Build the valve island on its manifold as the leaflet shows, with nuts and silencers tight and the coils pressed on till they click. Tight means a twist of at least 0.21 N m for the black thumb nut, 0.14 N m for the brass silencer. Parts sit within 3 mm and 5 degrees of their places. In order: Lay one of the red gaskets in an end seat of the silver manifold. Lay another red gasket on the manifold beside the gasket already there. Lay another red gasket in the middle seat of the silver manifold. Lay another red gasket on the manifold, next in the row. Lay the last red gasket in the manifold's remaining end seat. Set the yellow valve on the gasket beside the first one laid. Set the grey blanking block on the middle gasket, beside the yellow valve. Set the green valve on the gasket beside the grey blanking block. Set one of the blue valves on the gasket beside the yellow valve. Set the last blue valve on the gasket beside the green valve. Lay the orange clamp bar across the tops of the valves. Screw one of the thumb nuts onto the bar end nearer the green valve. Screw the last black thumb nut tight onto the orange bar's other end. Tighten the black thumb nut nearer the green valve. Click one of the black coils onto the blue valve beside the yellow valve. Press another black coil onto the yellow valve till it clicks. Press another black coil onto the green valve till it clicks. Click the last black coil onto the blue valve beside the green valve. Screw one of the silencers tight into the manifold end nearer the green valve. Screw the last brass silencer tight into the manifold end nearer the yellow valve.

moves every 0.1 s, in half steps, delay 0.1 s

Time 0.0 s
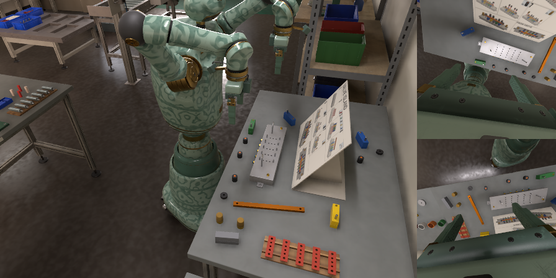C539 R517642459501600500529500596110e447569462 L564635527500600500470500405110e565584599

hold
B500497502
B501490508
R498500499 L498500499 B502480515
B503470522
B505462528
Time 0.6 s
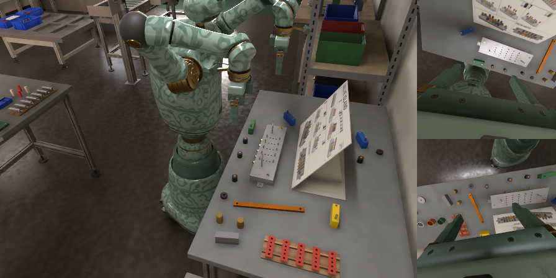C539 R519642455501600499526500597110e448569457 L564635525500600500473500404110e563584597

B506455533
B506451536
B506449538
B506450538
B506452536
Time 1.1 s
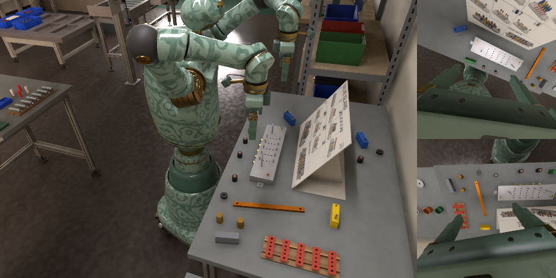C539 R530642437501600500514500599110e458569432 L565635512500600500486500401110e556584585

B505457531
B504464526
B503473520
B502483513
L499498504
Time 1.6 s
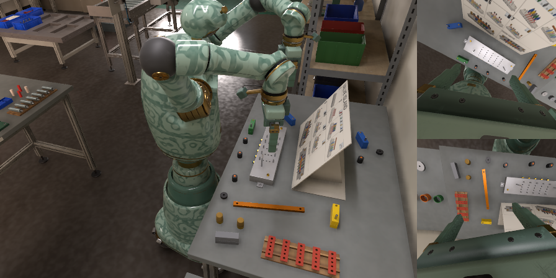C539 R539642425501600500504500600110e470569411 L568635503500600500495500400110e550584573

hold
hold
hold
hold
hold
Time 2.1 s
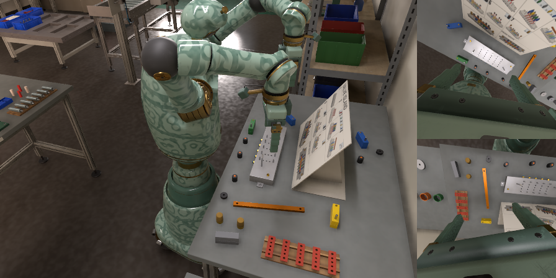C539 R540642424501600500503500600110e471569409 L568635503500600500496500400110e550584572

hold
R499528480500504500500e504532462 L505512539500496500500
R499556458500508500496e506566430 L513526578500490500500
R499572451500510500500e504568433 L518534596500488500500
R498574453498510499500e504552454 L520532597500488500500
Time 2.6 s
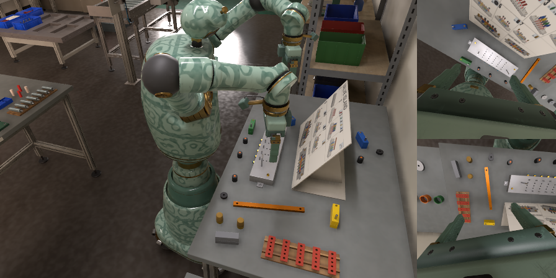C539 R540649419501600500507500600106e471576402 L570639513500600500500500400110e551585580

R498576453498510499500 L517532598500488500500
R500576450498510499496 L517534598502490501500
R501576448498510499500 L517534598502490501500
R501576448498510499500 L517534598502488501500
R497574450497510501500 L517532598502488501500
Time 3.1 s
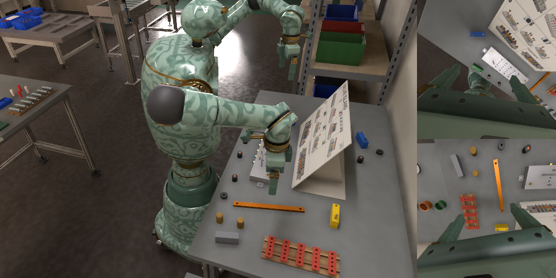C539 R540670406501600500516500599102e473588392 L575648538500600499510499401110e549591604

R496576452497510501496 L519532599502488501500
R498578448500510500500 L520532597501488498500
R498578446500510500500 L517534595501488498500
R498576446498512499500 L517534595502488501500
R498574448498510499496 L520534597502488501500
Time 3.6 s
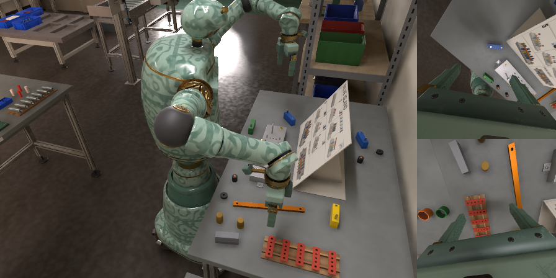C539 R539690393500600501525499597098e476599386 L580657564500600499521499402110e542598623

R500574450498510499500 L521534595500488500500
R499568451498510499500 L521532588501490498500
R498542467 L513520557503494499500
hold
hold
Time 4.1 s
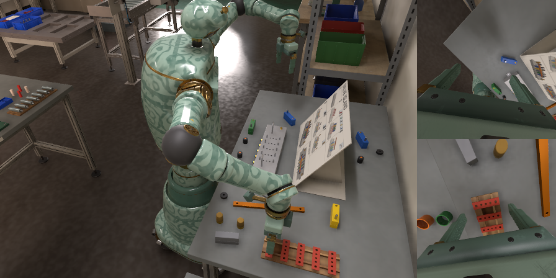C539 R539706382501600500532500595094e479609382 L584664583500600499529500404110e534605635

R498500499
hold
hold
R498516499500500500503
R498534499500502500497
R498542499
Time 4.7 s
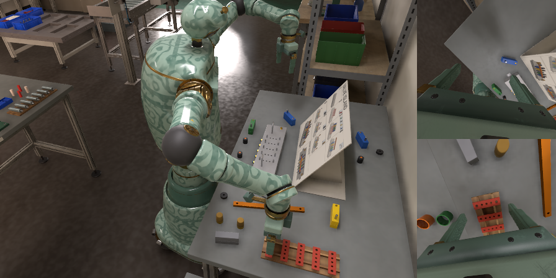C539 R539707382501600500532500595097e480610381 L584664583500600500529500404110e534605635

R498540499497500501493
R497540501
R496538499
R496524499
hold
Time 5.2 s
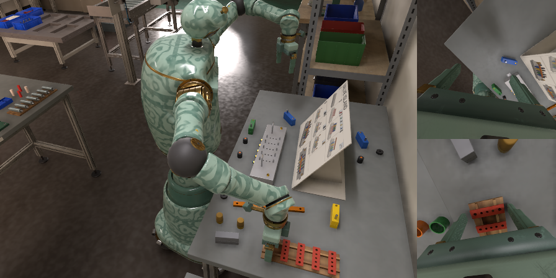C539 R538718382500600499533501595090e482618380 L584664583500600500529500404110e534605635

hold
hold
R500500500
hold
R500500500500500500496
hold
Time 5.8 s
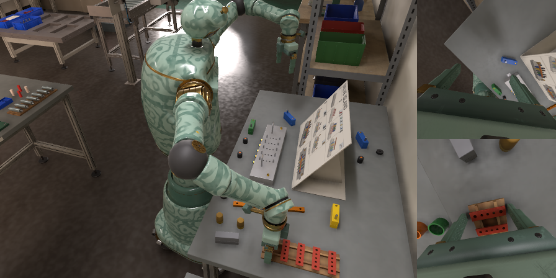C539 R538719382500600499533501595090e482618380 L584664583500600500529500404110e534605635

R500498500500500500496
hold
R500498500500500500496
hold
R498500499500500500496
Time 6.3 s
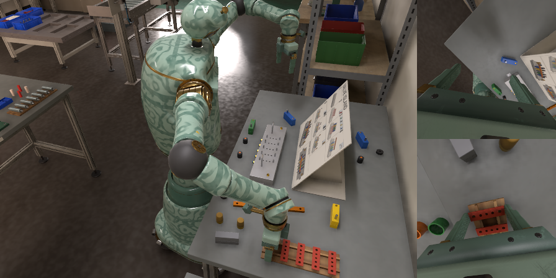C539 R538719382500600499533501595078e482618380 L584664583500600500529500404110e534605635

hold
R497500501500500500496
R499500502
hold
hold
R500476500
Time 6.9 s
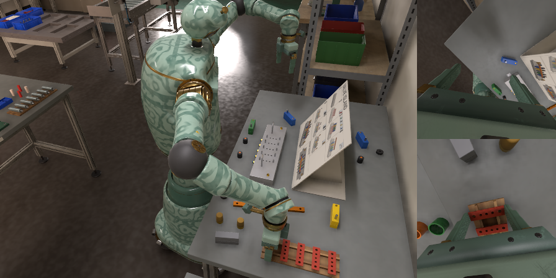C539 R538719382500600499533501595076e482618380 L584664583500600500529500404110e534605635

R499448502
R502428518500490500500e482454510
R505424539500478500500e482460510
R510440564502470501500
R513460585502466501500
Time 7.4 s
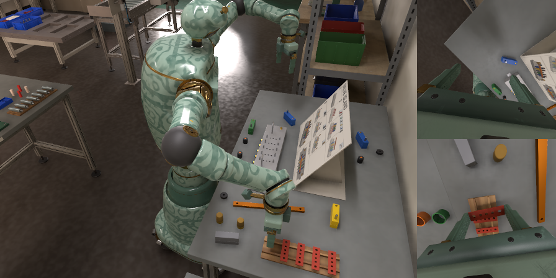C539 R539704387501600498523501597076e479610381 L584664583500600500529500404110e534605635

R514472598502464501500
R515474604500464500500
R514478605502464501500
R514482605503464499500
R512486601503464499500
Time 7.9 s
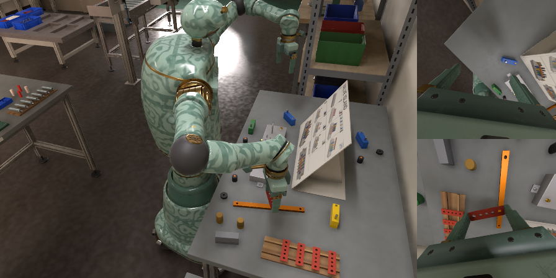C539 R543697414500600499490501599076e483615380 L584664583500600500529500404110e534604635

R513488597502466501500e550692511
R517486598500466500500
R524484602498462499500
R523486604500462500500
R519488601500462500500
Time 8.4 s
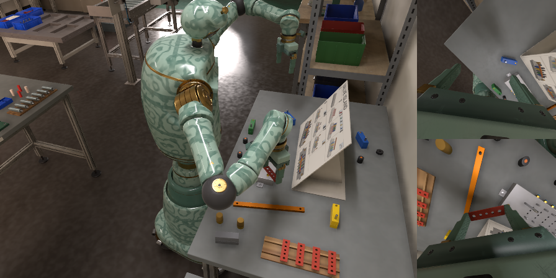C539 R548693440501600500458501591076e499653384 L584664583500600500529500404110e534605635

R519490599500462500500
R520490600502464501500
R522492601503464499500e597494564
R522494601503464499500
R520496600503464499500e582490576
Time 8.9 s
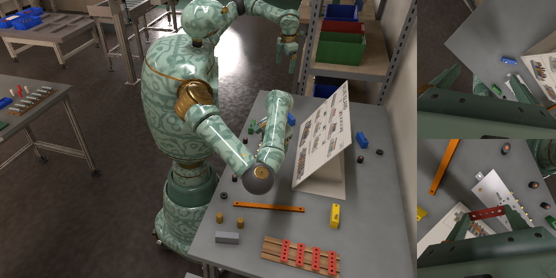C539 R553691466501600500431501572076e527658400 L584664583500600500529500404110e534605635

R520498600503464499500e573496582
R520498600501464498500e564502588
R519498601502464501500e558498591
R521498603502466501500
R523502599503470499500
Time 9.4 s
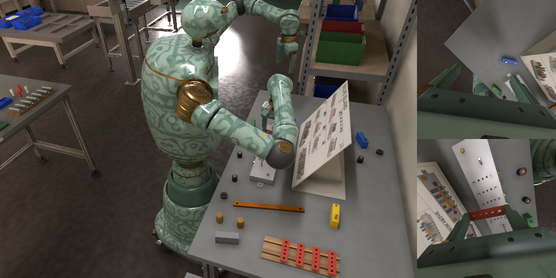C539 R559691493500600499411500545076e547656422 L584664583500600500529500404110e534604635

R521526588503482499500
R516552573e496558572
R507568543e476574544
R502572516
R499562502
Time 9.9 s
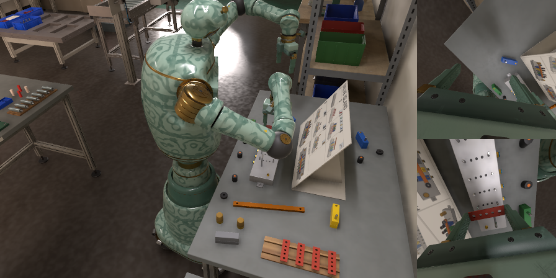C539 R563701511500600500406500535076e551665442 L584664583500600500529500404110e534604635

R498546499
R498524499501500498500
R498508499
hold
R498500499
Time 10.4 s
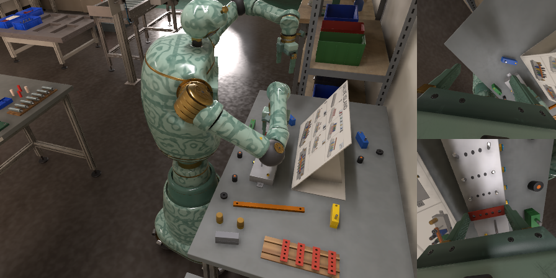C539 R563709511501600501406501535076e545674443 L584664583500600500529500404110e534604635

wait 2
R497502501
R497504501
R499506502
R500506500
R500508500
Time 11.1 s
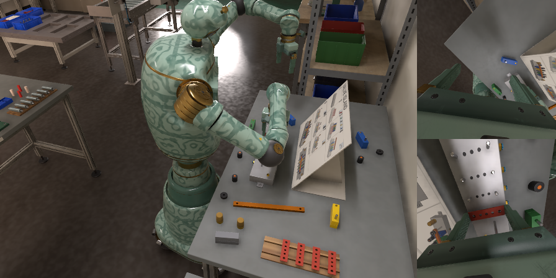C539 R563711511501600501406501535076e545675443 L584664583500600500529500404110e534604635

R498512499
R498516499
R499516497e489518502
hold
hold
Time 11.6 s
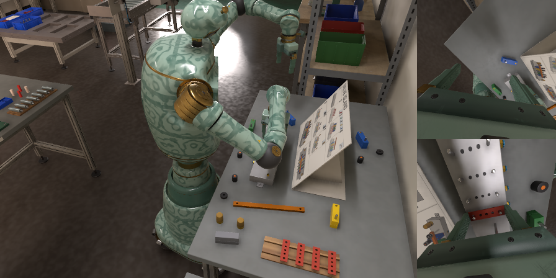C539 R563713511501600501406500535076e543677444 L584664583500600500529500404110e534605635

hold
hold
R498500499500500500514
hold
hold
hold
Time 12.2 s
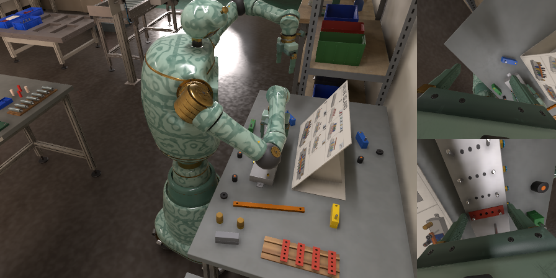C539 R563713511501600501406500535090e543678444 L584664583500600500529500404110e534605635

hold
hold
R499474497
R499446497
R499420497
R497408491499502502500e544420488
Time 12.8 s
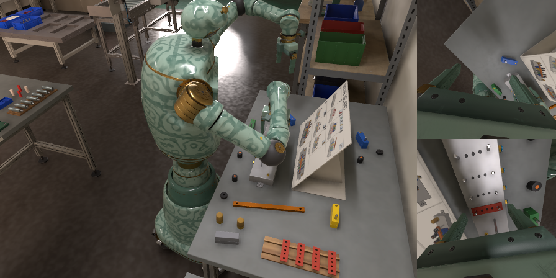C539 R563706511501600501406501535090e546673443 L584664583500600500529500404110e534605635

R490420465499510502500
R485442435500522500500
R481468413500530500500
R479488405501534503500e468480407
R480498403501536503500e455490405
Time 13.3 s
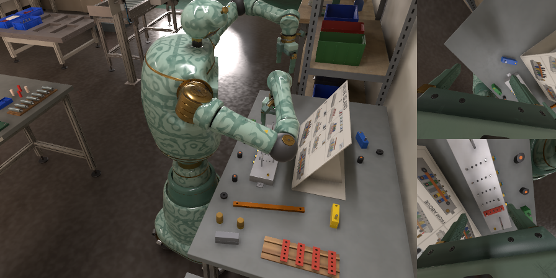C539 R560691496502600501413501550090e551656430 L584664583500600500529500404110e534605635

R481500401499538502500e448490408
R482498400499538502500e441486408
R481498399499538502500e432484410
R481498399499536502500e424482416
R481500399499536502500e418482422
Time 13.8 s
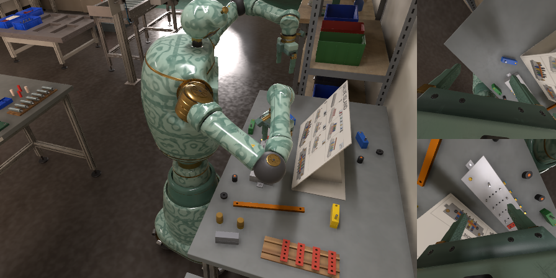C539 R555691471501600501435500576090e536653405 L584664583500600500529500404110e534605635

R481504401499536502500e411480427
R483506402499538502500e409476438
R485504404497536501500
R484504401498536499500
R487506400500536500500
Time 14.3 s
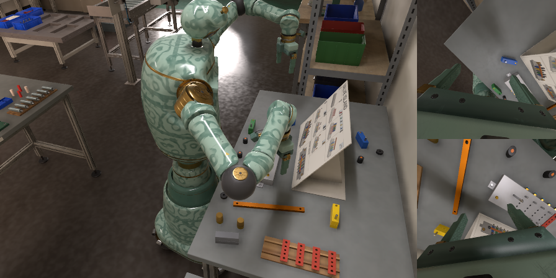C539 R551692445501600500463500593090e512647387 L584664583500600500529500404110e534605635

R491508401500536500500
R495510403497536501500
R493512405497536501500
R496514404500536500500
R497516402500536500500
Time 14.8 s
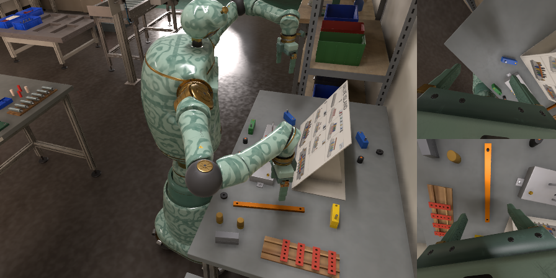C539 R549694419500600500496500600090e490634379 L584664583500600500529500404110e534605635

R500516399498536499500
R501516400498536499500
R502516403500534500500
R503522404500528500500
R505536410498518499500
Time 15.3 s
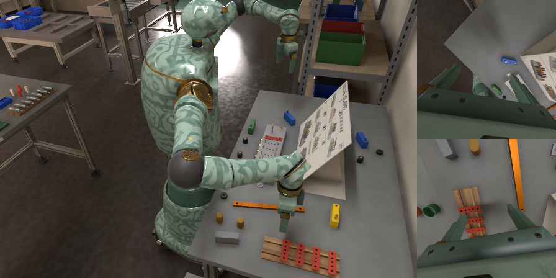C539 R549699393500600500528500596090e481625379 L584664583500600500529500404110e534605635

R503554423
R499564454
R498566482
R498556499
R499542504
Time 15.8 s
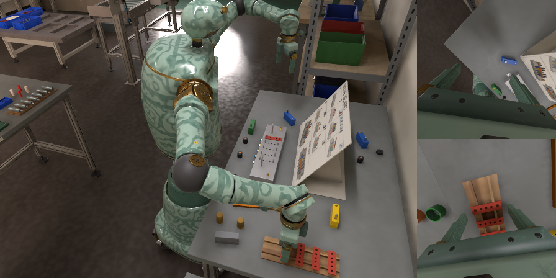C539 R550714379500600500533500594090e483629379 L584664583500600500529500404110e534605635

R499522502
R499506502
hold
hold
R498502499
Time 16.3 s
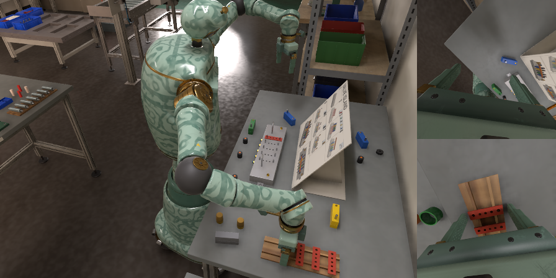C539 R550718379501600499533501594090e484631379 L584664583500600500529500404110e534605635

R498506496500500500496
R497504498
R498502499500500500496
hold
R499498502500500500496
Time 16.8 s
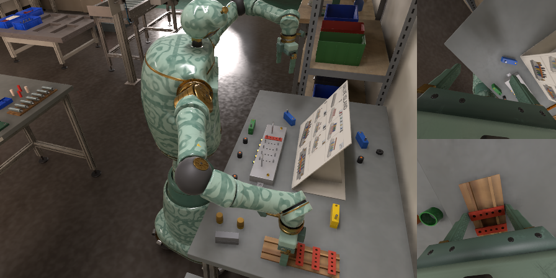C539 R549719379500600499533501594082e484631379 L584664583500600500529500404110e534605635

R499498502
R500498500500500500496
hold
R500500500500500500496
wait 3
R497476501
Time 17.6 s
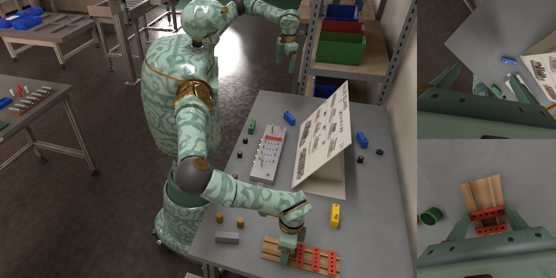C539 R549719379500600499533501594076e484631379 L584664583500600500529500404110e534605635

R497450505500498500500
R498428518500488500500
R499424538500478500500
R497440563502470501500
R495460583502466501500
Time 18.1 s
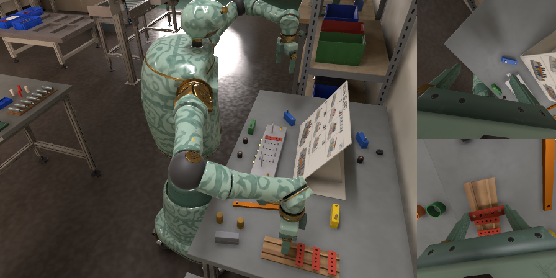C539 R549706383501600499525501597076e481625379 L584664583500600500529500404110e534605635

R496470593502464501500
R495474595502464501500
R497478596500464500500
R498480597500464500500
R498482597502464501500
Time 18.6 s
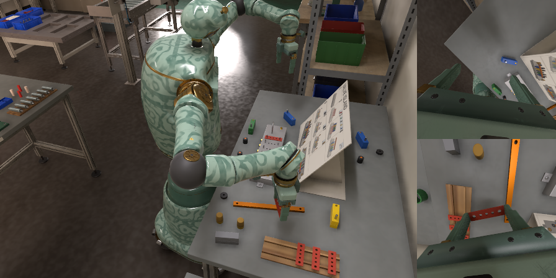C539 R548698406501600499493501600076e483627379 L584664583500600500529500404110e534605635

R497484596502464501500
R500486598502464501500e559552508
R504486599500464500500
R505488597500464500500
R505490597502464501500
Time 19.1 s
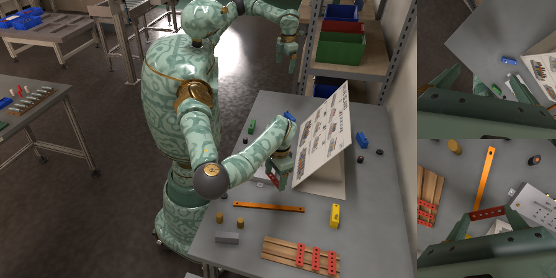C539 R548693432501600500461501592076e497639381 L584664583500600500529500404110e534605635

R507492595502464501500
R509492595500464500500
R512496594500466500500
R515498594501466498500
R515498596503464499500e584526572
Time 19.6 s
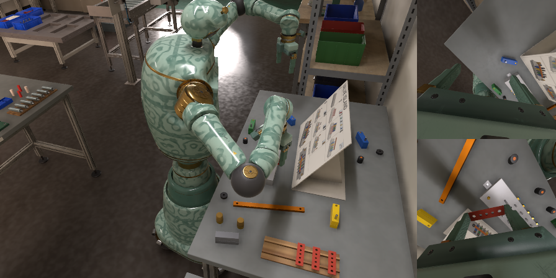C539 R551692457501600500433501574076e522650392 L584664583500600500529500404110e534605635

R515498596503464499500e579524581
R515500596500464500500e573518586
R515500596501464498500e566514589
R517500598501466498500e558514591
R518502596503468499500e548514591
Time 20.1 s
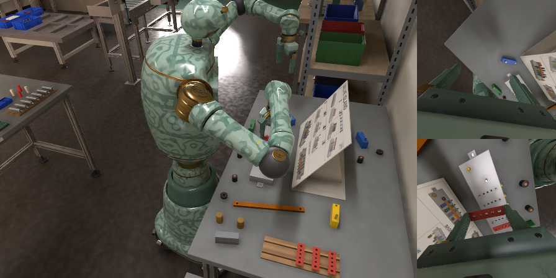C539 R555692483500600500413500549076e542655414 L584664583500600500529500404110e534604635

R517522588503480499500e529528584
R513546571e509550570
R506564542501500498500e486564543
R503568517e471566519
R502558501
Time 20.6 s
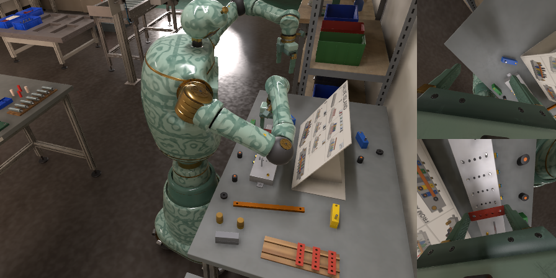C539 R559700503500600500406500535076e549664434 L584664583500600500529500404110e534605635

R501542498
R501522498
R499508497
hold
R498500499
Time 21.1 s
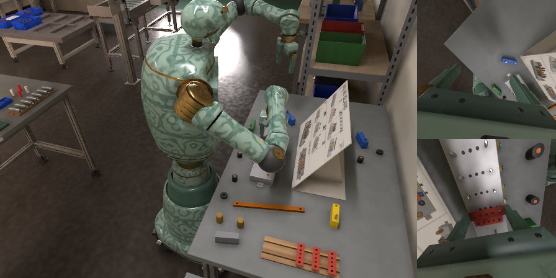C539 R559709503501600501406501535076e544673435 L584664583500600500529500404110e534604635

hold
R499502497
R500504493
hold
R499502497
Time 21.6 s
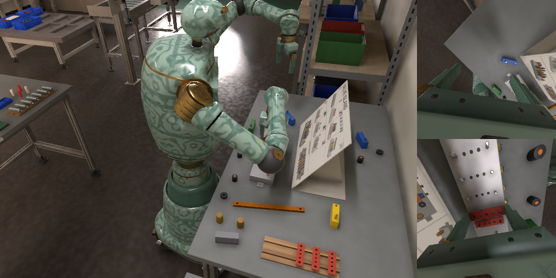C539 R559710502501600501406500535076e543673434 L584664583500600500529500404110e534605635

hold
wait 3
R499500502
hold
hold
hold
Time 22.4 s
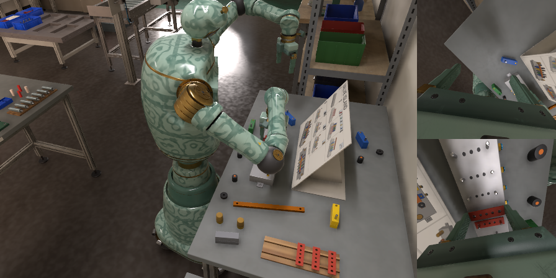C539 R559710502501600501406500535076e543673434 L584664583500600500529500404110e534604635

hold
R499502502
R501504503500502500500
R499508502
R500510500
R500512500
R500512500
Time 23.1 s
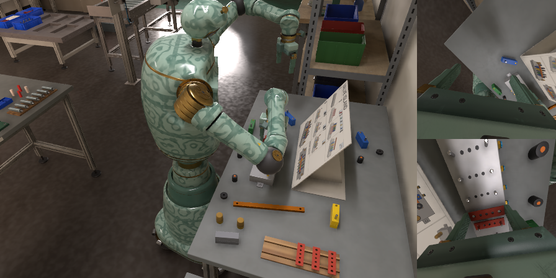C539 R559712503501600501407500536076e542675434 L584664583500600500529500404110e534604635

R498508499
hold
R500500500
R500500500
R500500500500500500514
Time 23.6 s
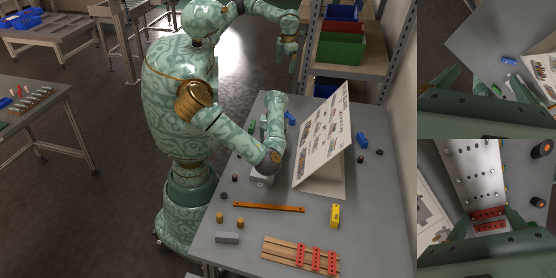C539 R560714503501600501407500536076e541676434 L584664583500600500529500404110e534604635

hold
hold
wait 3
R497474501e512484500
R497446501e528460497
R498420499e542434494
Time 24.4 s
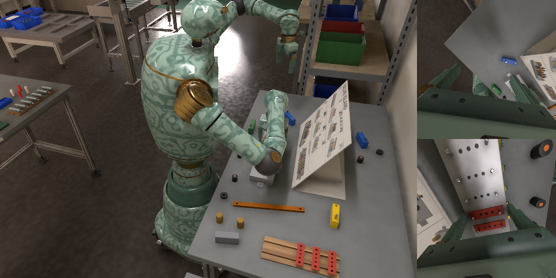C539 R559712503501600501407500536090e542675434 L584664583500600500529500404110e534605635

R498410492e544420488
R498420467500512500500e526424464
R495442439499524502500e502440439
R492470418501530503500e478464421
R488490409501534503500e459482413
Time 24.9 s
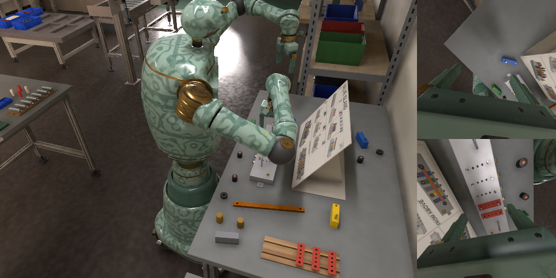C539 R559693496501600501410501543090e549657427 L584664583500600500529500404110e534605635

R486500405499536502500e447488413
R483500405500538500500e439486414
R485500404500536500500e432486417
R488498401499536502500e426482420
R491498398499536502500e418480424
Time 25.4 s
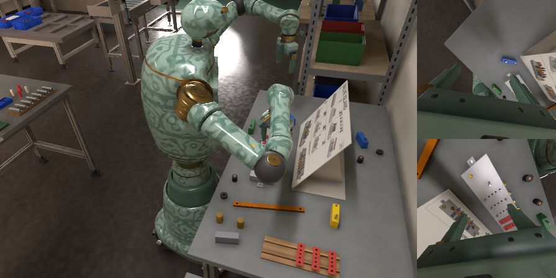C539 R556691472501600501428500570090e535654404 L584664583500600500529500404110e534605635

R492500396499536502500e414478431
R492502399499536502500
R493504402498536499500
R495504403498536499500
R496506401499536502500
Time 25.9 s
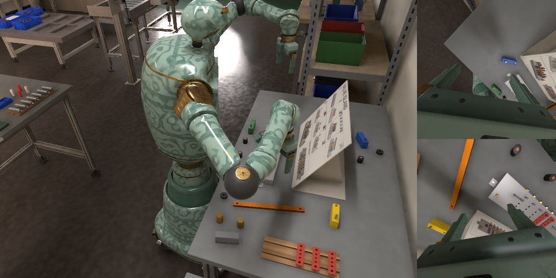C539 R554692445501600501455500589090e512647387 L584664583500600500529500404110e534605635

R498506401499536502500
R503508401498536499500
R503508404498536499500
R506510403500536500500
R508512405500536500500
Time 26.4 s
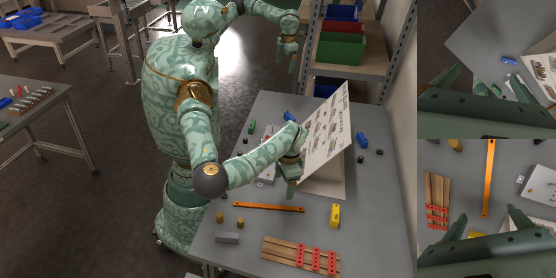C539 R554694419501600500486500599090e493636380 L584664583500600500529500404110e534605635

R510514406498536499500
R510516408498536499500
R513516408500534500500
R514518406500532500500
R516522407498528499500
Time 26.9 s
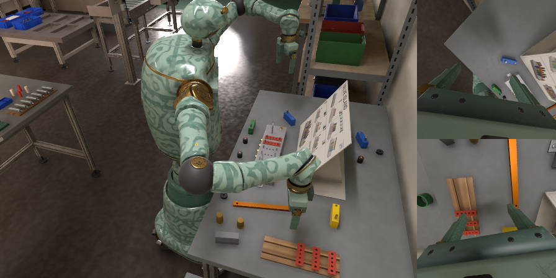C539 R557698394500600500519500598090e487631379 L584664583500600500529500404110e534605635

R515538419498518499500
R514556435
R506566461
R500566486
R498556499
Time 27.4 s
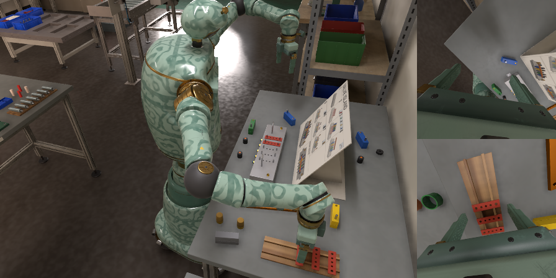C539 R560709375500600500533500594090e490636379 L584664583500600500529500404110e534605635

R501542503
R501522503
R501508503
hold
hold
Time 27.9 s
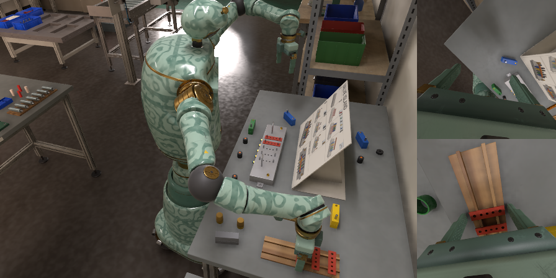C539 R560719375501600500532500595090e491639380 L584664583500600500529500404110e534605635

R500498500500500500496
hold
R500498500500500500496
R499500502500500500496
R499500502500500500496
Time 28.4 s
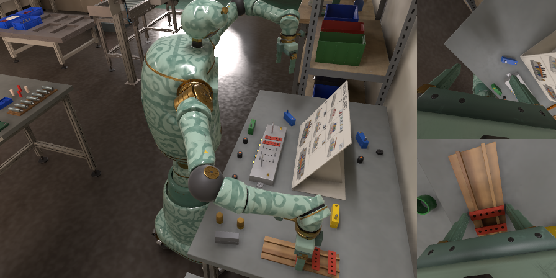C539 R560719375501600500532500595082e492639380 L584664583500600500529500404110e534605635

R499500502500500500496
R498498499500500500496
R498498499500500500496
R498498499500500500496
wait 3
R502474501
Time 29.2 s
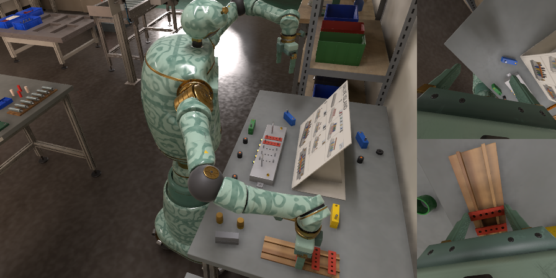C539 R560719375501600500532500595076e491639380 L584664583500600500529500404110e534605635

R502448504500498500500
R500430519500488500500
R495428537500478500500
R488442562500470500500
R483460580502466501500
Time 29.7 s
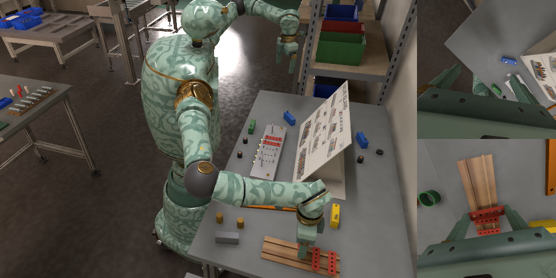C539 R560706379501600499525500597076e489634379 L584664583500600500529500404110e534605635

R480472588502464501500
R481476591502462501500
R484480593502462501500
R487480592502464501500
R488480595502464501500
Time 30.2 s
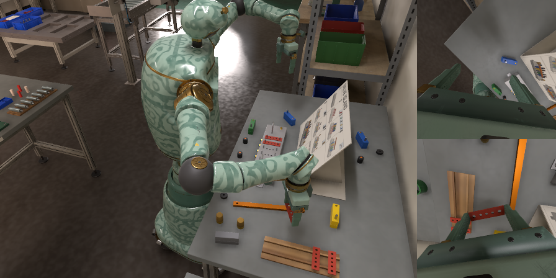C539 R555698401501600500492501600076e487632379 L584664583500600500529500404110e534605635

R487480597500464500500
R489484596500464500500
R493488594502464501500
R494490592502464501500e558538517
R496490593500464500500e567536522
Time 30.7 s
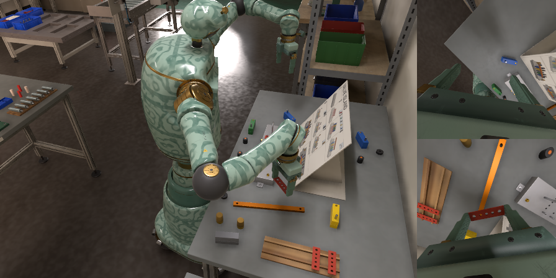C539 R553693426501600500460501592076e496640381 L584664583500600500529500404110e534605635

R500492594500464500500
R504496596502464501500
R507496595502464501500
R504494596500464500500
R504496596500464500500
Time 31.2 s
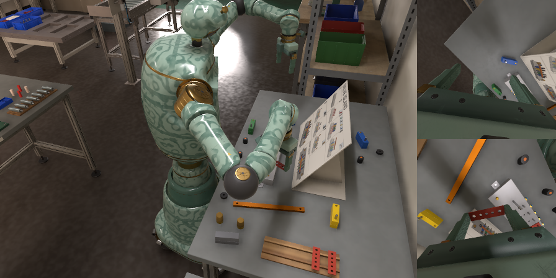C539 R553692451501600500432500574076e516649389 L584664583500600500529500404110e534604635

R504498596500464500500
R505500594502464501500e575522571
R504500592503464499500e567522576
R504502592501466498500e561518578
R505506590501472498500e551516582
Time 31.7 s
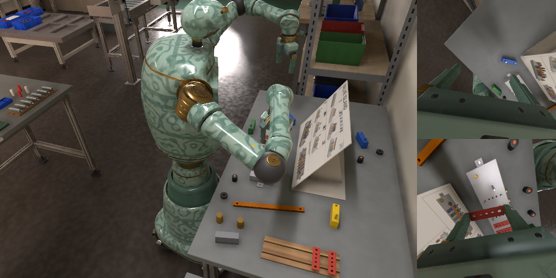C539 R555691476500600500412500547076e538654408 L584664583500600500529500404110e534605635

R505530575500484500500e529536572
R505556558
R502568533
R500564512503500499500
R498550499
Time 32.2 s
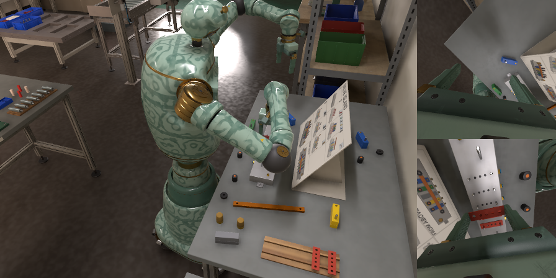C539 R556701494500600500406500535076e545664425 L584664583500600500529500404110e534604635

R499536497
R499520497
R498506499
hold
hold
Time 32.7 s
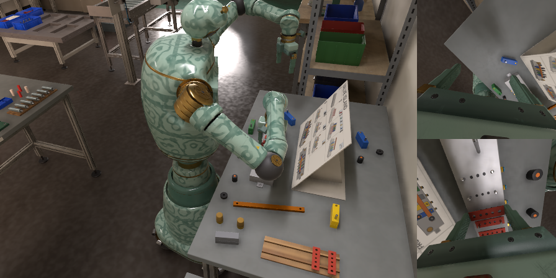C539 R556709494500600501406500535076e540671425 L584664583500600500529500404110e534604635

R500502500
R500504500
R500508500
R498510499e491516503
R500514500
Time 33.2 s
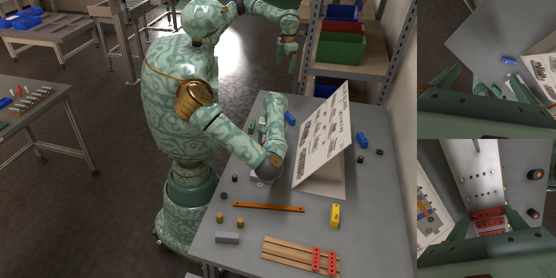C539 R556711494500600501406500535076e540672425 L584664583500600500529500404110e534604635

R500516500
R500510500
hold
hold
hold
R500500500500500500514
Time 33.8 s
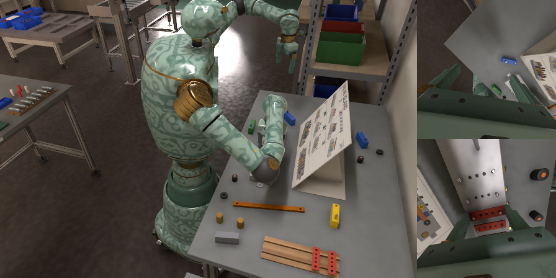C539 R556713494500600501406500535076e538675425 L584664583500600500529500404110e534604635

hold
hold
hold
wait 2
R498474499
R498446499
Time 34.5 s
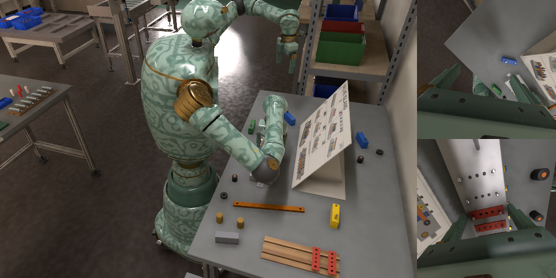C539 R556713494500600501406499535090e538675425 L584664583500600500529500404110e534605635

R499422497
R498414492500502500500e538426487
R494422465500512500500e516432465
R491442437500524500500e490444438
R490468417500532500500e465462422 L498498499
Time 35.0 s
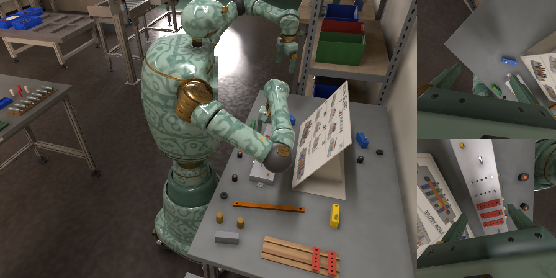C539 R556694489501600501408500540090e545659421 L584664583500600500529500404110e534605635

R491488408499534502500e446478419
R493498405499536502500e433486420
R493500405499536502500
R491502405499536502500
R490500407500536500500
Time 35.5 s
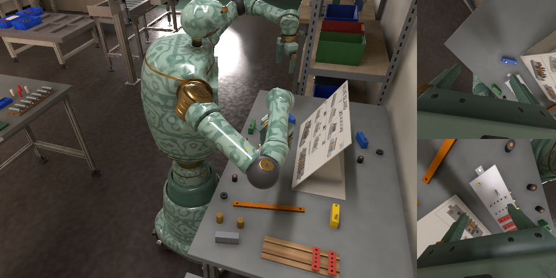C539 R554691465501600501426500567090e531653400 L584664583500600500529500404110e534604635

R494500407500536500500
R500502406498536499500
R502504406497536501500
R505506405499536502500
R507506406500536500500
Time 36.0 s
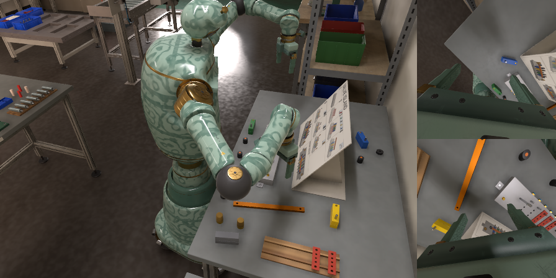C539 R553692440501600500452500587090e509645385 L584664583500600500529500404110e534604635

R510506408500536500500
R515508409500536500500
R516512410498536499500
R518512411498536499500
R521512411498536499500
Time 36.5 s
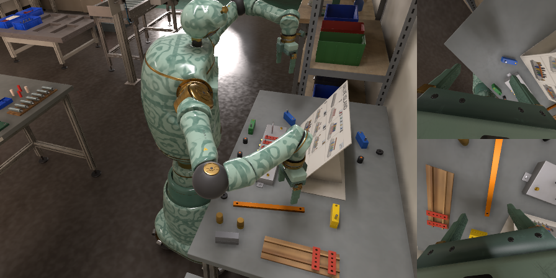C539 R557695416501600500483500599090e494637380 L584664583500600500529500404110e534604635

R525510411500536500500
R527512412500534500500
R528514413498534499500
R530516414498536499500
R530514414498534499500
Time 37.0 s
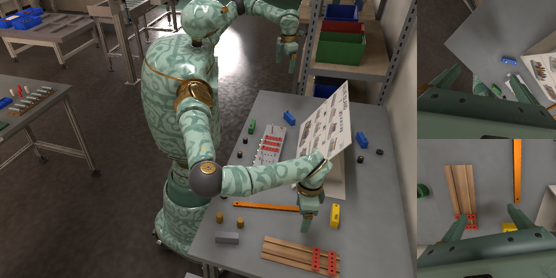C539 R564699392501600500515500599090e492636380 L584664583500600500529500404110e534604635

R530514414498530499500
R529530423498518499500
R526550436
R515566462
R505568484
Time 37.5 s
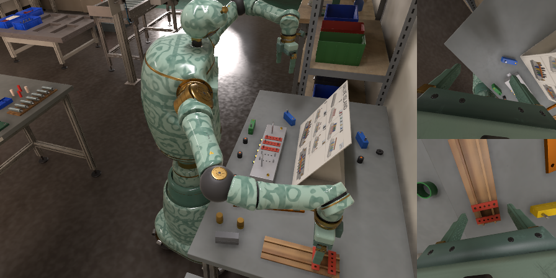C539 R571707372501600500533500594090e499642382 L584664583500600500529500404110e534604635

R501558498
R501544503
R501522503
hold
hold
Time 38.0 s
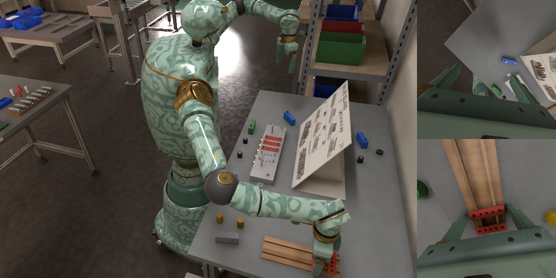C539 R571719371501600500533500595090e501647383 L584664583500600500529500404110e534604635

R499500502
R499500502500500500496
hold
R500498500500500500496
hold
R500500500500500500496
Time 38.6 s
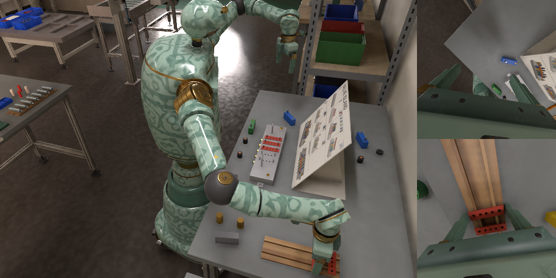C539 R571719371501600499533500595082e501647383 L584664583500600500529500404110e534604635

hold
R500500500500500500496
hold
R499498502500500500496
hold
hold
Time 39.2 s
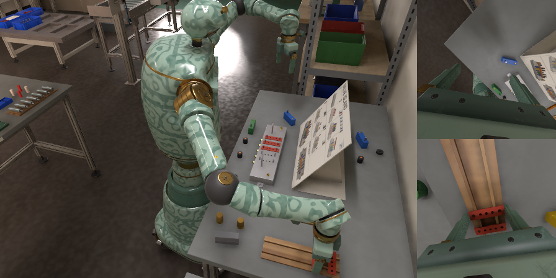C539 R572719371501600500533500595076e502647383 L584664583500600500529500404110e534604635

hold
R498474499
R496448502500498500500
R492428516500488500500
R490426534500478500500
R483442556502470501500
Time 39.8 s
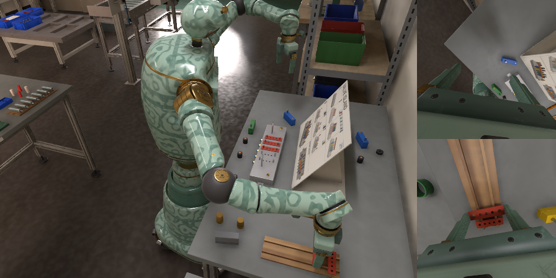C539 R571710373501600499529500596076e499643382 L584664583500600500529500404110e534604635

R475460574502464501500
R470474586502464501500
R469480587502464501500
R467484586502464501500
R466484588502462501500
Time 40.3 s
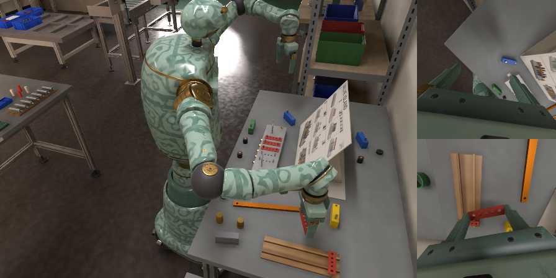C539 R565699391501600499499501600076e493637380 L584664583500600500529500404110e534604635

R468484589502462501500
R472484589502464501500
R474484591502464501500
R474486591502464501500
R477486590500464500500
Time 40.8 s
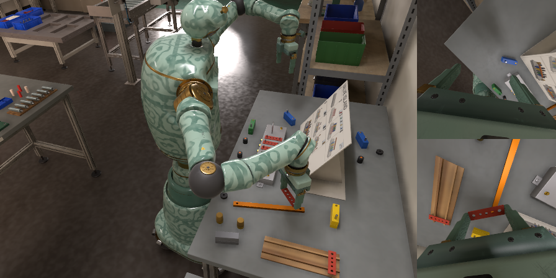C539 R557695414501600500467501594076e493636380 L584664583500600500529500404110e534604635

R481486591500464500500
R485490591502462501500
R488492590501462503500
R492494593500464500500
R495494595500464500500
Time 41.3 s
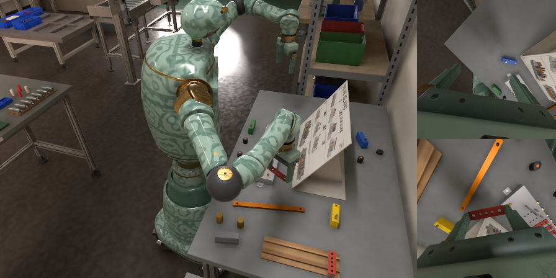C539 R552692438501600500437500578076e505645384 L584664583500600500529500404110e534604635

R498494594500464500500
R498496594502464501500
R499498593502466501500
R500498591500466500500
R502502592500466500500e575520576
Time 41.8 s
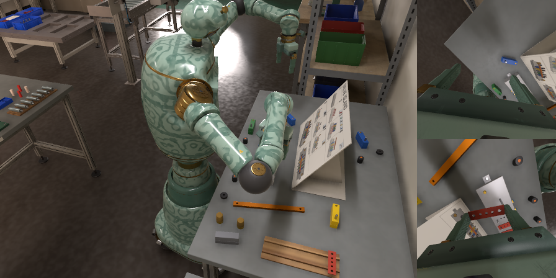C539 R552691463500600500415500553076e527652397 L584664583500600500529500404110e534604635

R503510590503470499500e564526578
R503534576503482499500e540542567
R501558556e511558553
R498568528e486564529
R498564506e472558510
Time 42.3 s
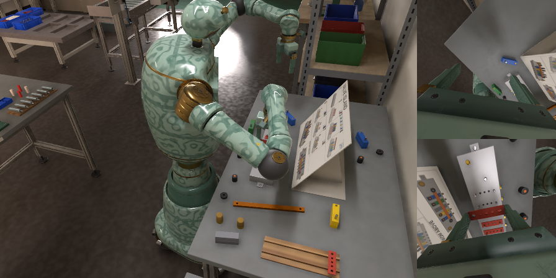C539 R553698484500600500406500535076e541661415 L584664583500600500529500404110e534605635

R499550497e472544503
R501534498e479528503
R500516500e489514502
R498506499e496506502
R498500499e500502500
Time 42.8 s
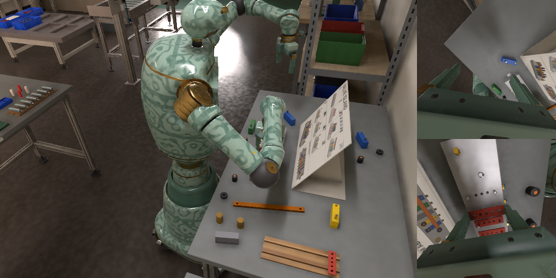C539 R553710485501600501406500535076e535671416 L584664583500600500529500404110e534605635

hold
hold
R500500500
R502504501500498500500
R502508501
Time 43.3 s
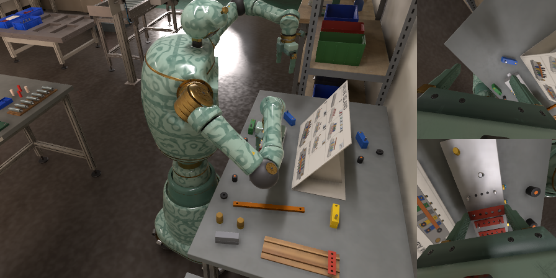C539 R553710485501600501406500535076e535671416 L584664583500600500529500404110e534605635

R502512501
R500514500
R500514500
R498510499
hold
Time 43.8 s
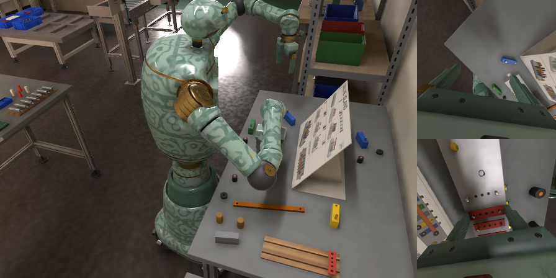C539 R553713485500600501406500534076e534674417 L584664583500600500529500404110e534605635

hold
hold
hold
R500498500500500500514
hold
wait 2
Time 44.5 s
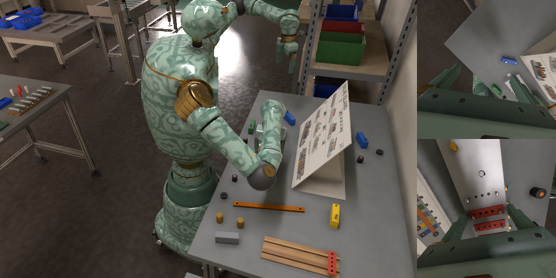C539 R553713485501600501406500534090e533674417 L584664583500600500529500404110e534605635

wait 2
R499474502
R499448502
R498422499e538438496
R498412492500502500500e535426490
R499422466500514500500e514428468
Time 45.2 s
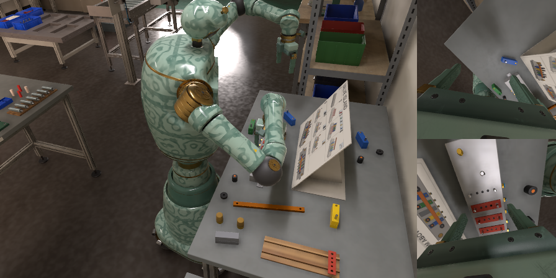C539 R553704485501600501406500534090e538666416 L584664583500600500529500404110e534605635

R496446440499524502500e484444444
R495472420499532502500e455466430
R493492409500536500500
R493500405500536500500
R493500405499536502500
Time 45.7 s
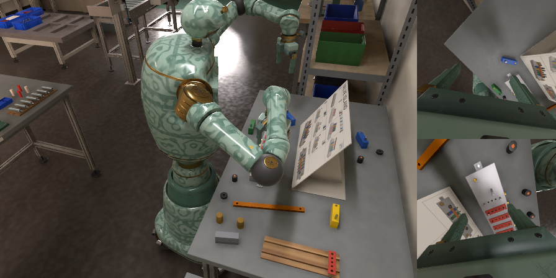C539 R552692470501600501416501554090e532654401 L584664583500600500529500404110e534604635

R497500407499536502500
R501500407500536500500
R504500407500536500500
R508502407498536499500
R513506411497536501500
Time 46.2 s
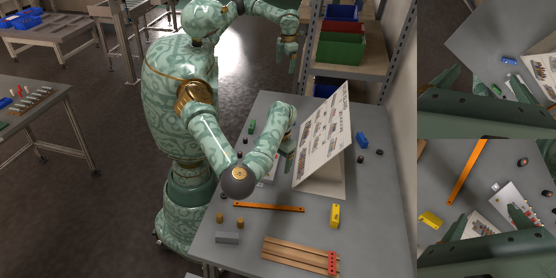C539 R552692445501600501438500578090e510646386 L584664583500600500529500404110e534604635

R521508411499536502500
R522508412500536500500
R522506412498536499500
R527506412498536499500
R530508414500534500500
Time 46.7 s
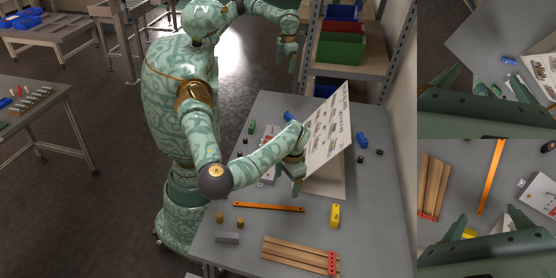C539 R557694421501600500467500594090e497639381 L584664583500600500529500404110e534604635

R535510418500534500500
R538512417498536499500
R540514418498536499500
R538514420498536499500
R540514421498536499500
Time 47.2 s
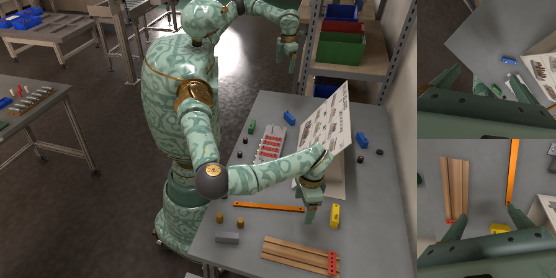C539 R566697398500600500499500600090e496638381 L584664583500600500529500404110e534604635

R540514421498536499500
R541514419498534499500
R542516418498530499500
R541530424498518499500
R536548435
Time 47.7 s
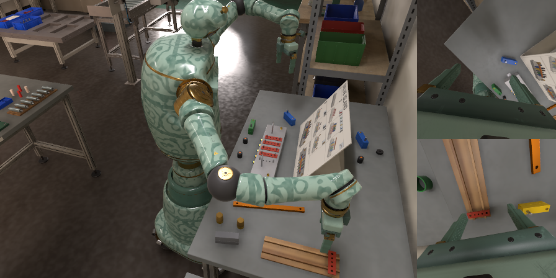C539 R577701376500600500530500595090e505644383 L584664583500600500529500404110e534604635

R523562462
R510566488
R503558499
R502542504
R501522503
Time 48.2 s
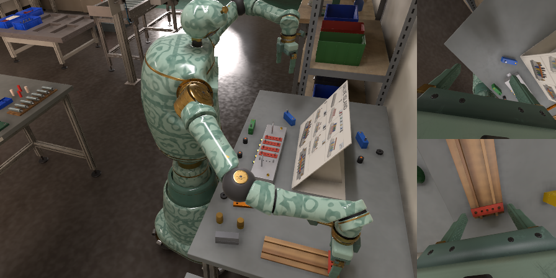C539 R582716367500600500533500595090e513651389 L584664583500600500529500404110e534604635

hold
hold
hold
hold
R500500500501500498496
hold
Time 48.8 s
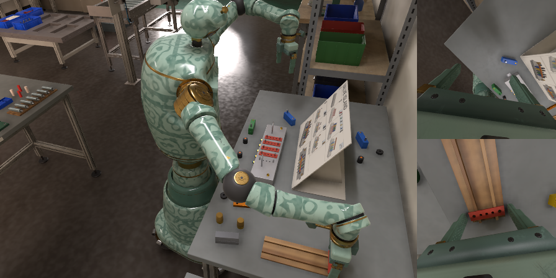C539 R582719367500600499532500595090e513653389 L584664583500600500529500404110e534604635

R500498500500500500496
R500498500500500500496
R500498500500500500496
R499500502500500500496
R499500502500500500496
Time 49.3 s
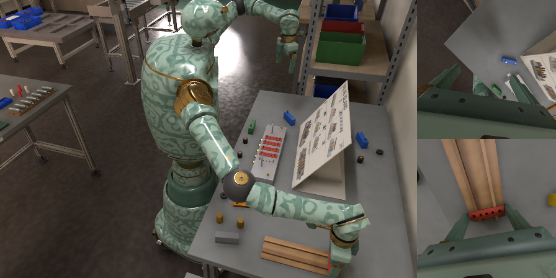C539 R582719367501600500532500595080e513653389 L584664583500600500529500404110e534604635

R500500500500500500496
R500498500500500500496
hold
hold
hold
R500474500
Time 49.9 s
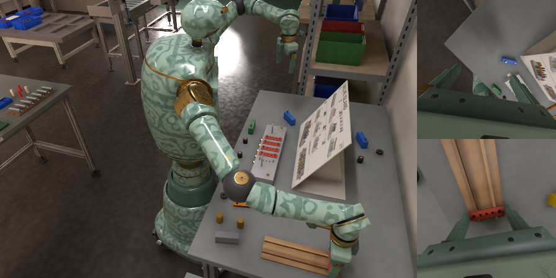C539 R582719367501600500532500595076e513653389 L584664583500600500529500404110e534604635

R498448503500498500500
R492428516500488500500
R484426532500478500500
R473442552500470500500
R465462568502466501500
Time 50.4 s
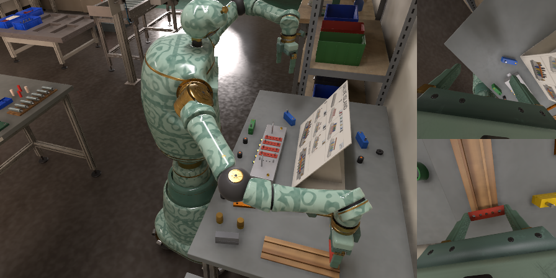C539 R581706371502600499525501597076e509647386 L584664583500600500529500404110e534604635

R461476577501464503500
R458484578501464503500
R456486581502462501500
R453486582503462502500
R453484582503464502500
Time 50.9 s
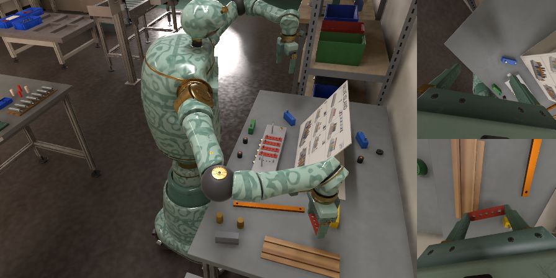C539 R571699390502600499493502600076e498641381 L584664583500600500529500404110e534604635

R455484583502464501500
R459484583502464501500
R463486586502464501500
R465488585502464501500
R467490586502462501500
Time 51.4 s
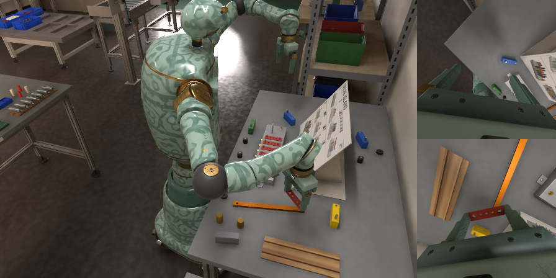C539 R560695412502600500461501592076e494638380 L584664583500600500529500404110e534604635

R470490588502462501500
R472492589500464500500
R477492590500464500500
R479492589501464503500
R484494590501464503500
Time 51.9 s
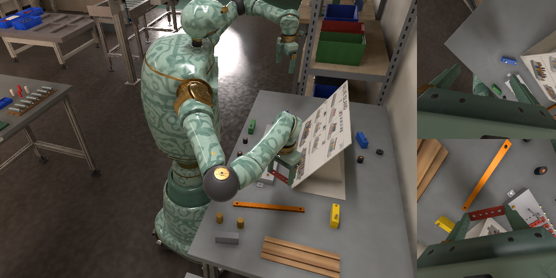C539 R552693435502600500433501574076e502643383 L584664583500600500529500404110e534604635

R488498590500464500500
R492498593500464500500
R494498592500466500500
R498500590500466500500
R500508587502470501500e570530565
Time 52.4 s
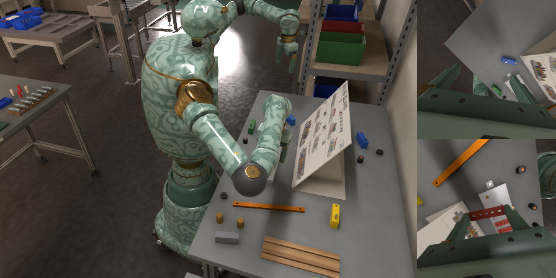C539 R550692459501600500412501548076e523652394 L584664583500600500529500404110e534604635

R499534574503482499500e547546560
R499558557e519560548
R499566531e493560529
R501562510e475554512
R498550499e473542504
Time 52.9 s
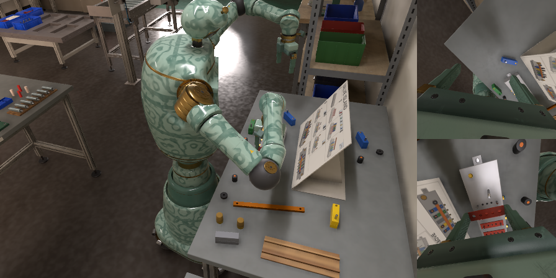C539 R550702476500600500406500535076e533663407 L584664583500600500529500404110e534605635

R498534499e479528503
R498518499
hold
hold
hold
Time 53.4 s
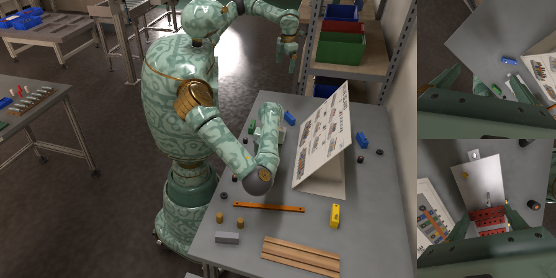C539 R550710476501600501406501535076e528670408 L584664583500600500529500404110e534605635

hold
R498500499
R498502499
R498506499500498500500
R498510499
R499514502
R499514502
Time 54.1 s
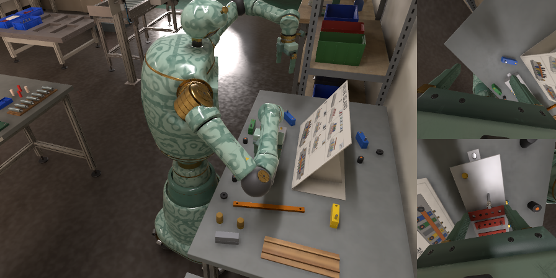C539 R550712476501600501406500534076e528671408 L584664583500600500529500404110e534605635

R500510500
hold
hold
hold
R499498502500500500514
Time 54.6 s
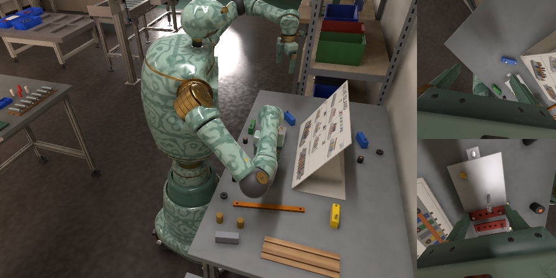C539 R550714476501600501406501534076e527672408 L584664583500600500529500404110e534605635

hold
hold
R498500499
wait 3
R498474499
R497446498
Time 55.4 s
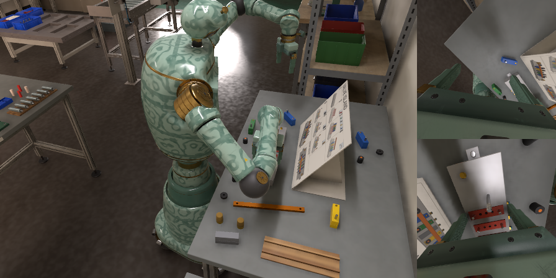C539 R549713476501600501406500534090e527672408 L584664583500600500529500404110e534605635

R499422497
R502414494499504502500e537432491
R501426484499516502500e522438485
R500448474500528500500
R499470461500536500500
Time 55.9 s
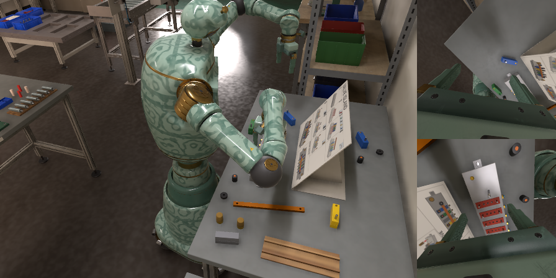C539 R550695474501600500409501541090e534658405 L584664583500600500529500404110e534604635

R500482452500536500504
R500492450499536502500
R501498448499536502500
R499500447500534500497
R496500447500534500500
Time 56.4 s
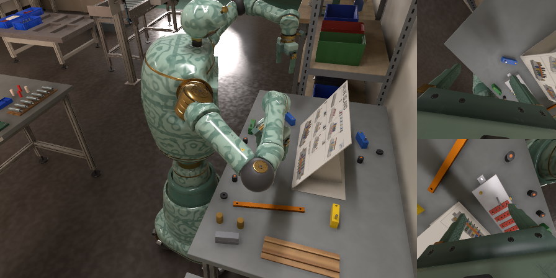C539 R550691461501600500428500569094e526650395 L584664583500600500529500404110e534604635

R498498446500536500500
R502496446500536500500e450486470
R503498445500536500500
R502500446500534500500
R503500449498534499504
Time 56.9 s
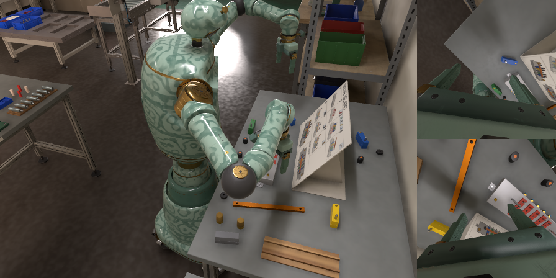C539 R550691447501600500454500589091e512646387 L584664583500600500529500404110e534605635

R504500450498536499500
R505500448500536500497
R509500446500536500500
R514500447500534500500
R517502449500534500500
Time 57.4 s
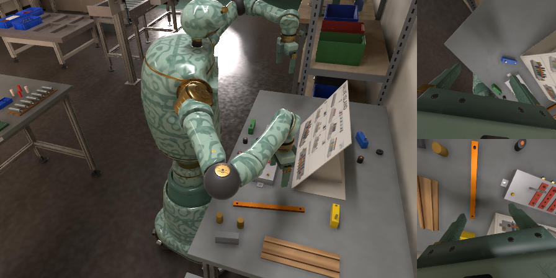C539 R552691433501600500485500599095e501640382 L584664583500600500529500404110e534605635

R522502452500536500500
R527502455500536500500
R532504459500534500500
R537506462498534499500
R541506467498536499500
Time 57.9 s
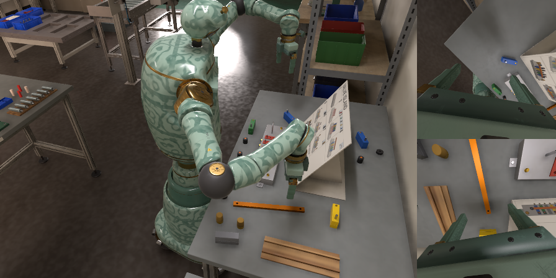C539 R559692421500600500517500599092e498638381 L584664583500600500529500404110e534604635

R546508470498532499500
R566510469500520500500
R584512467500508500505
R594512471
R593510475498498499497
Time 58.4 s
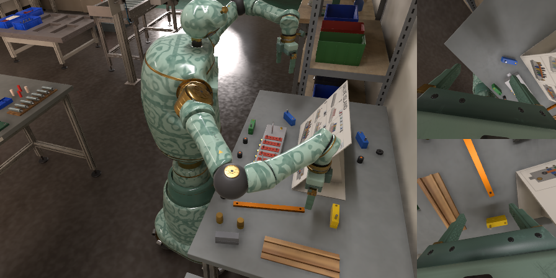C539 R576695412500600500536500593097e507643384 L584664583500600500529500404110e534604635

R584508481
R571508487
R553506489
R538504494
R521502497
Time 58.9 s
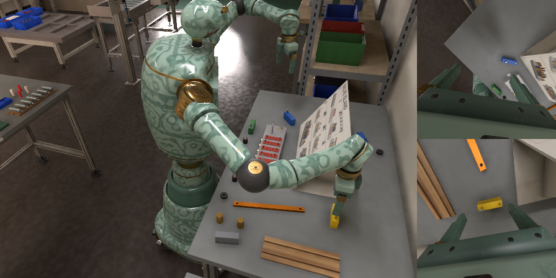C539 R595698407499600500535500594094e524648393 L584664583500600500529500404110e534604635

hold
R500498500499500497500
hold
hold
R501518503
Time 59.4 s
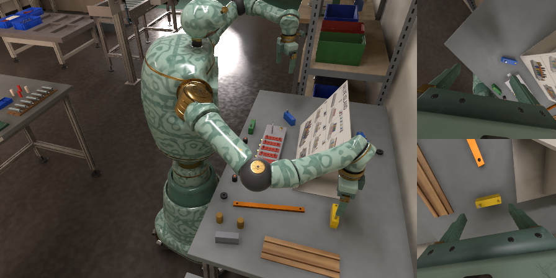C539 R597698407501600499535500594094e525649394 L584664583500600500529500404110e534604635

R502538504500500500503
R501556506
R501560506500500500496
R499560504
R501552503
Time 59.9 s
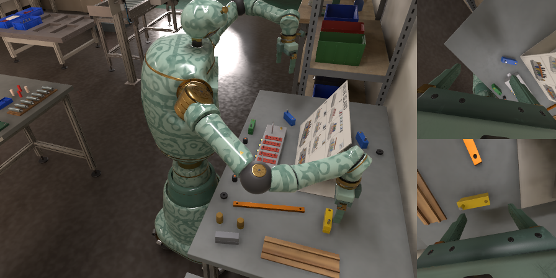C539 R597710408500600500535500594093e526653396 L584664583500600500529500404110e534605635

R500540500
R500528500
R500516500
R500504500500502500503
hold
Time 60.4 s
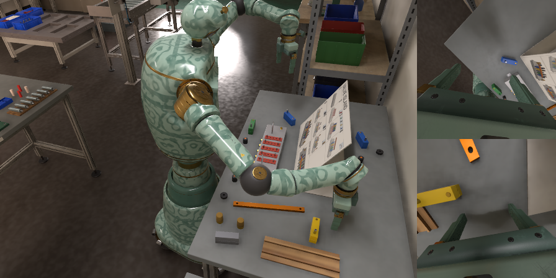C539 R598719409500600500535500594093e526658398 L584664583500600500529500404110e534604635

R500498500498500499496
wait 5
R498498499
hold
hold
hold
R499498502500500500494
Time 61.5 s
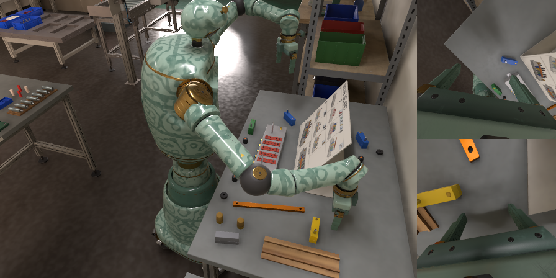C539 R598718408501600499536501593093e526657398 L584664583500600500529500404110e534604635

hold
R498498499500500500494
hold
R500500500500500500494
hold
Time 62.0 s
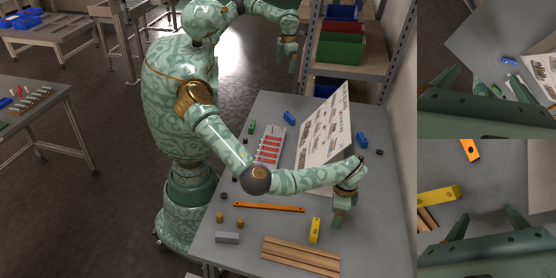C539 R598718408500600499536501593074e526657398 L584664583500600500529500404110e534604635

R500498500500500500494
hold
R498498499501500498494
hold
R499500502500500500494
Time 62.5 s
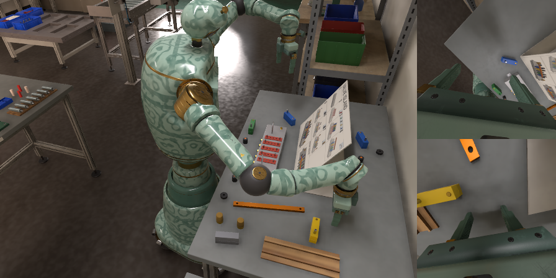C539 R598718408501600499536500593062e526657398 L584664583500600500529500404110e534604635

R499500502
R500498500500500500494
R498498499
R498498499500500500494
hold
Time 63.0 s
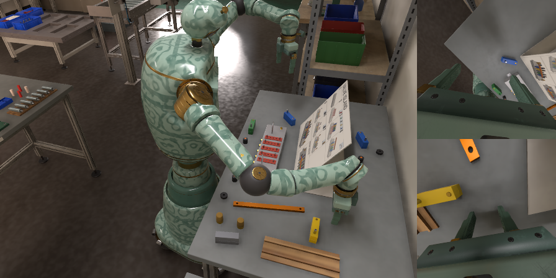C539 R598718408501600499536500593044e526657398 L584664583500600500529500404110e534604635

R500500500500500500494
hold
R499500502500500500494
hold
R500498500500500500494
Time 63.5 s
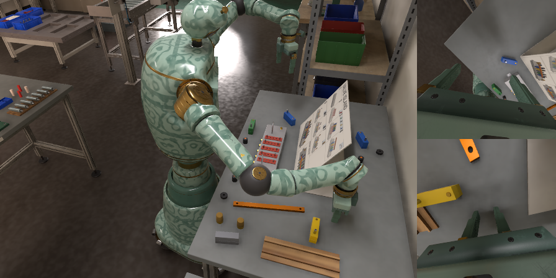C539 R598718408501600499535500593032e526657398 L584664583500600500529500404110e534604635

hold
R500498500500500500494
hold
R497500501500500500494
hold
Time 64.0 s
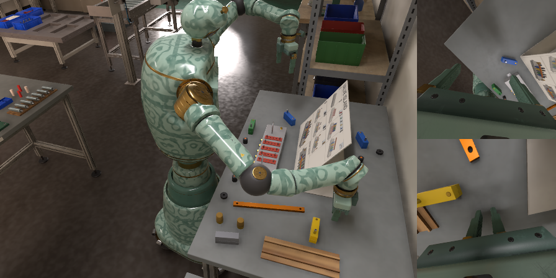C539 R598718408501600499535500593014e526657398 L584664583500600500529500404110e534604635

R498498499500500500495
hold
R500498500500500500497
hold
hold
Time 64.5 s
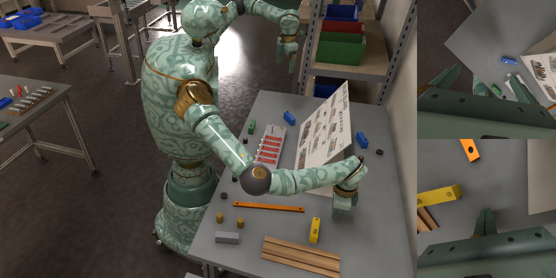C539 R598718408501600499535501594000e526657398 L584664583500600500529500404110e534604635

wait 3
R494478498500500500527
R491456496500502500540
R490442493500502500540
R487444491500500500540
R477452485500500500540
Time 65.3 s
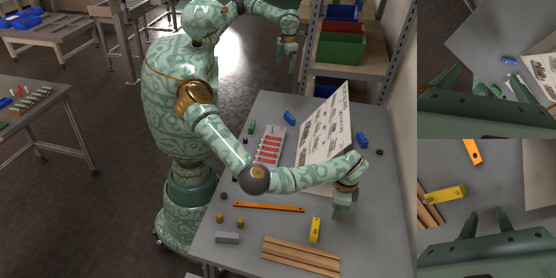C539 R596711408501600499536501593040e524654396 L584664583500600500529500404110e534604635

R463464476500502500525
R453478469
R447492465
R445502466
R449508469502502501500
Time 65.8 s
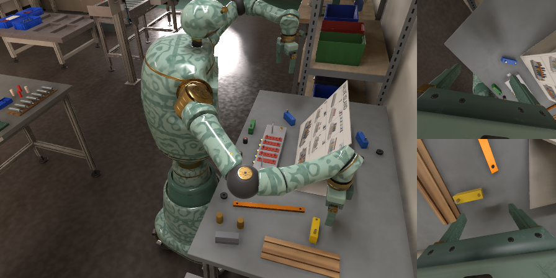C539 R587703401501600499537501593095e515648388 L584664583500600500529500404110e534604635

R457524474
R467540481
R481552490
R493554496
R500548500
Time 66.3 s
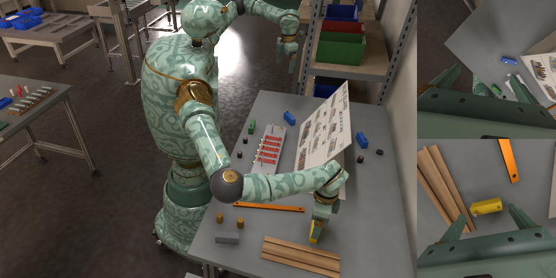C539 R577711395501600500538500593095e505647384 L584664583500600500529500404110e534605635

R500534500500502500500
R500518500
hold
hold
hold
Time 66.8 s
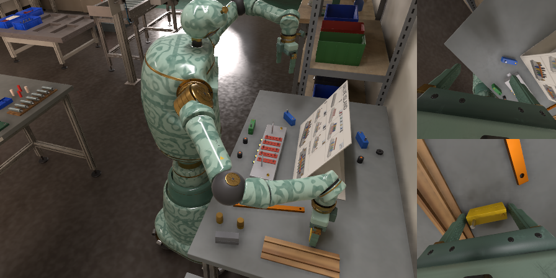C539 R577719395501600500539500592095e506651385 L584664583500600500529500404110e534604635

R497498501500500500494
hold
hold
R500500500500500500494
hold
R500500500500500500494
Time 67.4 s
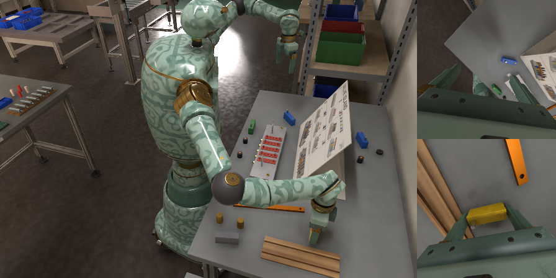C539 R577719395500600500539500592083e506650385 L584664583500600500529500404110e534604635

hold
R500498500500500500494
hold
R500498500498500499494
hold
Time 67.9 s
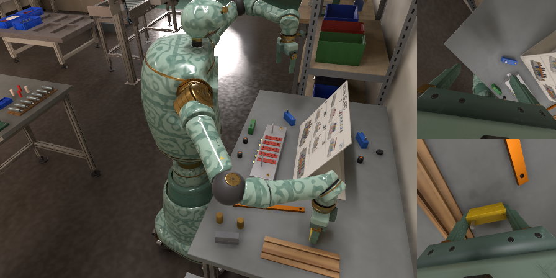C539 R577719395500600500539500592076e506651385 L584664583500600500529500404110e534604635

R497498501500500500500
hold
hold
hold
R498472499
R497446501500498500500
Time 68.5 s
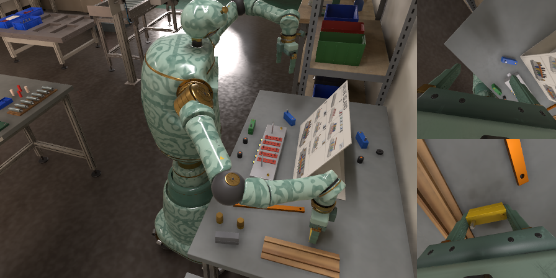C539 R577719395500600499539500592076e506650385 L584664583500600500529500404110e534604635

R491424506500492500500
R482418517500484500500
R469428532500474500500
R456446548502468501500
R449462555501464503500
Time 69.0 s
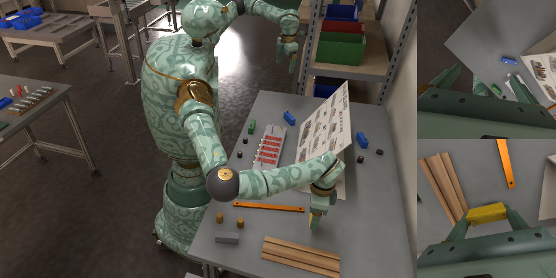C539 R573701399502600499528501596076e502643382 L584664583500600500529500404110e534604635

R445468557501462503500
R446474563502462501500
R448476568502464501500
R454478573502464501500
R463480574501462503500
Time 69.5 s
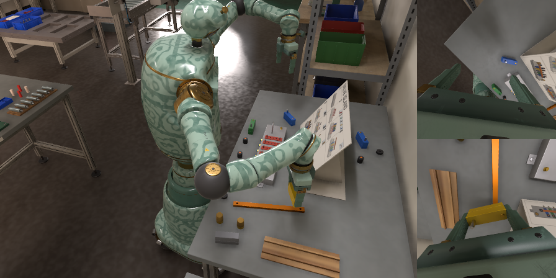C539 R560693414501600499495501600076e495637380 L584664583500600500529500404110e534604635

R473486578502462501500
R478490581502464501500
R484492583500464500500
R493494584500464500500
R499496585500462500500
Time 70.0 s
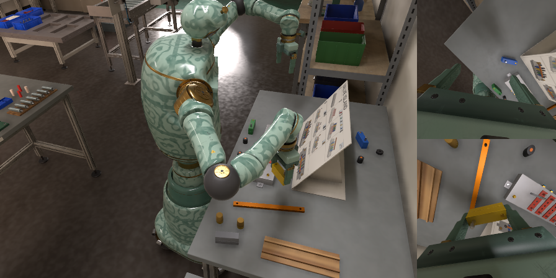C539 R553690435501600500463501593076e503642382 L584664583500600500529500404110e534604635

R505496587502462501500
R508496586502464501500
R508496586500464500500
R508496586500464500500
R509498585500464500500e574520563
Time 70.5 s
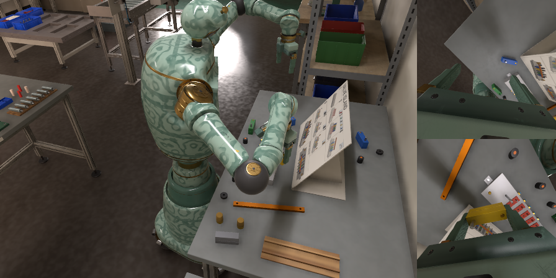C539 R554689458501600500434500575076e524649393 L584664583500600500529500404110e534604635

R507498584500464500500e567520568
R506498585503464499500e564518571
R508498582503464499500e555514572
R508500582500466500500e550512576
R511500589501472498500
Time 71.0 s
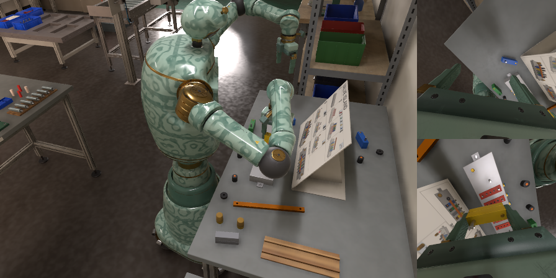C539 R556689480500600500413500549076e542653412 L584664583500600500529500404110e534605635

R510506593501480498500
R511526584
R508548568e508552565
R504562538503500499500
R500564512
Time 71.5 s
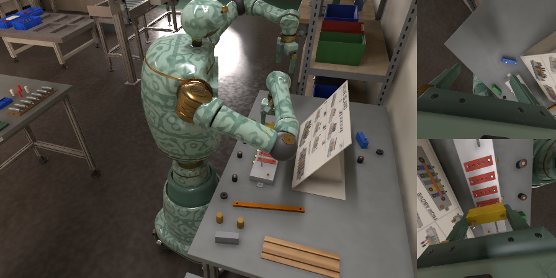C539 R559694502500600500406500535076e551659433 L584664583500600500529500404110e534605635

R499550497
R501534496
R499518497
hold
hold
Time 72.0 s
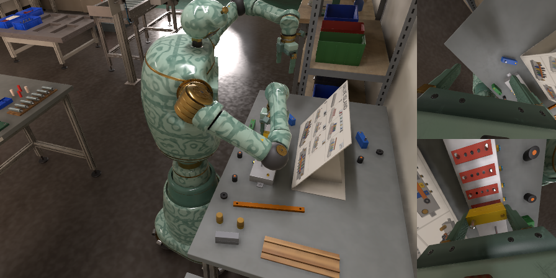C539 R560706503501600501406500535076e546670434 L584664583500600500529500404110e534605635

hold
R500500500
R500502500
R498504499
R498504499
R498506499
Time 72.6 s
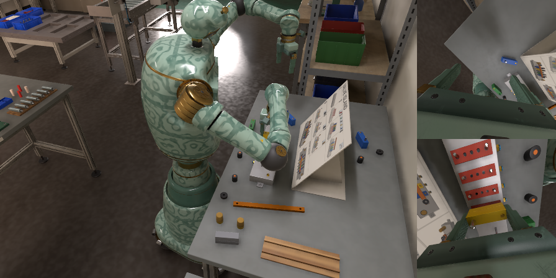C539 R560707503501600501406500535076e545670434 L584664583500600500529500404110e534605635

R498506499
hold
hold
hold
R500504500e493510503
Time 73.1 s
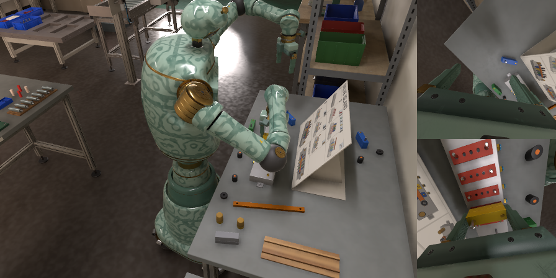C539 R559708503501600501406500535076e545671434 L584664583500600500529500404110e534605635

R498508499
R498510499
R498508499
R500504500
hold
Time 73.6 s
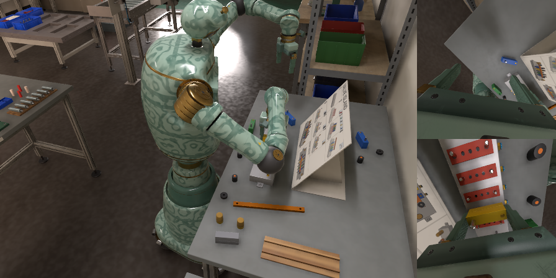C539 R559710503501600501406500535076e543674434 L584664583500600500529500404110e534605635

hold
R500502500500500500516
hold
hold
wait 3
R498472499
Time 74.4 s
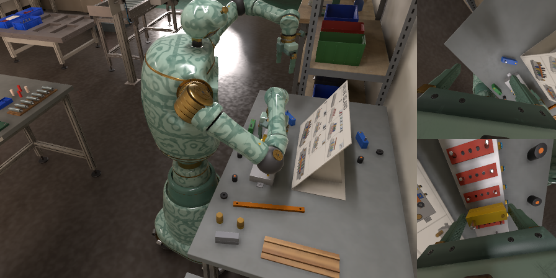C539 R560710503500600501406500535092e543674434 L584664583500600500529500404110e534605635

R499444497
R499422490e535432487
R497414476e528426475
R493432445e506442447
R489462416499498502500e478466421
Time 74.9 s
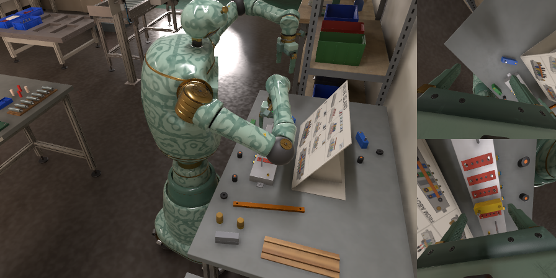C539 R559694499501600501406501535092e549661431 L584664583500600500529500404110e534605635

R486486397499496502500e455488408
R487496393499494502500e440498405
R484502394499492502500e431504409
R482504392500492500500e420502414
R481504391498494499500e411500417
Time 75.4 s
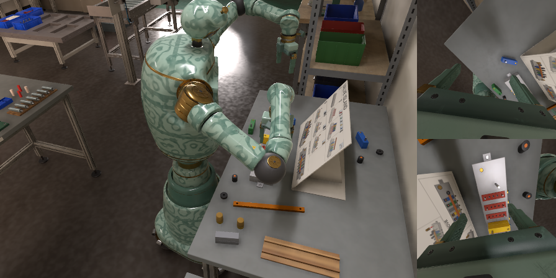C539 R556691473500600501405500531092e537657409 L584664583500600500529500404110e534605635

R481504391497494501500
R477506394497492501500
R473506396499492502504
R470508396499494502500e390470444
R468510400500494500500
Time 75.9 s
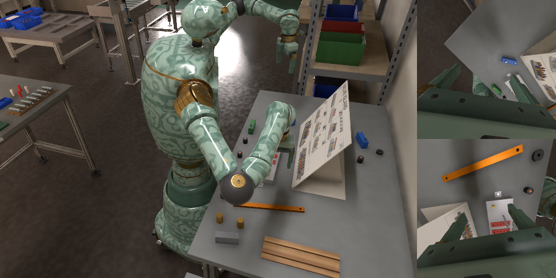C539 R550692445500600501403500525096e511655389 L584664583500600500529500404110e534605635

R462512401500494500497
R458512400497494501500
R458508403497492501500e421302486
R461506407498492499500e442314512 Le498496499
R454510407501494498500
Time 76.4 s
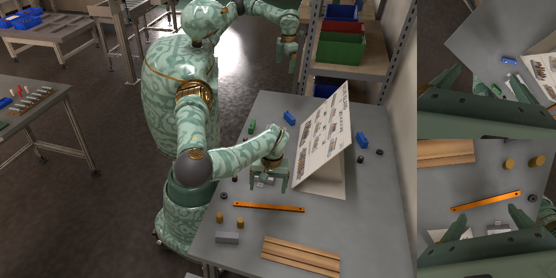C539 R539696419499600500402499518093e485625379 L584664583500600500529500404110e534605635

R442516409501494498500
R430520420501494498500
R423520432500494500500
R414522445
R410526455
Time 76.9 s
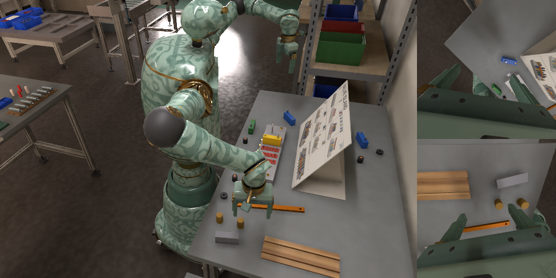C539 R522701398500600501401500513093e470599386 L584664583500600500529500404110e534604635

R413536464
R425544472e476504503
R453554484e493524488
R478558493
R493548500
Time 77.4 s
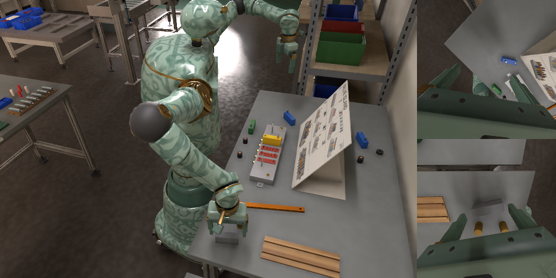C539 R504713391501600501401500513093e463597389 L584664583500600500529500404110e534604635

R499532502
R499514502
hold
hold
R500500500
R500500500500500500494
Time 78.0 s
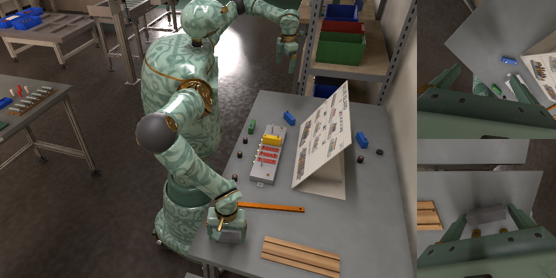C539 R504718391500600501401500513093e466602386 L584664583500600500529500404110e534604635

hold
R500498500500500500494
hold
R500500500500500500494
hold
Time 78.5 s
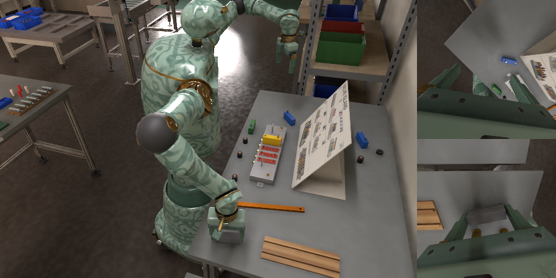C539 R504718391500600501401500513081e466602386 L584664583500600500529500404110e534604635

R497500501500500500494
hold
R500500500500500500494
R500500500
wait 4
R500474500
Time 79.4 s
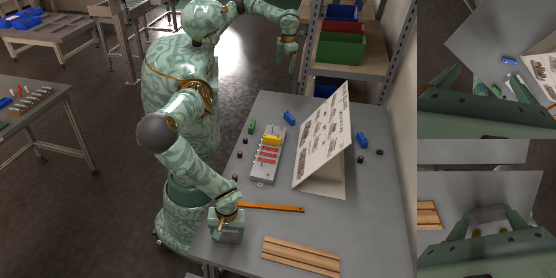C539 R504718391500600501401500513076e466602386 L584664583500600500529500404110e534604635

R503448499
R511426505e476450530
R527418510
R555434522500502500500
R580458531500506500500
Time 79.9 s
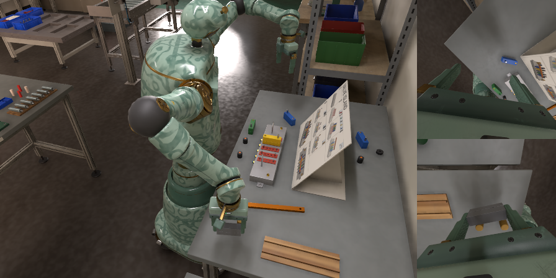C539 R507705392500600500401500513076e462593391 L584664583500600500529500404110e534604635

R595472534500506500500
R594476536501506498500
R587476550501506498500
R578476563501506498500e549550473
R567478573501506498500
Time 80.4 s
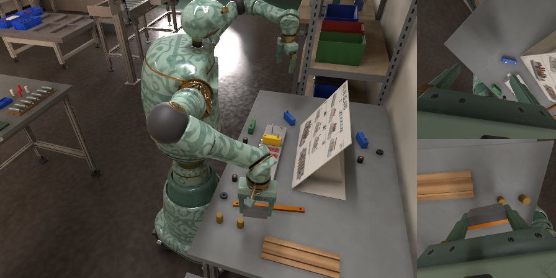C539 R529696401500600500402500518076e474598386 L584664583500600500529500404110e534604634

R556482575501506498500
R540488562
R527492549501504498500e530574484
R519496544500502500500e519624482
R515496539500504500500e514682493
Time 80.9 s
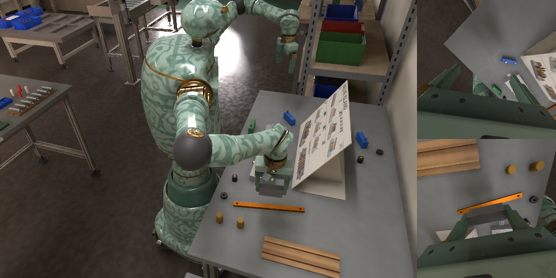C539 R543692418500600500403500523076e485615380 L584664583500600500529500404110e534604635

R518496538500504500500e528686512
R523494556500504500500e558642529
R526494580498504499500e588586534
R531490595498504499500
R528490600500504500500
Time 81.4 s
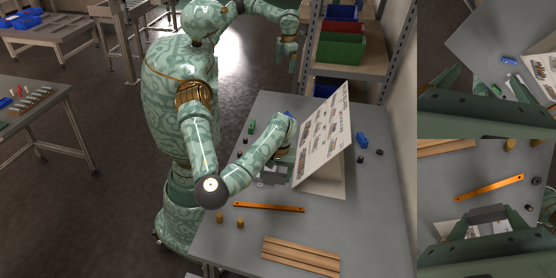C539 R548691432500600500404500527076e497652384 L584664583500600500529500404110e534604634

R522492601501506498500
R519496599501506498500
R514496598503506499500
R510494600502508501500
R507494603502508501500e585484563
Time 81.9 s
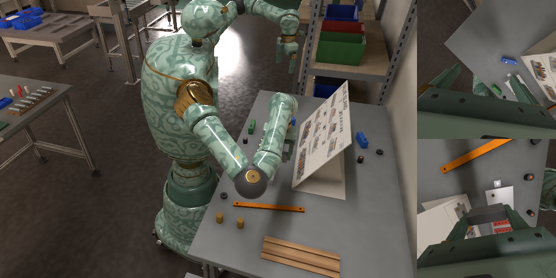C539 R554690458501600500405501531076e524657397 L584664583500600500529500404110e534604634

R504496603
R504498603503504499500
R503506600503502499500
R503528583e535532574
R500552562e507558558
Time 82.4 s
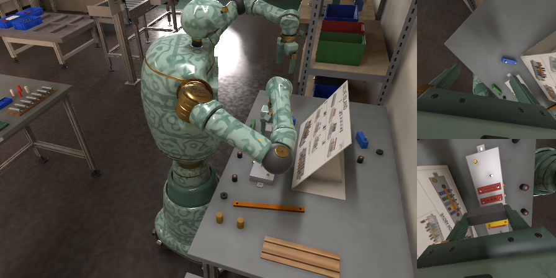C539 R556690485500600499406501535076e545654417 L584664583500600500529500404110e534604634

R497564534e486566532
R494560513e475558512
R494546501e474546502
R498532499
R498516499
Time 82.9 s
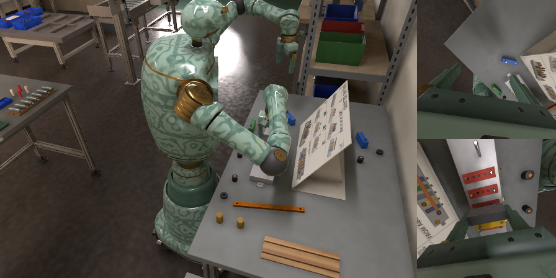C539 R556704494500600500406500535076e543667425 L584664583500600500529500404110e534604635

hold
hold
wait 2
R500500500
hold
hold
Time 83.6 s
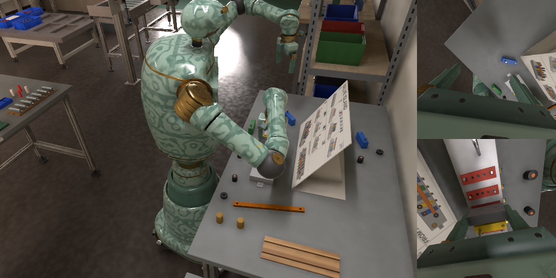C539 R556706494500600500406500535076e541670425 L584664583500600500529500404110e534604635

R500500500
R500502500
R500504500
R499506502
R499510502
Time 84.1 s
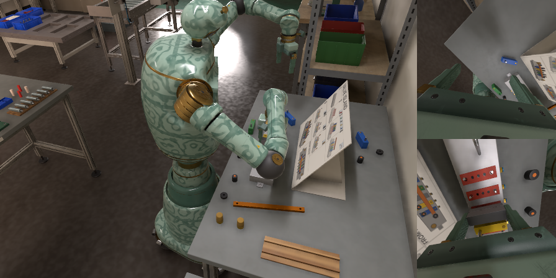C539 R556707494500600500406500535076e541670425 L584664583500600500529500404110e534604635

R500512500
R498512499
R498510499
R499506502
hold
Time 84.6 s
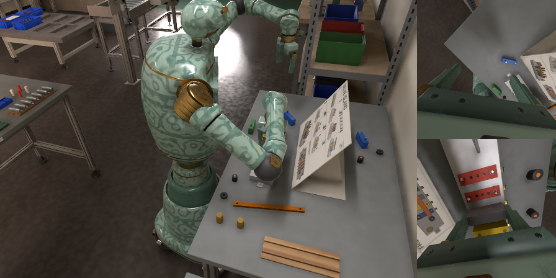C539 R556710494500600501406500535076e539673425 L584664583500600500529500404110e534604635

hold
hold
R500502500500500500516
hold
hold
hold
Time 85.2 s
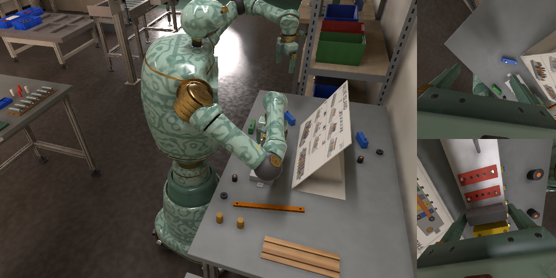C539 R556710494500600500406500535092e540673426 L584664583500600500529500404110e534604635

hold
hold
R497474501
R499448502
R499428504500504500500e537440498
R496424509500508500500e539434506
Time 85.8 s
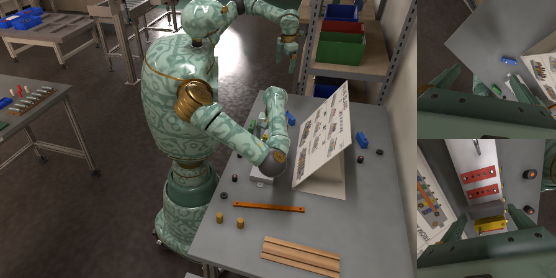C539 R556703494500600500406500535092e543668425 L584664583500600500529500404110e534604635

R494440520500518500500
R490466529500530500500
R487488537500534500500
R487496542500534500500
R489500543502536501500e516492537
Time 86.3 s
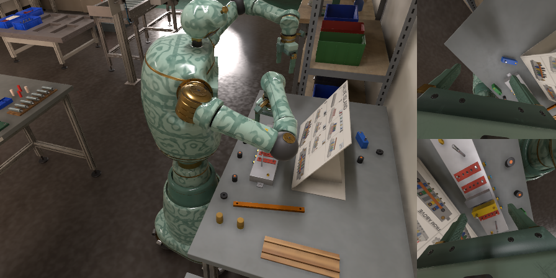C539 R554693501501600500416501555092e551655430 L584664583500600500529500404110e534604634

R488502540502536501500e513496538
R488502540500536500500e513492538
R488502540500534500500
R485502541500534500500
R485502541500534500504
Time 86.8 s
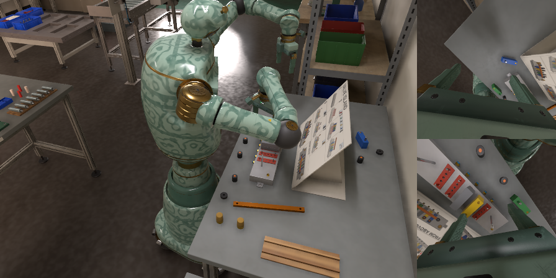C539 R551693512500600500439501579092e555652440 L584664583500600500529500404110e534604634

R485502541503536499500
R485502541503536499497
R486504539500534500500e505496539
R488504540500534500500
R487504542500534500507
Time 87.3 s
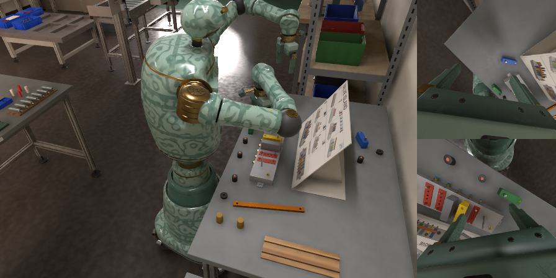C539 R548694523500600499467501595096e558648451 L584664583500600500529500404110e534604634

R488502540501536498500
R486502539503536499500
R486504539502534501500e501496539
R489508538500534500500e498502539
R489514536500534500500
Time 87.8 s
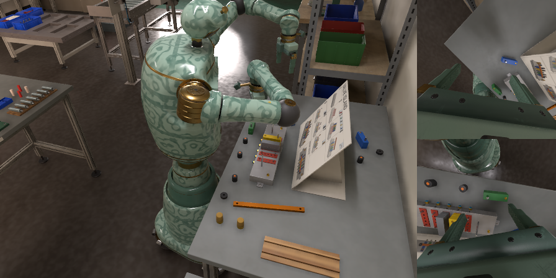C539 R545696533500600499499501600093e559646461 L584664583500600500529500404110e534604635

R489522531501534498500
R492532523501534498500
R495550516502526501500
R498562506502516501500
R497568501e483556496
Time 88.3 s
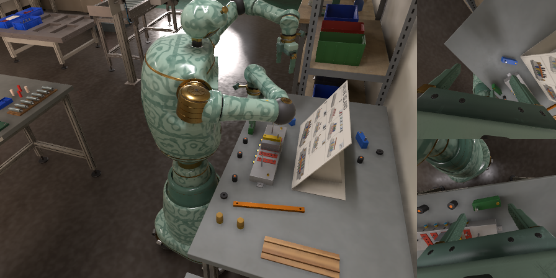C539 R543705540500600499527501596093e557649469 L584664583500600500529500404110e534604635

R499564497e482556495
R501552498
R500536500
R498518499
hold
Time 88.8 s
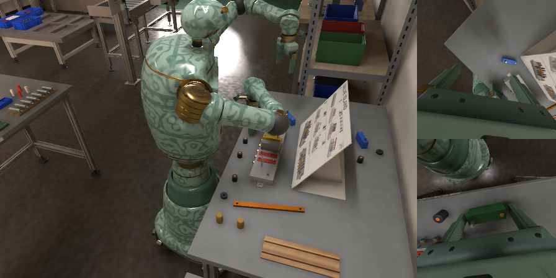C539 R543719540500600499529501596093e554660468 L584664583500600500529500404110e534604635

hold
hold
R500498500500500500494
hold
R500500500500500500494
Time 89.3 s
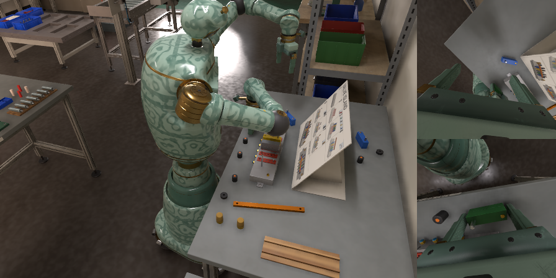C539 R543719539500600499529500596087e553661468 L584664583500600500529500404110e534604635

hold
R498500499500500500494
hold
R500498500500500500494
hold
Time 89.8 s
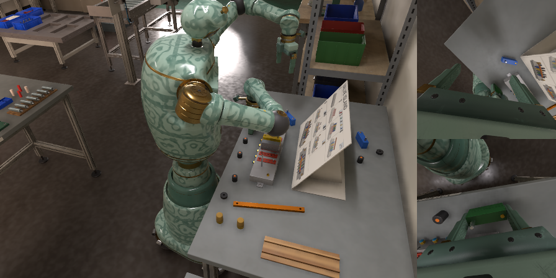C539 R543719539500600499529501596076e553661468 L584664583500600500529500404110e534604635

R499498502500500500494
hold
hold
hold
R500474500
R499446502
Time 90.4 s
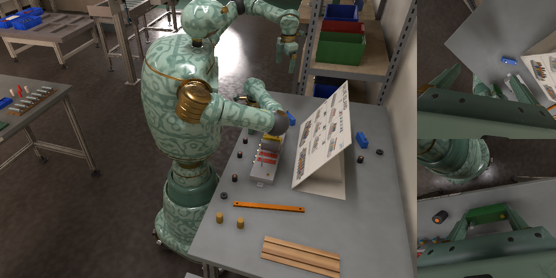C539 R543719540500600499529501596076e553661468 L584664583500600500529500404110e534604635

R499426502500496500500
R497418501500490500500e517446504
R498424499500480500500e512454503
R499438497498470499500e508464503
R499448494498464499500e507468500
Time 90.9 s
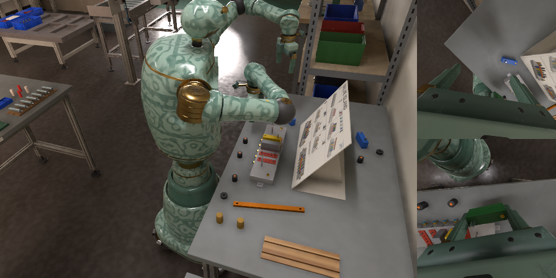C539 R543700540501600500518500598076e557649469 L584664583500600500529500404110e534604635

R500450488500464500500e507472493
R505458474500464500500
R506468461499464502500
R508482452499464502500
R510492449500464500500
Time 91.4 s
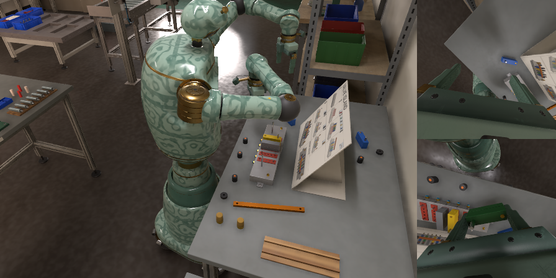C539 R544689534501600500485500599076e559642464 L584664583500600500529500404110e534604635

R510498449500464500500e497518450
R508500448498464499500e496520452
R507500449498466499500e495516453
R507498449497464501500e493514452
R508498448499464502500
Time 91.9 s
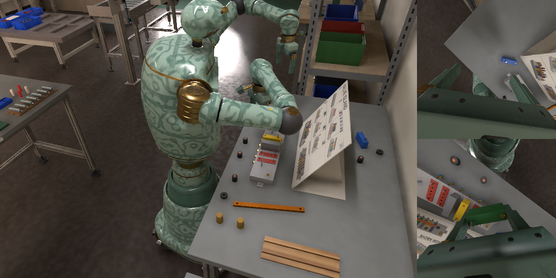C539 R547689520501600501454500589076e559646451 L584664583500600500529500404110e534604635

R508500448500464500500
R511502447500464500500
R510502449498464499500
R509502451498466499500
R509500451498466499500e481520456
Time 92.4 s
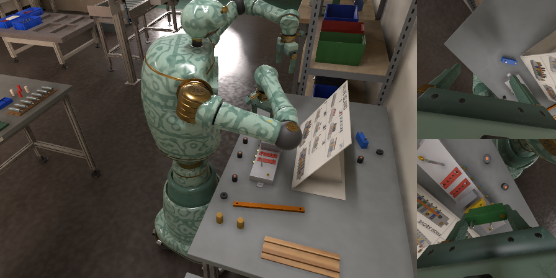C539 R549689506501600501427500568076e555650437 L584664583500600500529500404110e534604635

R509500451499464502500
R510500452499464502500
R510500452500464500500
R510504452498466499500
R509530451498480499500
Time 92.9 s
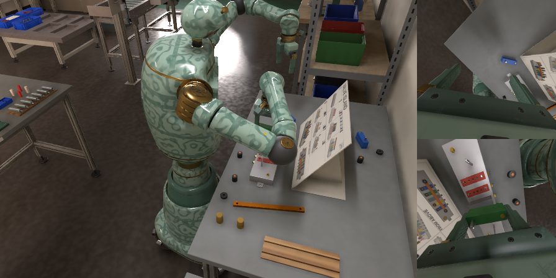C539 R552690493500600501409500541076e549655425 L584664583500600500529500404110e534604635

R506554454e449560464
R503564471500498500500
R499560487
R498546499
R499530502
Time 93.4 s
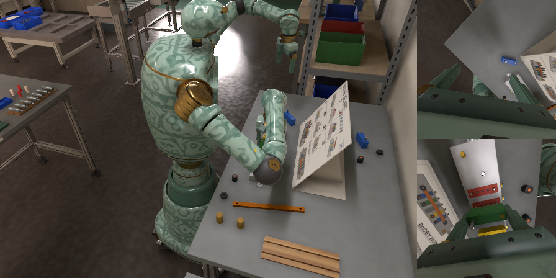C539 R553704485500600500406500534076e538668418 L584664583500600500529500404110e534604635

R499514502
R497504501
hold
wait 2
R500500500
R501502498
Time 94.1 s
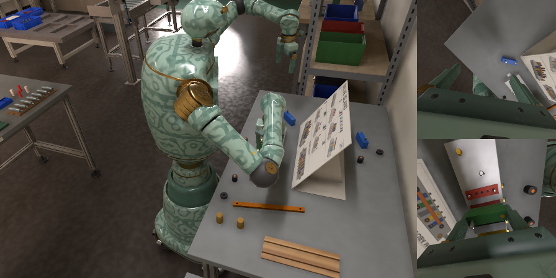C539 R553707486500600501406500534076e535672418 L584664583500600500529500404110e534604635

R501504498
R499506497
R498510499
R498512499
R498512499
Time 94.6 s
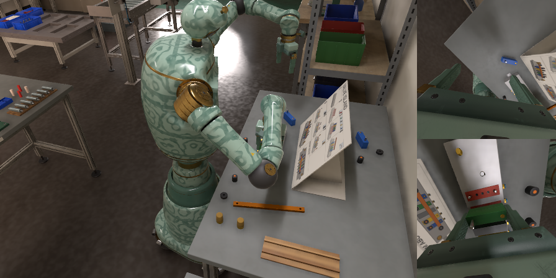C539 R553708485500600501406500534076e534673418 L584664583500600500529500404110e534604635

R498510499
R500506500
hold
hold
hold
R500502500500500500516
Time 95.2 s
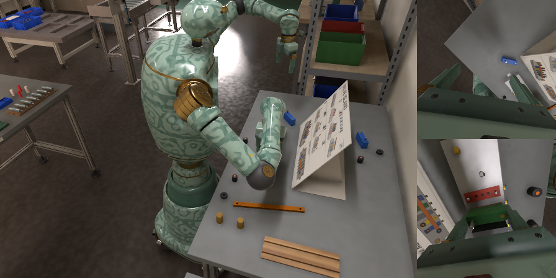C539 R553710485501600500406501535076e533675418 L584664583500600500529500404110e534604635

hold
hold
hold
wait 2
R497474501e513484499 L501506496500486500500
R497444501e531458497 L503512492500470500500
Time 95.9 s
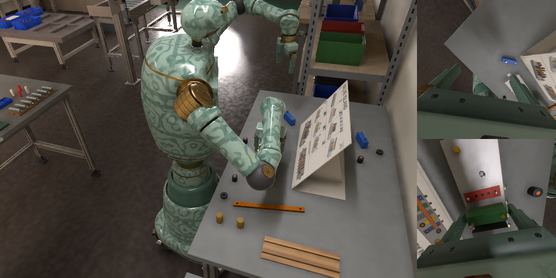C539 R553711485501600500406500535092e533675418 L584664583500600500529500404110e534604635

R500420500e546430492 L503514492500464500500
R502408494e545416486 L503516492500464500500
R501414465502506501500e520420463 L501516491500466500500
R501430433501510503500e487428436 L501516491498466499497
R500454409499514502500 L499516490498464499500
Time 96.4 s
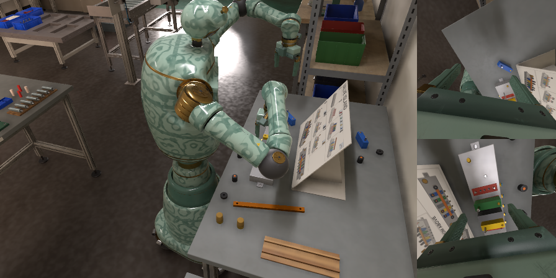C539 R553692482501600501407501536092e541658414 L585668581500600500556500417110e536606633

R501472400500516500500 L501514491500464500500
R496482397500518500500 L501516491500464500500
R495484396499518502500 L501516491500466500500
R487484396499518502500e407476434 L499514490500466500500
R482482397500518500500 L499514490500464500500
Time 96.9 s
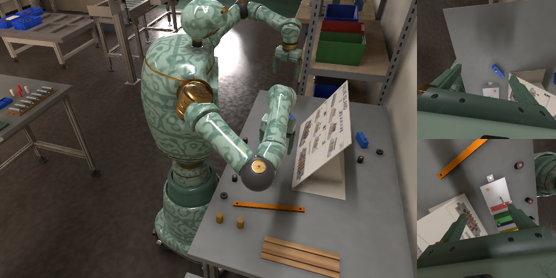C539 R553684457501600501413500549092e524648393 L586672578500600500580500440107e538609633

R472484398498518499500 L499514490500464500500
R466484399497518501500 L501514491500466500500
R462482401499518502500 L503516492500466500500
R458482403500518500500 L503516492500464500497
R455482405500518500500 L501516491501464498507
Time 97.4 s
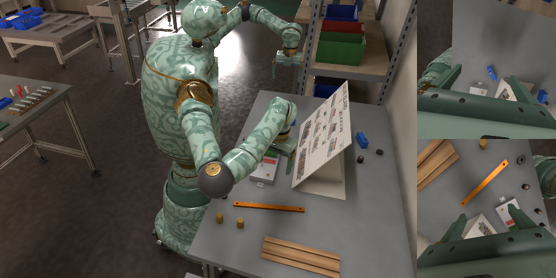C539 R546679430501600501422500563092e494635380 L586676576499600500595500468107e541611631

R453482411500518500500 L501514491499466497500
R458484422498516499500 L502514489498466499500
R465486434497514501500 L502514489500464500500
R475490447499510502500 L502514489500464500500
R482494462500508500500 L502514489500466500503
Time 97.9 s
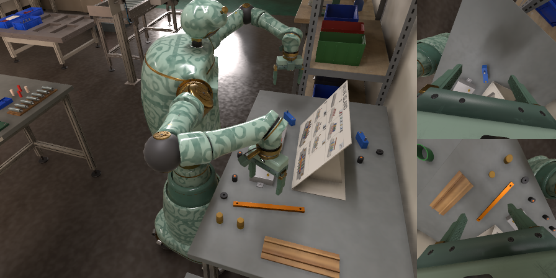C539 R535675408501600500433501574092e467613382 L587681573500600500600500501104e543614630

R489496481 L502514489500466500500
R494498494 L500512488500466500494
L503512488500464500500
L503512488500464500500
L500514488500466500500
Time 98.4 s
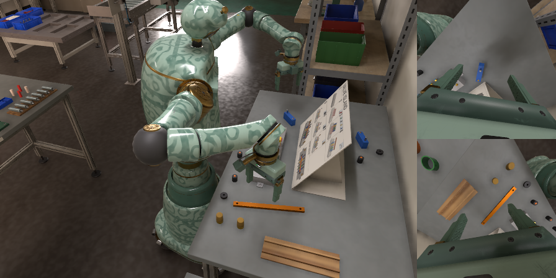C539 R532674403501600500435501576092e463610384 L588684570500600500594500533101e545617628

L500512488498466499500
L502514487498464499500
L502514487500464500500
L502514487500466500503
L502512487500466500500
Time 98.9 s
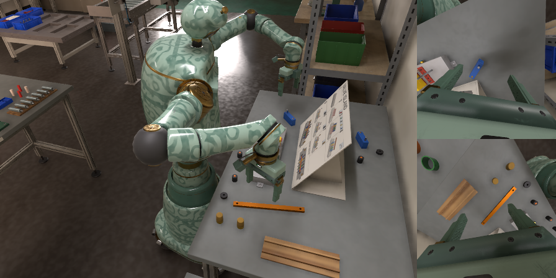C539 R532674403501600500435501576092e463610384 L589688567500600499578500562101e548620626

L503512488500466500495
L500514488500464500494
L502512487500464500500
L502510487500466500500e508504488
Re501506498 L502510487500466500500
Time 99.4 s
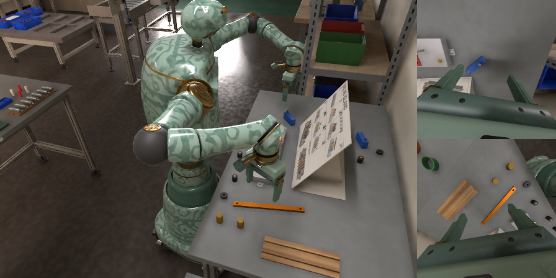C539 R532674403501600500435501576092e463610384 L590692563500600500554500584098e550623623

L502512487500464500500
L500514486500464500500
L502510487501466498503
L500510488501466498500
L500512486500464500494
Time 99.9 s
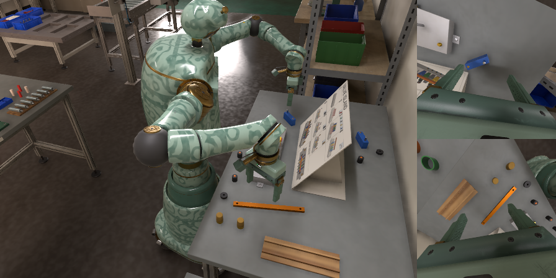C539 R532674403501600500435501576092e463611384 L590695560500600500525500597101e552626620

L501512484498464499500
L502510487498466499500
L500512486500466500500
L503512485500464500500
L503510485500464500500
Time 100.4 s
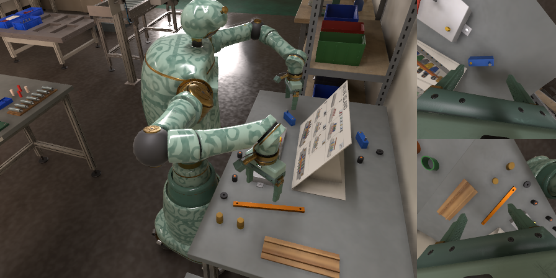C539 R532674403501600500435501576092e463611384 L591698556500600500492500600095e554630618

L500510488500468500503
L500506493500480500500
L499502497500494500496
hold
L497498501500500500500
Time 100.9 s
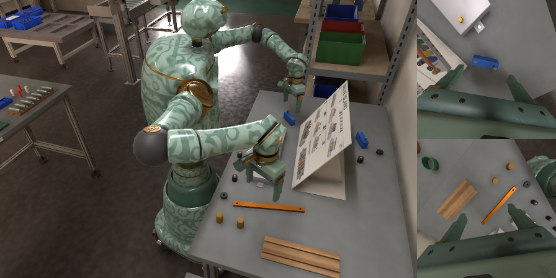C539 R532674403501600500435501576092e463611384 L591700554500600500470500595094e555632616

hold
L500500500
L500500500
hold
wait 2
L499524497
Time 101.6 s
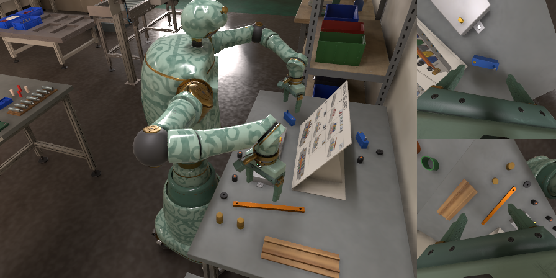C539 R532674403501600500435501576092e463611384 L591700554500600500470500595094e555632616

L500550493
L498566492
L498568496
L497558501
L499540502
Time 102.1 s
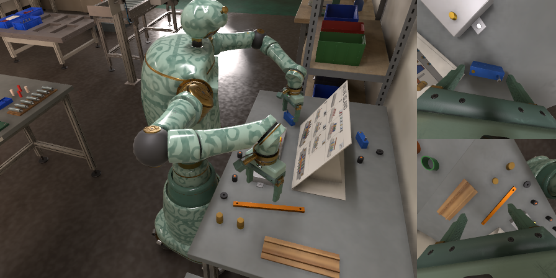C539 R532675403501600500435501576092e463611384 L591714552500600500470500595094e556639613

L500520500
hold
hold
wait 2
L499500502500500500494
hold
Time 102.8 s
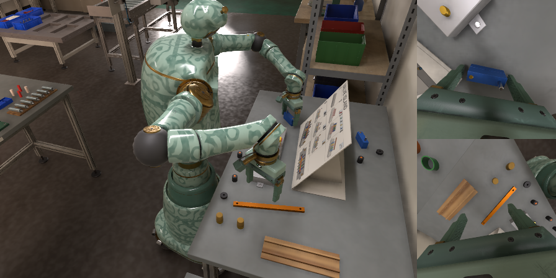C539 R532674403501600500435501576092e463611384 L591718552500600500470500595094e556642613

L498500499500500500494
hold
L500498500500500500494
hold
L500500500500500500494
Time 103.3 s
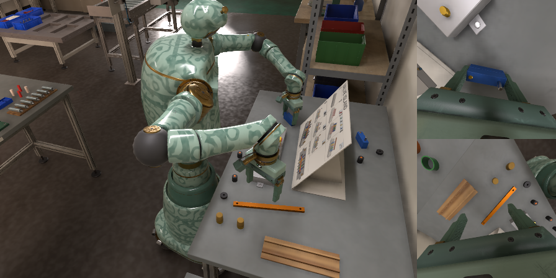C539 R532674403501600500435501576092e463611384 L591718552500600500470500595076e556642612

hold
L499500502500500500494
hold
hold
L498500499
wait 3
L500474500
L499448502500502500500
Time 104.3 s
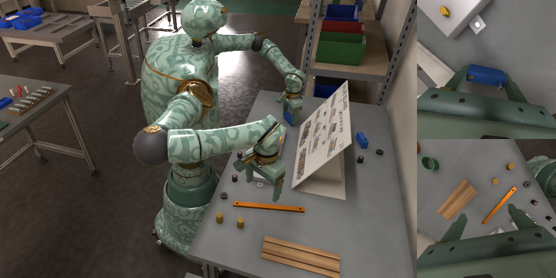C539 R532675403501600500435501576092e463611384 L591718552500600500470500595076e556642612

L500440500500512500500
L497446501500522500500
L500454500500530500500
L501462503500534500500
L499466502500536500500
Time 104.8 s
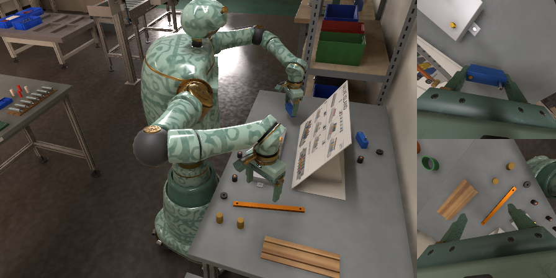C539 R532674403501600500435501576092e463611384 L591704552500600500487500599076e556634614

L499466502500536500500
L498464499500536500500
L499464497500536500500
L496466495500536500500
L492468490500534500500
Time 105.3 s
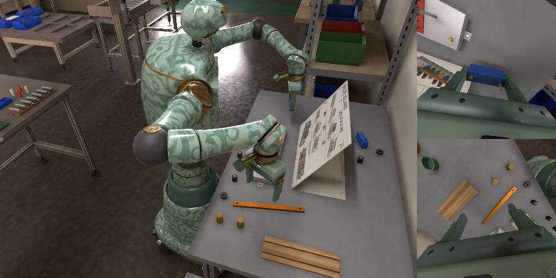C539 R532674403501600500435501576092e463611384 L591695552500600500521500598076e556628615

L490470486500534500500
L486474481500536500500
L485482476500536500500
L483490472500536500500
L481494471500536500500
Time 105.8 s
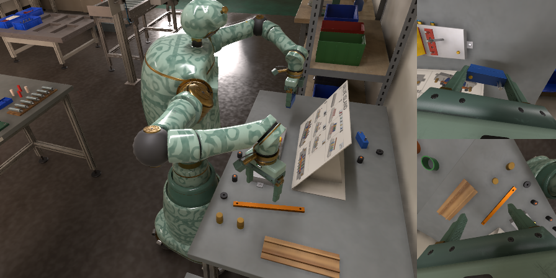C539 R532674403501600500435501576092e463611384 L587689547500600500551500586076e556623613

L480496472500536500500
L480498472500534500500
L481498471500534500500
L479498470500536500500
L479500470500536500500
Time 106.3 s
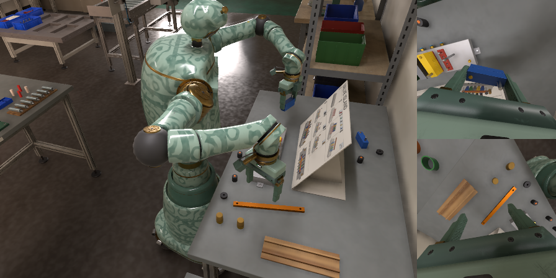C539 R532674403501600500435501576092e463611384 L582689539500600500576500565076e558621608

L481500471500536500500
L480498472500536500500
L480496472499536502500
L480496472499536502500
L481498471500534500500
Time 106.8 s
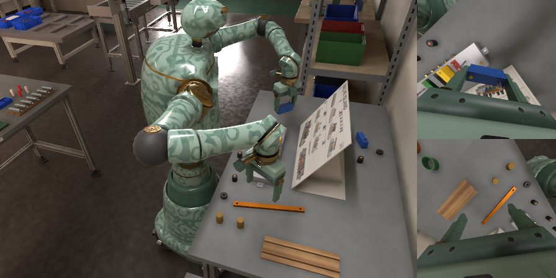C539 R532674403501600500435501576092e463611384 L577689532500600500593500536076e560620602

L481498471498534499500
L479498470498536499500
L479498470500536500500
L480498472500536500500
L480498472500536500500
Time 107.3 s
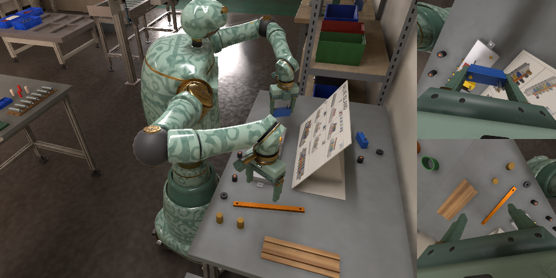C539 R532674403501600500435501576092e463611384 L571689524500600500600500504076e562618595

L481500471500536500500
L481500471500534500500
L483500472500534500500
L483506472500534500500
L480528468500524500500
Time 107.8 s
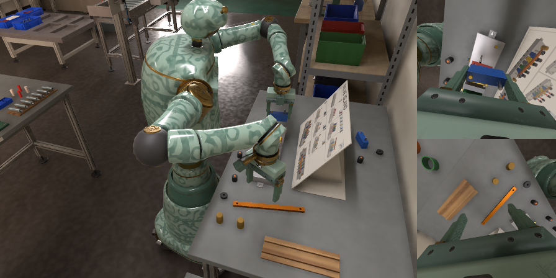C539 R532674403501600500435501576092e463611384 L566689516500600500596500472076e563617588

L479550467
L484560477498502499500
L491556492
L497544501
L499530502
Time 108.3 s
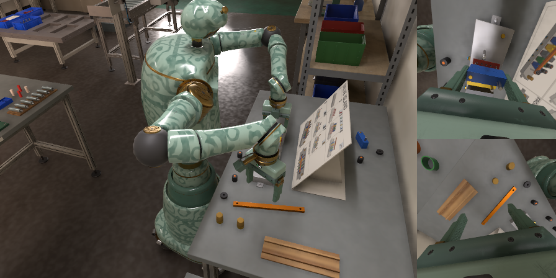C539 R532675403501600500435501576092e463611384 L563702511500600500593500464076e565624580

L497514501
hold
hold
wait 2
L499502502500502500500
L501504503
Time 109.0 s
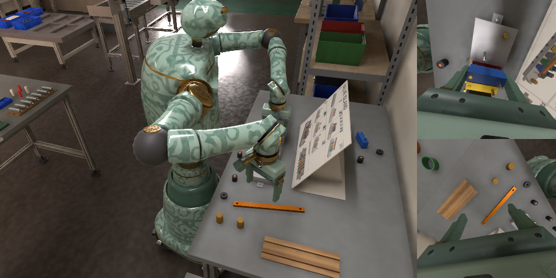C539 R532674403501600500435501576092e463611384 L563705511501600499593499465076e565627580

L501506503
L499508502
L497510501
L497512501
L499512502
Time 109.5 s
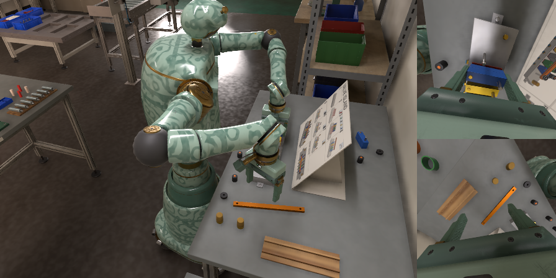C539 R532674403501600500435501576092e463611384 L563707511501600500593499464076e565628580

L500510500
L500506500
hold
hold
L500500500500500500516
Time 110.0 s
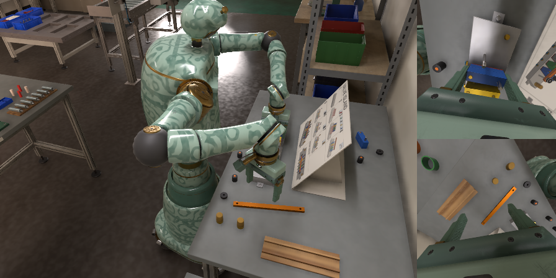C539 R532674403501600500435501576092e463611384 L563710511500600500593500464076e565630580

hold
hold
L499500502
hold
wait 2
L498476499
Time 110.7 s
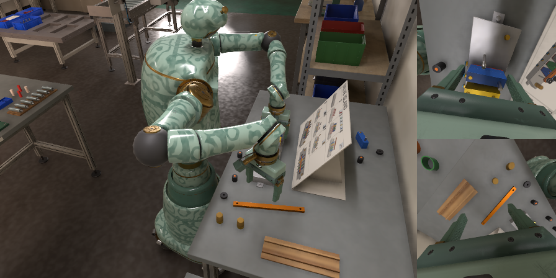C539 R532674403501600500435501576092e463611384 L563710511500600500593500464092e565630580

L497452501
L499428502
L501416506
L507412519
L512416537500500500505
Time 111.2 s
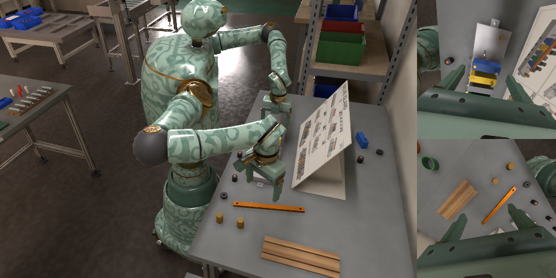C539 R532675403501600500435501576092e463611384 L563694512501600499593499464092e564621582

L517430554
L519446565502500501496
L522462565
L523472556
L516480544
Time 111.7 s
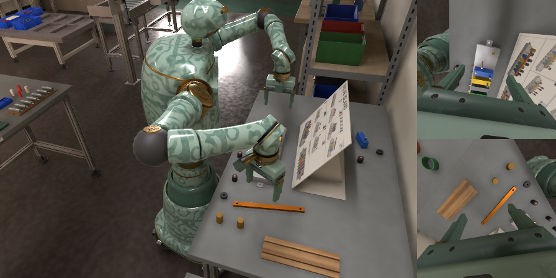C539 R532674403501600500435500576092e463611384 L568679527501600499593499463093e560610596

L511486534
L505492518
L503496507500498500504
L500500500
L500500500500500500497
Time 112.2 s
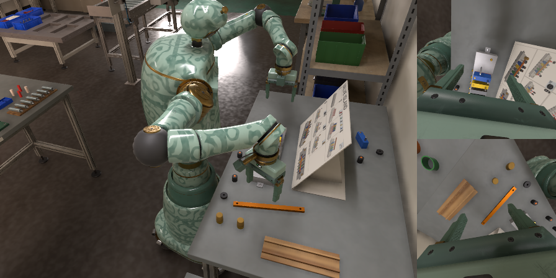C539 R532674403501600500435501576092e463611384 L570676532500600500593500464097e558608603

hold
hold
hold
R502494501e504490501 L498496499
R503482499e505464503 L497486501e497484498
R500468500e504438508 L497470501e491470499
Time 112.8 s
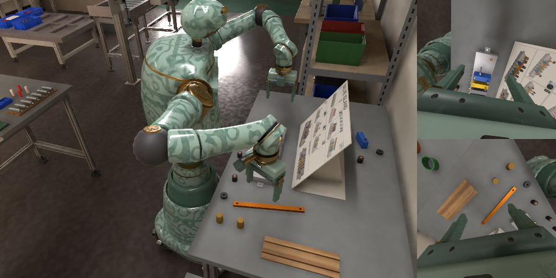C539 R532674403501600500435500576092e463610384 L570676532500600500593500464094e558608603

R499456502e503424509 L497456501e489460498
R497448501e502418511 L497446501e487452498
R500446500e501422510 L497446501e487450498
R500454500e501438506 L500454500501500498500e489456498
R500460500e501448503 L500462500e492462497
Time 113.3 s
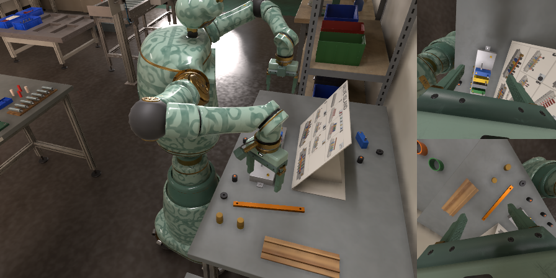C539 R532662403501600500435501576092e464591386 L570664532500600500593500464094e554597602

R500460500e501448503 L500460500e491462499
R500458500e501446503 L500460500e491460499
R499458502e501448503 L500460500e491458499
R499462502e501450503 L499462502e491460499
R500462500e502450504 L500462500e493462500
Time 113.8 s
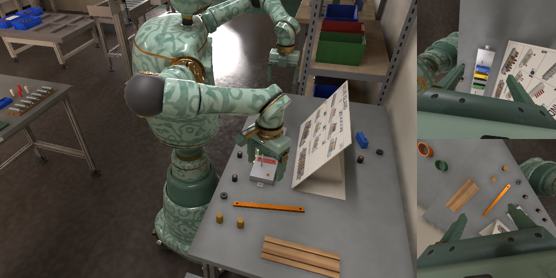C539 R533652403501600500435501576092e464577387 L570654532501600500593499464094e552586602

R500462500e504448505 L500462500e494462498
R500462500e504446505 L500462500499500502500e494462498
R500470500e508448503 L500470500e496466499
R500482500e509460504 L500482500e498478499
Re507478504
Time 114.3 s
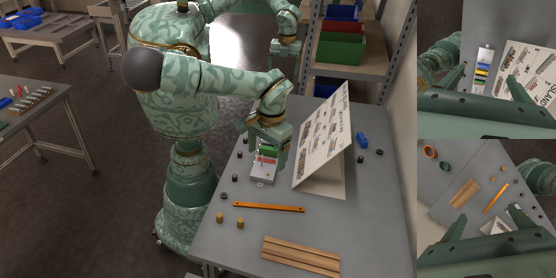C539 R533642403501600500435500576092e466563388 L570644532500600500593500464094e550577601

hold
hold
L499498502
hold
B500500498
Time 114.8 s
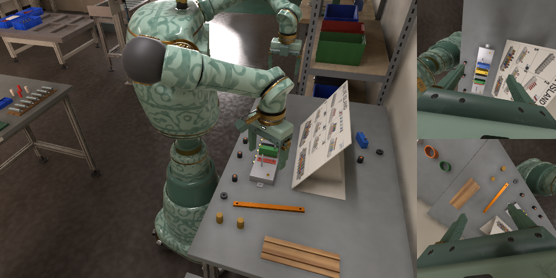C539 R533642403501600500435501576092e467561388 L570644532500600500593500464094e550576601

B500501494
B500504487
B499506480
B499508472
B499510465
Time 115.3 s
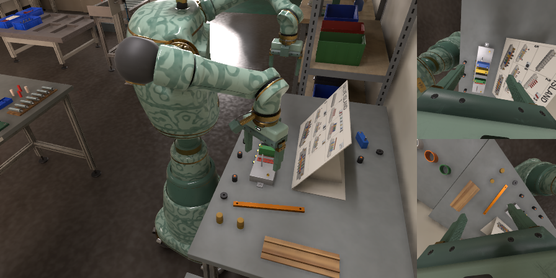C539 R529642402501600500438500578092e462561390 L571644530500600500592500461094e553576599

B499513459
B499514453
B499516447
B499518441
B499519435
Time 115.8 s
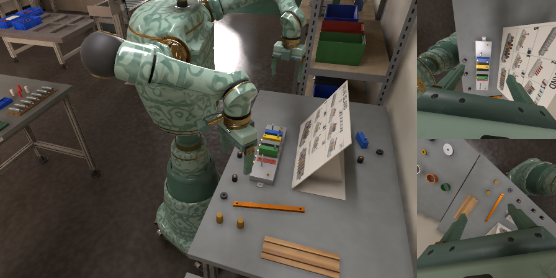C539 R510642401501600500451501587092e442561399 L571644520500600500585500447094e565576592

B499520430
B498522427
B498523423
B499524420
B499524418
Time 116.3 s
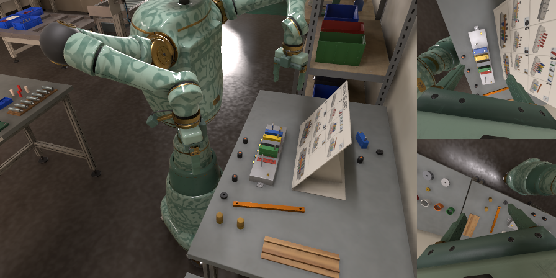C539 R478642405501600500475500597092e412561421 L568644504500600500568500427094e581576575

B499525416
B499526414
B499526413
B499525413
B499526413
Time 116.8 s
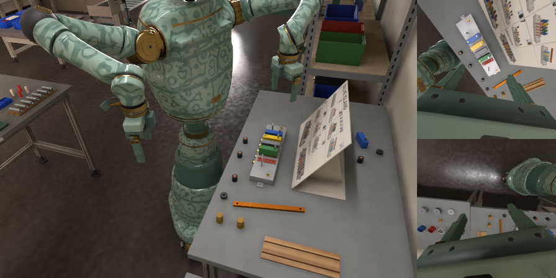C539 R444642420501600499506501600092e386561455 L560644487500600500542500409094e594576550

B499526415
B499525417
B499524419
B499523422
B499522425
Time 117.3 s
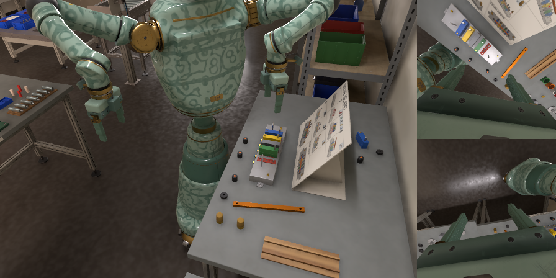C539 R416642445501600499536501593092e372561496 L547644473500600500512500401094e599576523

B499521429
B499519434
B499518439
B498517444
B498515450
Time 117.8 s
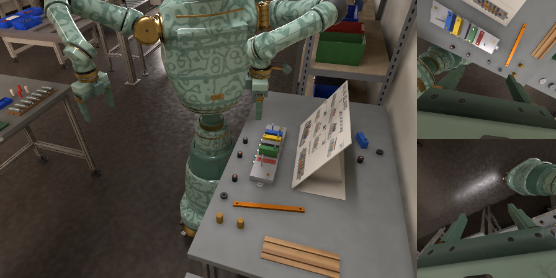C539 R399642471500600499559501581092e370561532 L534644465500600500487500401094e596576500

B499513456
B500511462
B499509469
B499507477
B500505484
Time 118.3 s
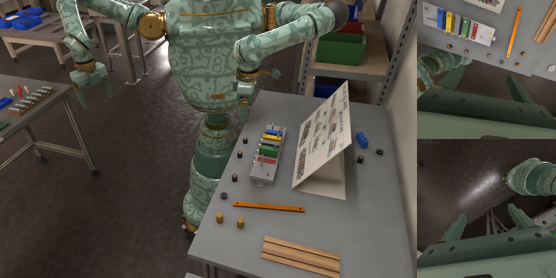C539 R393642488500600499571501571092e373561553 L524644462500600500471500404094e591576487

B500503491
hold
hold
hold
hold
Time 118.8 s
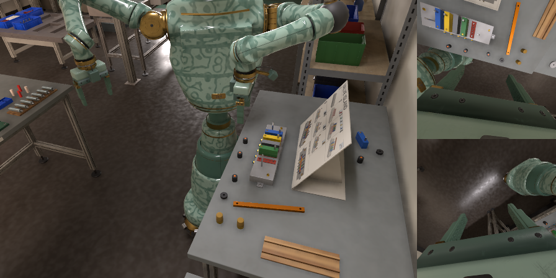C539 R392642492500600499573501569092e374561557 L523644461500600500469500405094e590576484

Le506528494
Le514560490
Le509576489
Le504578491
Le500576493
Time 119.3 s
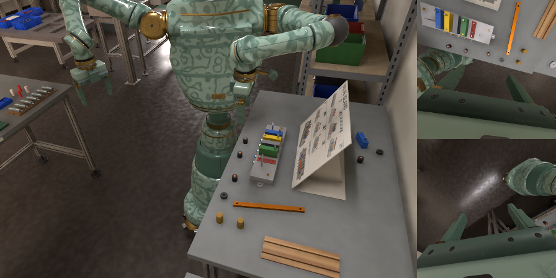C539 R392642492500600499573501569092e374561557 L523644461500600500468500405094e592586483

Le496572495
Le491570496
Le488554500
hold
hold
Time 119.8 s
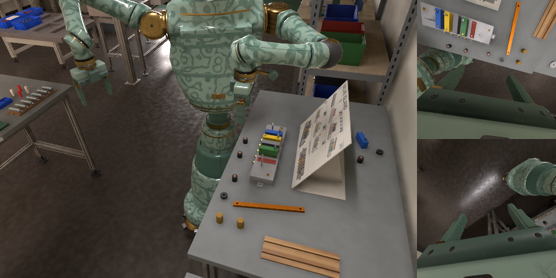C539 R392642492500600499573501569092e374560557 L523644461499600500469500405094e591604482

hold
hold
L526500500500498500500
L555498503500496500500
L582498503500494500500
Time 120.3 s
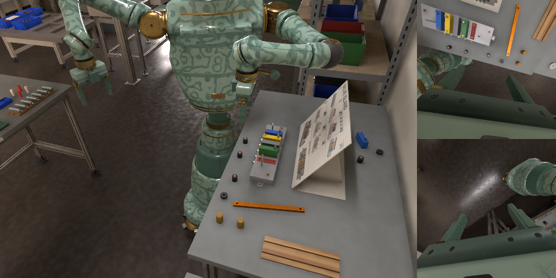C539 R392642492500600499573500569092e374560557 L526644461500600500470500405094e593604482

L597498502500494500500e578502542
L603502501500494500500
L602504502501492498500
L603502508501492498500
L605498512500494500500
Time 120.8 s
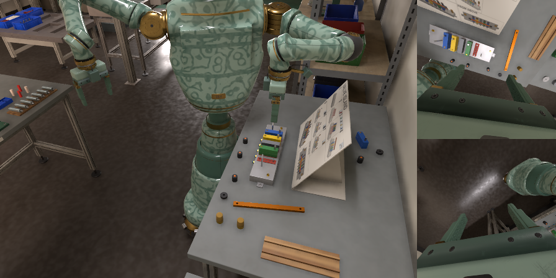C539 R392642492500600499573501569092e374561557 L552644461500600500475499403094e613604494

L604498513500494500500
L603500515501492498500
L602502519501492498500
L602502524501492498500
L603502529500492500500
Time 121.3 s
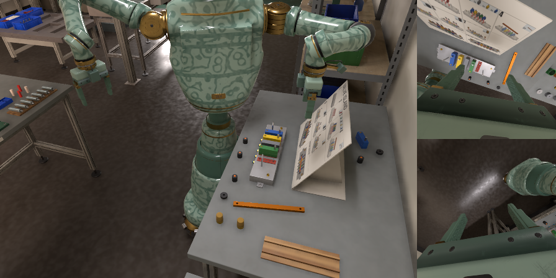C539 R392642492500600499573500569092e374561557 L579645465499600500482499402094e630602513

L602502534500492500500
L598500536501492498500
L594498538501492498500
L593498540501494498500
L594498543500494500500
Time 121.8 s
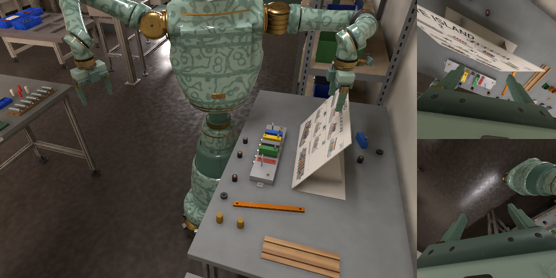C539 R392642492500600499573500569092e374561557 L605645474499600500489500401094e640599535

L595498548500492500500
L594498550501492498500
L593498552501492498500
L592498553501492498500
L591498555500492500500
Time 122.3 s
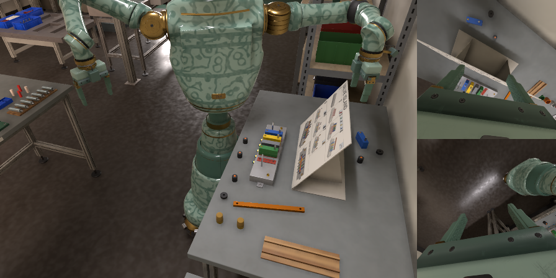C539 R392642492500600499573501569092e374561557 L630644487499600500495500400094e642595556

L588498556500494500500
L589498554501494498500
L584498551501492498500
L577498543501492498500
L567498537
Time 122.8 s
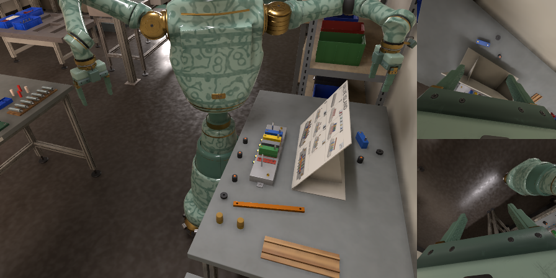C539 R392642492500600499573501569092e374561557 L653644501499600500502500400094e640590571

L553500528500496500500e497500512
L537500520e499504509
L519500510
hold
L500500500501498498500
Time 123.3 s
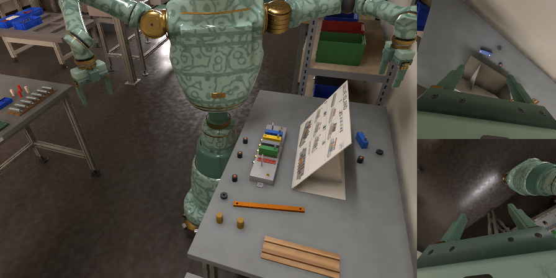C539 R392642492500600499573501569092e374560557 L664644506499600500504500400094e640590574

hold
hold
hold
L497524501500502500500
L496548499
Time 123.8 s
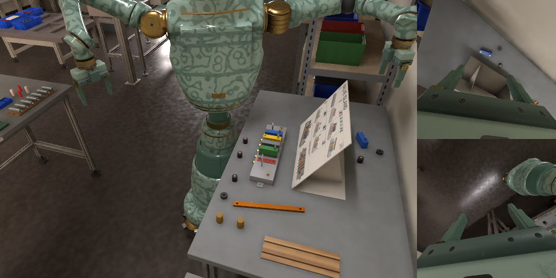C539 R392642492500600499573501569092e374560557 L664644506500600500505500400094e640590574

L496572499500502500500
L497586498498504499500
L497594501498504499500e503520492
L499594502500504500500e504522486
L497596501500504500500
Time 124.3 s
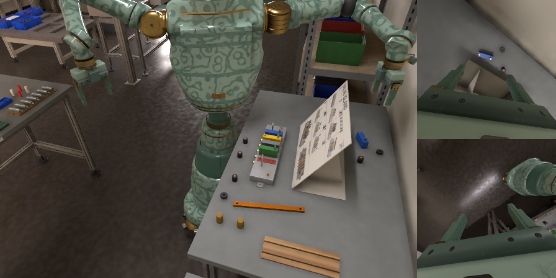C539 R392642492500600499573501569092e374560557 L663666506500600500502500400094e640593573

L496596499498504499500
L492596502498504499500
L493590503498504499500
L492580504
L491566503500502500500
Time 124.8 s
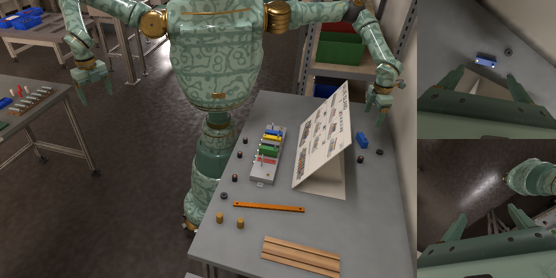C539 R392642492500600499573501569092e374560557 L661691506500600500498500400094e642597565

L492548502500502500500
L494534501
L497518501
hold
hold
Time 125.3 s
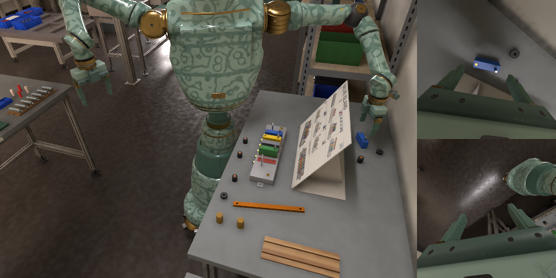C539 R392642492500600499573501569092e374560557 L660701507500600500497500400094e642599558

hold
hold
L497522501500502500500
L496548499
L497562498
L498562496
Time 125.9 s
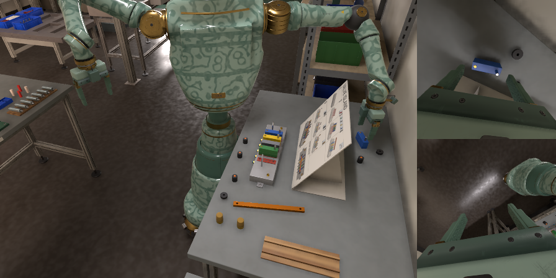C539 R392642492500600499573501569092e374560557 L659708507500600500496500400094e642600555

L500552500498502499500
L499538502
L501520503
L500506500
hold
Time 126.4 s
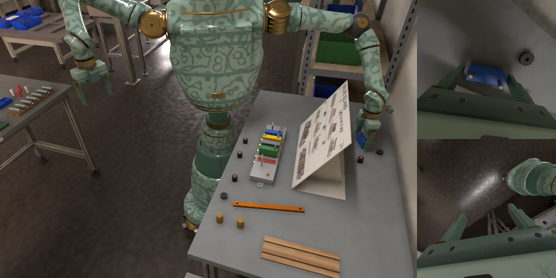C539 R392642492500600499573501569092e374560557 L659718506500600500496500400094e641605546

hold
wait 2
L500500500500500500494
hold
L500500500500500500494
hold
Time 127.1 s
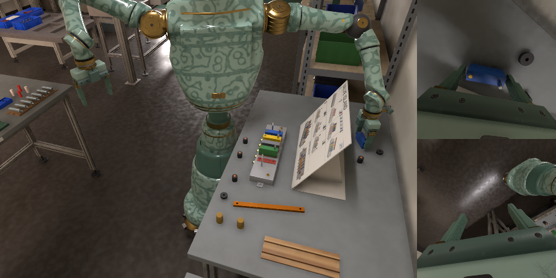C539 R392642492500600499573501569092e374560557 L659718506500600499496499400088e641605546

L500500500500500500494
hold
L499498502500500500494
hold
L502498501500500500494
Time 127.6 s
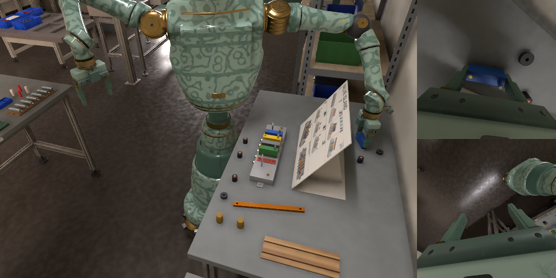C539 R392642492500600499573501569092e374560557 L659718506500600500496500400076e641605546

hold
hold
hold
L500474500
L500444500
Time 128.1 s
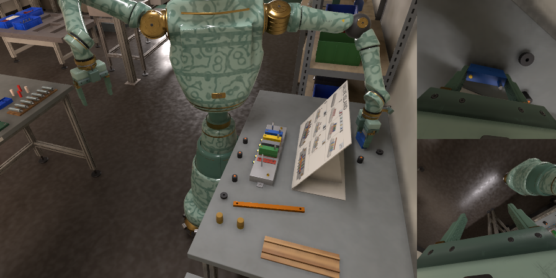C539 R392642492500600499573501569092e374560557 L659718506500600500496500400076e641605546

L506420502
L513408502
L519400500e499480564
L519398500e496484560
L511396502
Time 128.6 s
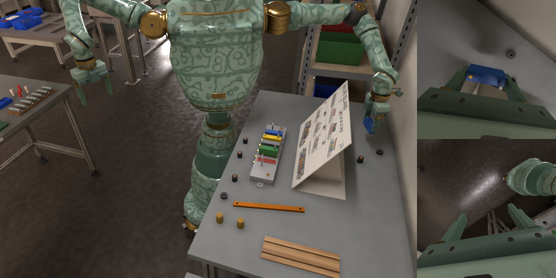C539 R392642492500600499573501569092e374560557 L662695506500600499496499400076e642599560

L503394502
L499394502
L497394501
L497394501e493486524
L497394501e495488518
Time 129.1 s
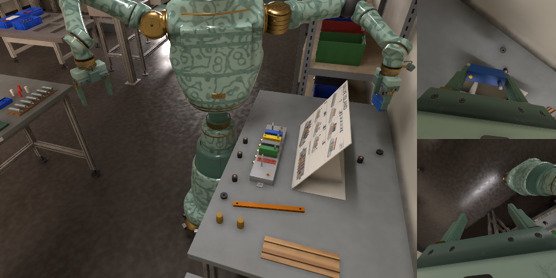C539 R392642492500600499573501569092e374560557 L663667507501600499496499400076e640593572

L493394496e497486508
L483398489e499484497
L456422476e502492489
L430446461
L413472454502494501500
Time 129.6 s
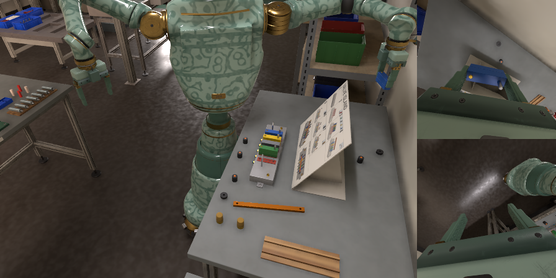C539 R392642492500600499573501569092e374561557 L657643503501600499496499400076e640590574

L407492456502486501500
L405500454499478502500
L405502454499470502500
L405504454499466502500
L404504453499466502500
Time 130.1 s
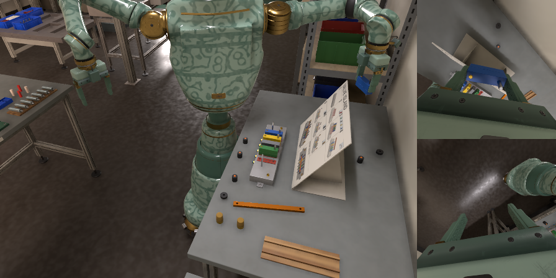C539 R392642492500600499573501569092e374560557 L633641491501600500515500401076e642592564

L404506453499466502500
L403510455499466502500
L402512459499466502500
L402516464500466500500
L401524468500464500500
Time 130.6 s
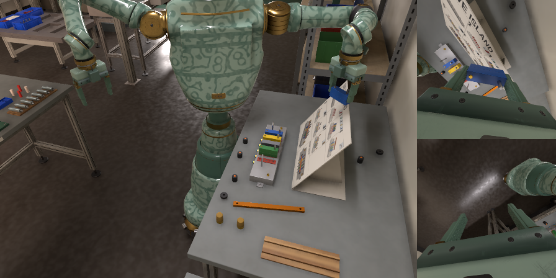C539 R392642492500600499573501569092e374560557 L607644480501600500545499411076e642597545

L405532473499466502500e480522425
L408542480499466502500e477524430
L409550485499466502500
L411560494499466502500
L413564498499464502500
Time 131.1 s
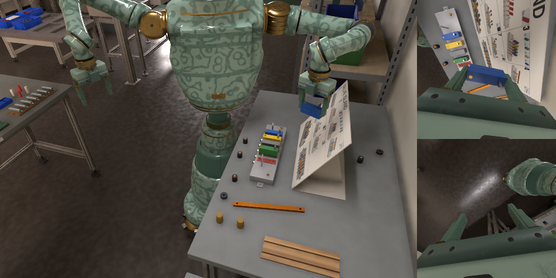C539 R392642492500600499573501569092e374560557 L582655474501600500570499429076e636604525

L420570502499464502500
L426574504500466500500
L426574506500466500500
L426572506499468502500
L432574508499476502500
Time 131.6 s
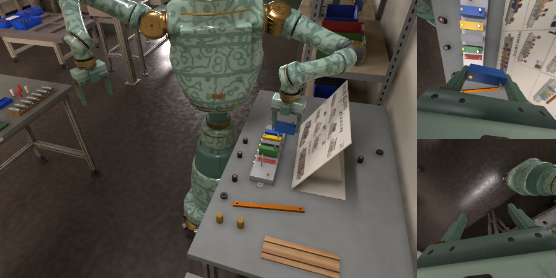C539 R392642492500600499573501569092e374560557 L561674474501600500589499455076e625618511

L441578506500484500500
L456584505
L473588504e473536497
L491580503e486526503
L499566502e492524509
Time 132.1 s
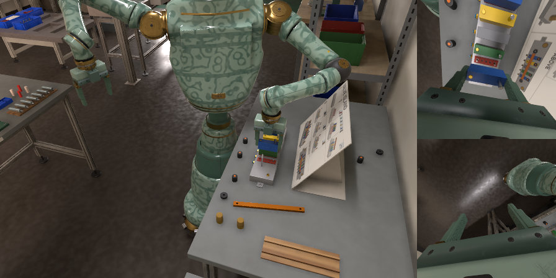C539 R392642492500600499573501569092e374560557 L549696475501600500593499464076e615632506

L504548501e495520511
L503530499e497512508
L502516501
hold
hold
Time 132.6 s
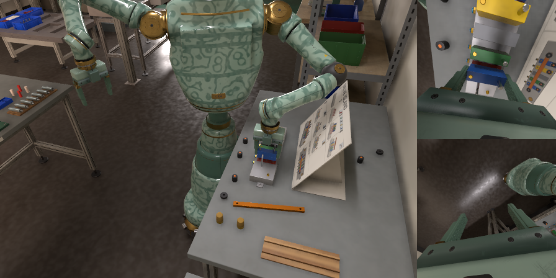C539 R392642492500600499573501569092e374560557 L549705475500600500593500464076e613636508

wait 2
L500500500
L500502500
L500506500
L500508500
L500512500
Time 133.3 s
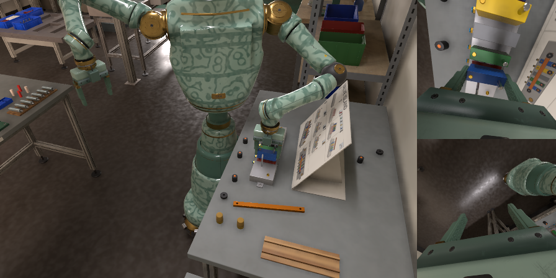C539 R392642492500600499573501569092e374560557 L549706475501600500593500464076e613637508

L500512500
L500512500
L500512500
hold
hold
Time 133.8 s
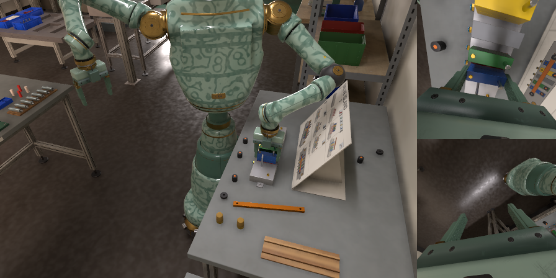C539 R392642492500600499573501569092e374560557 L549710475501600500593500464076e612638509

hold
L500502500500500500516
hold
hold
hold
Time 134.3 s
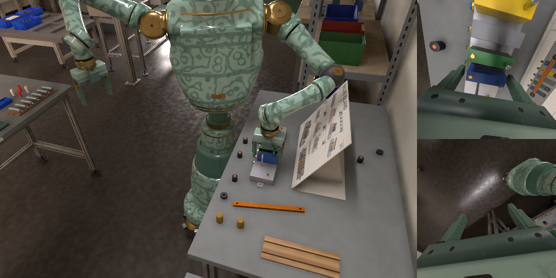C539 R392642492500600499573501569092e374560557 L549710475501600500593499464092e612639509

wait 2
L502474501
L502446501
L499422494
L495416485500502500500
L494438465500510500500
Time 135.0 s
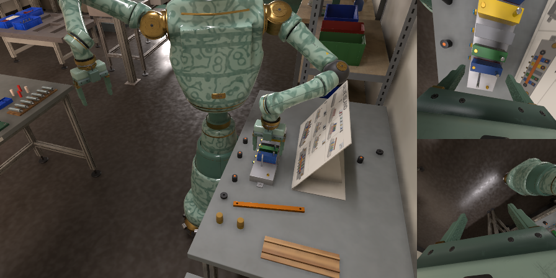C539 R392642492500600499573501569092e374560557 L549698474500600500593500464092e614634507

L494472451500520500500
L494498448500528500500
L495508453500534500495
L496510459500536500500
L498510460500536500494
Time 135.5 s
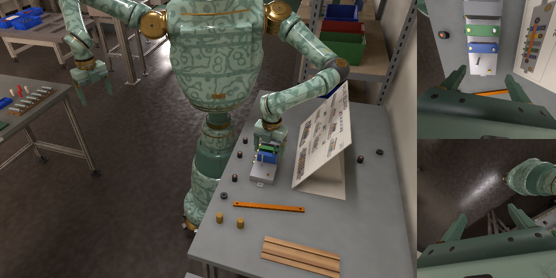C539 R392642492500600499573501569092e374560557 L548693462500600500582500443087e610629500

L496510459500534500500
L496508459500534500494
L496508459500536500500
L496512459499536502494
L495512456499534502500
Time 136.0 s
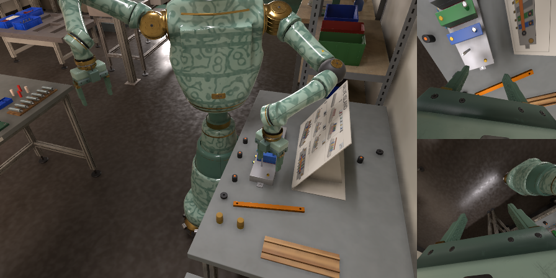C539 R392642492500600499573501569092e374560557 L546696452500600500560500420069e604627495

L495512456498536499495
L493512457498536499500
L493510457499536502494
L496512459499534502500
L496516462498534499494
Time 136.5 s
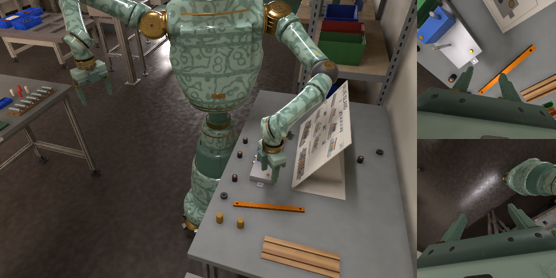C539 R392642492500600499573501569092e374560557 L545700440500600500531500405058e596626489

L495518461498536499500
L494518462500536500494
L494522465500536500500
L496526466497534501496
L497532465497530501500
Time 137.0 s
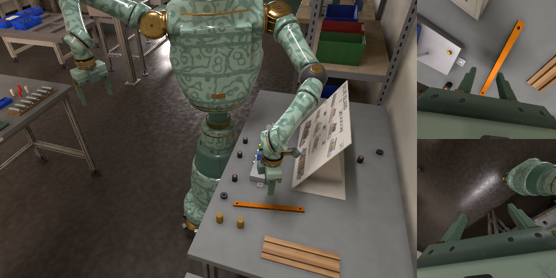C539 R392642492500600499573501569092e374560557 L543705430500600500498500400042e585626485

L498538467500526500500
L498548474500516500500
L497554483
L498548492
L499534497
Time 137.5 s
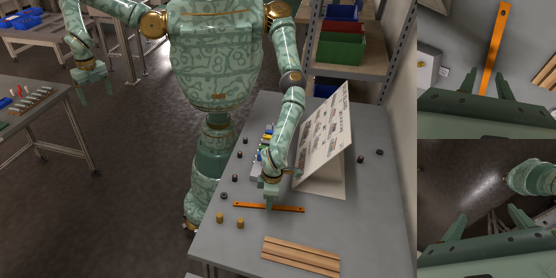C539 R392642492500600499573501569092e374560557 L543717424500600501483501401042e568631485

L502518501
hold
hold
hold
L499502497
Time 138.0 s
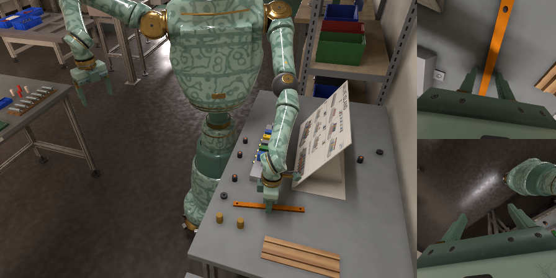C539 R392642492500600499573501569092e374560557 L543720424500600500483500401042e562633486

L499506497500500500460
L497504501500500500460
L499502502500500500473
L502500501
hold
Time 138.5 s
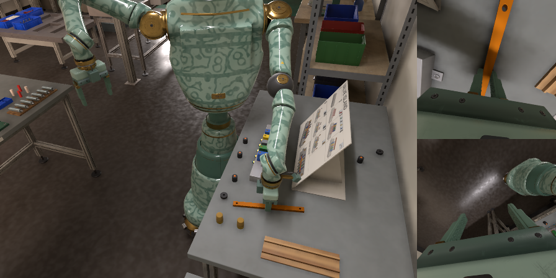C539 R392642492500600499573501569092e374560557 L542721424500600500483500401017e558633486

hold
L501476498
L500450500
L496428509500496500500
L490422519500492500500
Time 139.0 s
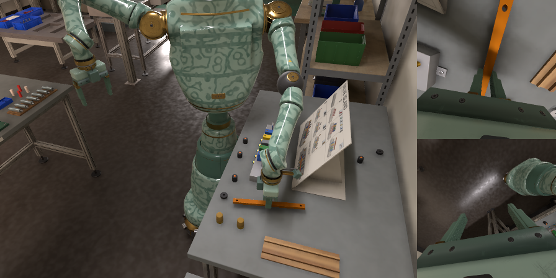C539 R392642492500600499573500569092e374560557 L542715423500600500483500401017e566631485

L484434528500482500500
L481454533502472501500e544488503
L481466536502466501500
L484466535500464500500
L486468536500464500500
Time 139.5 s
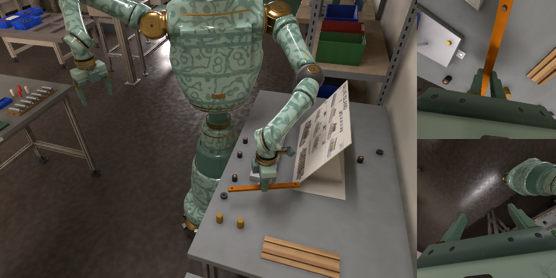C539 R392642492500600499573500569092e374561557 L538701431500600499506499400017e582626484

L486472539502466501500
L490476544502466501500
L495478547500464500500
L499482549500464500500
L503488550502466501500
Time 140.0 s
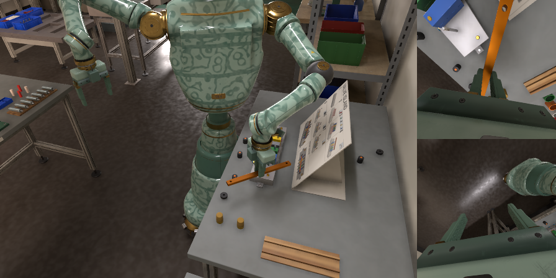C539 R392642492500600499573500569092e374561557 L536695442500600499538499407017e590624486

L509492549502466501500
L513496549500466500500
L516496549500466500500
L517498547501466498500
L516500549503466499500
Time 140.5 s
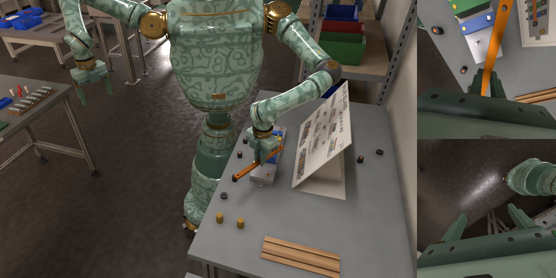C539 R392642492500600499573500569092e374561557 L539693454500600499565499424017e600626491

L516502549502466501500
L517502547500466500500
L518500545500466500500
L519498548500466500500
L519498551500466500500
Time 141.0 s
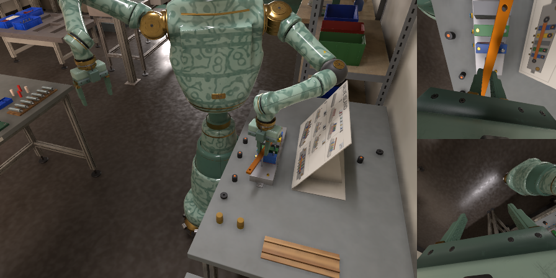C539 R392642492500600499573500569092e374561557 L543694467500600499585500448017e607629498

L522500560501474498500
L525500571503482499500
L528500581
L530500582e541504551
L526502570500500500500e533504544
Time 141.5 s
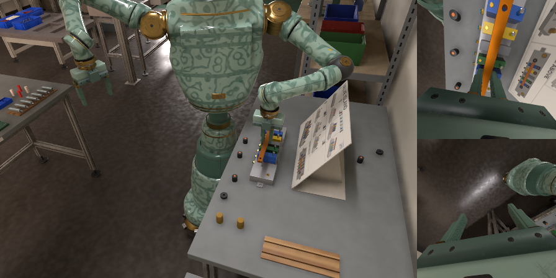C539 R392642492500600499573500569092e374561557 L550694484500600499593500464017e617630508

L518504553e522502532
L508512532e511504517
L501516513
L499512504
hold
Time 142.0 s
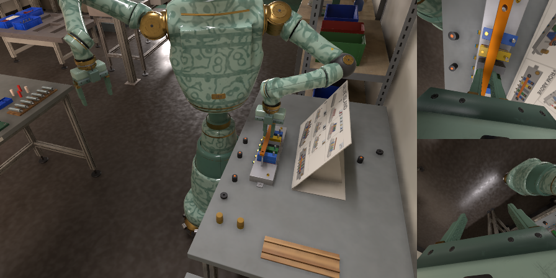C539 R392642492500600499573501569092e374561557 L553696494500600500593500464017e622631515

hold
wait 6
L501500498
hold
L502502501
L502504501
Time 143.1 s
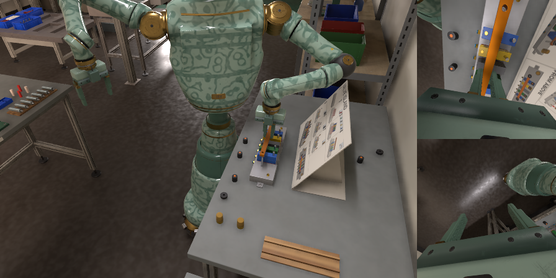C539 R392642492500600499573501569092e374561557 L553697494500600500593500464017e622632515

L500506500
L500508500
L500508500
L502508501
hold
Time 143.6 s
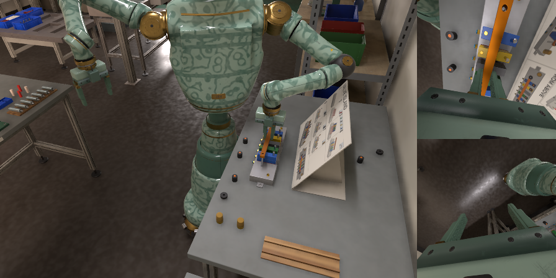C539 R392642492500600499573501569092e374561557 L553699494500600500593500464017e622633516

hold
hold
L500506500
L500512500
L500514500
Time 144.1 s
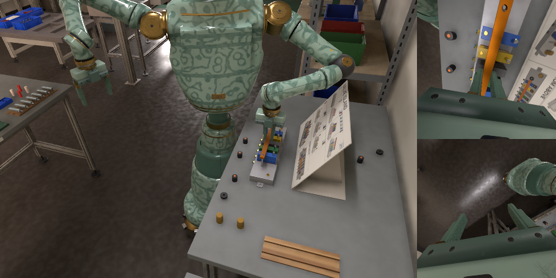C539 R392642492500600499573501569092e374561557 L553700494500600500593500464017e622633516

L500512500
L500510500
L500506500
hold
hold
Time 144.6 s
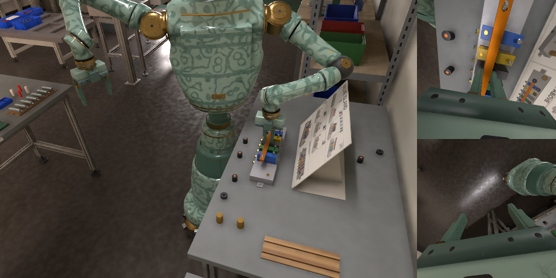C539 R392642492500600499573501569092e374561557 L553703494500600500593500464017e621634516

hold
L502500501500500500523
hold
hold
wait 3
L499474502
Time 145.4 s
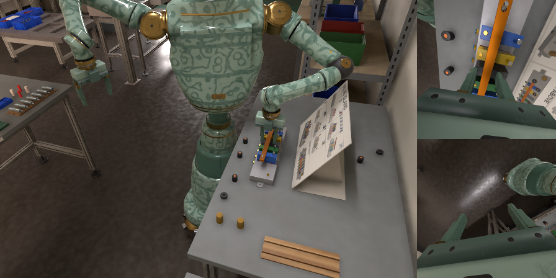C539 R392642492500600499573501569092e374561557 L553703494500600500593500464040e621634517

L498448503
L500422500
L505410496500502500504
L522408488501510498500
L541416481501518498497
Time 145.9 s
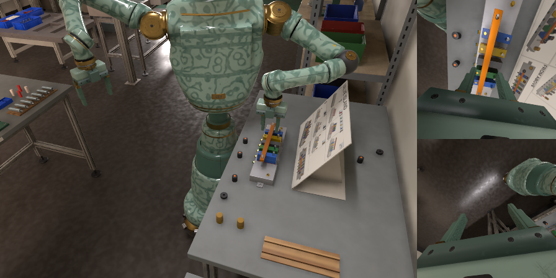C539 R392642492500600499573501569092e374561557 L554686493500600499593500463044e624628514

L557424475502528501500
L565428471502534501500
L568430466500536500500
L566430465501536498500
L570432467501536498500
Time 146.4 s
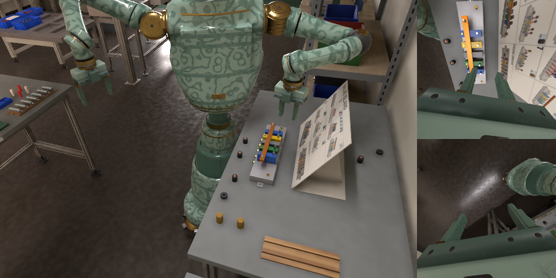C539 R392642492500600499573501569092e374561557 L570666486500600499579500439041e633612521

L576436471500536500505
L582442477500536500500
L586448482501536498500
L588456486501536498500
L590464490500536500500
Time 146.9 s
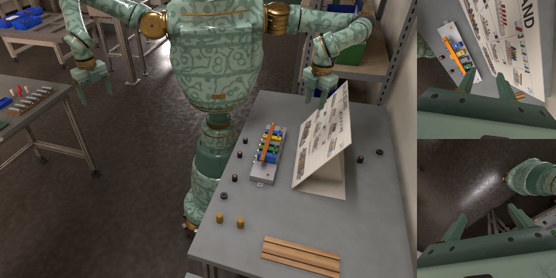C539 R392642492500600499573501569092e374561557 L590651480500600500555500416046e639601532

L596470496500536500500
L600474501499536497503
L601482507499536497500
L600488511501536498500
L598494515501536498496
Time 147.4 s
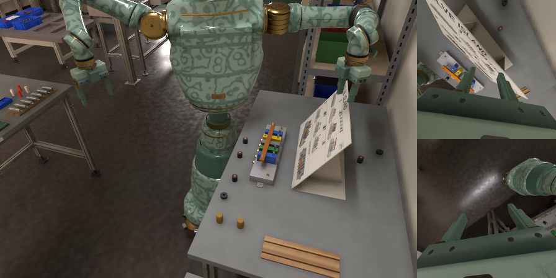C539 R392642492500600499573501569092e374561557 L616644480499600500525500403049e642597546

L600498516498536499497
L600502518498536499500
L599502520501536498500
L598502519501538498500
L599504517499534497500
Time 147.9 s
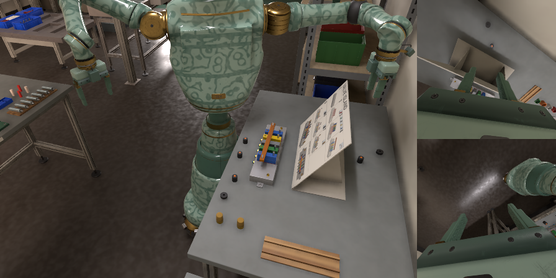C539 R392642492500600499573501569092e374561557 L642644484499600500492500400046e642595556

L602510517499522497500
L599520517501510498504
L584542515
L563568510
L536588507
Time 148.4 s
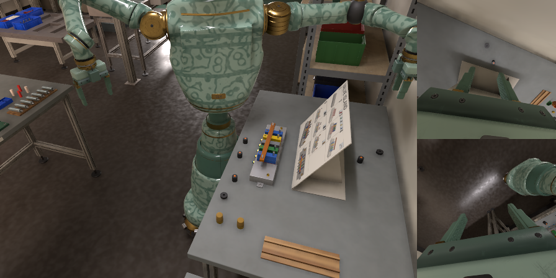C539 R392642492500600499573501569092e374561557 L667650489499600500478500402050e642595556

L514600504
L502602501498500499500
L499600497498500499503
L501602496
L501606496
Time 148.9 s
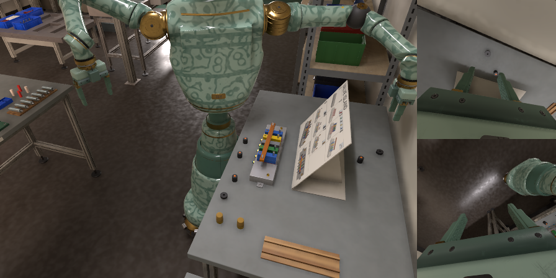C539 R392642492500600499573501569092e374561557 L671676489499600500478500402053e642598552

L498604496500500500496
L494598498e491528458
L494582498498500499500
L497566498
L498550499
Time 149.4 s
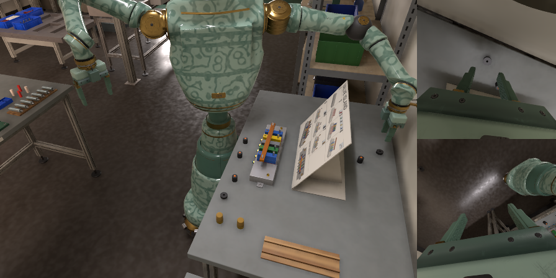C539 R392642492500600499573500569092e374560557 L671700489500600500478500402049e641606542

L500532500
L499516502
hold
hold
hold
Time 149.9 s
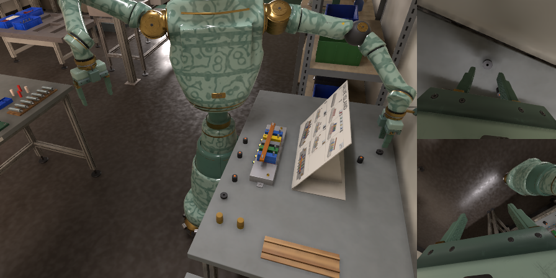C539 R392642492500600499573501569092e374560557 L670707489500600500478500402049e639610538

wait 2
L501520498500500500503
L504542498500500500495
L504552498
L504550498500500500492
L501542498
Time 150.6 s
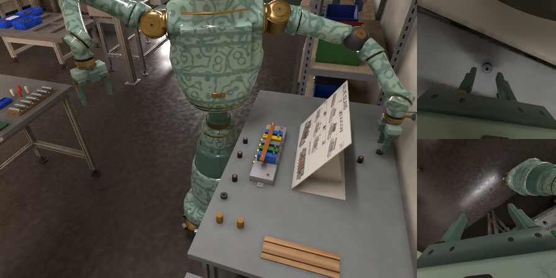C539 R392642492500600499573501569092e374560557 L671714488500600500478500402044e637615534

L498530499
L500516500
hold
hold
hold
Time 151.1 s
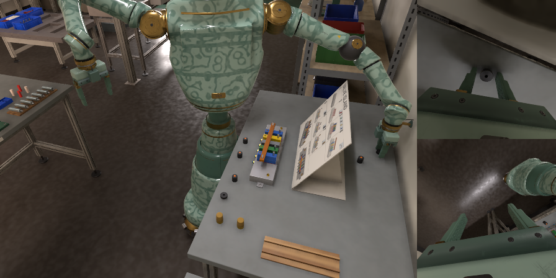C539 R392642492500600499573501569092e374560557 L671721488499600500478500402043e634621530

L500498500500500500495
hold
L500500500500500500495
hold
L499500502500500500495
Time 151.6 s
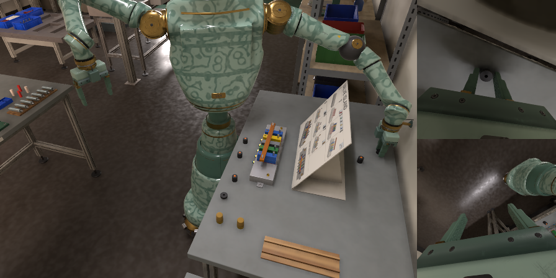C539 R392642492500600499573501569092e374560557 L671721488499600500478500402033e634621530

hold
L500498500500500500495
hold
L500500500
hold
L499500502500500500495
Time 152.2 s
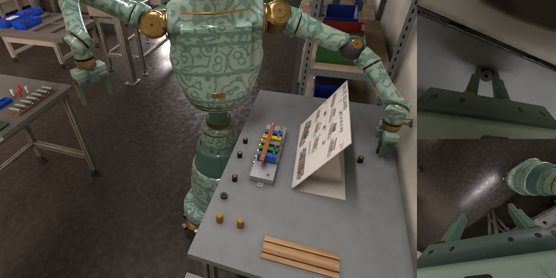C539 R392642492500600499573501569092e374560557 L671721488499600500478500402026e634621530

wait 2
L500474500
L500444500
L498420499
L496408499
L490400501
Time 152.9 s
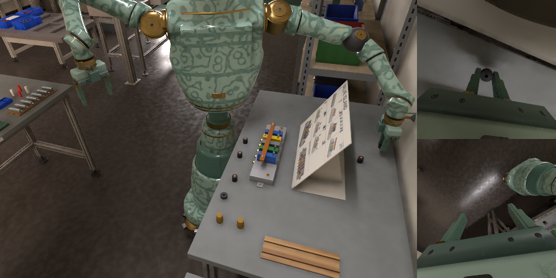C539 R392642492500600499573501569092e374560557 L671711488500600500478500402026e638613535

L486398503
L483396503
L487396501
L488396500
L488398500e503484535
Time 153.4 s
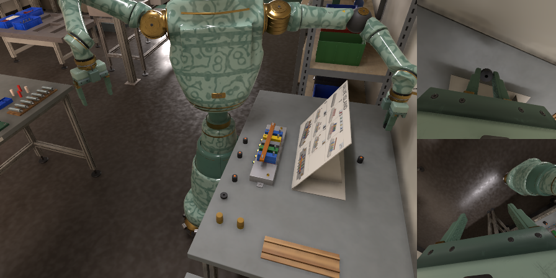C539 R392642492500600499573501569092e374560557 L668684488500600499478499402026e642600549

L487396501e501488532
L484398502e500490526
L483406501502492501500e501490517
L481422500502482501500
L479436496502474501500
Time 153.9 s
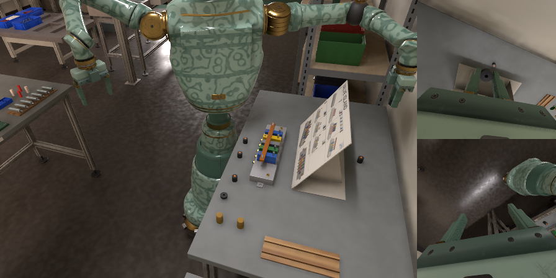C539 R392642492500600499573501569092e374561558 L664658489500600500480500402026e642596557

L474450495500468500500
L465460491500464500500
L456468490500464500500
L448480487502466501500
L447488486499466502500
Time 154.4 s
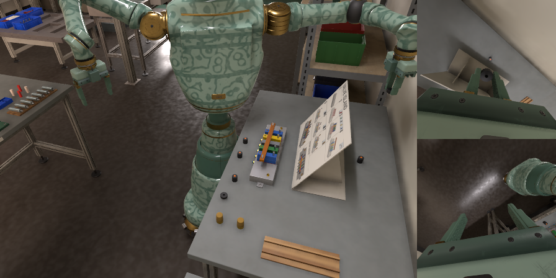C539 R392642492500600499573501569092e374561557 L656645487500600500509500400026e642595558

L445496485499464502500
L445498485500464500500
L445500485502464501500
L443498484499464502500
L443498484499466502500
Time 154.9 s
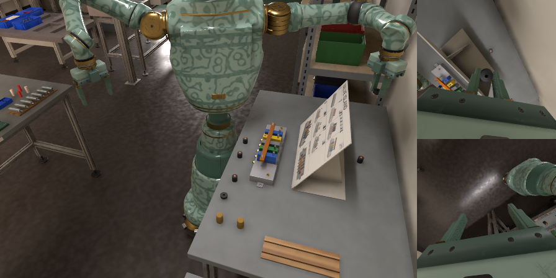C539 R392642492500600499573501569092e374561557 L641643483500600500541500409026e642595555

L445498485500466500500
L445500485500464500500
L445500485500464500500
L445500485499464502500
L444500487499464502500
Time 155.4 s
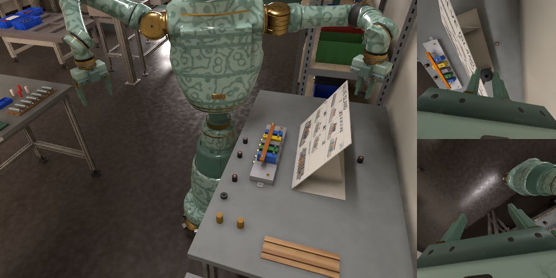C539 R392642492500600499573501569092e374561557 L627643478501600500568499427026e642597549

L444502487500466500500e497498472
L444502487500466500500e495498468
L444502487500464500500e498500467
L444504490501464503500
L447506489499464502500
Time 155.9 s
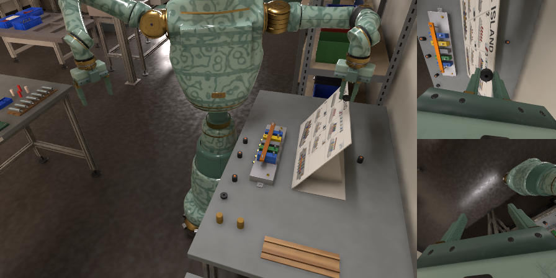C539 R392642492500600499573500569092e374560557 L612644475501600500588499452026e641597541

L449510490500464500500
L449512490500466500500
L446512491500466500500
L445514492500464500500
L445516492499464502500e488508463
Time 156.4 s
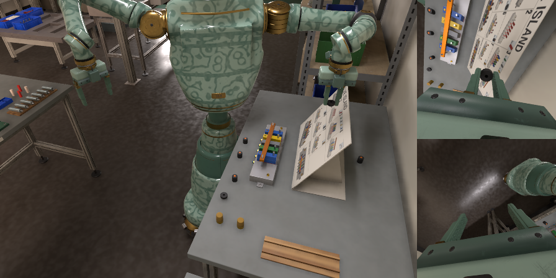C539 R392642492500600499573501569092e374560557 L598646472501600500599499483026e639599532

L447518494499466502500
L447520494500464500500
L448522495500464500500
L447526496500464500500
L449528497499464502500
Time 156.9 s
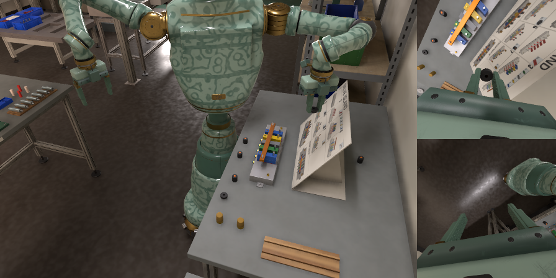C539 R392642492500600499573501569092e374561558 L584652470501600500599499516026e635603522

L453530495499464502500
L454530496500466500500
L454532496500466500500
L456534497500464500500
L459536497499464502500
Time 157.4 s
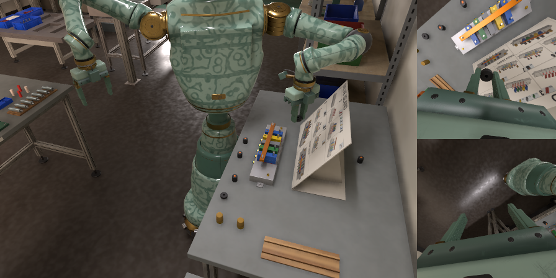C539 R392642492500600499573501569092e374561558 L571660469501600500589499546026e629609513

L461536498499464502500
L460534500500464500500
L458534501500466500500
L457536503500466500500
L458538501500464500500
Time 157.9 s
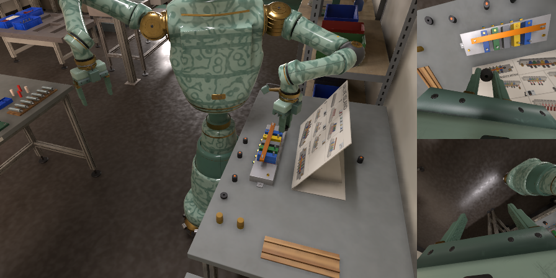C539 R392642492500600499573501569092e374561558 L561669469500600500569500573026e622618507

L460538500500464500500
L458538499499466502500
L458540499499468502500e467524485
L460550500498476499500e467520485
L465558499498484499500e469518485
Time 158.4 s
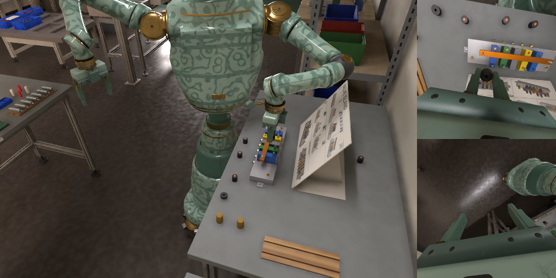C539 R392642492500600499573501569092e374561557 L550680469500600501542500591026e614627502

L474562502e478522493
L487554501e487518498
L496540502e494510501
L502526501e497502501
L500512500
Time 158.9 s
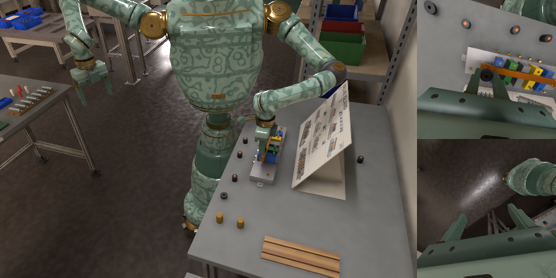C539 R392642492500600499573501569092e374561557 L544694469500600500536500593026e608631500

L500504500
hold
hold
hold
L501500498
hold
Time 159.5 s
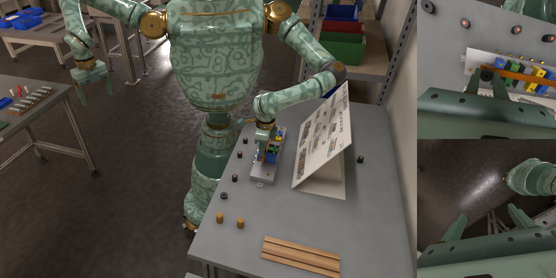C539 R392642492500600499573501569092e374560557 L544696468500600500536500593026e608632500

L499500497
hold
L500502500
L500504500
L500506500
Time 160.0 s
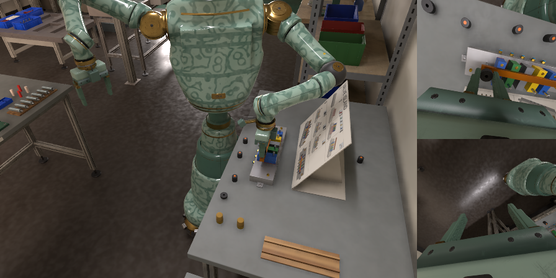C539 R392642492500600499573501569092e374560557 L544697468500600500536500593026e608632500

L500506500
hold
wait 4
L501500498
L501502498
L501506498
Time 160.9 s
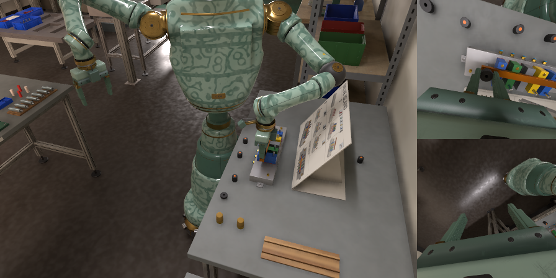C539 R392642492500600499573501569092e374560557 L544698468500600500536500593026e608632500

L501508498
hold
hold
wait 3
L501502498
hold
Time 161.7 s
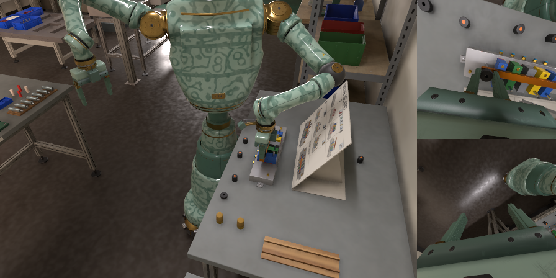C539 R392642492500600499573501569092e374560557 L544699468500600500536500593026e607633501

L501502498
hold
hold
L501500498500546500500
L501502498500592500500
L501500498500612500500
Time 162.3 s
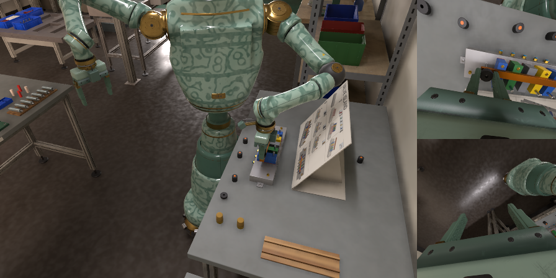C539 R392642492500600499573501569092e374560557 L544699468500600500547500588026e607632500

L501500498500614500500
L501500498500614500500
L501500498500614500500
L499502497498614499500
L499502497499614502500
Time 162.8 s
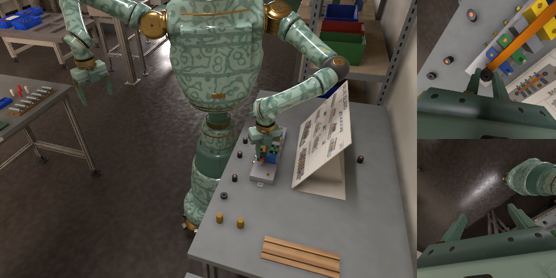C539 R392642492500600499573501569092e374560557 L543699468500600500600500506026e607624496

L499502497499616502500
L499502497500616500500
L499502497500614500500
L499502497499614502500
L499500497499614502500
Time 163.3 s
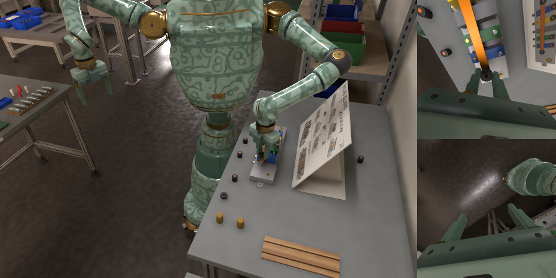C539 R392642492500600499573501569092e374560557 L543699468500600500556500417026e606616492

L498500499499616502500
L498500499500616500500
L498500499500616500500
L500502500500614500500
L500502500500614500500
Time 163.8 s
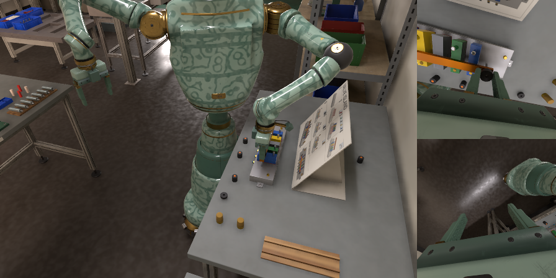C539 R392642492500600499573501569092e374560557 L543699469500600500457500410026e603609488

L500502500500614500500
L500502500500614500500
L500502500500614500500
L500502500500606500500e488484492
L500502500500568500500e497498498
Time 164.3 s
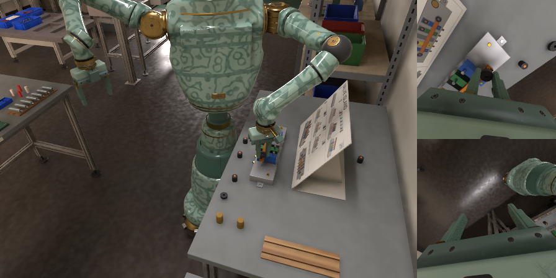C539 R392642492500600499573501569092e374560557 L544700469500600500400500491026e599602485

L500502500500526500500
hold
hold
L500500500
L500498500500500500515
L500498500500500500512
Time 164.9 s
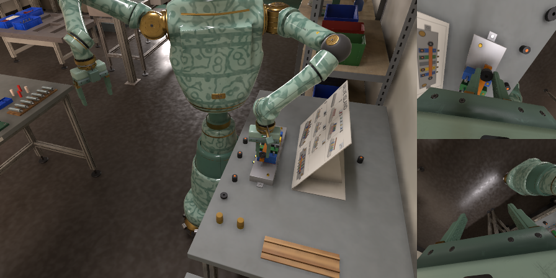C539 R392642492500600499573501569092e374561557 L544700469500600500402500522026e599601485

hold
hold
L502500501500492500500
L502500501500454500500
L502500501500412500500
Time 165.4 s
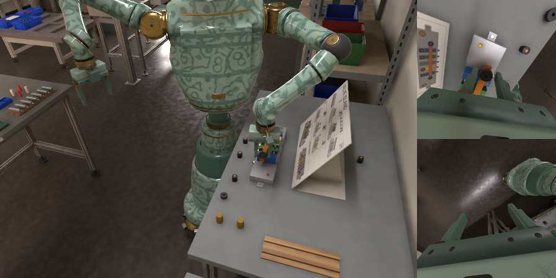C539 R392642492500600499573501569092e374561557 L544699469500600500402500520038e599601485

L499498502500390500500
L499500502500386500500
L500500500500388500500
L500500500500388500500
L500500500499386502500
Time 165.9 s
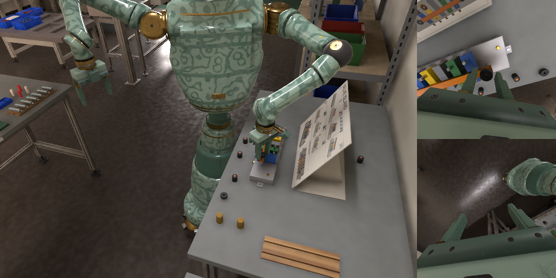C539 R392642492500600499573501569092e374561557 L543699469500600501425500434038e603608488

L500500500497386501500
L500500500500388500500
L501500503500388500500
L501500503500386500500
L500500500500386500500
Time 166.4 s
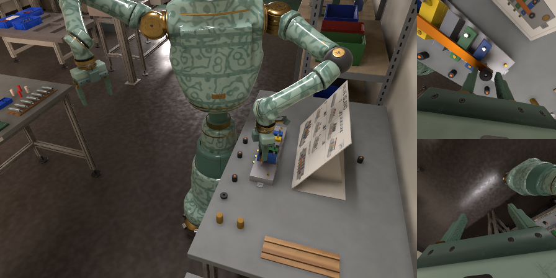C539 R392642492500600499573501569092e374561557 L543699468500600500519500402038e606615491

L501500498500388500500
L500500500498388499500
L500498500498386499500
L500498500500388500500
L502500501500388500500
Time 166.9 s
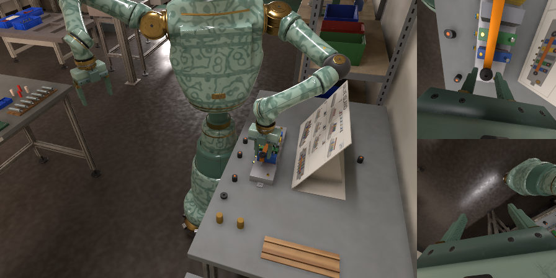C539 R392642492500600499573501569092e374561557 L543699468500600500594500467038e607623495

L502502501500388500500
L499500502500386500500
L499500502500386500500
L500500500500388500500
L500500500500388500500e496516509
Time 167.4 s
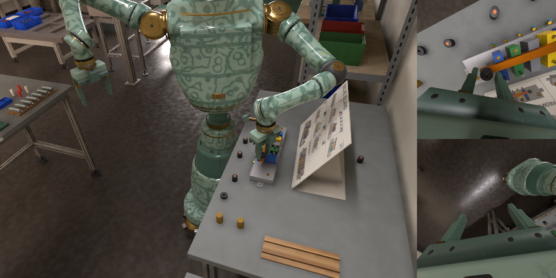C539 R392642492500600499573501569092e374561557 L544699468500600500576500565038e608632500

L500500500500388500500e498500499
L500500500500394500500e499498497
L499500502501432498500e498500499
L499498502500474500500
hold
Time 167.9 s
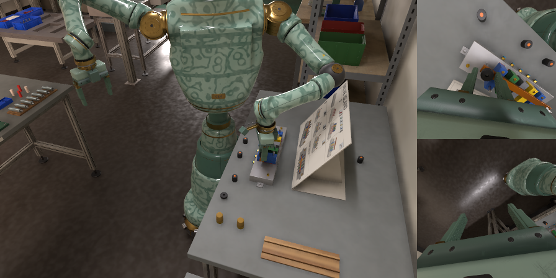C539 R392642492500600499573501569092e374560557 L544699468500600500496500600038e607634501

L500500500500502500495
hold
L500500500500500500495
hold
L500498500500500500495
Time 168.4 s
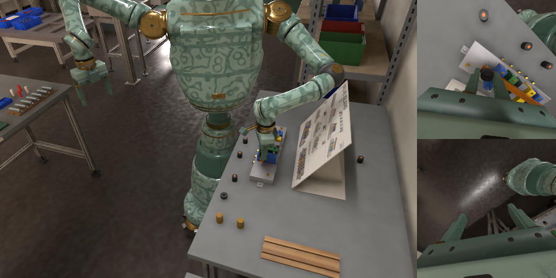C539 R392642492500600499573501569092e374560557 L544699468500600500495500600029e607634501

hold
L501498498500500500495
hold
L501498498498508499500
L501498498498546499500
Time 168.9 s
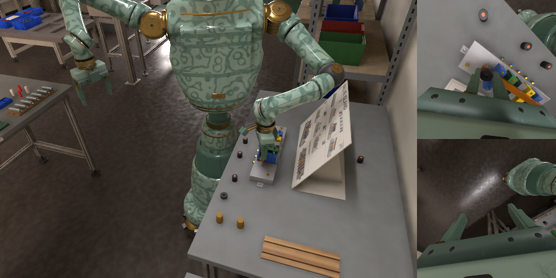C539 R392642492500600499573501569092e374560557 L544699468500600501495499600026e607634501

L501498498500588500500
L501498498500610500500
L501498498500614500500
L501498498500614500500
L501498498499614502500
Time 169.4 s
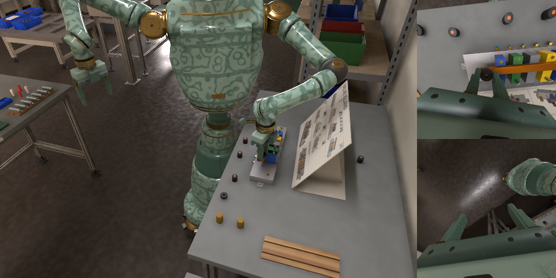C539 R392642492500600499573501569092e374560557 L544699468500600501571499571026e608628498

L501498498499614502500
L500498500499614502500
L500498500499614502500
L500498500499614502500
L501500498499614502500
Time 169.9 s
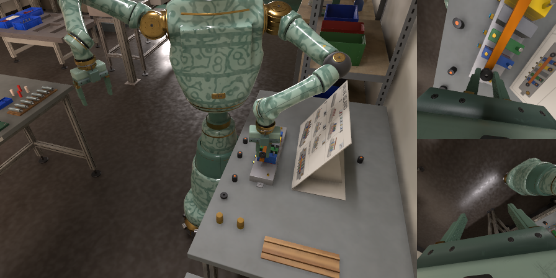C539 R392642492500600499573501569092e374560557 L543700468500600500597500475026e607620494

L501500498500614500500
L501500498500612500500e489464483
L501500498500612500500
L501500498500614500500
L501500498500614500500
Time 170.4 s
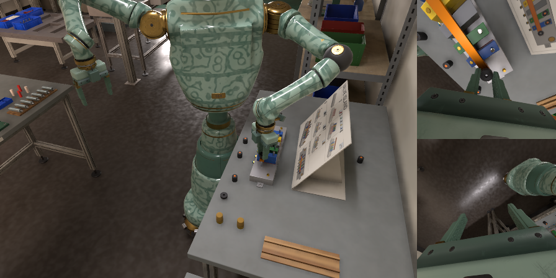C539 R392642492500600499573501569092e374560557 L543700468500600500527500404026e604612490

L501500498500612500500
L501500498500612500500
L501500498500614500500
L500500500500614500500
L500500500500614500500
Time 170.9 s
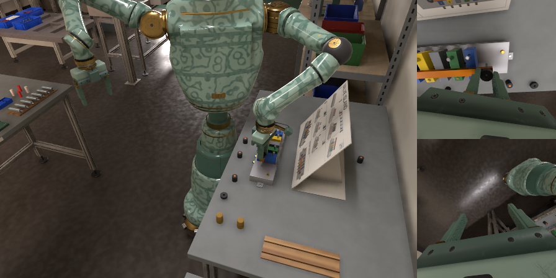C539 R392642492500600499573501569092e374560557 L543700469500600500431500428026e601605486

L500500500500612500500e488482492
L500500500500612500500e493490496
L500500500500612500500e500500500
L500500500500614500500e498496499
L500500500500606500500
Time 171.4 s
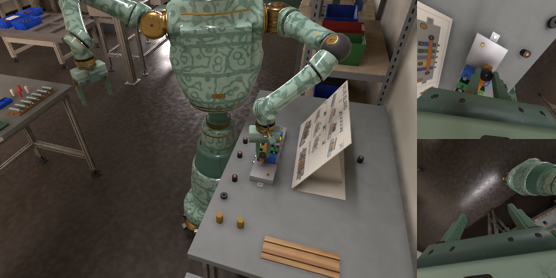C539 R392642492500600499573501569092e374560557 L544700469500600500403500522026e598601485

L500500500500568500500
hold
hold
hold
L500500500502500501515
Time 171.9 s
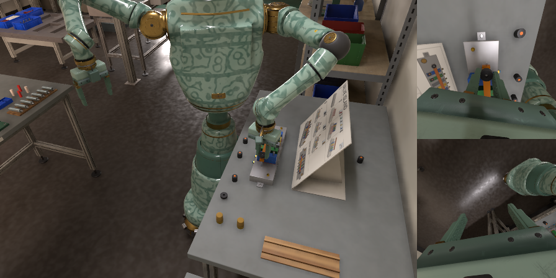C539 R392642492500600499573501569092e374560557 L544700469500600500419500559026e597599484

L500500500502500501512
L500500500500500500500
hold
L500498500500476500500
L500498500500432500500
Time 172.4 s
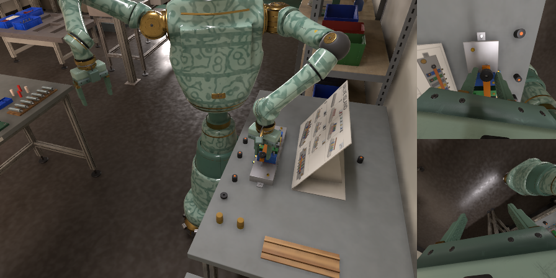C539 R392642492500600499573501569092e374560557 L544700469500600500418500558038e597599484

L500500500500398500500
L501500503500388500500
L502500501500386500500
L502500501500386500500
L500500500500386500500
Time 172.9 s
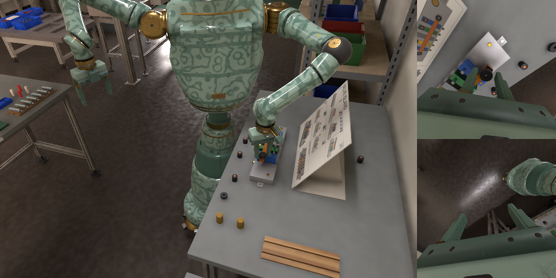C539 R392642492500600499573501569092e374560557 L544700469500600501405500469038e601604486

L500500500498388499500
L500500500498388499500
L501500503500388500500
L501500503499388502500
L500500500499386502500
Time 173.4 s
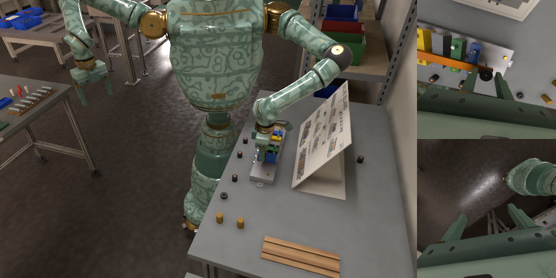C539 R392642492500600499573501569092e374560557 L543700469500600500478500402038e604612489

L501498498500386500500
L502498501500388500500
L502500501500388500500
L501500503500386500500
L499500502500386500500
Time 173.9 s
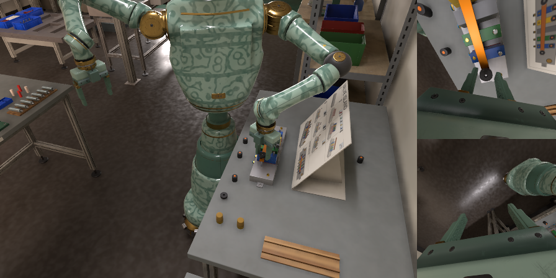C539 R392642492500600499573501569092e374560557 L543700468500600500573500432038e607620494

L500500500500388500500
L500500500500388500500
L500500500499386497500
L500500500501388498500
L500500500500388500500
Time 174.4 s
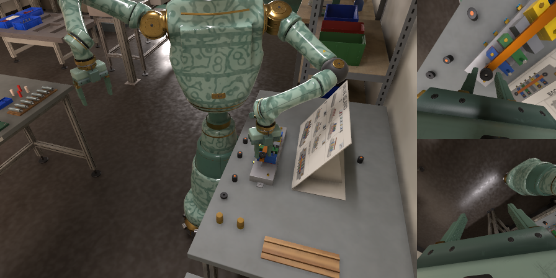C539 R392642492500600499573501569092e374560557 L544700467500600500596500528038e608628498

L500500500498388499500
L500500500498386499500e498520511
L499500502500388500500e499508504
L499500502500388500500e502504501
L500500500500412500500e500502500
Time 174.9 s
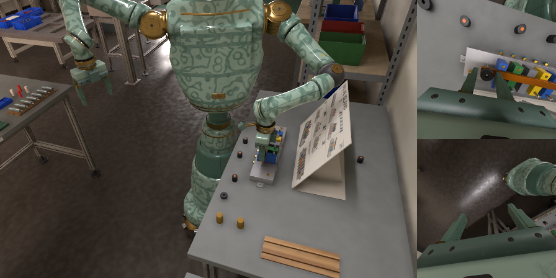C539 R392642492500600499573501569092e374560557 L544700468500600500525500597038e607634501

L500500500500456500500
L500498500500488500500
hold
L500500500500500500495
hold
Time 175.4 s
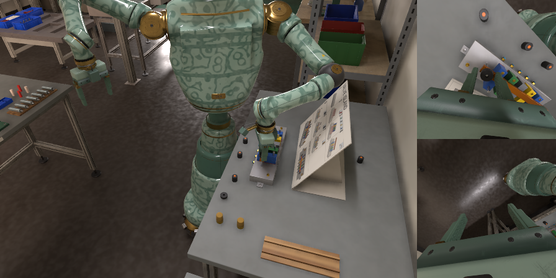C539 R392642492500600499573501569092e374560557 L544700468500600500495500600038e607634501

L502500501500500500495
L501498503500502500495
L499498502500502500495
L500500500500500500495
hold
L500500500500500500495
L500500500500524500500
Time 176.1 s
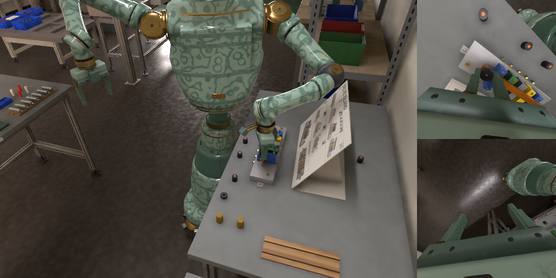C539 R392642492500600499573501569092e374560557 L544700468500600500495500600027e607634501

L500500500500568500500
L500500500500602500500
L500500500500612500500
L500500500500614500500
L501500498500614500500
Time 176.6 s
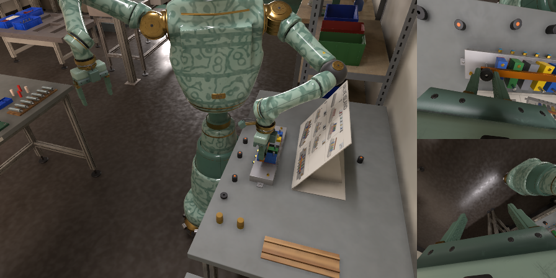C539 R392642492500600499573501569092e374560557 L544700468500600500555500584027e608629498

L500500500500612500500
L500500500500612500500
L500500500500614500500
L500500500500614500500
L500500500500612500500
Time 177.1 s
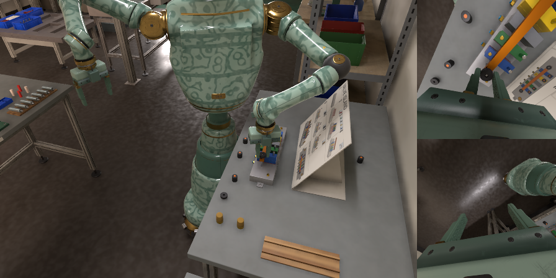C539 R392642492500600499573501569092e374560557 L543700468500600500600500495027e607621494

L501500498500612500500e492464483
L501500498500614500500
L501500498500614500500
L501498498500612500500
L501498498500612500500
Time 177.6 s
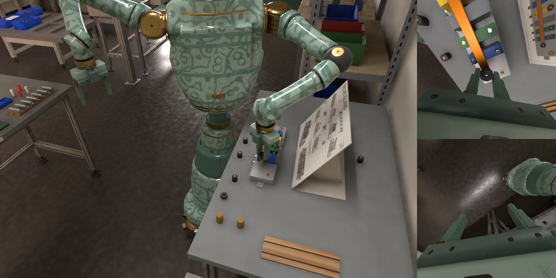C539 R392642492500600499573501569092e374560557 L543700468500600500546500411027e605613490

L501500498500614500500
L501500498500614500500
L501500498500612500500
L501500498500612500500
L501500498500614500500
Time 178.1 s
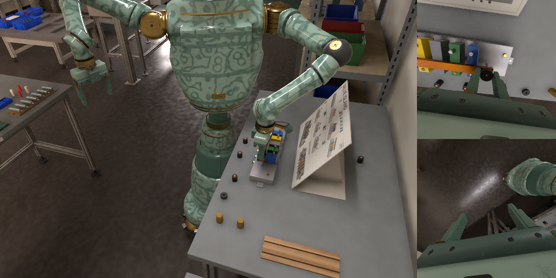C539 R392642492500600499573501569092e374560557 L543700469500600500447500415027e602606487

L501500498500614500500
L501500498498612499500e490486493
L501500498498614499500e497496498
L501500498500614500500e500500500
L501500498500614500500
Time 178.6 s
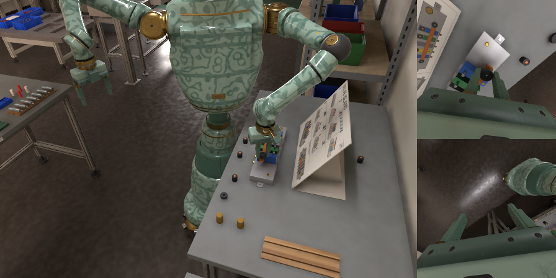C539 R392642492500600499573501569092e374561557 L544700469500600500400500502027e599601485

L501500498500588500500
L501500498500544500500
hold
hold
L501500498500500500514
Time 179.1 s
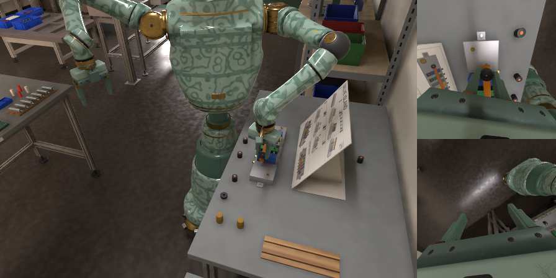C539 R392642492500600499573501569092e374561557 L544700469500600500420500559027e597599484

L501500498500498500511
hold
hold
L499498502500492500500
L499498502500454500500
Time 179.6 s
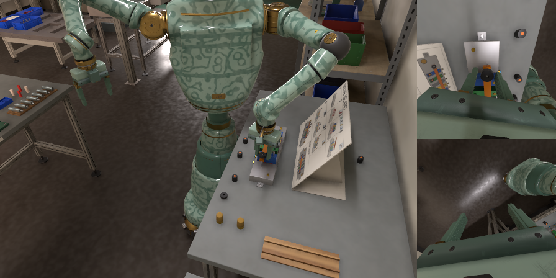C539 R392642492500600499573501569092e374561557 L545700468500600501419500559038e597599484

L500500500499412502500
L500500500499392502500
L500500500500388500500
L500500500500388500500
L500500500500386500500
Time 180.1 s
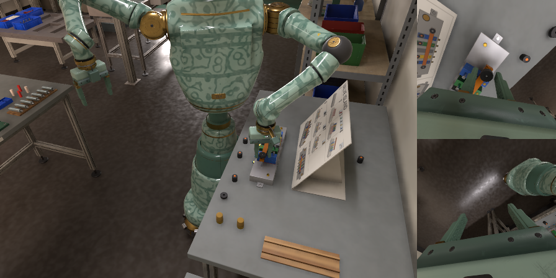C539 R392642492500600499573501569092e374561557 L544700469500600500401500490038e601604486

L499500502500386500500
L500500500500388500500
L500498500500388500500
L500498500500388500500
L499500502498388499500
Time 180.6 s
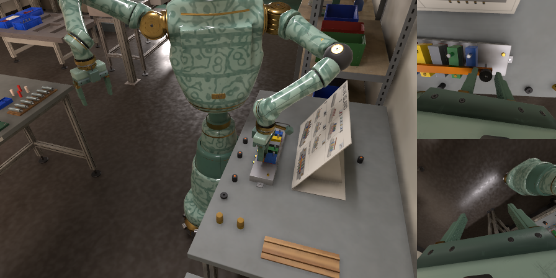C539 R392642492500600499573501569092e374561557 L543700469500600501459500409038e604611489

L502500501498386499500
L502500501500386500500
L500500500499388502500
L500500500500388500500
L500500500500388500500
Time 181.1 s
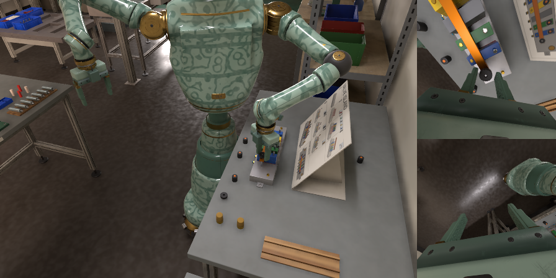C539 R392642492500600499573501569092e374561557 L543700468500600500557500418038e607619493

L499500502498386499500
L499500502498386499500
L499500502500388500500
L502500501500388500500
L502500501500386500500
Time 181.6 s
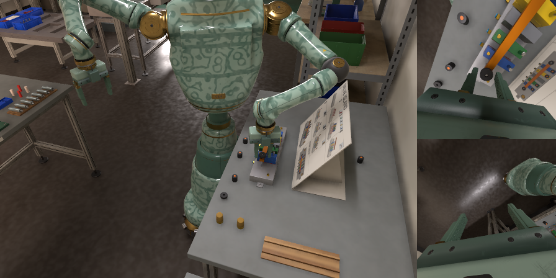C539 R392642492500600499573501569092e374561557 L544700467500600500600500508038e608627497

L499500502500388500500
L499500502500388500500
L500500500500386500500e497516508
L500500500500386500500e499502502
L500500500500396500500e498498499
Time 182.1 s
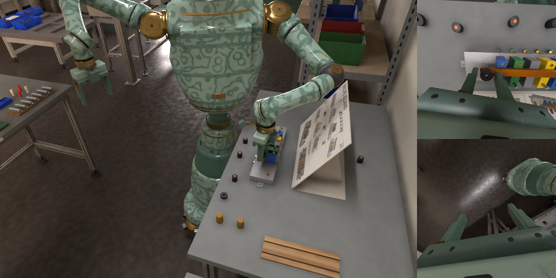C539 R392642492500600499573501569092e374561557 L544700468500600500544500590038e607634501

L499500502500434500500e498500499
L499500502500474500500
L500498500
L500498500500500500495
hold
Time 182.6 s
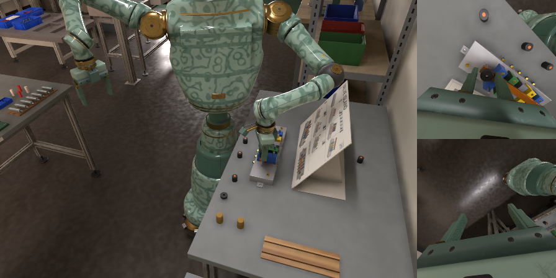C539 R392642492500600499573501569092e374561557 L544700468500600500494500600038e607634501

L500500500500502500495
hold
L500500500500500500495
hold
L501500498500508500500
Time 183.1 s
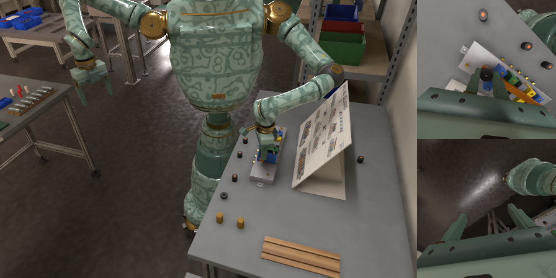C539 R392642492500600499573501569092e374560557 L544700468500600500495500600027e607634501

L501500498500546500495
L501500498498588499500
L501500498498610499500
L501500498500614500500
L501500498500614500500
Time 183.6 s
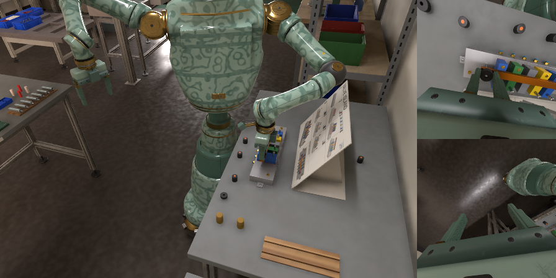C539 R392642492500600499573501569092e374560557 L544700468500600500546500589026e607630499

L501500498500614500500
L501500498499614502500
L501500498499614502500
L501500498498616499500
L501500498498616499500
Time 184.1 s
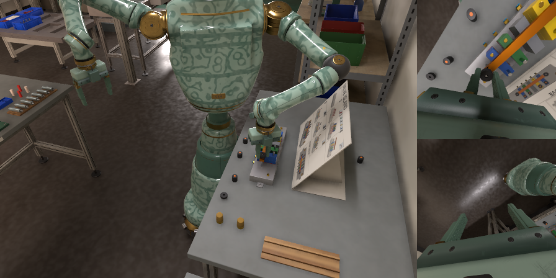C539 R392642492500600499573501569092e374561557 L543700468500600500600500506026e607622495

L501500498500614500500
L501500498500614500500
L501500498500614500500
L501500498500614500500e489464483
L500500500499614502500
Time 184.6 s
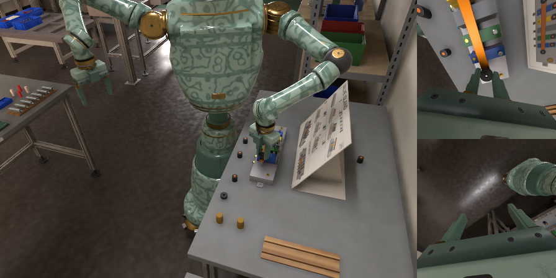C539 R392642492500600499573501569092e374560557 L543700468500600500556500417026e605615491

L500500500500614500500
L500500500500614500500
L498500499500614500500
L498500499500614500500
L498500499500612500500
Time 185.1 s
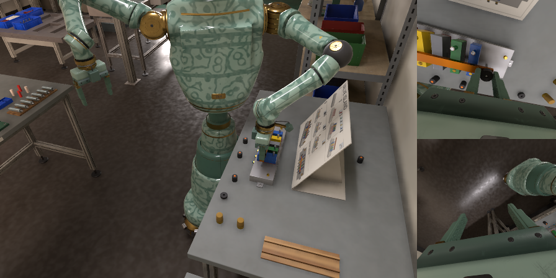C539 R392642492500600499573501569092e374561557 L543700469500600500456500410026e602607487

L498500499500612500500
L500500500500614500500e488482492
L500500500500614500500e492490494
L501500498500614500500e498498499
L501500498500614500500e496496499
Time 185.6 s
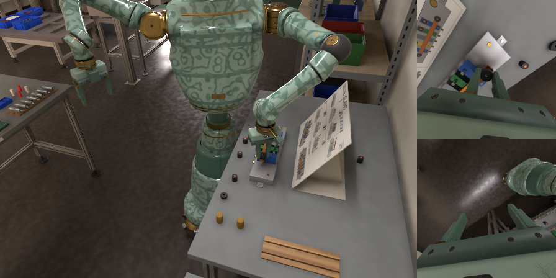C539 R392642492500600499573501569092e374561557 L544700469500600500400500492026e599601485

L501500498500606500500
L501500498500568500500
hold
hold
hold
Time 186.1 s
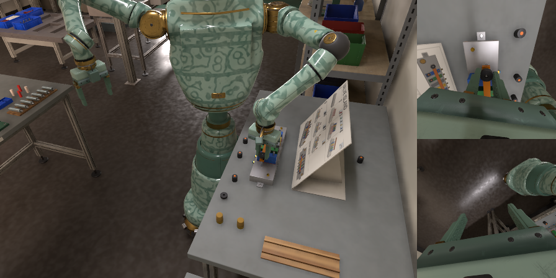C539 R392642492500600499573500569092e374560557 L544700469500600501420500559026e597599484

L501500498500500500515
L501500498500500500512
hold
hold
L501500503500492500500
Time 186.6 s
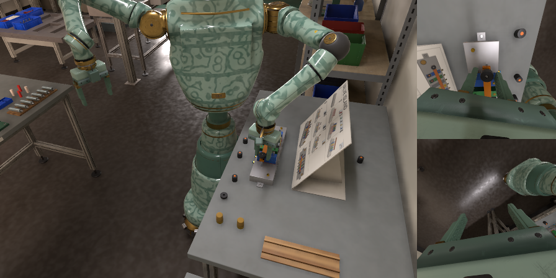C539 R392642492500600499573501569092e374560557 L544700468500600501420500560038e597599484

L501500503500452500500
L500500500498412499500
L500500500498392499500
L500498500499388502500
L499498502499386502500
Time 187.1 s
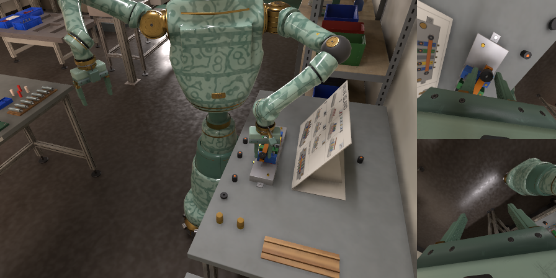C539 R392642492500600499573501569092e374560557 L544700469500600500400500500038e599603485

L499500502500386500500
L500500500500386500500
L500500500500388500500
L500500500500388500500
L500500500500386500500
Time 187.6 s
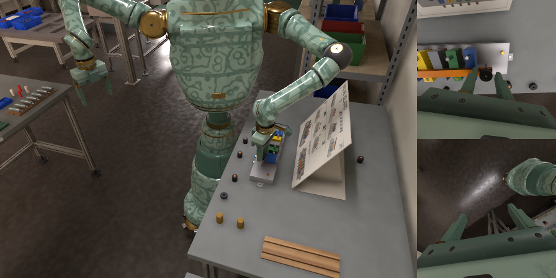C539 R392642492500600499573501569092e374560557 L543700469500600500449500414038e603610489

L500500500500386500500
L501500503498388499500
L499500502498388499500
L500500500499388502500
L500500500499388502500
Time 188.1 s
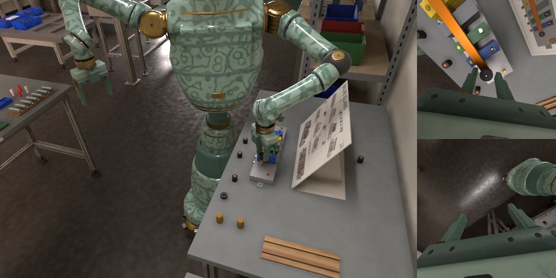C539 R392642492500600499573501569092e374560557 L543700468500600500548500413038e606618492

L502498501500386500500
L500498500500386500500
L500500500500388500500
L499500502500388500500
L499500502498388499500
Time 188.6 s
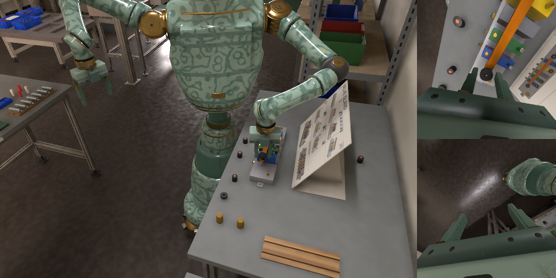C539 R392642492500600499573501569092e374560557 L543700467500600500600500497038e607626497

L500500500498388499500
L500500500500388500500
L500500500500386500500e498526513
L500502500500386500500e498512503
L500500500500388500500e501502498
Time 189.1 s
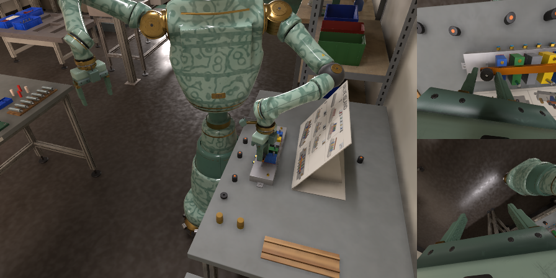C539 R392642492500600499573501569092e374560557 L544700468500600500553500585038e607634501

L502498501500396500500e501496496
L501500503500432500500e499494497
hold
L500498500500496500500
L500500500502500501495
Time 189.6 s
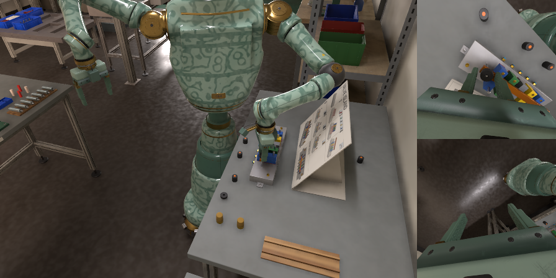C539 R392642492500600499573501569092e374560557 L544700468500600500495500600038e607633501

hold
L500500500500500500495
L500498500500500500495
L500498500500502500495
L501498498500502500495
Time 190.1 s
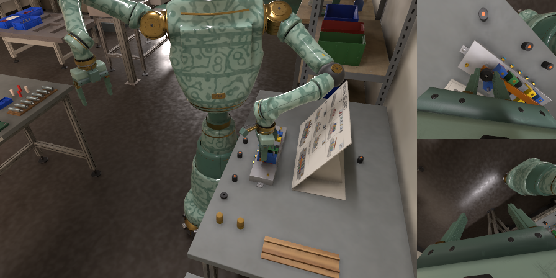C539 R392642492500600499573501569092e374560557 L544700468500600501495499600028e607633501

hold
L501498498498500499495
L501498498498506499500
L501498498500546500500
L501498498500588500500
L501498498500610500500
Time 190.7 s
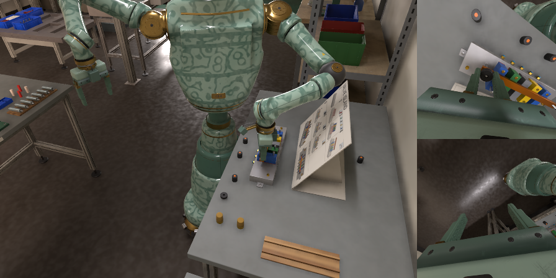C539 R392642492500600499573501569092e374560557 L544700468500600501517499599027e607632500

L501498498500614500500
L500498500499614502500
L500498500499614502500
L498498499498614499500
L498498499498614499500
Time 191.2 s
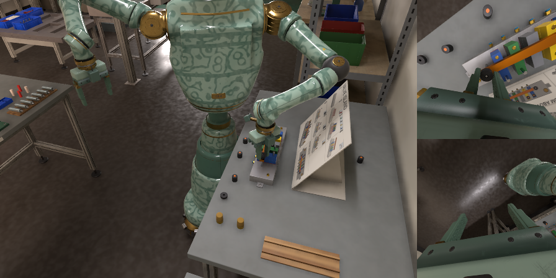C539 R392642492500600499573501569092e374560557 L544701468500600500593500536027e607625496

L498498499500614500500
L501498498500614500500
L501498498499612502500
L501498498499606502500
L501498498500568500500
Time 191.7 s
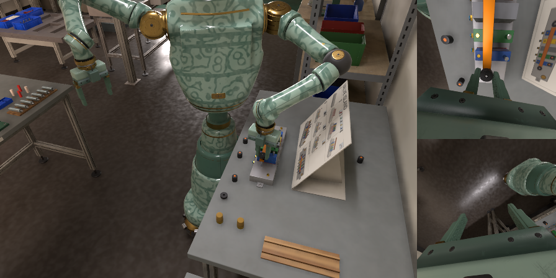C539 R392642492500600499573501569092e374560557 L543701468500600500579500438027e606617492

hold
hold
hold
L501498498500546500500
L501498498500592500500e490470486
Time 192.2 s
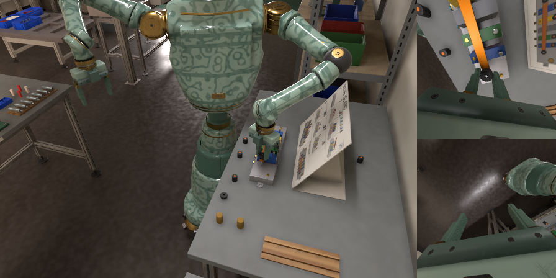C539 R392642492500600499573501569092e374560557 L543701468500600500562500421027e605615491

L501498498500610500500e487464484
L501498498500604500500
L501498498500566500500
L501496498500526500500
hold
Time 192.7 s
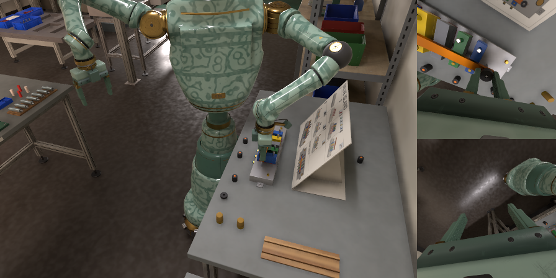C539 R392642492500600499573501569092e374560557 L543701469500600500488500401027e602608488

hold
L501496498500544500500
L501496498500590500500
L501498498500612500500
L501498498500606500500
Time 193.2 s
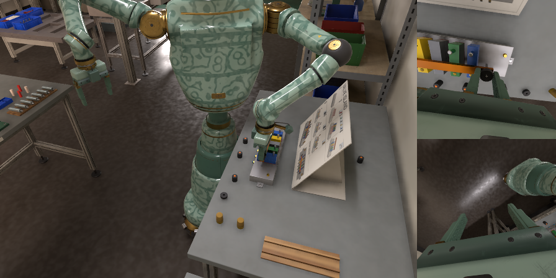C539 R392642492500600499573501569092e374560557 L543701469500600500447500415027e601606487

L501498498498566499500
L501498498498524499500
hold
L501498498500500500500
hold
hold
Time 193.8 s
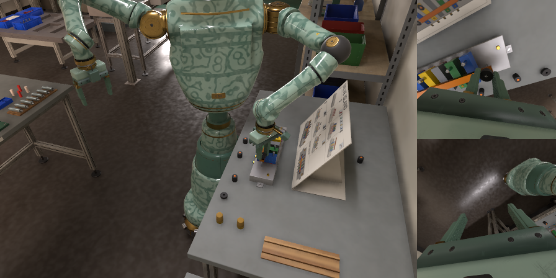C539 R392642492500600499573501569092e374560557 L543701469500600500418500443027e599603485

L501498498500544500500
L501496498500584500500e498494499
L501496498500566500500
hold
hold
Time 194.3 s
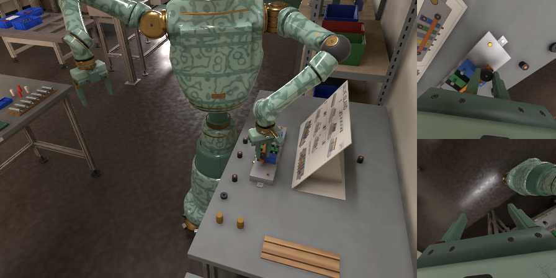C539 R392642492500600499573501569092e374560557 L544701469500600501402500480027e599602485

hold
L501496498499546502500
L501496498499584502500e500496500
L501496498498564499500e502502501
L501496498498524499500
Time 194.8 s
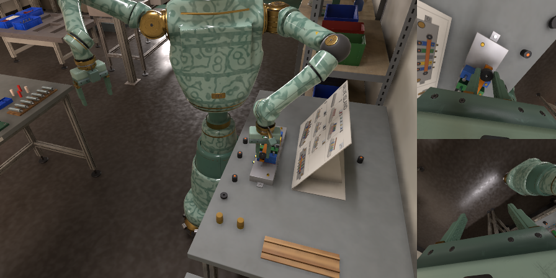C539 R392642492500600499573501569092e374560557 L544701469500600501401500517027e598601485

hold
hold
L501496498500546500500
L499498497500584500500
L499498497500566500500
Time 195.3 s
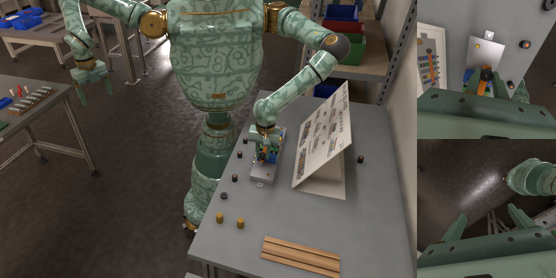C539 R392642492500600499573501569092e374560557 L544701469500600501409500542027e598601484

hold
hold
hold
L499496497498454499500
L499496497498408499500
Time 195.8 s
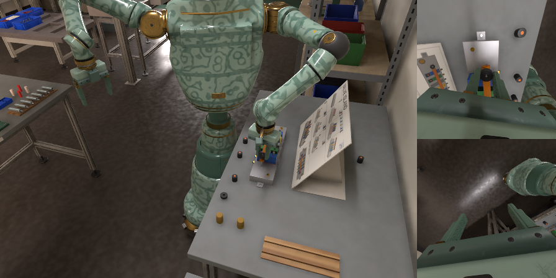C539 R392642492500600499573501569092e374560557 L544701469500600501418500557027e596599484

L499496497499386502500
L499496497499384502500
L499494497497384501500
L499494497498384499500
L499494497500384500500
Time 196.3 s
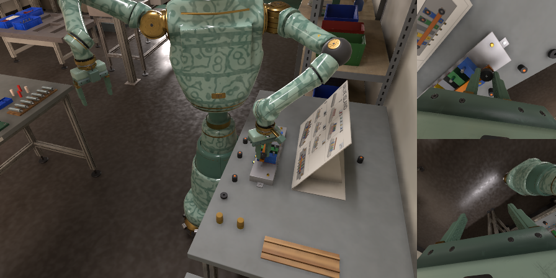C539 R392642492500600499573501569092e374560557 L544701469500600500408500460027e601605486

L499496497499386502500
L499496497497386501500
L501496498498392499500
L501496498500430500500
L500496500500472500500
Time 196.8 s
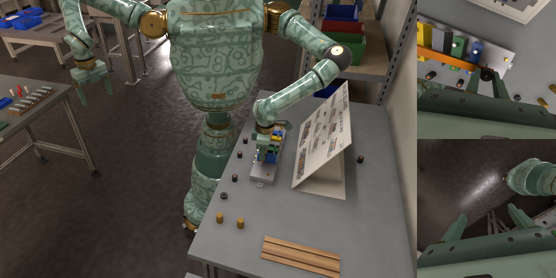C539 R392642492500600499573501569092e374560557 L543701469500600500482500402027e604612489

hold
hold
L500496500500500500515
L500496500500500500513
hold
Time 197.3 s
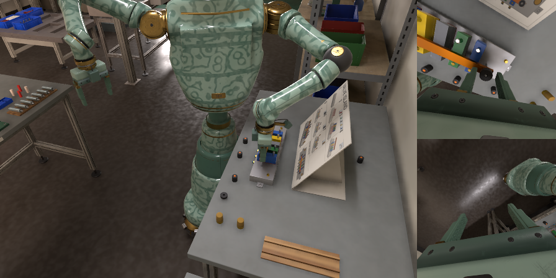C539 R392642492500600499573501569092e374560557 L543700468500600500487500401040e604613490

hold
L500500500
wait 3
L500476500
L502448501
L508424503
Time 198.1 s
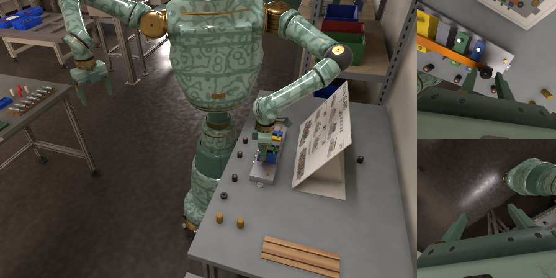C539 R392642492500600499573501569092e374560557 L543697468500600500487500401040e605612490

L517412504
L530408505500492500500
L543410507500484500505
L557414509500478500500
L566420510501474498500
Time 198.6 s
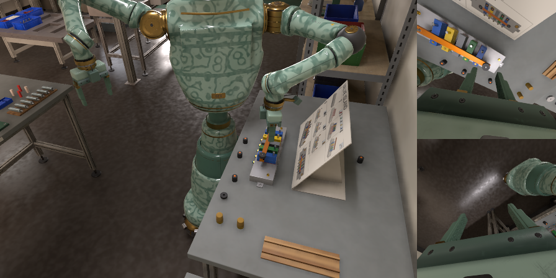C539 R392642492500600499573500569092e374560557 L550674469499600499495499400045e614599494

L570422510503474499500
L572422511502474501500
L573424512500474500500
L573428512501474498500
L580436510501474498504
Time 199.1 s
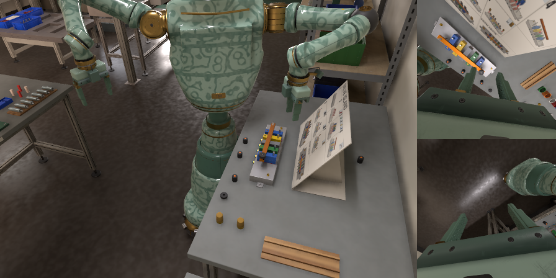C539 R392642492500600499573500569092e374560557 L569654472499600499518499402045e628589511

L587448507501474498503
L594464507503474499500
L598478507503474499500
L604488506501474498500
L609492502501472498500
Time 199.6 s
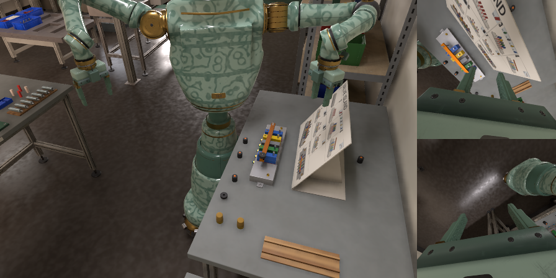C539 R392642492500600499573500569092e374560557 L592643474499600500540500408048e637589529

L610496501501472498500
L609500502501474498505
L608500504499474497500
L607498506501474498500
L607500506501474498497
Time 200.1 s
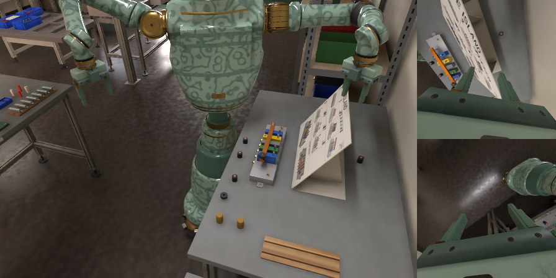C539 R392642492500600499573501569092e374560557 L620642474499600499561500421053e641593543

L605508504501474498500
L598526505501474498500
L586548504499476497500
L560574504499484497500
L533592505499492497500
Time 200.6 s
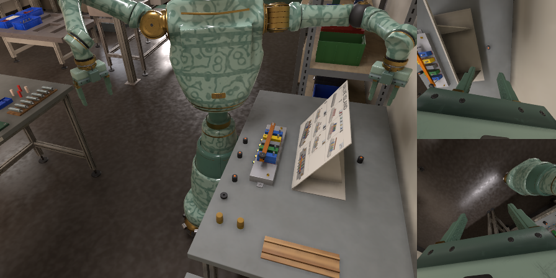C539 R392642492500600499573501569092e374560557 L644649475499600500577501436050e642596547

L511600505
L501602506
L497604505
L497606505
L498604503
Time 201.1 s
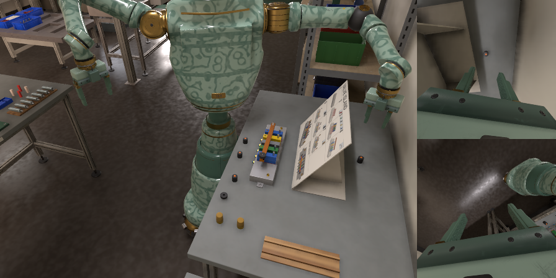C539 R392642492500600499573501569092e374560557 L646676476500600500578500437050e642598545

L497602505
L497590505
L498576506e493512464
L499558504e493510471
L502538501
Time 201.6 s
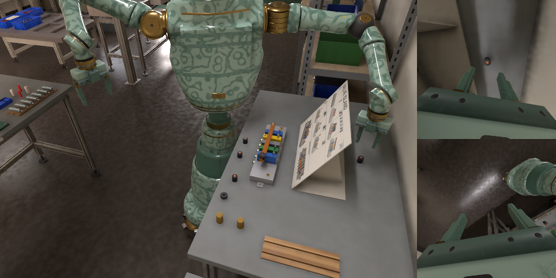C539 R392642492500600499573501569092e374560557 L646699477500600500578500437050e640602536

L501522503
hold
hold
hold
hold
L503520499500500500495
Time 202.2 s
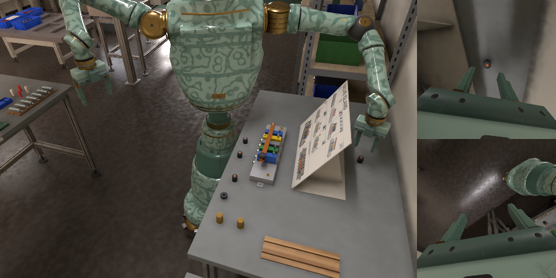C539 R392642492500600499573501569092e374560557 L646703477500600500578500437050e639603533

L504542501
L503556502500500500494
L501556503
L501546503500500500497
L501534503
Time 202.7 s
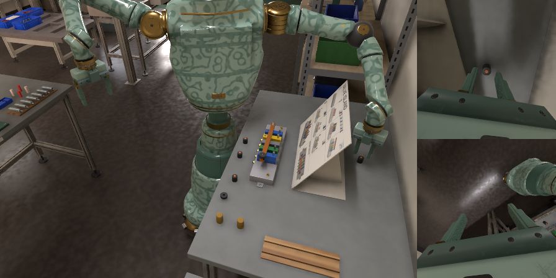C539 R392642492500600499573501569092e374560557 L646714477500600500578500438039e637608528

L500518500
hold
hold
hold
hold
L500500500500500500492
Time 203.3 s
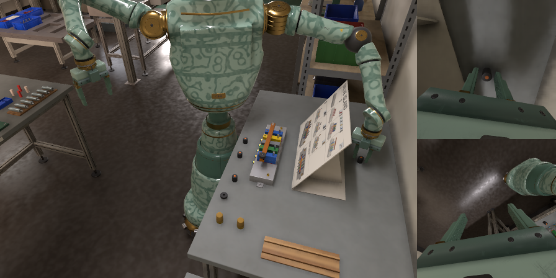C539 R392642492500600499573501569092e374560557 L646718477500600500578500438036e635611526

hold
L500500500500500500492
hold
L499498502500500500492
hold
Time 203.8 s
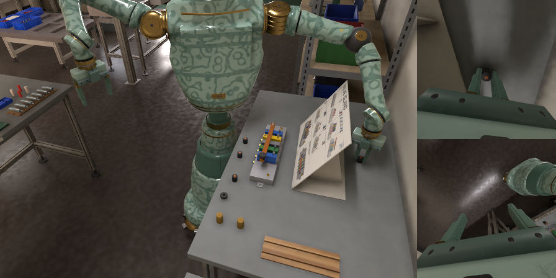C539 R392642492500600499573501569092e374560557 L646719477500600500578500438021e635611526

hold
L502500501
hold
hold
hold
L500474500
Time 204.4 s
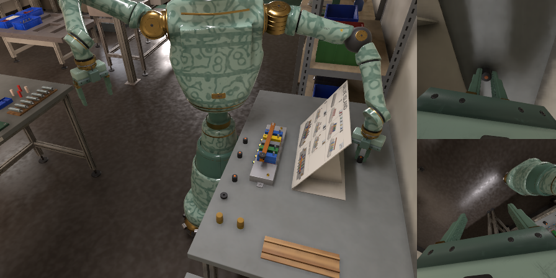C539 R392642492500600499573501569092e374560557 L646719477500600500578500438021e635611526

L501446498
L501422498
L500408500
L503400499
L503400499
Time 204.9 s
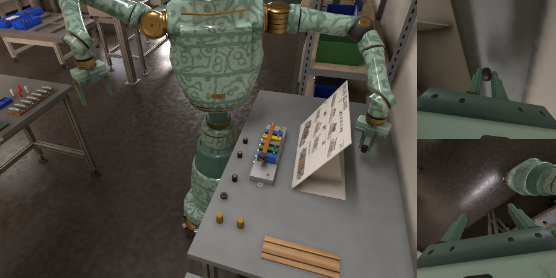C539 R392642492500600499573501569092e374560557 L647701477500600499578499437021e639604533

L500400500
L497398501
L497396501
L498396499
L499396497
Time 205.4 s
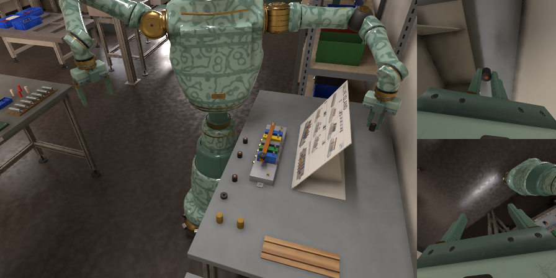C539 R392642492500600499573501569092e374560557 L647674477500600499578499438021e642599546

L501398498
L496400499502504501500
L484402499502510501500
L465414499500520500500
L443432499500530500500
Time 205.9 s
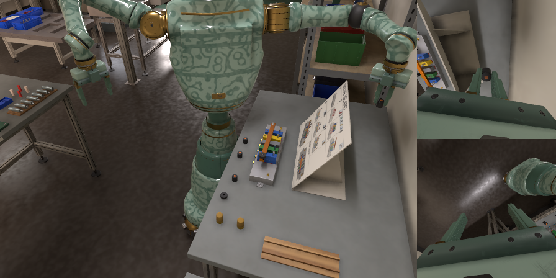C539 R392642492500600499573501569092e374560557 L645648476500600499575500434021e642597549

L422456499503536499500
L410478498502536501500
L407492496502536501500
L406498498502536501500
L405500499502536501500
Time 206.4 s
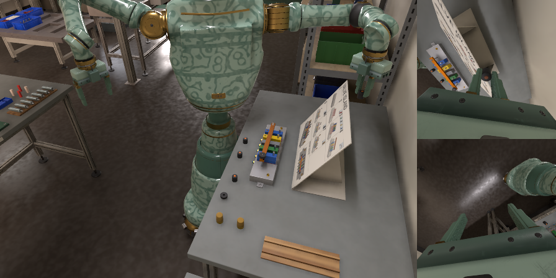C539 R392642492500600499573501569092e374560557 L623640476501600500551499414021e642595547

Re500502500 L406500498501536503500e495484468
L406500498501536503500e492478461
L405500499499536502500
L403506501501536503500
L405512499501536503500
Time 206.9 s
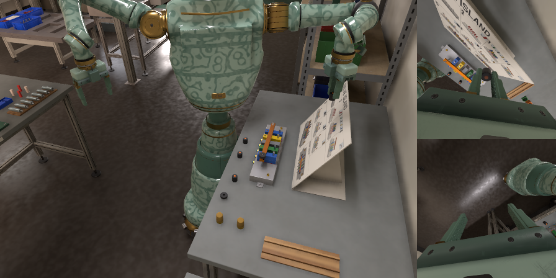C539 R392642492500600499573501569092e374560557 L599640476501600499521499402021e640591537

L407520499502536501500
L412526499499536502500
L420530502499534502500
L430530504501528503500e475494450
L446524502501522503500
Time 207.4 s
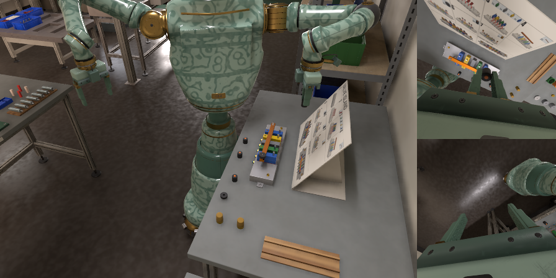C539 R392642492500600499573501569092e374560557 L576646476501600500490500401021e635589522

L460516502501516503500
L479510503500510500500
hold
L499500502
hold
hold
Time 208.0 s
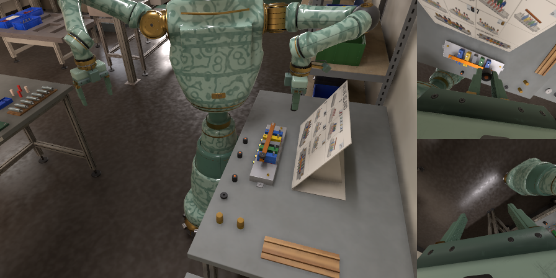C539 R392642492500600499573501569092e374560557 L570649477500600500480500402021e631588515

hold
B501499503
B502495512
B505489525
B508483539
B510477551
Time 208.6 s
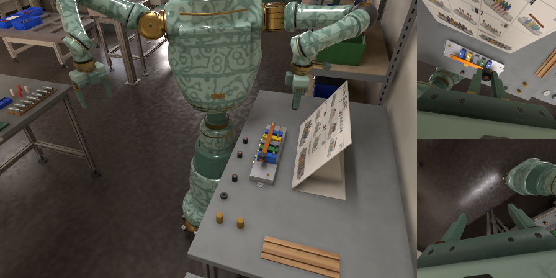C539 R393641485500600499569501572092e372560552 L571649479500600500485500401021e630588519

B512473560
B514470568
B516468574
B517467578
B517467577
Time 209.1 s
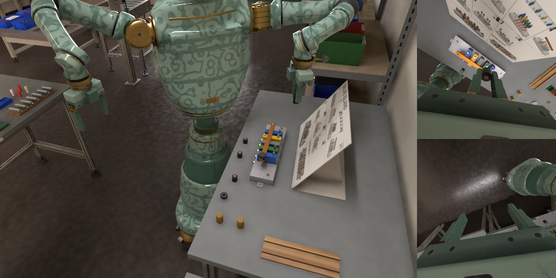C539 R400642453500600499550501587092e364560514 L574649489500600500509500400021e623588541

B516467575
B514470569
B513473561
B511477551
B508482540
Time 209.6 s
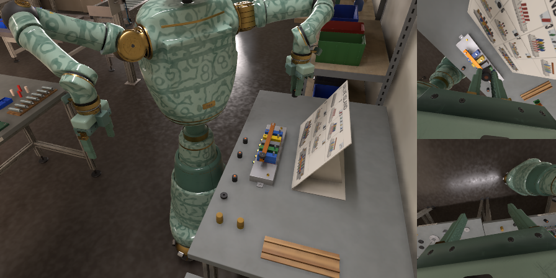C539 R416642421501600499527500596092e366560471 L576649500500600500533500406021e610588563

B505489527
L501498503 B502495513
B500498507
B500498512
B500496522
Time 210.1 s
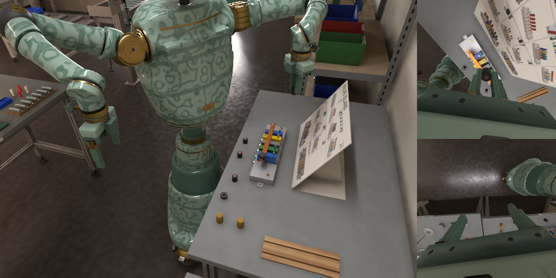C539 R423642414501600499519501598092e370560456 L576649504500600500540500408021e604588570

B499495533
B499494544
B499492553
B498490561
B498490568
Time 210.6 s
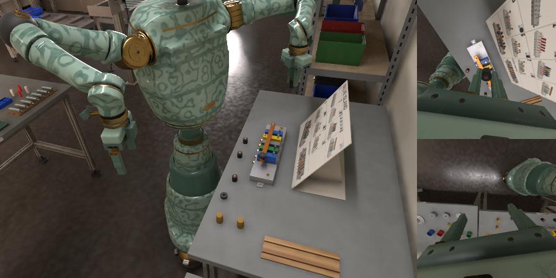C539 R439642406501600499504501600092e379560442 L577649519500600500554500416021e596588586

B499489573
B499488578
B499487581
B499487582
B498487581
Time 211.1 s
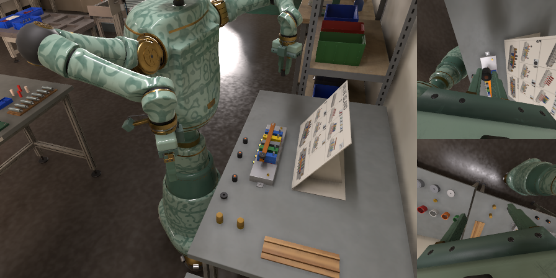C539 R471642398501600500476501597092e403560417 L573649545500600500575500434021e573588614

B498488580
B499489577
B499489571
B499490565
B499491558
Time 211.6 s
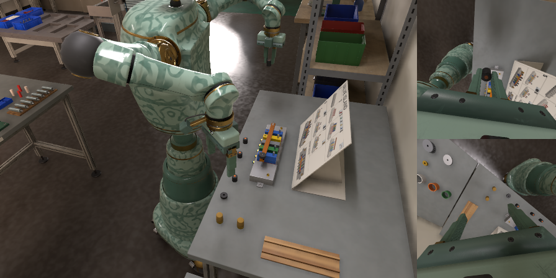C539 R505642400501600500450500587092e434560399 L561649569500600500590500457021e541588636

B499492550
B499494541
B499495531
B499497520
hold
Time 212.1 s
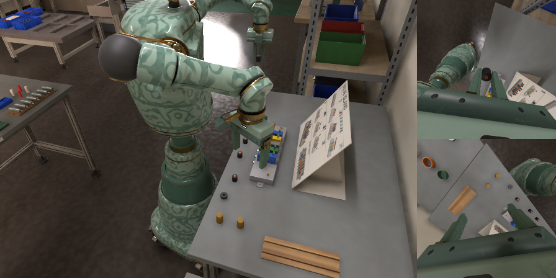C539 R522642405501600500438501578092e455560392 L552649581500600500596500472021e520588645

hold
hold
hold
hold
hold
R493522510500488500497
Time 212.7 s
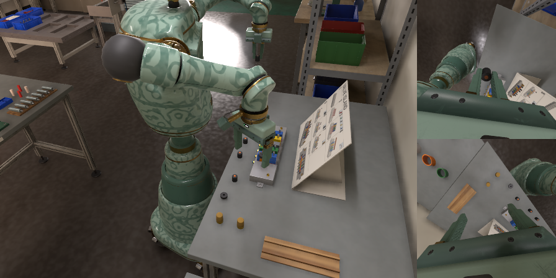C539 R523642405501600500437501578092e456560392 L551649581500600500596500472021e518588645

R488544518500474500494
R486558522500468500496
R486564522500466500494
R486566524500464500500
R486564524500464500496
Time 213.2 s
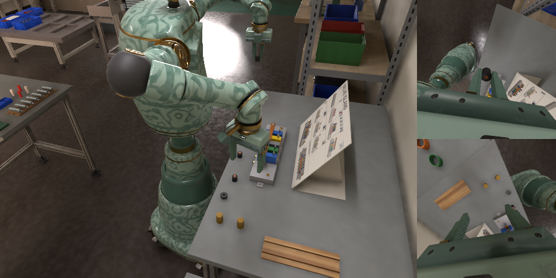C539 R520655410501600500420500560080e458567389 L551649581500600500596500472021e518588645

R486562524500464500500
R485562526500464500496
R485562526500464500500
R483560525500464500496
R482562527500464500500
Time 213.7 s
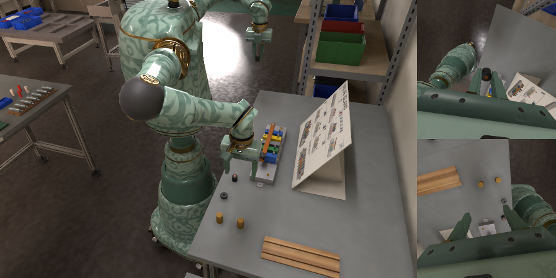C539 R516672417500600501405500530068e462579385 L551649581500600500596500472021e518588645

R485562526501464498496
R485562526500464500500
R486560524500464500495
R485558526500466500500
R483558529500466500496
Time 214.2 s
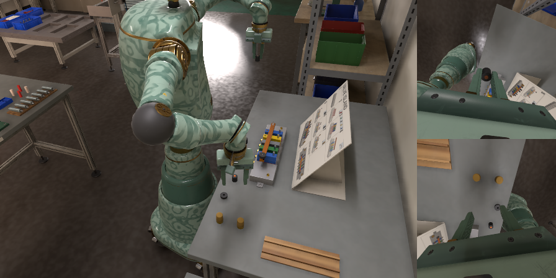C539 R512688424500600501400500497059e466594383 L551649581500600500596500472021e518588645

R478560533500470500500
R477560535498476499495
R475556538
R474548540501496498500
R477538535
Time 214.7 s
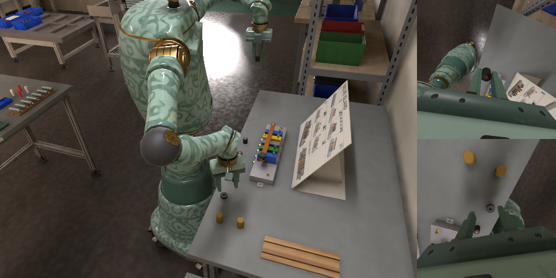C539 R506704433500600501403500477050e467612384 L551649581500600500596500472021e518588645

R481528528500500500500
R489514517
R497504505500500500503
hold
R498500499500500500495
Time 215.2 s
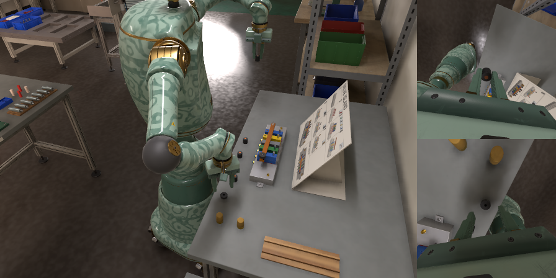C539 R503709438500600501403500477053e466619386 L551649581500600500596500472021e518588645

hold
hold
R500498500
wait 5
R502500501
hold
hold
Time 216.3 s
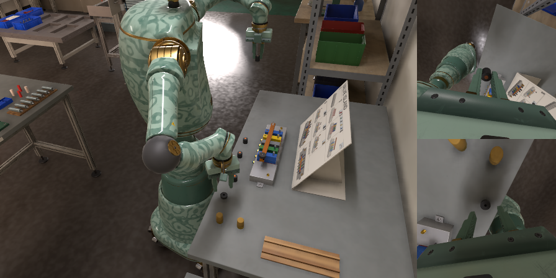C539 R503709438500600501403500477048e466619386 L551649581500600500596500472021e518588645

hold
R501518498500500500497
R502536497500500500504
R503544495
R502542497
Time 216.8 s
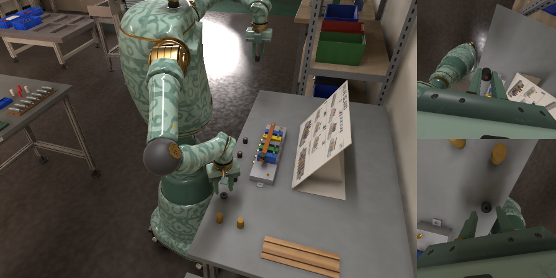C539 R504714437500600501403500477042e466622387 L551649581500600500596500472021e518588645

R501536498
R498528499
R499514502
R499504502498500499503
hold
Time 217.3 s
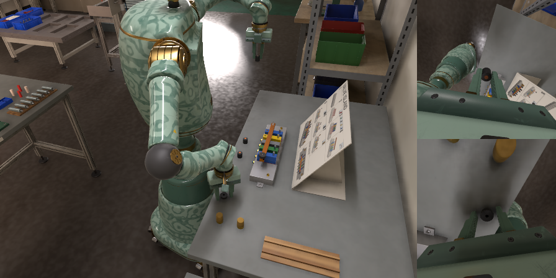C539 R504721437500600501403500477042e466628389 L551649581500600500596500472021e518588645

R498498499500500500495
hold
R500500500
hold
hold
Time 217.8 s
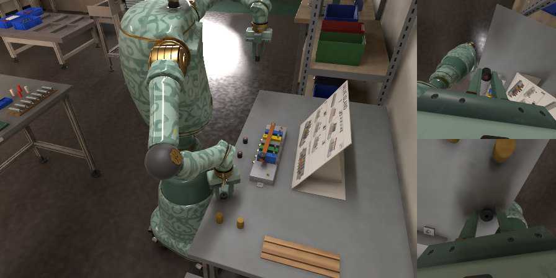C539 R504721437500600501403500477040e465628389 L551649581500600500596500472021e518588645

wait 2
R500498500500500500495
hold
R500500500500500500495
R500500500500500500495
R500500500500500500495
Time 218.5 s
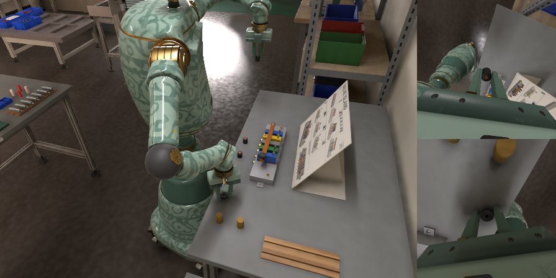C539 R504721437500600501403500477030e466628389 L551649581500600500596500472021e518588645

R498498499500500500495
R497500501500500500495
R499500502
R500500500500500500495
hold
hold
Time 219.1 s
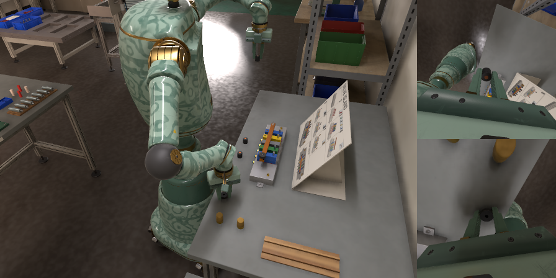C539 R504721437500600501403500477027e466628389 L551649581500600500596500472021e518588645

R503474499
R507446500
R518422502500498500500
R526412508500494500500
R544420524500488500500
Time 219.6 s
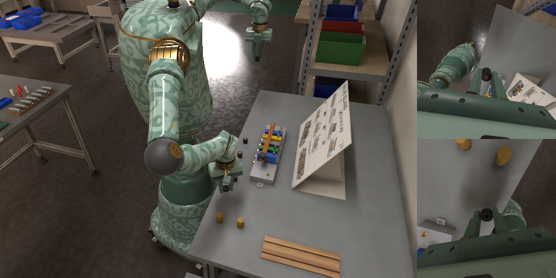C539 R507709437500600500403501476027e467622387 L551649581500600500596500472021e518588645

R560434540500484500500
R571444549500482500500
R573448556500480500500
R575454561500480500500
R576458567500480500500
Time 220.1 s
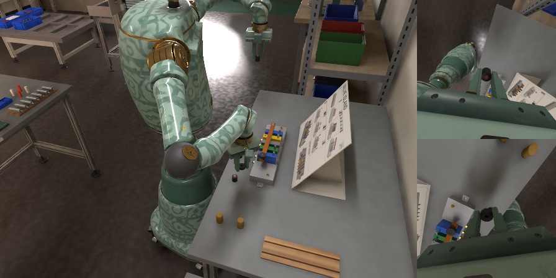C539 R523693449500600501408500461027e477629391 L551649581500600500596500472021e518588645

R571466573500482500500
R566472577500482500500
R559478582500482500500
R551484586501482498500
R546492590501480498500
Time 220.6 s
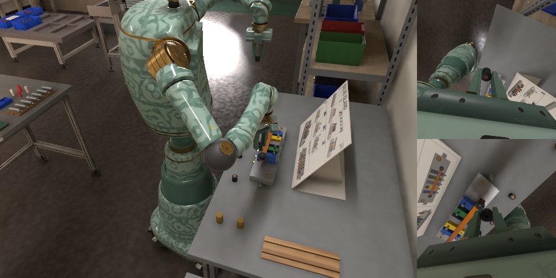C539 R541686469499600500416500446027e501639406 L551649581500600500596500472021e518588645

R542498592501482498500
R541500594501482498500
R541502594501482498500
R540502596501480498500e545514592
R537504596501482498500e535514595
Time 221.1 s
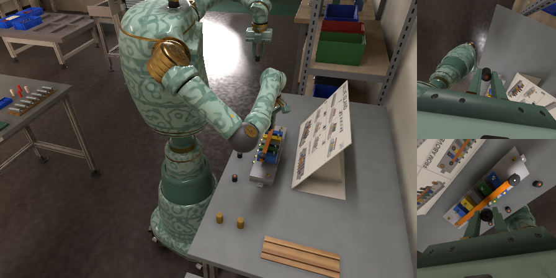C539 R552685493499600500427500432027e519642427 L551649581500600500596500472021e518588645

R535506592501488498500e529510594
R534510590501492498500
R529522576
R524530561
R515532543
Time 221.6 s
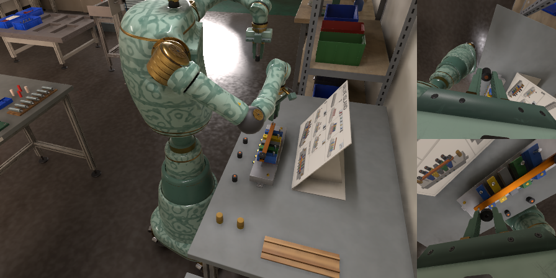C539 R561689516499600500433499426027e527644451 L552649581500600500596500472021e518588645

R510528528
R506518513
hold
hold
hold
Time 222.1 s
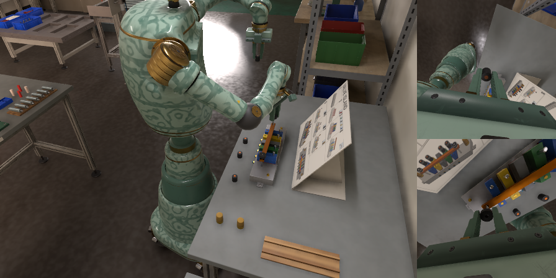C539 R564694521500600501433500426027e527646459 L551649581500600500596500472021e518588645

R498500499
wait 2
R499512497
R498522496
R498516496
hold
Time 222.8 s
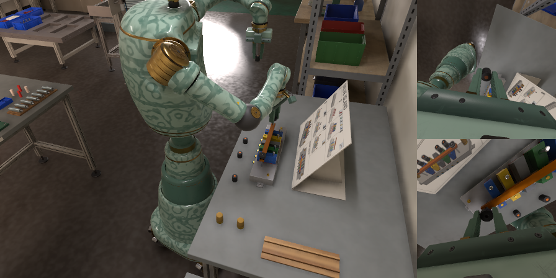C539 R563696521500600501433500426027e526647459 L551649581500600500596500472021e518588645

hold
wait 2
R500502500
R499506502
R497506501
R497506501
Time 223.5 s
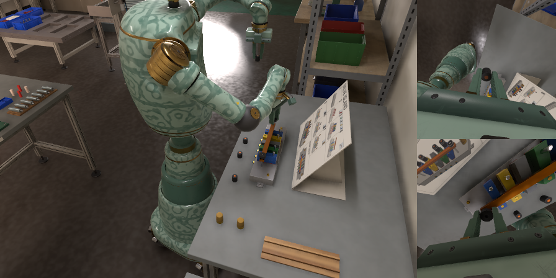C539 R563697521500600501433500426027e525648459 L551649581500600500596500472021e518588645

hold
R500500500
hold
hold
R500500500500454500500
R500500500500408500500
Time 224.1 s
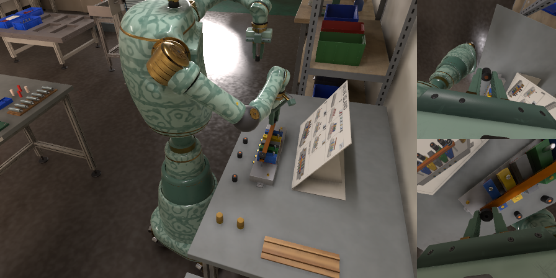C539 R563698521500600501433500426027e525648459 L551649581500600500596500472021e518588645

R501502498500390500500e500500500
R499502497500388500500
R498502499500388500500
R499502497500386500500
R499502497500386500500
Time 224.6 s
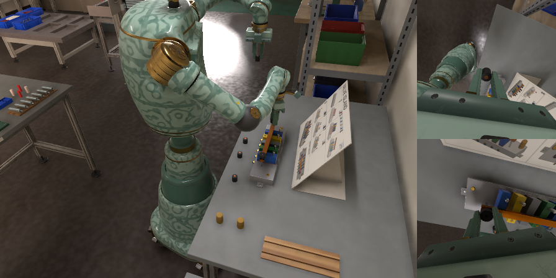C539 R563699520499600500520500402027e526647459 L551649581500600500596500472021e518588645

R499502497498386499500
R499504497498388499500
R501504496500396500500
R499504494500432500500
R501504496498482499500
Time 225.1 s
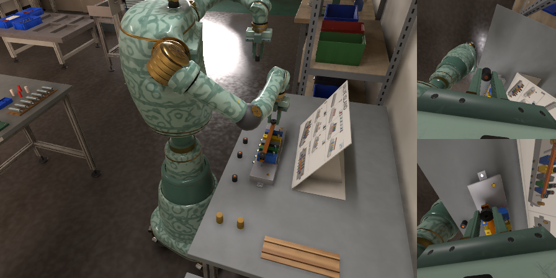C539 R564699521500600500594500465027e527646458 L551649581500600500596500472021e518588645

R502504494498542499500e493508503
R502502494500588500500
R502500494500610500500
R502500494499616502500
R501500496497616501500
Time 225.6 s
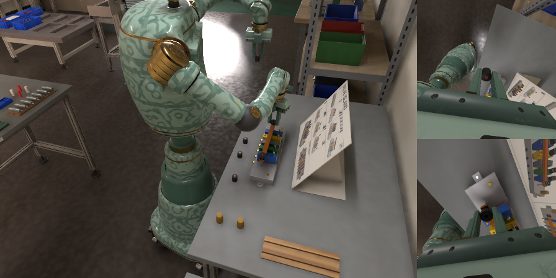C539 R563700521500600501573501432027e526647459 L551649581500600500596500472021e518588645

R501500496498616499500
R501500496498616499500e492510504
R499500497500616500500
R499500497500614500500
R499500497500614500500
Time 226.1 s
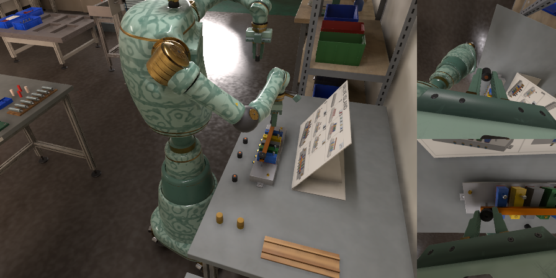C539 R563700521500600501477501403027e524649460 L551649581500600500596500472021e518588645

R499500497500614500500
R499500497500614500500
R499500497500614500500
R499500497500614500500e488510507
R499500497500614500500e487512508
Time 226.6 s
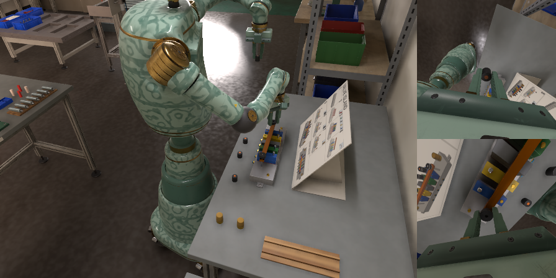C539 R563700521500600501405501470027e523650460 L551649581500600500596500472021e518588645

R499500497500614500500
R501500498500614500500
R501500498500614500500
R501500498501614498500
R504500498501612498500
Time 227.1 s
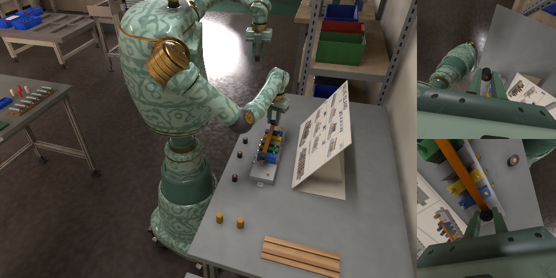C539 R563700521501600500426501567027e520653463 L551649581500600500596500472021e518588645

R504500498500614500500
R504500498500614500500
R505500496501614498500e483514515
R505500496501614498505
R503500495501614498500
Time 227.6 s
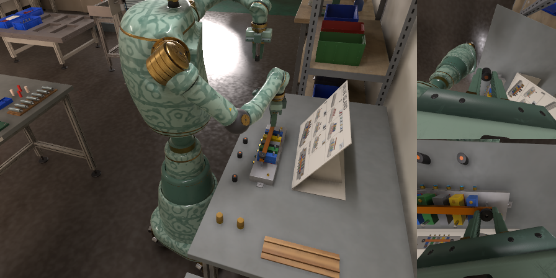C539 R563700521500600500520500598027e517655466 L551649581500600500596500472021e518588645

R502500497500606500500
R501500496500566500500
R502500497498526499500
R502500497498504499505
hold
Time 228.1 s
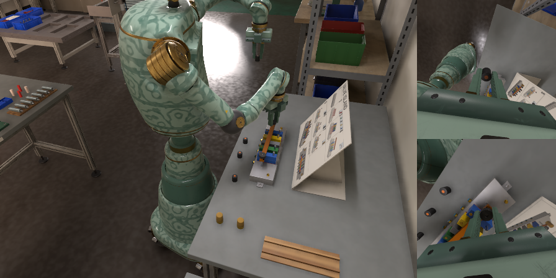C539 R564700521500600500580500560026e514658469 L551649581500600500596500472021e518588645

hold
R501498496
R501498496498498499514
R501498496498498499512
hold
R500498500
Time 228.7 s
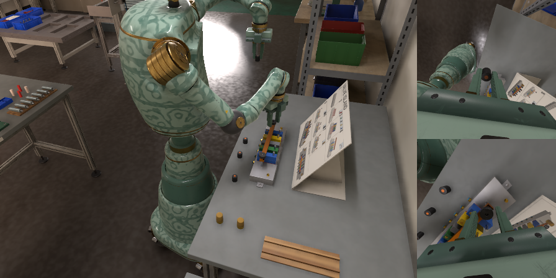C539 R564700520501600499580500561038e514658469 L551649581500600500596500472021e518588645

R500498500500492500500
R500498500500454500500
R500500500500412500500
R500500500500390500500
R500500500500388500500
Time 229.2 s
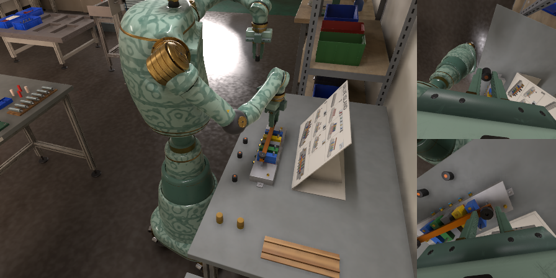C539 R564700520501600499547500588038e515657467 L551649581500600500596500472021e518588645

R497500501499388502500
R498500499500386500500
R500500500500386500500
R500498500500386500500
R498498499499388502500
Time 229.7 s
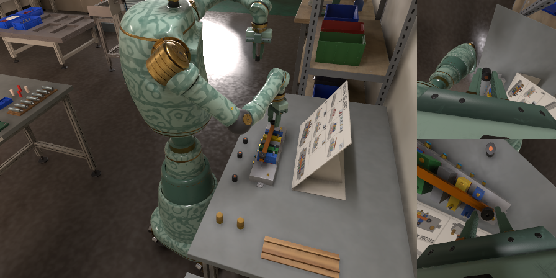C539 R564700521502600500448501585038e519653463 L551649581500600500596500472021e518588645

R498498499500388500500
R500498500500388500500
R500500500500386500500
R500498500500386500500
R500498500500386500500e504496498
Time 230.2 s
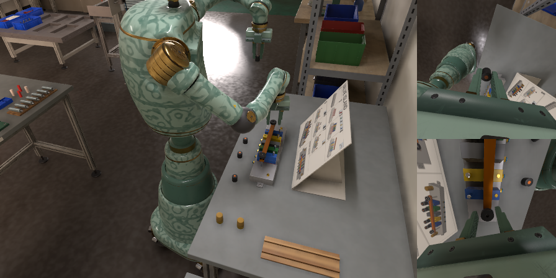C539 R563700521500600501400500499038e522651461 L551649581500600500596500472021e518588645

R500498500500386500500
R497500501500386500500
R498500499498388499500
R500500500500388500500
R500500500500388500500
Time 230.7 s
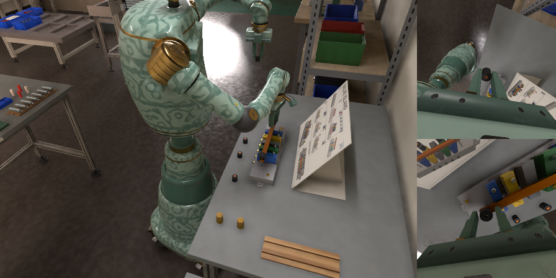C539 R563700520500600500450500413038e524649460 L551649581500600500596500472021e518588645

R500498500500386500500
R500498500501386498500
R500500500500388500500
R498500499500388500500e500500500
R499498502500386500500
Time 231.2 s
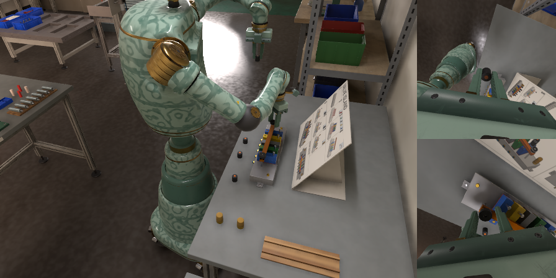C539 R564700520500600499549500413038e526647459 L551649581500600500596500472021e518588645

R499500502500386500500
R500500500500394500500
R499500497500432500500
hold
hold
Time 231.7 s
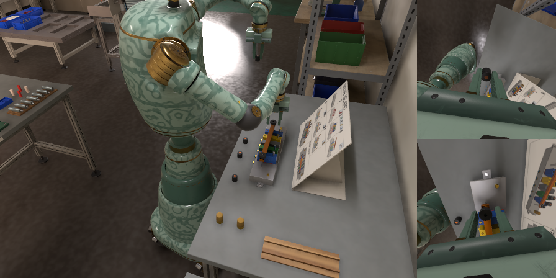C539 R564700520500600499597500477038e526646458 L551649581500600500596500472021e518588645

R500498500500500500495
hold
R500500500500500500495
hold
R501500498500502500495
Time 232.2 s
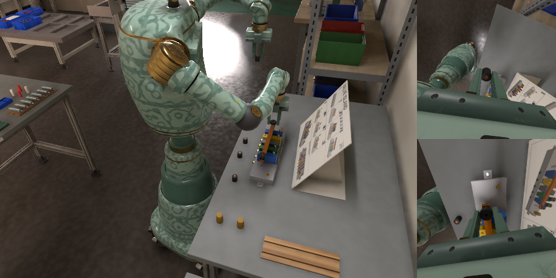C539 R564700520500600499597500477029e526646458 L551649581500600500596500472021e518588645

hold
R501500498500508500500
R501500498500546500500
R501500498500588500495
R501500498500610500500e493510503
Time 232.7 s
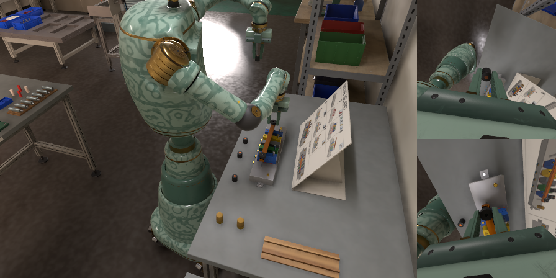C539 R563700520499600500590500456027e526646458 L551649581500600500596500472021e518588645

R501500498500614500500
R502500497500616500500
R502500497500616500500
R502500497500616500500
R502500497500614500500
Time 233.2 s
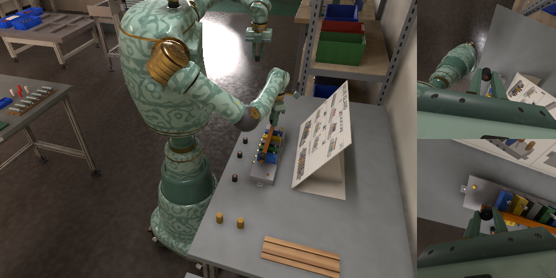C539 R563700521499600501509501400027e525648459 L551649581500600500596500472021e518588645

R503500495498614499500e492508504
R503500495498616499500e491510506
R503500495500616500500e492508504
R503500495500616500500e492508504
R503500495498614499500
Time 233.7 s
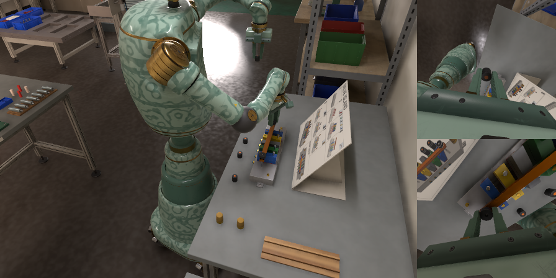C539 R563700521500600502419501442027e523650460 L551649581500600500596500472021e518588645

R503500495498614499500
R503500495500616500500
R502500494500616500500
R502500494499616502500
R501500496499614502500
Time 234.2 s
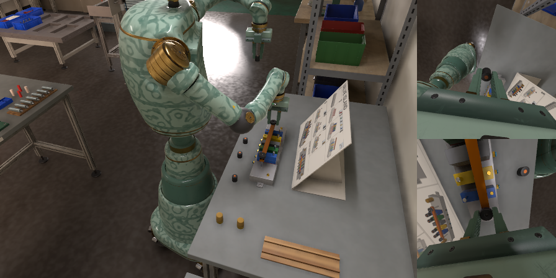C539 R563700521501600501409500541027e521652461 L551649582500600500596500472021e518588645

R501500496500614500500
R501500496500614500500e485514512
R501500496500616500500
R501500496500616500500
R499500497500616500500
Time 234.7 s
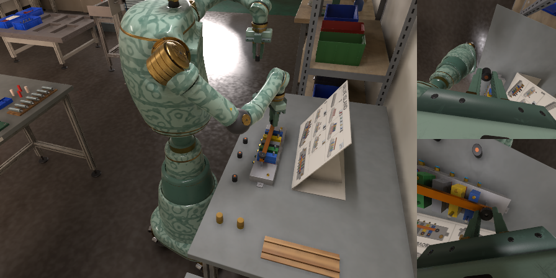C539 R564700521501600500488500599027e518654464 L551649581500600500596500472021e518588645

R499500497500616500500
R499500497500614500500
R499500497500606500500
R499500497500568500500
R499500497500526500500
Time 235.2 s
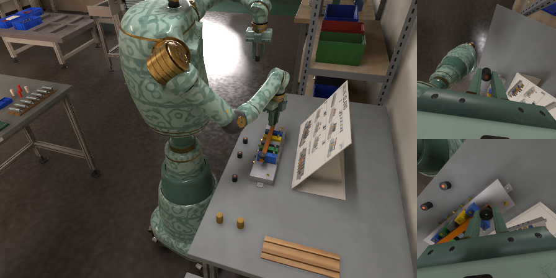C539 R564700521500600499576500564027e515657468 L551649581500600500596500472021e518588645

hold
hold
R501500498500500500514
R501500498500500500511
R500500500500490500500
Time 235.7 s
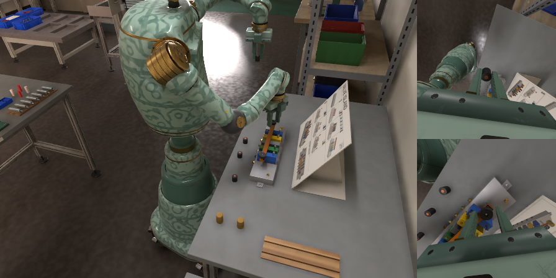C539 R564701520500600499580500560041e514658469 L551649581500600500596500472021e518588645

R498498499500452500500
R498498499500412500500
R500500500500392500500
R500500500500388500500
R499500502500386500500
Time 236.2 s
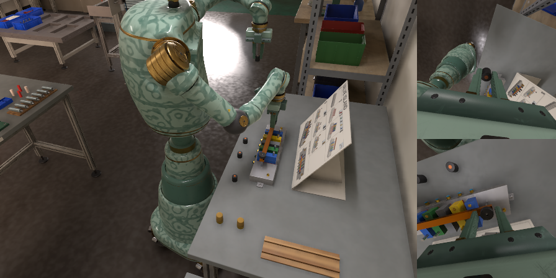C539 R564701520501600499528500596038e517656466 L551649581500600500596500472021e518588645

R500498500500386500500
R498498499500386500500
R498498499500386500500
R498500499500388500500
R500500500500388500500
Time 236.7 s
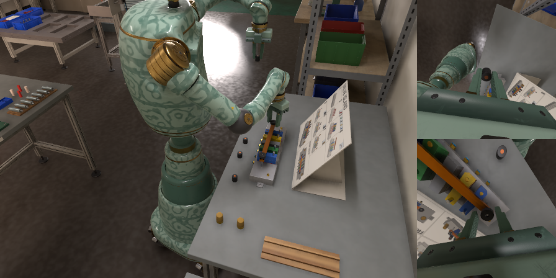C539 R564701521501600500431501573038e520653463 L551649581500600500596500472021e518588645

R500498500500386500500
R498498499499386502500
R500498500500386500500
R500498500500388500500
R498498499500388500500e504498498
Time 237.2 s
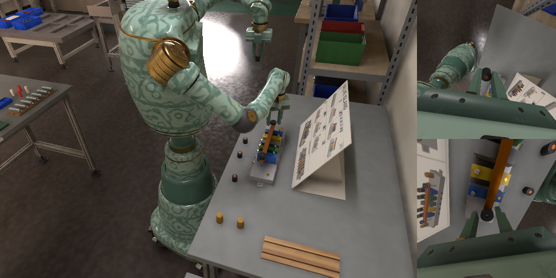C539 R563700521500600501403500478038e523650460 L551649581500600500596500472021e518588645

R498500499500388500500
R500500500500386500500
R500498500500386500500
R500498500500386500500
R500500500501388498500
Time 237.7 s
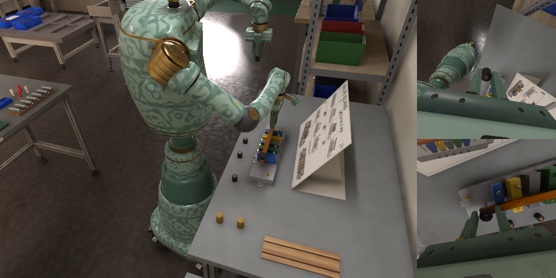C539 R563700520499600500469500405038e524649460 L551649581500600500596500472021e518588645

R500500500501388498500
R498500499500386500500
R500498500500386500500
R500498500500386500500
R500498500500388500500e500498500
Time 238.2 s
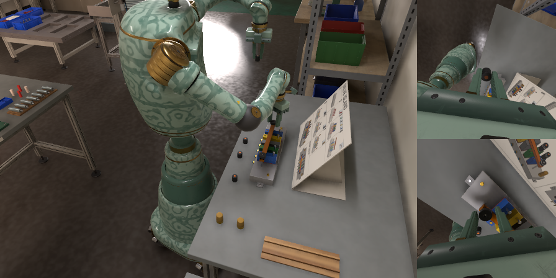C539 R564700520499600500566500425038e526647458 L551649581500600500596500472021e518588645

R500500500500396500500
R498500499500432500500
hold
R500498500
R500498500500500500495
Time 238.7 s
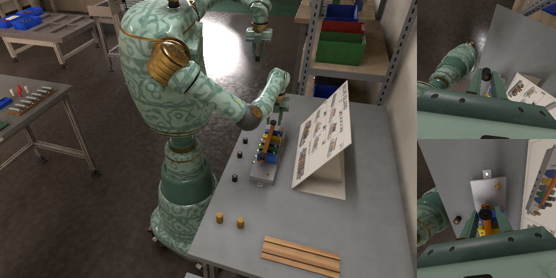C539 R564700520500600499597500477038e526646458 L551649581500600500596500472021e518588645

hold
R500500500500500500495
hold
R503500499501502498495
hold
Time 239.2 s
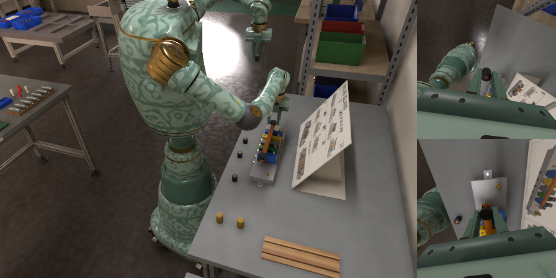C539 R563700520499600499597500477027e526646458 L551649581500600500596500472021e518588645

R503500499500508500495
R501500498498546499500
R501500498498588499500
R502500497500610500500
R504500498500614500500
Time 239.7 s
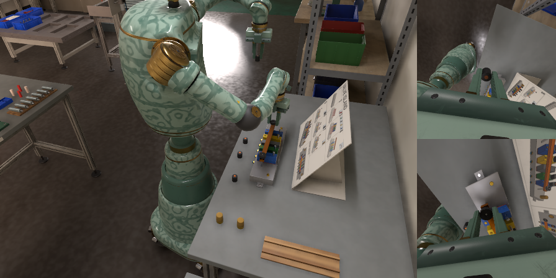C539 R563700520499600500579500439027e526646458 L551649581500600500596500472021e518588645

R504502498500614500500e492510504
R504502498498614499500e491510506
R504502498498616499500e492508504
R504502498498614499500e493506503
R503502495498614499500e493508503
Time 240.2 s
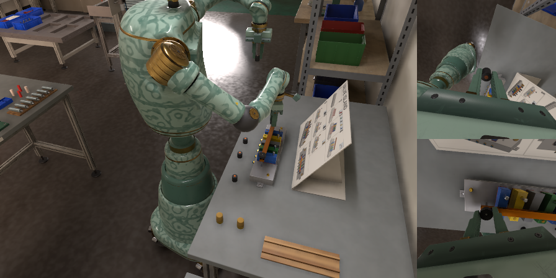C539 R563700521499600501488501401027e525648459 L551649581500600500596500472021e518588645

R503502495498614499500
R503502495498616499500
R502502497500616500500
R502502497500614500500
R502502497500614500500
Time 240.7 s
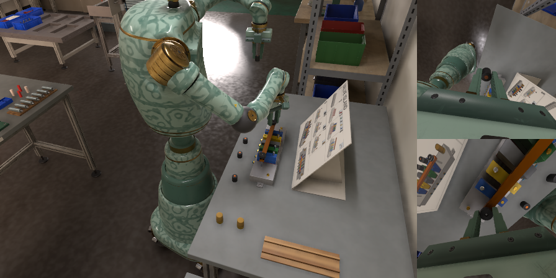C539 R563700521500600502408501460027e523650460 L551649581500600500596500472021e518588645

R502502497500614500500
R501502496499616502500e489512509
R501502496499616502500e486512510
R501502496500614500500
R501502496500614500500
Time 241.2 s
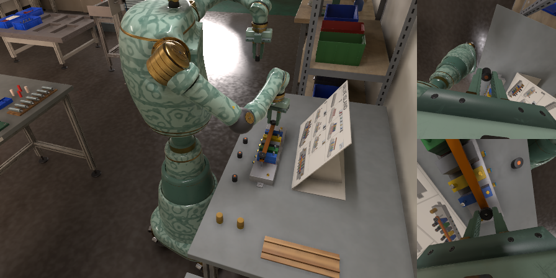C539 R564700521501600501419500559027e521652462 L551649581500600500596500472021e518588645

R499502497500614500500
R499502497500614500500
R499502497500616500500
R499502497500616500500
R498502496502614501500
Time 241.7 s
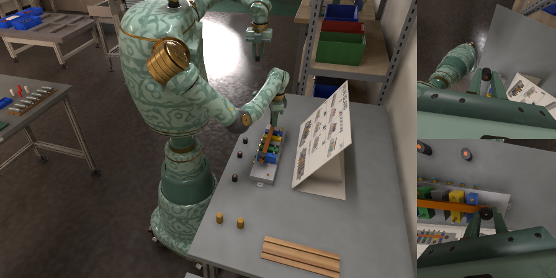C539 R564700521501600500510500600027e518654465 L551649581500600500596500472021e518588645

R499502497502614501500
R499502497500606500500
R499502497500568500500
R499500497500526500500
hold
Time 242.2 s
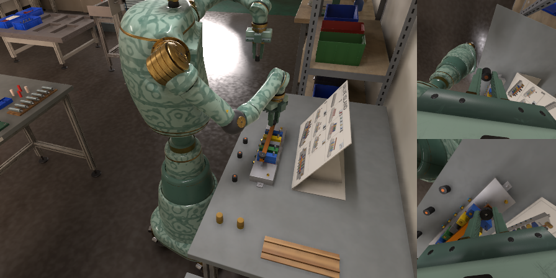C539 R564700521500600500579500561027e515657468 L551649581500600500596500472021e518588645

hold
R499500497500500500514
R499500497500500500511
hold
hold
R499500502500492500500
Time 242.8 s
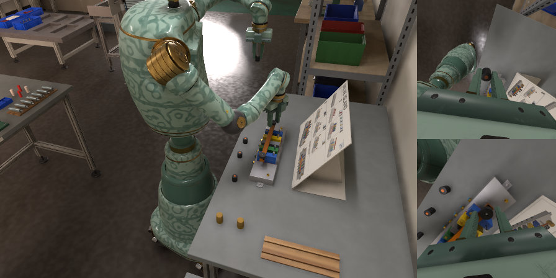C539 R564701520500600499579500561038e515657468 L551649581500600500596500472021e518588645

R500500500500454500500
R500500500500412500500
R499500497500392500500
R498500499500388500500
R499500502500386500500
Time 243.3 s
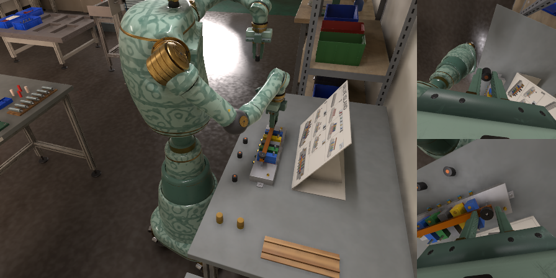C539 R564701520501600500538500593038e517656466 L551649581500600500596500472021e518588645

R500500500500386500500
R500498500500388500500
R500498500500386500500
R498498499500386500500
R500498500500388500500
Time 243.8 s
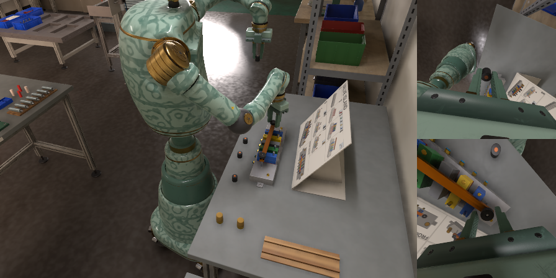C539 R564701521501600500439500580038e520653463 L551649581500600500596500472021e518588645

R500500500500388500500
R500500500500386500500
R498498499500386500500e505496496
R500498500500386500500
R499500502500388500500
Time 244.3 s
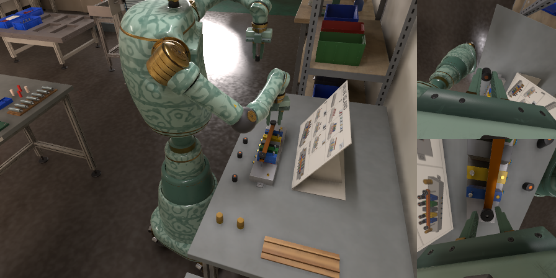C539 R563701521500600501401500488038e523650461 L551649581500600500596500472021e518588645

R500500500500388500500
R498498499500386500500
R498498499501386498500
R500498500501386498500
R500498500500388500500
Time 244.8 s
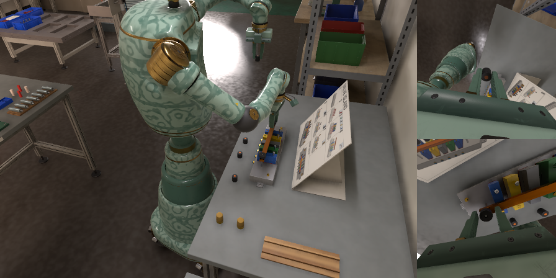C539 R563701520499600501460500408038e524648459 L551649581500600500596500472021e518588645

R500500500500388500500
R500500500500386500500e500498500
R500498500500386500500
R497498501500386500500
R500500500500388500500
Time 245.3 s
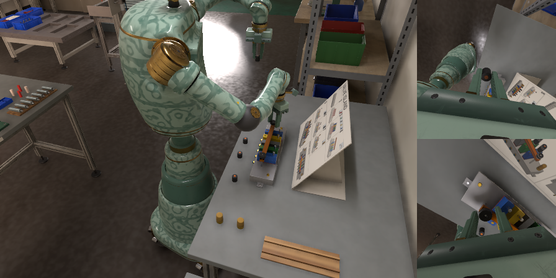C539 R564701520499600500558500419038e526647459 L551649581500600500596500472021e518588645

R500500500500394500500
R500498500500432500500
hold
hold
R498500499501500498495
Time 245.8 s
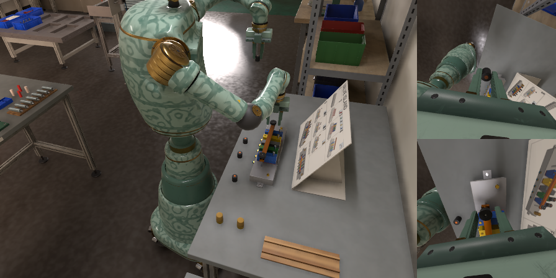C539 R564701520500600499597500477038e527645458 L551649581500600500596500472021e518588645

hold
R500500500500500500495
R500500500
R500500500500500500495
hold
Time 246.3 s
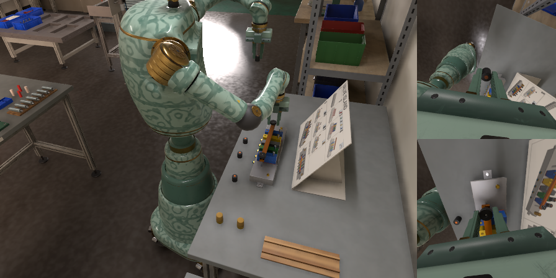C539 R564701520500600499597500477028e526646458 L551649581500600500596500472021e518588645

R501500498500508500495
R501500498500548500500
R501500498500588500500
R501500498500610500500e495510504
R501500498500614500500e492510504
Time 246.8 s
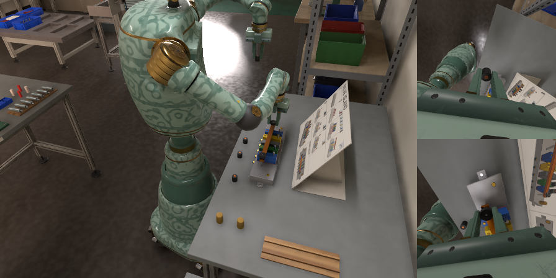C539 R563701520500600500585500448026e526646458 L551649581500600500596500472021e518588645

R501500498500614500500e495508504
R501500498500616500500e495506504
R502500497500616500500
R502500497500616500500
R502500497500614500500
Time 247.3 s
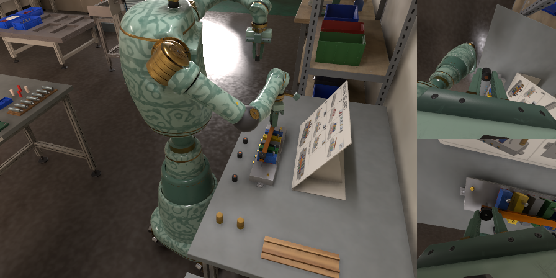C539 R563701521499600500498500400026e525648459 L551649581500600500596500472021e518588645

R502500497500614500500
R502500497500614500500
R502500497500616500500e489510505
R503500495500616500500
R503500495500614500500
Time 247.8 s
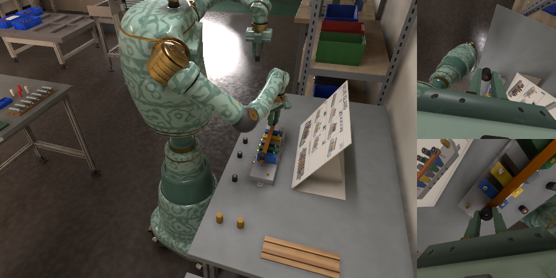C539 R563701521500600501413500451026e523650460 L551649581500600500596500472021e518588645

R502500494500614500500
R502500494500616500500
R502500494500616500500
R501502496500614500500e487512508
R501502496500614500500e485514512
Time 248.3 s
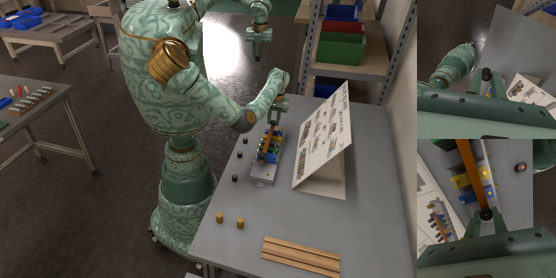C539 R563701521501600501413500550026e521652462 L551649582500600500596500472021e518588645

R501502496500614500500
R501502496500616500500
R501502496500616500500
R501502496500616500500
R501500496500606500500
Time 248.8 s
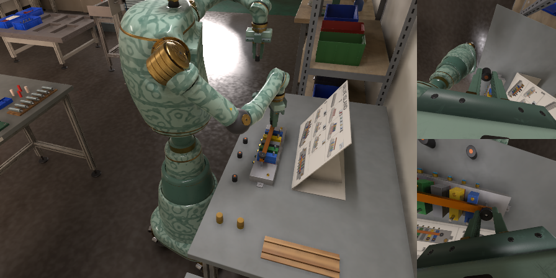C539 R564701521501600500499500600026e518655465 L551649581500600500596500472021e518588645

R501500496500568500500
R501500496500528500500
hold
hold
R501500496500500500515
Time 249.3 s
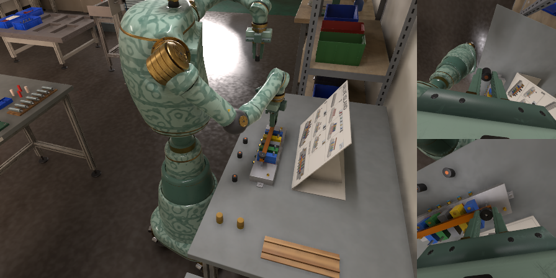C539 R564701521501600500548500588026e516656466 L551649581500600500596500472021e518588645

R501500496500500500512
hold
R499500502
R499500502500492500500
R499500502500454500500
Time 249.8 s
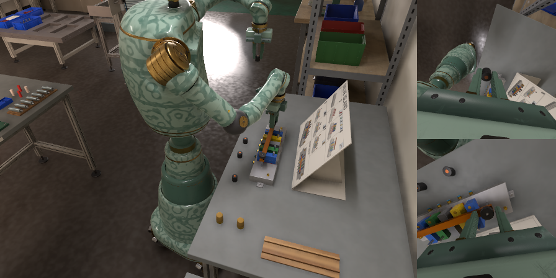C539 R564701520501600500548500588038e516656466 L551649581500600500596500472021e518588645

R500498500500412500500
R498498499500392500500
R499500497500388500500
R500500500500386500500
R500498500500386500500
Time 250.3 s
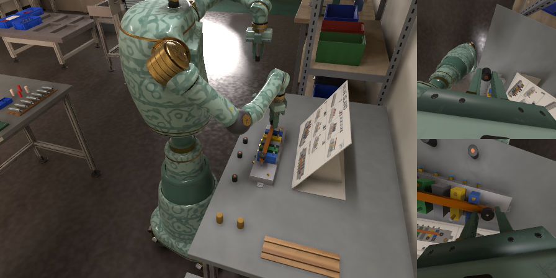C539 R564701520501600500477500597038e519654463 L551649581500600500596500472021e518588645

R498498499500386500500
R500498500500388500500
R500500500500388500500
R500500500500386500500
R500500500500386500500
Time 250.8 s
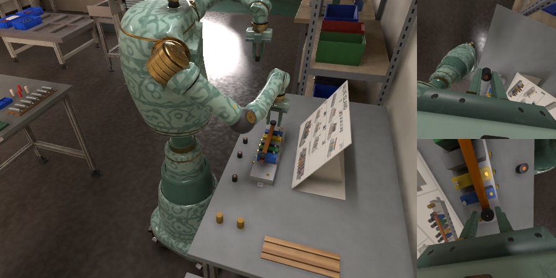C539 R564701521501600501404500530038e522651461 L551649581500600500596500472021e518588645

R500498500500386500500
R500498500498388499500e504496498
R500498500500388500500e501498498
R497500501500386500500
R498500499500386500500
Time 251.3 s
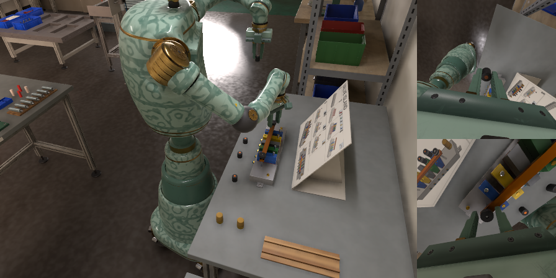C539 R563701521500600501426500433038e524649460 L551649581500600500596500472021e518588645

R498500499500386500500
R500498500500388500500
R500498500501388498500
R498498499500386500500
R498498499500386500500
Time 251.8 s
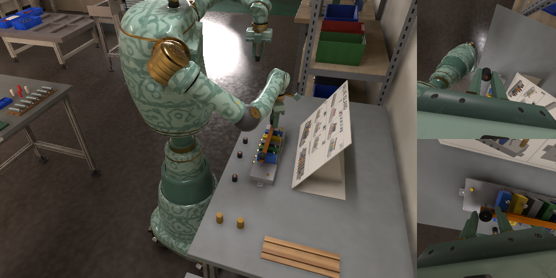C539 R563701520500600500520500402038e525647459 L551649581500600500596500472021e518588645

R498500499500386500500
R500500500500386500500
R500500500500396500500e500500500
R498500499500434500500
R498500499500474500500
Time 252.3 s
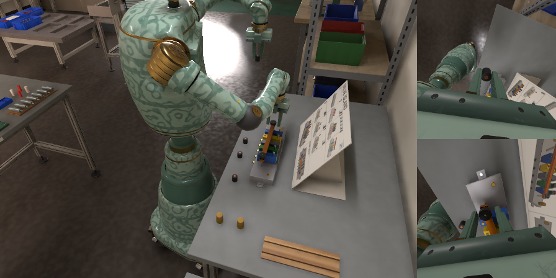C539 R564701520500600499594500466038e526646458 L551649581500600500596500472021e518588645

hold
R500498500500500500495
hold
hold
hold
hold
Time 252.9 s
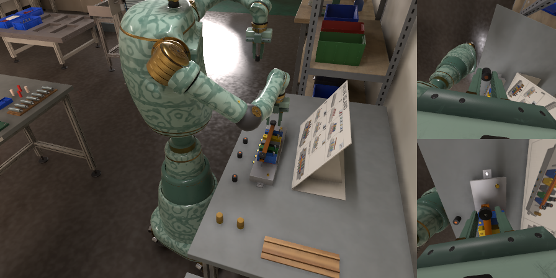C539 R564701520500600499597500477038e526646458 L551649581500600500596500472021e518588645

R500500500500500500495
R500500500500500500495
R498500499500500500495
R500500500500502500495
hold
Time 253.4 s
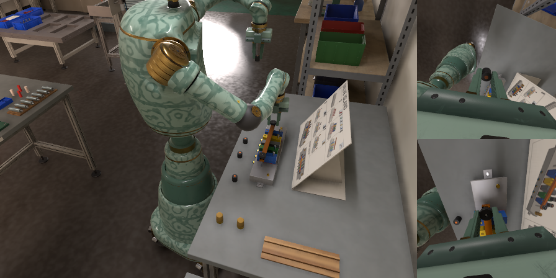C539 R563701520500600499597500477027e526646458 L551649581500600500596500472021e518588645

R501500498500508500495
R501500498500546500500
R503500499500588500500
R503500499500610500500
R504500498500614500500
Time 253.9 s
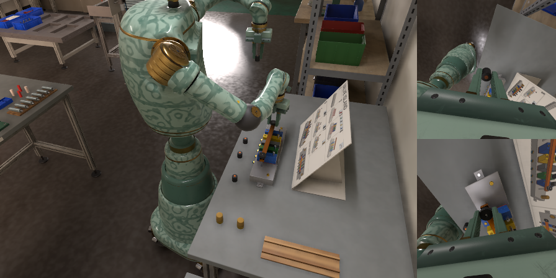C539 R563701520499600500579500439026e526646458 L551649581500600500596500472021e518588645

R504500498500614500500
R504500498500614500500e492510504
R504500498500616500500
R505500496500616500500
R505500496498614499500
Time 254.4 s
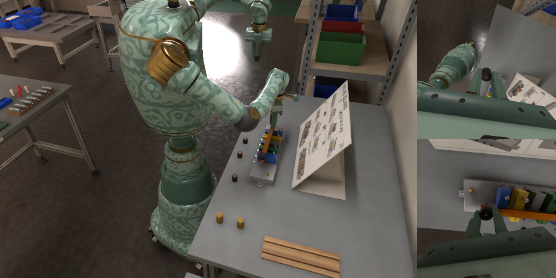C539 R563701521499600501488501401026e525648459 L551649581500600500596500472021e518588645

R505500496498614499500
R503500495498616499500
R504500493498616499500e489510505
R504500493498614499500
R504500493500606500500
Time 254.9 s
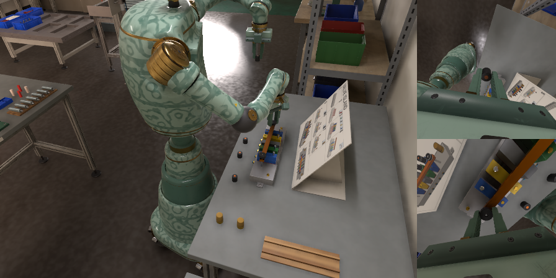C539 R563701521500600501408500460026e523650460 L551649582500600500596500472021e518588645

R503500492500570500500
R503500492498528499500
hold
hold
R502500494498548499500
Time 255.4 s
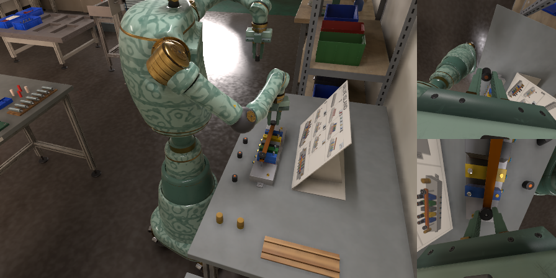C539 R563701522500600502400500499026e522651461 L551649582500600500596500472021e518588645

R502500494498594499500
R502500494498612499500
R500500493500606500500
R499500494500568500500
R499500494499528502500
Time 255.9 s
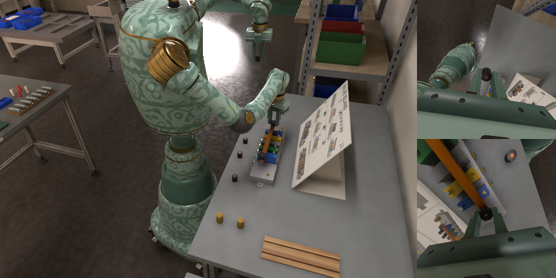C539 R564701521501600501429500570026e521652462 L552650582500600500596500472021e518588645

hold
hold
R499500494500546500500
R499500494500592500500e487512508
R499500494499612502500
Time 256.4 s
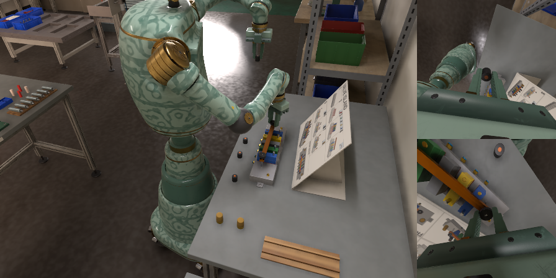C539 R564701521501600501450500587026e520653463 L552649581500600500596500472021e518588645

R499500494499606502500
R498500496500568500500
R498500496500526500500
R498500496500506500500
hold
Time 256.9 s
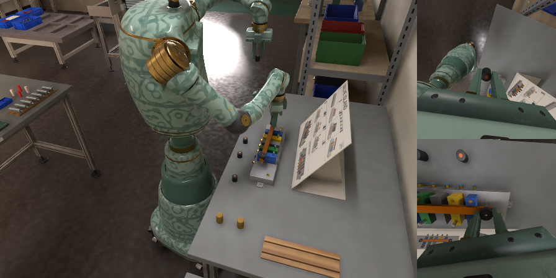C539 R564701521501600500508500600026e518655465 L552649581500600500596500472021e518588645

R498500496500508500500
R498500496500546500500
R498498496500588500500
R499498497500610500500
R499498497500606500500
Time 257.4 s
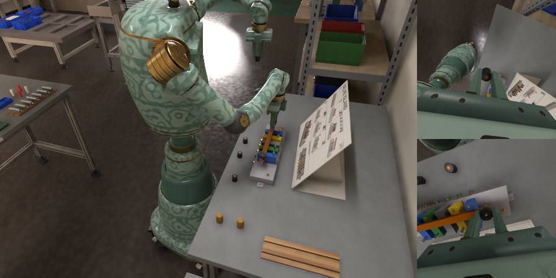C539 R564701521501600499549500587026e517656466 L552650581500600500596500472021e518588645

R499498497500568500500
R501498498500526500500
hold
hold
R501498498500500500515
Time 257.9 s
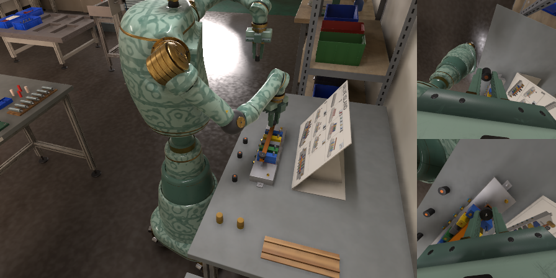C539 R564701520501600499580500560026e514657468 L551649581500600500596500472021e518588645

R501498498500500500512
hold
hold
R497500501500490500500
R497500501500452500500
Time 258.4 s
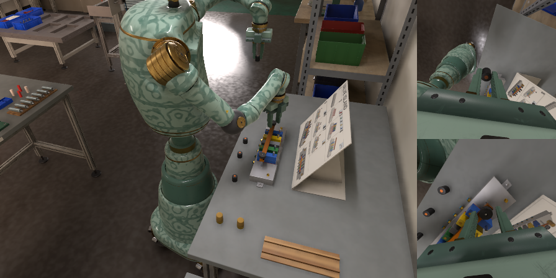C539 R564701520501600499579500561038e514657468 L551649581500600500596500472021e518588645

R498500499500412500500
R500500500500392500500
R500498500500388500500
R498498499500386500500
R498498499500386500500
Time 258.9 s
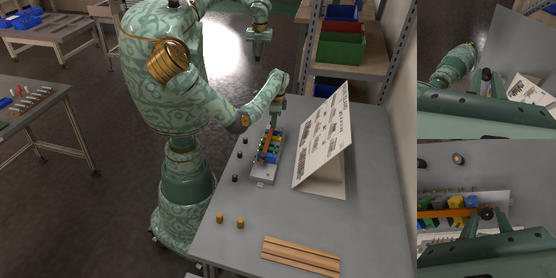C539 R564701521501600500508500600038e517655465 L551649581500600500596500472021e518588645

R500500500499386502500
R500498500499388502500
R500500500500388500500
R500498500500386500500
R500500500500386500500
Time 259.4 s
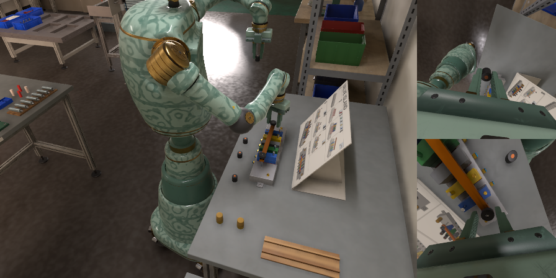C539 R564701521501600500418500557038e521652462 L551649581500600500596500472021e518588645

R500498500500386500500
R498500499500388500500
R498500499500388500500
R500500500500386500500e504498498
R499498502500386500500
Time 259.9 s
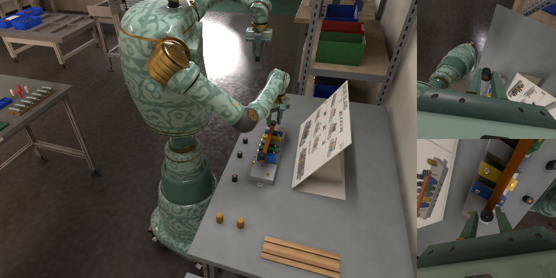C539 R563701520500600501409500459038e523649460 L551649581500600500596500472021e518588645

R497500501500388500500
R498500499500386500500
R498500499500386500500
R500498500501388498500
R500498500501388498500
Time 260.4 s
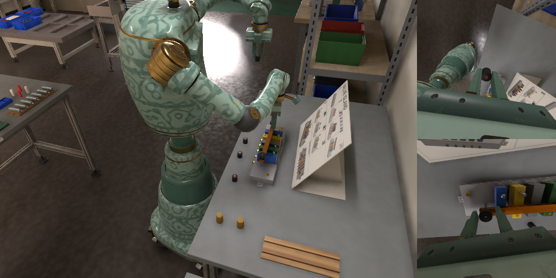C539 R563701520499600500490500401038e525648459 L551649581500600500596500472021e518588645

R500498500500386500500
R500500500500386500500
R500500500500388500500
R498498499500388500500e500498500
R498498499500394500500
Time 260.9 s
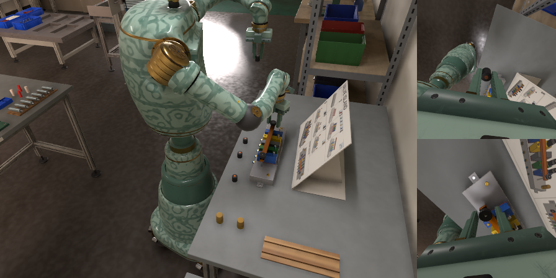C539 R564701520500600500580500440038e526646458 L551649581500600500596500472021e518588645

R498498499500432500500
hold
R500500500500496500500
R500500500500500500495
hold
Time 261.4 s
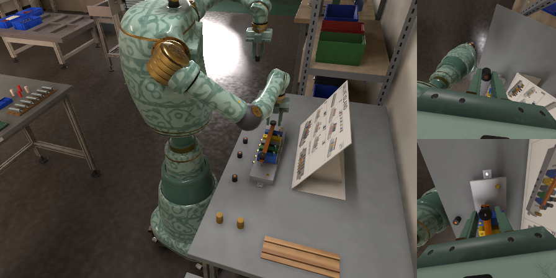C539 R564701520500600499597500477036e526646458 L551649581500600500596500472021e518588645

R500498500500500500495
hold
R501500498500500500495
hold
R503500499499510497500
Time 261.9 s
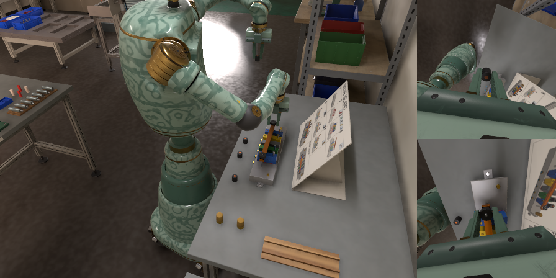C539 R563701520499600500597501477027e526646458 L551649581500600500596500472021e518588645

R503500499498548499500
R503500499500588500495
R503500499500610500500
R504498498501608498500
R504498498501570498500
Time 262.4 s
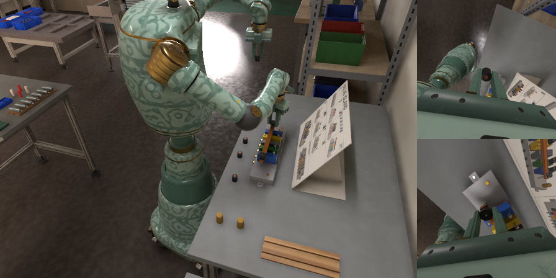C539 R563701520499600500566500425027e526646458 L551649581500600500596500472021e518588645

hold
hold
hold
R504498498500548500500
R504498498500594500500e495508504
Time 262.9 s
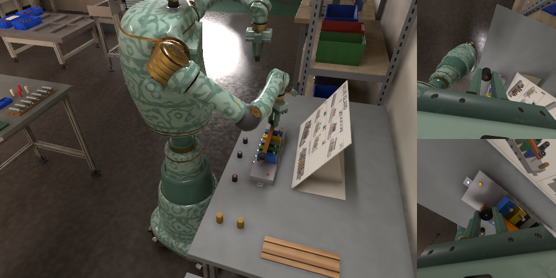C539 R563701520499600500547500412027e526646458 L551649581500600500596500472021e518588645

R504498498500614500500e492510504
R505498496501608498500e493508503
R505498496499570497500
R505498496498530499500
hold
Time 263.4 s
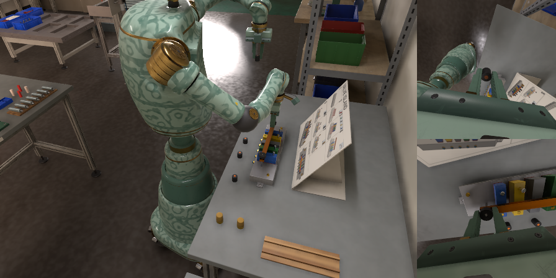C539 R563701521499600501470501405027e524648459 L551649581500600500596500472021e518588645

hold
R503498495498546499500
R503498495498594499500
R503498495498614499500
R503498495500608500500
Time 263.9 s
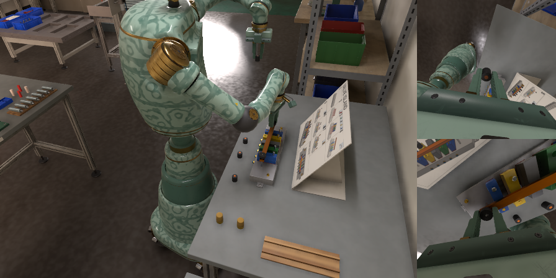C539 R563701521500600501433500426028e524649460 L551649581500600500596500472021e518588645

R502498497500570500500
R500498500500528500500
R500498500500506500505
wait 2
R499498502500502500505
hold
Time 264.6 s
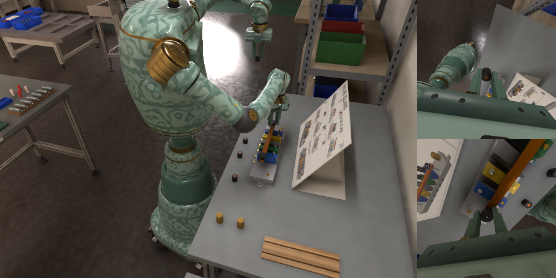C539 R563701520500600501409500459026e524649460 L551649581500600500596500472021e518588645

hold
R499498502500546500500
R499498502500584500500
R500498500500568500500e491508506
Re495506504
R502498501
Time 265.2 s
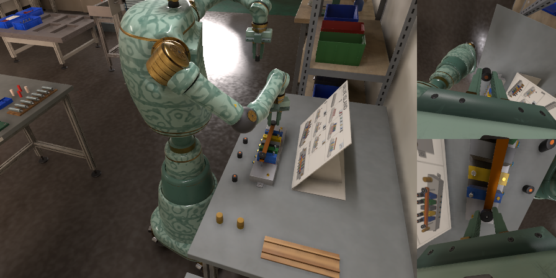C539 R563701520500600501400500497026e523650460 L551649581500600500596500472021e518588645

hold
R502498501501510498500
R502498501501548498500
R502498501500582500500
R502498501500566500500
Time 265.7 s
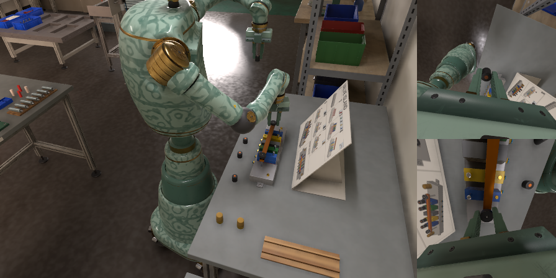C539 R563701520500600501401500512026e522651461 L551649581500600500596500472021e518588645

hold
hold
hold
R504498501501550498500
R504498501501588498500
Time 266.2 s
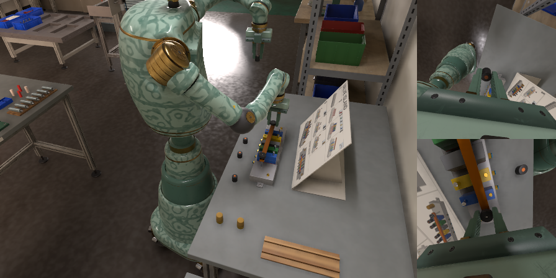C539 R563701521500600500408500539026e522651461 L551649581500600500596500472021e518588645

R504498501501568498500
R504498501500528500500
hold
R506498499499504497500
hold
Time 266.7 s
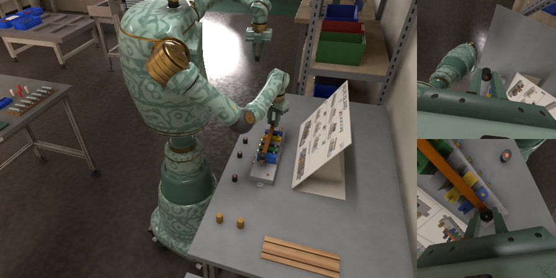C539 R563701521500600500431500573026e521652462 L551649581500600500596500472021e518588645

hold
R506498499500548500500
R503498499500588500500
R504498498498568499500
R502498497499528497505
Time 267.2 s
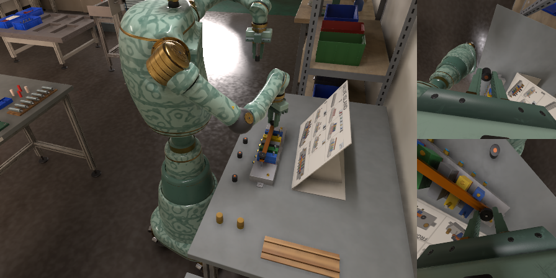C539 R563701521500600500457500590028e520653463 L551649581500600500596500472021e518588645

R502498497501506498505
R502498497500502500505
hold
hold
hold
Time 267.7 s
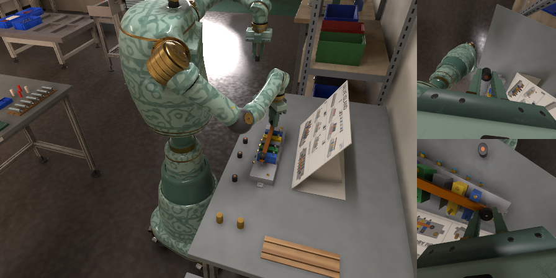C539 R564701521501600500468500595027e520653463 L551649581500600500596500472021e518588645

R502498497500546500500e491508506
R502500497500584500500
R502500497500566500500
R502500497500528500500
hold
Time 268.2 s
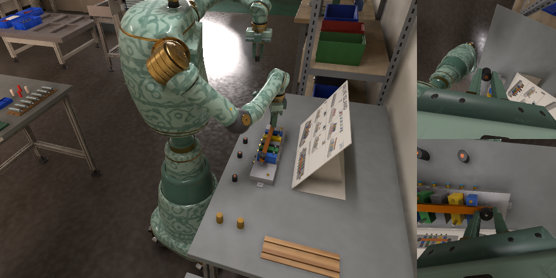C539 R564701521501600500507500600028e518654464 L551649581500600500596500472021e518588645

R501500496
R501500496498502499490
hold
hold
hold
R501500496500544500500
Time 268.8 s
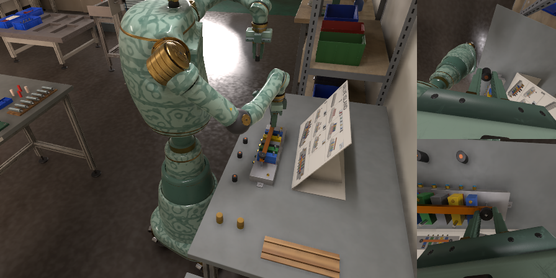C539 R564701521501600500509500600027e518654464 L551649581500600500596500472021e518588645

R501500496500582500500
R501500496500566500500
R499500497498528499500
hold
hold
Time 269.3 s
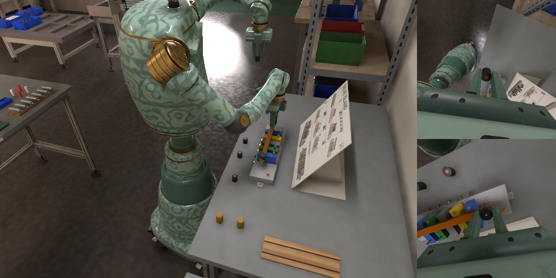C539 R564701521501600500547500589027e517656466 L551649581500600500596500472021e518588645

R499500497500544500500
R499500497500582500500
R499500497500564500500
R498500499500528500500
hold
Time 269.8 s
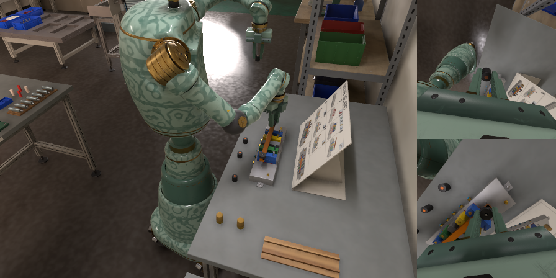C539 R564701520501600499576500565026e516657467 L551649581500600500596500472021e518588645

hold
R498500499500502500516
hold
hold
hold
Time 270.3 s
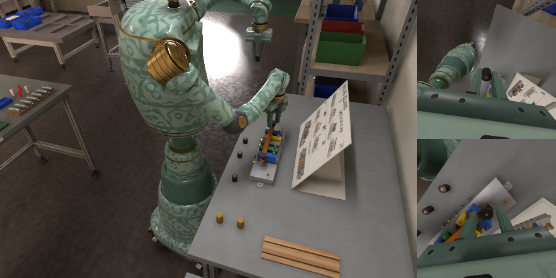C539 R564701520501600499577500564042e515657467 L551649581500600500596500472021e518588645

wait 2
R500480500500498500500
R500460500500490500500
R500452500500456500500
R499456497500418500500
R498462489500400500500
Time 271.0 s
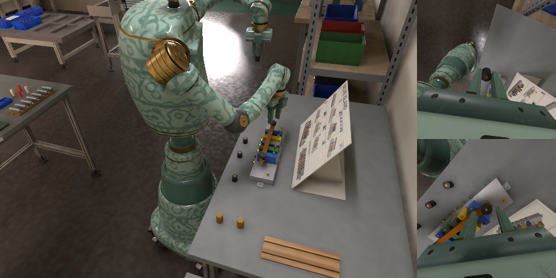C539 R564695520501600499568500573042e517655467 L551649581500600500596500472021e518588645

R495466482500396500500
R490476472499396502500e516484458
R484486466499396502500e516482446
R483496460499396502500e509488443
R484500458499398502500e495500453
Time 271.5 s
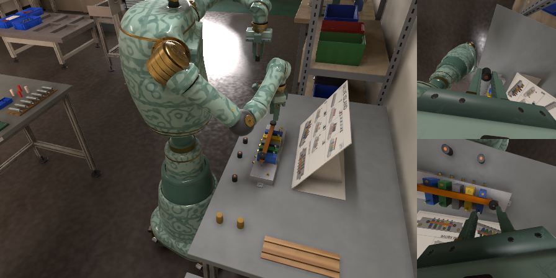C539 R562687515502600500481500598042e521651457 L551649581500600500596500472021e518588645

R485500457500398500500e494498455
R484502458500396500500e494496451
R484502458499396502500e490500457
R485500457497396501500e482508466
R484500458498396499500e486498460
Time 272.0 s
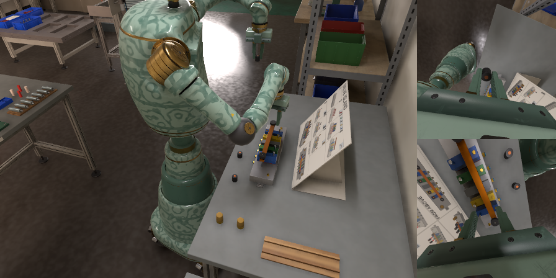C539 R558687504501600501409500541042e520651445 L551649581500600500596500472021e518588645

R483500460500396500500
R484498458500398500500
R484498458499398502500e486496460
R483498460497396501500e486494460
R484496458498396499500e477502466
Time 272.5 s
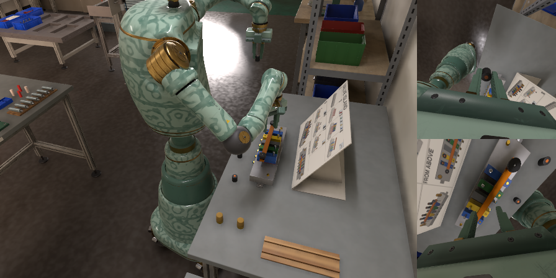C539 R553687493500600501413501450042e515651434 L551649581500600500596500472021e518588645

R484498458500396500500e475502465
R483502460500396500500e479496462
R483502460500396500500e476500467
R484500458500396500500e469508475
R481502459499396502500e466506475
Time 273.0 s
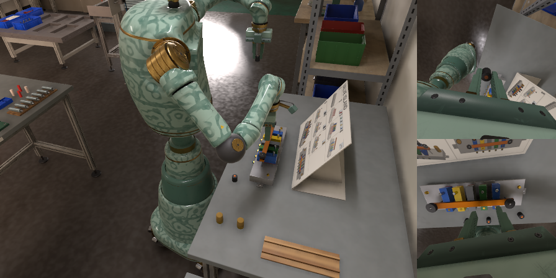C539 R549687482500600501491501400042e509651425 L551649581500600500596500472021e518588645

R483502460497396501500e473496468
R485504461498396499500
R487510462500400500500
R486520467500418500500
R488532475500442500500
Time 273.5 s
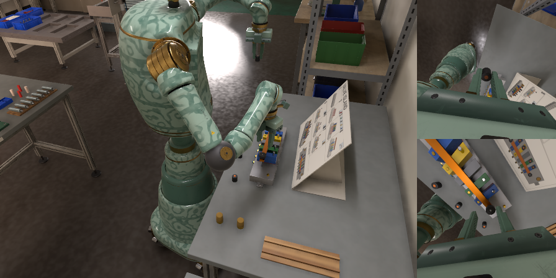C539 R545688472500600500575500434042e500652418 L551649581500600500596500472021e518588645

R493542486500470500500e462530513
R497546493e467530521
R498542499e475524520
R500534500498500499500e483516515
R500520500e490510508
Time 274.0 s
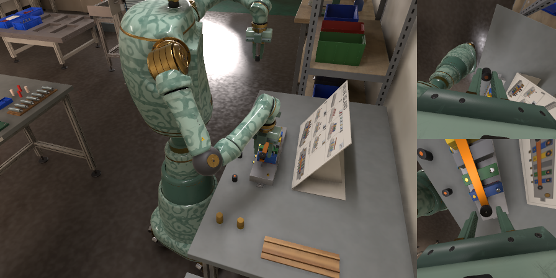C539 R544699468499600500590500456042e491659420 L551649581500600500596500472021e518588645

Re495504504
hold
hold
hold
R499498502500500500492
R498496503500500500460
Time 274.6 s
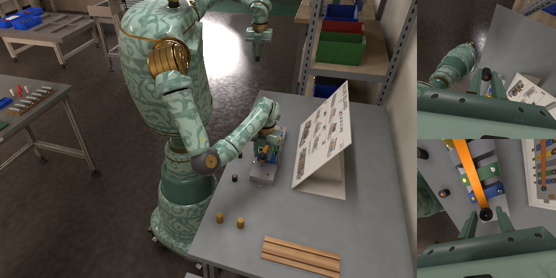C539 R544701468500600499590500457042e490660422 L551649581500600500596500472021e518588645

R499496502500500500460
R500498500500500500460
hold
hold
R497500501500500500473
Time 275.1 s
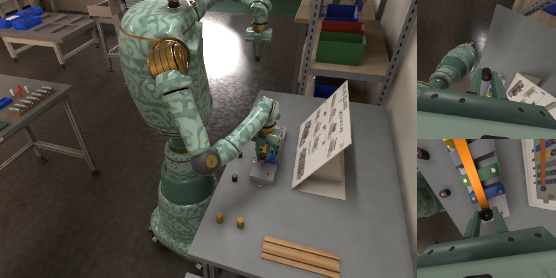C539 R544701468500600499590500457027e490660422 L551649581500600500596500472021e518588645

R497500501500508500500
R497498501500546500500
R497498501500588500500e498502503
R499498502502612501500e497504505
R499498502502616501500e497504505
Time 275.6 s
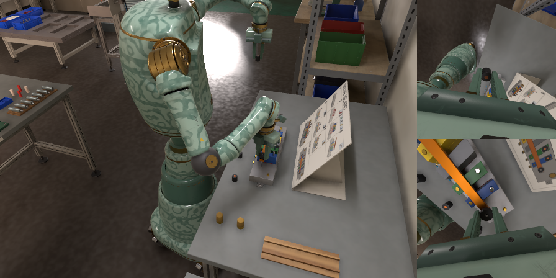C539 R544701468500600499565500424027e490660422 L552649581500600500596500472021e518588645

R500498500500618500500e497504505
R498498499500616500500e495504504
R497498501500616500500e496504502
R497498501500608500500e496504502
R499498502500570500500
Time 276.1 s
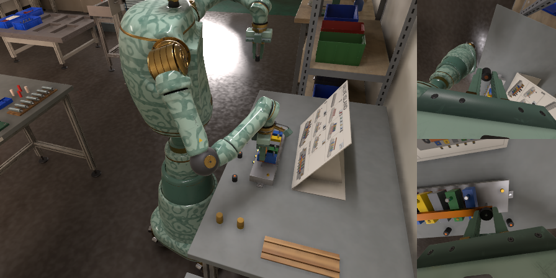C539 R543701468500600500468500405028e489661423 L551649581500600500596500472021e518588645

R500498500500530500500
hold
hold
R500498500500548500500
R500498500500586500500e498504503
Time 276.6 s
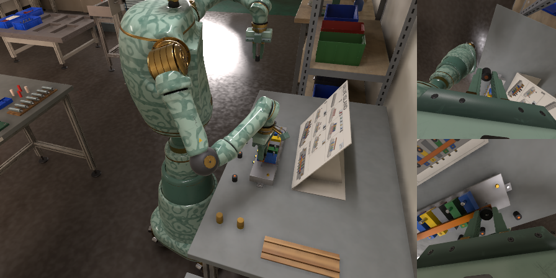C539 R543701468500600500446500416027e489661423 L551649581500600500596500472021e518588645

R500498500500566500500
R500500500500528500500
hold
hold
R500500500501550498500
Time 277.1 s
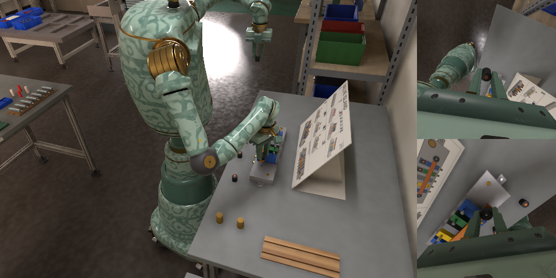C539 R543701469500600500419500441027e489662424 L551649581500600500596500472021e518588645

R500500500501588498500e495504504
R499498502500568500500
R499498502500528500500
hold
hold
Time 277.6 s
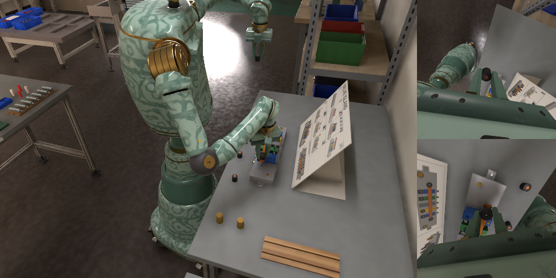C539 R543701469500600501402501479026e488662424 L551649581500600500596500472021e518588645

R498500499500502500518
hold
hold
R500498500
hold
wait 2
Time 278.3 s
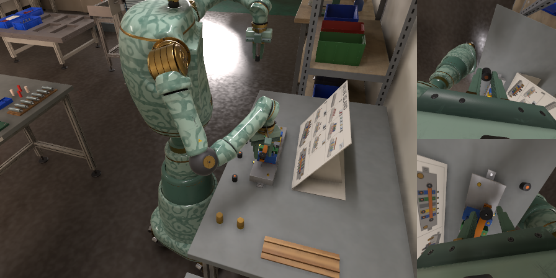C539 R543701469500600501402501480044e488662424 L551649581500600500596500472021e518588645

R500478500
R494456498500500500503
R471452490500504500500e510462449
R442464479502510501495e485458435
R423484471502514501500e454470439
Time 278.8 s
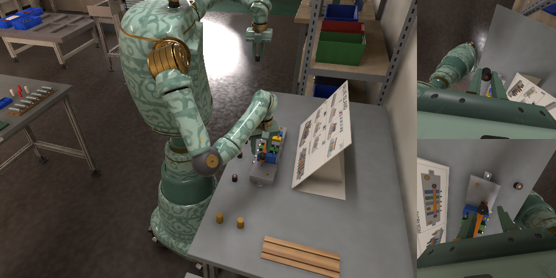C539 R540693467501600501402501482046e491658419 L552649581500600500596500472021e518588645

R416504468501518503500e431484452
R419524470499518502500
R428538474499518502500
R446546481500516500500
R466548487500512500503
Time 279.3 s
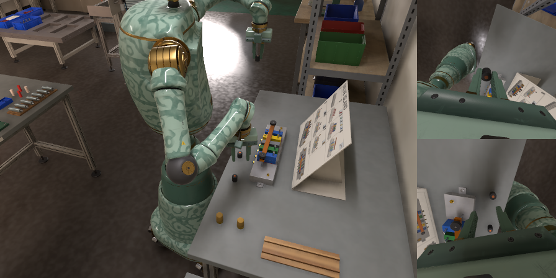C539 R520697460501600501400501498042e473653408 L551649581500600500596500472021e518588645

R481542492
R489534495500502500495
R492518497
hold
hold
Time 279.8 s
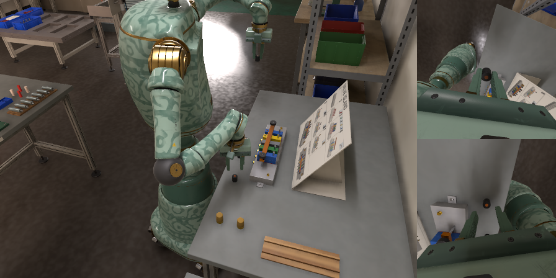C539 R516706459501600501400501502040e464654408 L551649581500600500596500472021e518588645

R500500500
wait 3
Re510494492
Re532474473
R502498501e547456462
Re551450462
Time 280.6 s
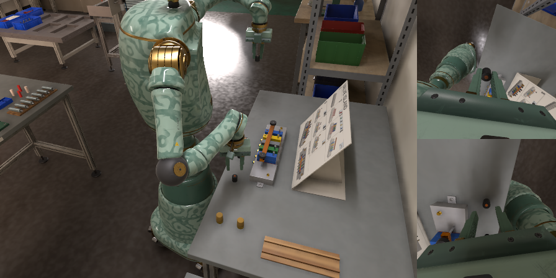C539 R516706459501600501400501502040e467652405 L551649581500600500596500472021e518588645

Re551452466
R498500499e548454471
Re544456476
Re543458483
Re542460484
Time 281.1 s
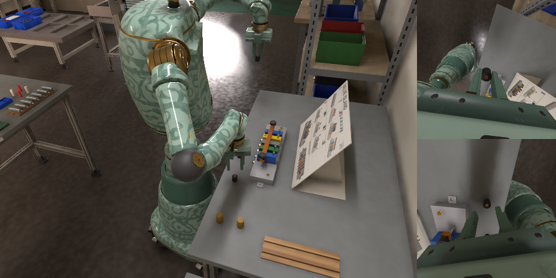C539 R516706459501600501400501502040e479640397 L551649581500600500596500472021e518588645

Re541460489
Re539462492
Re539462495
Re533470498
hold
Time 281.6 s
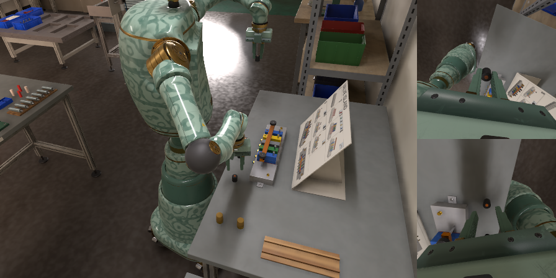C539 R516706459501600501400501502040e490629394 L551649581500600500596500472021e518588645

hold
R498502499501500503503
R498518499
R498536499500498500493
R498546499
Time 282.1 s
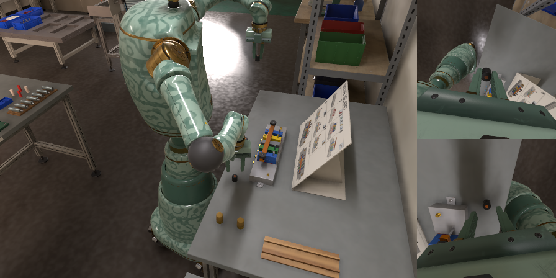C539 R516708458500600501400500502042e492628394 L551649581500600500596500472021e518588645

R498544499
R498536499
R500528500
R500516500
R498504499500500500503
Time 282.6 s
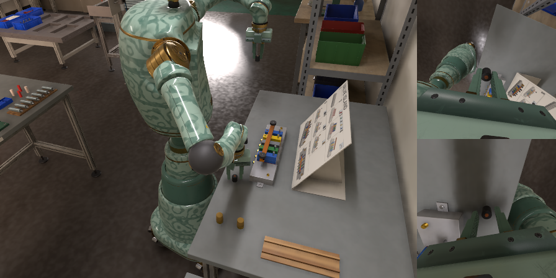C539 R516718458500600501400500501036e492633397 L551649581500600500596500472021e518588645

R498500499
R500500500500500500495
hold
R500498500
hold
hold
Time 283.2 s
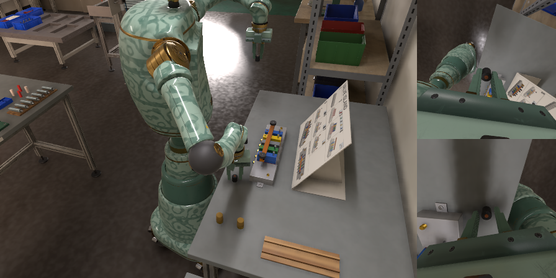C539 R516719458500600501400500501034e492633397 L551649581500600500596500472021e518588645

hold
R500500500500500500492
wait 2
R498500499500500500492
hold
R500498500500500500492
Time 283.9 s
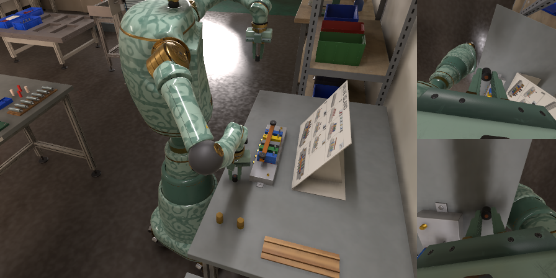C539 R516719458500600501400500501021e492633397 L551649581500600500596500472021e518588645

hold
hold
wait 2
R501478498 L503510481
R503456495 L509520458500502500500
R508436491 L516530436
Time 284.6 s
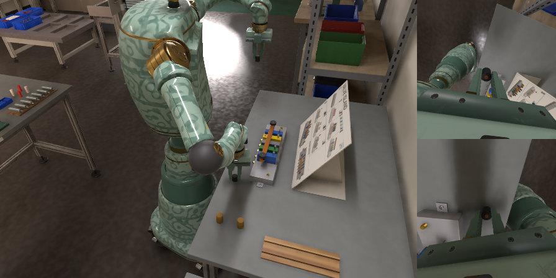C539 R516717458500600501400500501021e492632396 L552650580500600500596500472021e519588644

R515424484 L520534422498502499500
R527426470 L520536415498502499500
R539436456 L520538412498504499500
R548450445 L521538413
R555462438 L521540413498502499500
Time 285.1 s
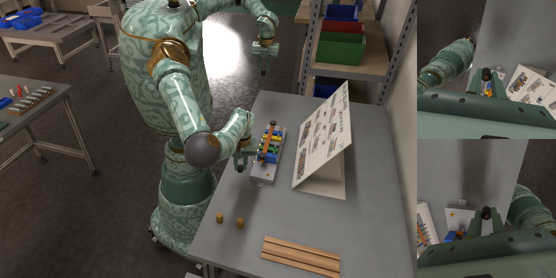C539 R522699452500600501400500501021e490621391 L556659560500600500595501470021e536592628

R556468436 L521540413498502499500
R554470437 L520542415498504499500
R548474445 L520540415
R540478457 L520540415499502497500
R531484468 L522542416499502497500
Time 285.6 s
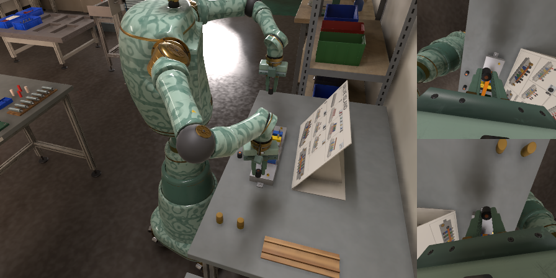C539 R536691436500600501400500501021e487613387 L562670537499600500595501468021e547600607

R523488477 L522544419498504499500
R510494488 L519550424
L517556430498502499500
L513554444499502497500
L510550459499502497500
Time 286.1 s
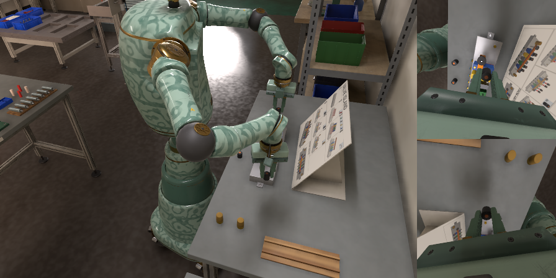C539 R541688431500600501400500501021e487612387 L567683517499600500594501465021e550609584

L507540471
L505528482498502499500
L504514491
hold
hold
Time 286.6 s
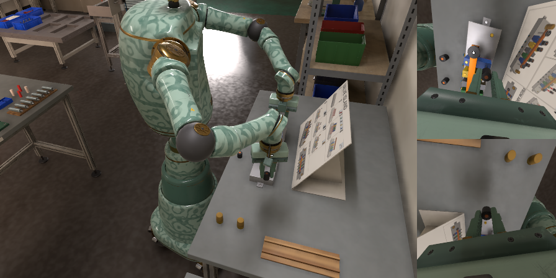C539 R541688431500600501400500501021e487612387 L569693509500600500593500464021e549615575

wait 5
L499498502
hold
hold
hold
L498506499
L497512498
L497514498
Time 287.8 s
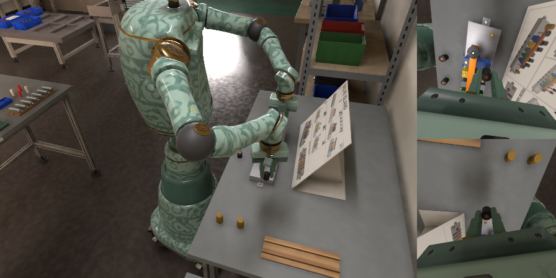C539 R541688431500600501400500501021e487612387 L569693509500600500593500464021e549615575

L499514497
L500512500
L500510500
L499508502
L500508500
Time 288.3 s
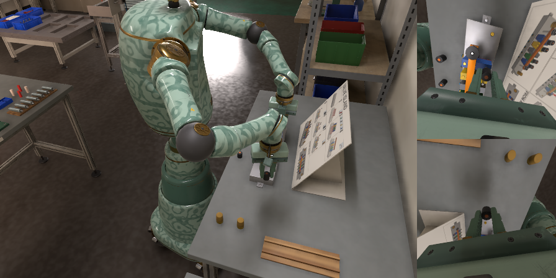C539 R541688431500600501400500501021e487612387 L568697509500600500593500464021e548617574

L500506500
hold
hold
L500502500
L500506500
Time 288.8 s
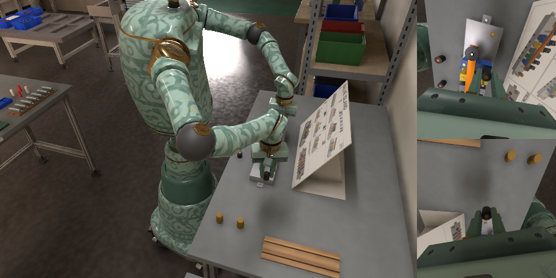C539 R540688431500600501400500501021e487612387 L568698509500600500593500464021e548618574

L498510499
L500510500
L500508500
L500508500
hold
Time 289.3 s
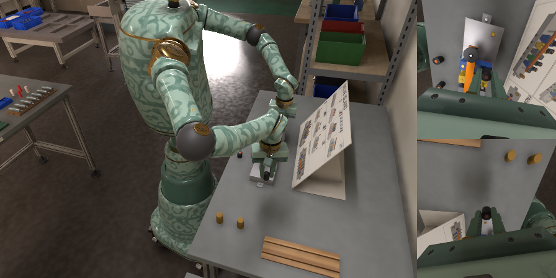C539 R540688431500600501400500501021e487612387 L568700509500600500593500464021e548620573

hold
L501504498
hold
L501506498
L501508498
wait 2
L501504498
L499500497
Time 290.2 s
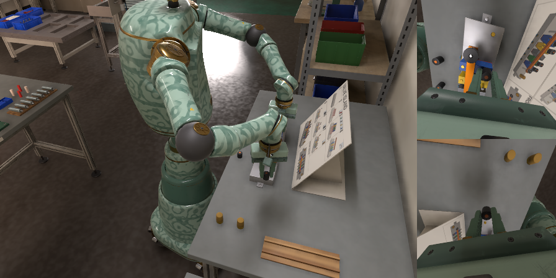C539 R540688431500600501400500501021e487612387 L568701509500600500593500464021e547620573

L499498497
L501494496
hold
hold
L501494496500500500514
L501494496500500500508
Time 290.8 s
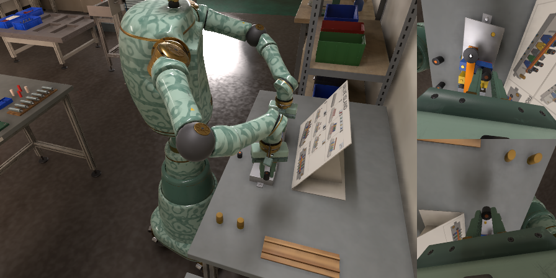C539 R541688431500600501400500501021e487612387 L568701509500600500593500464022e547620573

hold
hold
hold
L499500502
hold
hold
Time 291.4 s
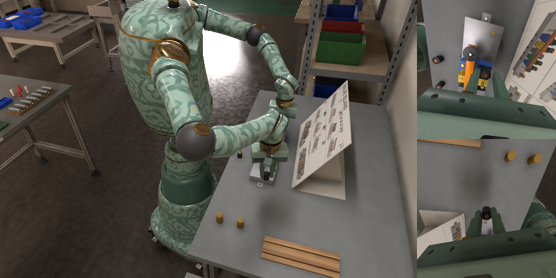C539 R540688431500600501400500501021e487612387 L569700508500600500593500464029e547619573

L497478501
L494458501500500500504
L472452506
L445460511500500500503
L424478514
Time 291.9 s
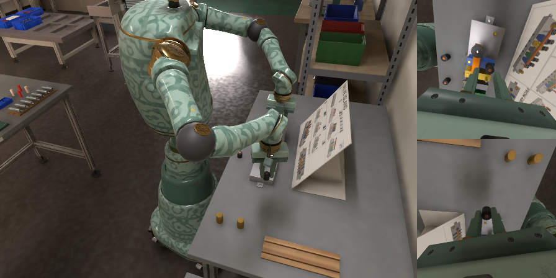C539 R541688431500600501400500501021e487612387 L565693509500600500593500464036e549615575

L412496517500500500504e500508529
L407504518
L408508516
L415520516
L426536514
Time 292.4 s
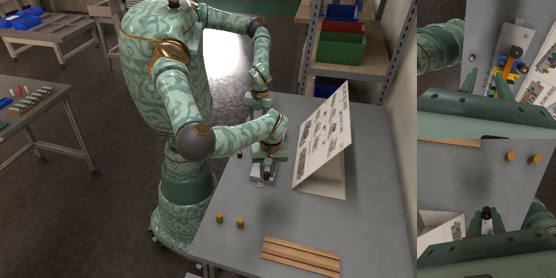C539 R541688431500600501400500501021e487612387 L542692513501600499593499464040e549616583

L448548509
L471550505
L483544503
L492532502
L496518502
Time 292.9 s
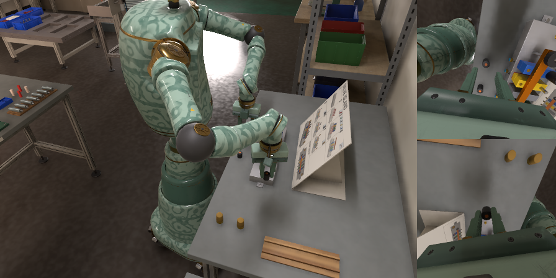C539 R541688431500600501400500501021e487612387 L532704515500600500593500464040e547624582

hold
hold
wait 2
L499518502500500500503
L499536502500500500496
L501546503
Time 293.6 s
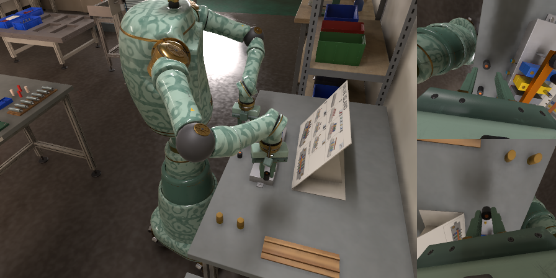C539 R540688431500600501400500501021e487612387 L532707515500600500593500464041e546626582

L499544502
L499538502
L500528500
L502514501
L499504502500500500503
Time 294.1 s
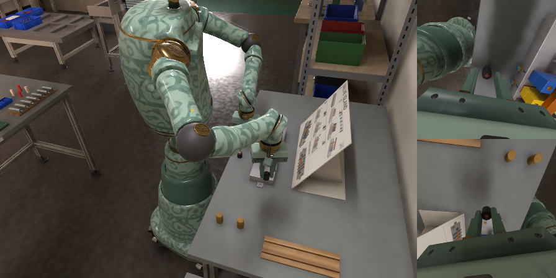C539 R540688431500600501400500501021e487612387 L532717516500600500593500464036e543632581

hold
L498500499500500500495
hold
L500498500
hold
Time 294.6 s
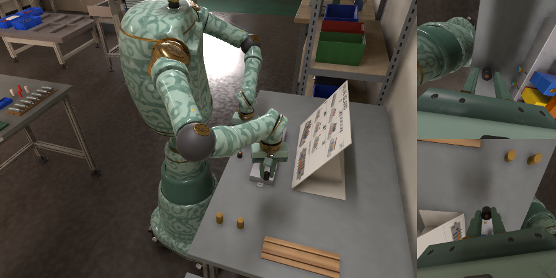C539 R540688431500600501400500501021e487612387 L532718516500600500593500464034e543633581

hold
hold
L500500500500500500492
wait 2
L499500502500500500492
hold
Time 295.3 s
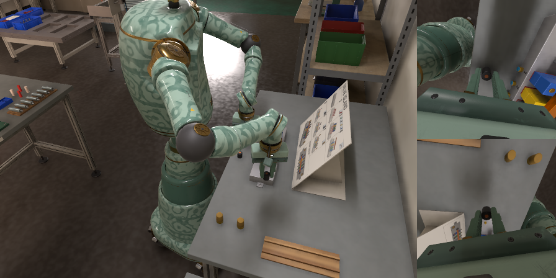C539 R540688431500600501400500501021e487612387 L532718516500600500593500464026e543632581

L498498499500500500492
hold
L500500500
hold
hold
L500478500
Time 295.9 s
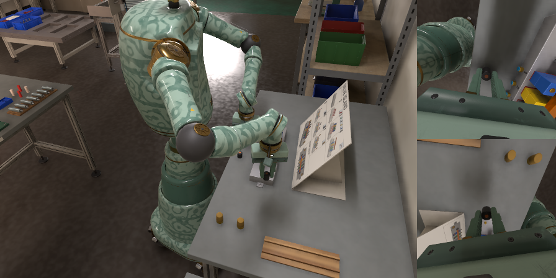C539 R540688431500600501400500501021e487612387 L532718516500600500593500464021e543632581

L500454500
L500432500
L503418499e517456511
L511410495
L521412490
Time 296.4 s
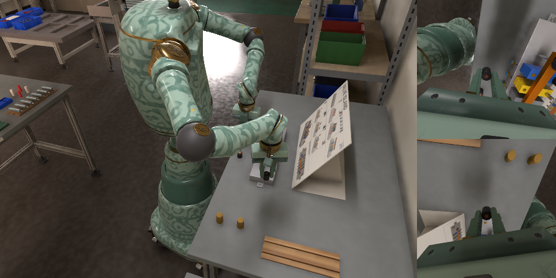C539 R541688431500600501400500501021e487612387 L532705516500600500593500464021e546625583

L539426480
L559444472
L573464466
L577480462
L575492459
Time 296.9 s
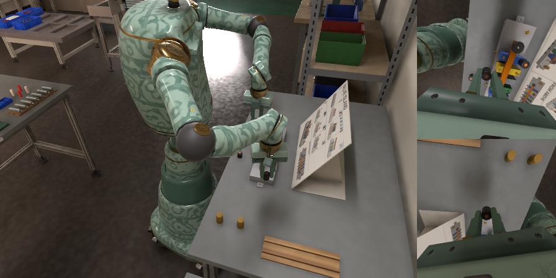C539 R540688431500600501400500501021e487612387 L544688510500600500593500464021e550613580

L572498459
L561510469
L550524478
L534530489
L519528496
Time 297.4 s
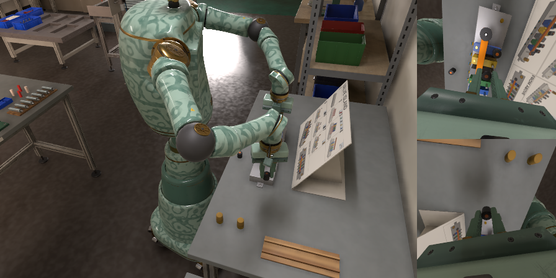C539 R541688431500600501400500501021e487612387 L562689501499600500593501464021e548613569

L508518498
hold
hold
L499500502
hold
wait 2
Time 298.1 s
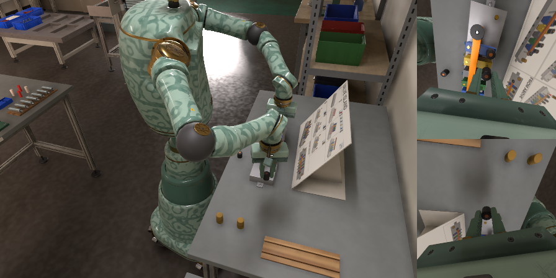C539 R541688431500600501400500501021e487612387 L565693500500600500593500464021e548616567

L499504502
L501510503
L502512501
L501510498
L501508498
L500506500
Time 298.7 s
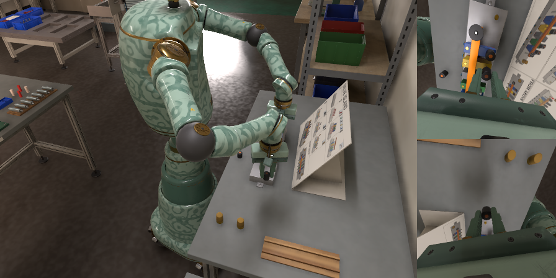C539 R541688431500600501400500501021e487612387 L565695500500600500593500464021e547617566

L500506500
L500508500
hold
hold
hold
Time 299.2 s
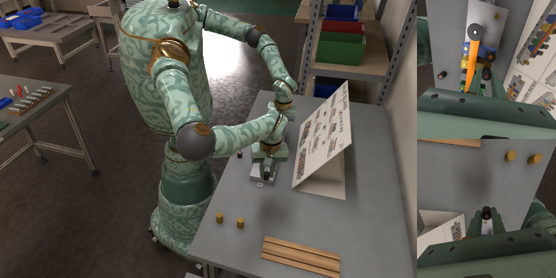C539 R540688431500600501400500501021e487612387 L565697500500600500593500464021e547618566

L500504500
L498508499
L498510499
L500510500
L500510500
L500510500
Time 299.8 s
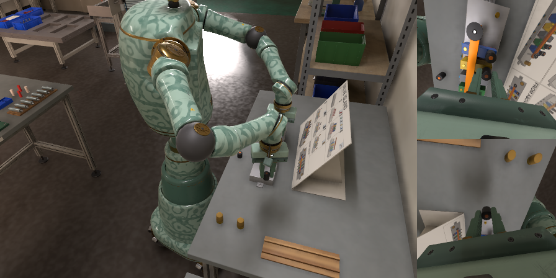C539 R540688431500600501400500501021e487612387 L565699500500600500593500464021e546620565

L500508500
L500508500
L501508498
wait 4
L501506498
L501504498
L501500498
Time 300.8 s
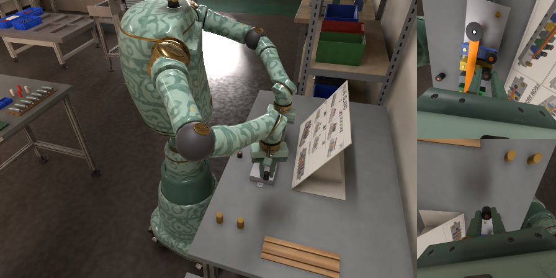C539 R540688431500600501400500501021e487612387 L565700500500600500593500464021e546620565

L500498500
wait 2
L503494499
hold
L502492501
hold
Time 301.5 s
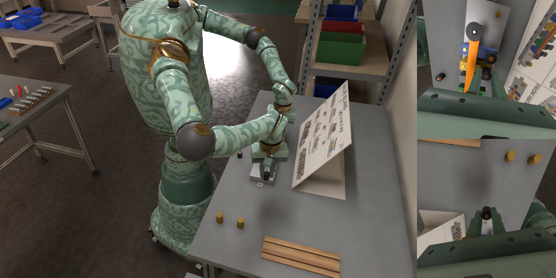C539 R540688431500600501400500501021e487612387 L565700500500600500593500464021e546620565

L500494500
hold
L500498500
L500492500
L500484500
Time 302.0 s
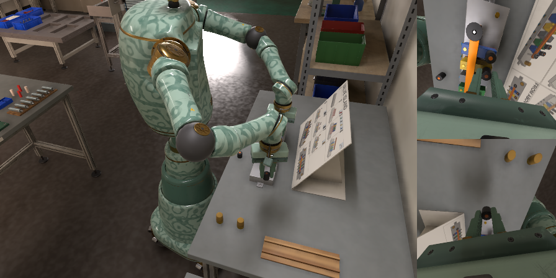C539 R540688431500600501400500501021e487612387 L565699500500600500593500464021e546619565

L500480500
L500480500
L500486500
hold
hold
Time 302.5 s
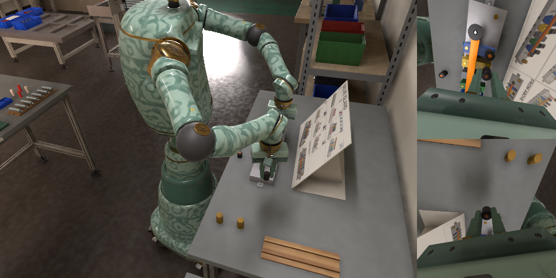C539 R541688431500600501400500501021e487612387 L565695500500600500593500464021e547617566

hold
L499502502
L499506502
L499510502
L498512499
L500514500
L500516500
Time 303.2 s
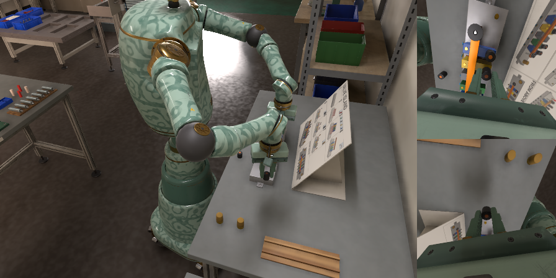C539 R540688431500600501400500501021e487612387 L565697500500600500593500464021e547618566

L500514500
L500510500
L500508500
L498508499
L500508500
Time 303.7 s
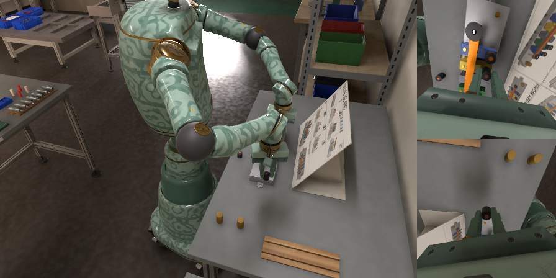C539 R540688431500600501400500501021e487612387 L565700500500600500593500464021e546620565

L500508500
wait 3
L500506500
L500504500
L500500500
L500498500
L500496500
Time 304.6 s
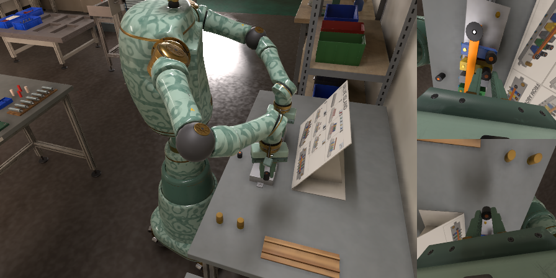C539 R540688431500600501400500501021e487612387 L565700500500600500593500464021e546620565

hold
hold
L500496500500500500515
L500496500500500500508
L499498502
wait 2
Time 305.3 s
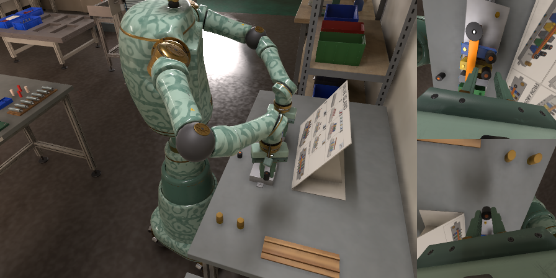C539 R540688431500600501400500501021e487612387 L565700500500600500593500464036e546620565

hold
hold
hold
L497476501e503494509
L491456499
L466454494
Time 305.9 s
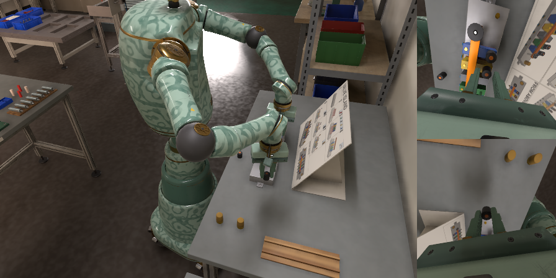C539 R541688431500600501400500501021e487612387 L565697500500600500593500464029e546619566

L435466486500498500507
L414482482
L402494481500500500509
L400502482
L401504483
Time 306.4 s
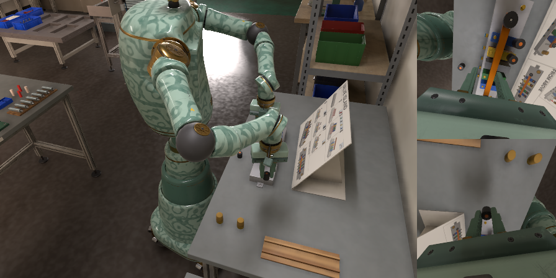C539 R540688431500600501400500501021e487612387 L545691496501600500593499464040e547616567

L408516483
L418532482
L441546485
L462552492
L482548498e483538493
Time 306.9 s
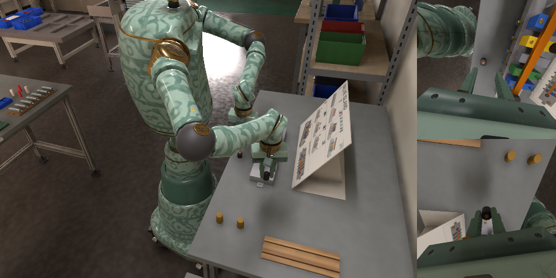C539 R540688431500600501400500501021e487612387 L525699492500600500593500464040e544622560

L493536500
L497520501
hold
hold
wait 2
L500516500500500500503
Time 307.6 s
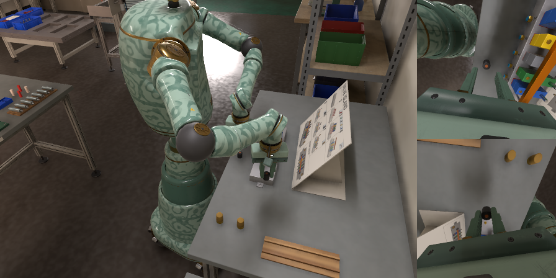C539 R540688431500600501400500501021e487612387 L524705492500600500593500464040e541628559

L499536502500500500495
L499548502
L502546501
L502538501
L499530502
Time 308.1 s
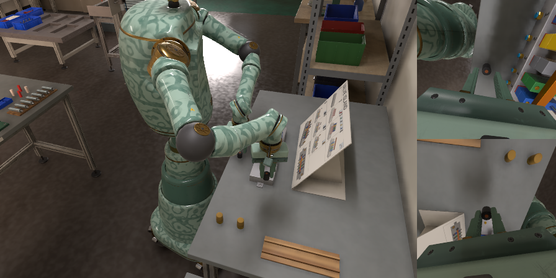C539 R540688431500600501400500501021e487612387 L524714492500600500593500464035e538633558

L499516502
hold
hold
hold
L500498500500500500492
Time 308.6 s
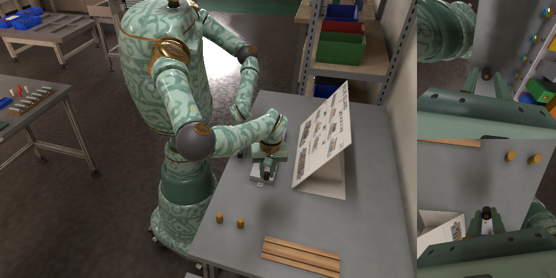C539 R540688431500600501400500501021e487612387 L524718492500600500593500464035e537635558

hold
L500500500500500500492
hold
L499500502500500500492
hold
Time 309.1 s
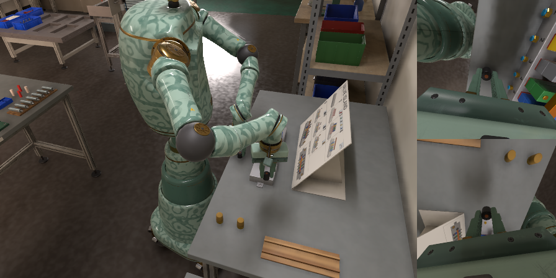C539 R540688431500600501400500501021e487612387 L524718492500600500593500464021e537635558

hold
hold
L498478499
L498454496
L499430497
L503418499
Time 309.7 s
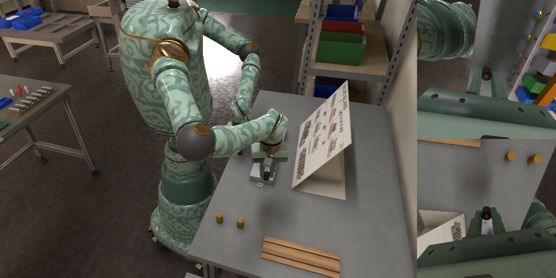C539 R541688431500600501400500501021e487612387 L523712492500600500593500464021e539632558

L510410499
L521410497e522450507
L542422491
L562440486
L576462479
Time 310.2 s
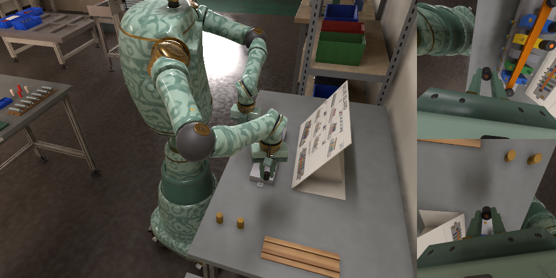C539 R540688431500600501400500501021e487612387 L530690490500600500593500464021e545619560

L584480474
L586492478
L584498481
L569512483
L552524484
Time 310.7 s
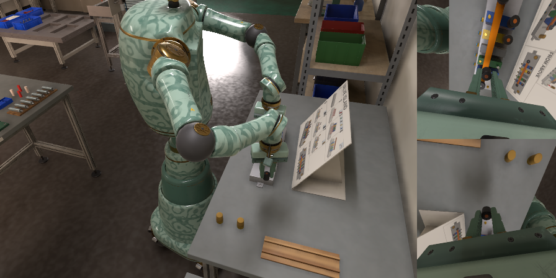C539 R541688431500600501400500501021e487612387 L552687485499600500593501464021e545614555

L534530489
L520528492
L508518496
hold
L499500502
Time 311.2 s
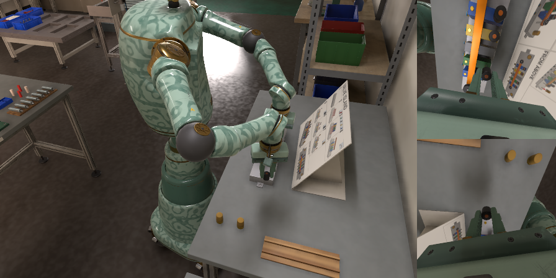C539 R541688431500600501400500501021e487612387 L559693482500600500593500464021e541617550

hold
hold
L497508501
L496516499
L496516499
L497512501
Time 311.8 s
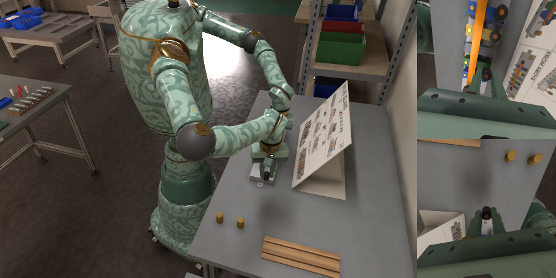C539 R540688431500600501400500501021e487612387 L558695482500600500593500464021e541618549

L497508501
L497506501
L497506501
L498508499
hold
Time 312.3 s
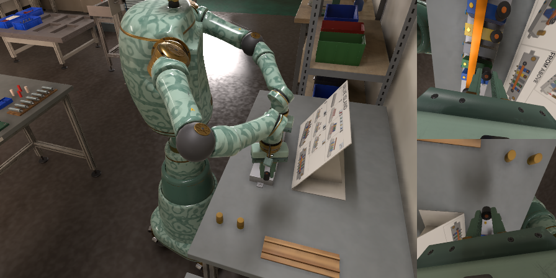C539 R541688431500600501400500501021e487612387 L558697482500600500593499464021e540620549

hold
hold
L499502502
L497508501
L498510499
L498508499
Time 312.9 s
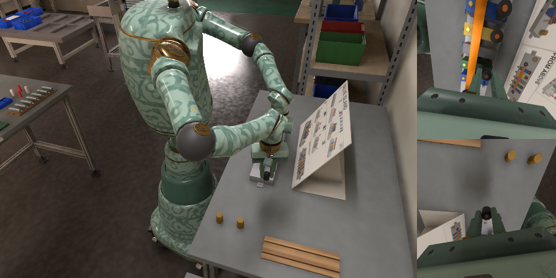C539 R541688431500600501400500501021e487612387 L558699482500600500593500464021e540621549

L498508499
L498508499
L497508501
L497510501
hold
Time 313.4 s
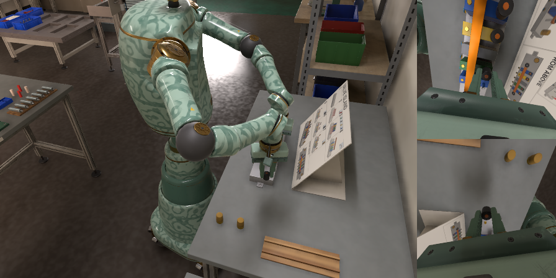C539 R540688431500600501400500501021e487612387 L558700482500600500593500464021e539622548

hold
hold
L497506501
L497502501
L497500501
R500498500 L497496501
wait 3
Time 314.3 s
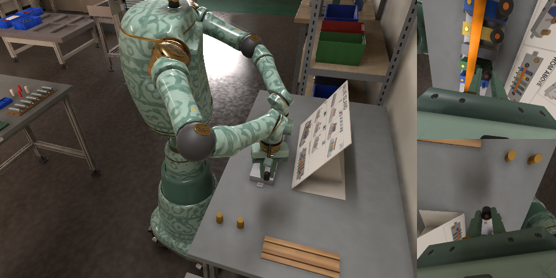C539 R541688431500600501400500501021e487612387 L558700482500600500593500464021e539622548

L497496501500500500515
L497496501500500500508
hold
hold
L500500500
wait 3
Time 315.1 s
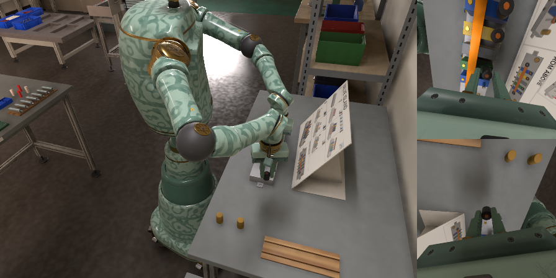C539 R541688431500600501400500501021e487612387 L558700482500600500593500464029e539621548

L501476503
L499450504
L500428514e526462529
L497422529500500500506
L494438556500498500500
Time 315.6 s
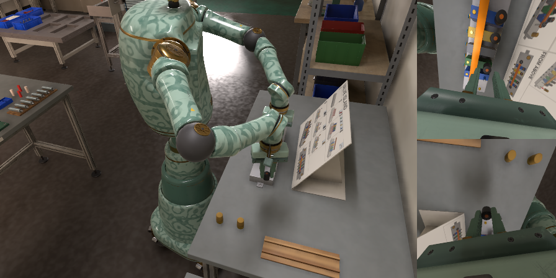C539 R541688431500600501400500501021e487612387 L558689484501600500593499464030e543616552

L489458582501496503506
L488476595501494503500
R501498506 L489486600502492501506
R506498523 L489490600502492501500
R512498547 L489490600502494501507
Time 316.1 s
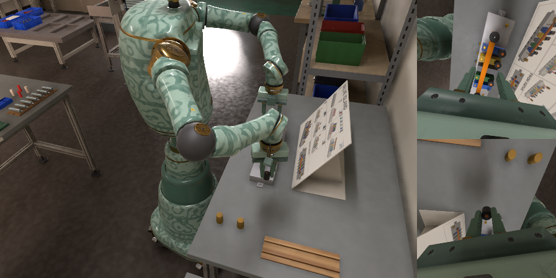C539 R541688431500600501400500501021e487612387 L556680506501600499595499469047e550609574

R520498571e556518525 L488490602502494501500e494494599
R526496584 L488490602502492501506
R530494592 L489492600501492503500
R532496593 L492490600502494501507
R532496593 L492490600502494501500
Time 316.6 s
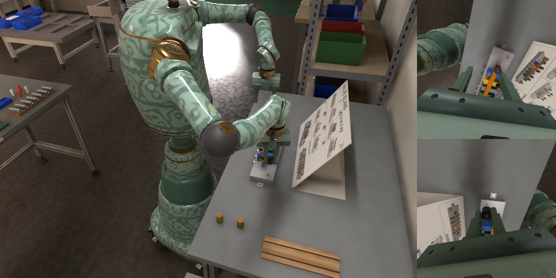C539 R547687452500600501400500501021e501617394 L553677532500600499597499475067e548606600

R531498590 L493492598502492501503
R526508577 L490492599502492501500
R518522560 L488492598502494501500
R510526540 L488492598502494501500
R506524528 L491490597502494501500
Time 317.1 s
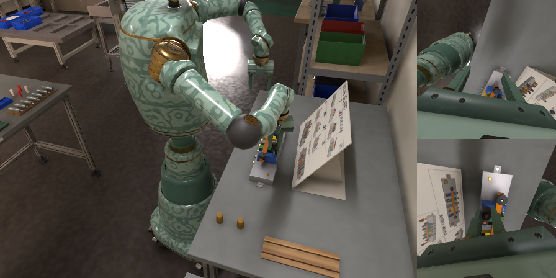C539 R554690471499600501400499501021e518623409 L551675557500600499598499480070e538602624

R503514514 L491488597502494501500
L492490595500494500500
R500500500 L493490584500494500500
L490492570502494501500
L491494554
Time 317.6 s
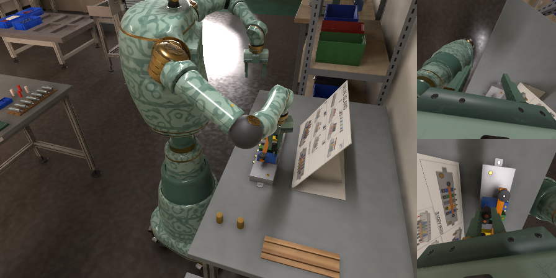C539 R555693474500600501400500501021e519625412 L549672581501600499599499486070e521599644

L494496539502496501500
L497498522
hold
hold
hold
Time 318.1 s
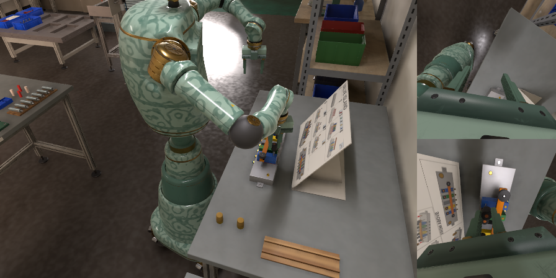C539 R555693474500600501400500501021e519625412 L548672588500600500599500488070e513598649

hold
R500508500
R501518498
R501518498
R499512497
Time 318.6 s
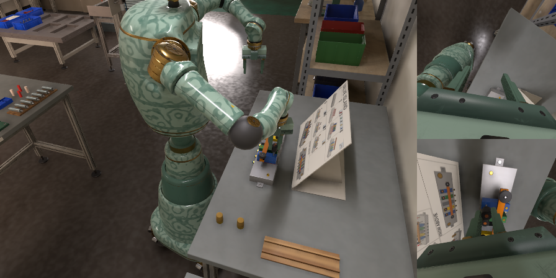C539 R555696474500600501400500501021e519626412 L548672588500600500599500488070e513598649

R499508497
R499506497
R500506500
R500506500
hold
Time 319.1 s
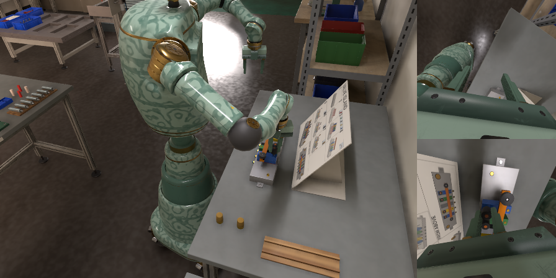C539 R556698473500600501400500501021e519628413 L548672588500600500599500488070e513598649

R498502499
hold
hold
R500504500
R500508500
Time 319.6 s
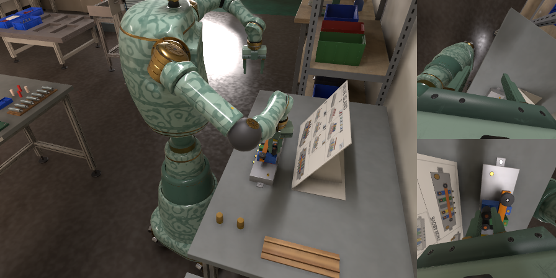C539 R555698473500600501400500501021e518628413 L548672588500600500599500488070e513598649

R500510500
R500510500
R500508500
R500506500
R500508500
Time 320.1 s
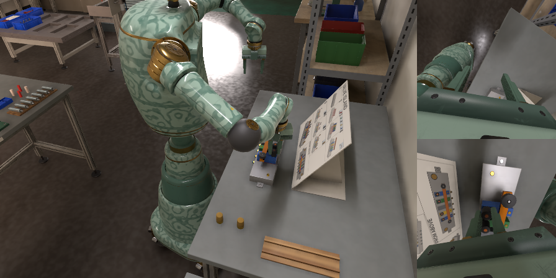C539 R556701473500600501400500501021e518629413 L548672588500600500599500488070e513598649

R502510501
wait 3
R502508501
R503504499
R503500499
R503498499
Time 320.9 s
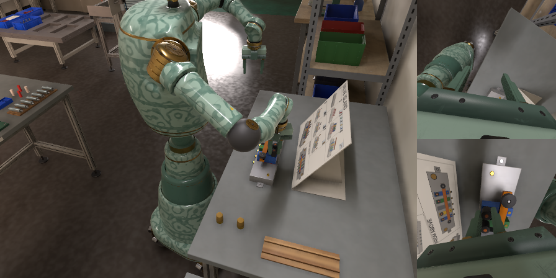C539 R555701473500600501400500501021e518629413 L548672588500600500599500488070e513598649

hold
hold
R503498499498500499514
R503498499498500499508
hold
R499498502
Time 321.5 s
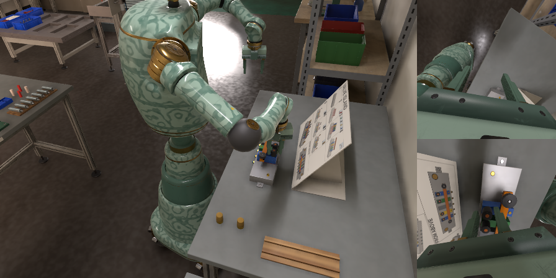C539 R556701473500600500400500501029e519629414 L548672588500600500599500488070e513598649

hold
hold
hold
R498474499
R496448495500500500504
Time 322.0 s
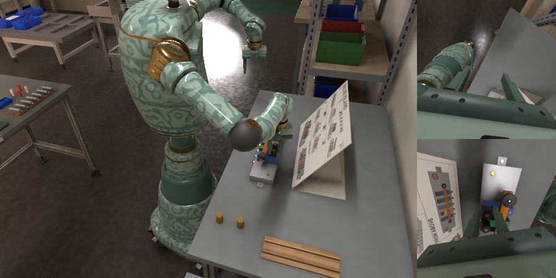C539 R556700473500600500400500501029e519629414 L548672588500600500599500488070e513598649

R485440476
R470448451502498501506
R456468428502496501500
R449492414500496500504 L498498499
R448504408499494502500
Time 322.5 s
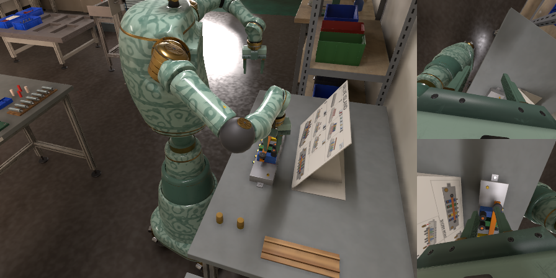C539 R549688462501600501400501499039e512621403 L548672588500600500599500488070e513598649

R450504409499494502504
R449504411499494502500
R446504412500494500503
R449504411500494500500
R451504410500494500500
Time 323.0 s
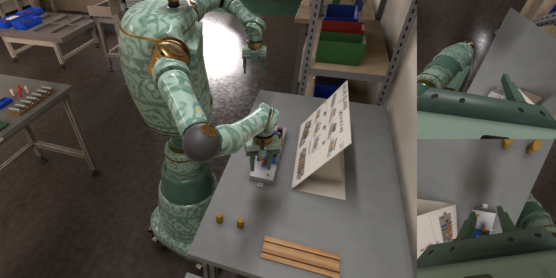C539 R535689438501600501400501494046e490614389 L548672588500600500599500488070e513598649

R449506411499494502500
R447510410499494502500
R450520416500494500500
R454534424500494500500
R463544440
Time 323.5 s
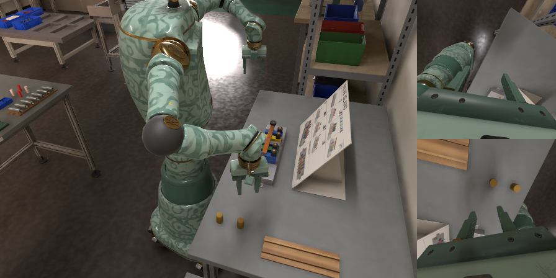C539 R522693416500600501401500488046e470603383 L548672588500600500599500488070e513598649

R473546454500498500500
R482540469
R488532478
R493518488
hold
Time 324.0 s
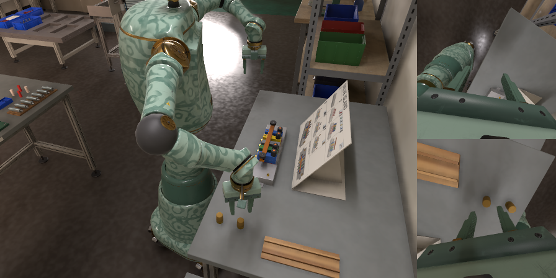C539 R516704406500600501401500487046e466601383 L548672588500600500599500488070e513598649

hold
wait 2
R501520498500500500503
R501542496500500500493
R501554496500500500492
R501552496
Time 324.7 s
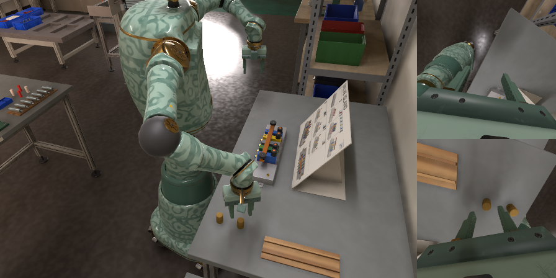C539 R516708405500600501401500487047e468604383 L548672588500600500599500488070e513598649

R500542500498500499497
R499530502
R500514500
R498504499500500500500
hold
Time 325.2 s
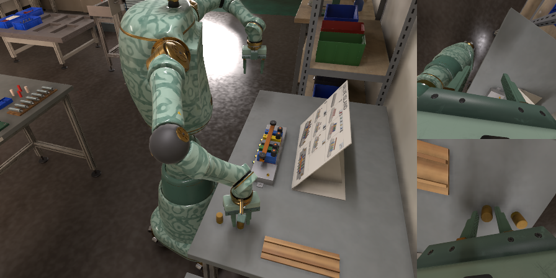C539 R517718405500600501401500487036e472610384 L548672588500600500599500488070e513598649

hold
hold
R500500500500500500495
hold
R499500502
hold
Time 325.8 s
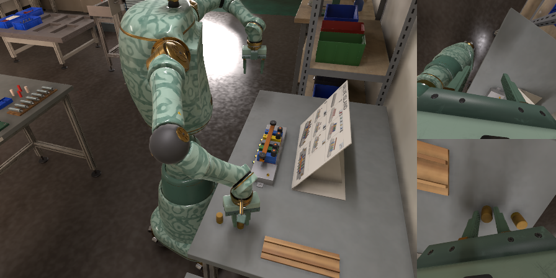C539 R517718405500600501401500487031e472610384 L548672588500600500599500488070e513598649

R499498502500500500492
hold
R500500500500500500492
hold
R500500500500500500492
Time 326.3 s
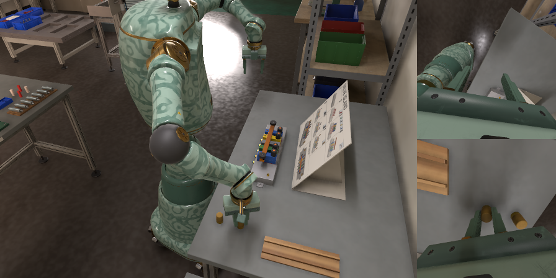C539 R516718405500600501401500487023e472610384 L548672588500600500599500488070e513598649

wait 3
R502474501
R502448504500498500500
R504426508500492500500
R507416514500484500500
R520424535500480500500
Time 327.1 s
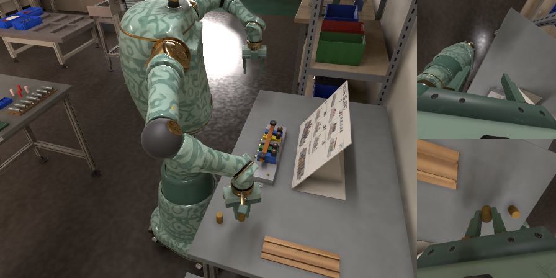C539 R517706406501600500401501483023e469605383 L548672588500600500599500488070e513598649

R535442556502478501500
R545466573502476501500
R550484581500474500500
R552496585500476500500e572544514
R550500584500476500500
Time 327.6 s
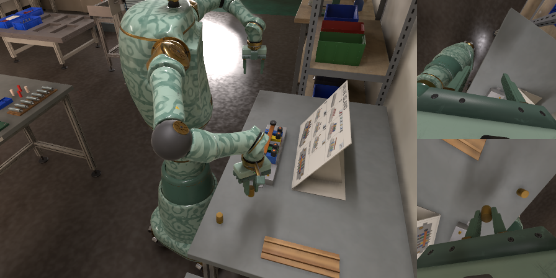C539 R528696423500600501407500462023e474607384 L548672588500600500599500488070e513598649

R552498585500476500500
R549498585500476500500
R550500584500478500500
R545506580501480498500
R538516566501488498500
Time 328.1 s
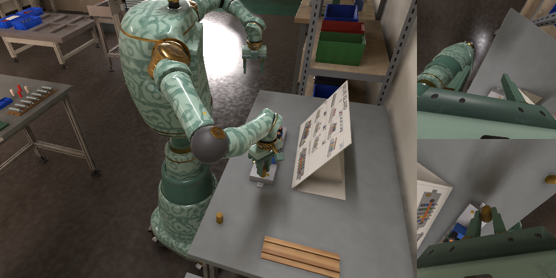C539 R541696445499600500417500444023e495618391 L548672588500600500599500488070e513598649

R529526550
R520528535
R511526524
R504514512
R499504504
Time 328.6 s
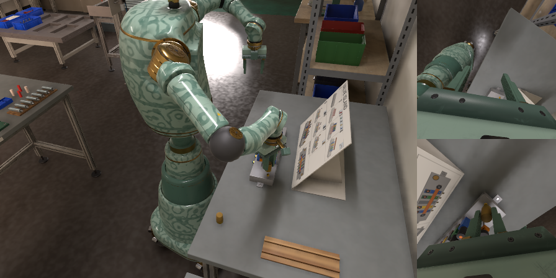C539 R547703455500600501419500441023e506625400 L548672588500600500599500488070e513598649

hold
hold
hold
R501510498
R503520495
R502520497
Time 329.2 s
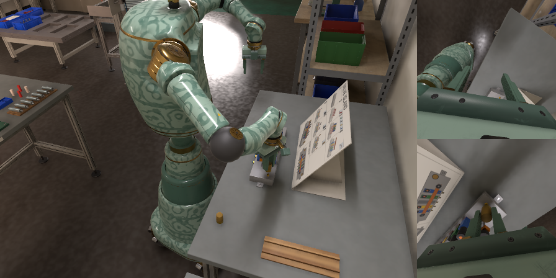C539 R547703455500600501419501441023e506626400 L548672588500600500599500488070e513598649

R501516498
R500510500
R500508500
R500506500
R500504500
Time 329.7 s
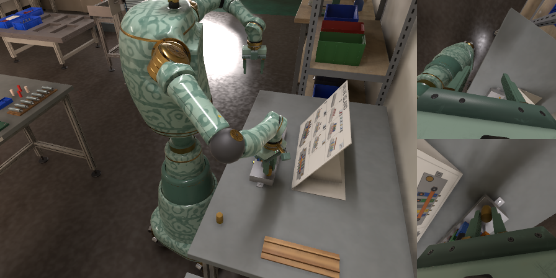C539 R548708455500600501419501441023e506628401 L548672588500600500599500488070e513598649

R500502500
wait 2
R499502502
hold
R497502501
hold
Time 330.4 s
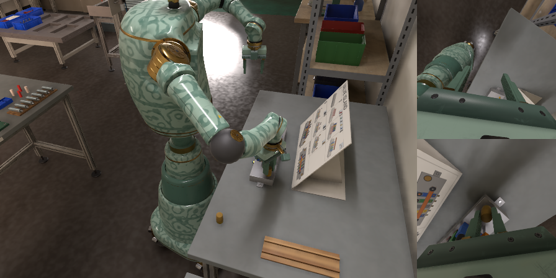C539 R548709455500600501419500441023e506628401 L548672588500600500599500488070e513598649

hold
hold
R500500500500456500500
R500500500500412500500
R500500500500392500500
R497500501500390500500
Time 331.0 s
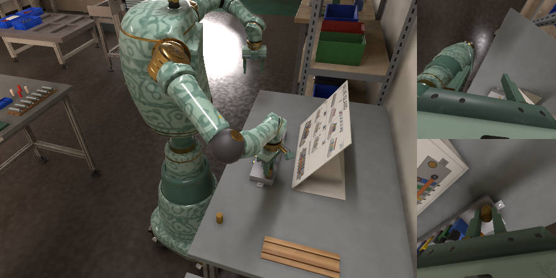C539 R548709455500600501441500419024e506628402 L548672588500600500599500488070e513598649

R494502501500388500500
R496502499500388500500
R500502500500390500500
R503504499500390500500
R502504501500400500500
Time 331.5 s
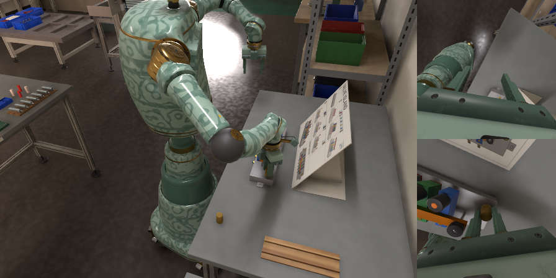C539 R547709455499600500535500406024e506628402 L548672588500600500599500488070e513598649

R498502499500416500500
R497502498500448500500
R498502499500478500500
hold
hold
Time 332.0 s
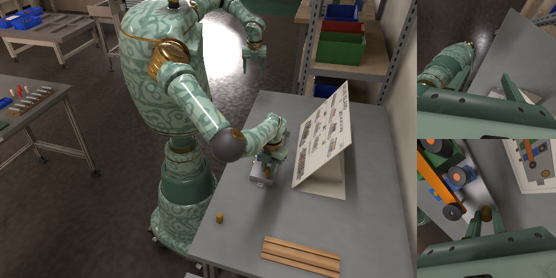C539 R548709455500600500582500442023e507627402 L548672588500600500599500488070e513598649

R500502500500546500500
R500502500500592500500
R500502500500612500500
R500502500500616500500
R500502500500616500500
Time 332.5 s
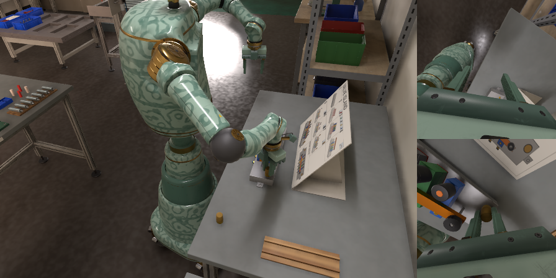C539 R548709455499600500543500410023e506628402 L548672588500600500599500488070e513598649

R500502500500616500500e501498503
R500504500500616500500
R500504500500616500500
R500504500500616500500
R500504500500616500500
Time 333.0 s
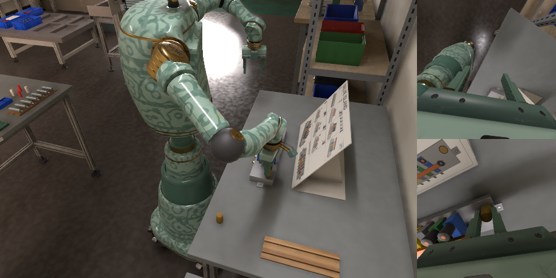C539 R547709455499600500444500417023e506628402 L548672588500600500599500488070e513598649

R500504500500614500500
R500504500500614500500
R500504500500614500500
R498504499500614500500
R498504499500616500500
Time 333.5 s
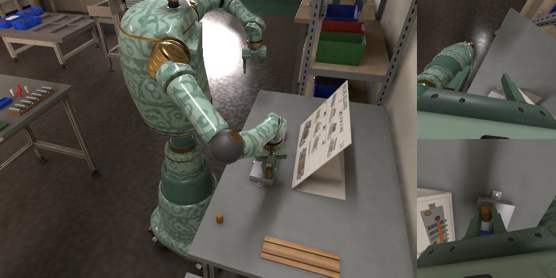C539 R548709456500600501400500506023e505629402 L548672588500600500599500488070e513598649

R498504499500616500500
R498504499500616500500
R498504499500614500500
R498504499500614500500
R498504499500614500500
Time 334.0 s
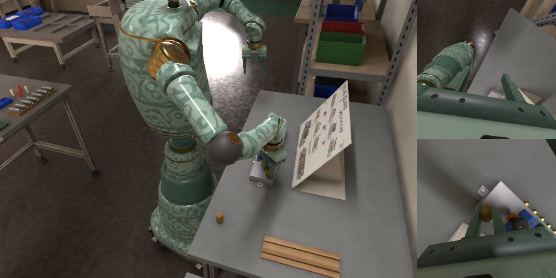C539 R548709455501600500455500589023e504631402 L548672588500600500599500488070e513598649

R498504499500616500500
R498504499500616500500
R500504500500614500500
R500504500500614500500e502500501
R498504499500616500500
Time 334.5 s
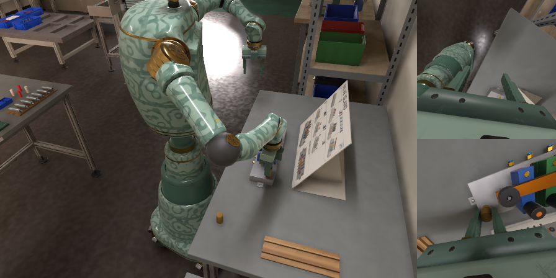C539 R548709455501600499554500584023e504632402 L548672588500600500599500488070e513598649

R498504499500608500500
R498504499500568500500
R500504500500526500500
hold
hold
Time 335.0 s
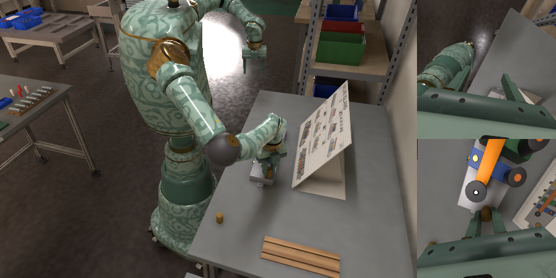C539 R548709455500600499596500528023e503632402 L548672588500600500599500488070e513598649

R498502499
R498502499500500500514
R498502499500500500509
hold
hold
R500498500500494500500
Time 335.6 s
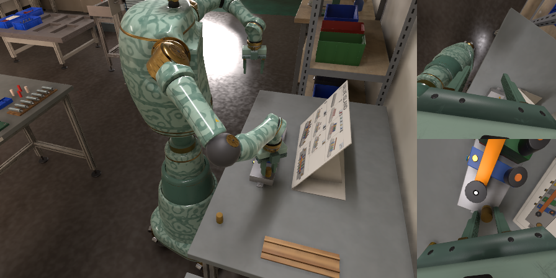C539 R548710455500600499596500528032e503632402 L548672588500600500599500488070e513598649

R500498500500454500500
R500500500500412500500
R500500500500392500500
R500500500500388500500
R500498500500386500500
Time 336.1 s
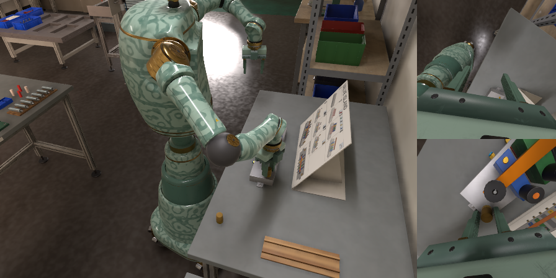C539 R548710455500600499569500573032e504632402 L548672588500600500599500488070e513598649

R500498500500386500500
R500500500500388500500
R498500499500388500500
R498500499500386500500
R499500502500386500500
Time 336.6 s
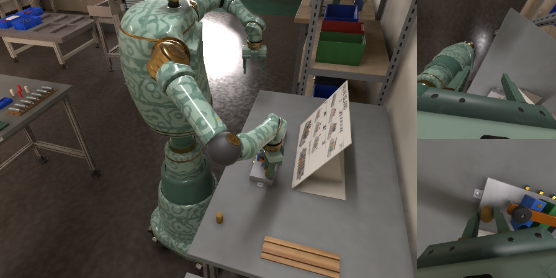C539 R548710455501600500473500596032e504631402 L548672588500600500599500488070e513598649

R500500500500386500500
R500498500500386500500
R500498500498388499500
R500498500498388499500
R498500499500386500500
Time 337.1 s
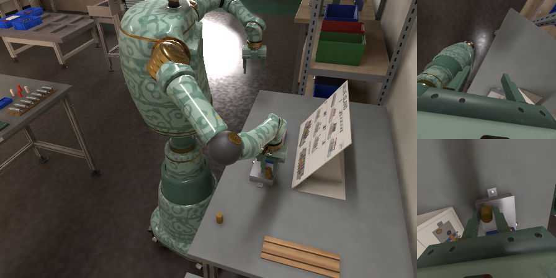C539 R548710455500600501403500525032e505630402 L548672588500600500599500488070e513598649

R498500499500386500500e506490499
R500500500500388500500
R500498500500388500500
R499498502500386500500
R499498502500386500500
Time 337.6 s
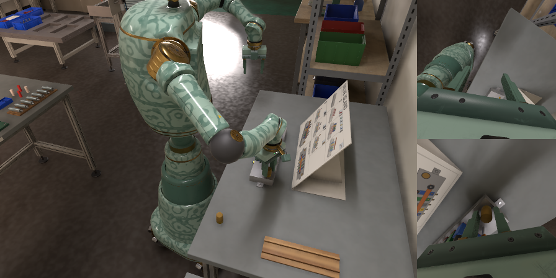C539 R547710455500600501429500430032e506629402 L548672588500600500599500488070e513598649

R500500500500388500500
R500500500500388500500
R500500500500386500500
R500500500500386500500
R498500499500386500500
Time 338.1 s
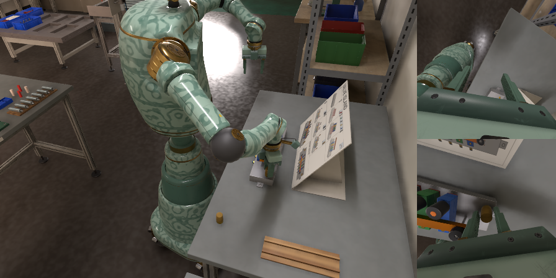C539 R548710455499600500525500403032e507628402 L548672588500600500599500488070e513598649

R498498499500396500500
R498498499500434500500
R498500499500474500500
hold
R500500500500502500492
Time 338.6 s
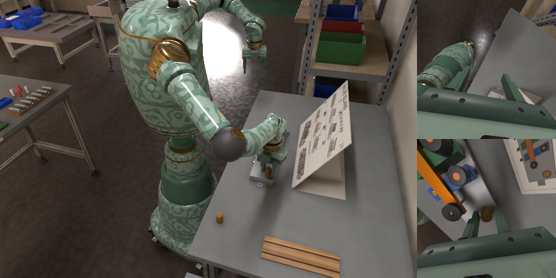C539 R548710455500600499582500443032e507627402 L548672588500600500599500488070e513598649

hold
hold
R500498500500500500492
hold
hold
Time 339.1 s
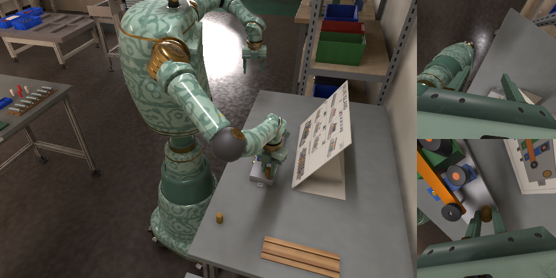C539 R548710455499600499582500443023e507627402 L548672588500600500599500488070e513598649

R500498500500508500500
R500498500500546500492
R500500500500588500500
R500498500500608500500
R500498500500612500500
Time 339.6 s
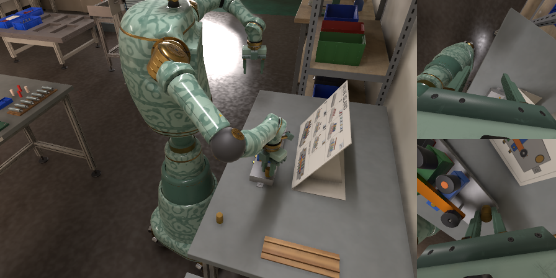C539 R547710455499600499560500420023e506628402 L548672588500600500599500488070e513598649

R501498498500612500500
R501498498500614500500
R501498498500614500500
R501498498500614500500
R501498498498614499500
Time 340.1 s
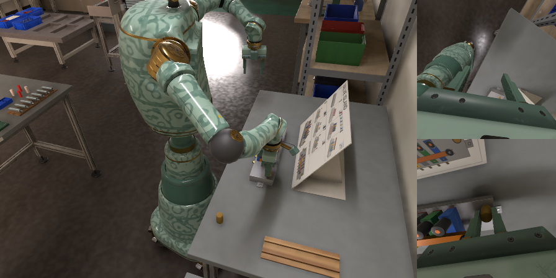C539 R547710455499600501462500408023e506629402 L548672588500600500599500488070e513598649

R501498498498614499500
R501498498498612499500e501498498
R499498497500612500500e501498498
R499498497500614500500e498500499
R499498497498614499500
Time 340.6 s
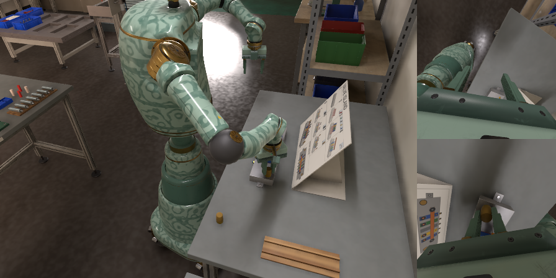C539 R548710456500600501401500486023e505630402 L548672588500600500599500488070e513598649

R499498497498614499500
R499498497500614500500
R499498497500612500500
R497498498500614500500
R497498498500614500500
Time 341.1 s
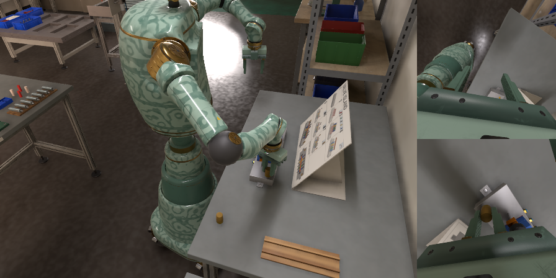C539 R548710456501600501438500578023e505631402 L548672588500600500599500488070e513598649

R497498498500612500500
R497498498499612502500
R496498499499614502500
R496498499500614500500
R496498499500614500500
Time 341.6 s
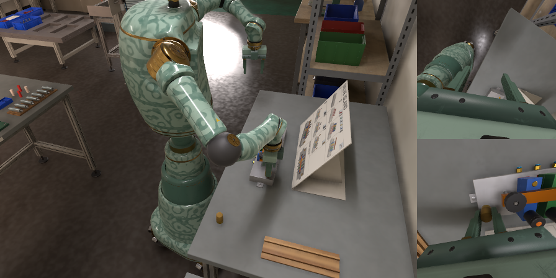C539 R548710455501600499536500593023e504632402 L548672588500600500599500488070e513598649

R497498501500614500500
R497498501500606500500
R497498501500566500500
R497498501500526500500
hold
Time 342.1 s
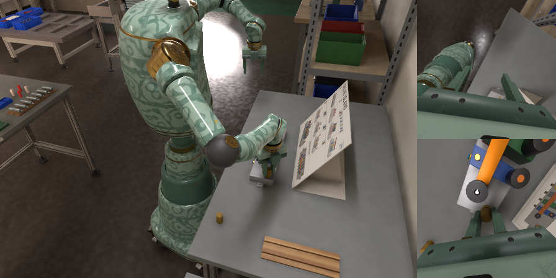C539 R548710455500600499596500530023e503633403 L548672588500600500599500488070e513598649

hold
R497498501500498500514
R497498501500498500509
R499498502500492500500
R500500500500454500500e506492499
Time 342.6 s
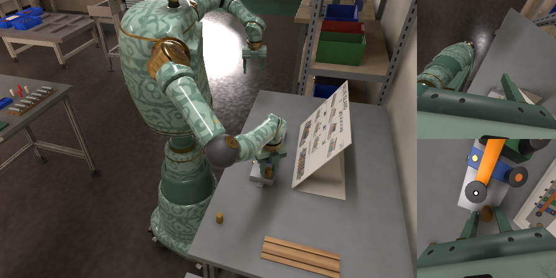C539 R548710455500600499596500528037e503633403 L548672588500600500599500488070e513598649

R500500500500412500500
R499500497500392500500
R498500499500388500500
R500498500500386500500
R502498501500386500500
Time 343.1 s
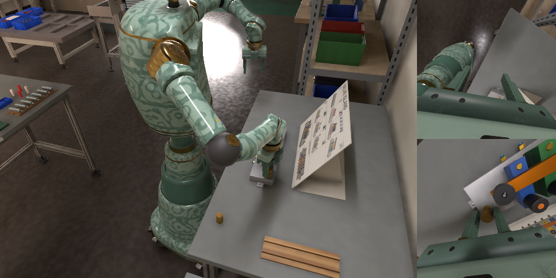C539 R548710455501600499553500585032e503632402 L548672588500600500599500488070e513598649

R500498500499386502500
R500500500499386502500
R500500500500388500500
R500498500500388500500
R498498499500386500500
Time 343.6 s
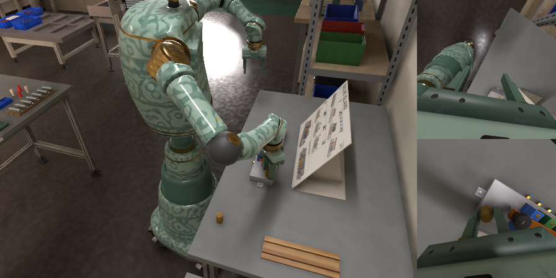C539 R548710455501600500454500589032e504631402 L548672588500600500599500488070e513598649

R500500500500386500500
R500500500500388500500
R500500500500388500500
R498498499500386500500
R500498500500386500500
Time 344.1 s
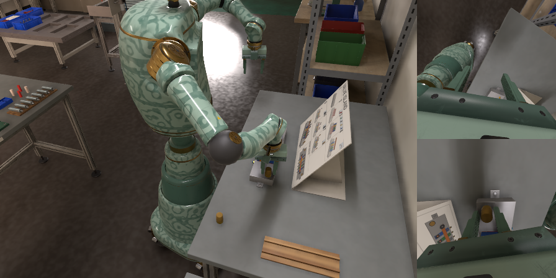C539 R548710455500600501400500505032e505630402 L548672588500600500599500488070e513598649

R500500500500388500500
R500500500500388500500e506492499
R498498499500386500500e505490496
R498498499500386500500e502492497
R498500499500388500500
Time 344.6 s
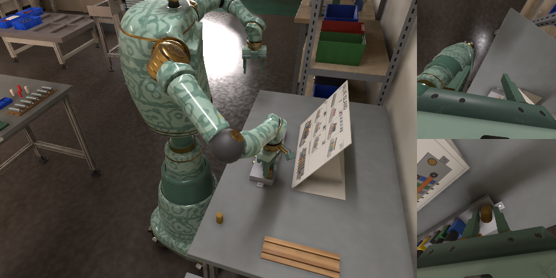C539 R548710455499600500445500416032e506629402 L548672588500600500599500488070e513598649

R500498500500388500500
R499500502500386500500
R499500502500386500500
R500500500500386500500
R500498500502394501500
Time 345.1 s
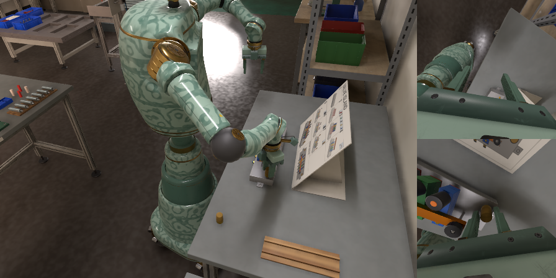C539 R548710455499600499544500410032e507628402 L548672588500600500599500488070e513598649

R500498500502434501500
R500500500500476500500
hold
R498500499500500500492
R498498499
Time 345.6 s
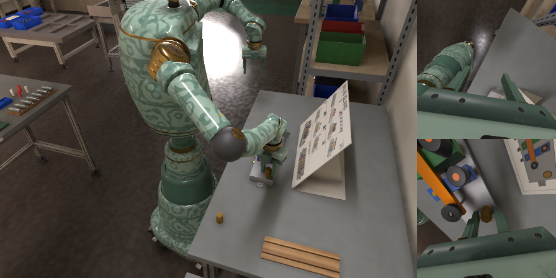C539 R548710455499600499582500443032e507627402 L548672588500600500599500488070e513598649

R500498500500500500492
hold
R500498500500508500492
R500498500500546500500
R500498500500588500500
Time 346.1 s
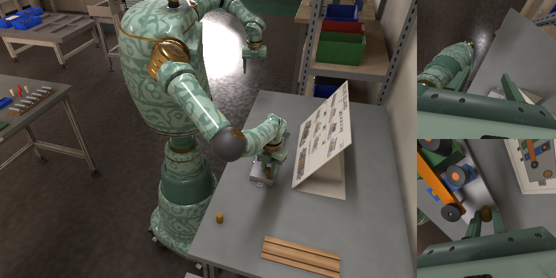C539 R548710455499600499581500441023e507627402 L548672588500600500599500488070e513598649

R502498501500610500500
R502498501498612499500
R502498501498614499500
R503498499500614500500
R503498499498614499500
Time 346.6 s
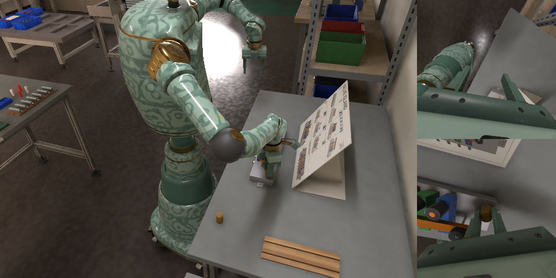C539 R547710455499600500502500400023e506628402 L548672588500600500599500488070e513598649

R501498498498612499500
R501498498498612499500
R501498498498614499500
R501498498498614499500
R501498498498612499500
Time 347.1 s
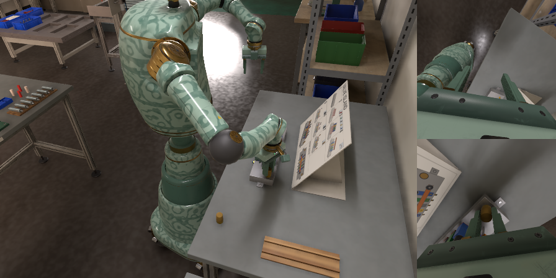C539 R547710455500600501415500448023e505630402 L548672588500600500599500488070e513598649

R499498497500614500500e501498498
R499498497500614500500
R499498497500612500500
R499500497500614500500
R499500497500614500500
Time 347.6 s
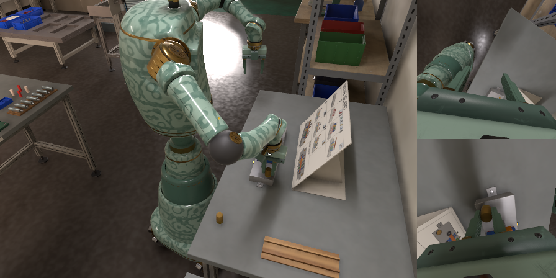C539 R548710456501600501411500546023e505630402 L548672588500600500599500488070e513598649

R499500497499612502500
R498500496499614502500
R497498498500614500500
R497500498500614500500
R497500498500614500500
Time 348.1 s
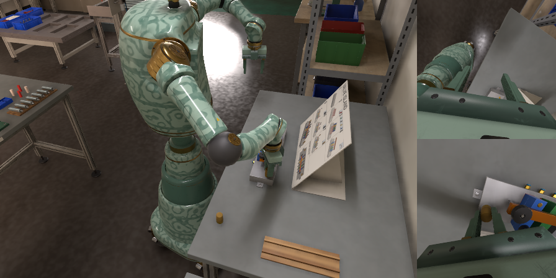C539 R548710455501600500495500600023e504632402 L548672588500600500599500488070e513598649

R498500499500614500500
R497500501500612500500
R497500501500612500500
R497500501500606500500
R499500502500568500500
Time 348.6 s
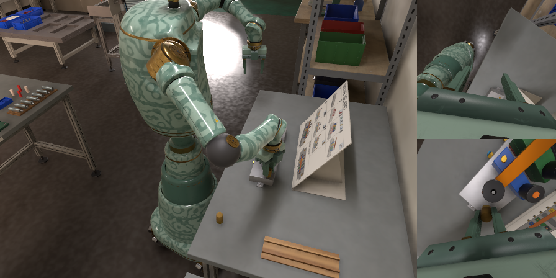C539 R548710455500600499583500555023e503633403 L548672588500600500599500488070e513598649

R499500502500526500500
hold
hold
R499500502500500500515
R499500502500500500509
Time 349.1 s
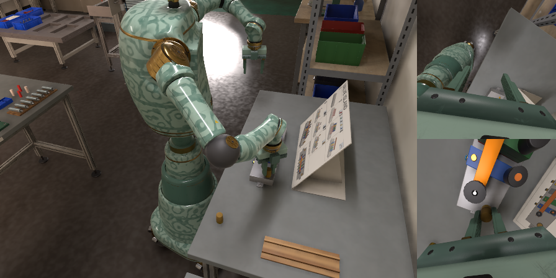C539 R548710455500600499596500527023e503633403 L548672588500600500599500488070e513598649

hold
hold
R500498500500492500500
R500498500500454500500
R500498500500412500500
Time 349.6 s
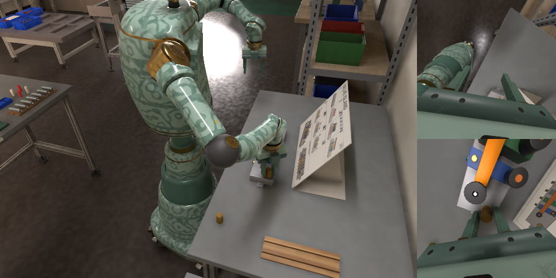C539 R548710455500600499596500529032e503633403 L548672588500600500599500488070e513598649

R498500499500390500500e504490498
R498500499500386500500
R498500499500386500500
R500498500500388500500
R500498500500388500500
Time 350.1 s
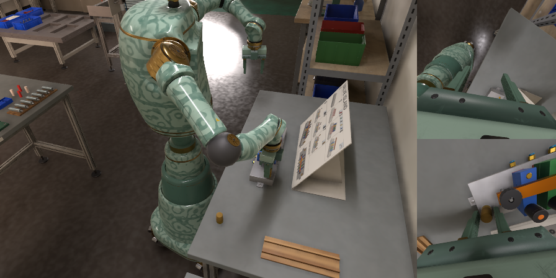C539 R548710455501600499533500594032e504632402 L548672588500600500599500488070e513598649

R498500499499386502500
R498500499499386502500
R500498500500386500500
R501498498500386500500
R500498500500388500500
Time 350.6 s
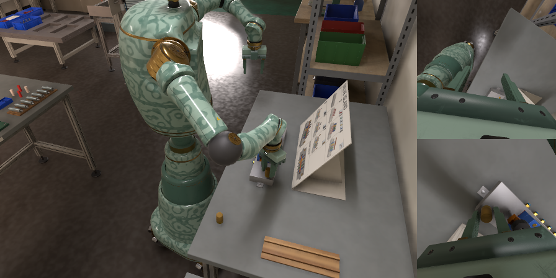C539 R548710455501600500436500577032e505631402 L548672588500600500599500488070e513598649

R500500500500388500500
R500500500500386500500
R500500500500386500500
R499500502500386500500
R498500499500388500500
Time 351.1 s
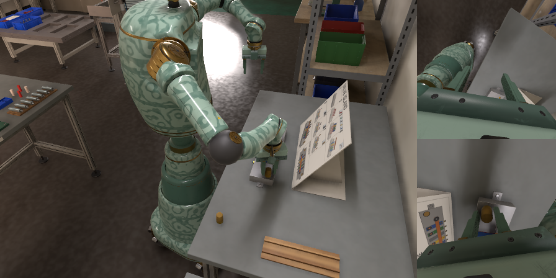C539 R548710455500600501401500484032e505630402 L548672588500600500599500488070e513598649

R498498499500388500500
R500498500500388500500e506490499
R500498500500386500500e506490499
R500500500500386500500e504494498
R500500500500388500500e501496498
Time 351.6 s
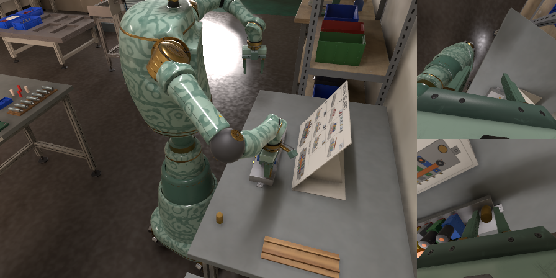C539 R547710455499600500464500407032e506628402 L548672588500600500599500488070e513598649

R500498500500388500500e501496498
R498498499500394500500e501494498
R498500499500432500500
R500500500500474500500
hold
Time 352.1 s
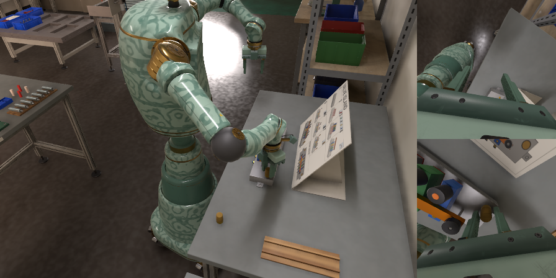C539 R548710454499600499551500414032e507627402 L548672588500600500599500488070e513598649

R500498500500500500492
hold
R501498498500502500492
hold
R501498498501508498500
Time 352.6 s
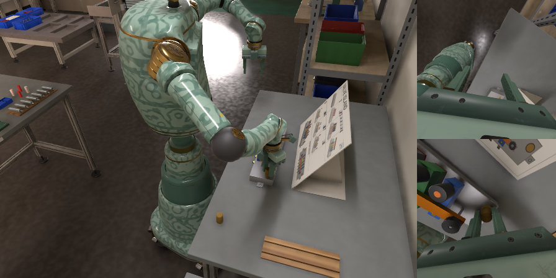C539 R548710455499600499552500415023e507628402 L548672588500600500599500488070e513598649

R501498498501546498500
R501498498500588500492
R499498497500610500500
R499498497500614500500
R499498497500616500500
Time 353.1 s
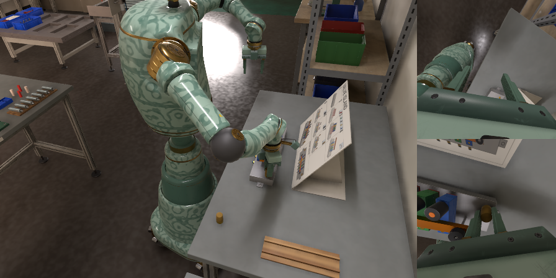C539 R547710455499600500503500400023e506628402 L548672588500600500599500488070e513598649

R499500497500616500500
R499500497500614500500
R499500497500614500500
R499500497500616500500
R499500497500616500500
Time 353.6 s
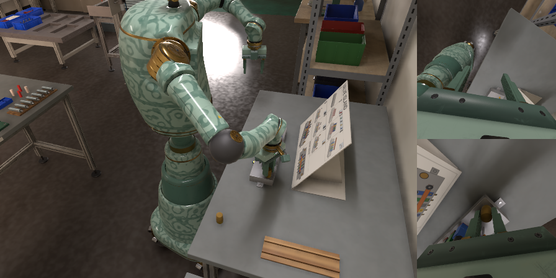C539 R547710455500600501415500447023e505629402 L548672588500600500599500488070e513598649

R499500497500616500500
R499500497500608500500
R499500497500568500500
R499500497500528500500
hold
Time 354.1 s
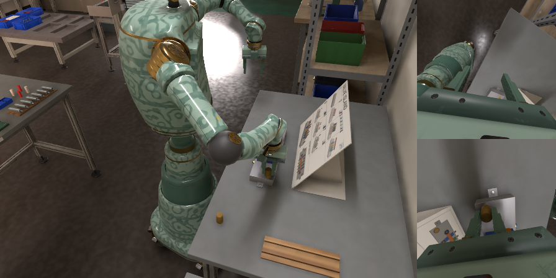C539 R548710456500600501406500533023e505631402 L548672588500600500599500488070e513598649

hold
R499500497498548499500
R499500497498586499500
R498500499500568500500
hold
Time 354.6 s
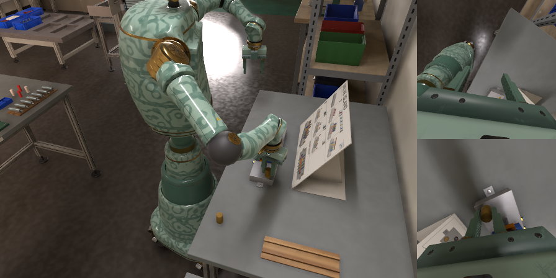C539 R548710455501600500421501562023e504631402 L548672588500600500599500488070e513598649

hold
hold
R500500500500504500514
R500500500500504500509
R500500500500502500500
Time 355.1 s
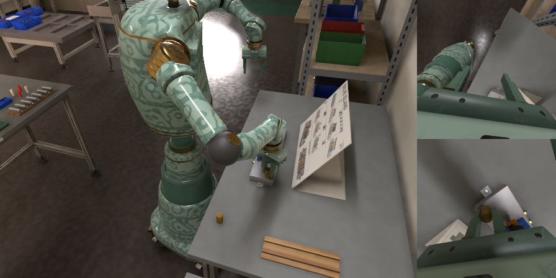C539 R548710455501600500429500570036e504631402 L548672588500600500599500488070e513598649

hold
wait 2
R500474500
R498448499500498500500
R496440495500488500500
R489448491500476500500
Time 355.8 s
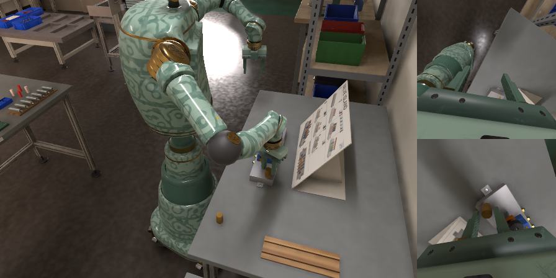C539 R548705455501600500429500570032e504629401 L548672588500600500599500488070e513598649

R479464481499468502500
R467480471499466502505
R459492464500464500500
R459496461500464500500
R460498462500464500500
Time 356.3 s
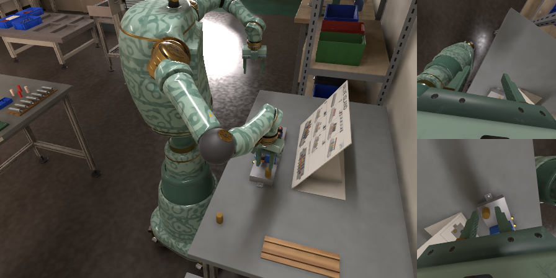C539 R541697449501600500412501548037e498622395 L548672588500600500599500488070e513598649

R462498463499464502500
R462498463499464502500
R459498464500464500503
R460500462500466500500
R460500462500466500504
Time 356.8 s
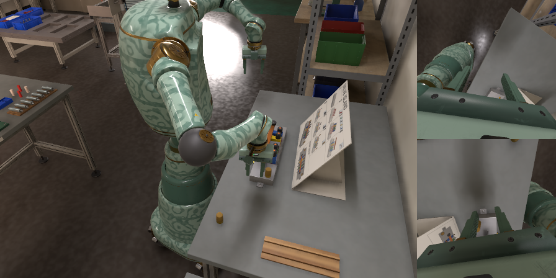C539 R531696440501600500401501517039e486616388 L548672588500600500599500488070e513598649

R460498462502464501500
R460498462500464500500
R459500464500464500500
R459500464500464500503
R459498464499464502500
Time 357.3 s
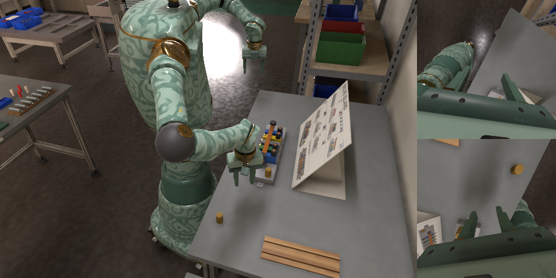C539 R520696430501600501401501484043e474608384 L548672588500600500599500488070e513598649

R462496463500464500500
R459498464500464500500
R459502464500466500500
R459508464500464500500
R461514465500466500500
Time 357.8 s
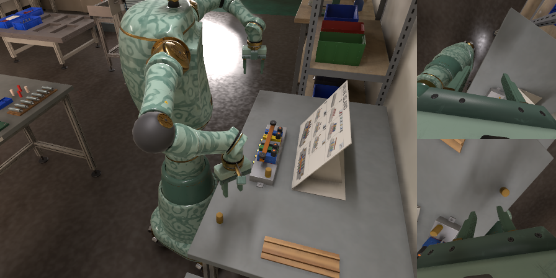C539 R510696420500600501412500453046e464599383 L548672588500600500599500488070e513598649

R462522467500470500500
R462528470500476500500
R468530476500486500500
R477526485
R487516494
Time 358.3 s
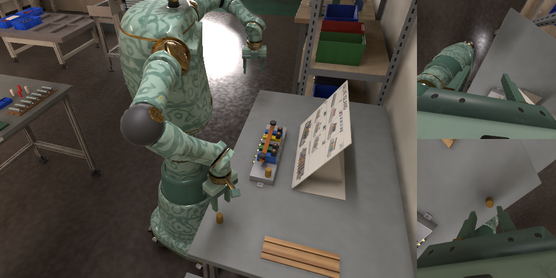C539 R500702412500600501426501433046e459595383 L548672588500600500599500488070e513598649

hold
hold
hold
hold
R502518501
R503538502500500500494
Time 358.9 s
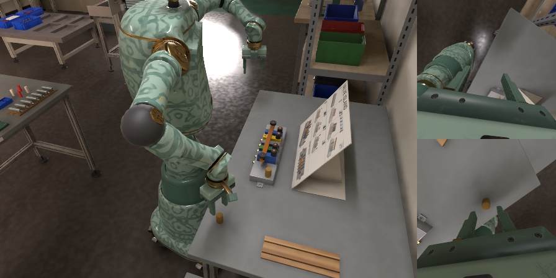C539 R499705411500600501426501433046e460595383 L548672588500600500599500488070e513598649

R501548503
R497548501500500500492
R497540498500500500496
R498530499
hold
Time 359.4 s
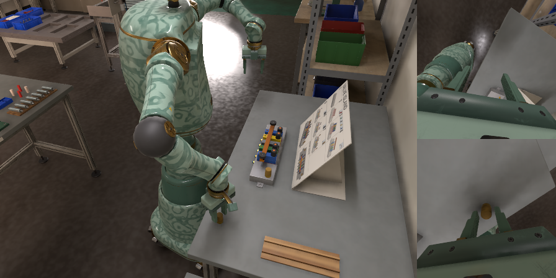C539 R499717411500600501426500433036e465603383 L548672588500600500599500488070e513598649

R500504500
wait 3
R501500498500500500495
R503500499
R502500501498500499492
hold
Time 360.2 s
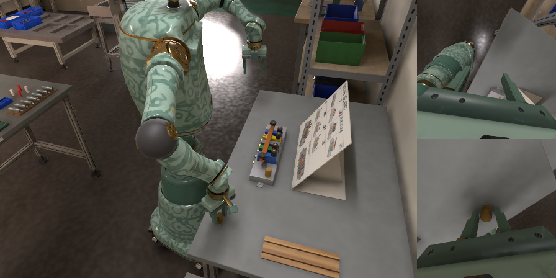C539 R499718411500600501426500433036e466605383 L548672588500600500599500488070e513598649

R500500500500500500492
R500500500
R500500500500500500492
hold
hold
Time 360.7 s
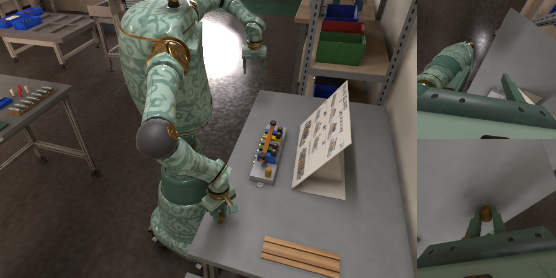C539 R499718411500600500426500433023e466605383 L548672588500600500599500488070e513598649

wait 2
R502476501
R505448503500498500500
R510424507500490500500
R517416514500480500500
R533420529500470500500
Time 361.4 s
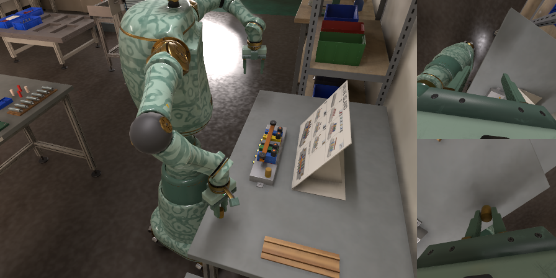C539 R500709411500600500428500431023e462599383 L548672588500600500599500488070e513598649

R550434547502466501500
R561450560501464503500
R567462566500464500500
R569466567500464500500
R569466567500466500500e568548509
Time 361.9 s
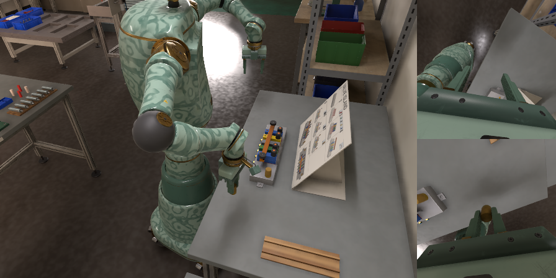C539 R513693424499600500451500413023e466601383 L548672588500600500599500488070e513598649

R569468567500466500500e577544515
R569472567500464500500e582540521
R565478572500464500500e587542528
R562482577501466498500e589538535
R557486581501466498500
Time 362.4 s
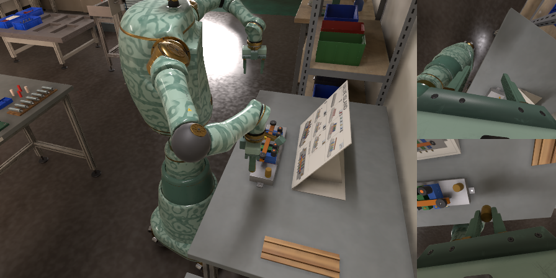C539 R531685441499600500482500402023e487613387 L548672588500600500599500488070e513598649

R553486583500466500500
R547490589500464500500
R545494592501464498500
R541498594501466498500
R539500593501466498500
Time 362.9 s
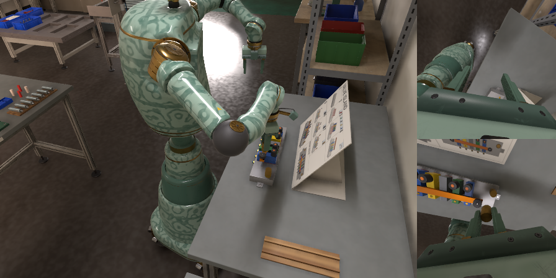C539 R545682464499600500514500401023e510621401 L548672588500600500599500488070e513598649

R539500593501464498500
R540500591500464500500
R540498589500466500500
R541498587501466498500
R541498590501466498500
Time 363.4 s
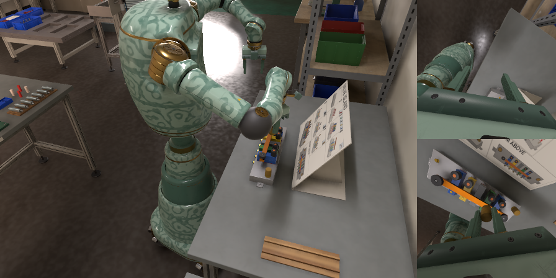C539 R556683488498600499545500411023e528625422 L548672588500600500599500488070e513598649

R541498590501466498500
R541498590501466498500
R541498590501466498500
R543502591501472498500
R541510587504480498500
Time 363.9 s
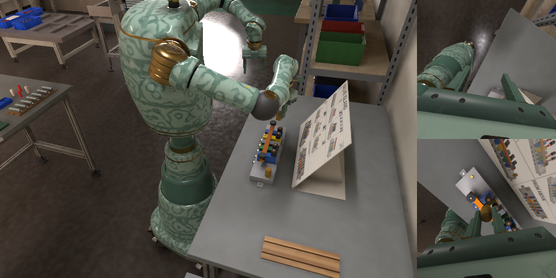C539 R567682512499600498571500429023e537626447 L548672588500600500599500488070e513598649

R530536570504488498500
R521562548
R513574523
R507570504
R502556497
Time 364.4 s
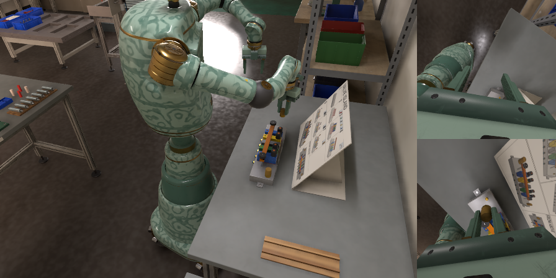C539 R575693528499600499578501437023e536631468 L548672588500600500599500488070e513598649

R502542497
R501522498
R499508497
hold
hold
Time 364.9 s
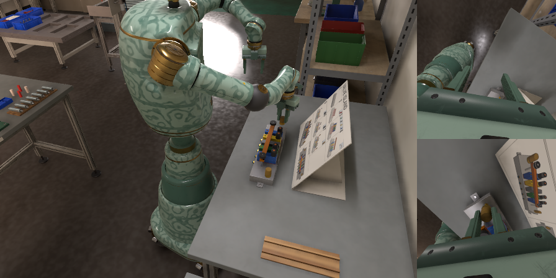C539 R575702528500600500577500437023e534635470 L548672588500600500599500488070e513598649

hold
hold
R500510500
R497518501
R497520501
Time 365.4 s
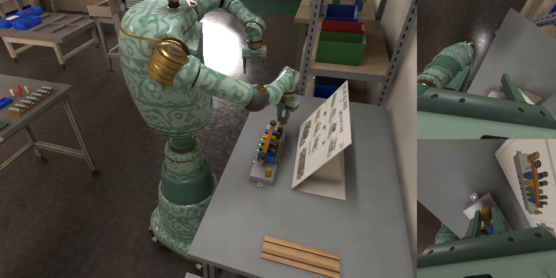C539 R575704528499600500577500436023e533635470 L548672588500600500599500488070e513598649

R498516499
R498512499
R498508499
R500506500
R500504500
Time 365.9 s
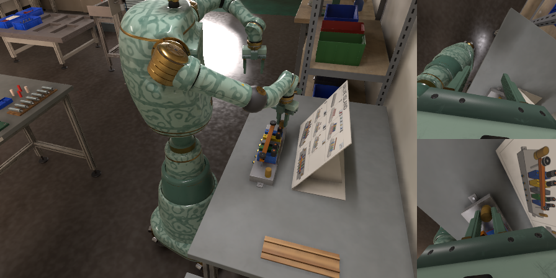C539 R575708527500600500577500437023e532637471 L548672588500600500599500488070e513598649

hold
R498500499
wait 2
R500502500
R499502502
hold
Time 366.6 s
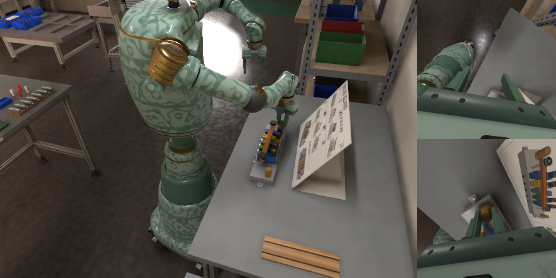C539 R575708528499600500577500437023e532637472 L548672588500600500599500488070e513598649

R497500501
hold
hold
hold
R498500499499500502500
R498500499499508502500
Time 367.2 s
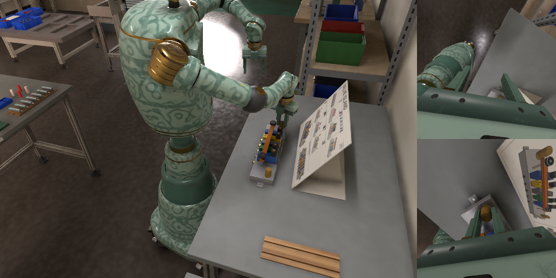C539 R575709528500600500577500437023e532637472 L548672588500600500599500488070e513598649

R500500500500546500500
R500502500500588500500
R500502500500608500500
R498502499500612500500
R498502499500614500500
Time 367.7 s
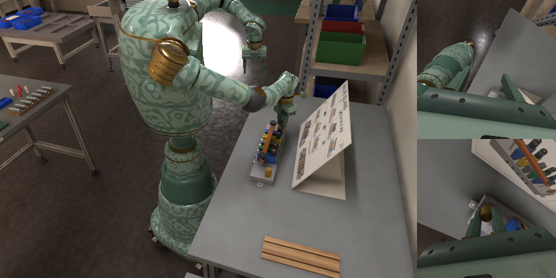C539 R575709528499600500535500406023e532637473 L548672588500600500599500488070e513598649

R500502500500614500500
R500502500500614500500
R500502500500614500500e501498503
R500502500500612500500
R500502500500614500500
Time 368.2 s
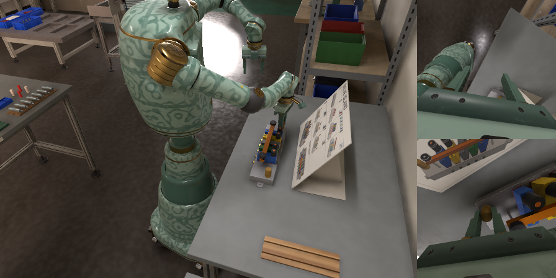C539 R575709528500600501437500423023e531638473 L548672588500600500599500488070e513598649

R500500500500614500500
R500500500500614500500
R500500500500614500500
R500502500500614500500
R498502499500612500500e500500500
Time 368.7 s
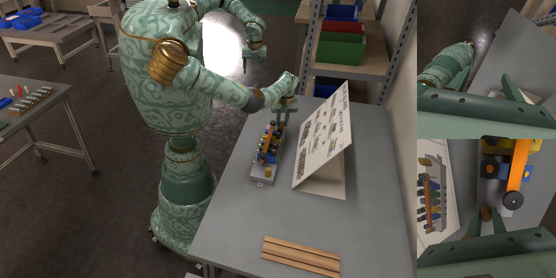C539 R575709528500600501401500515023e530639473 L548672588500600500599500488070e513598649

R497502501500614500500
R500502500500614500500
R500502500500614500500
R500502500500612500500
R500502500500612500500
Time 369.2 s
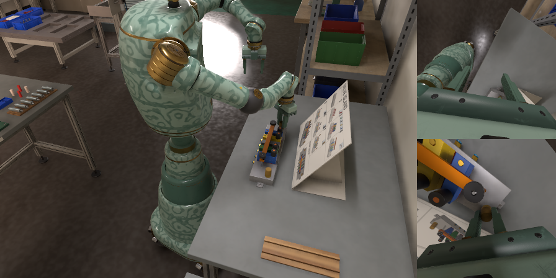C539 R575709528501600500463500593023e530640474 L548672588500600500599500488070e513598649

R500502500500614500500
R500502500500614500500e497502501
R500502500500614500500e500502500
R500502500500606500500e497504501
R500502500500568500500
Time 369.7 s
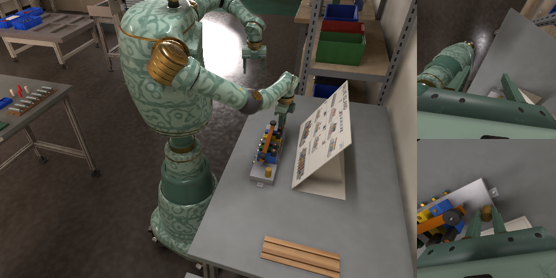C539 R576709528500600499561500579023e529641474 L548672588500600500599500488070e513598649

hold
hold
hold
hold
R500500500500500500514
R500500500500500500509
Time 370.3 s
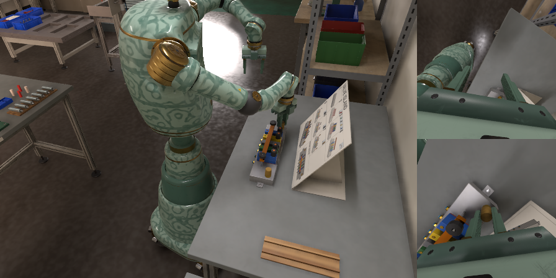C539 R576709528500600499582500558023e529641474 L548672588500600500599500488070e513598649

hold
hold
R497498501500492500500
R499498502500454500500
R500500500500412500500
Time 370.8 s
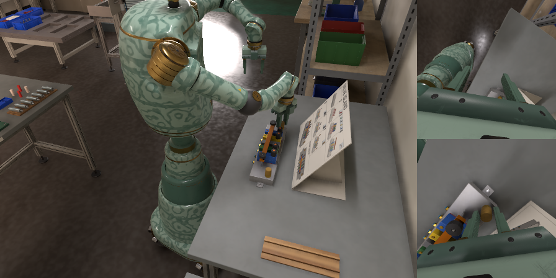C539 R575709528500600499581500559032e529641474 L548672588500600500599500488070e513598649

R500500500500390500500
R498500499500386500500
R498498499500386500500
R498498499500386500500
R500500500500388500500e507492497
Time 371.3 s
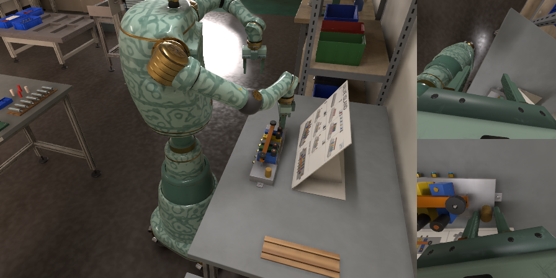C539 R575709528501600500501500600032e529641474 L548672588500600500599500488070e513598649

R500500500500388500500e507490497
R500498500500388500500
R498498499500386500500
R498500499500386500500
R498500499500388500500
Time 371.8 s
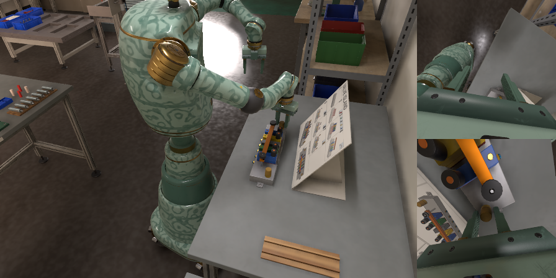C539 R575709529501600500414500552032e530639473 L548672588500600500599500488070e513598649

R500500500500388500500
R501498498500386500500
R500498500500386500500
R500498500500388500500
R500500500500388500500
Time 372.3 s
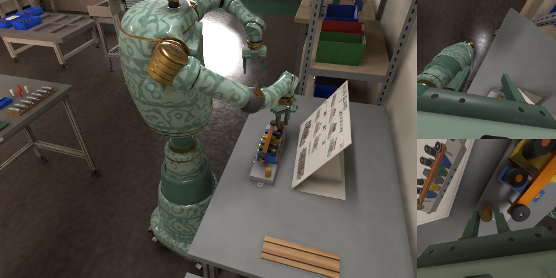C539 R575709528500600501412500452032e531639473 L548672588500600500599500488070e513598649

R498500499500386500500e505492496
R498498499500386500500
R500498500500386500500
R500498500500386500500
R500498500500388500500
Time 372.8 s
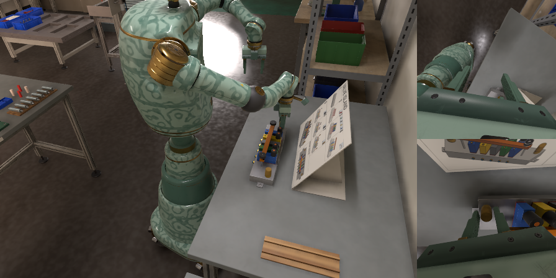C539 R575709528499600500496500400032e531637473 L548672588500600500599500488070e513598649

R498500499500388500500
R498500499500394500500
R499500497500432500500
R501500498500474500500
R500500500
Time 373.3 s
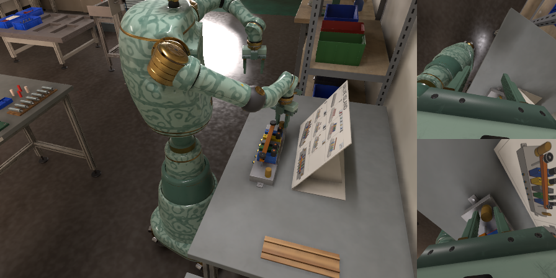C539 R575709528499600499576500435032e531637473 L548672588500600500599500488070e513598649

R499498502502500501492
hold
R498500499500502500492
hold
R500500500500508500500
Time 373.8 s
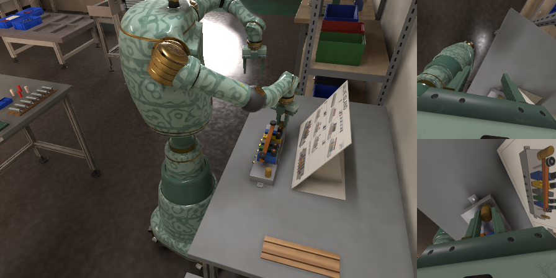C539 R575709528499600499577500437023e531637473 L548672588500600500599500488070e513598649

R500500500500546500500
R500500500500588500492
R500500500498608499500e501498498
R500500500498612499500e501496498
R500500500500614500500
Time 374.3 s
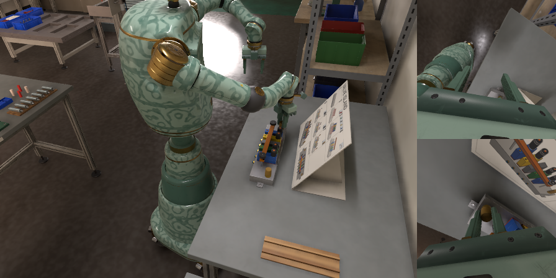C539 R575709528499600500535500406023e531638473 L548672588500600500599500488070e513598649

R500500500500614500500
R500500500498614499500
R500500500498612499500
R500500500500612500500
R500500500500614500500
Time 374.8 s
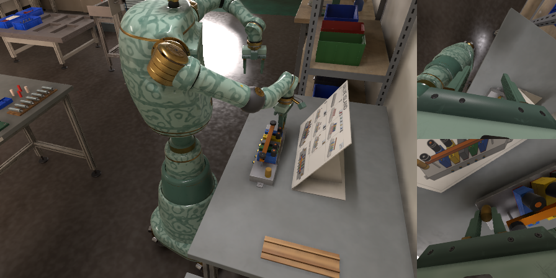C539 R575709528500600501437500422023e531638473 L548672588500600500599500488070e513598649

R500500500500614500500e500498500
R500500500500614500500
R500500500500614500500
R500500500500614500500
R500500500500614500500
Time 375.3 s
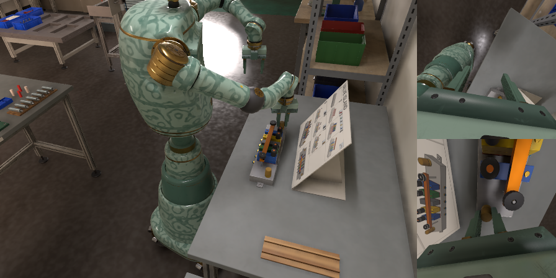C539 R575709528500600500401500515023e531639473 L548672588500600500599500488070e513598649

R500500500500612500500
R500500500500612500500
R500500500500614500500
R500500500500614500500e500500500
R500500500501612498500e501500498
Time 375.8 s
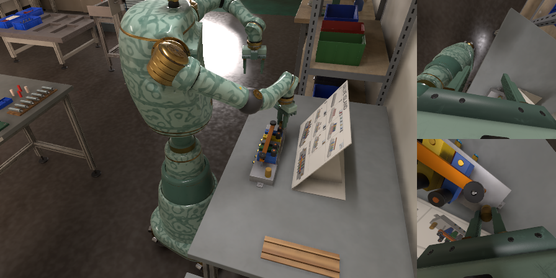C539 R575709528500600500463500593023e529640474 L548672588500600500599500488070e513598649

R500500500501614498500
R500502500500614500500
R500502500500614500500
R500502500500606500500
R500502500500566500500
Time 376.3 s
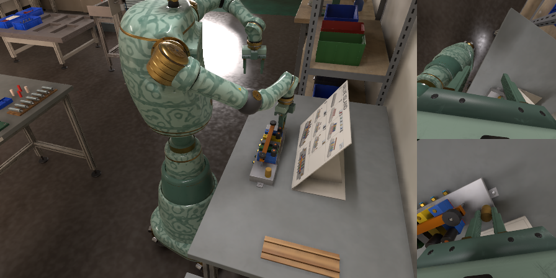C539 R576709528500600499561500579023e529641474 L548672588500600500599500488070e513598649

R500502500500524500500
hold
hold
R500502500500500500514
R500502500500500500509
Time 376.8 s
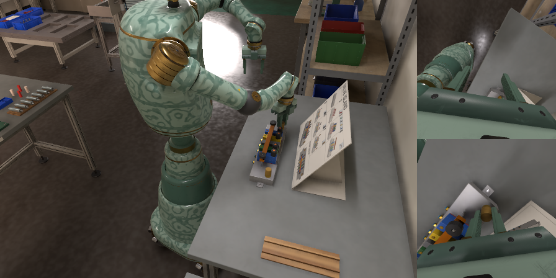C539 R575709528500600499582500558023e528642475 L548672588500600500599500488070e513598649

R500500500500492500500
R498498499500452500500
R498498499500412500500
R500498500500390500500e509492494
R500498500500386500500e509490494
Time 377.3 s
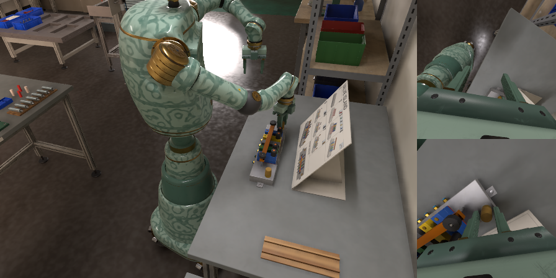C539 R576710528500600499559501581032e528641475 L548672588500600500599500488070e513598649

R498498499500388500500
R499498502500388500500
R499500502500386500500
R499500502500386500500
R500500500500386500500
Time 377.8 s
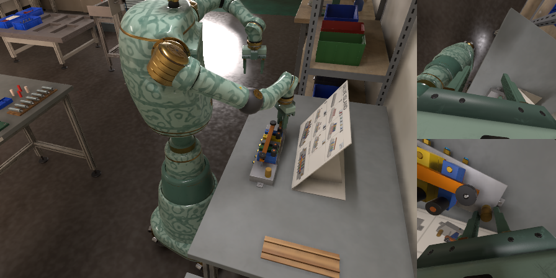C539 R575709529501600500461500592032e530640474 L548672588500600500599500488070e513598649

R499498497500386500500
R498498499500388500500
R498500499500388500500
R500500500500386500500
R500498500500386500500e506490499
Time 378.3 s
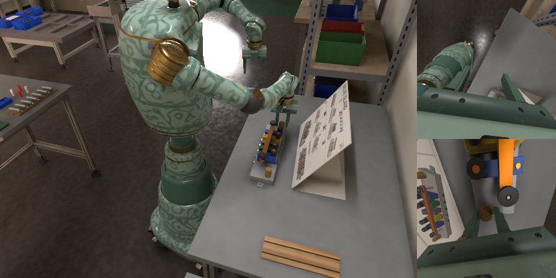C539 R575709529500600501401500513032e530639473 L548672588500600500599500488070e513598649

R500498500500388500500
R501498498500388500500
R498500499500386500500
R497500501500386500500
R497500501500388500500
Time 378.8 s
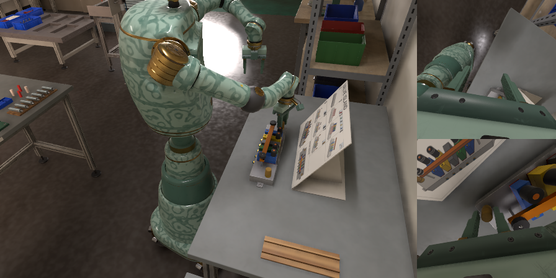C539 R575709528499600501439500421032e531638473 L548672588500600500599500488070e513598649

R500498500500388500500
R500498500501386498500
R500500500501386498500
R498500499500386500500
R498500499500396500500e506492499
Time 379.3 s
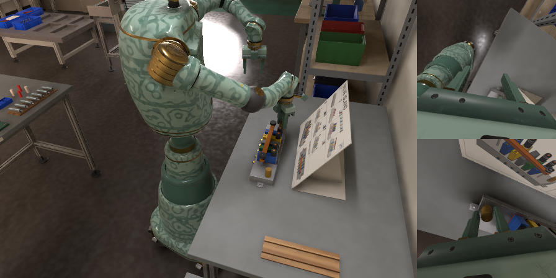C539 R575709528499600500537500407032e531638473 L548672588500600500599500488070e513598649

R500500500500434500500
R500500500500474500500
R500498500
R498498499500500500492
hold
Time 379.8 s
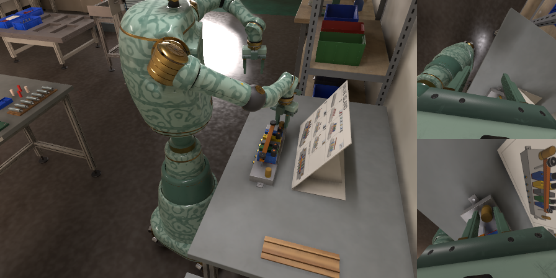C539 R575710528499600499578500437032e532637473 L548672588500600500599500488070e513598649

R498500499500502500492
hold
R498500499500508500500
R498500499500546500500
R498500499500588500492
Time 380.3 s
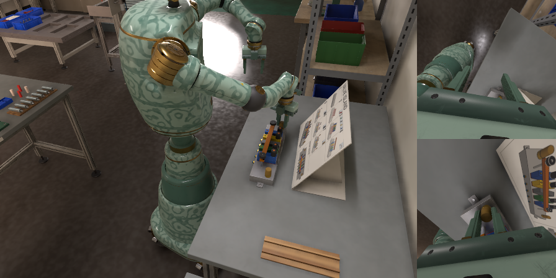C539 R575709528500600499576500435023e532637473 L548672588500600500599500488070e513598649

R498500499500608500500
R498500499500612500500
R497500501500614500500
R497500501500614500500
R499500502500614500500e502500501
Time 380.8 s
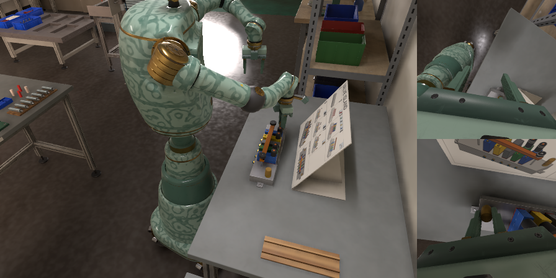C539 R575710528499600500494500400023e531638473 L548672588500600500599500488070e513598649

R499500502500614500500e502498501
R499500502500614500500
R499500502500614500500
R499500502500612500500
R499500502500612500500
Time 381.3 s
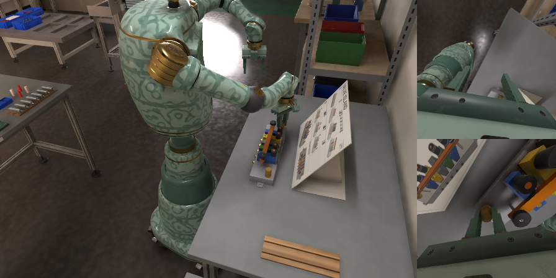C539 R575710528500600500411500455023e531638473 L548672588500600500599500488070e513598649

R499498502500612500500
R499498502500614500500
R499498502501614498500e501500498
R499500502501612498500
R499498502500612500500
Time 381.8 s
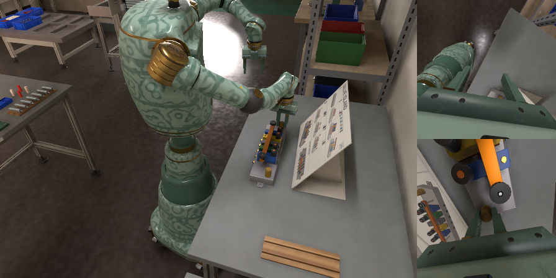C539 R575710528500600500416500554023e530639474 L548672588500600500599500488070e513598649

R500498500500614500500
R500498500500614500500
R498498499501612498500
R500498500501614498500
R500498500500614500500e499500502
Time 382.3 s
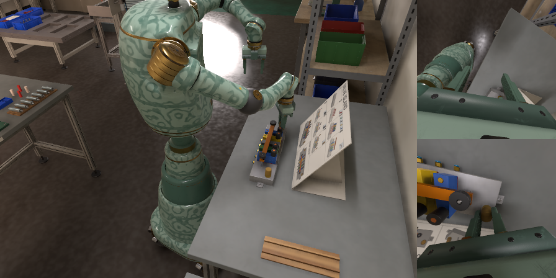C539 R575710528501600500503500600023e529641474 L548672588500600500599500488070e513598649

R500498500500612500500e501498503
R500498500500606500500
R500498500500568500500
R500498500500526500500
hold
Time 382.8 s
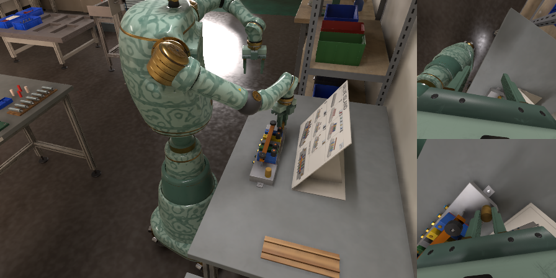C539 R575710528500600499581500559023e528641475 L548672588500600500599500488070e513598649

hold
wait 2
R500498500500498500515
R500498500500498500509
R498498499500500500500
hold
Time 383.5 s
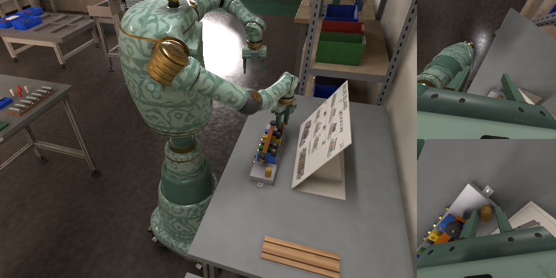C539 R576710528500600499581500558036e528641475 L548672588500600500599500488070e513598649

R498500499500476500500
R500500500500432500500
R500500500500398500500
R498500499500388500500
R498498499500388500500
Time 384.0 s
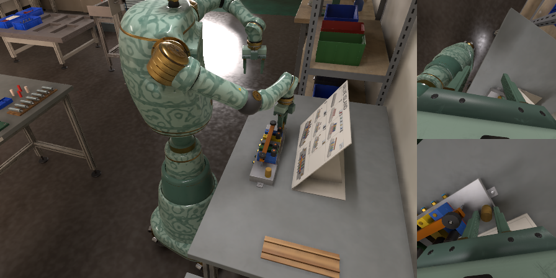C539 R576710528501600499550500586032e529641474 L548672588500600500599500488070e513598649

R498498499500388500500
R497500501500386500500
R500500500500386500500e507492497
R500498500500386500500e508490498
R501498498500386500500e506492499
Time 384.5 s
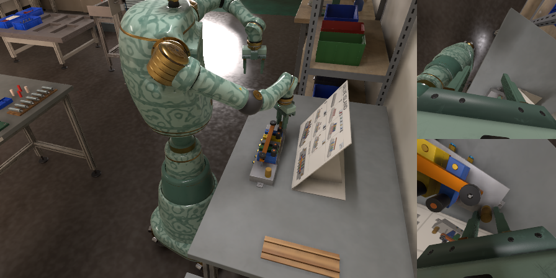C539 R575710529501600500451500587032e530640473 L548672588500600500599500488070e513598649

R501500498500388500500e504496501
R501500498500388500500
R498500499500386500500
R498498499500386500500
R500498500498388499500
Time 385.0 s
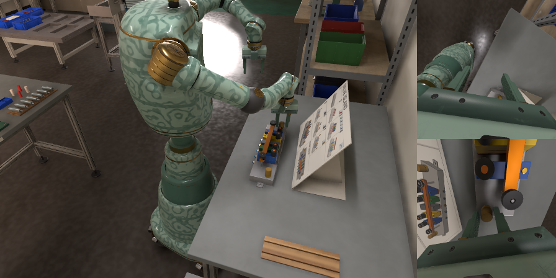C539 R575710528500600501400500502032e530639473 L548672588500600500599500488070e513598649

R500498500498388499500
R500500500500386500500
R498500499500386500500
R498500499500386500500
R500500500500388500500
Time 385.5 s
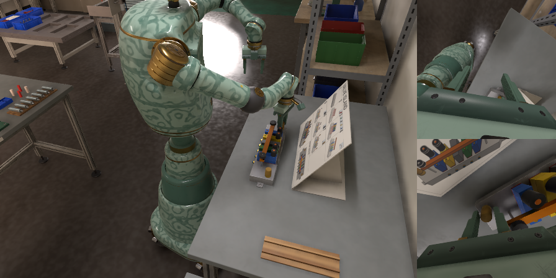C539 R575710528499600500447500415032e531638473 L548672588500600500599500488070e513598649

R500498500500386500500e506492499
R500498500500386500500e507492497
R500498500500388500500e504494498
R500500500500388500500
R500498500502412501500
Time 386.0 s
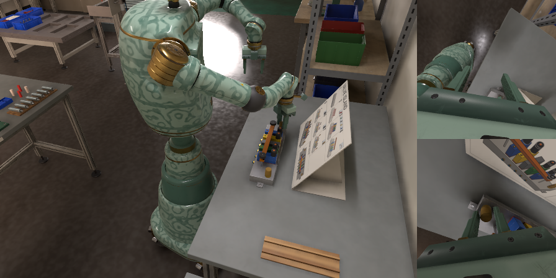C539 R575710528499600499546500411032e532637473 L548672588500600500599500488070e513598649

R498500499502456501500
R500500500500488500500
hold
R500498500500500500492
hold
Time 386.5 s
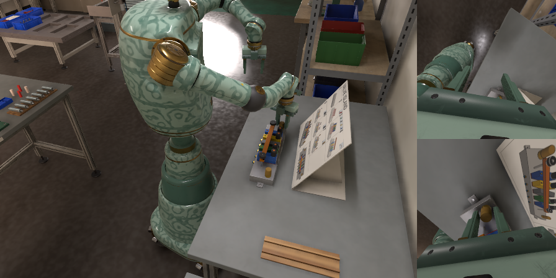C539 R575710528499600499577500437032e532637473 L548672588500600500599500488070e513598649

R498498499500500500492
hold
hold
hold
R501498498500526500492
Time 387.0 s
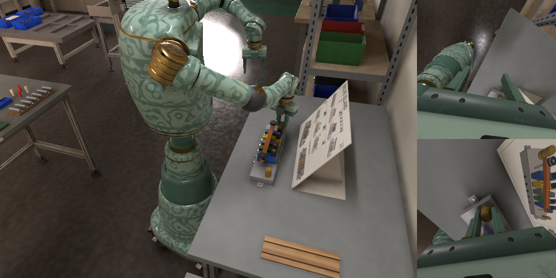C539 R575710528499600500577500437023e532637473 L548672588500600500599500488070e513598649

R501498498500570500500
R499500497498600499500
R499500497498612499500
R498500499500612500500
R498500499500614500500
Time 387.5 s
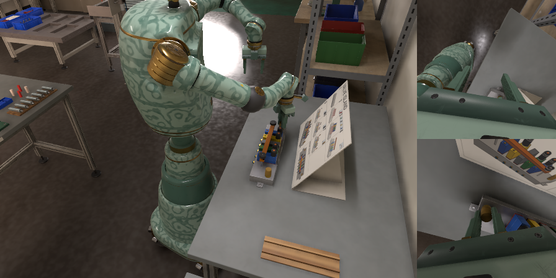C539 R575710528499600500515500401023e531638473 L548672588500600500599500488070e513598649

R498500499498614499500e500498500
R498500499498614499500e503498499
R498500499500612500500
R498500499500614500500
R498500499500614500500
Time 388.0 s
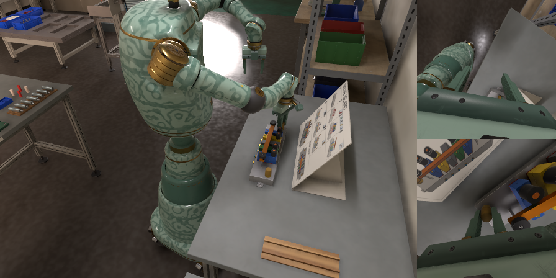C539 R575710528500600501422500437023e531638473 L548672588500600500599500488070e513598649

R498500499500614500500
R498500499500614500500
R498500499500614500500
R498500499500612500500e499498502
R498500499500612500500
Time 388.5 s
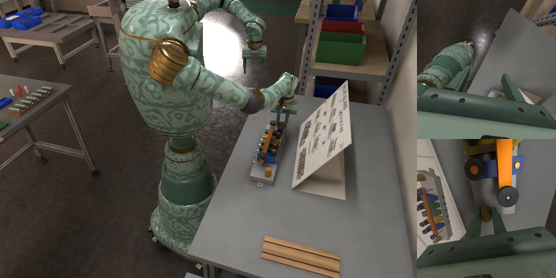C539 R575710528501600500406500535023e530640473 L548672588500600500599500488070e513598649

R498498499500614500500
R498498499500614500500
R498498499500588500500
R498498499500544500500
hold
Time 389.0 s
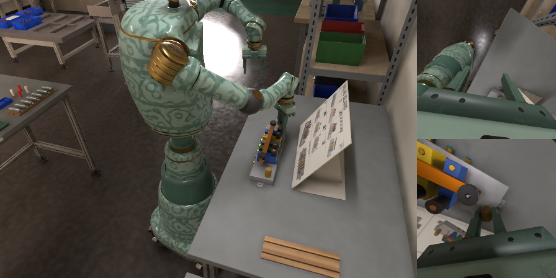C539 R575710528501600500469500595023e529640474 L548672588500600500599500488070e513598649

R498498499500502500500
hold
R498498499500526500500
R498498499500570500500
R498498499500576500500
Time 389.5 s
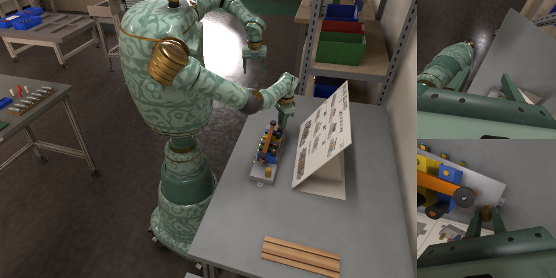C539 R575710528501600500484500599023e529640474 L548672588500600500599500488070e513598649

R498498499500544500500
hold
hold
R501498498500548500500e503496499
R501498498500586500500
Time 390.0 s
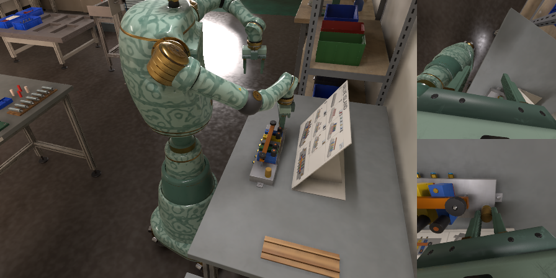C539 R575710528500600500515500599023e529641474 L548672588500600500599500488070e513598649

R501498498498568499500
hold
R498500499500506500500
hold
R498500499500510500500
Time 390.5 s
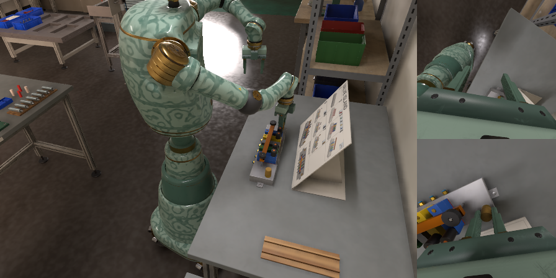C539 R576710528500600499551500586023e529641474 L548672588500600500599500488070e513598649

R498500499500548500500
R498500499500582500500
R498500499500564500500
R499500497500528500500
hold
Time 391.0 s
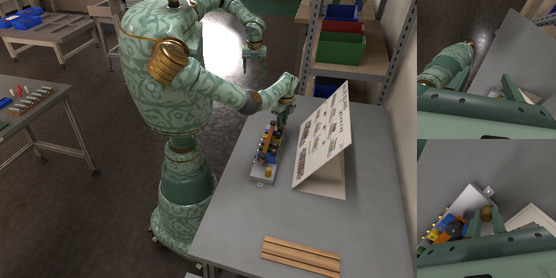C539 R575710528500600500581500559023e528642475 L548672588500600500599500488070e513598649

R499500497
R499500497498502499514
R499500497498500499509
R500498500500500500500
hold
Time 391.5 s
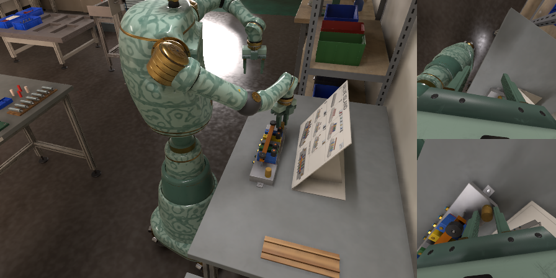C539 R575710528500600499581500558032e528642474 L548672588500600500599500488070e513598649

hold
hold
hold
R498476499
R498450499
R499424497e520478477
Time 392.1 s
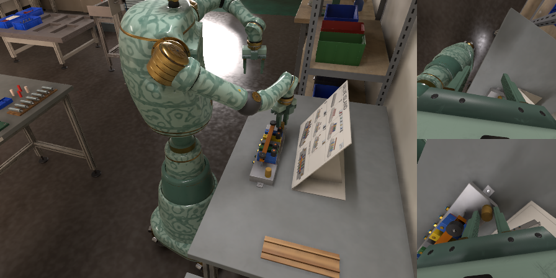C539 R575708528500600499582500558032e528642474 L548672588500600500599500488070e513598649

R499410497500498500500e524470475
R498410496500486500500
R495422489499472502500
R489434476499466502500
R483444460499466502505
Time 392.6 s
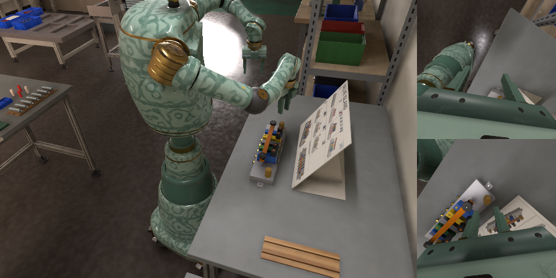C539 R575687527501600500575499566032e533635467 L548672588500600500599500488070e513598649

R474460445499464502500
R470478437499464502505
R470490432499464502500
R470494432499464502505
R470494432499464502500e482508433
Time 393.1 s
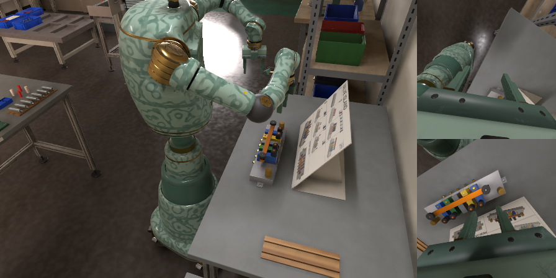C539 R569678513501600500551500586042e534634450 L548672588500600500599500488070e513598649

R471492431499464502505e478508435
R470494430499464502500e474504435
R471494428499464502505e472502434
R470492430499464502500e470500437
R470492432499466502506e469498439
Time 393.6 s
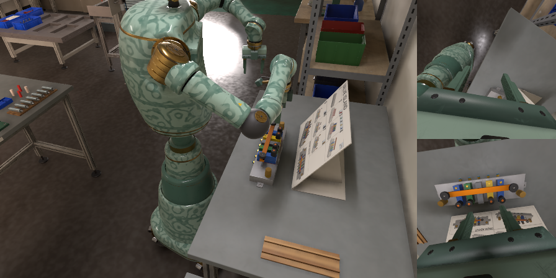C539 R561676496502600500521500598057e527635433 L548672588500600500599500488070e513598649

R472490434499466502500e466496442
R471492431499464502505e464498442
R472492429499464502500e459496442
R472494429499464502500e455496444
R471494431499464502500e453494448
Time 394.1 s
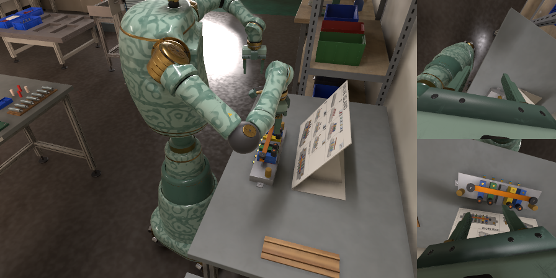C539 R554673478502600500489500599068e518635417 L548672588500600500599500488070e513598649

R470492432499464502500e451494451
R473492432499466502500
R473492432499466502505
R471492431499464502500
R469492431498464499500
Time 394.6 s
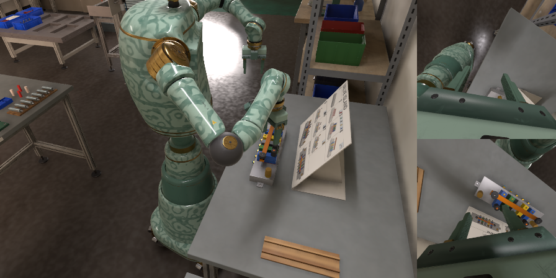C539 R547671460501600501458500591070e504633403 L548672588500600500599500488070e513598649

R469494431498466499497e435486460
R470494432499466502500e437486465
R472492434499466502500
R474492437500468500500
R478494450500476500500
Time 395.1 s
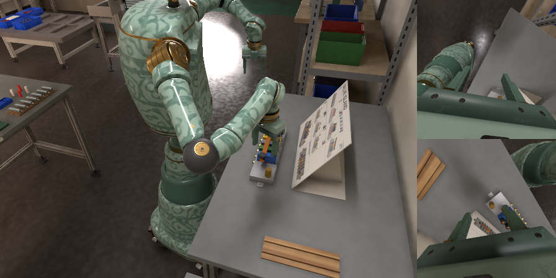C539 R539669442501600501431500572070e487628393 L548672588500600500599500488070e513598649

R484496463499482502500
R492498480497490501500
hold
R498498499500500500500
hold
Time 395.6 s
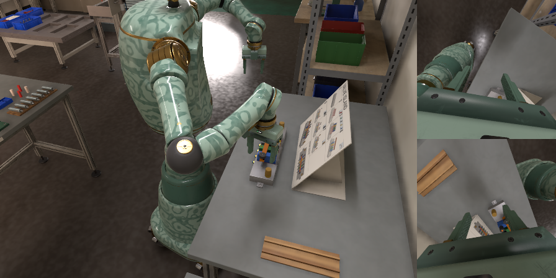C539 R535669434501600500421501562070e479623389 L548672588500600500599500488070e513598649

R500500500
hold
hold
hold
hold
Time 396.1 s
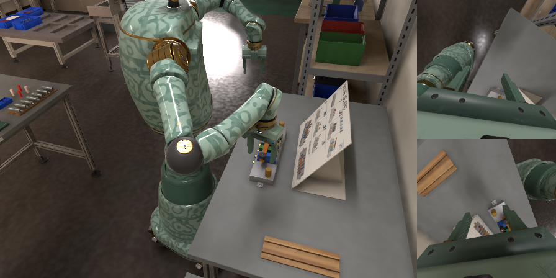C539 R536669434501600500422500562070e479623389 L548672588500600500599500488070e513598649

hold
hold
hold
hold
hold
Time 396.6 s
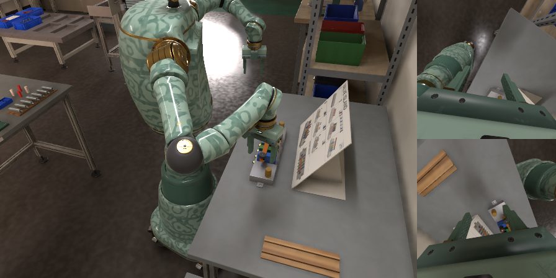C539 R536669434501600500422500562070e479623389 L548672588500600500599500488070e513598649

done
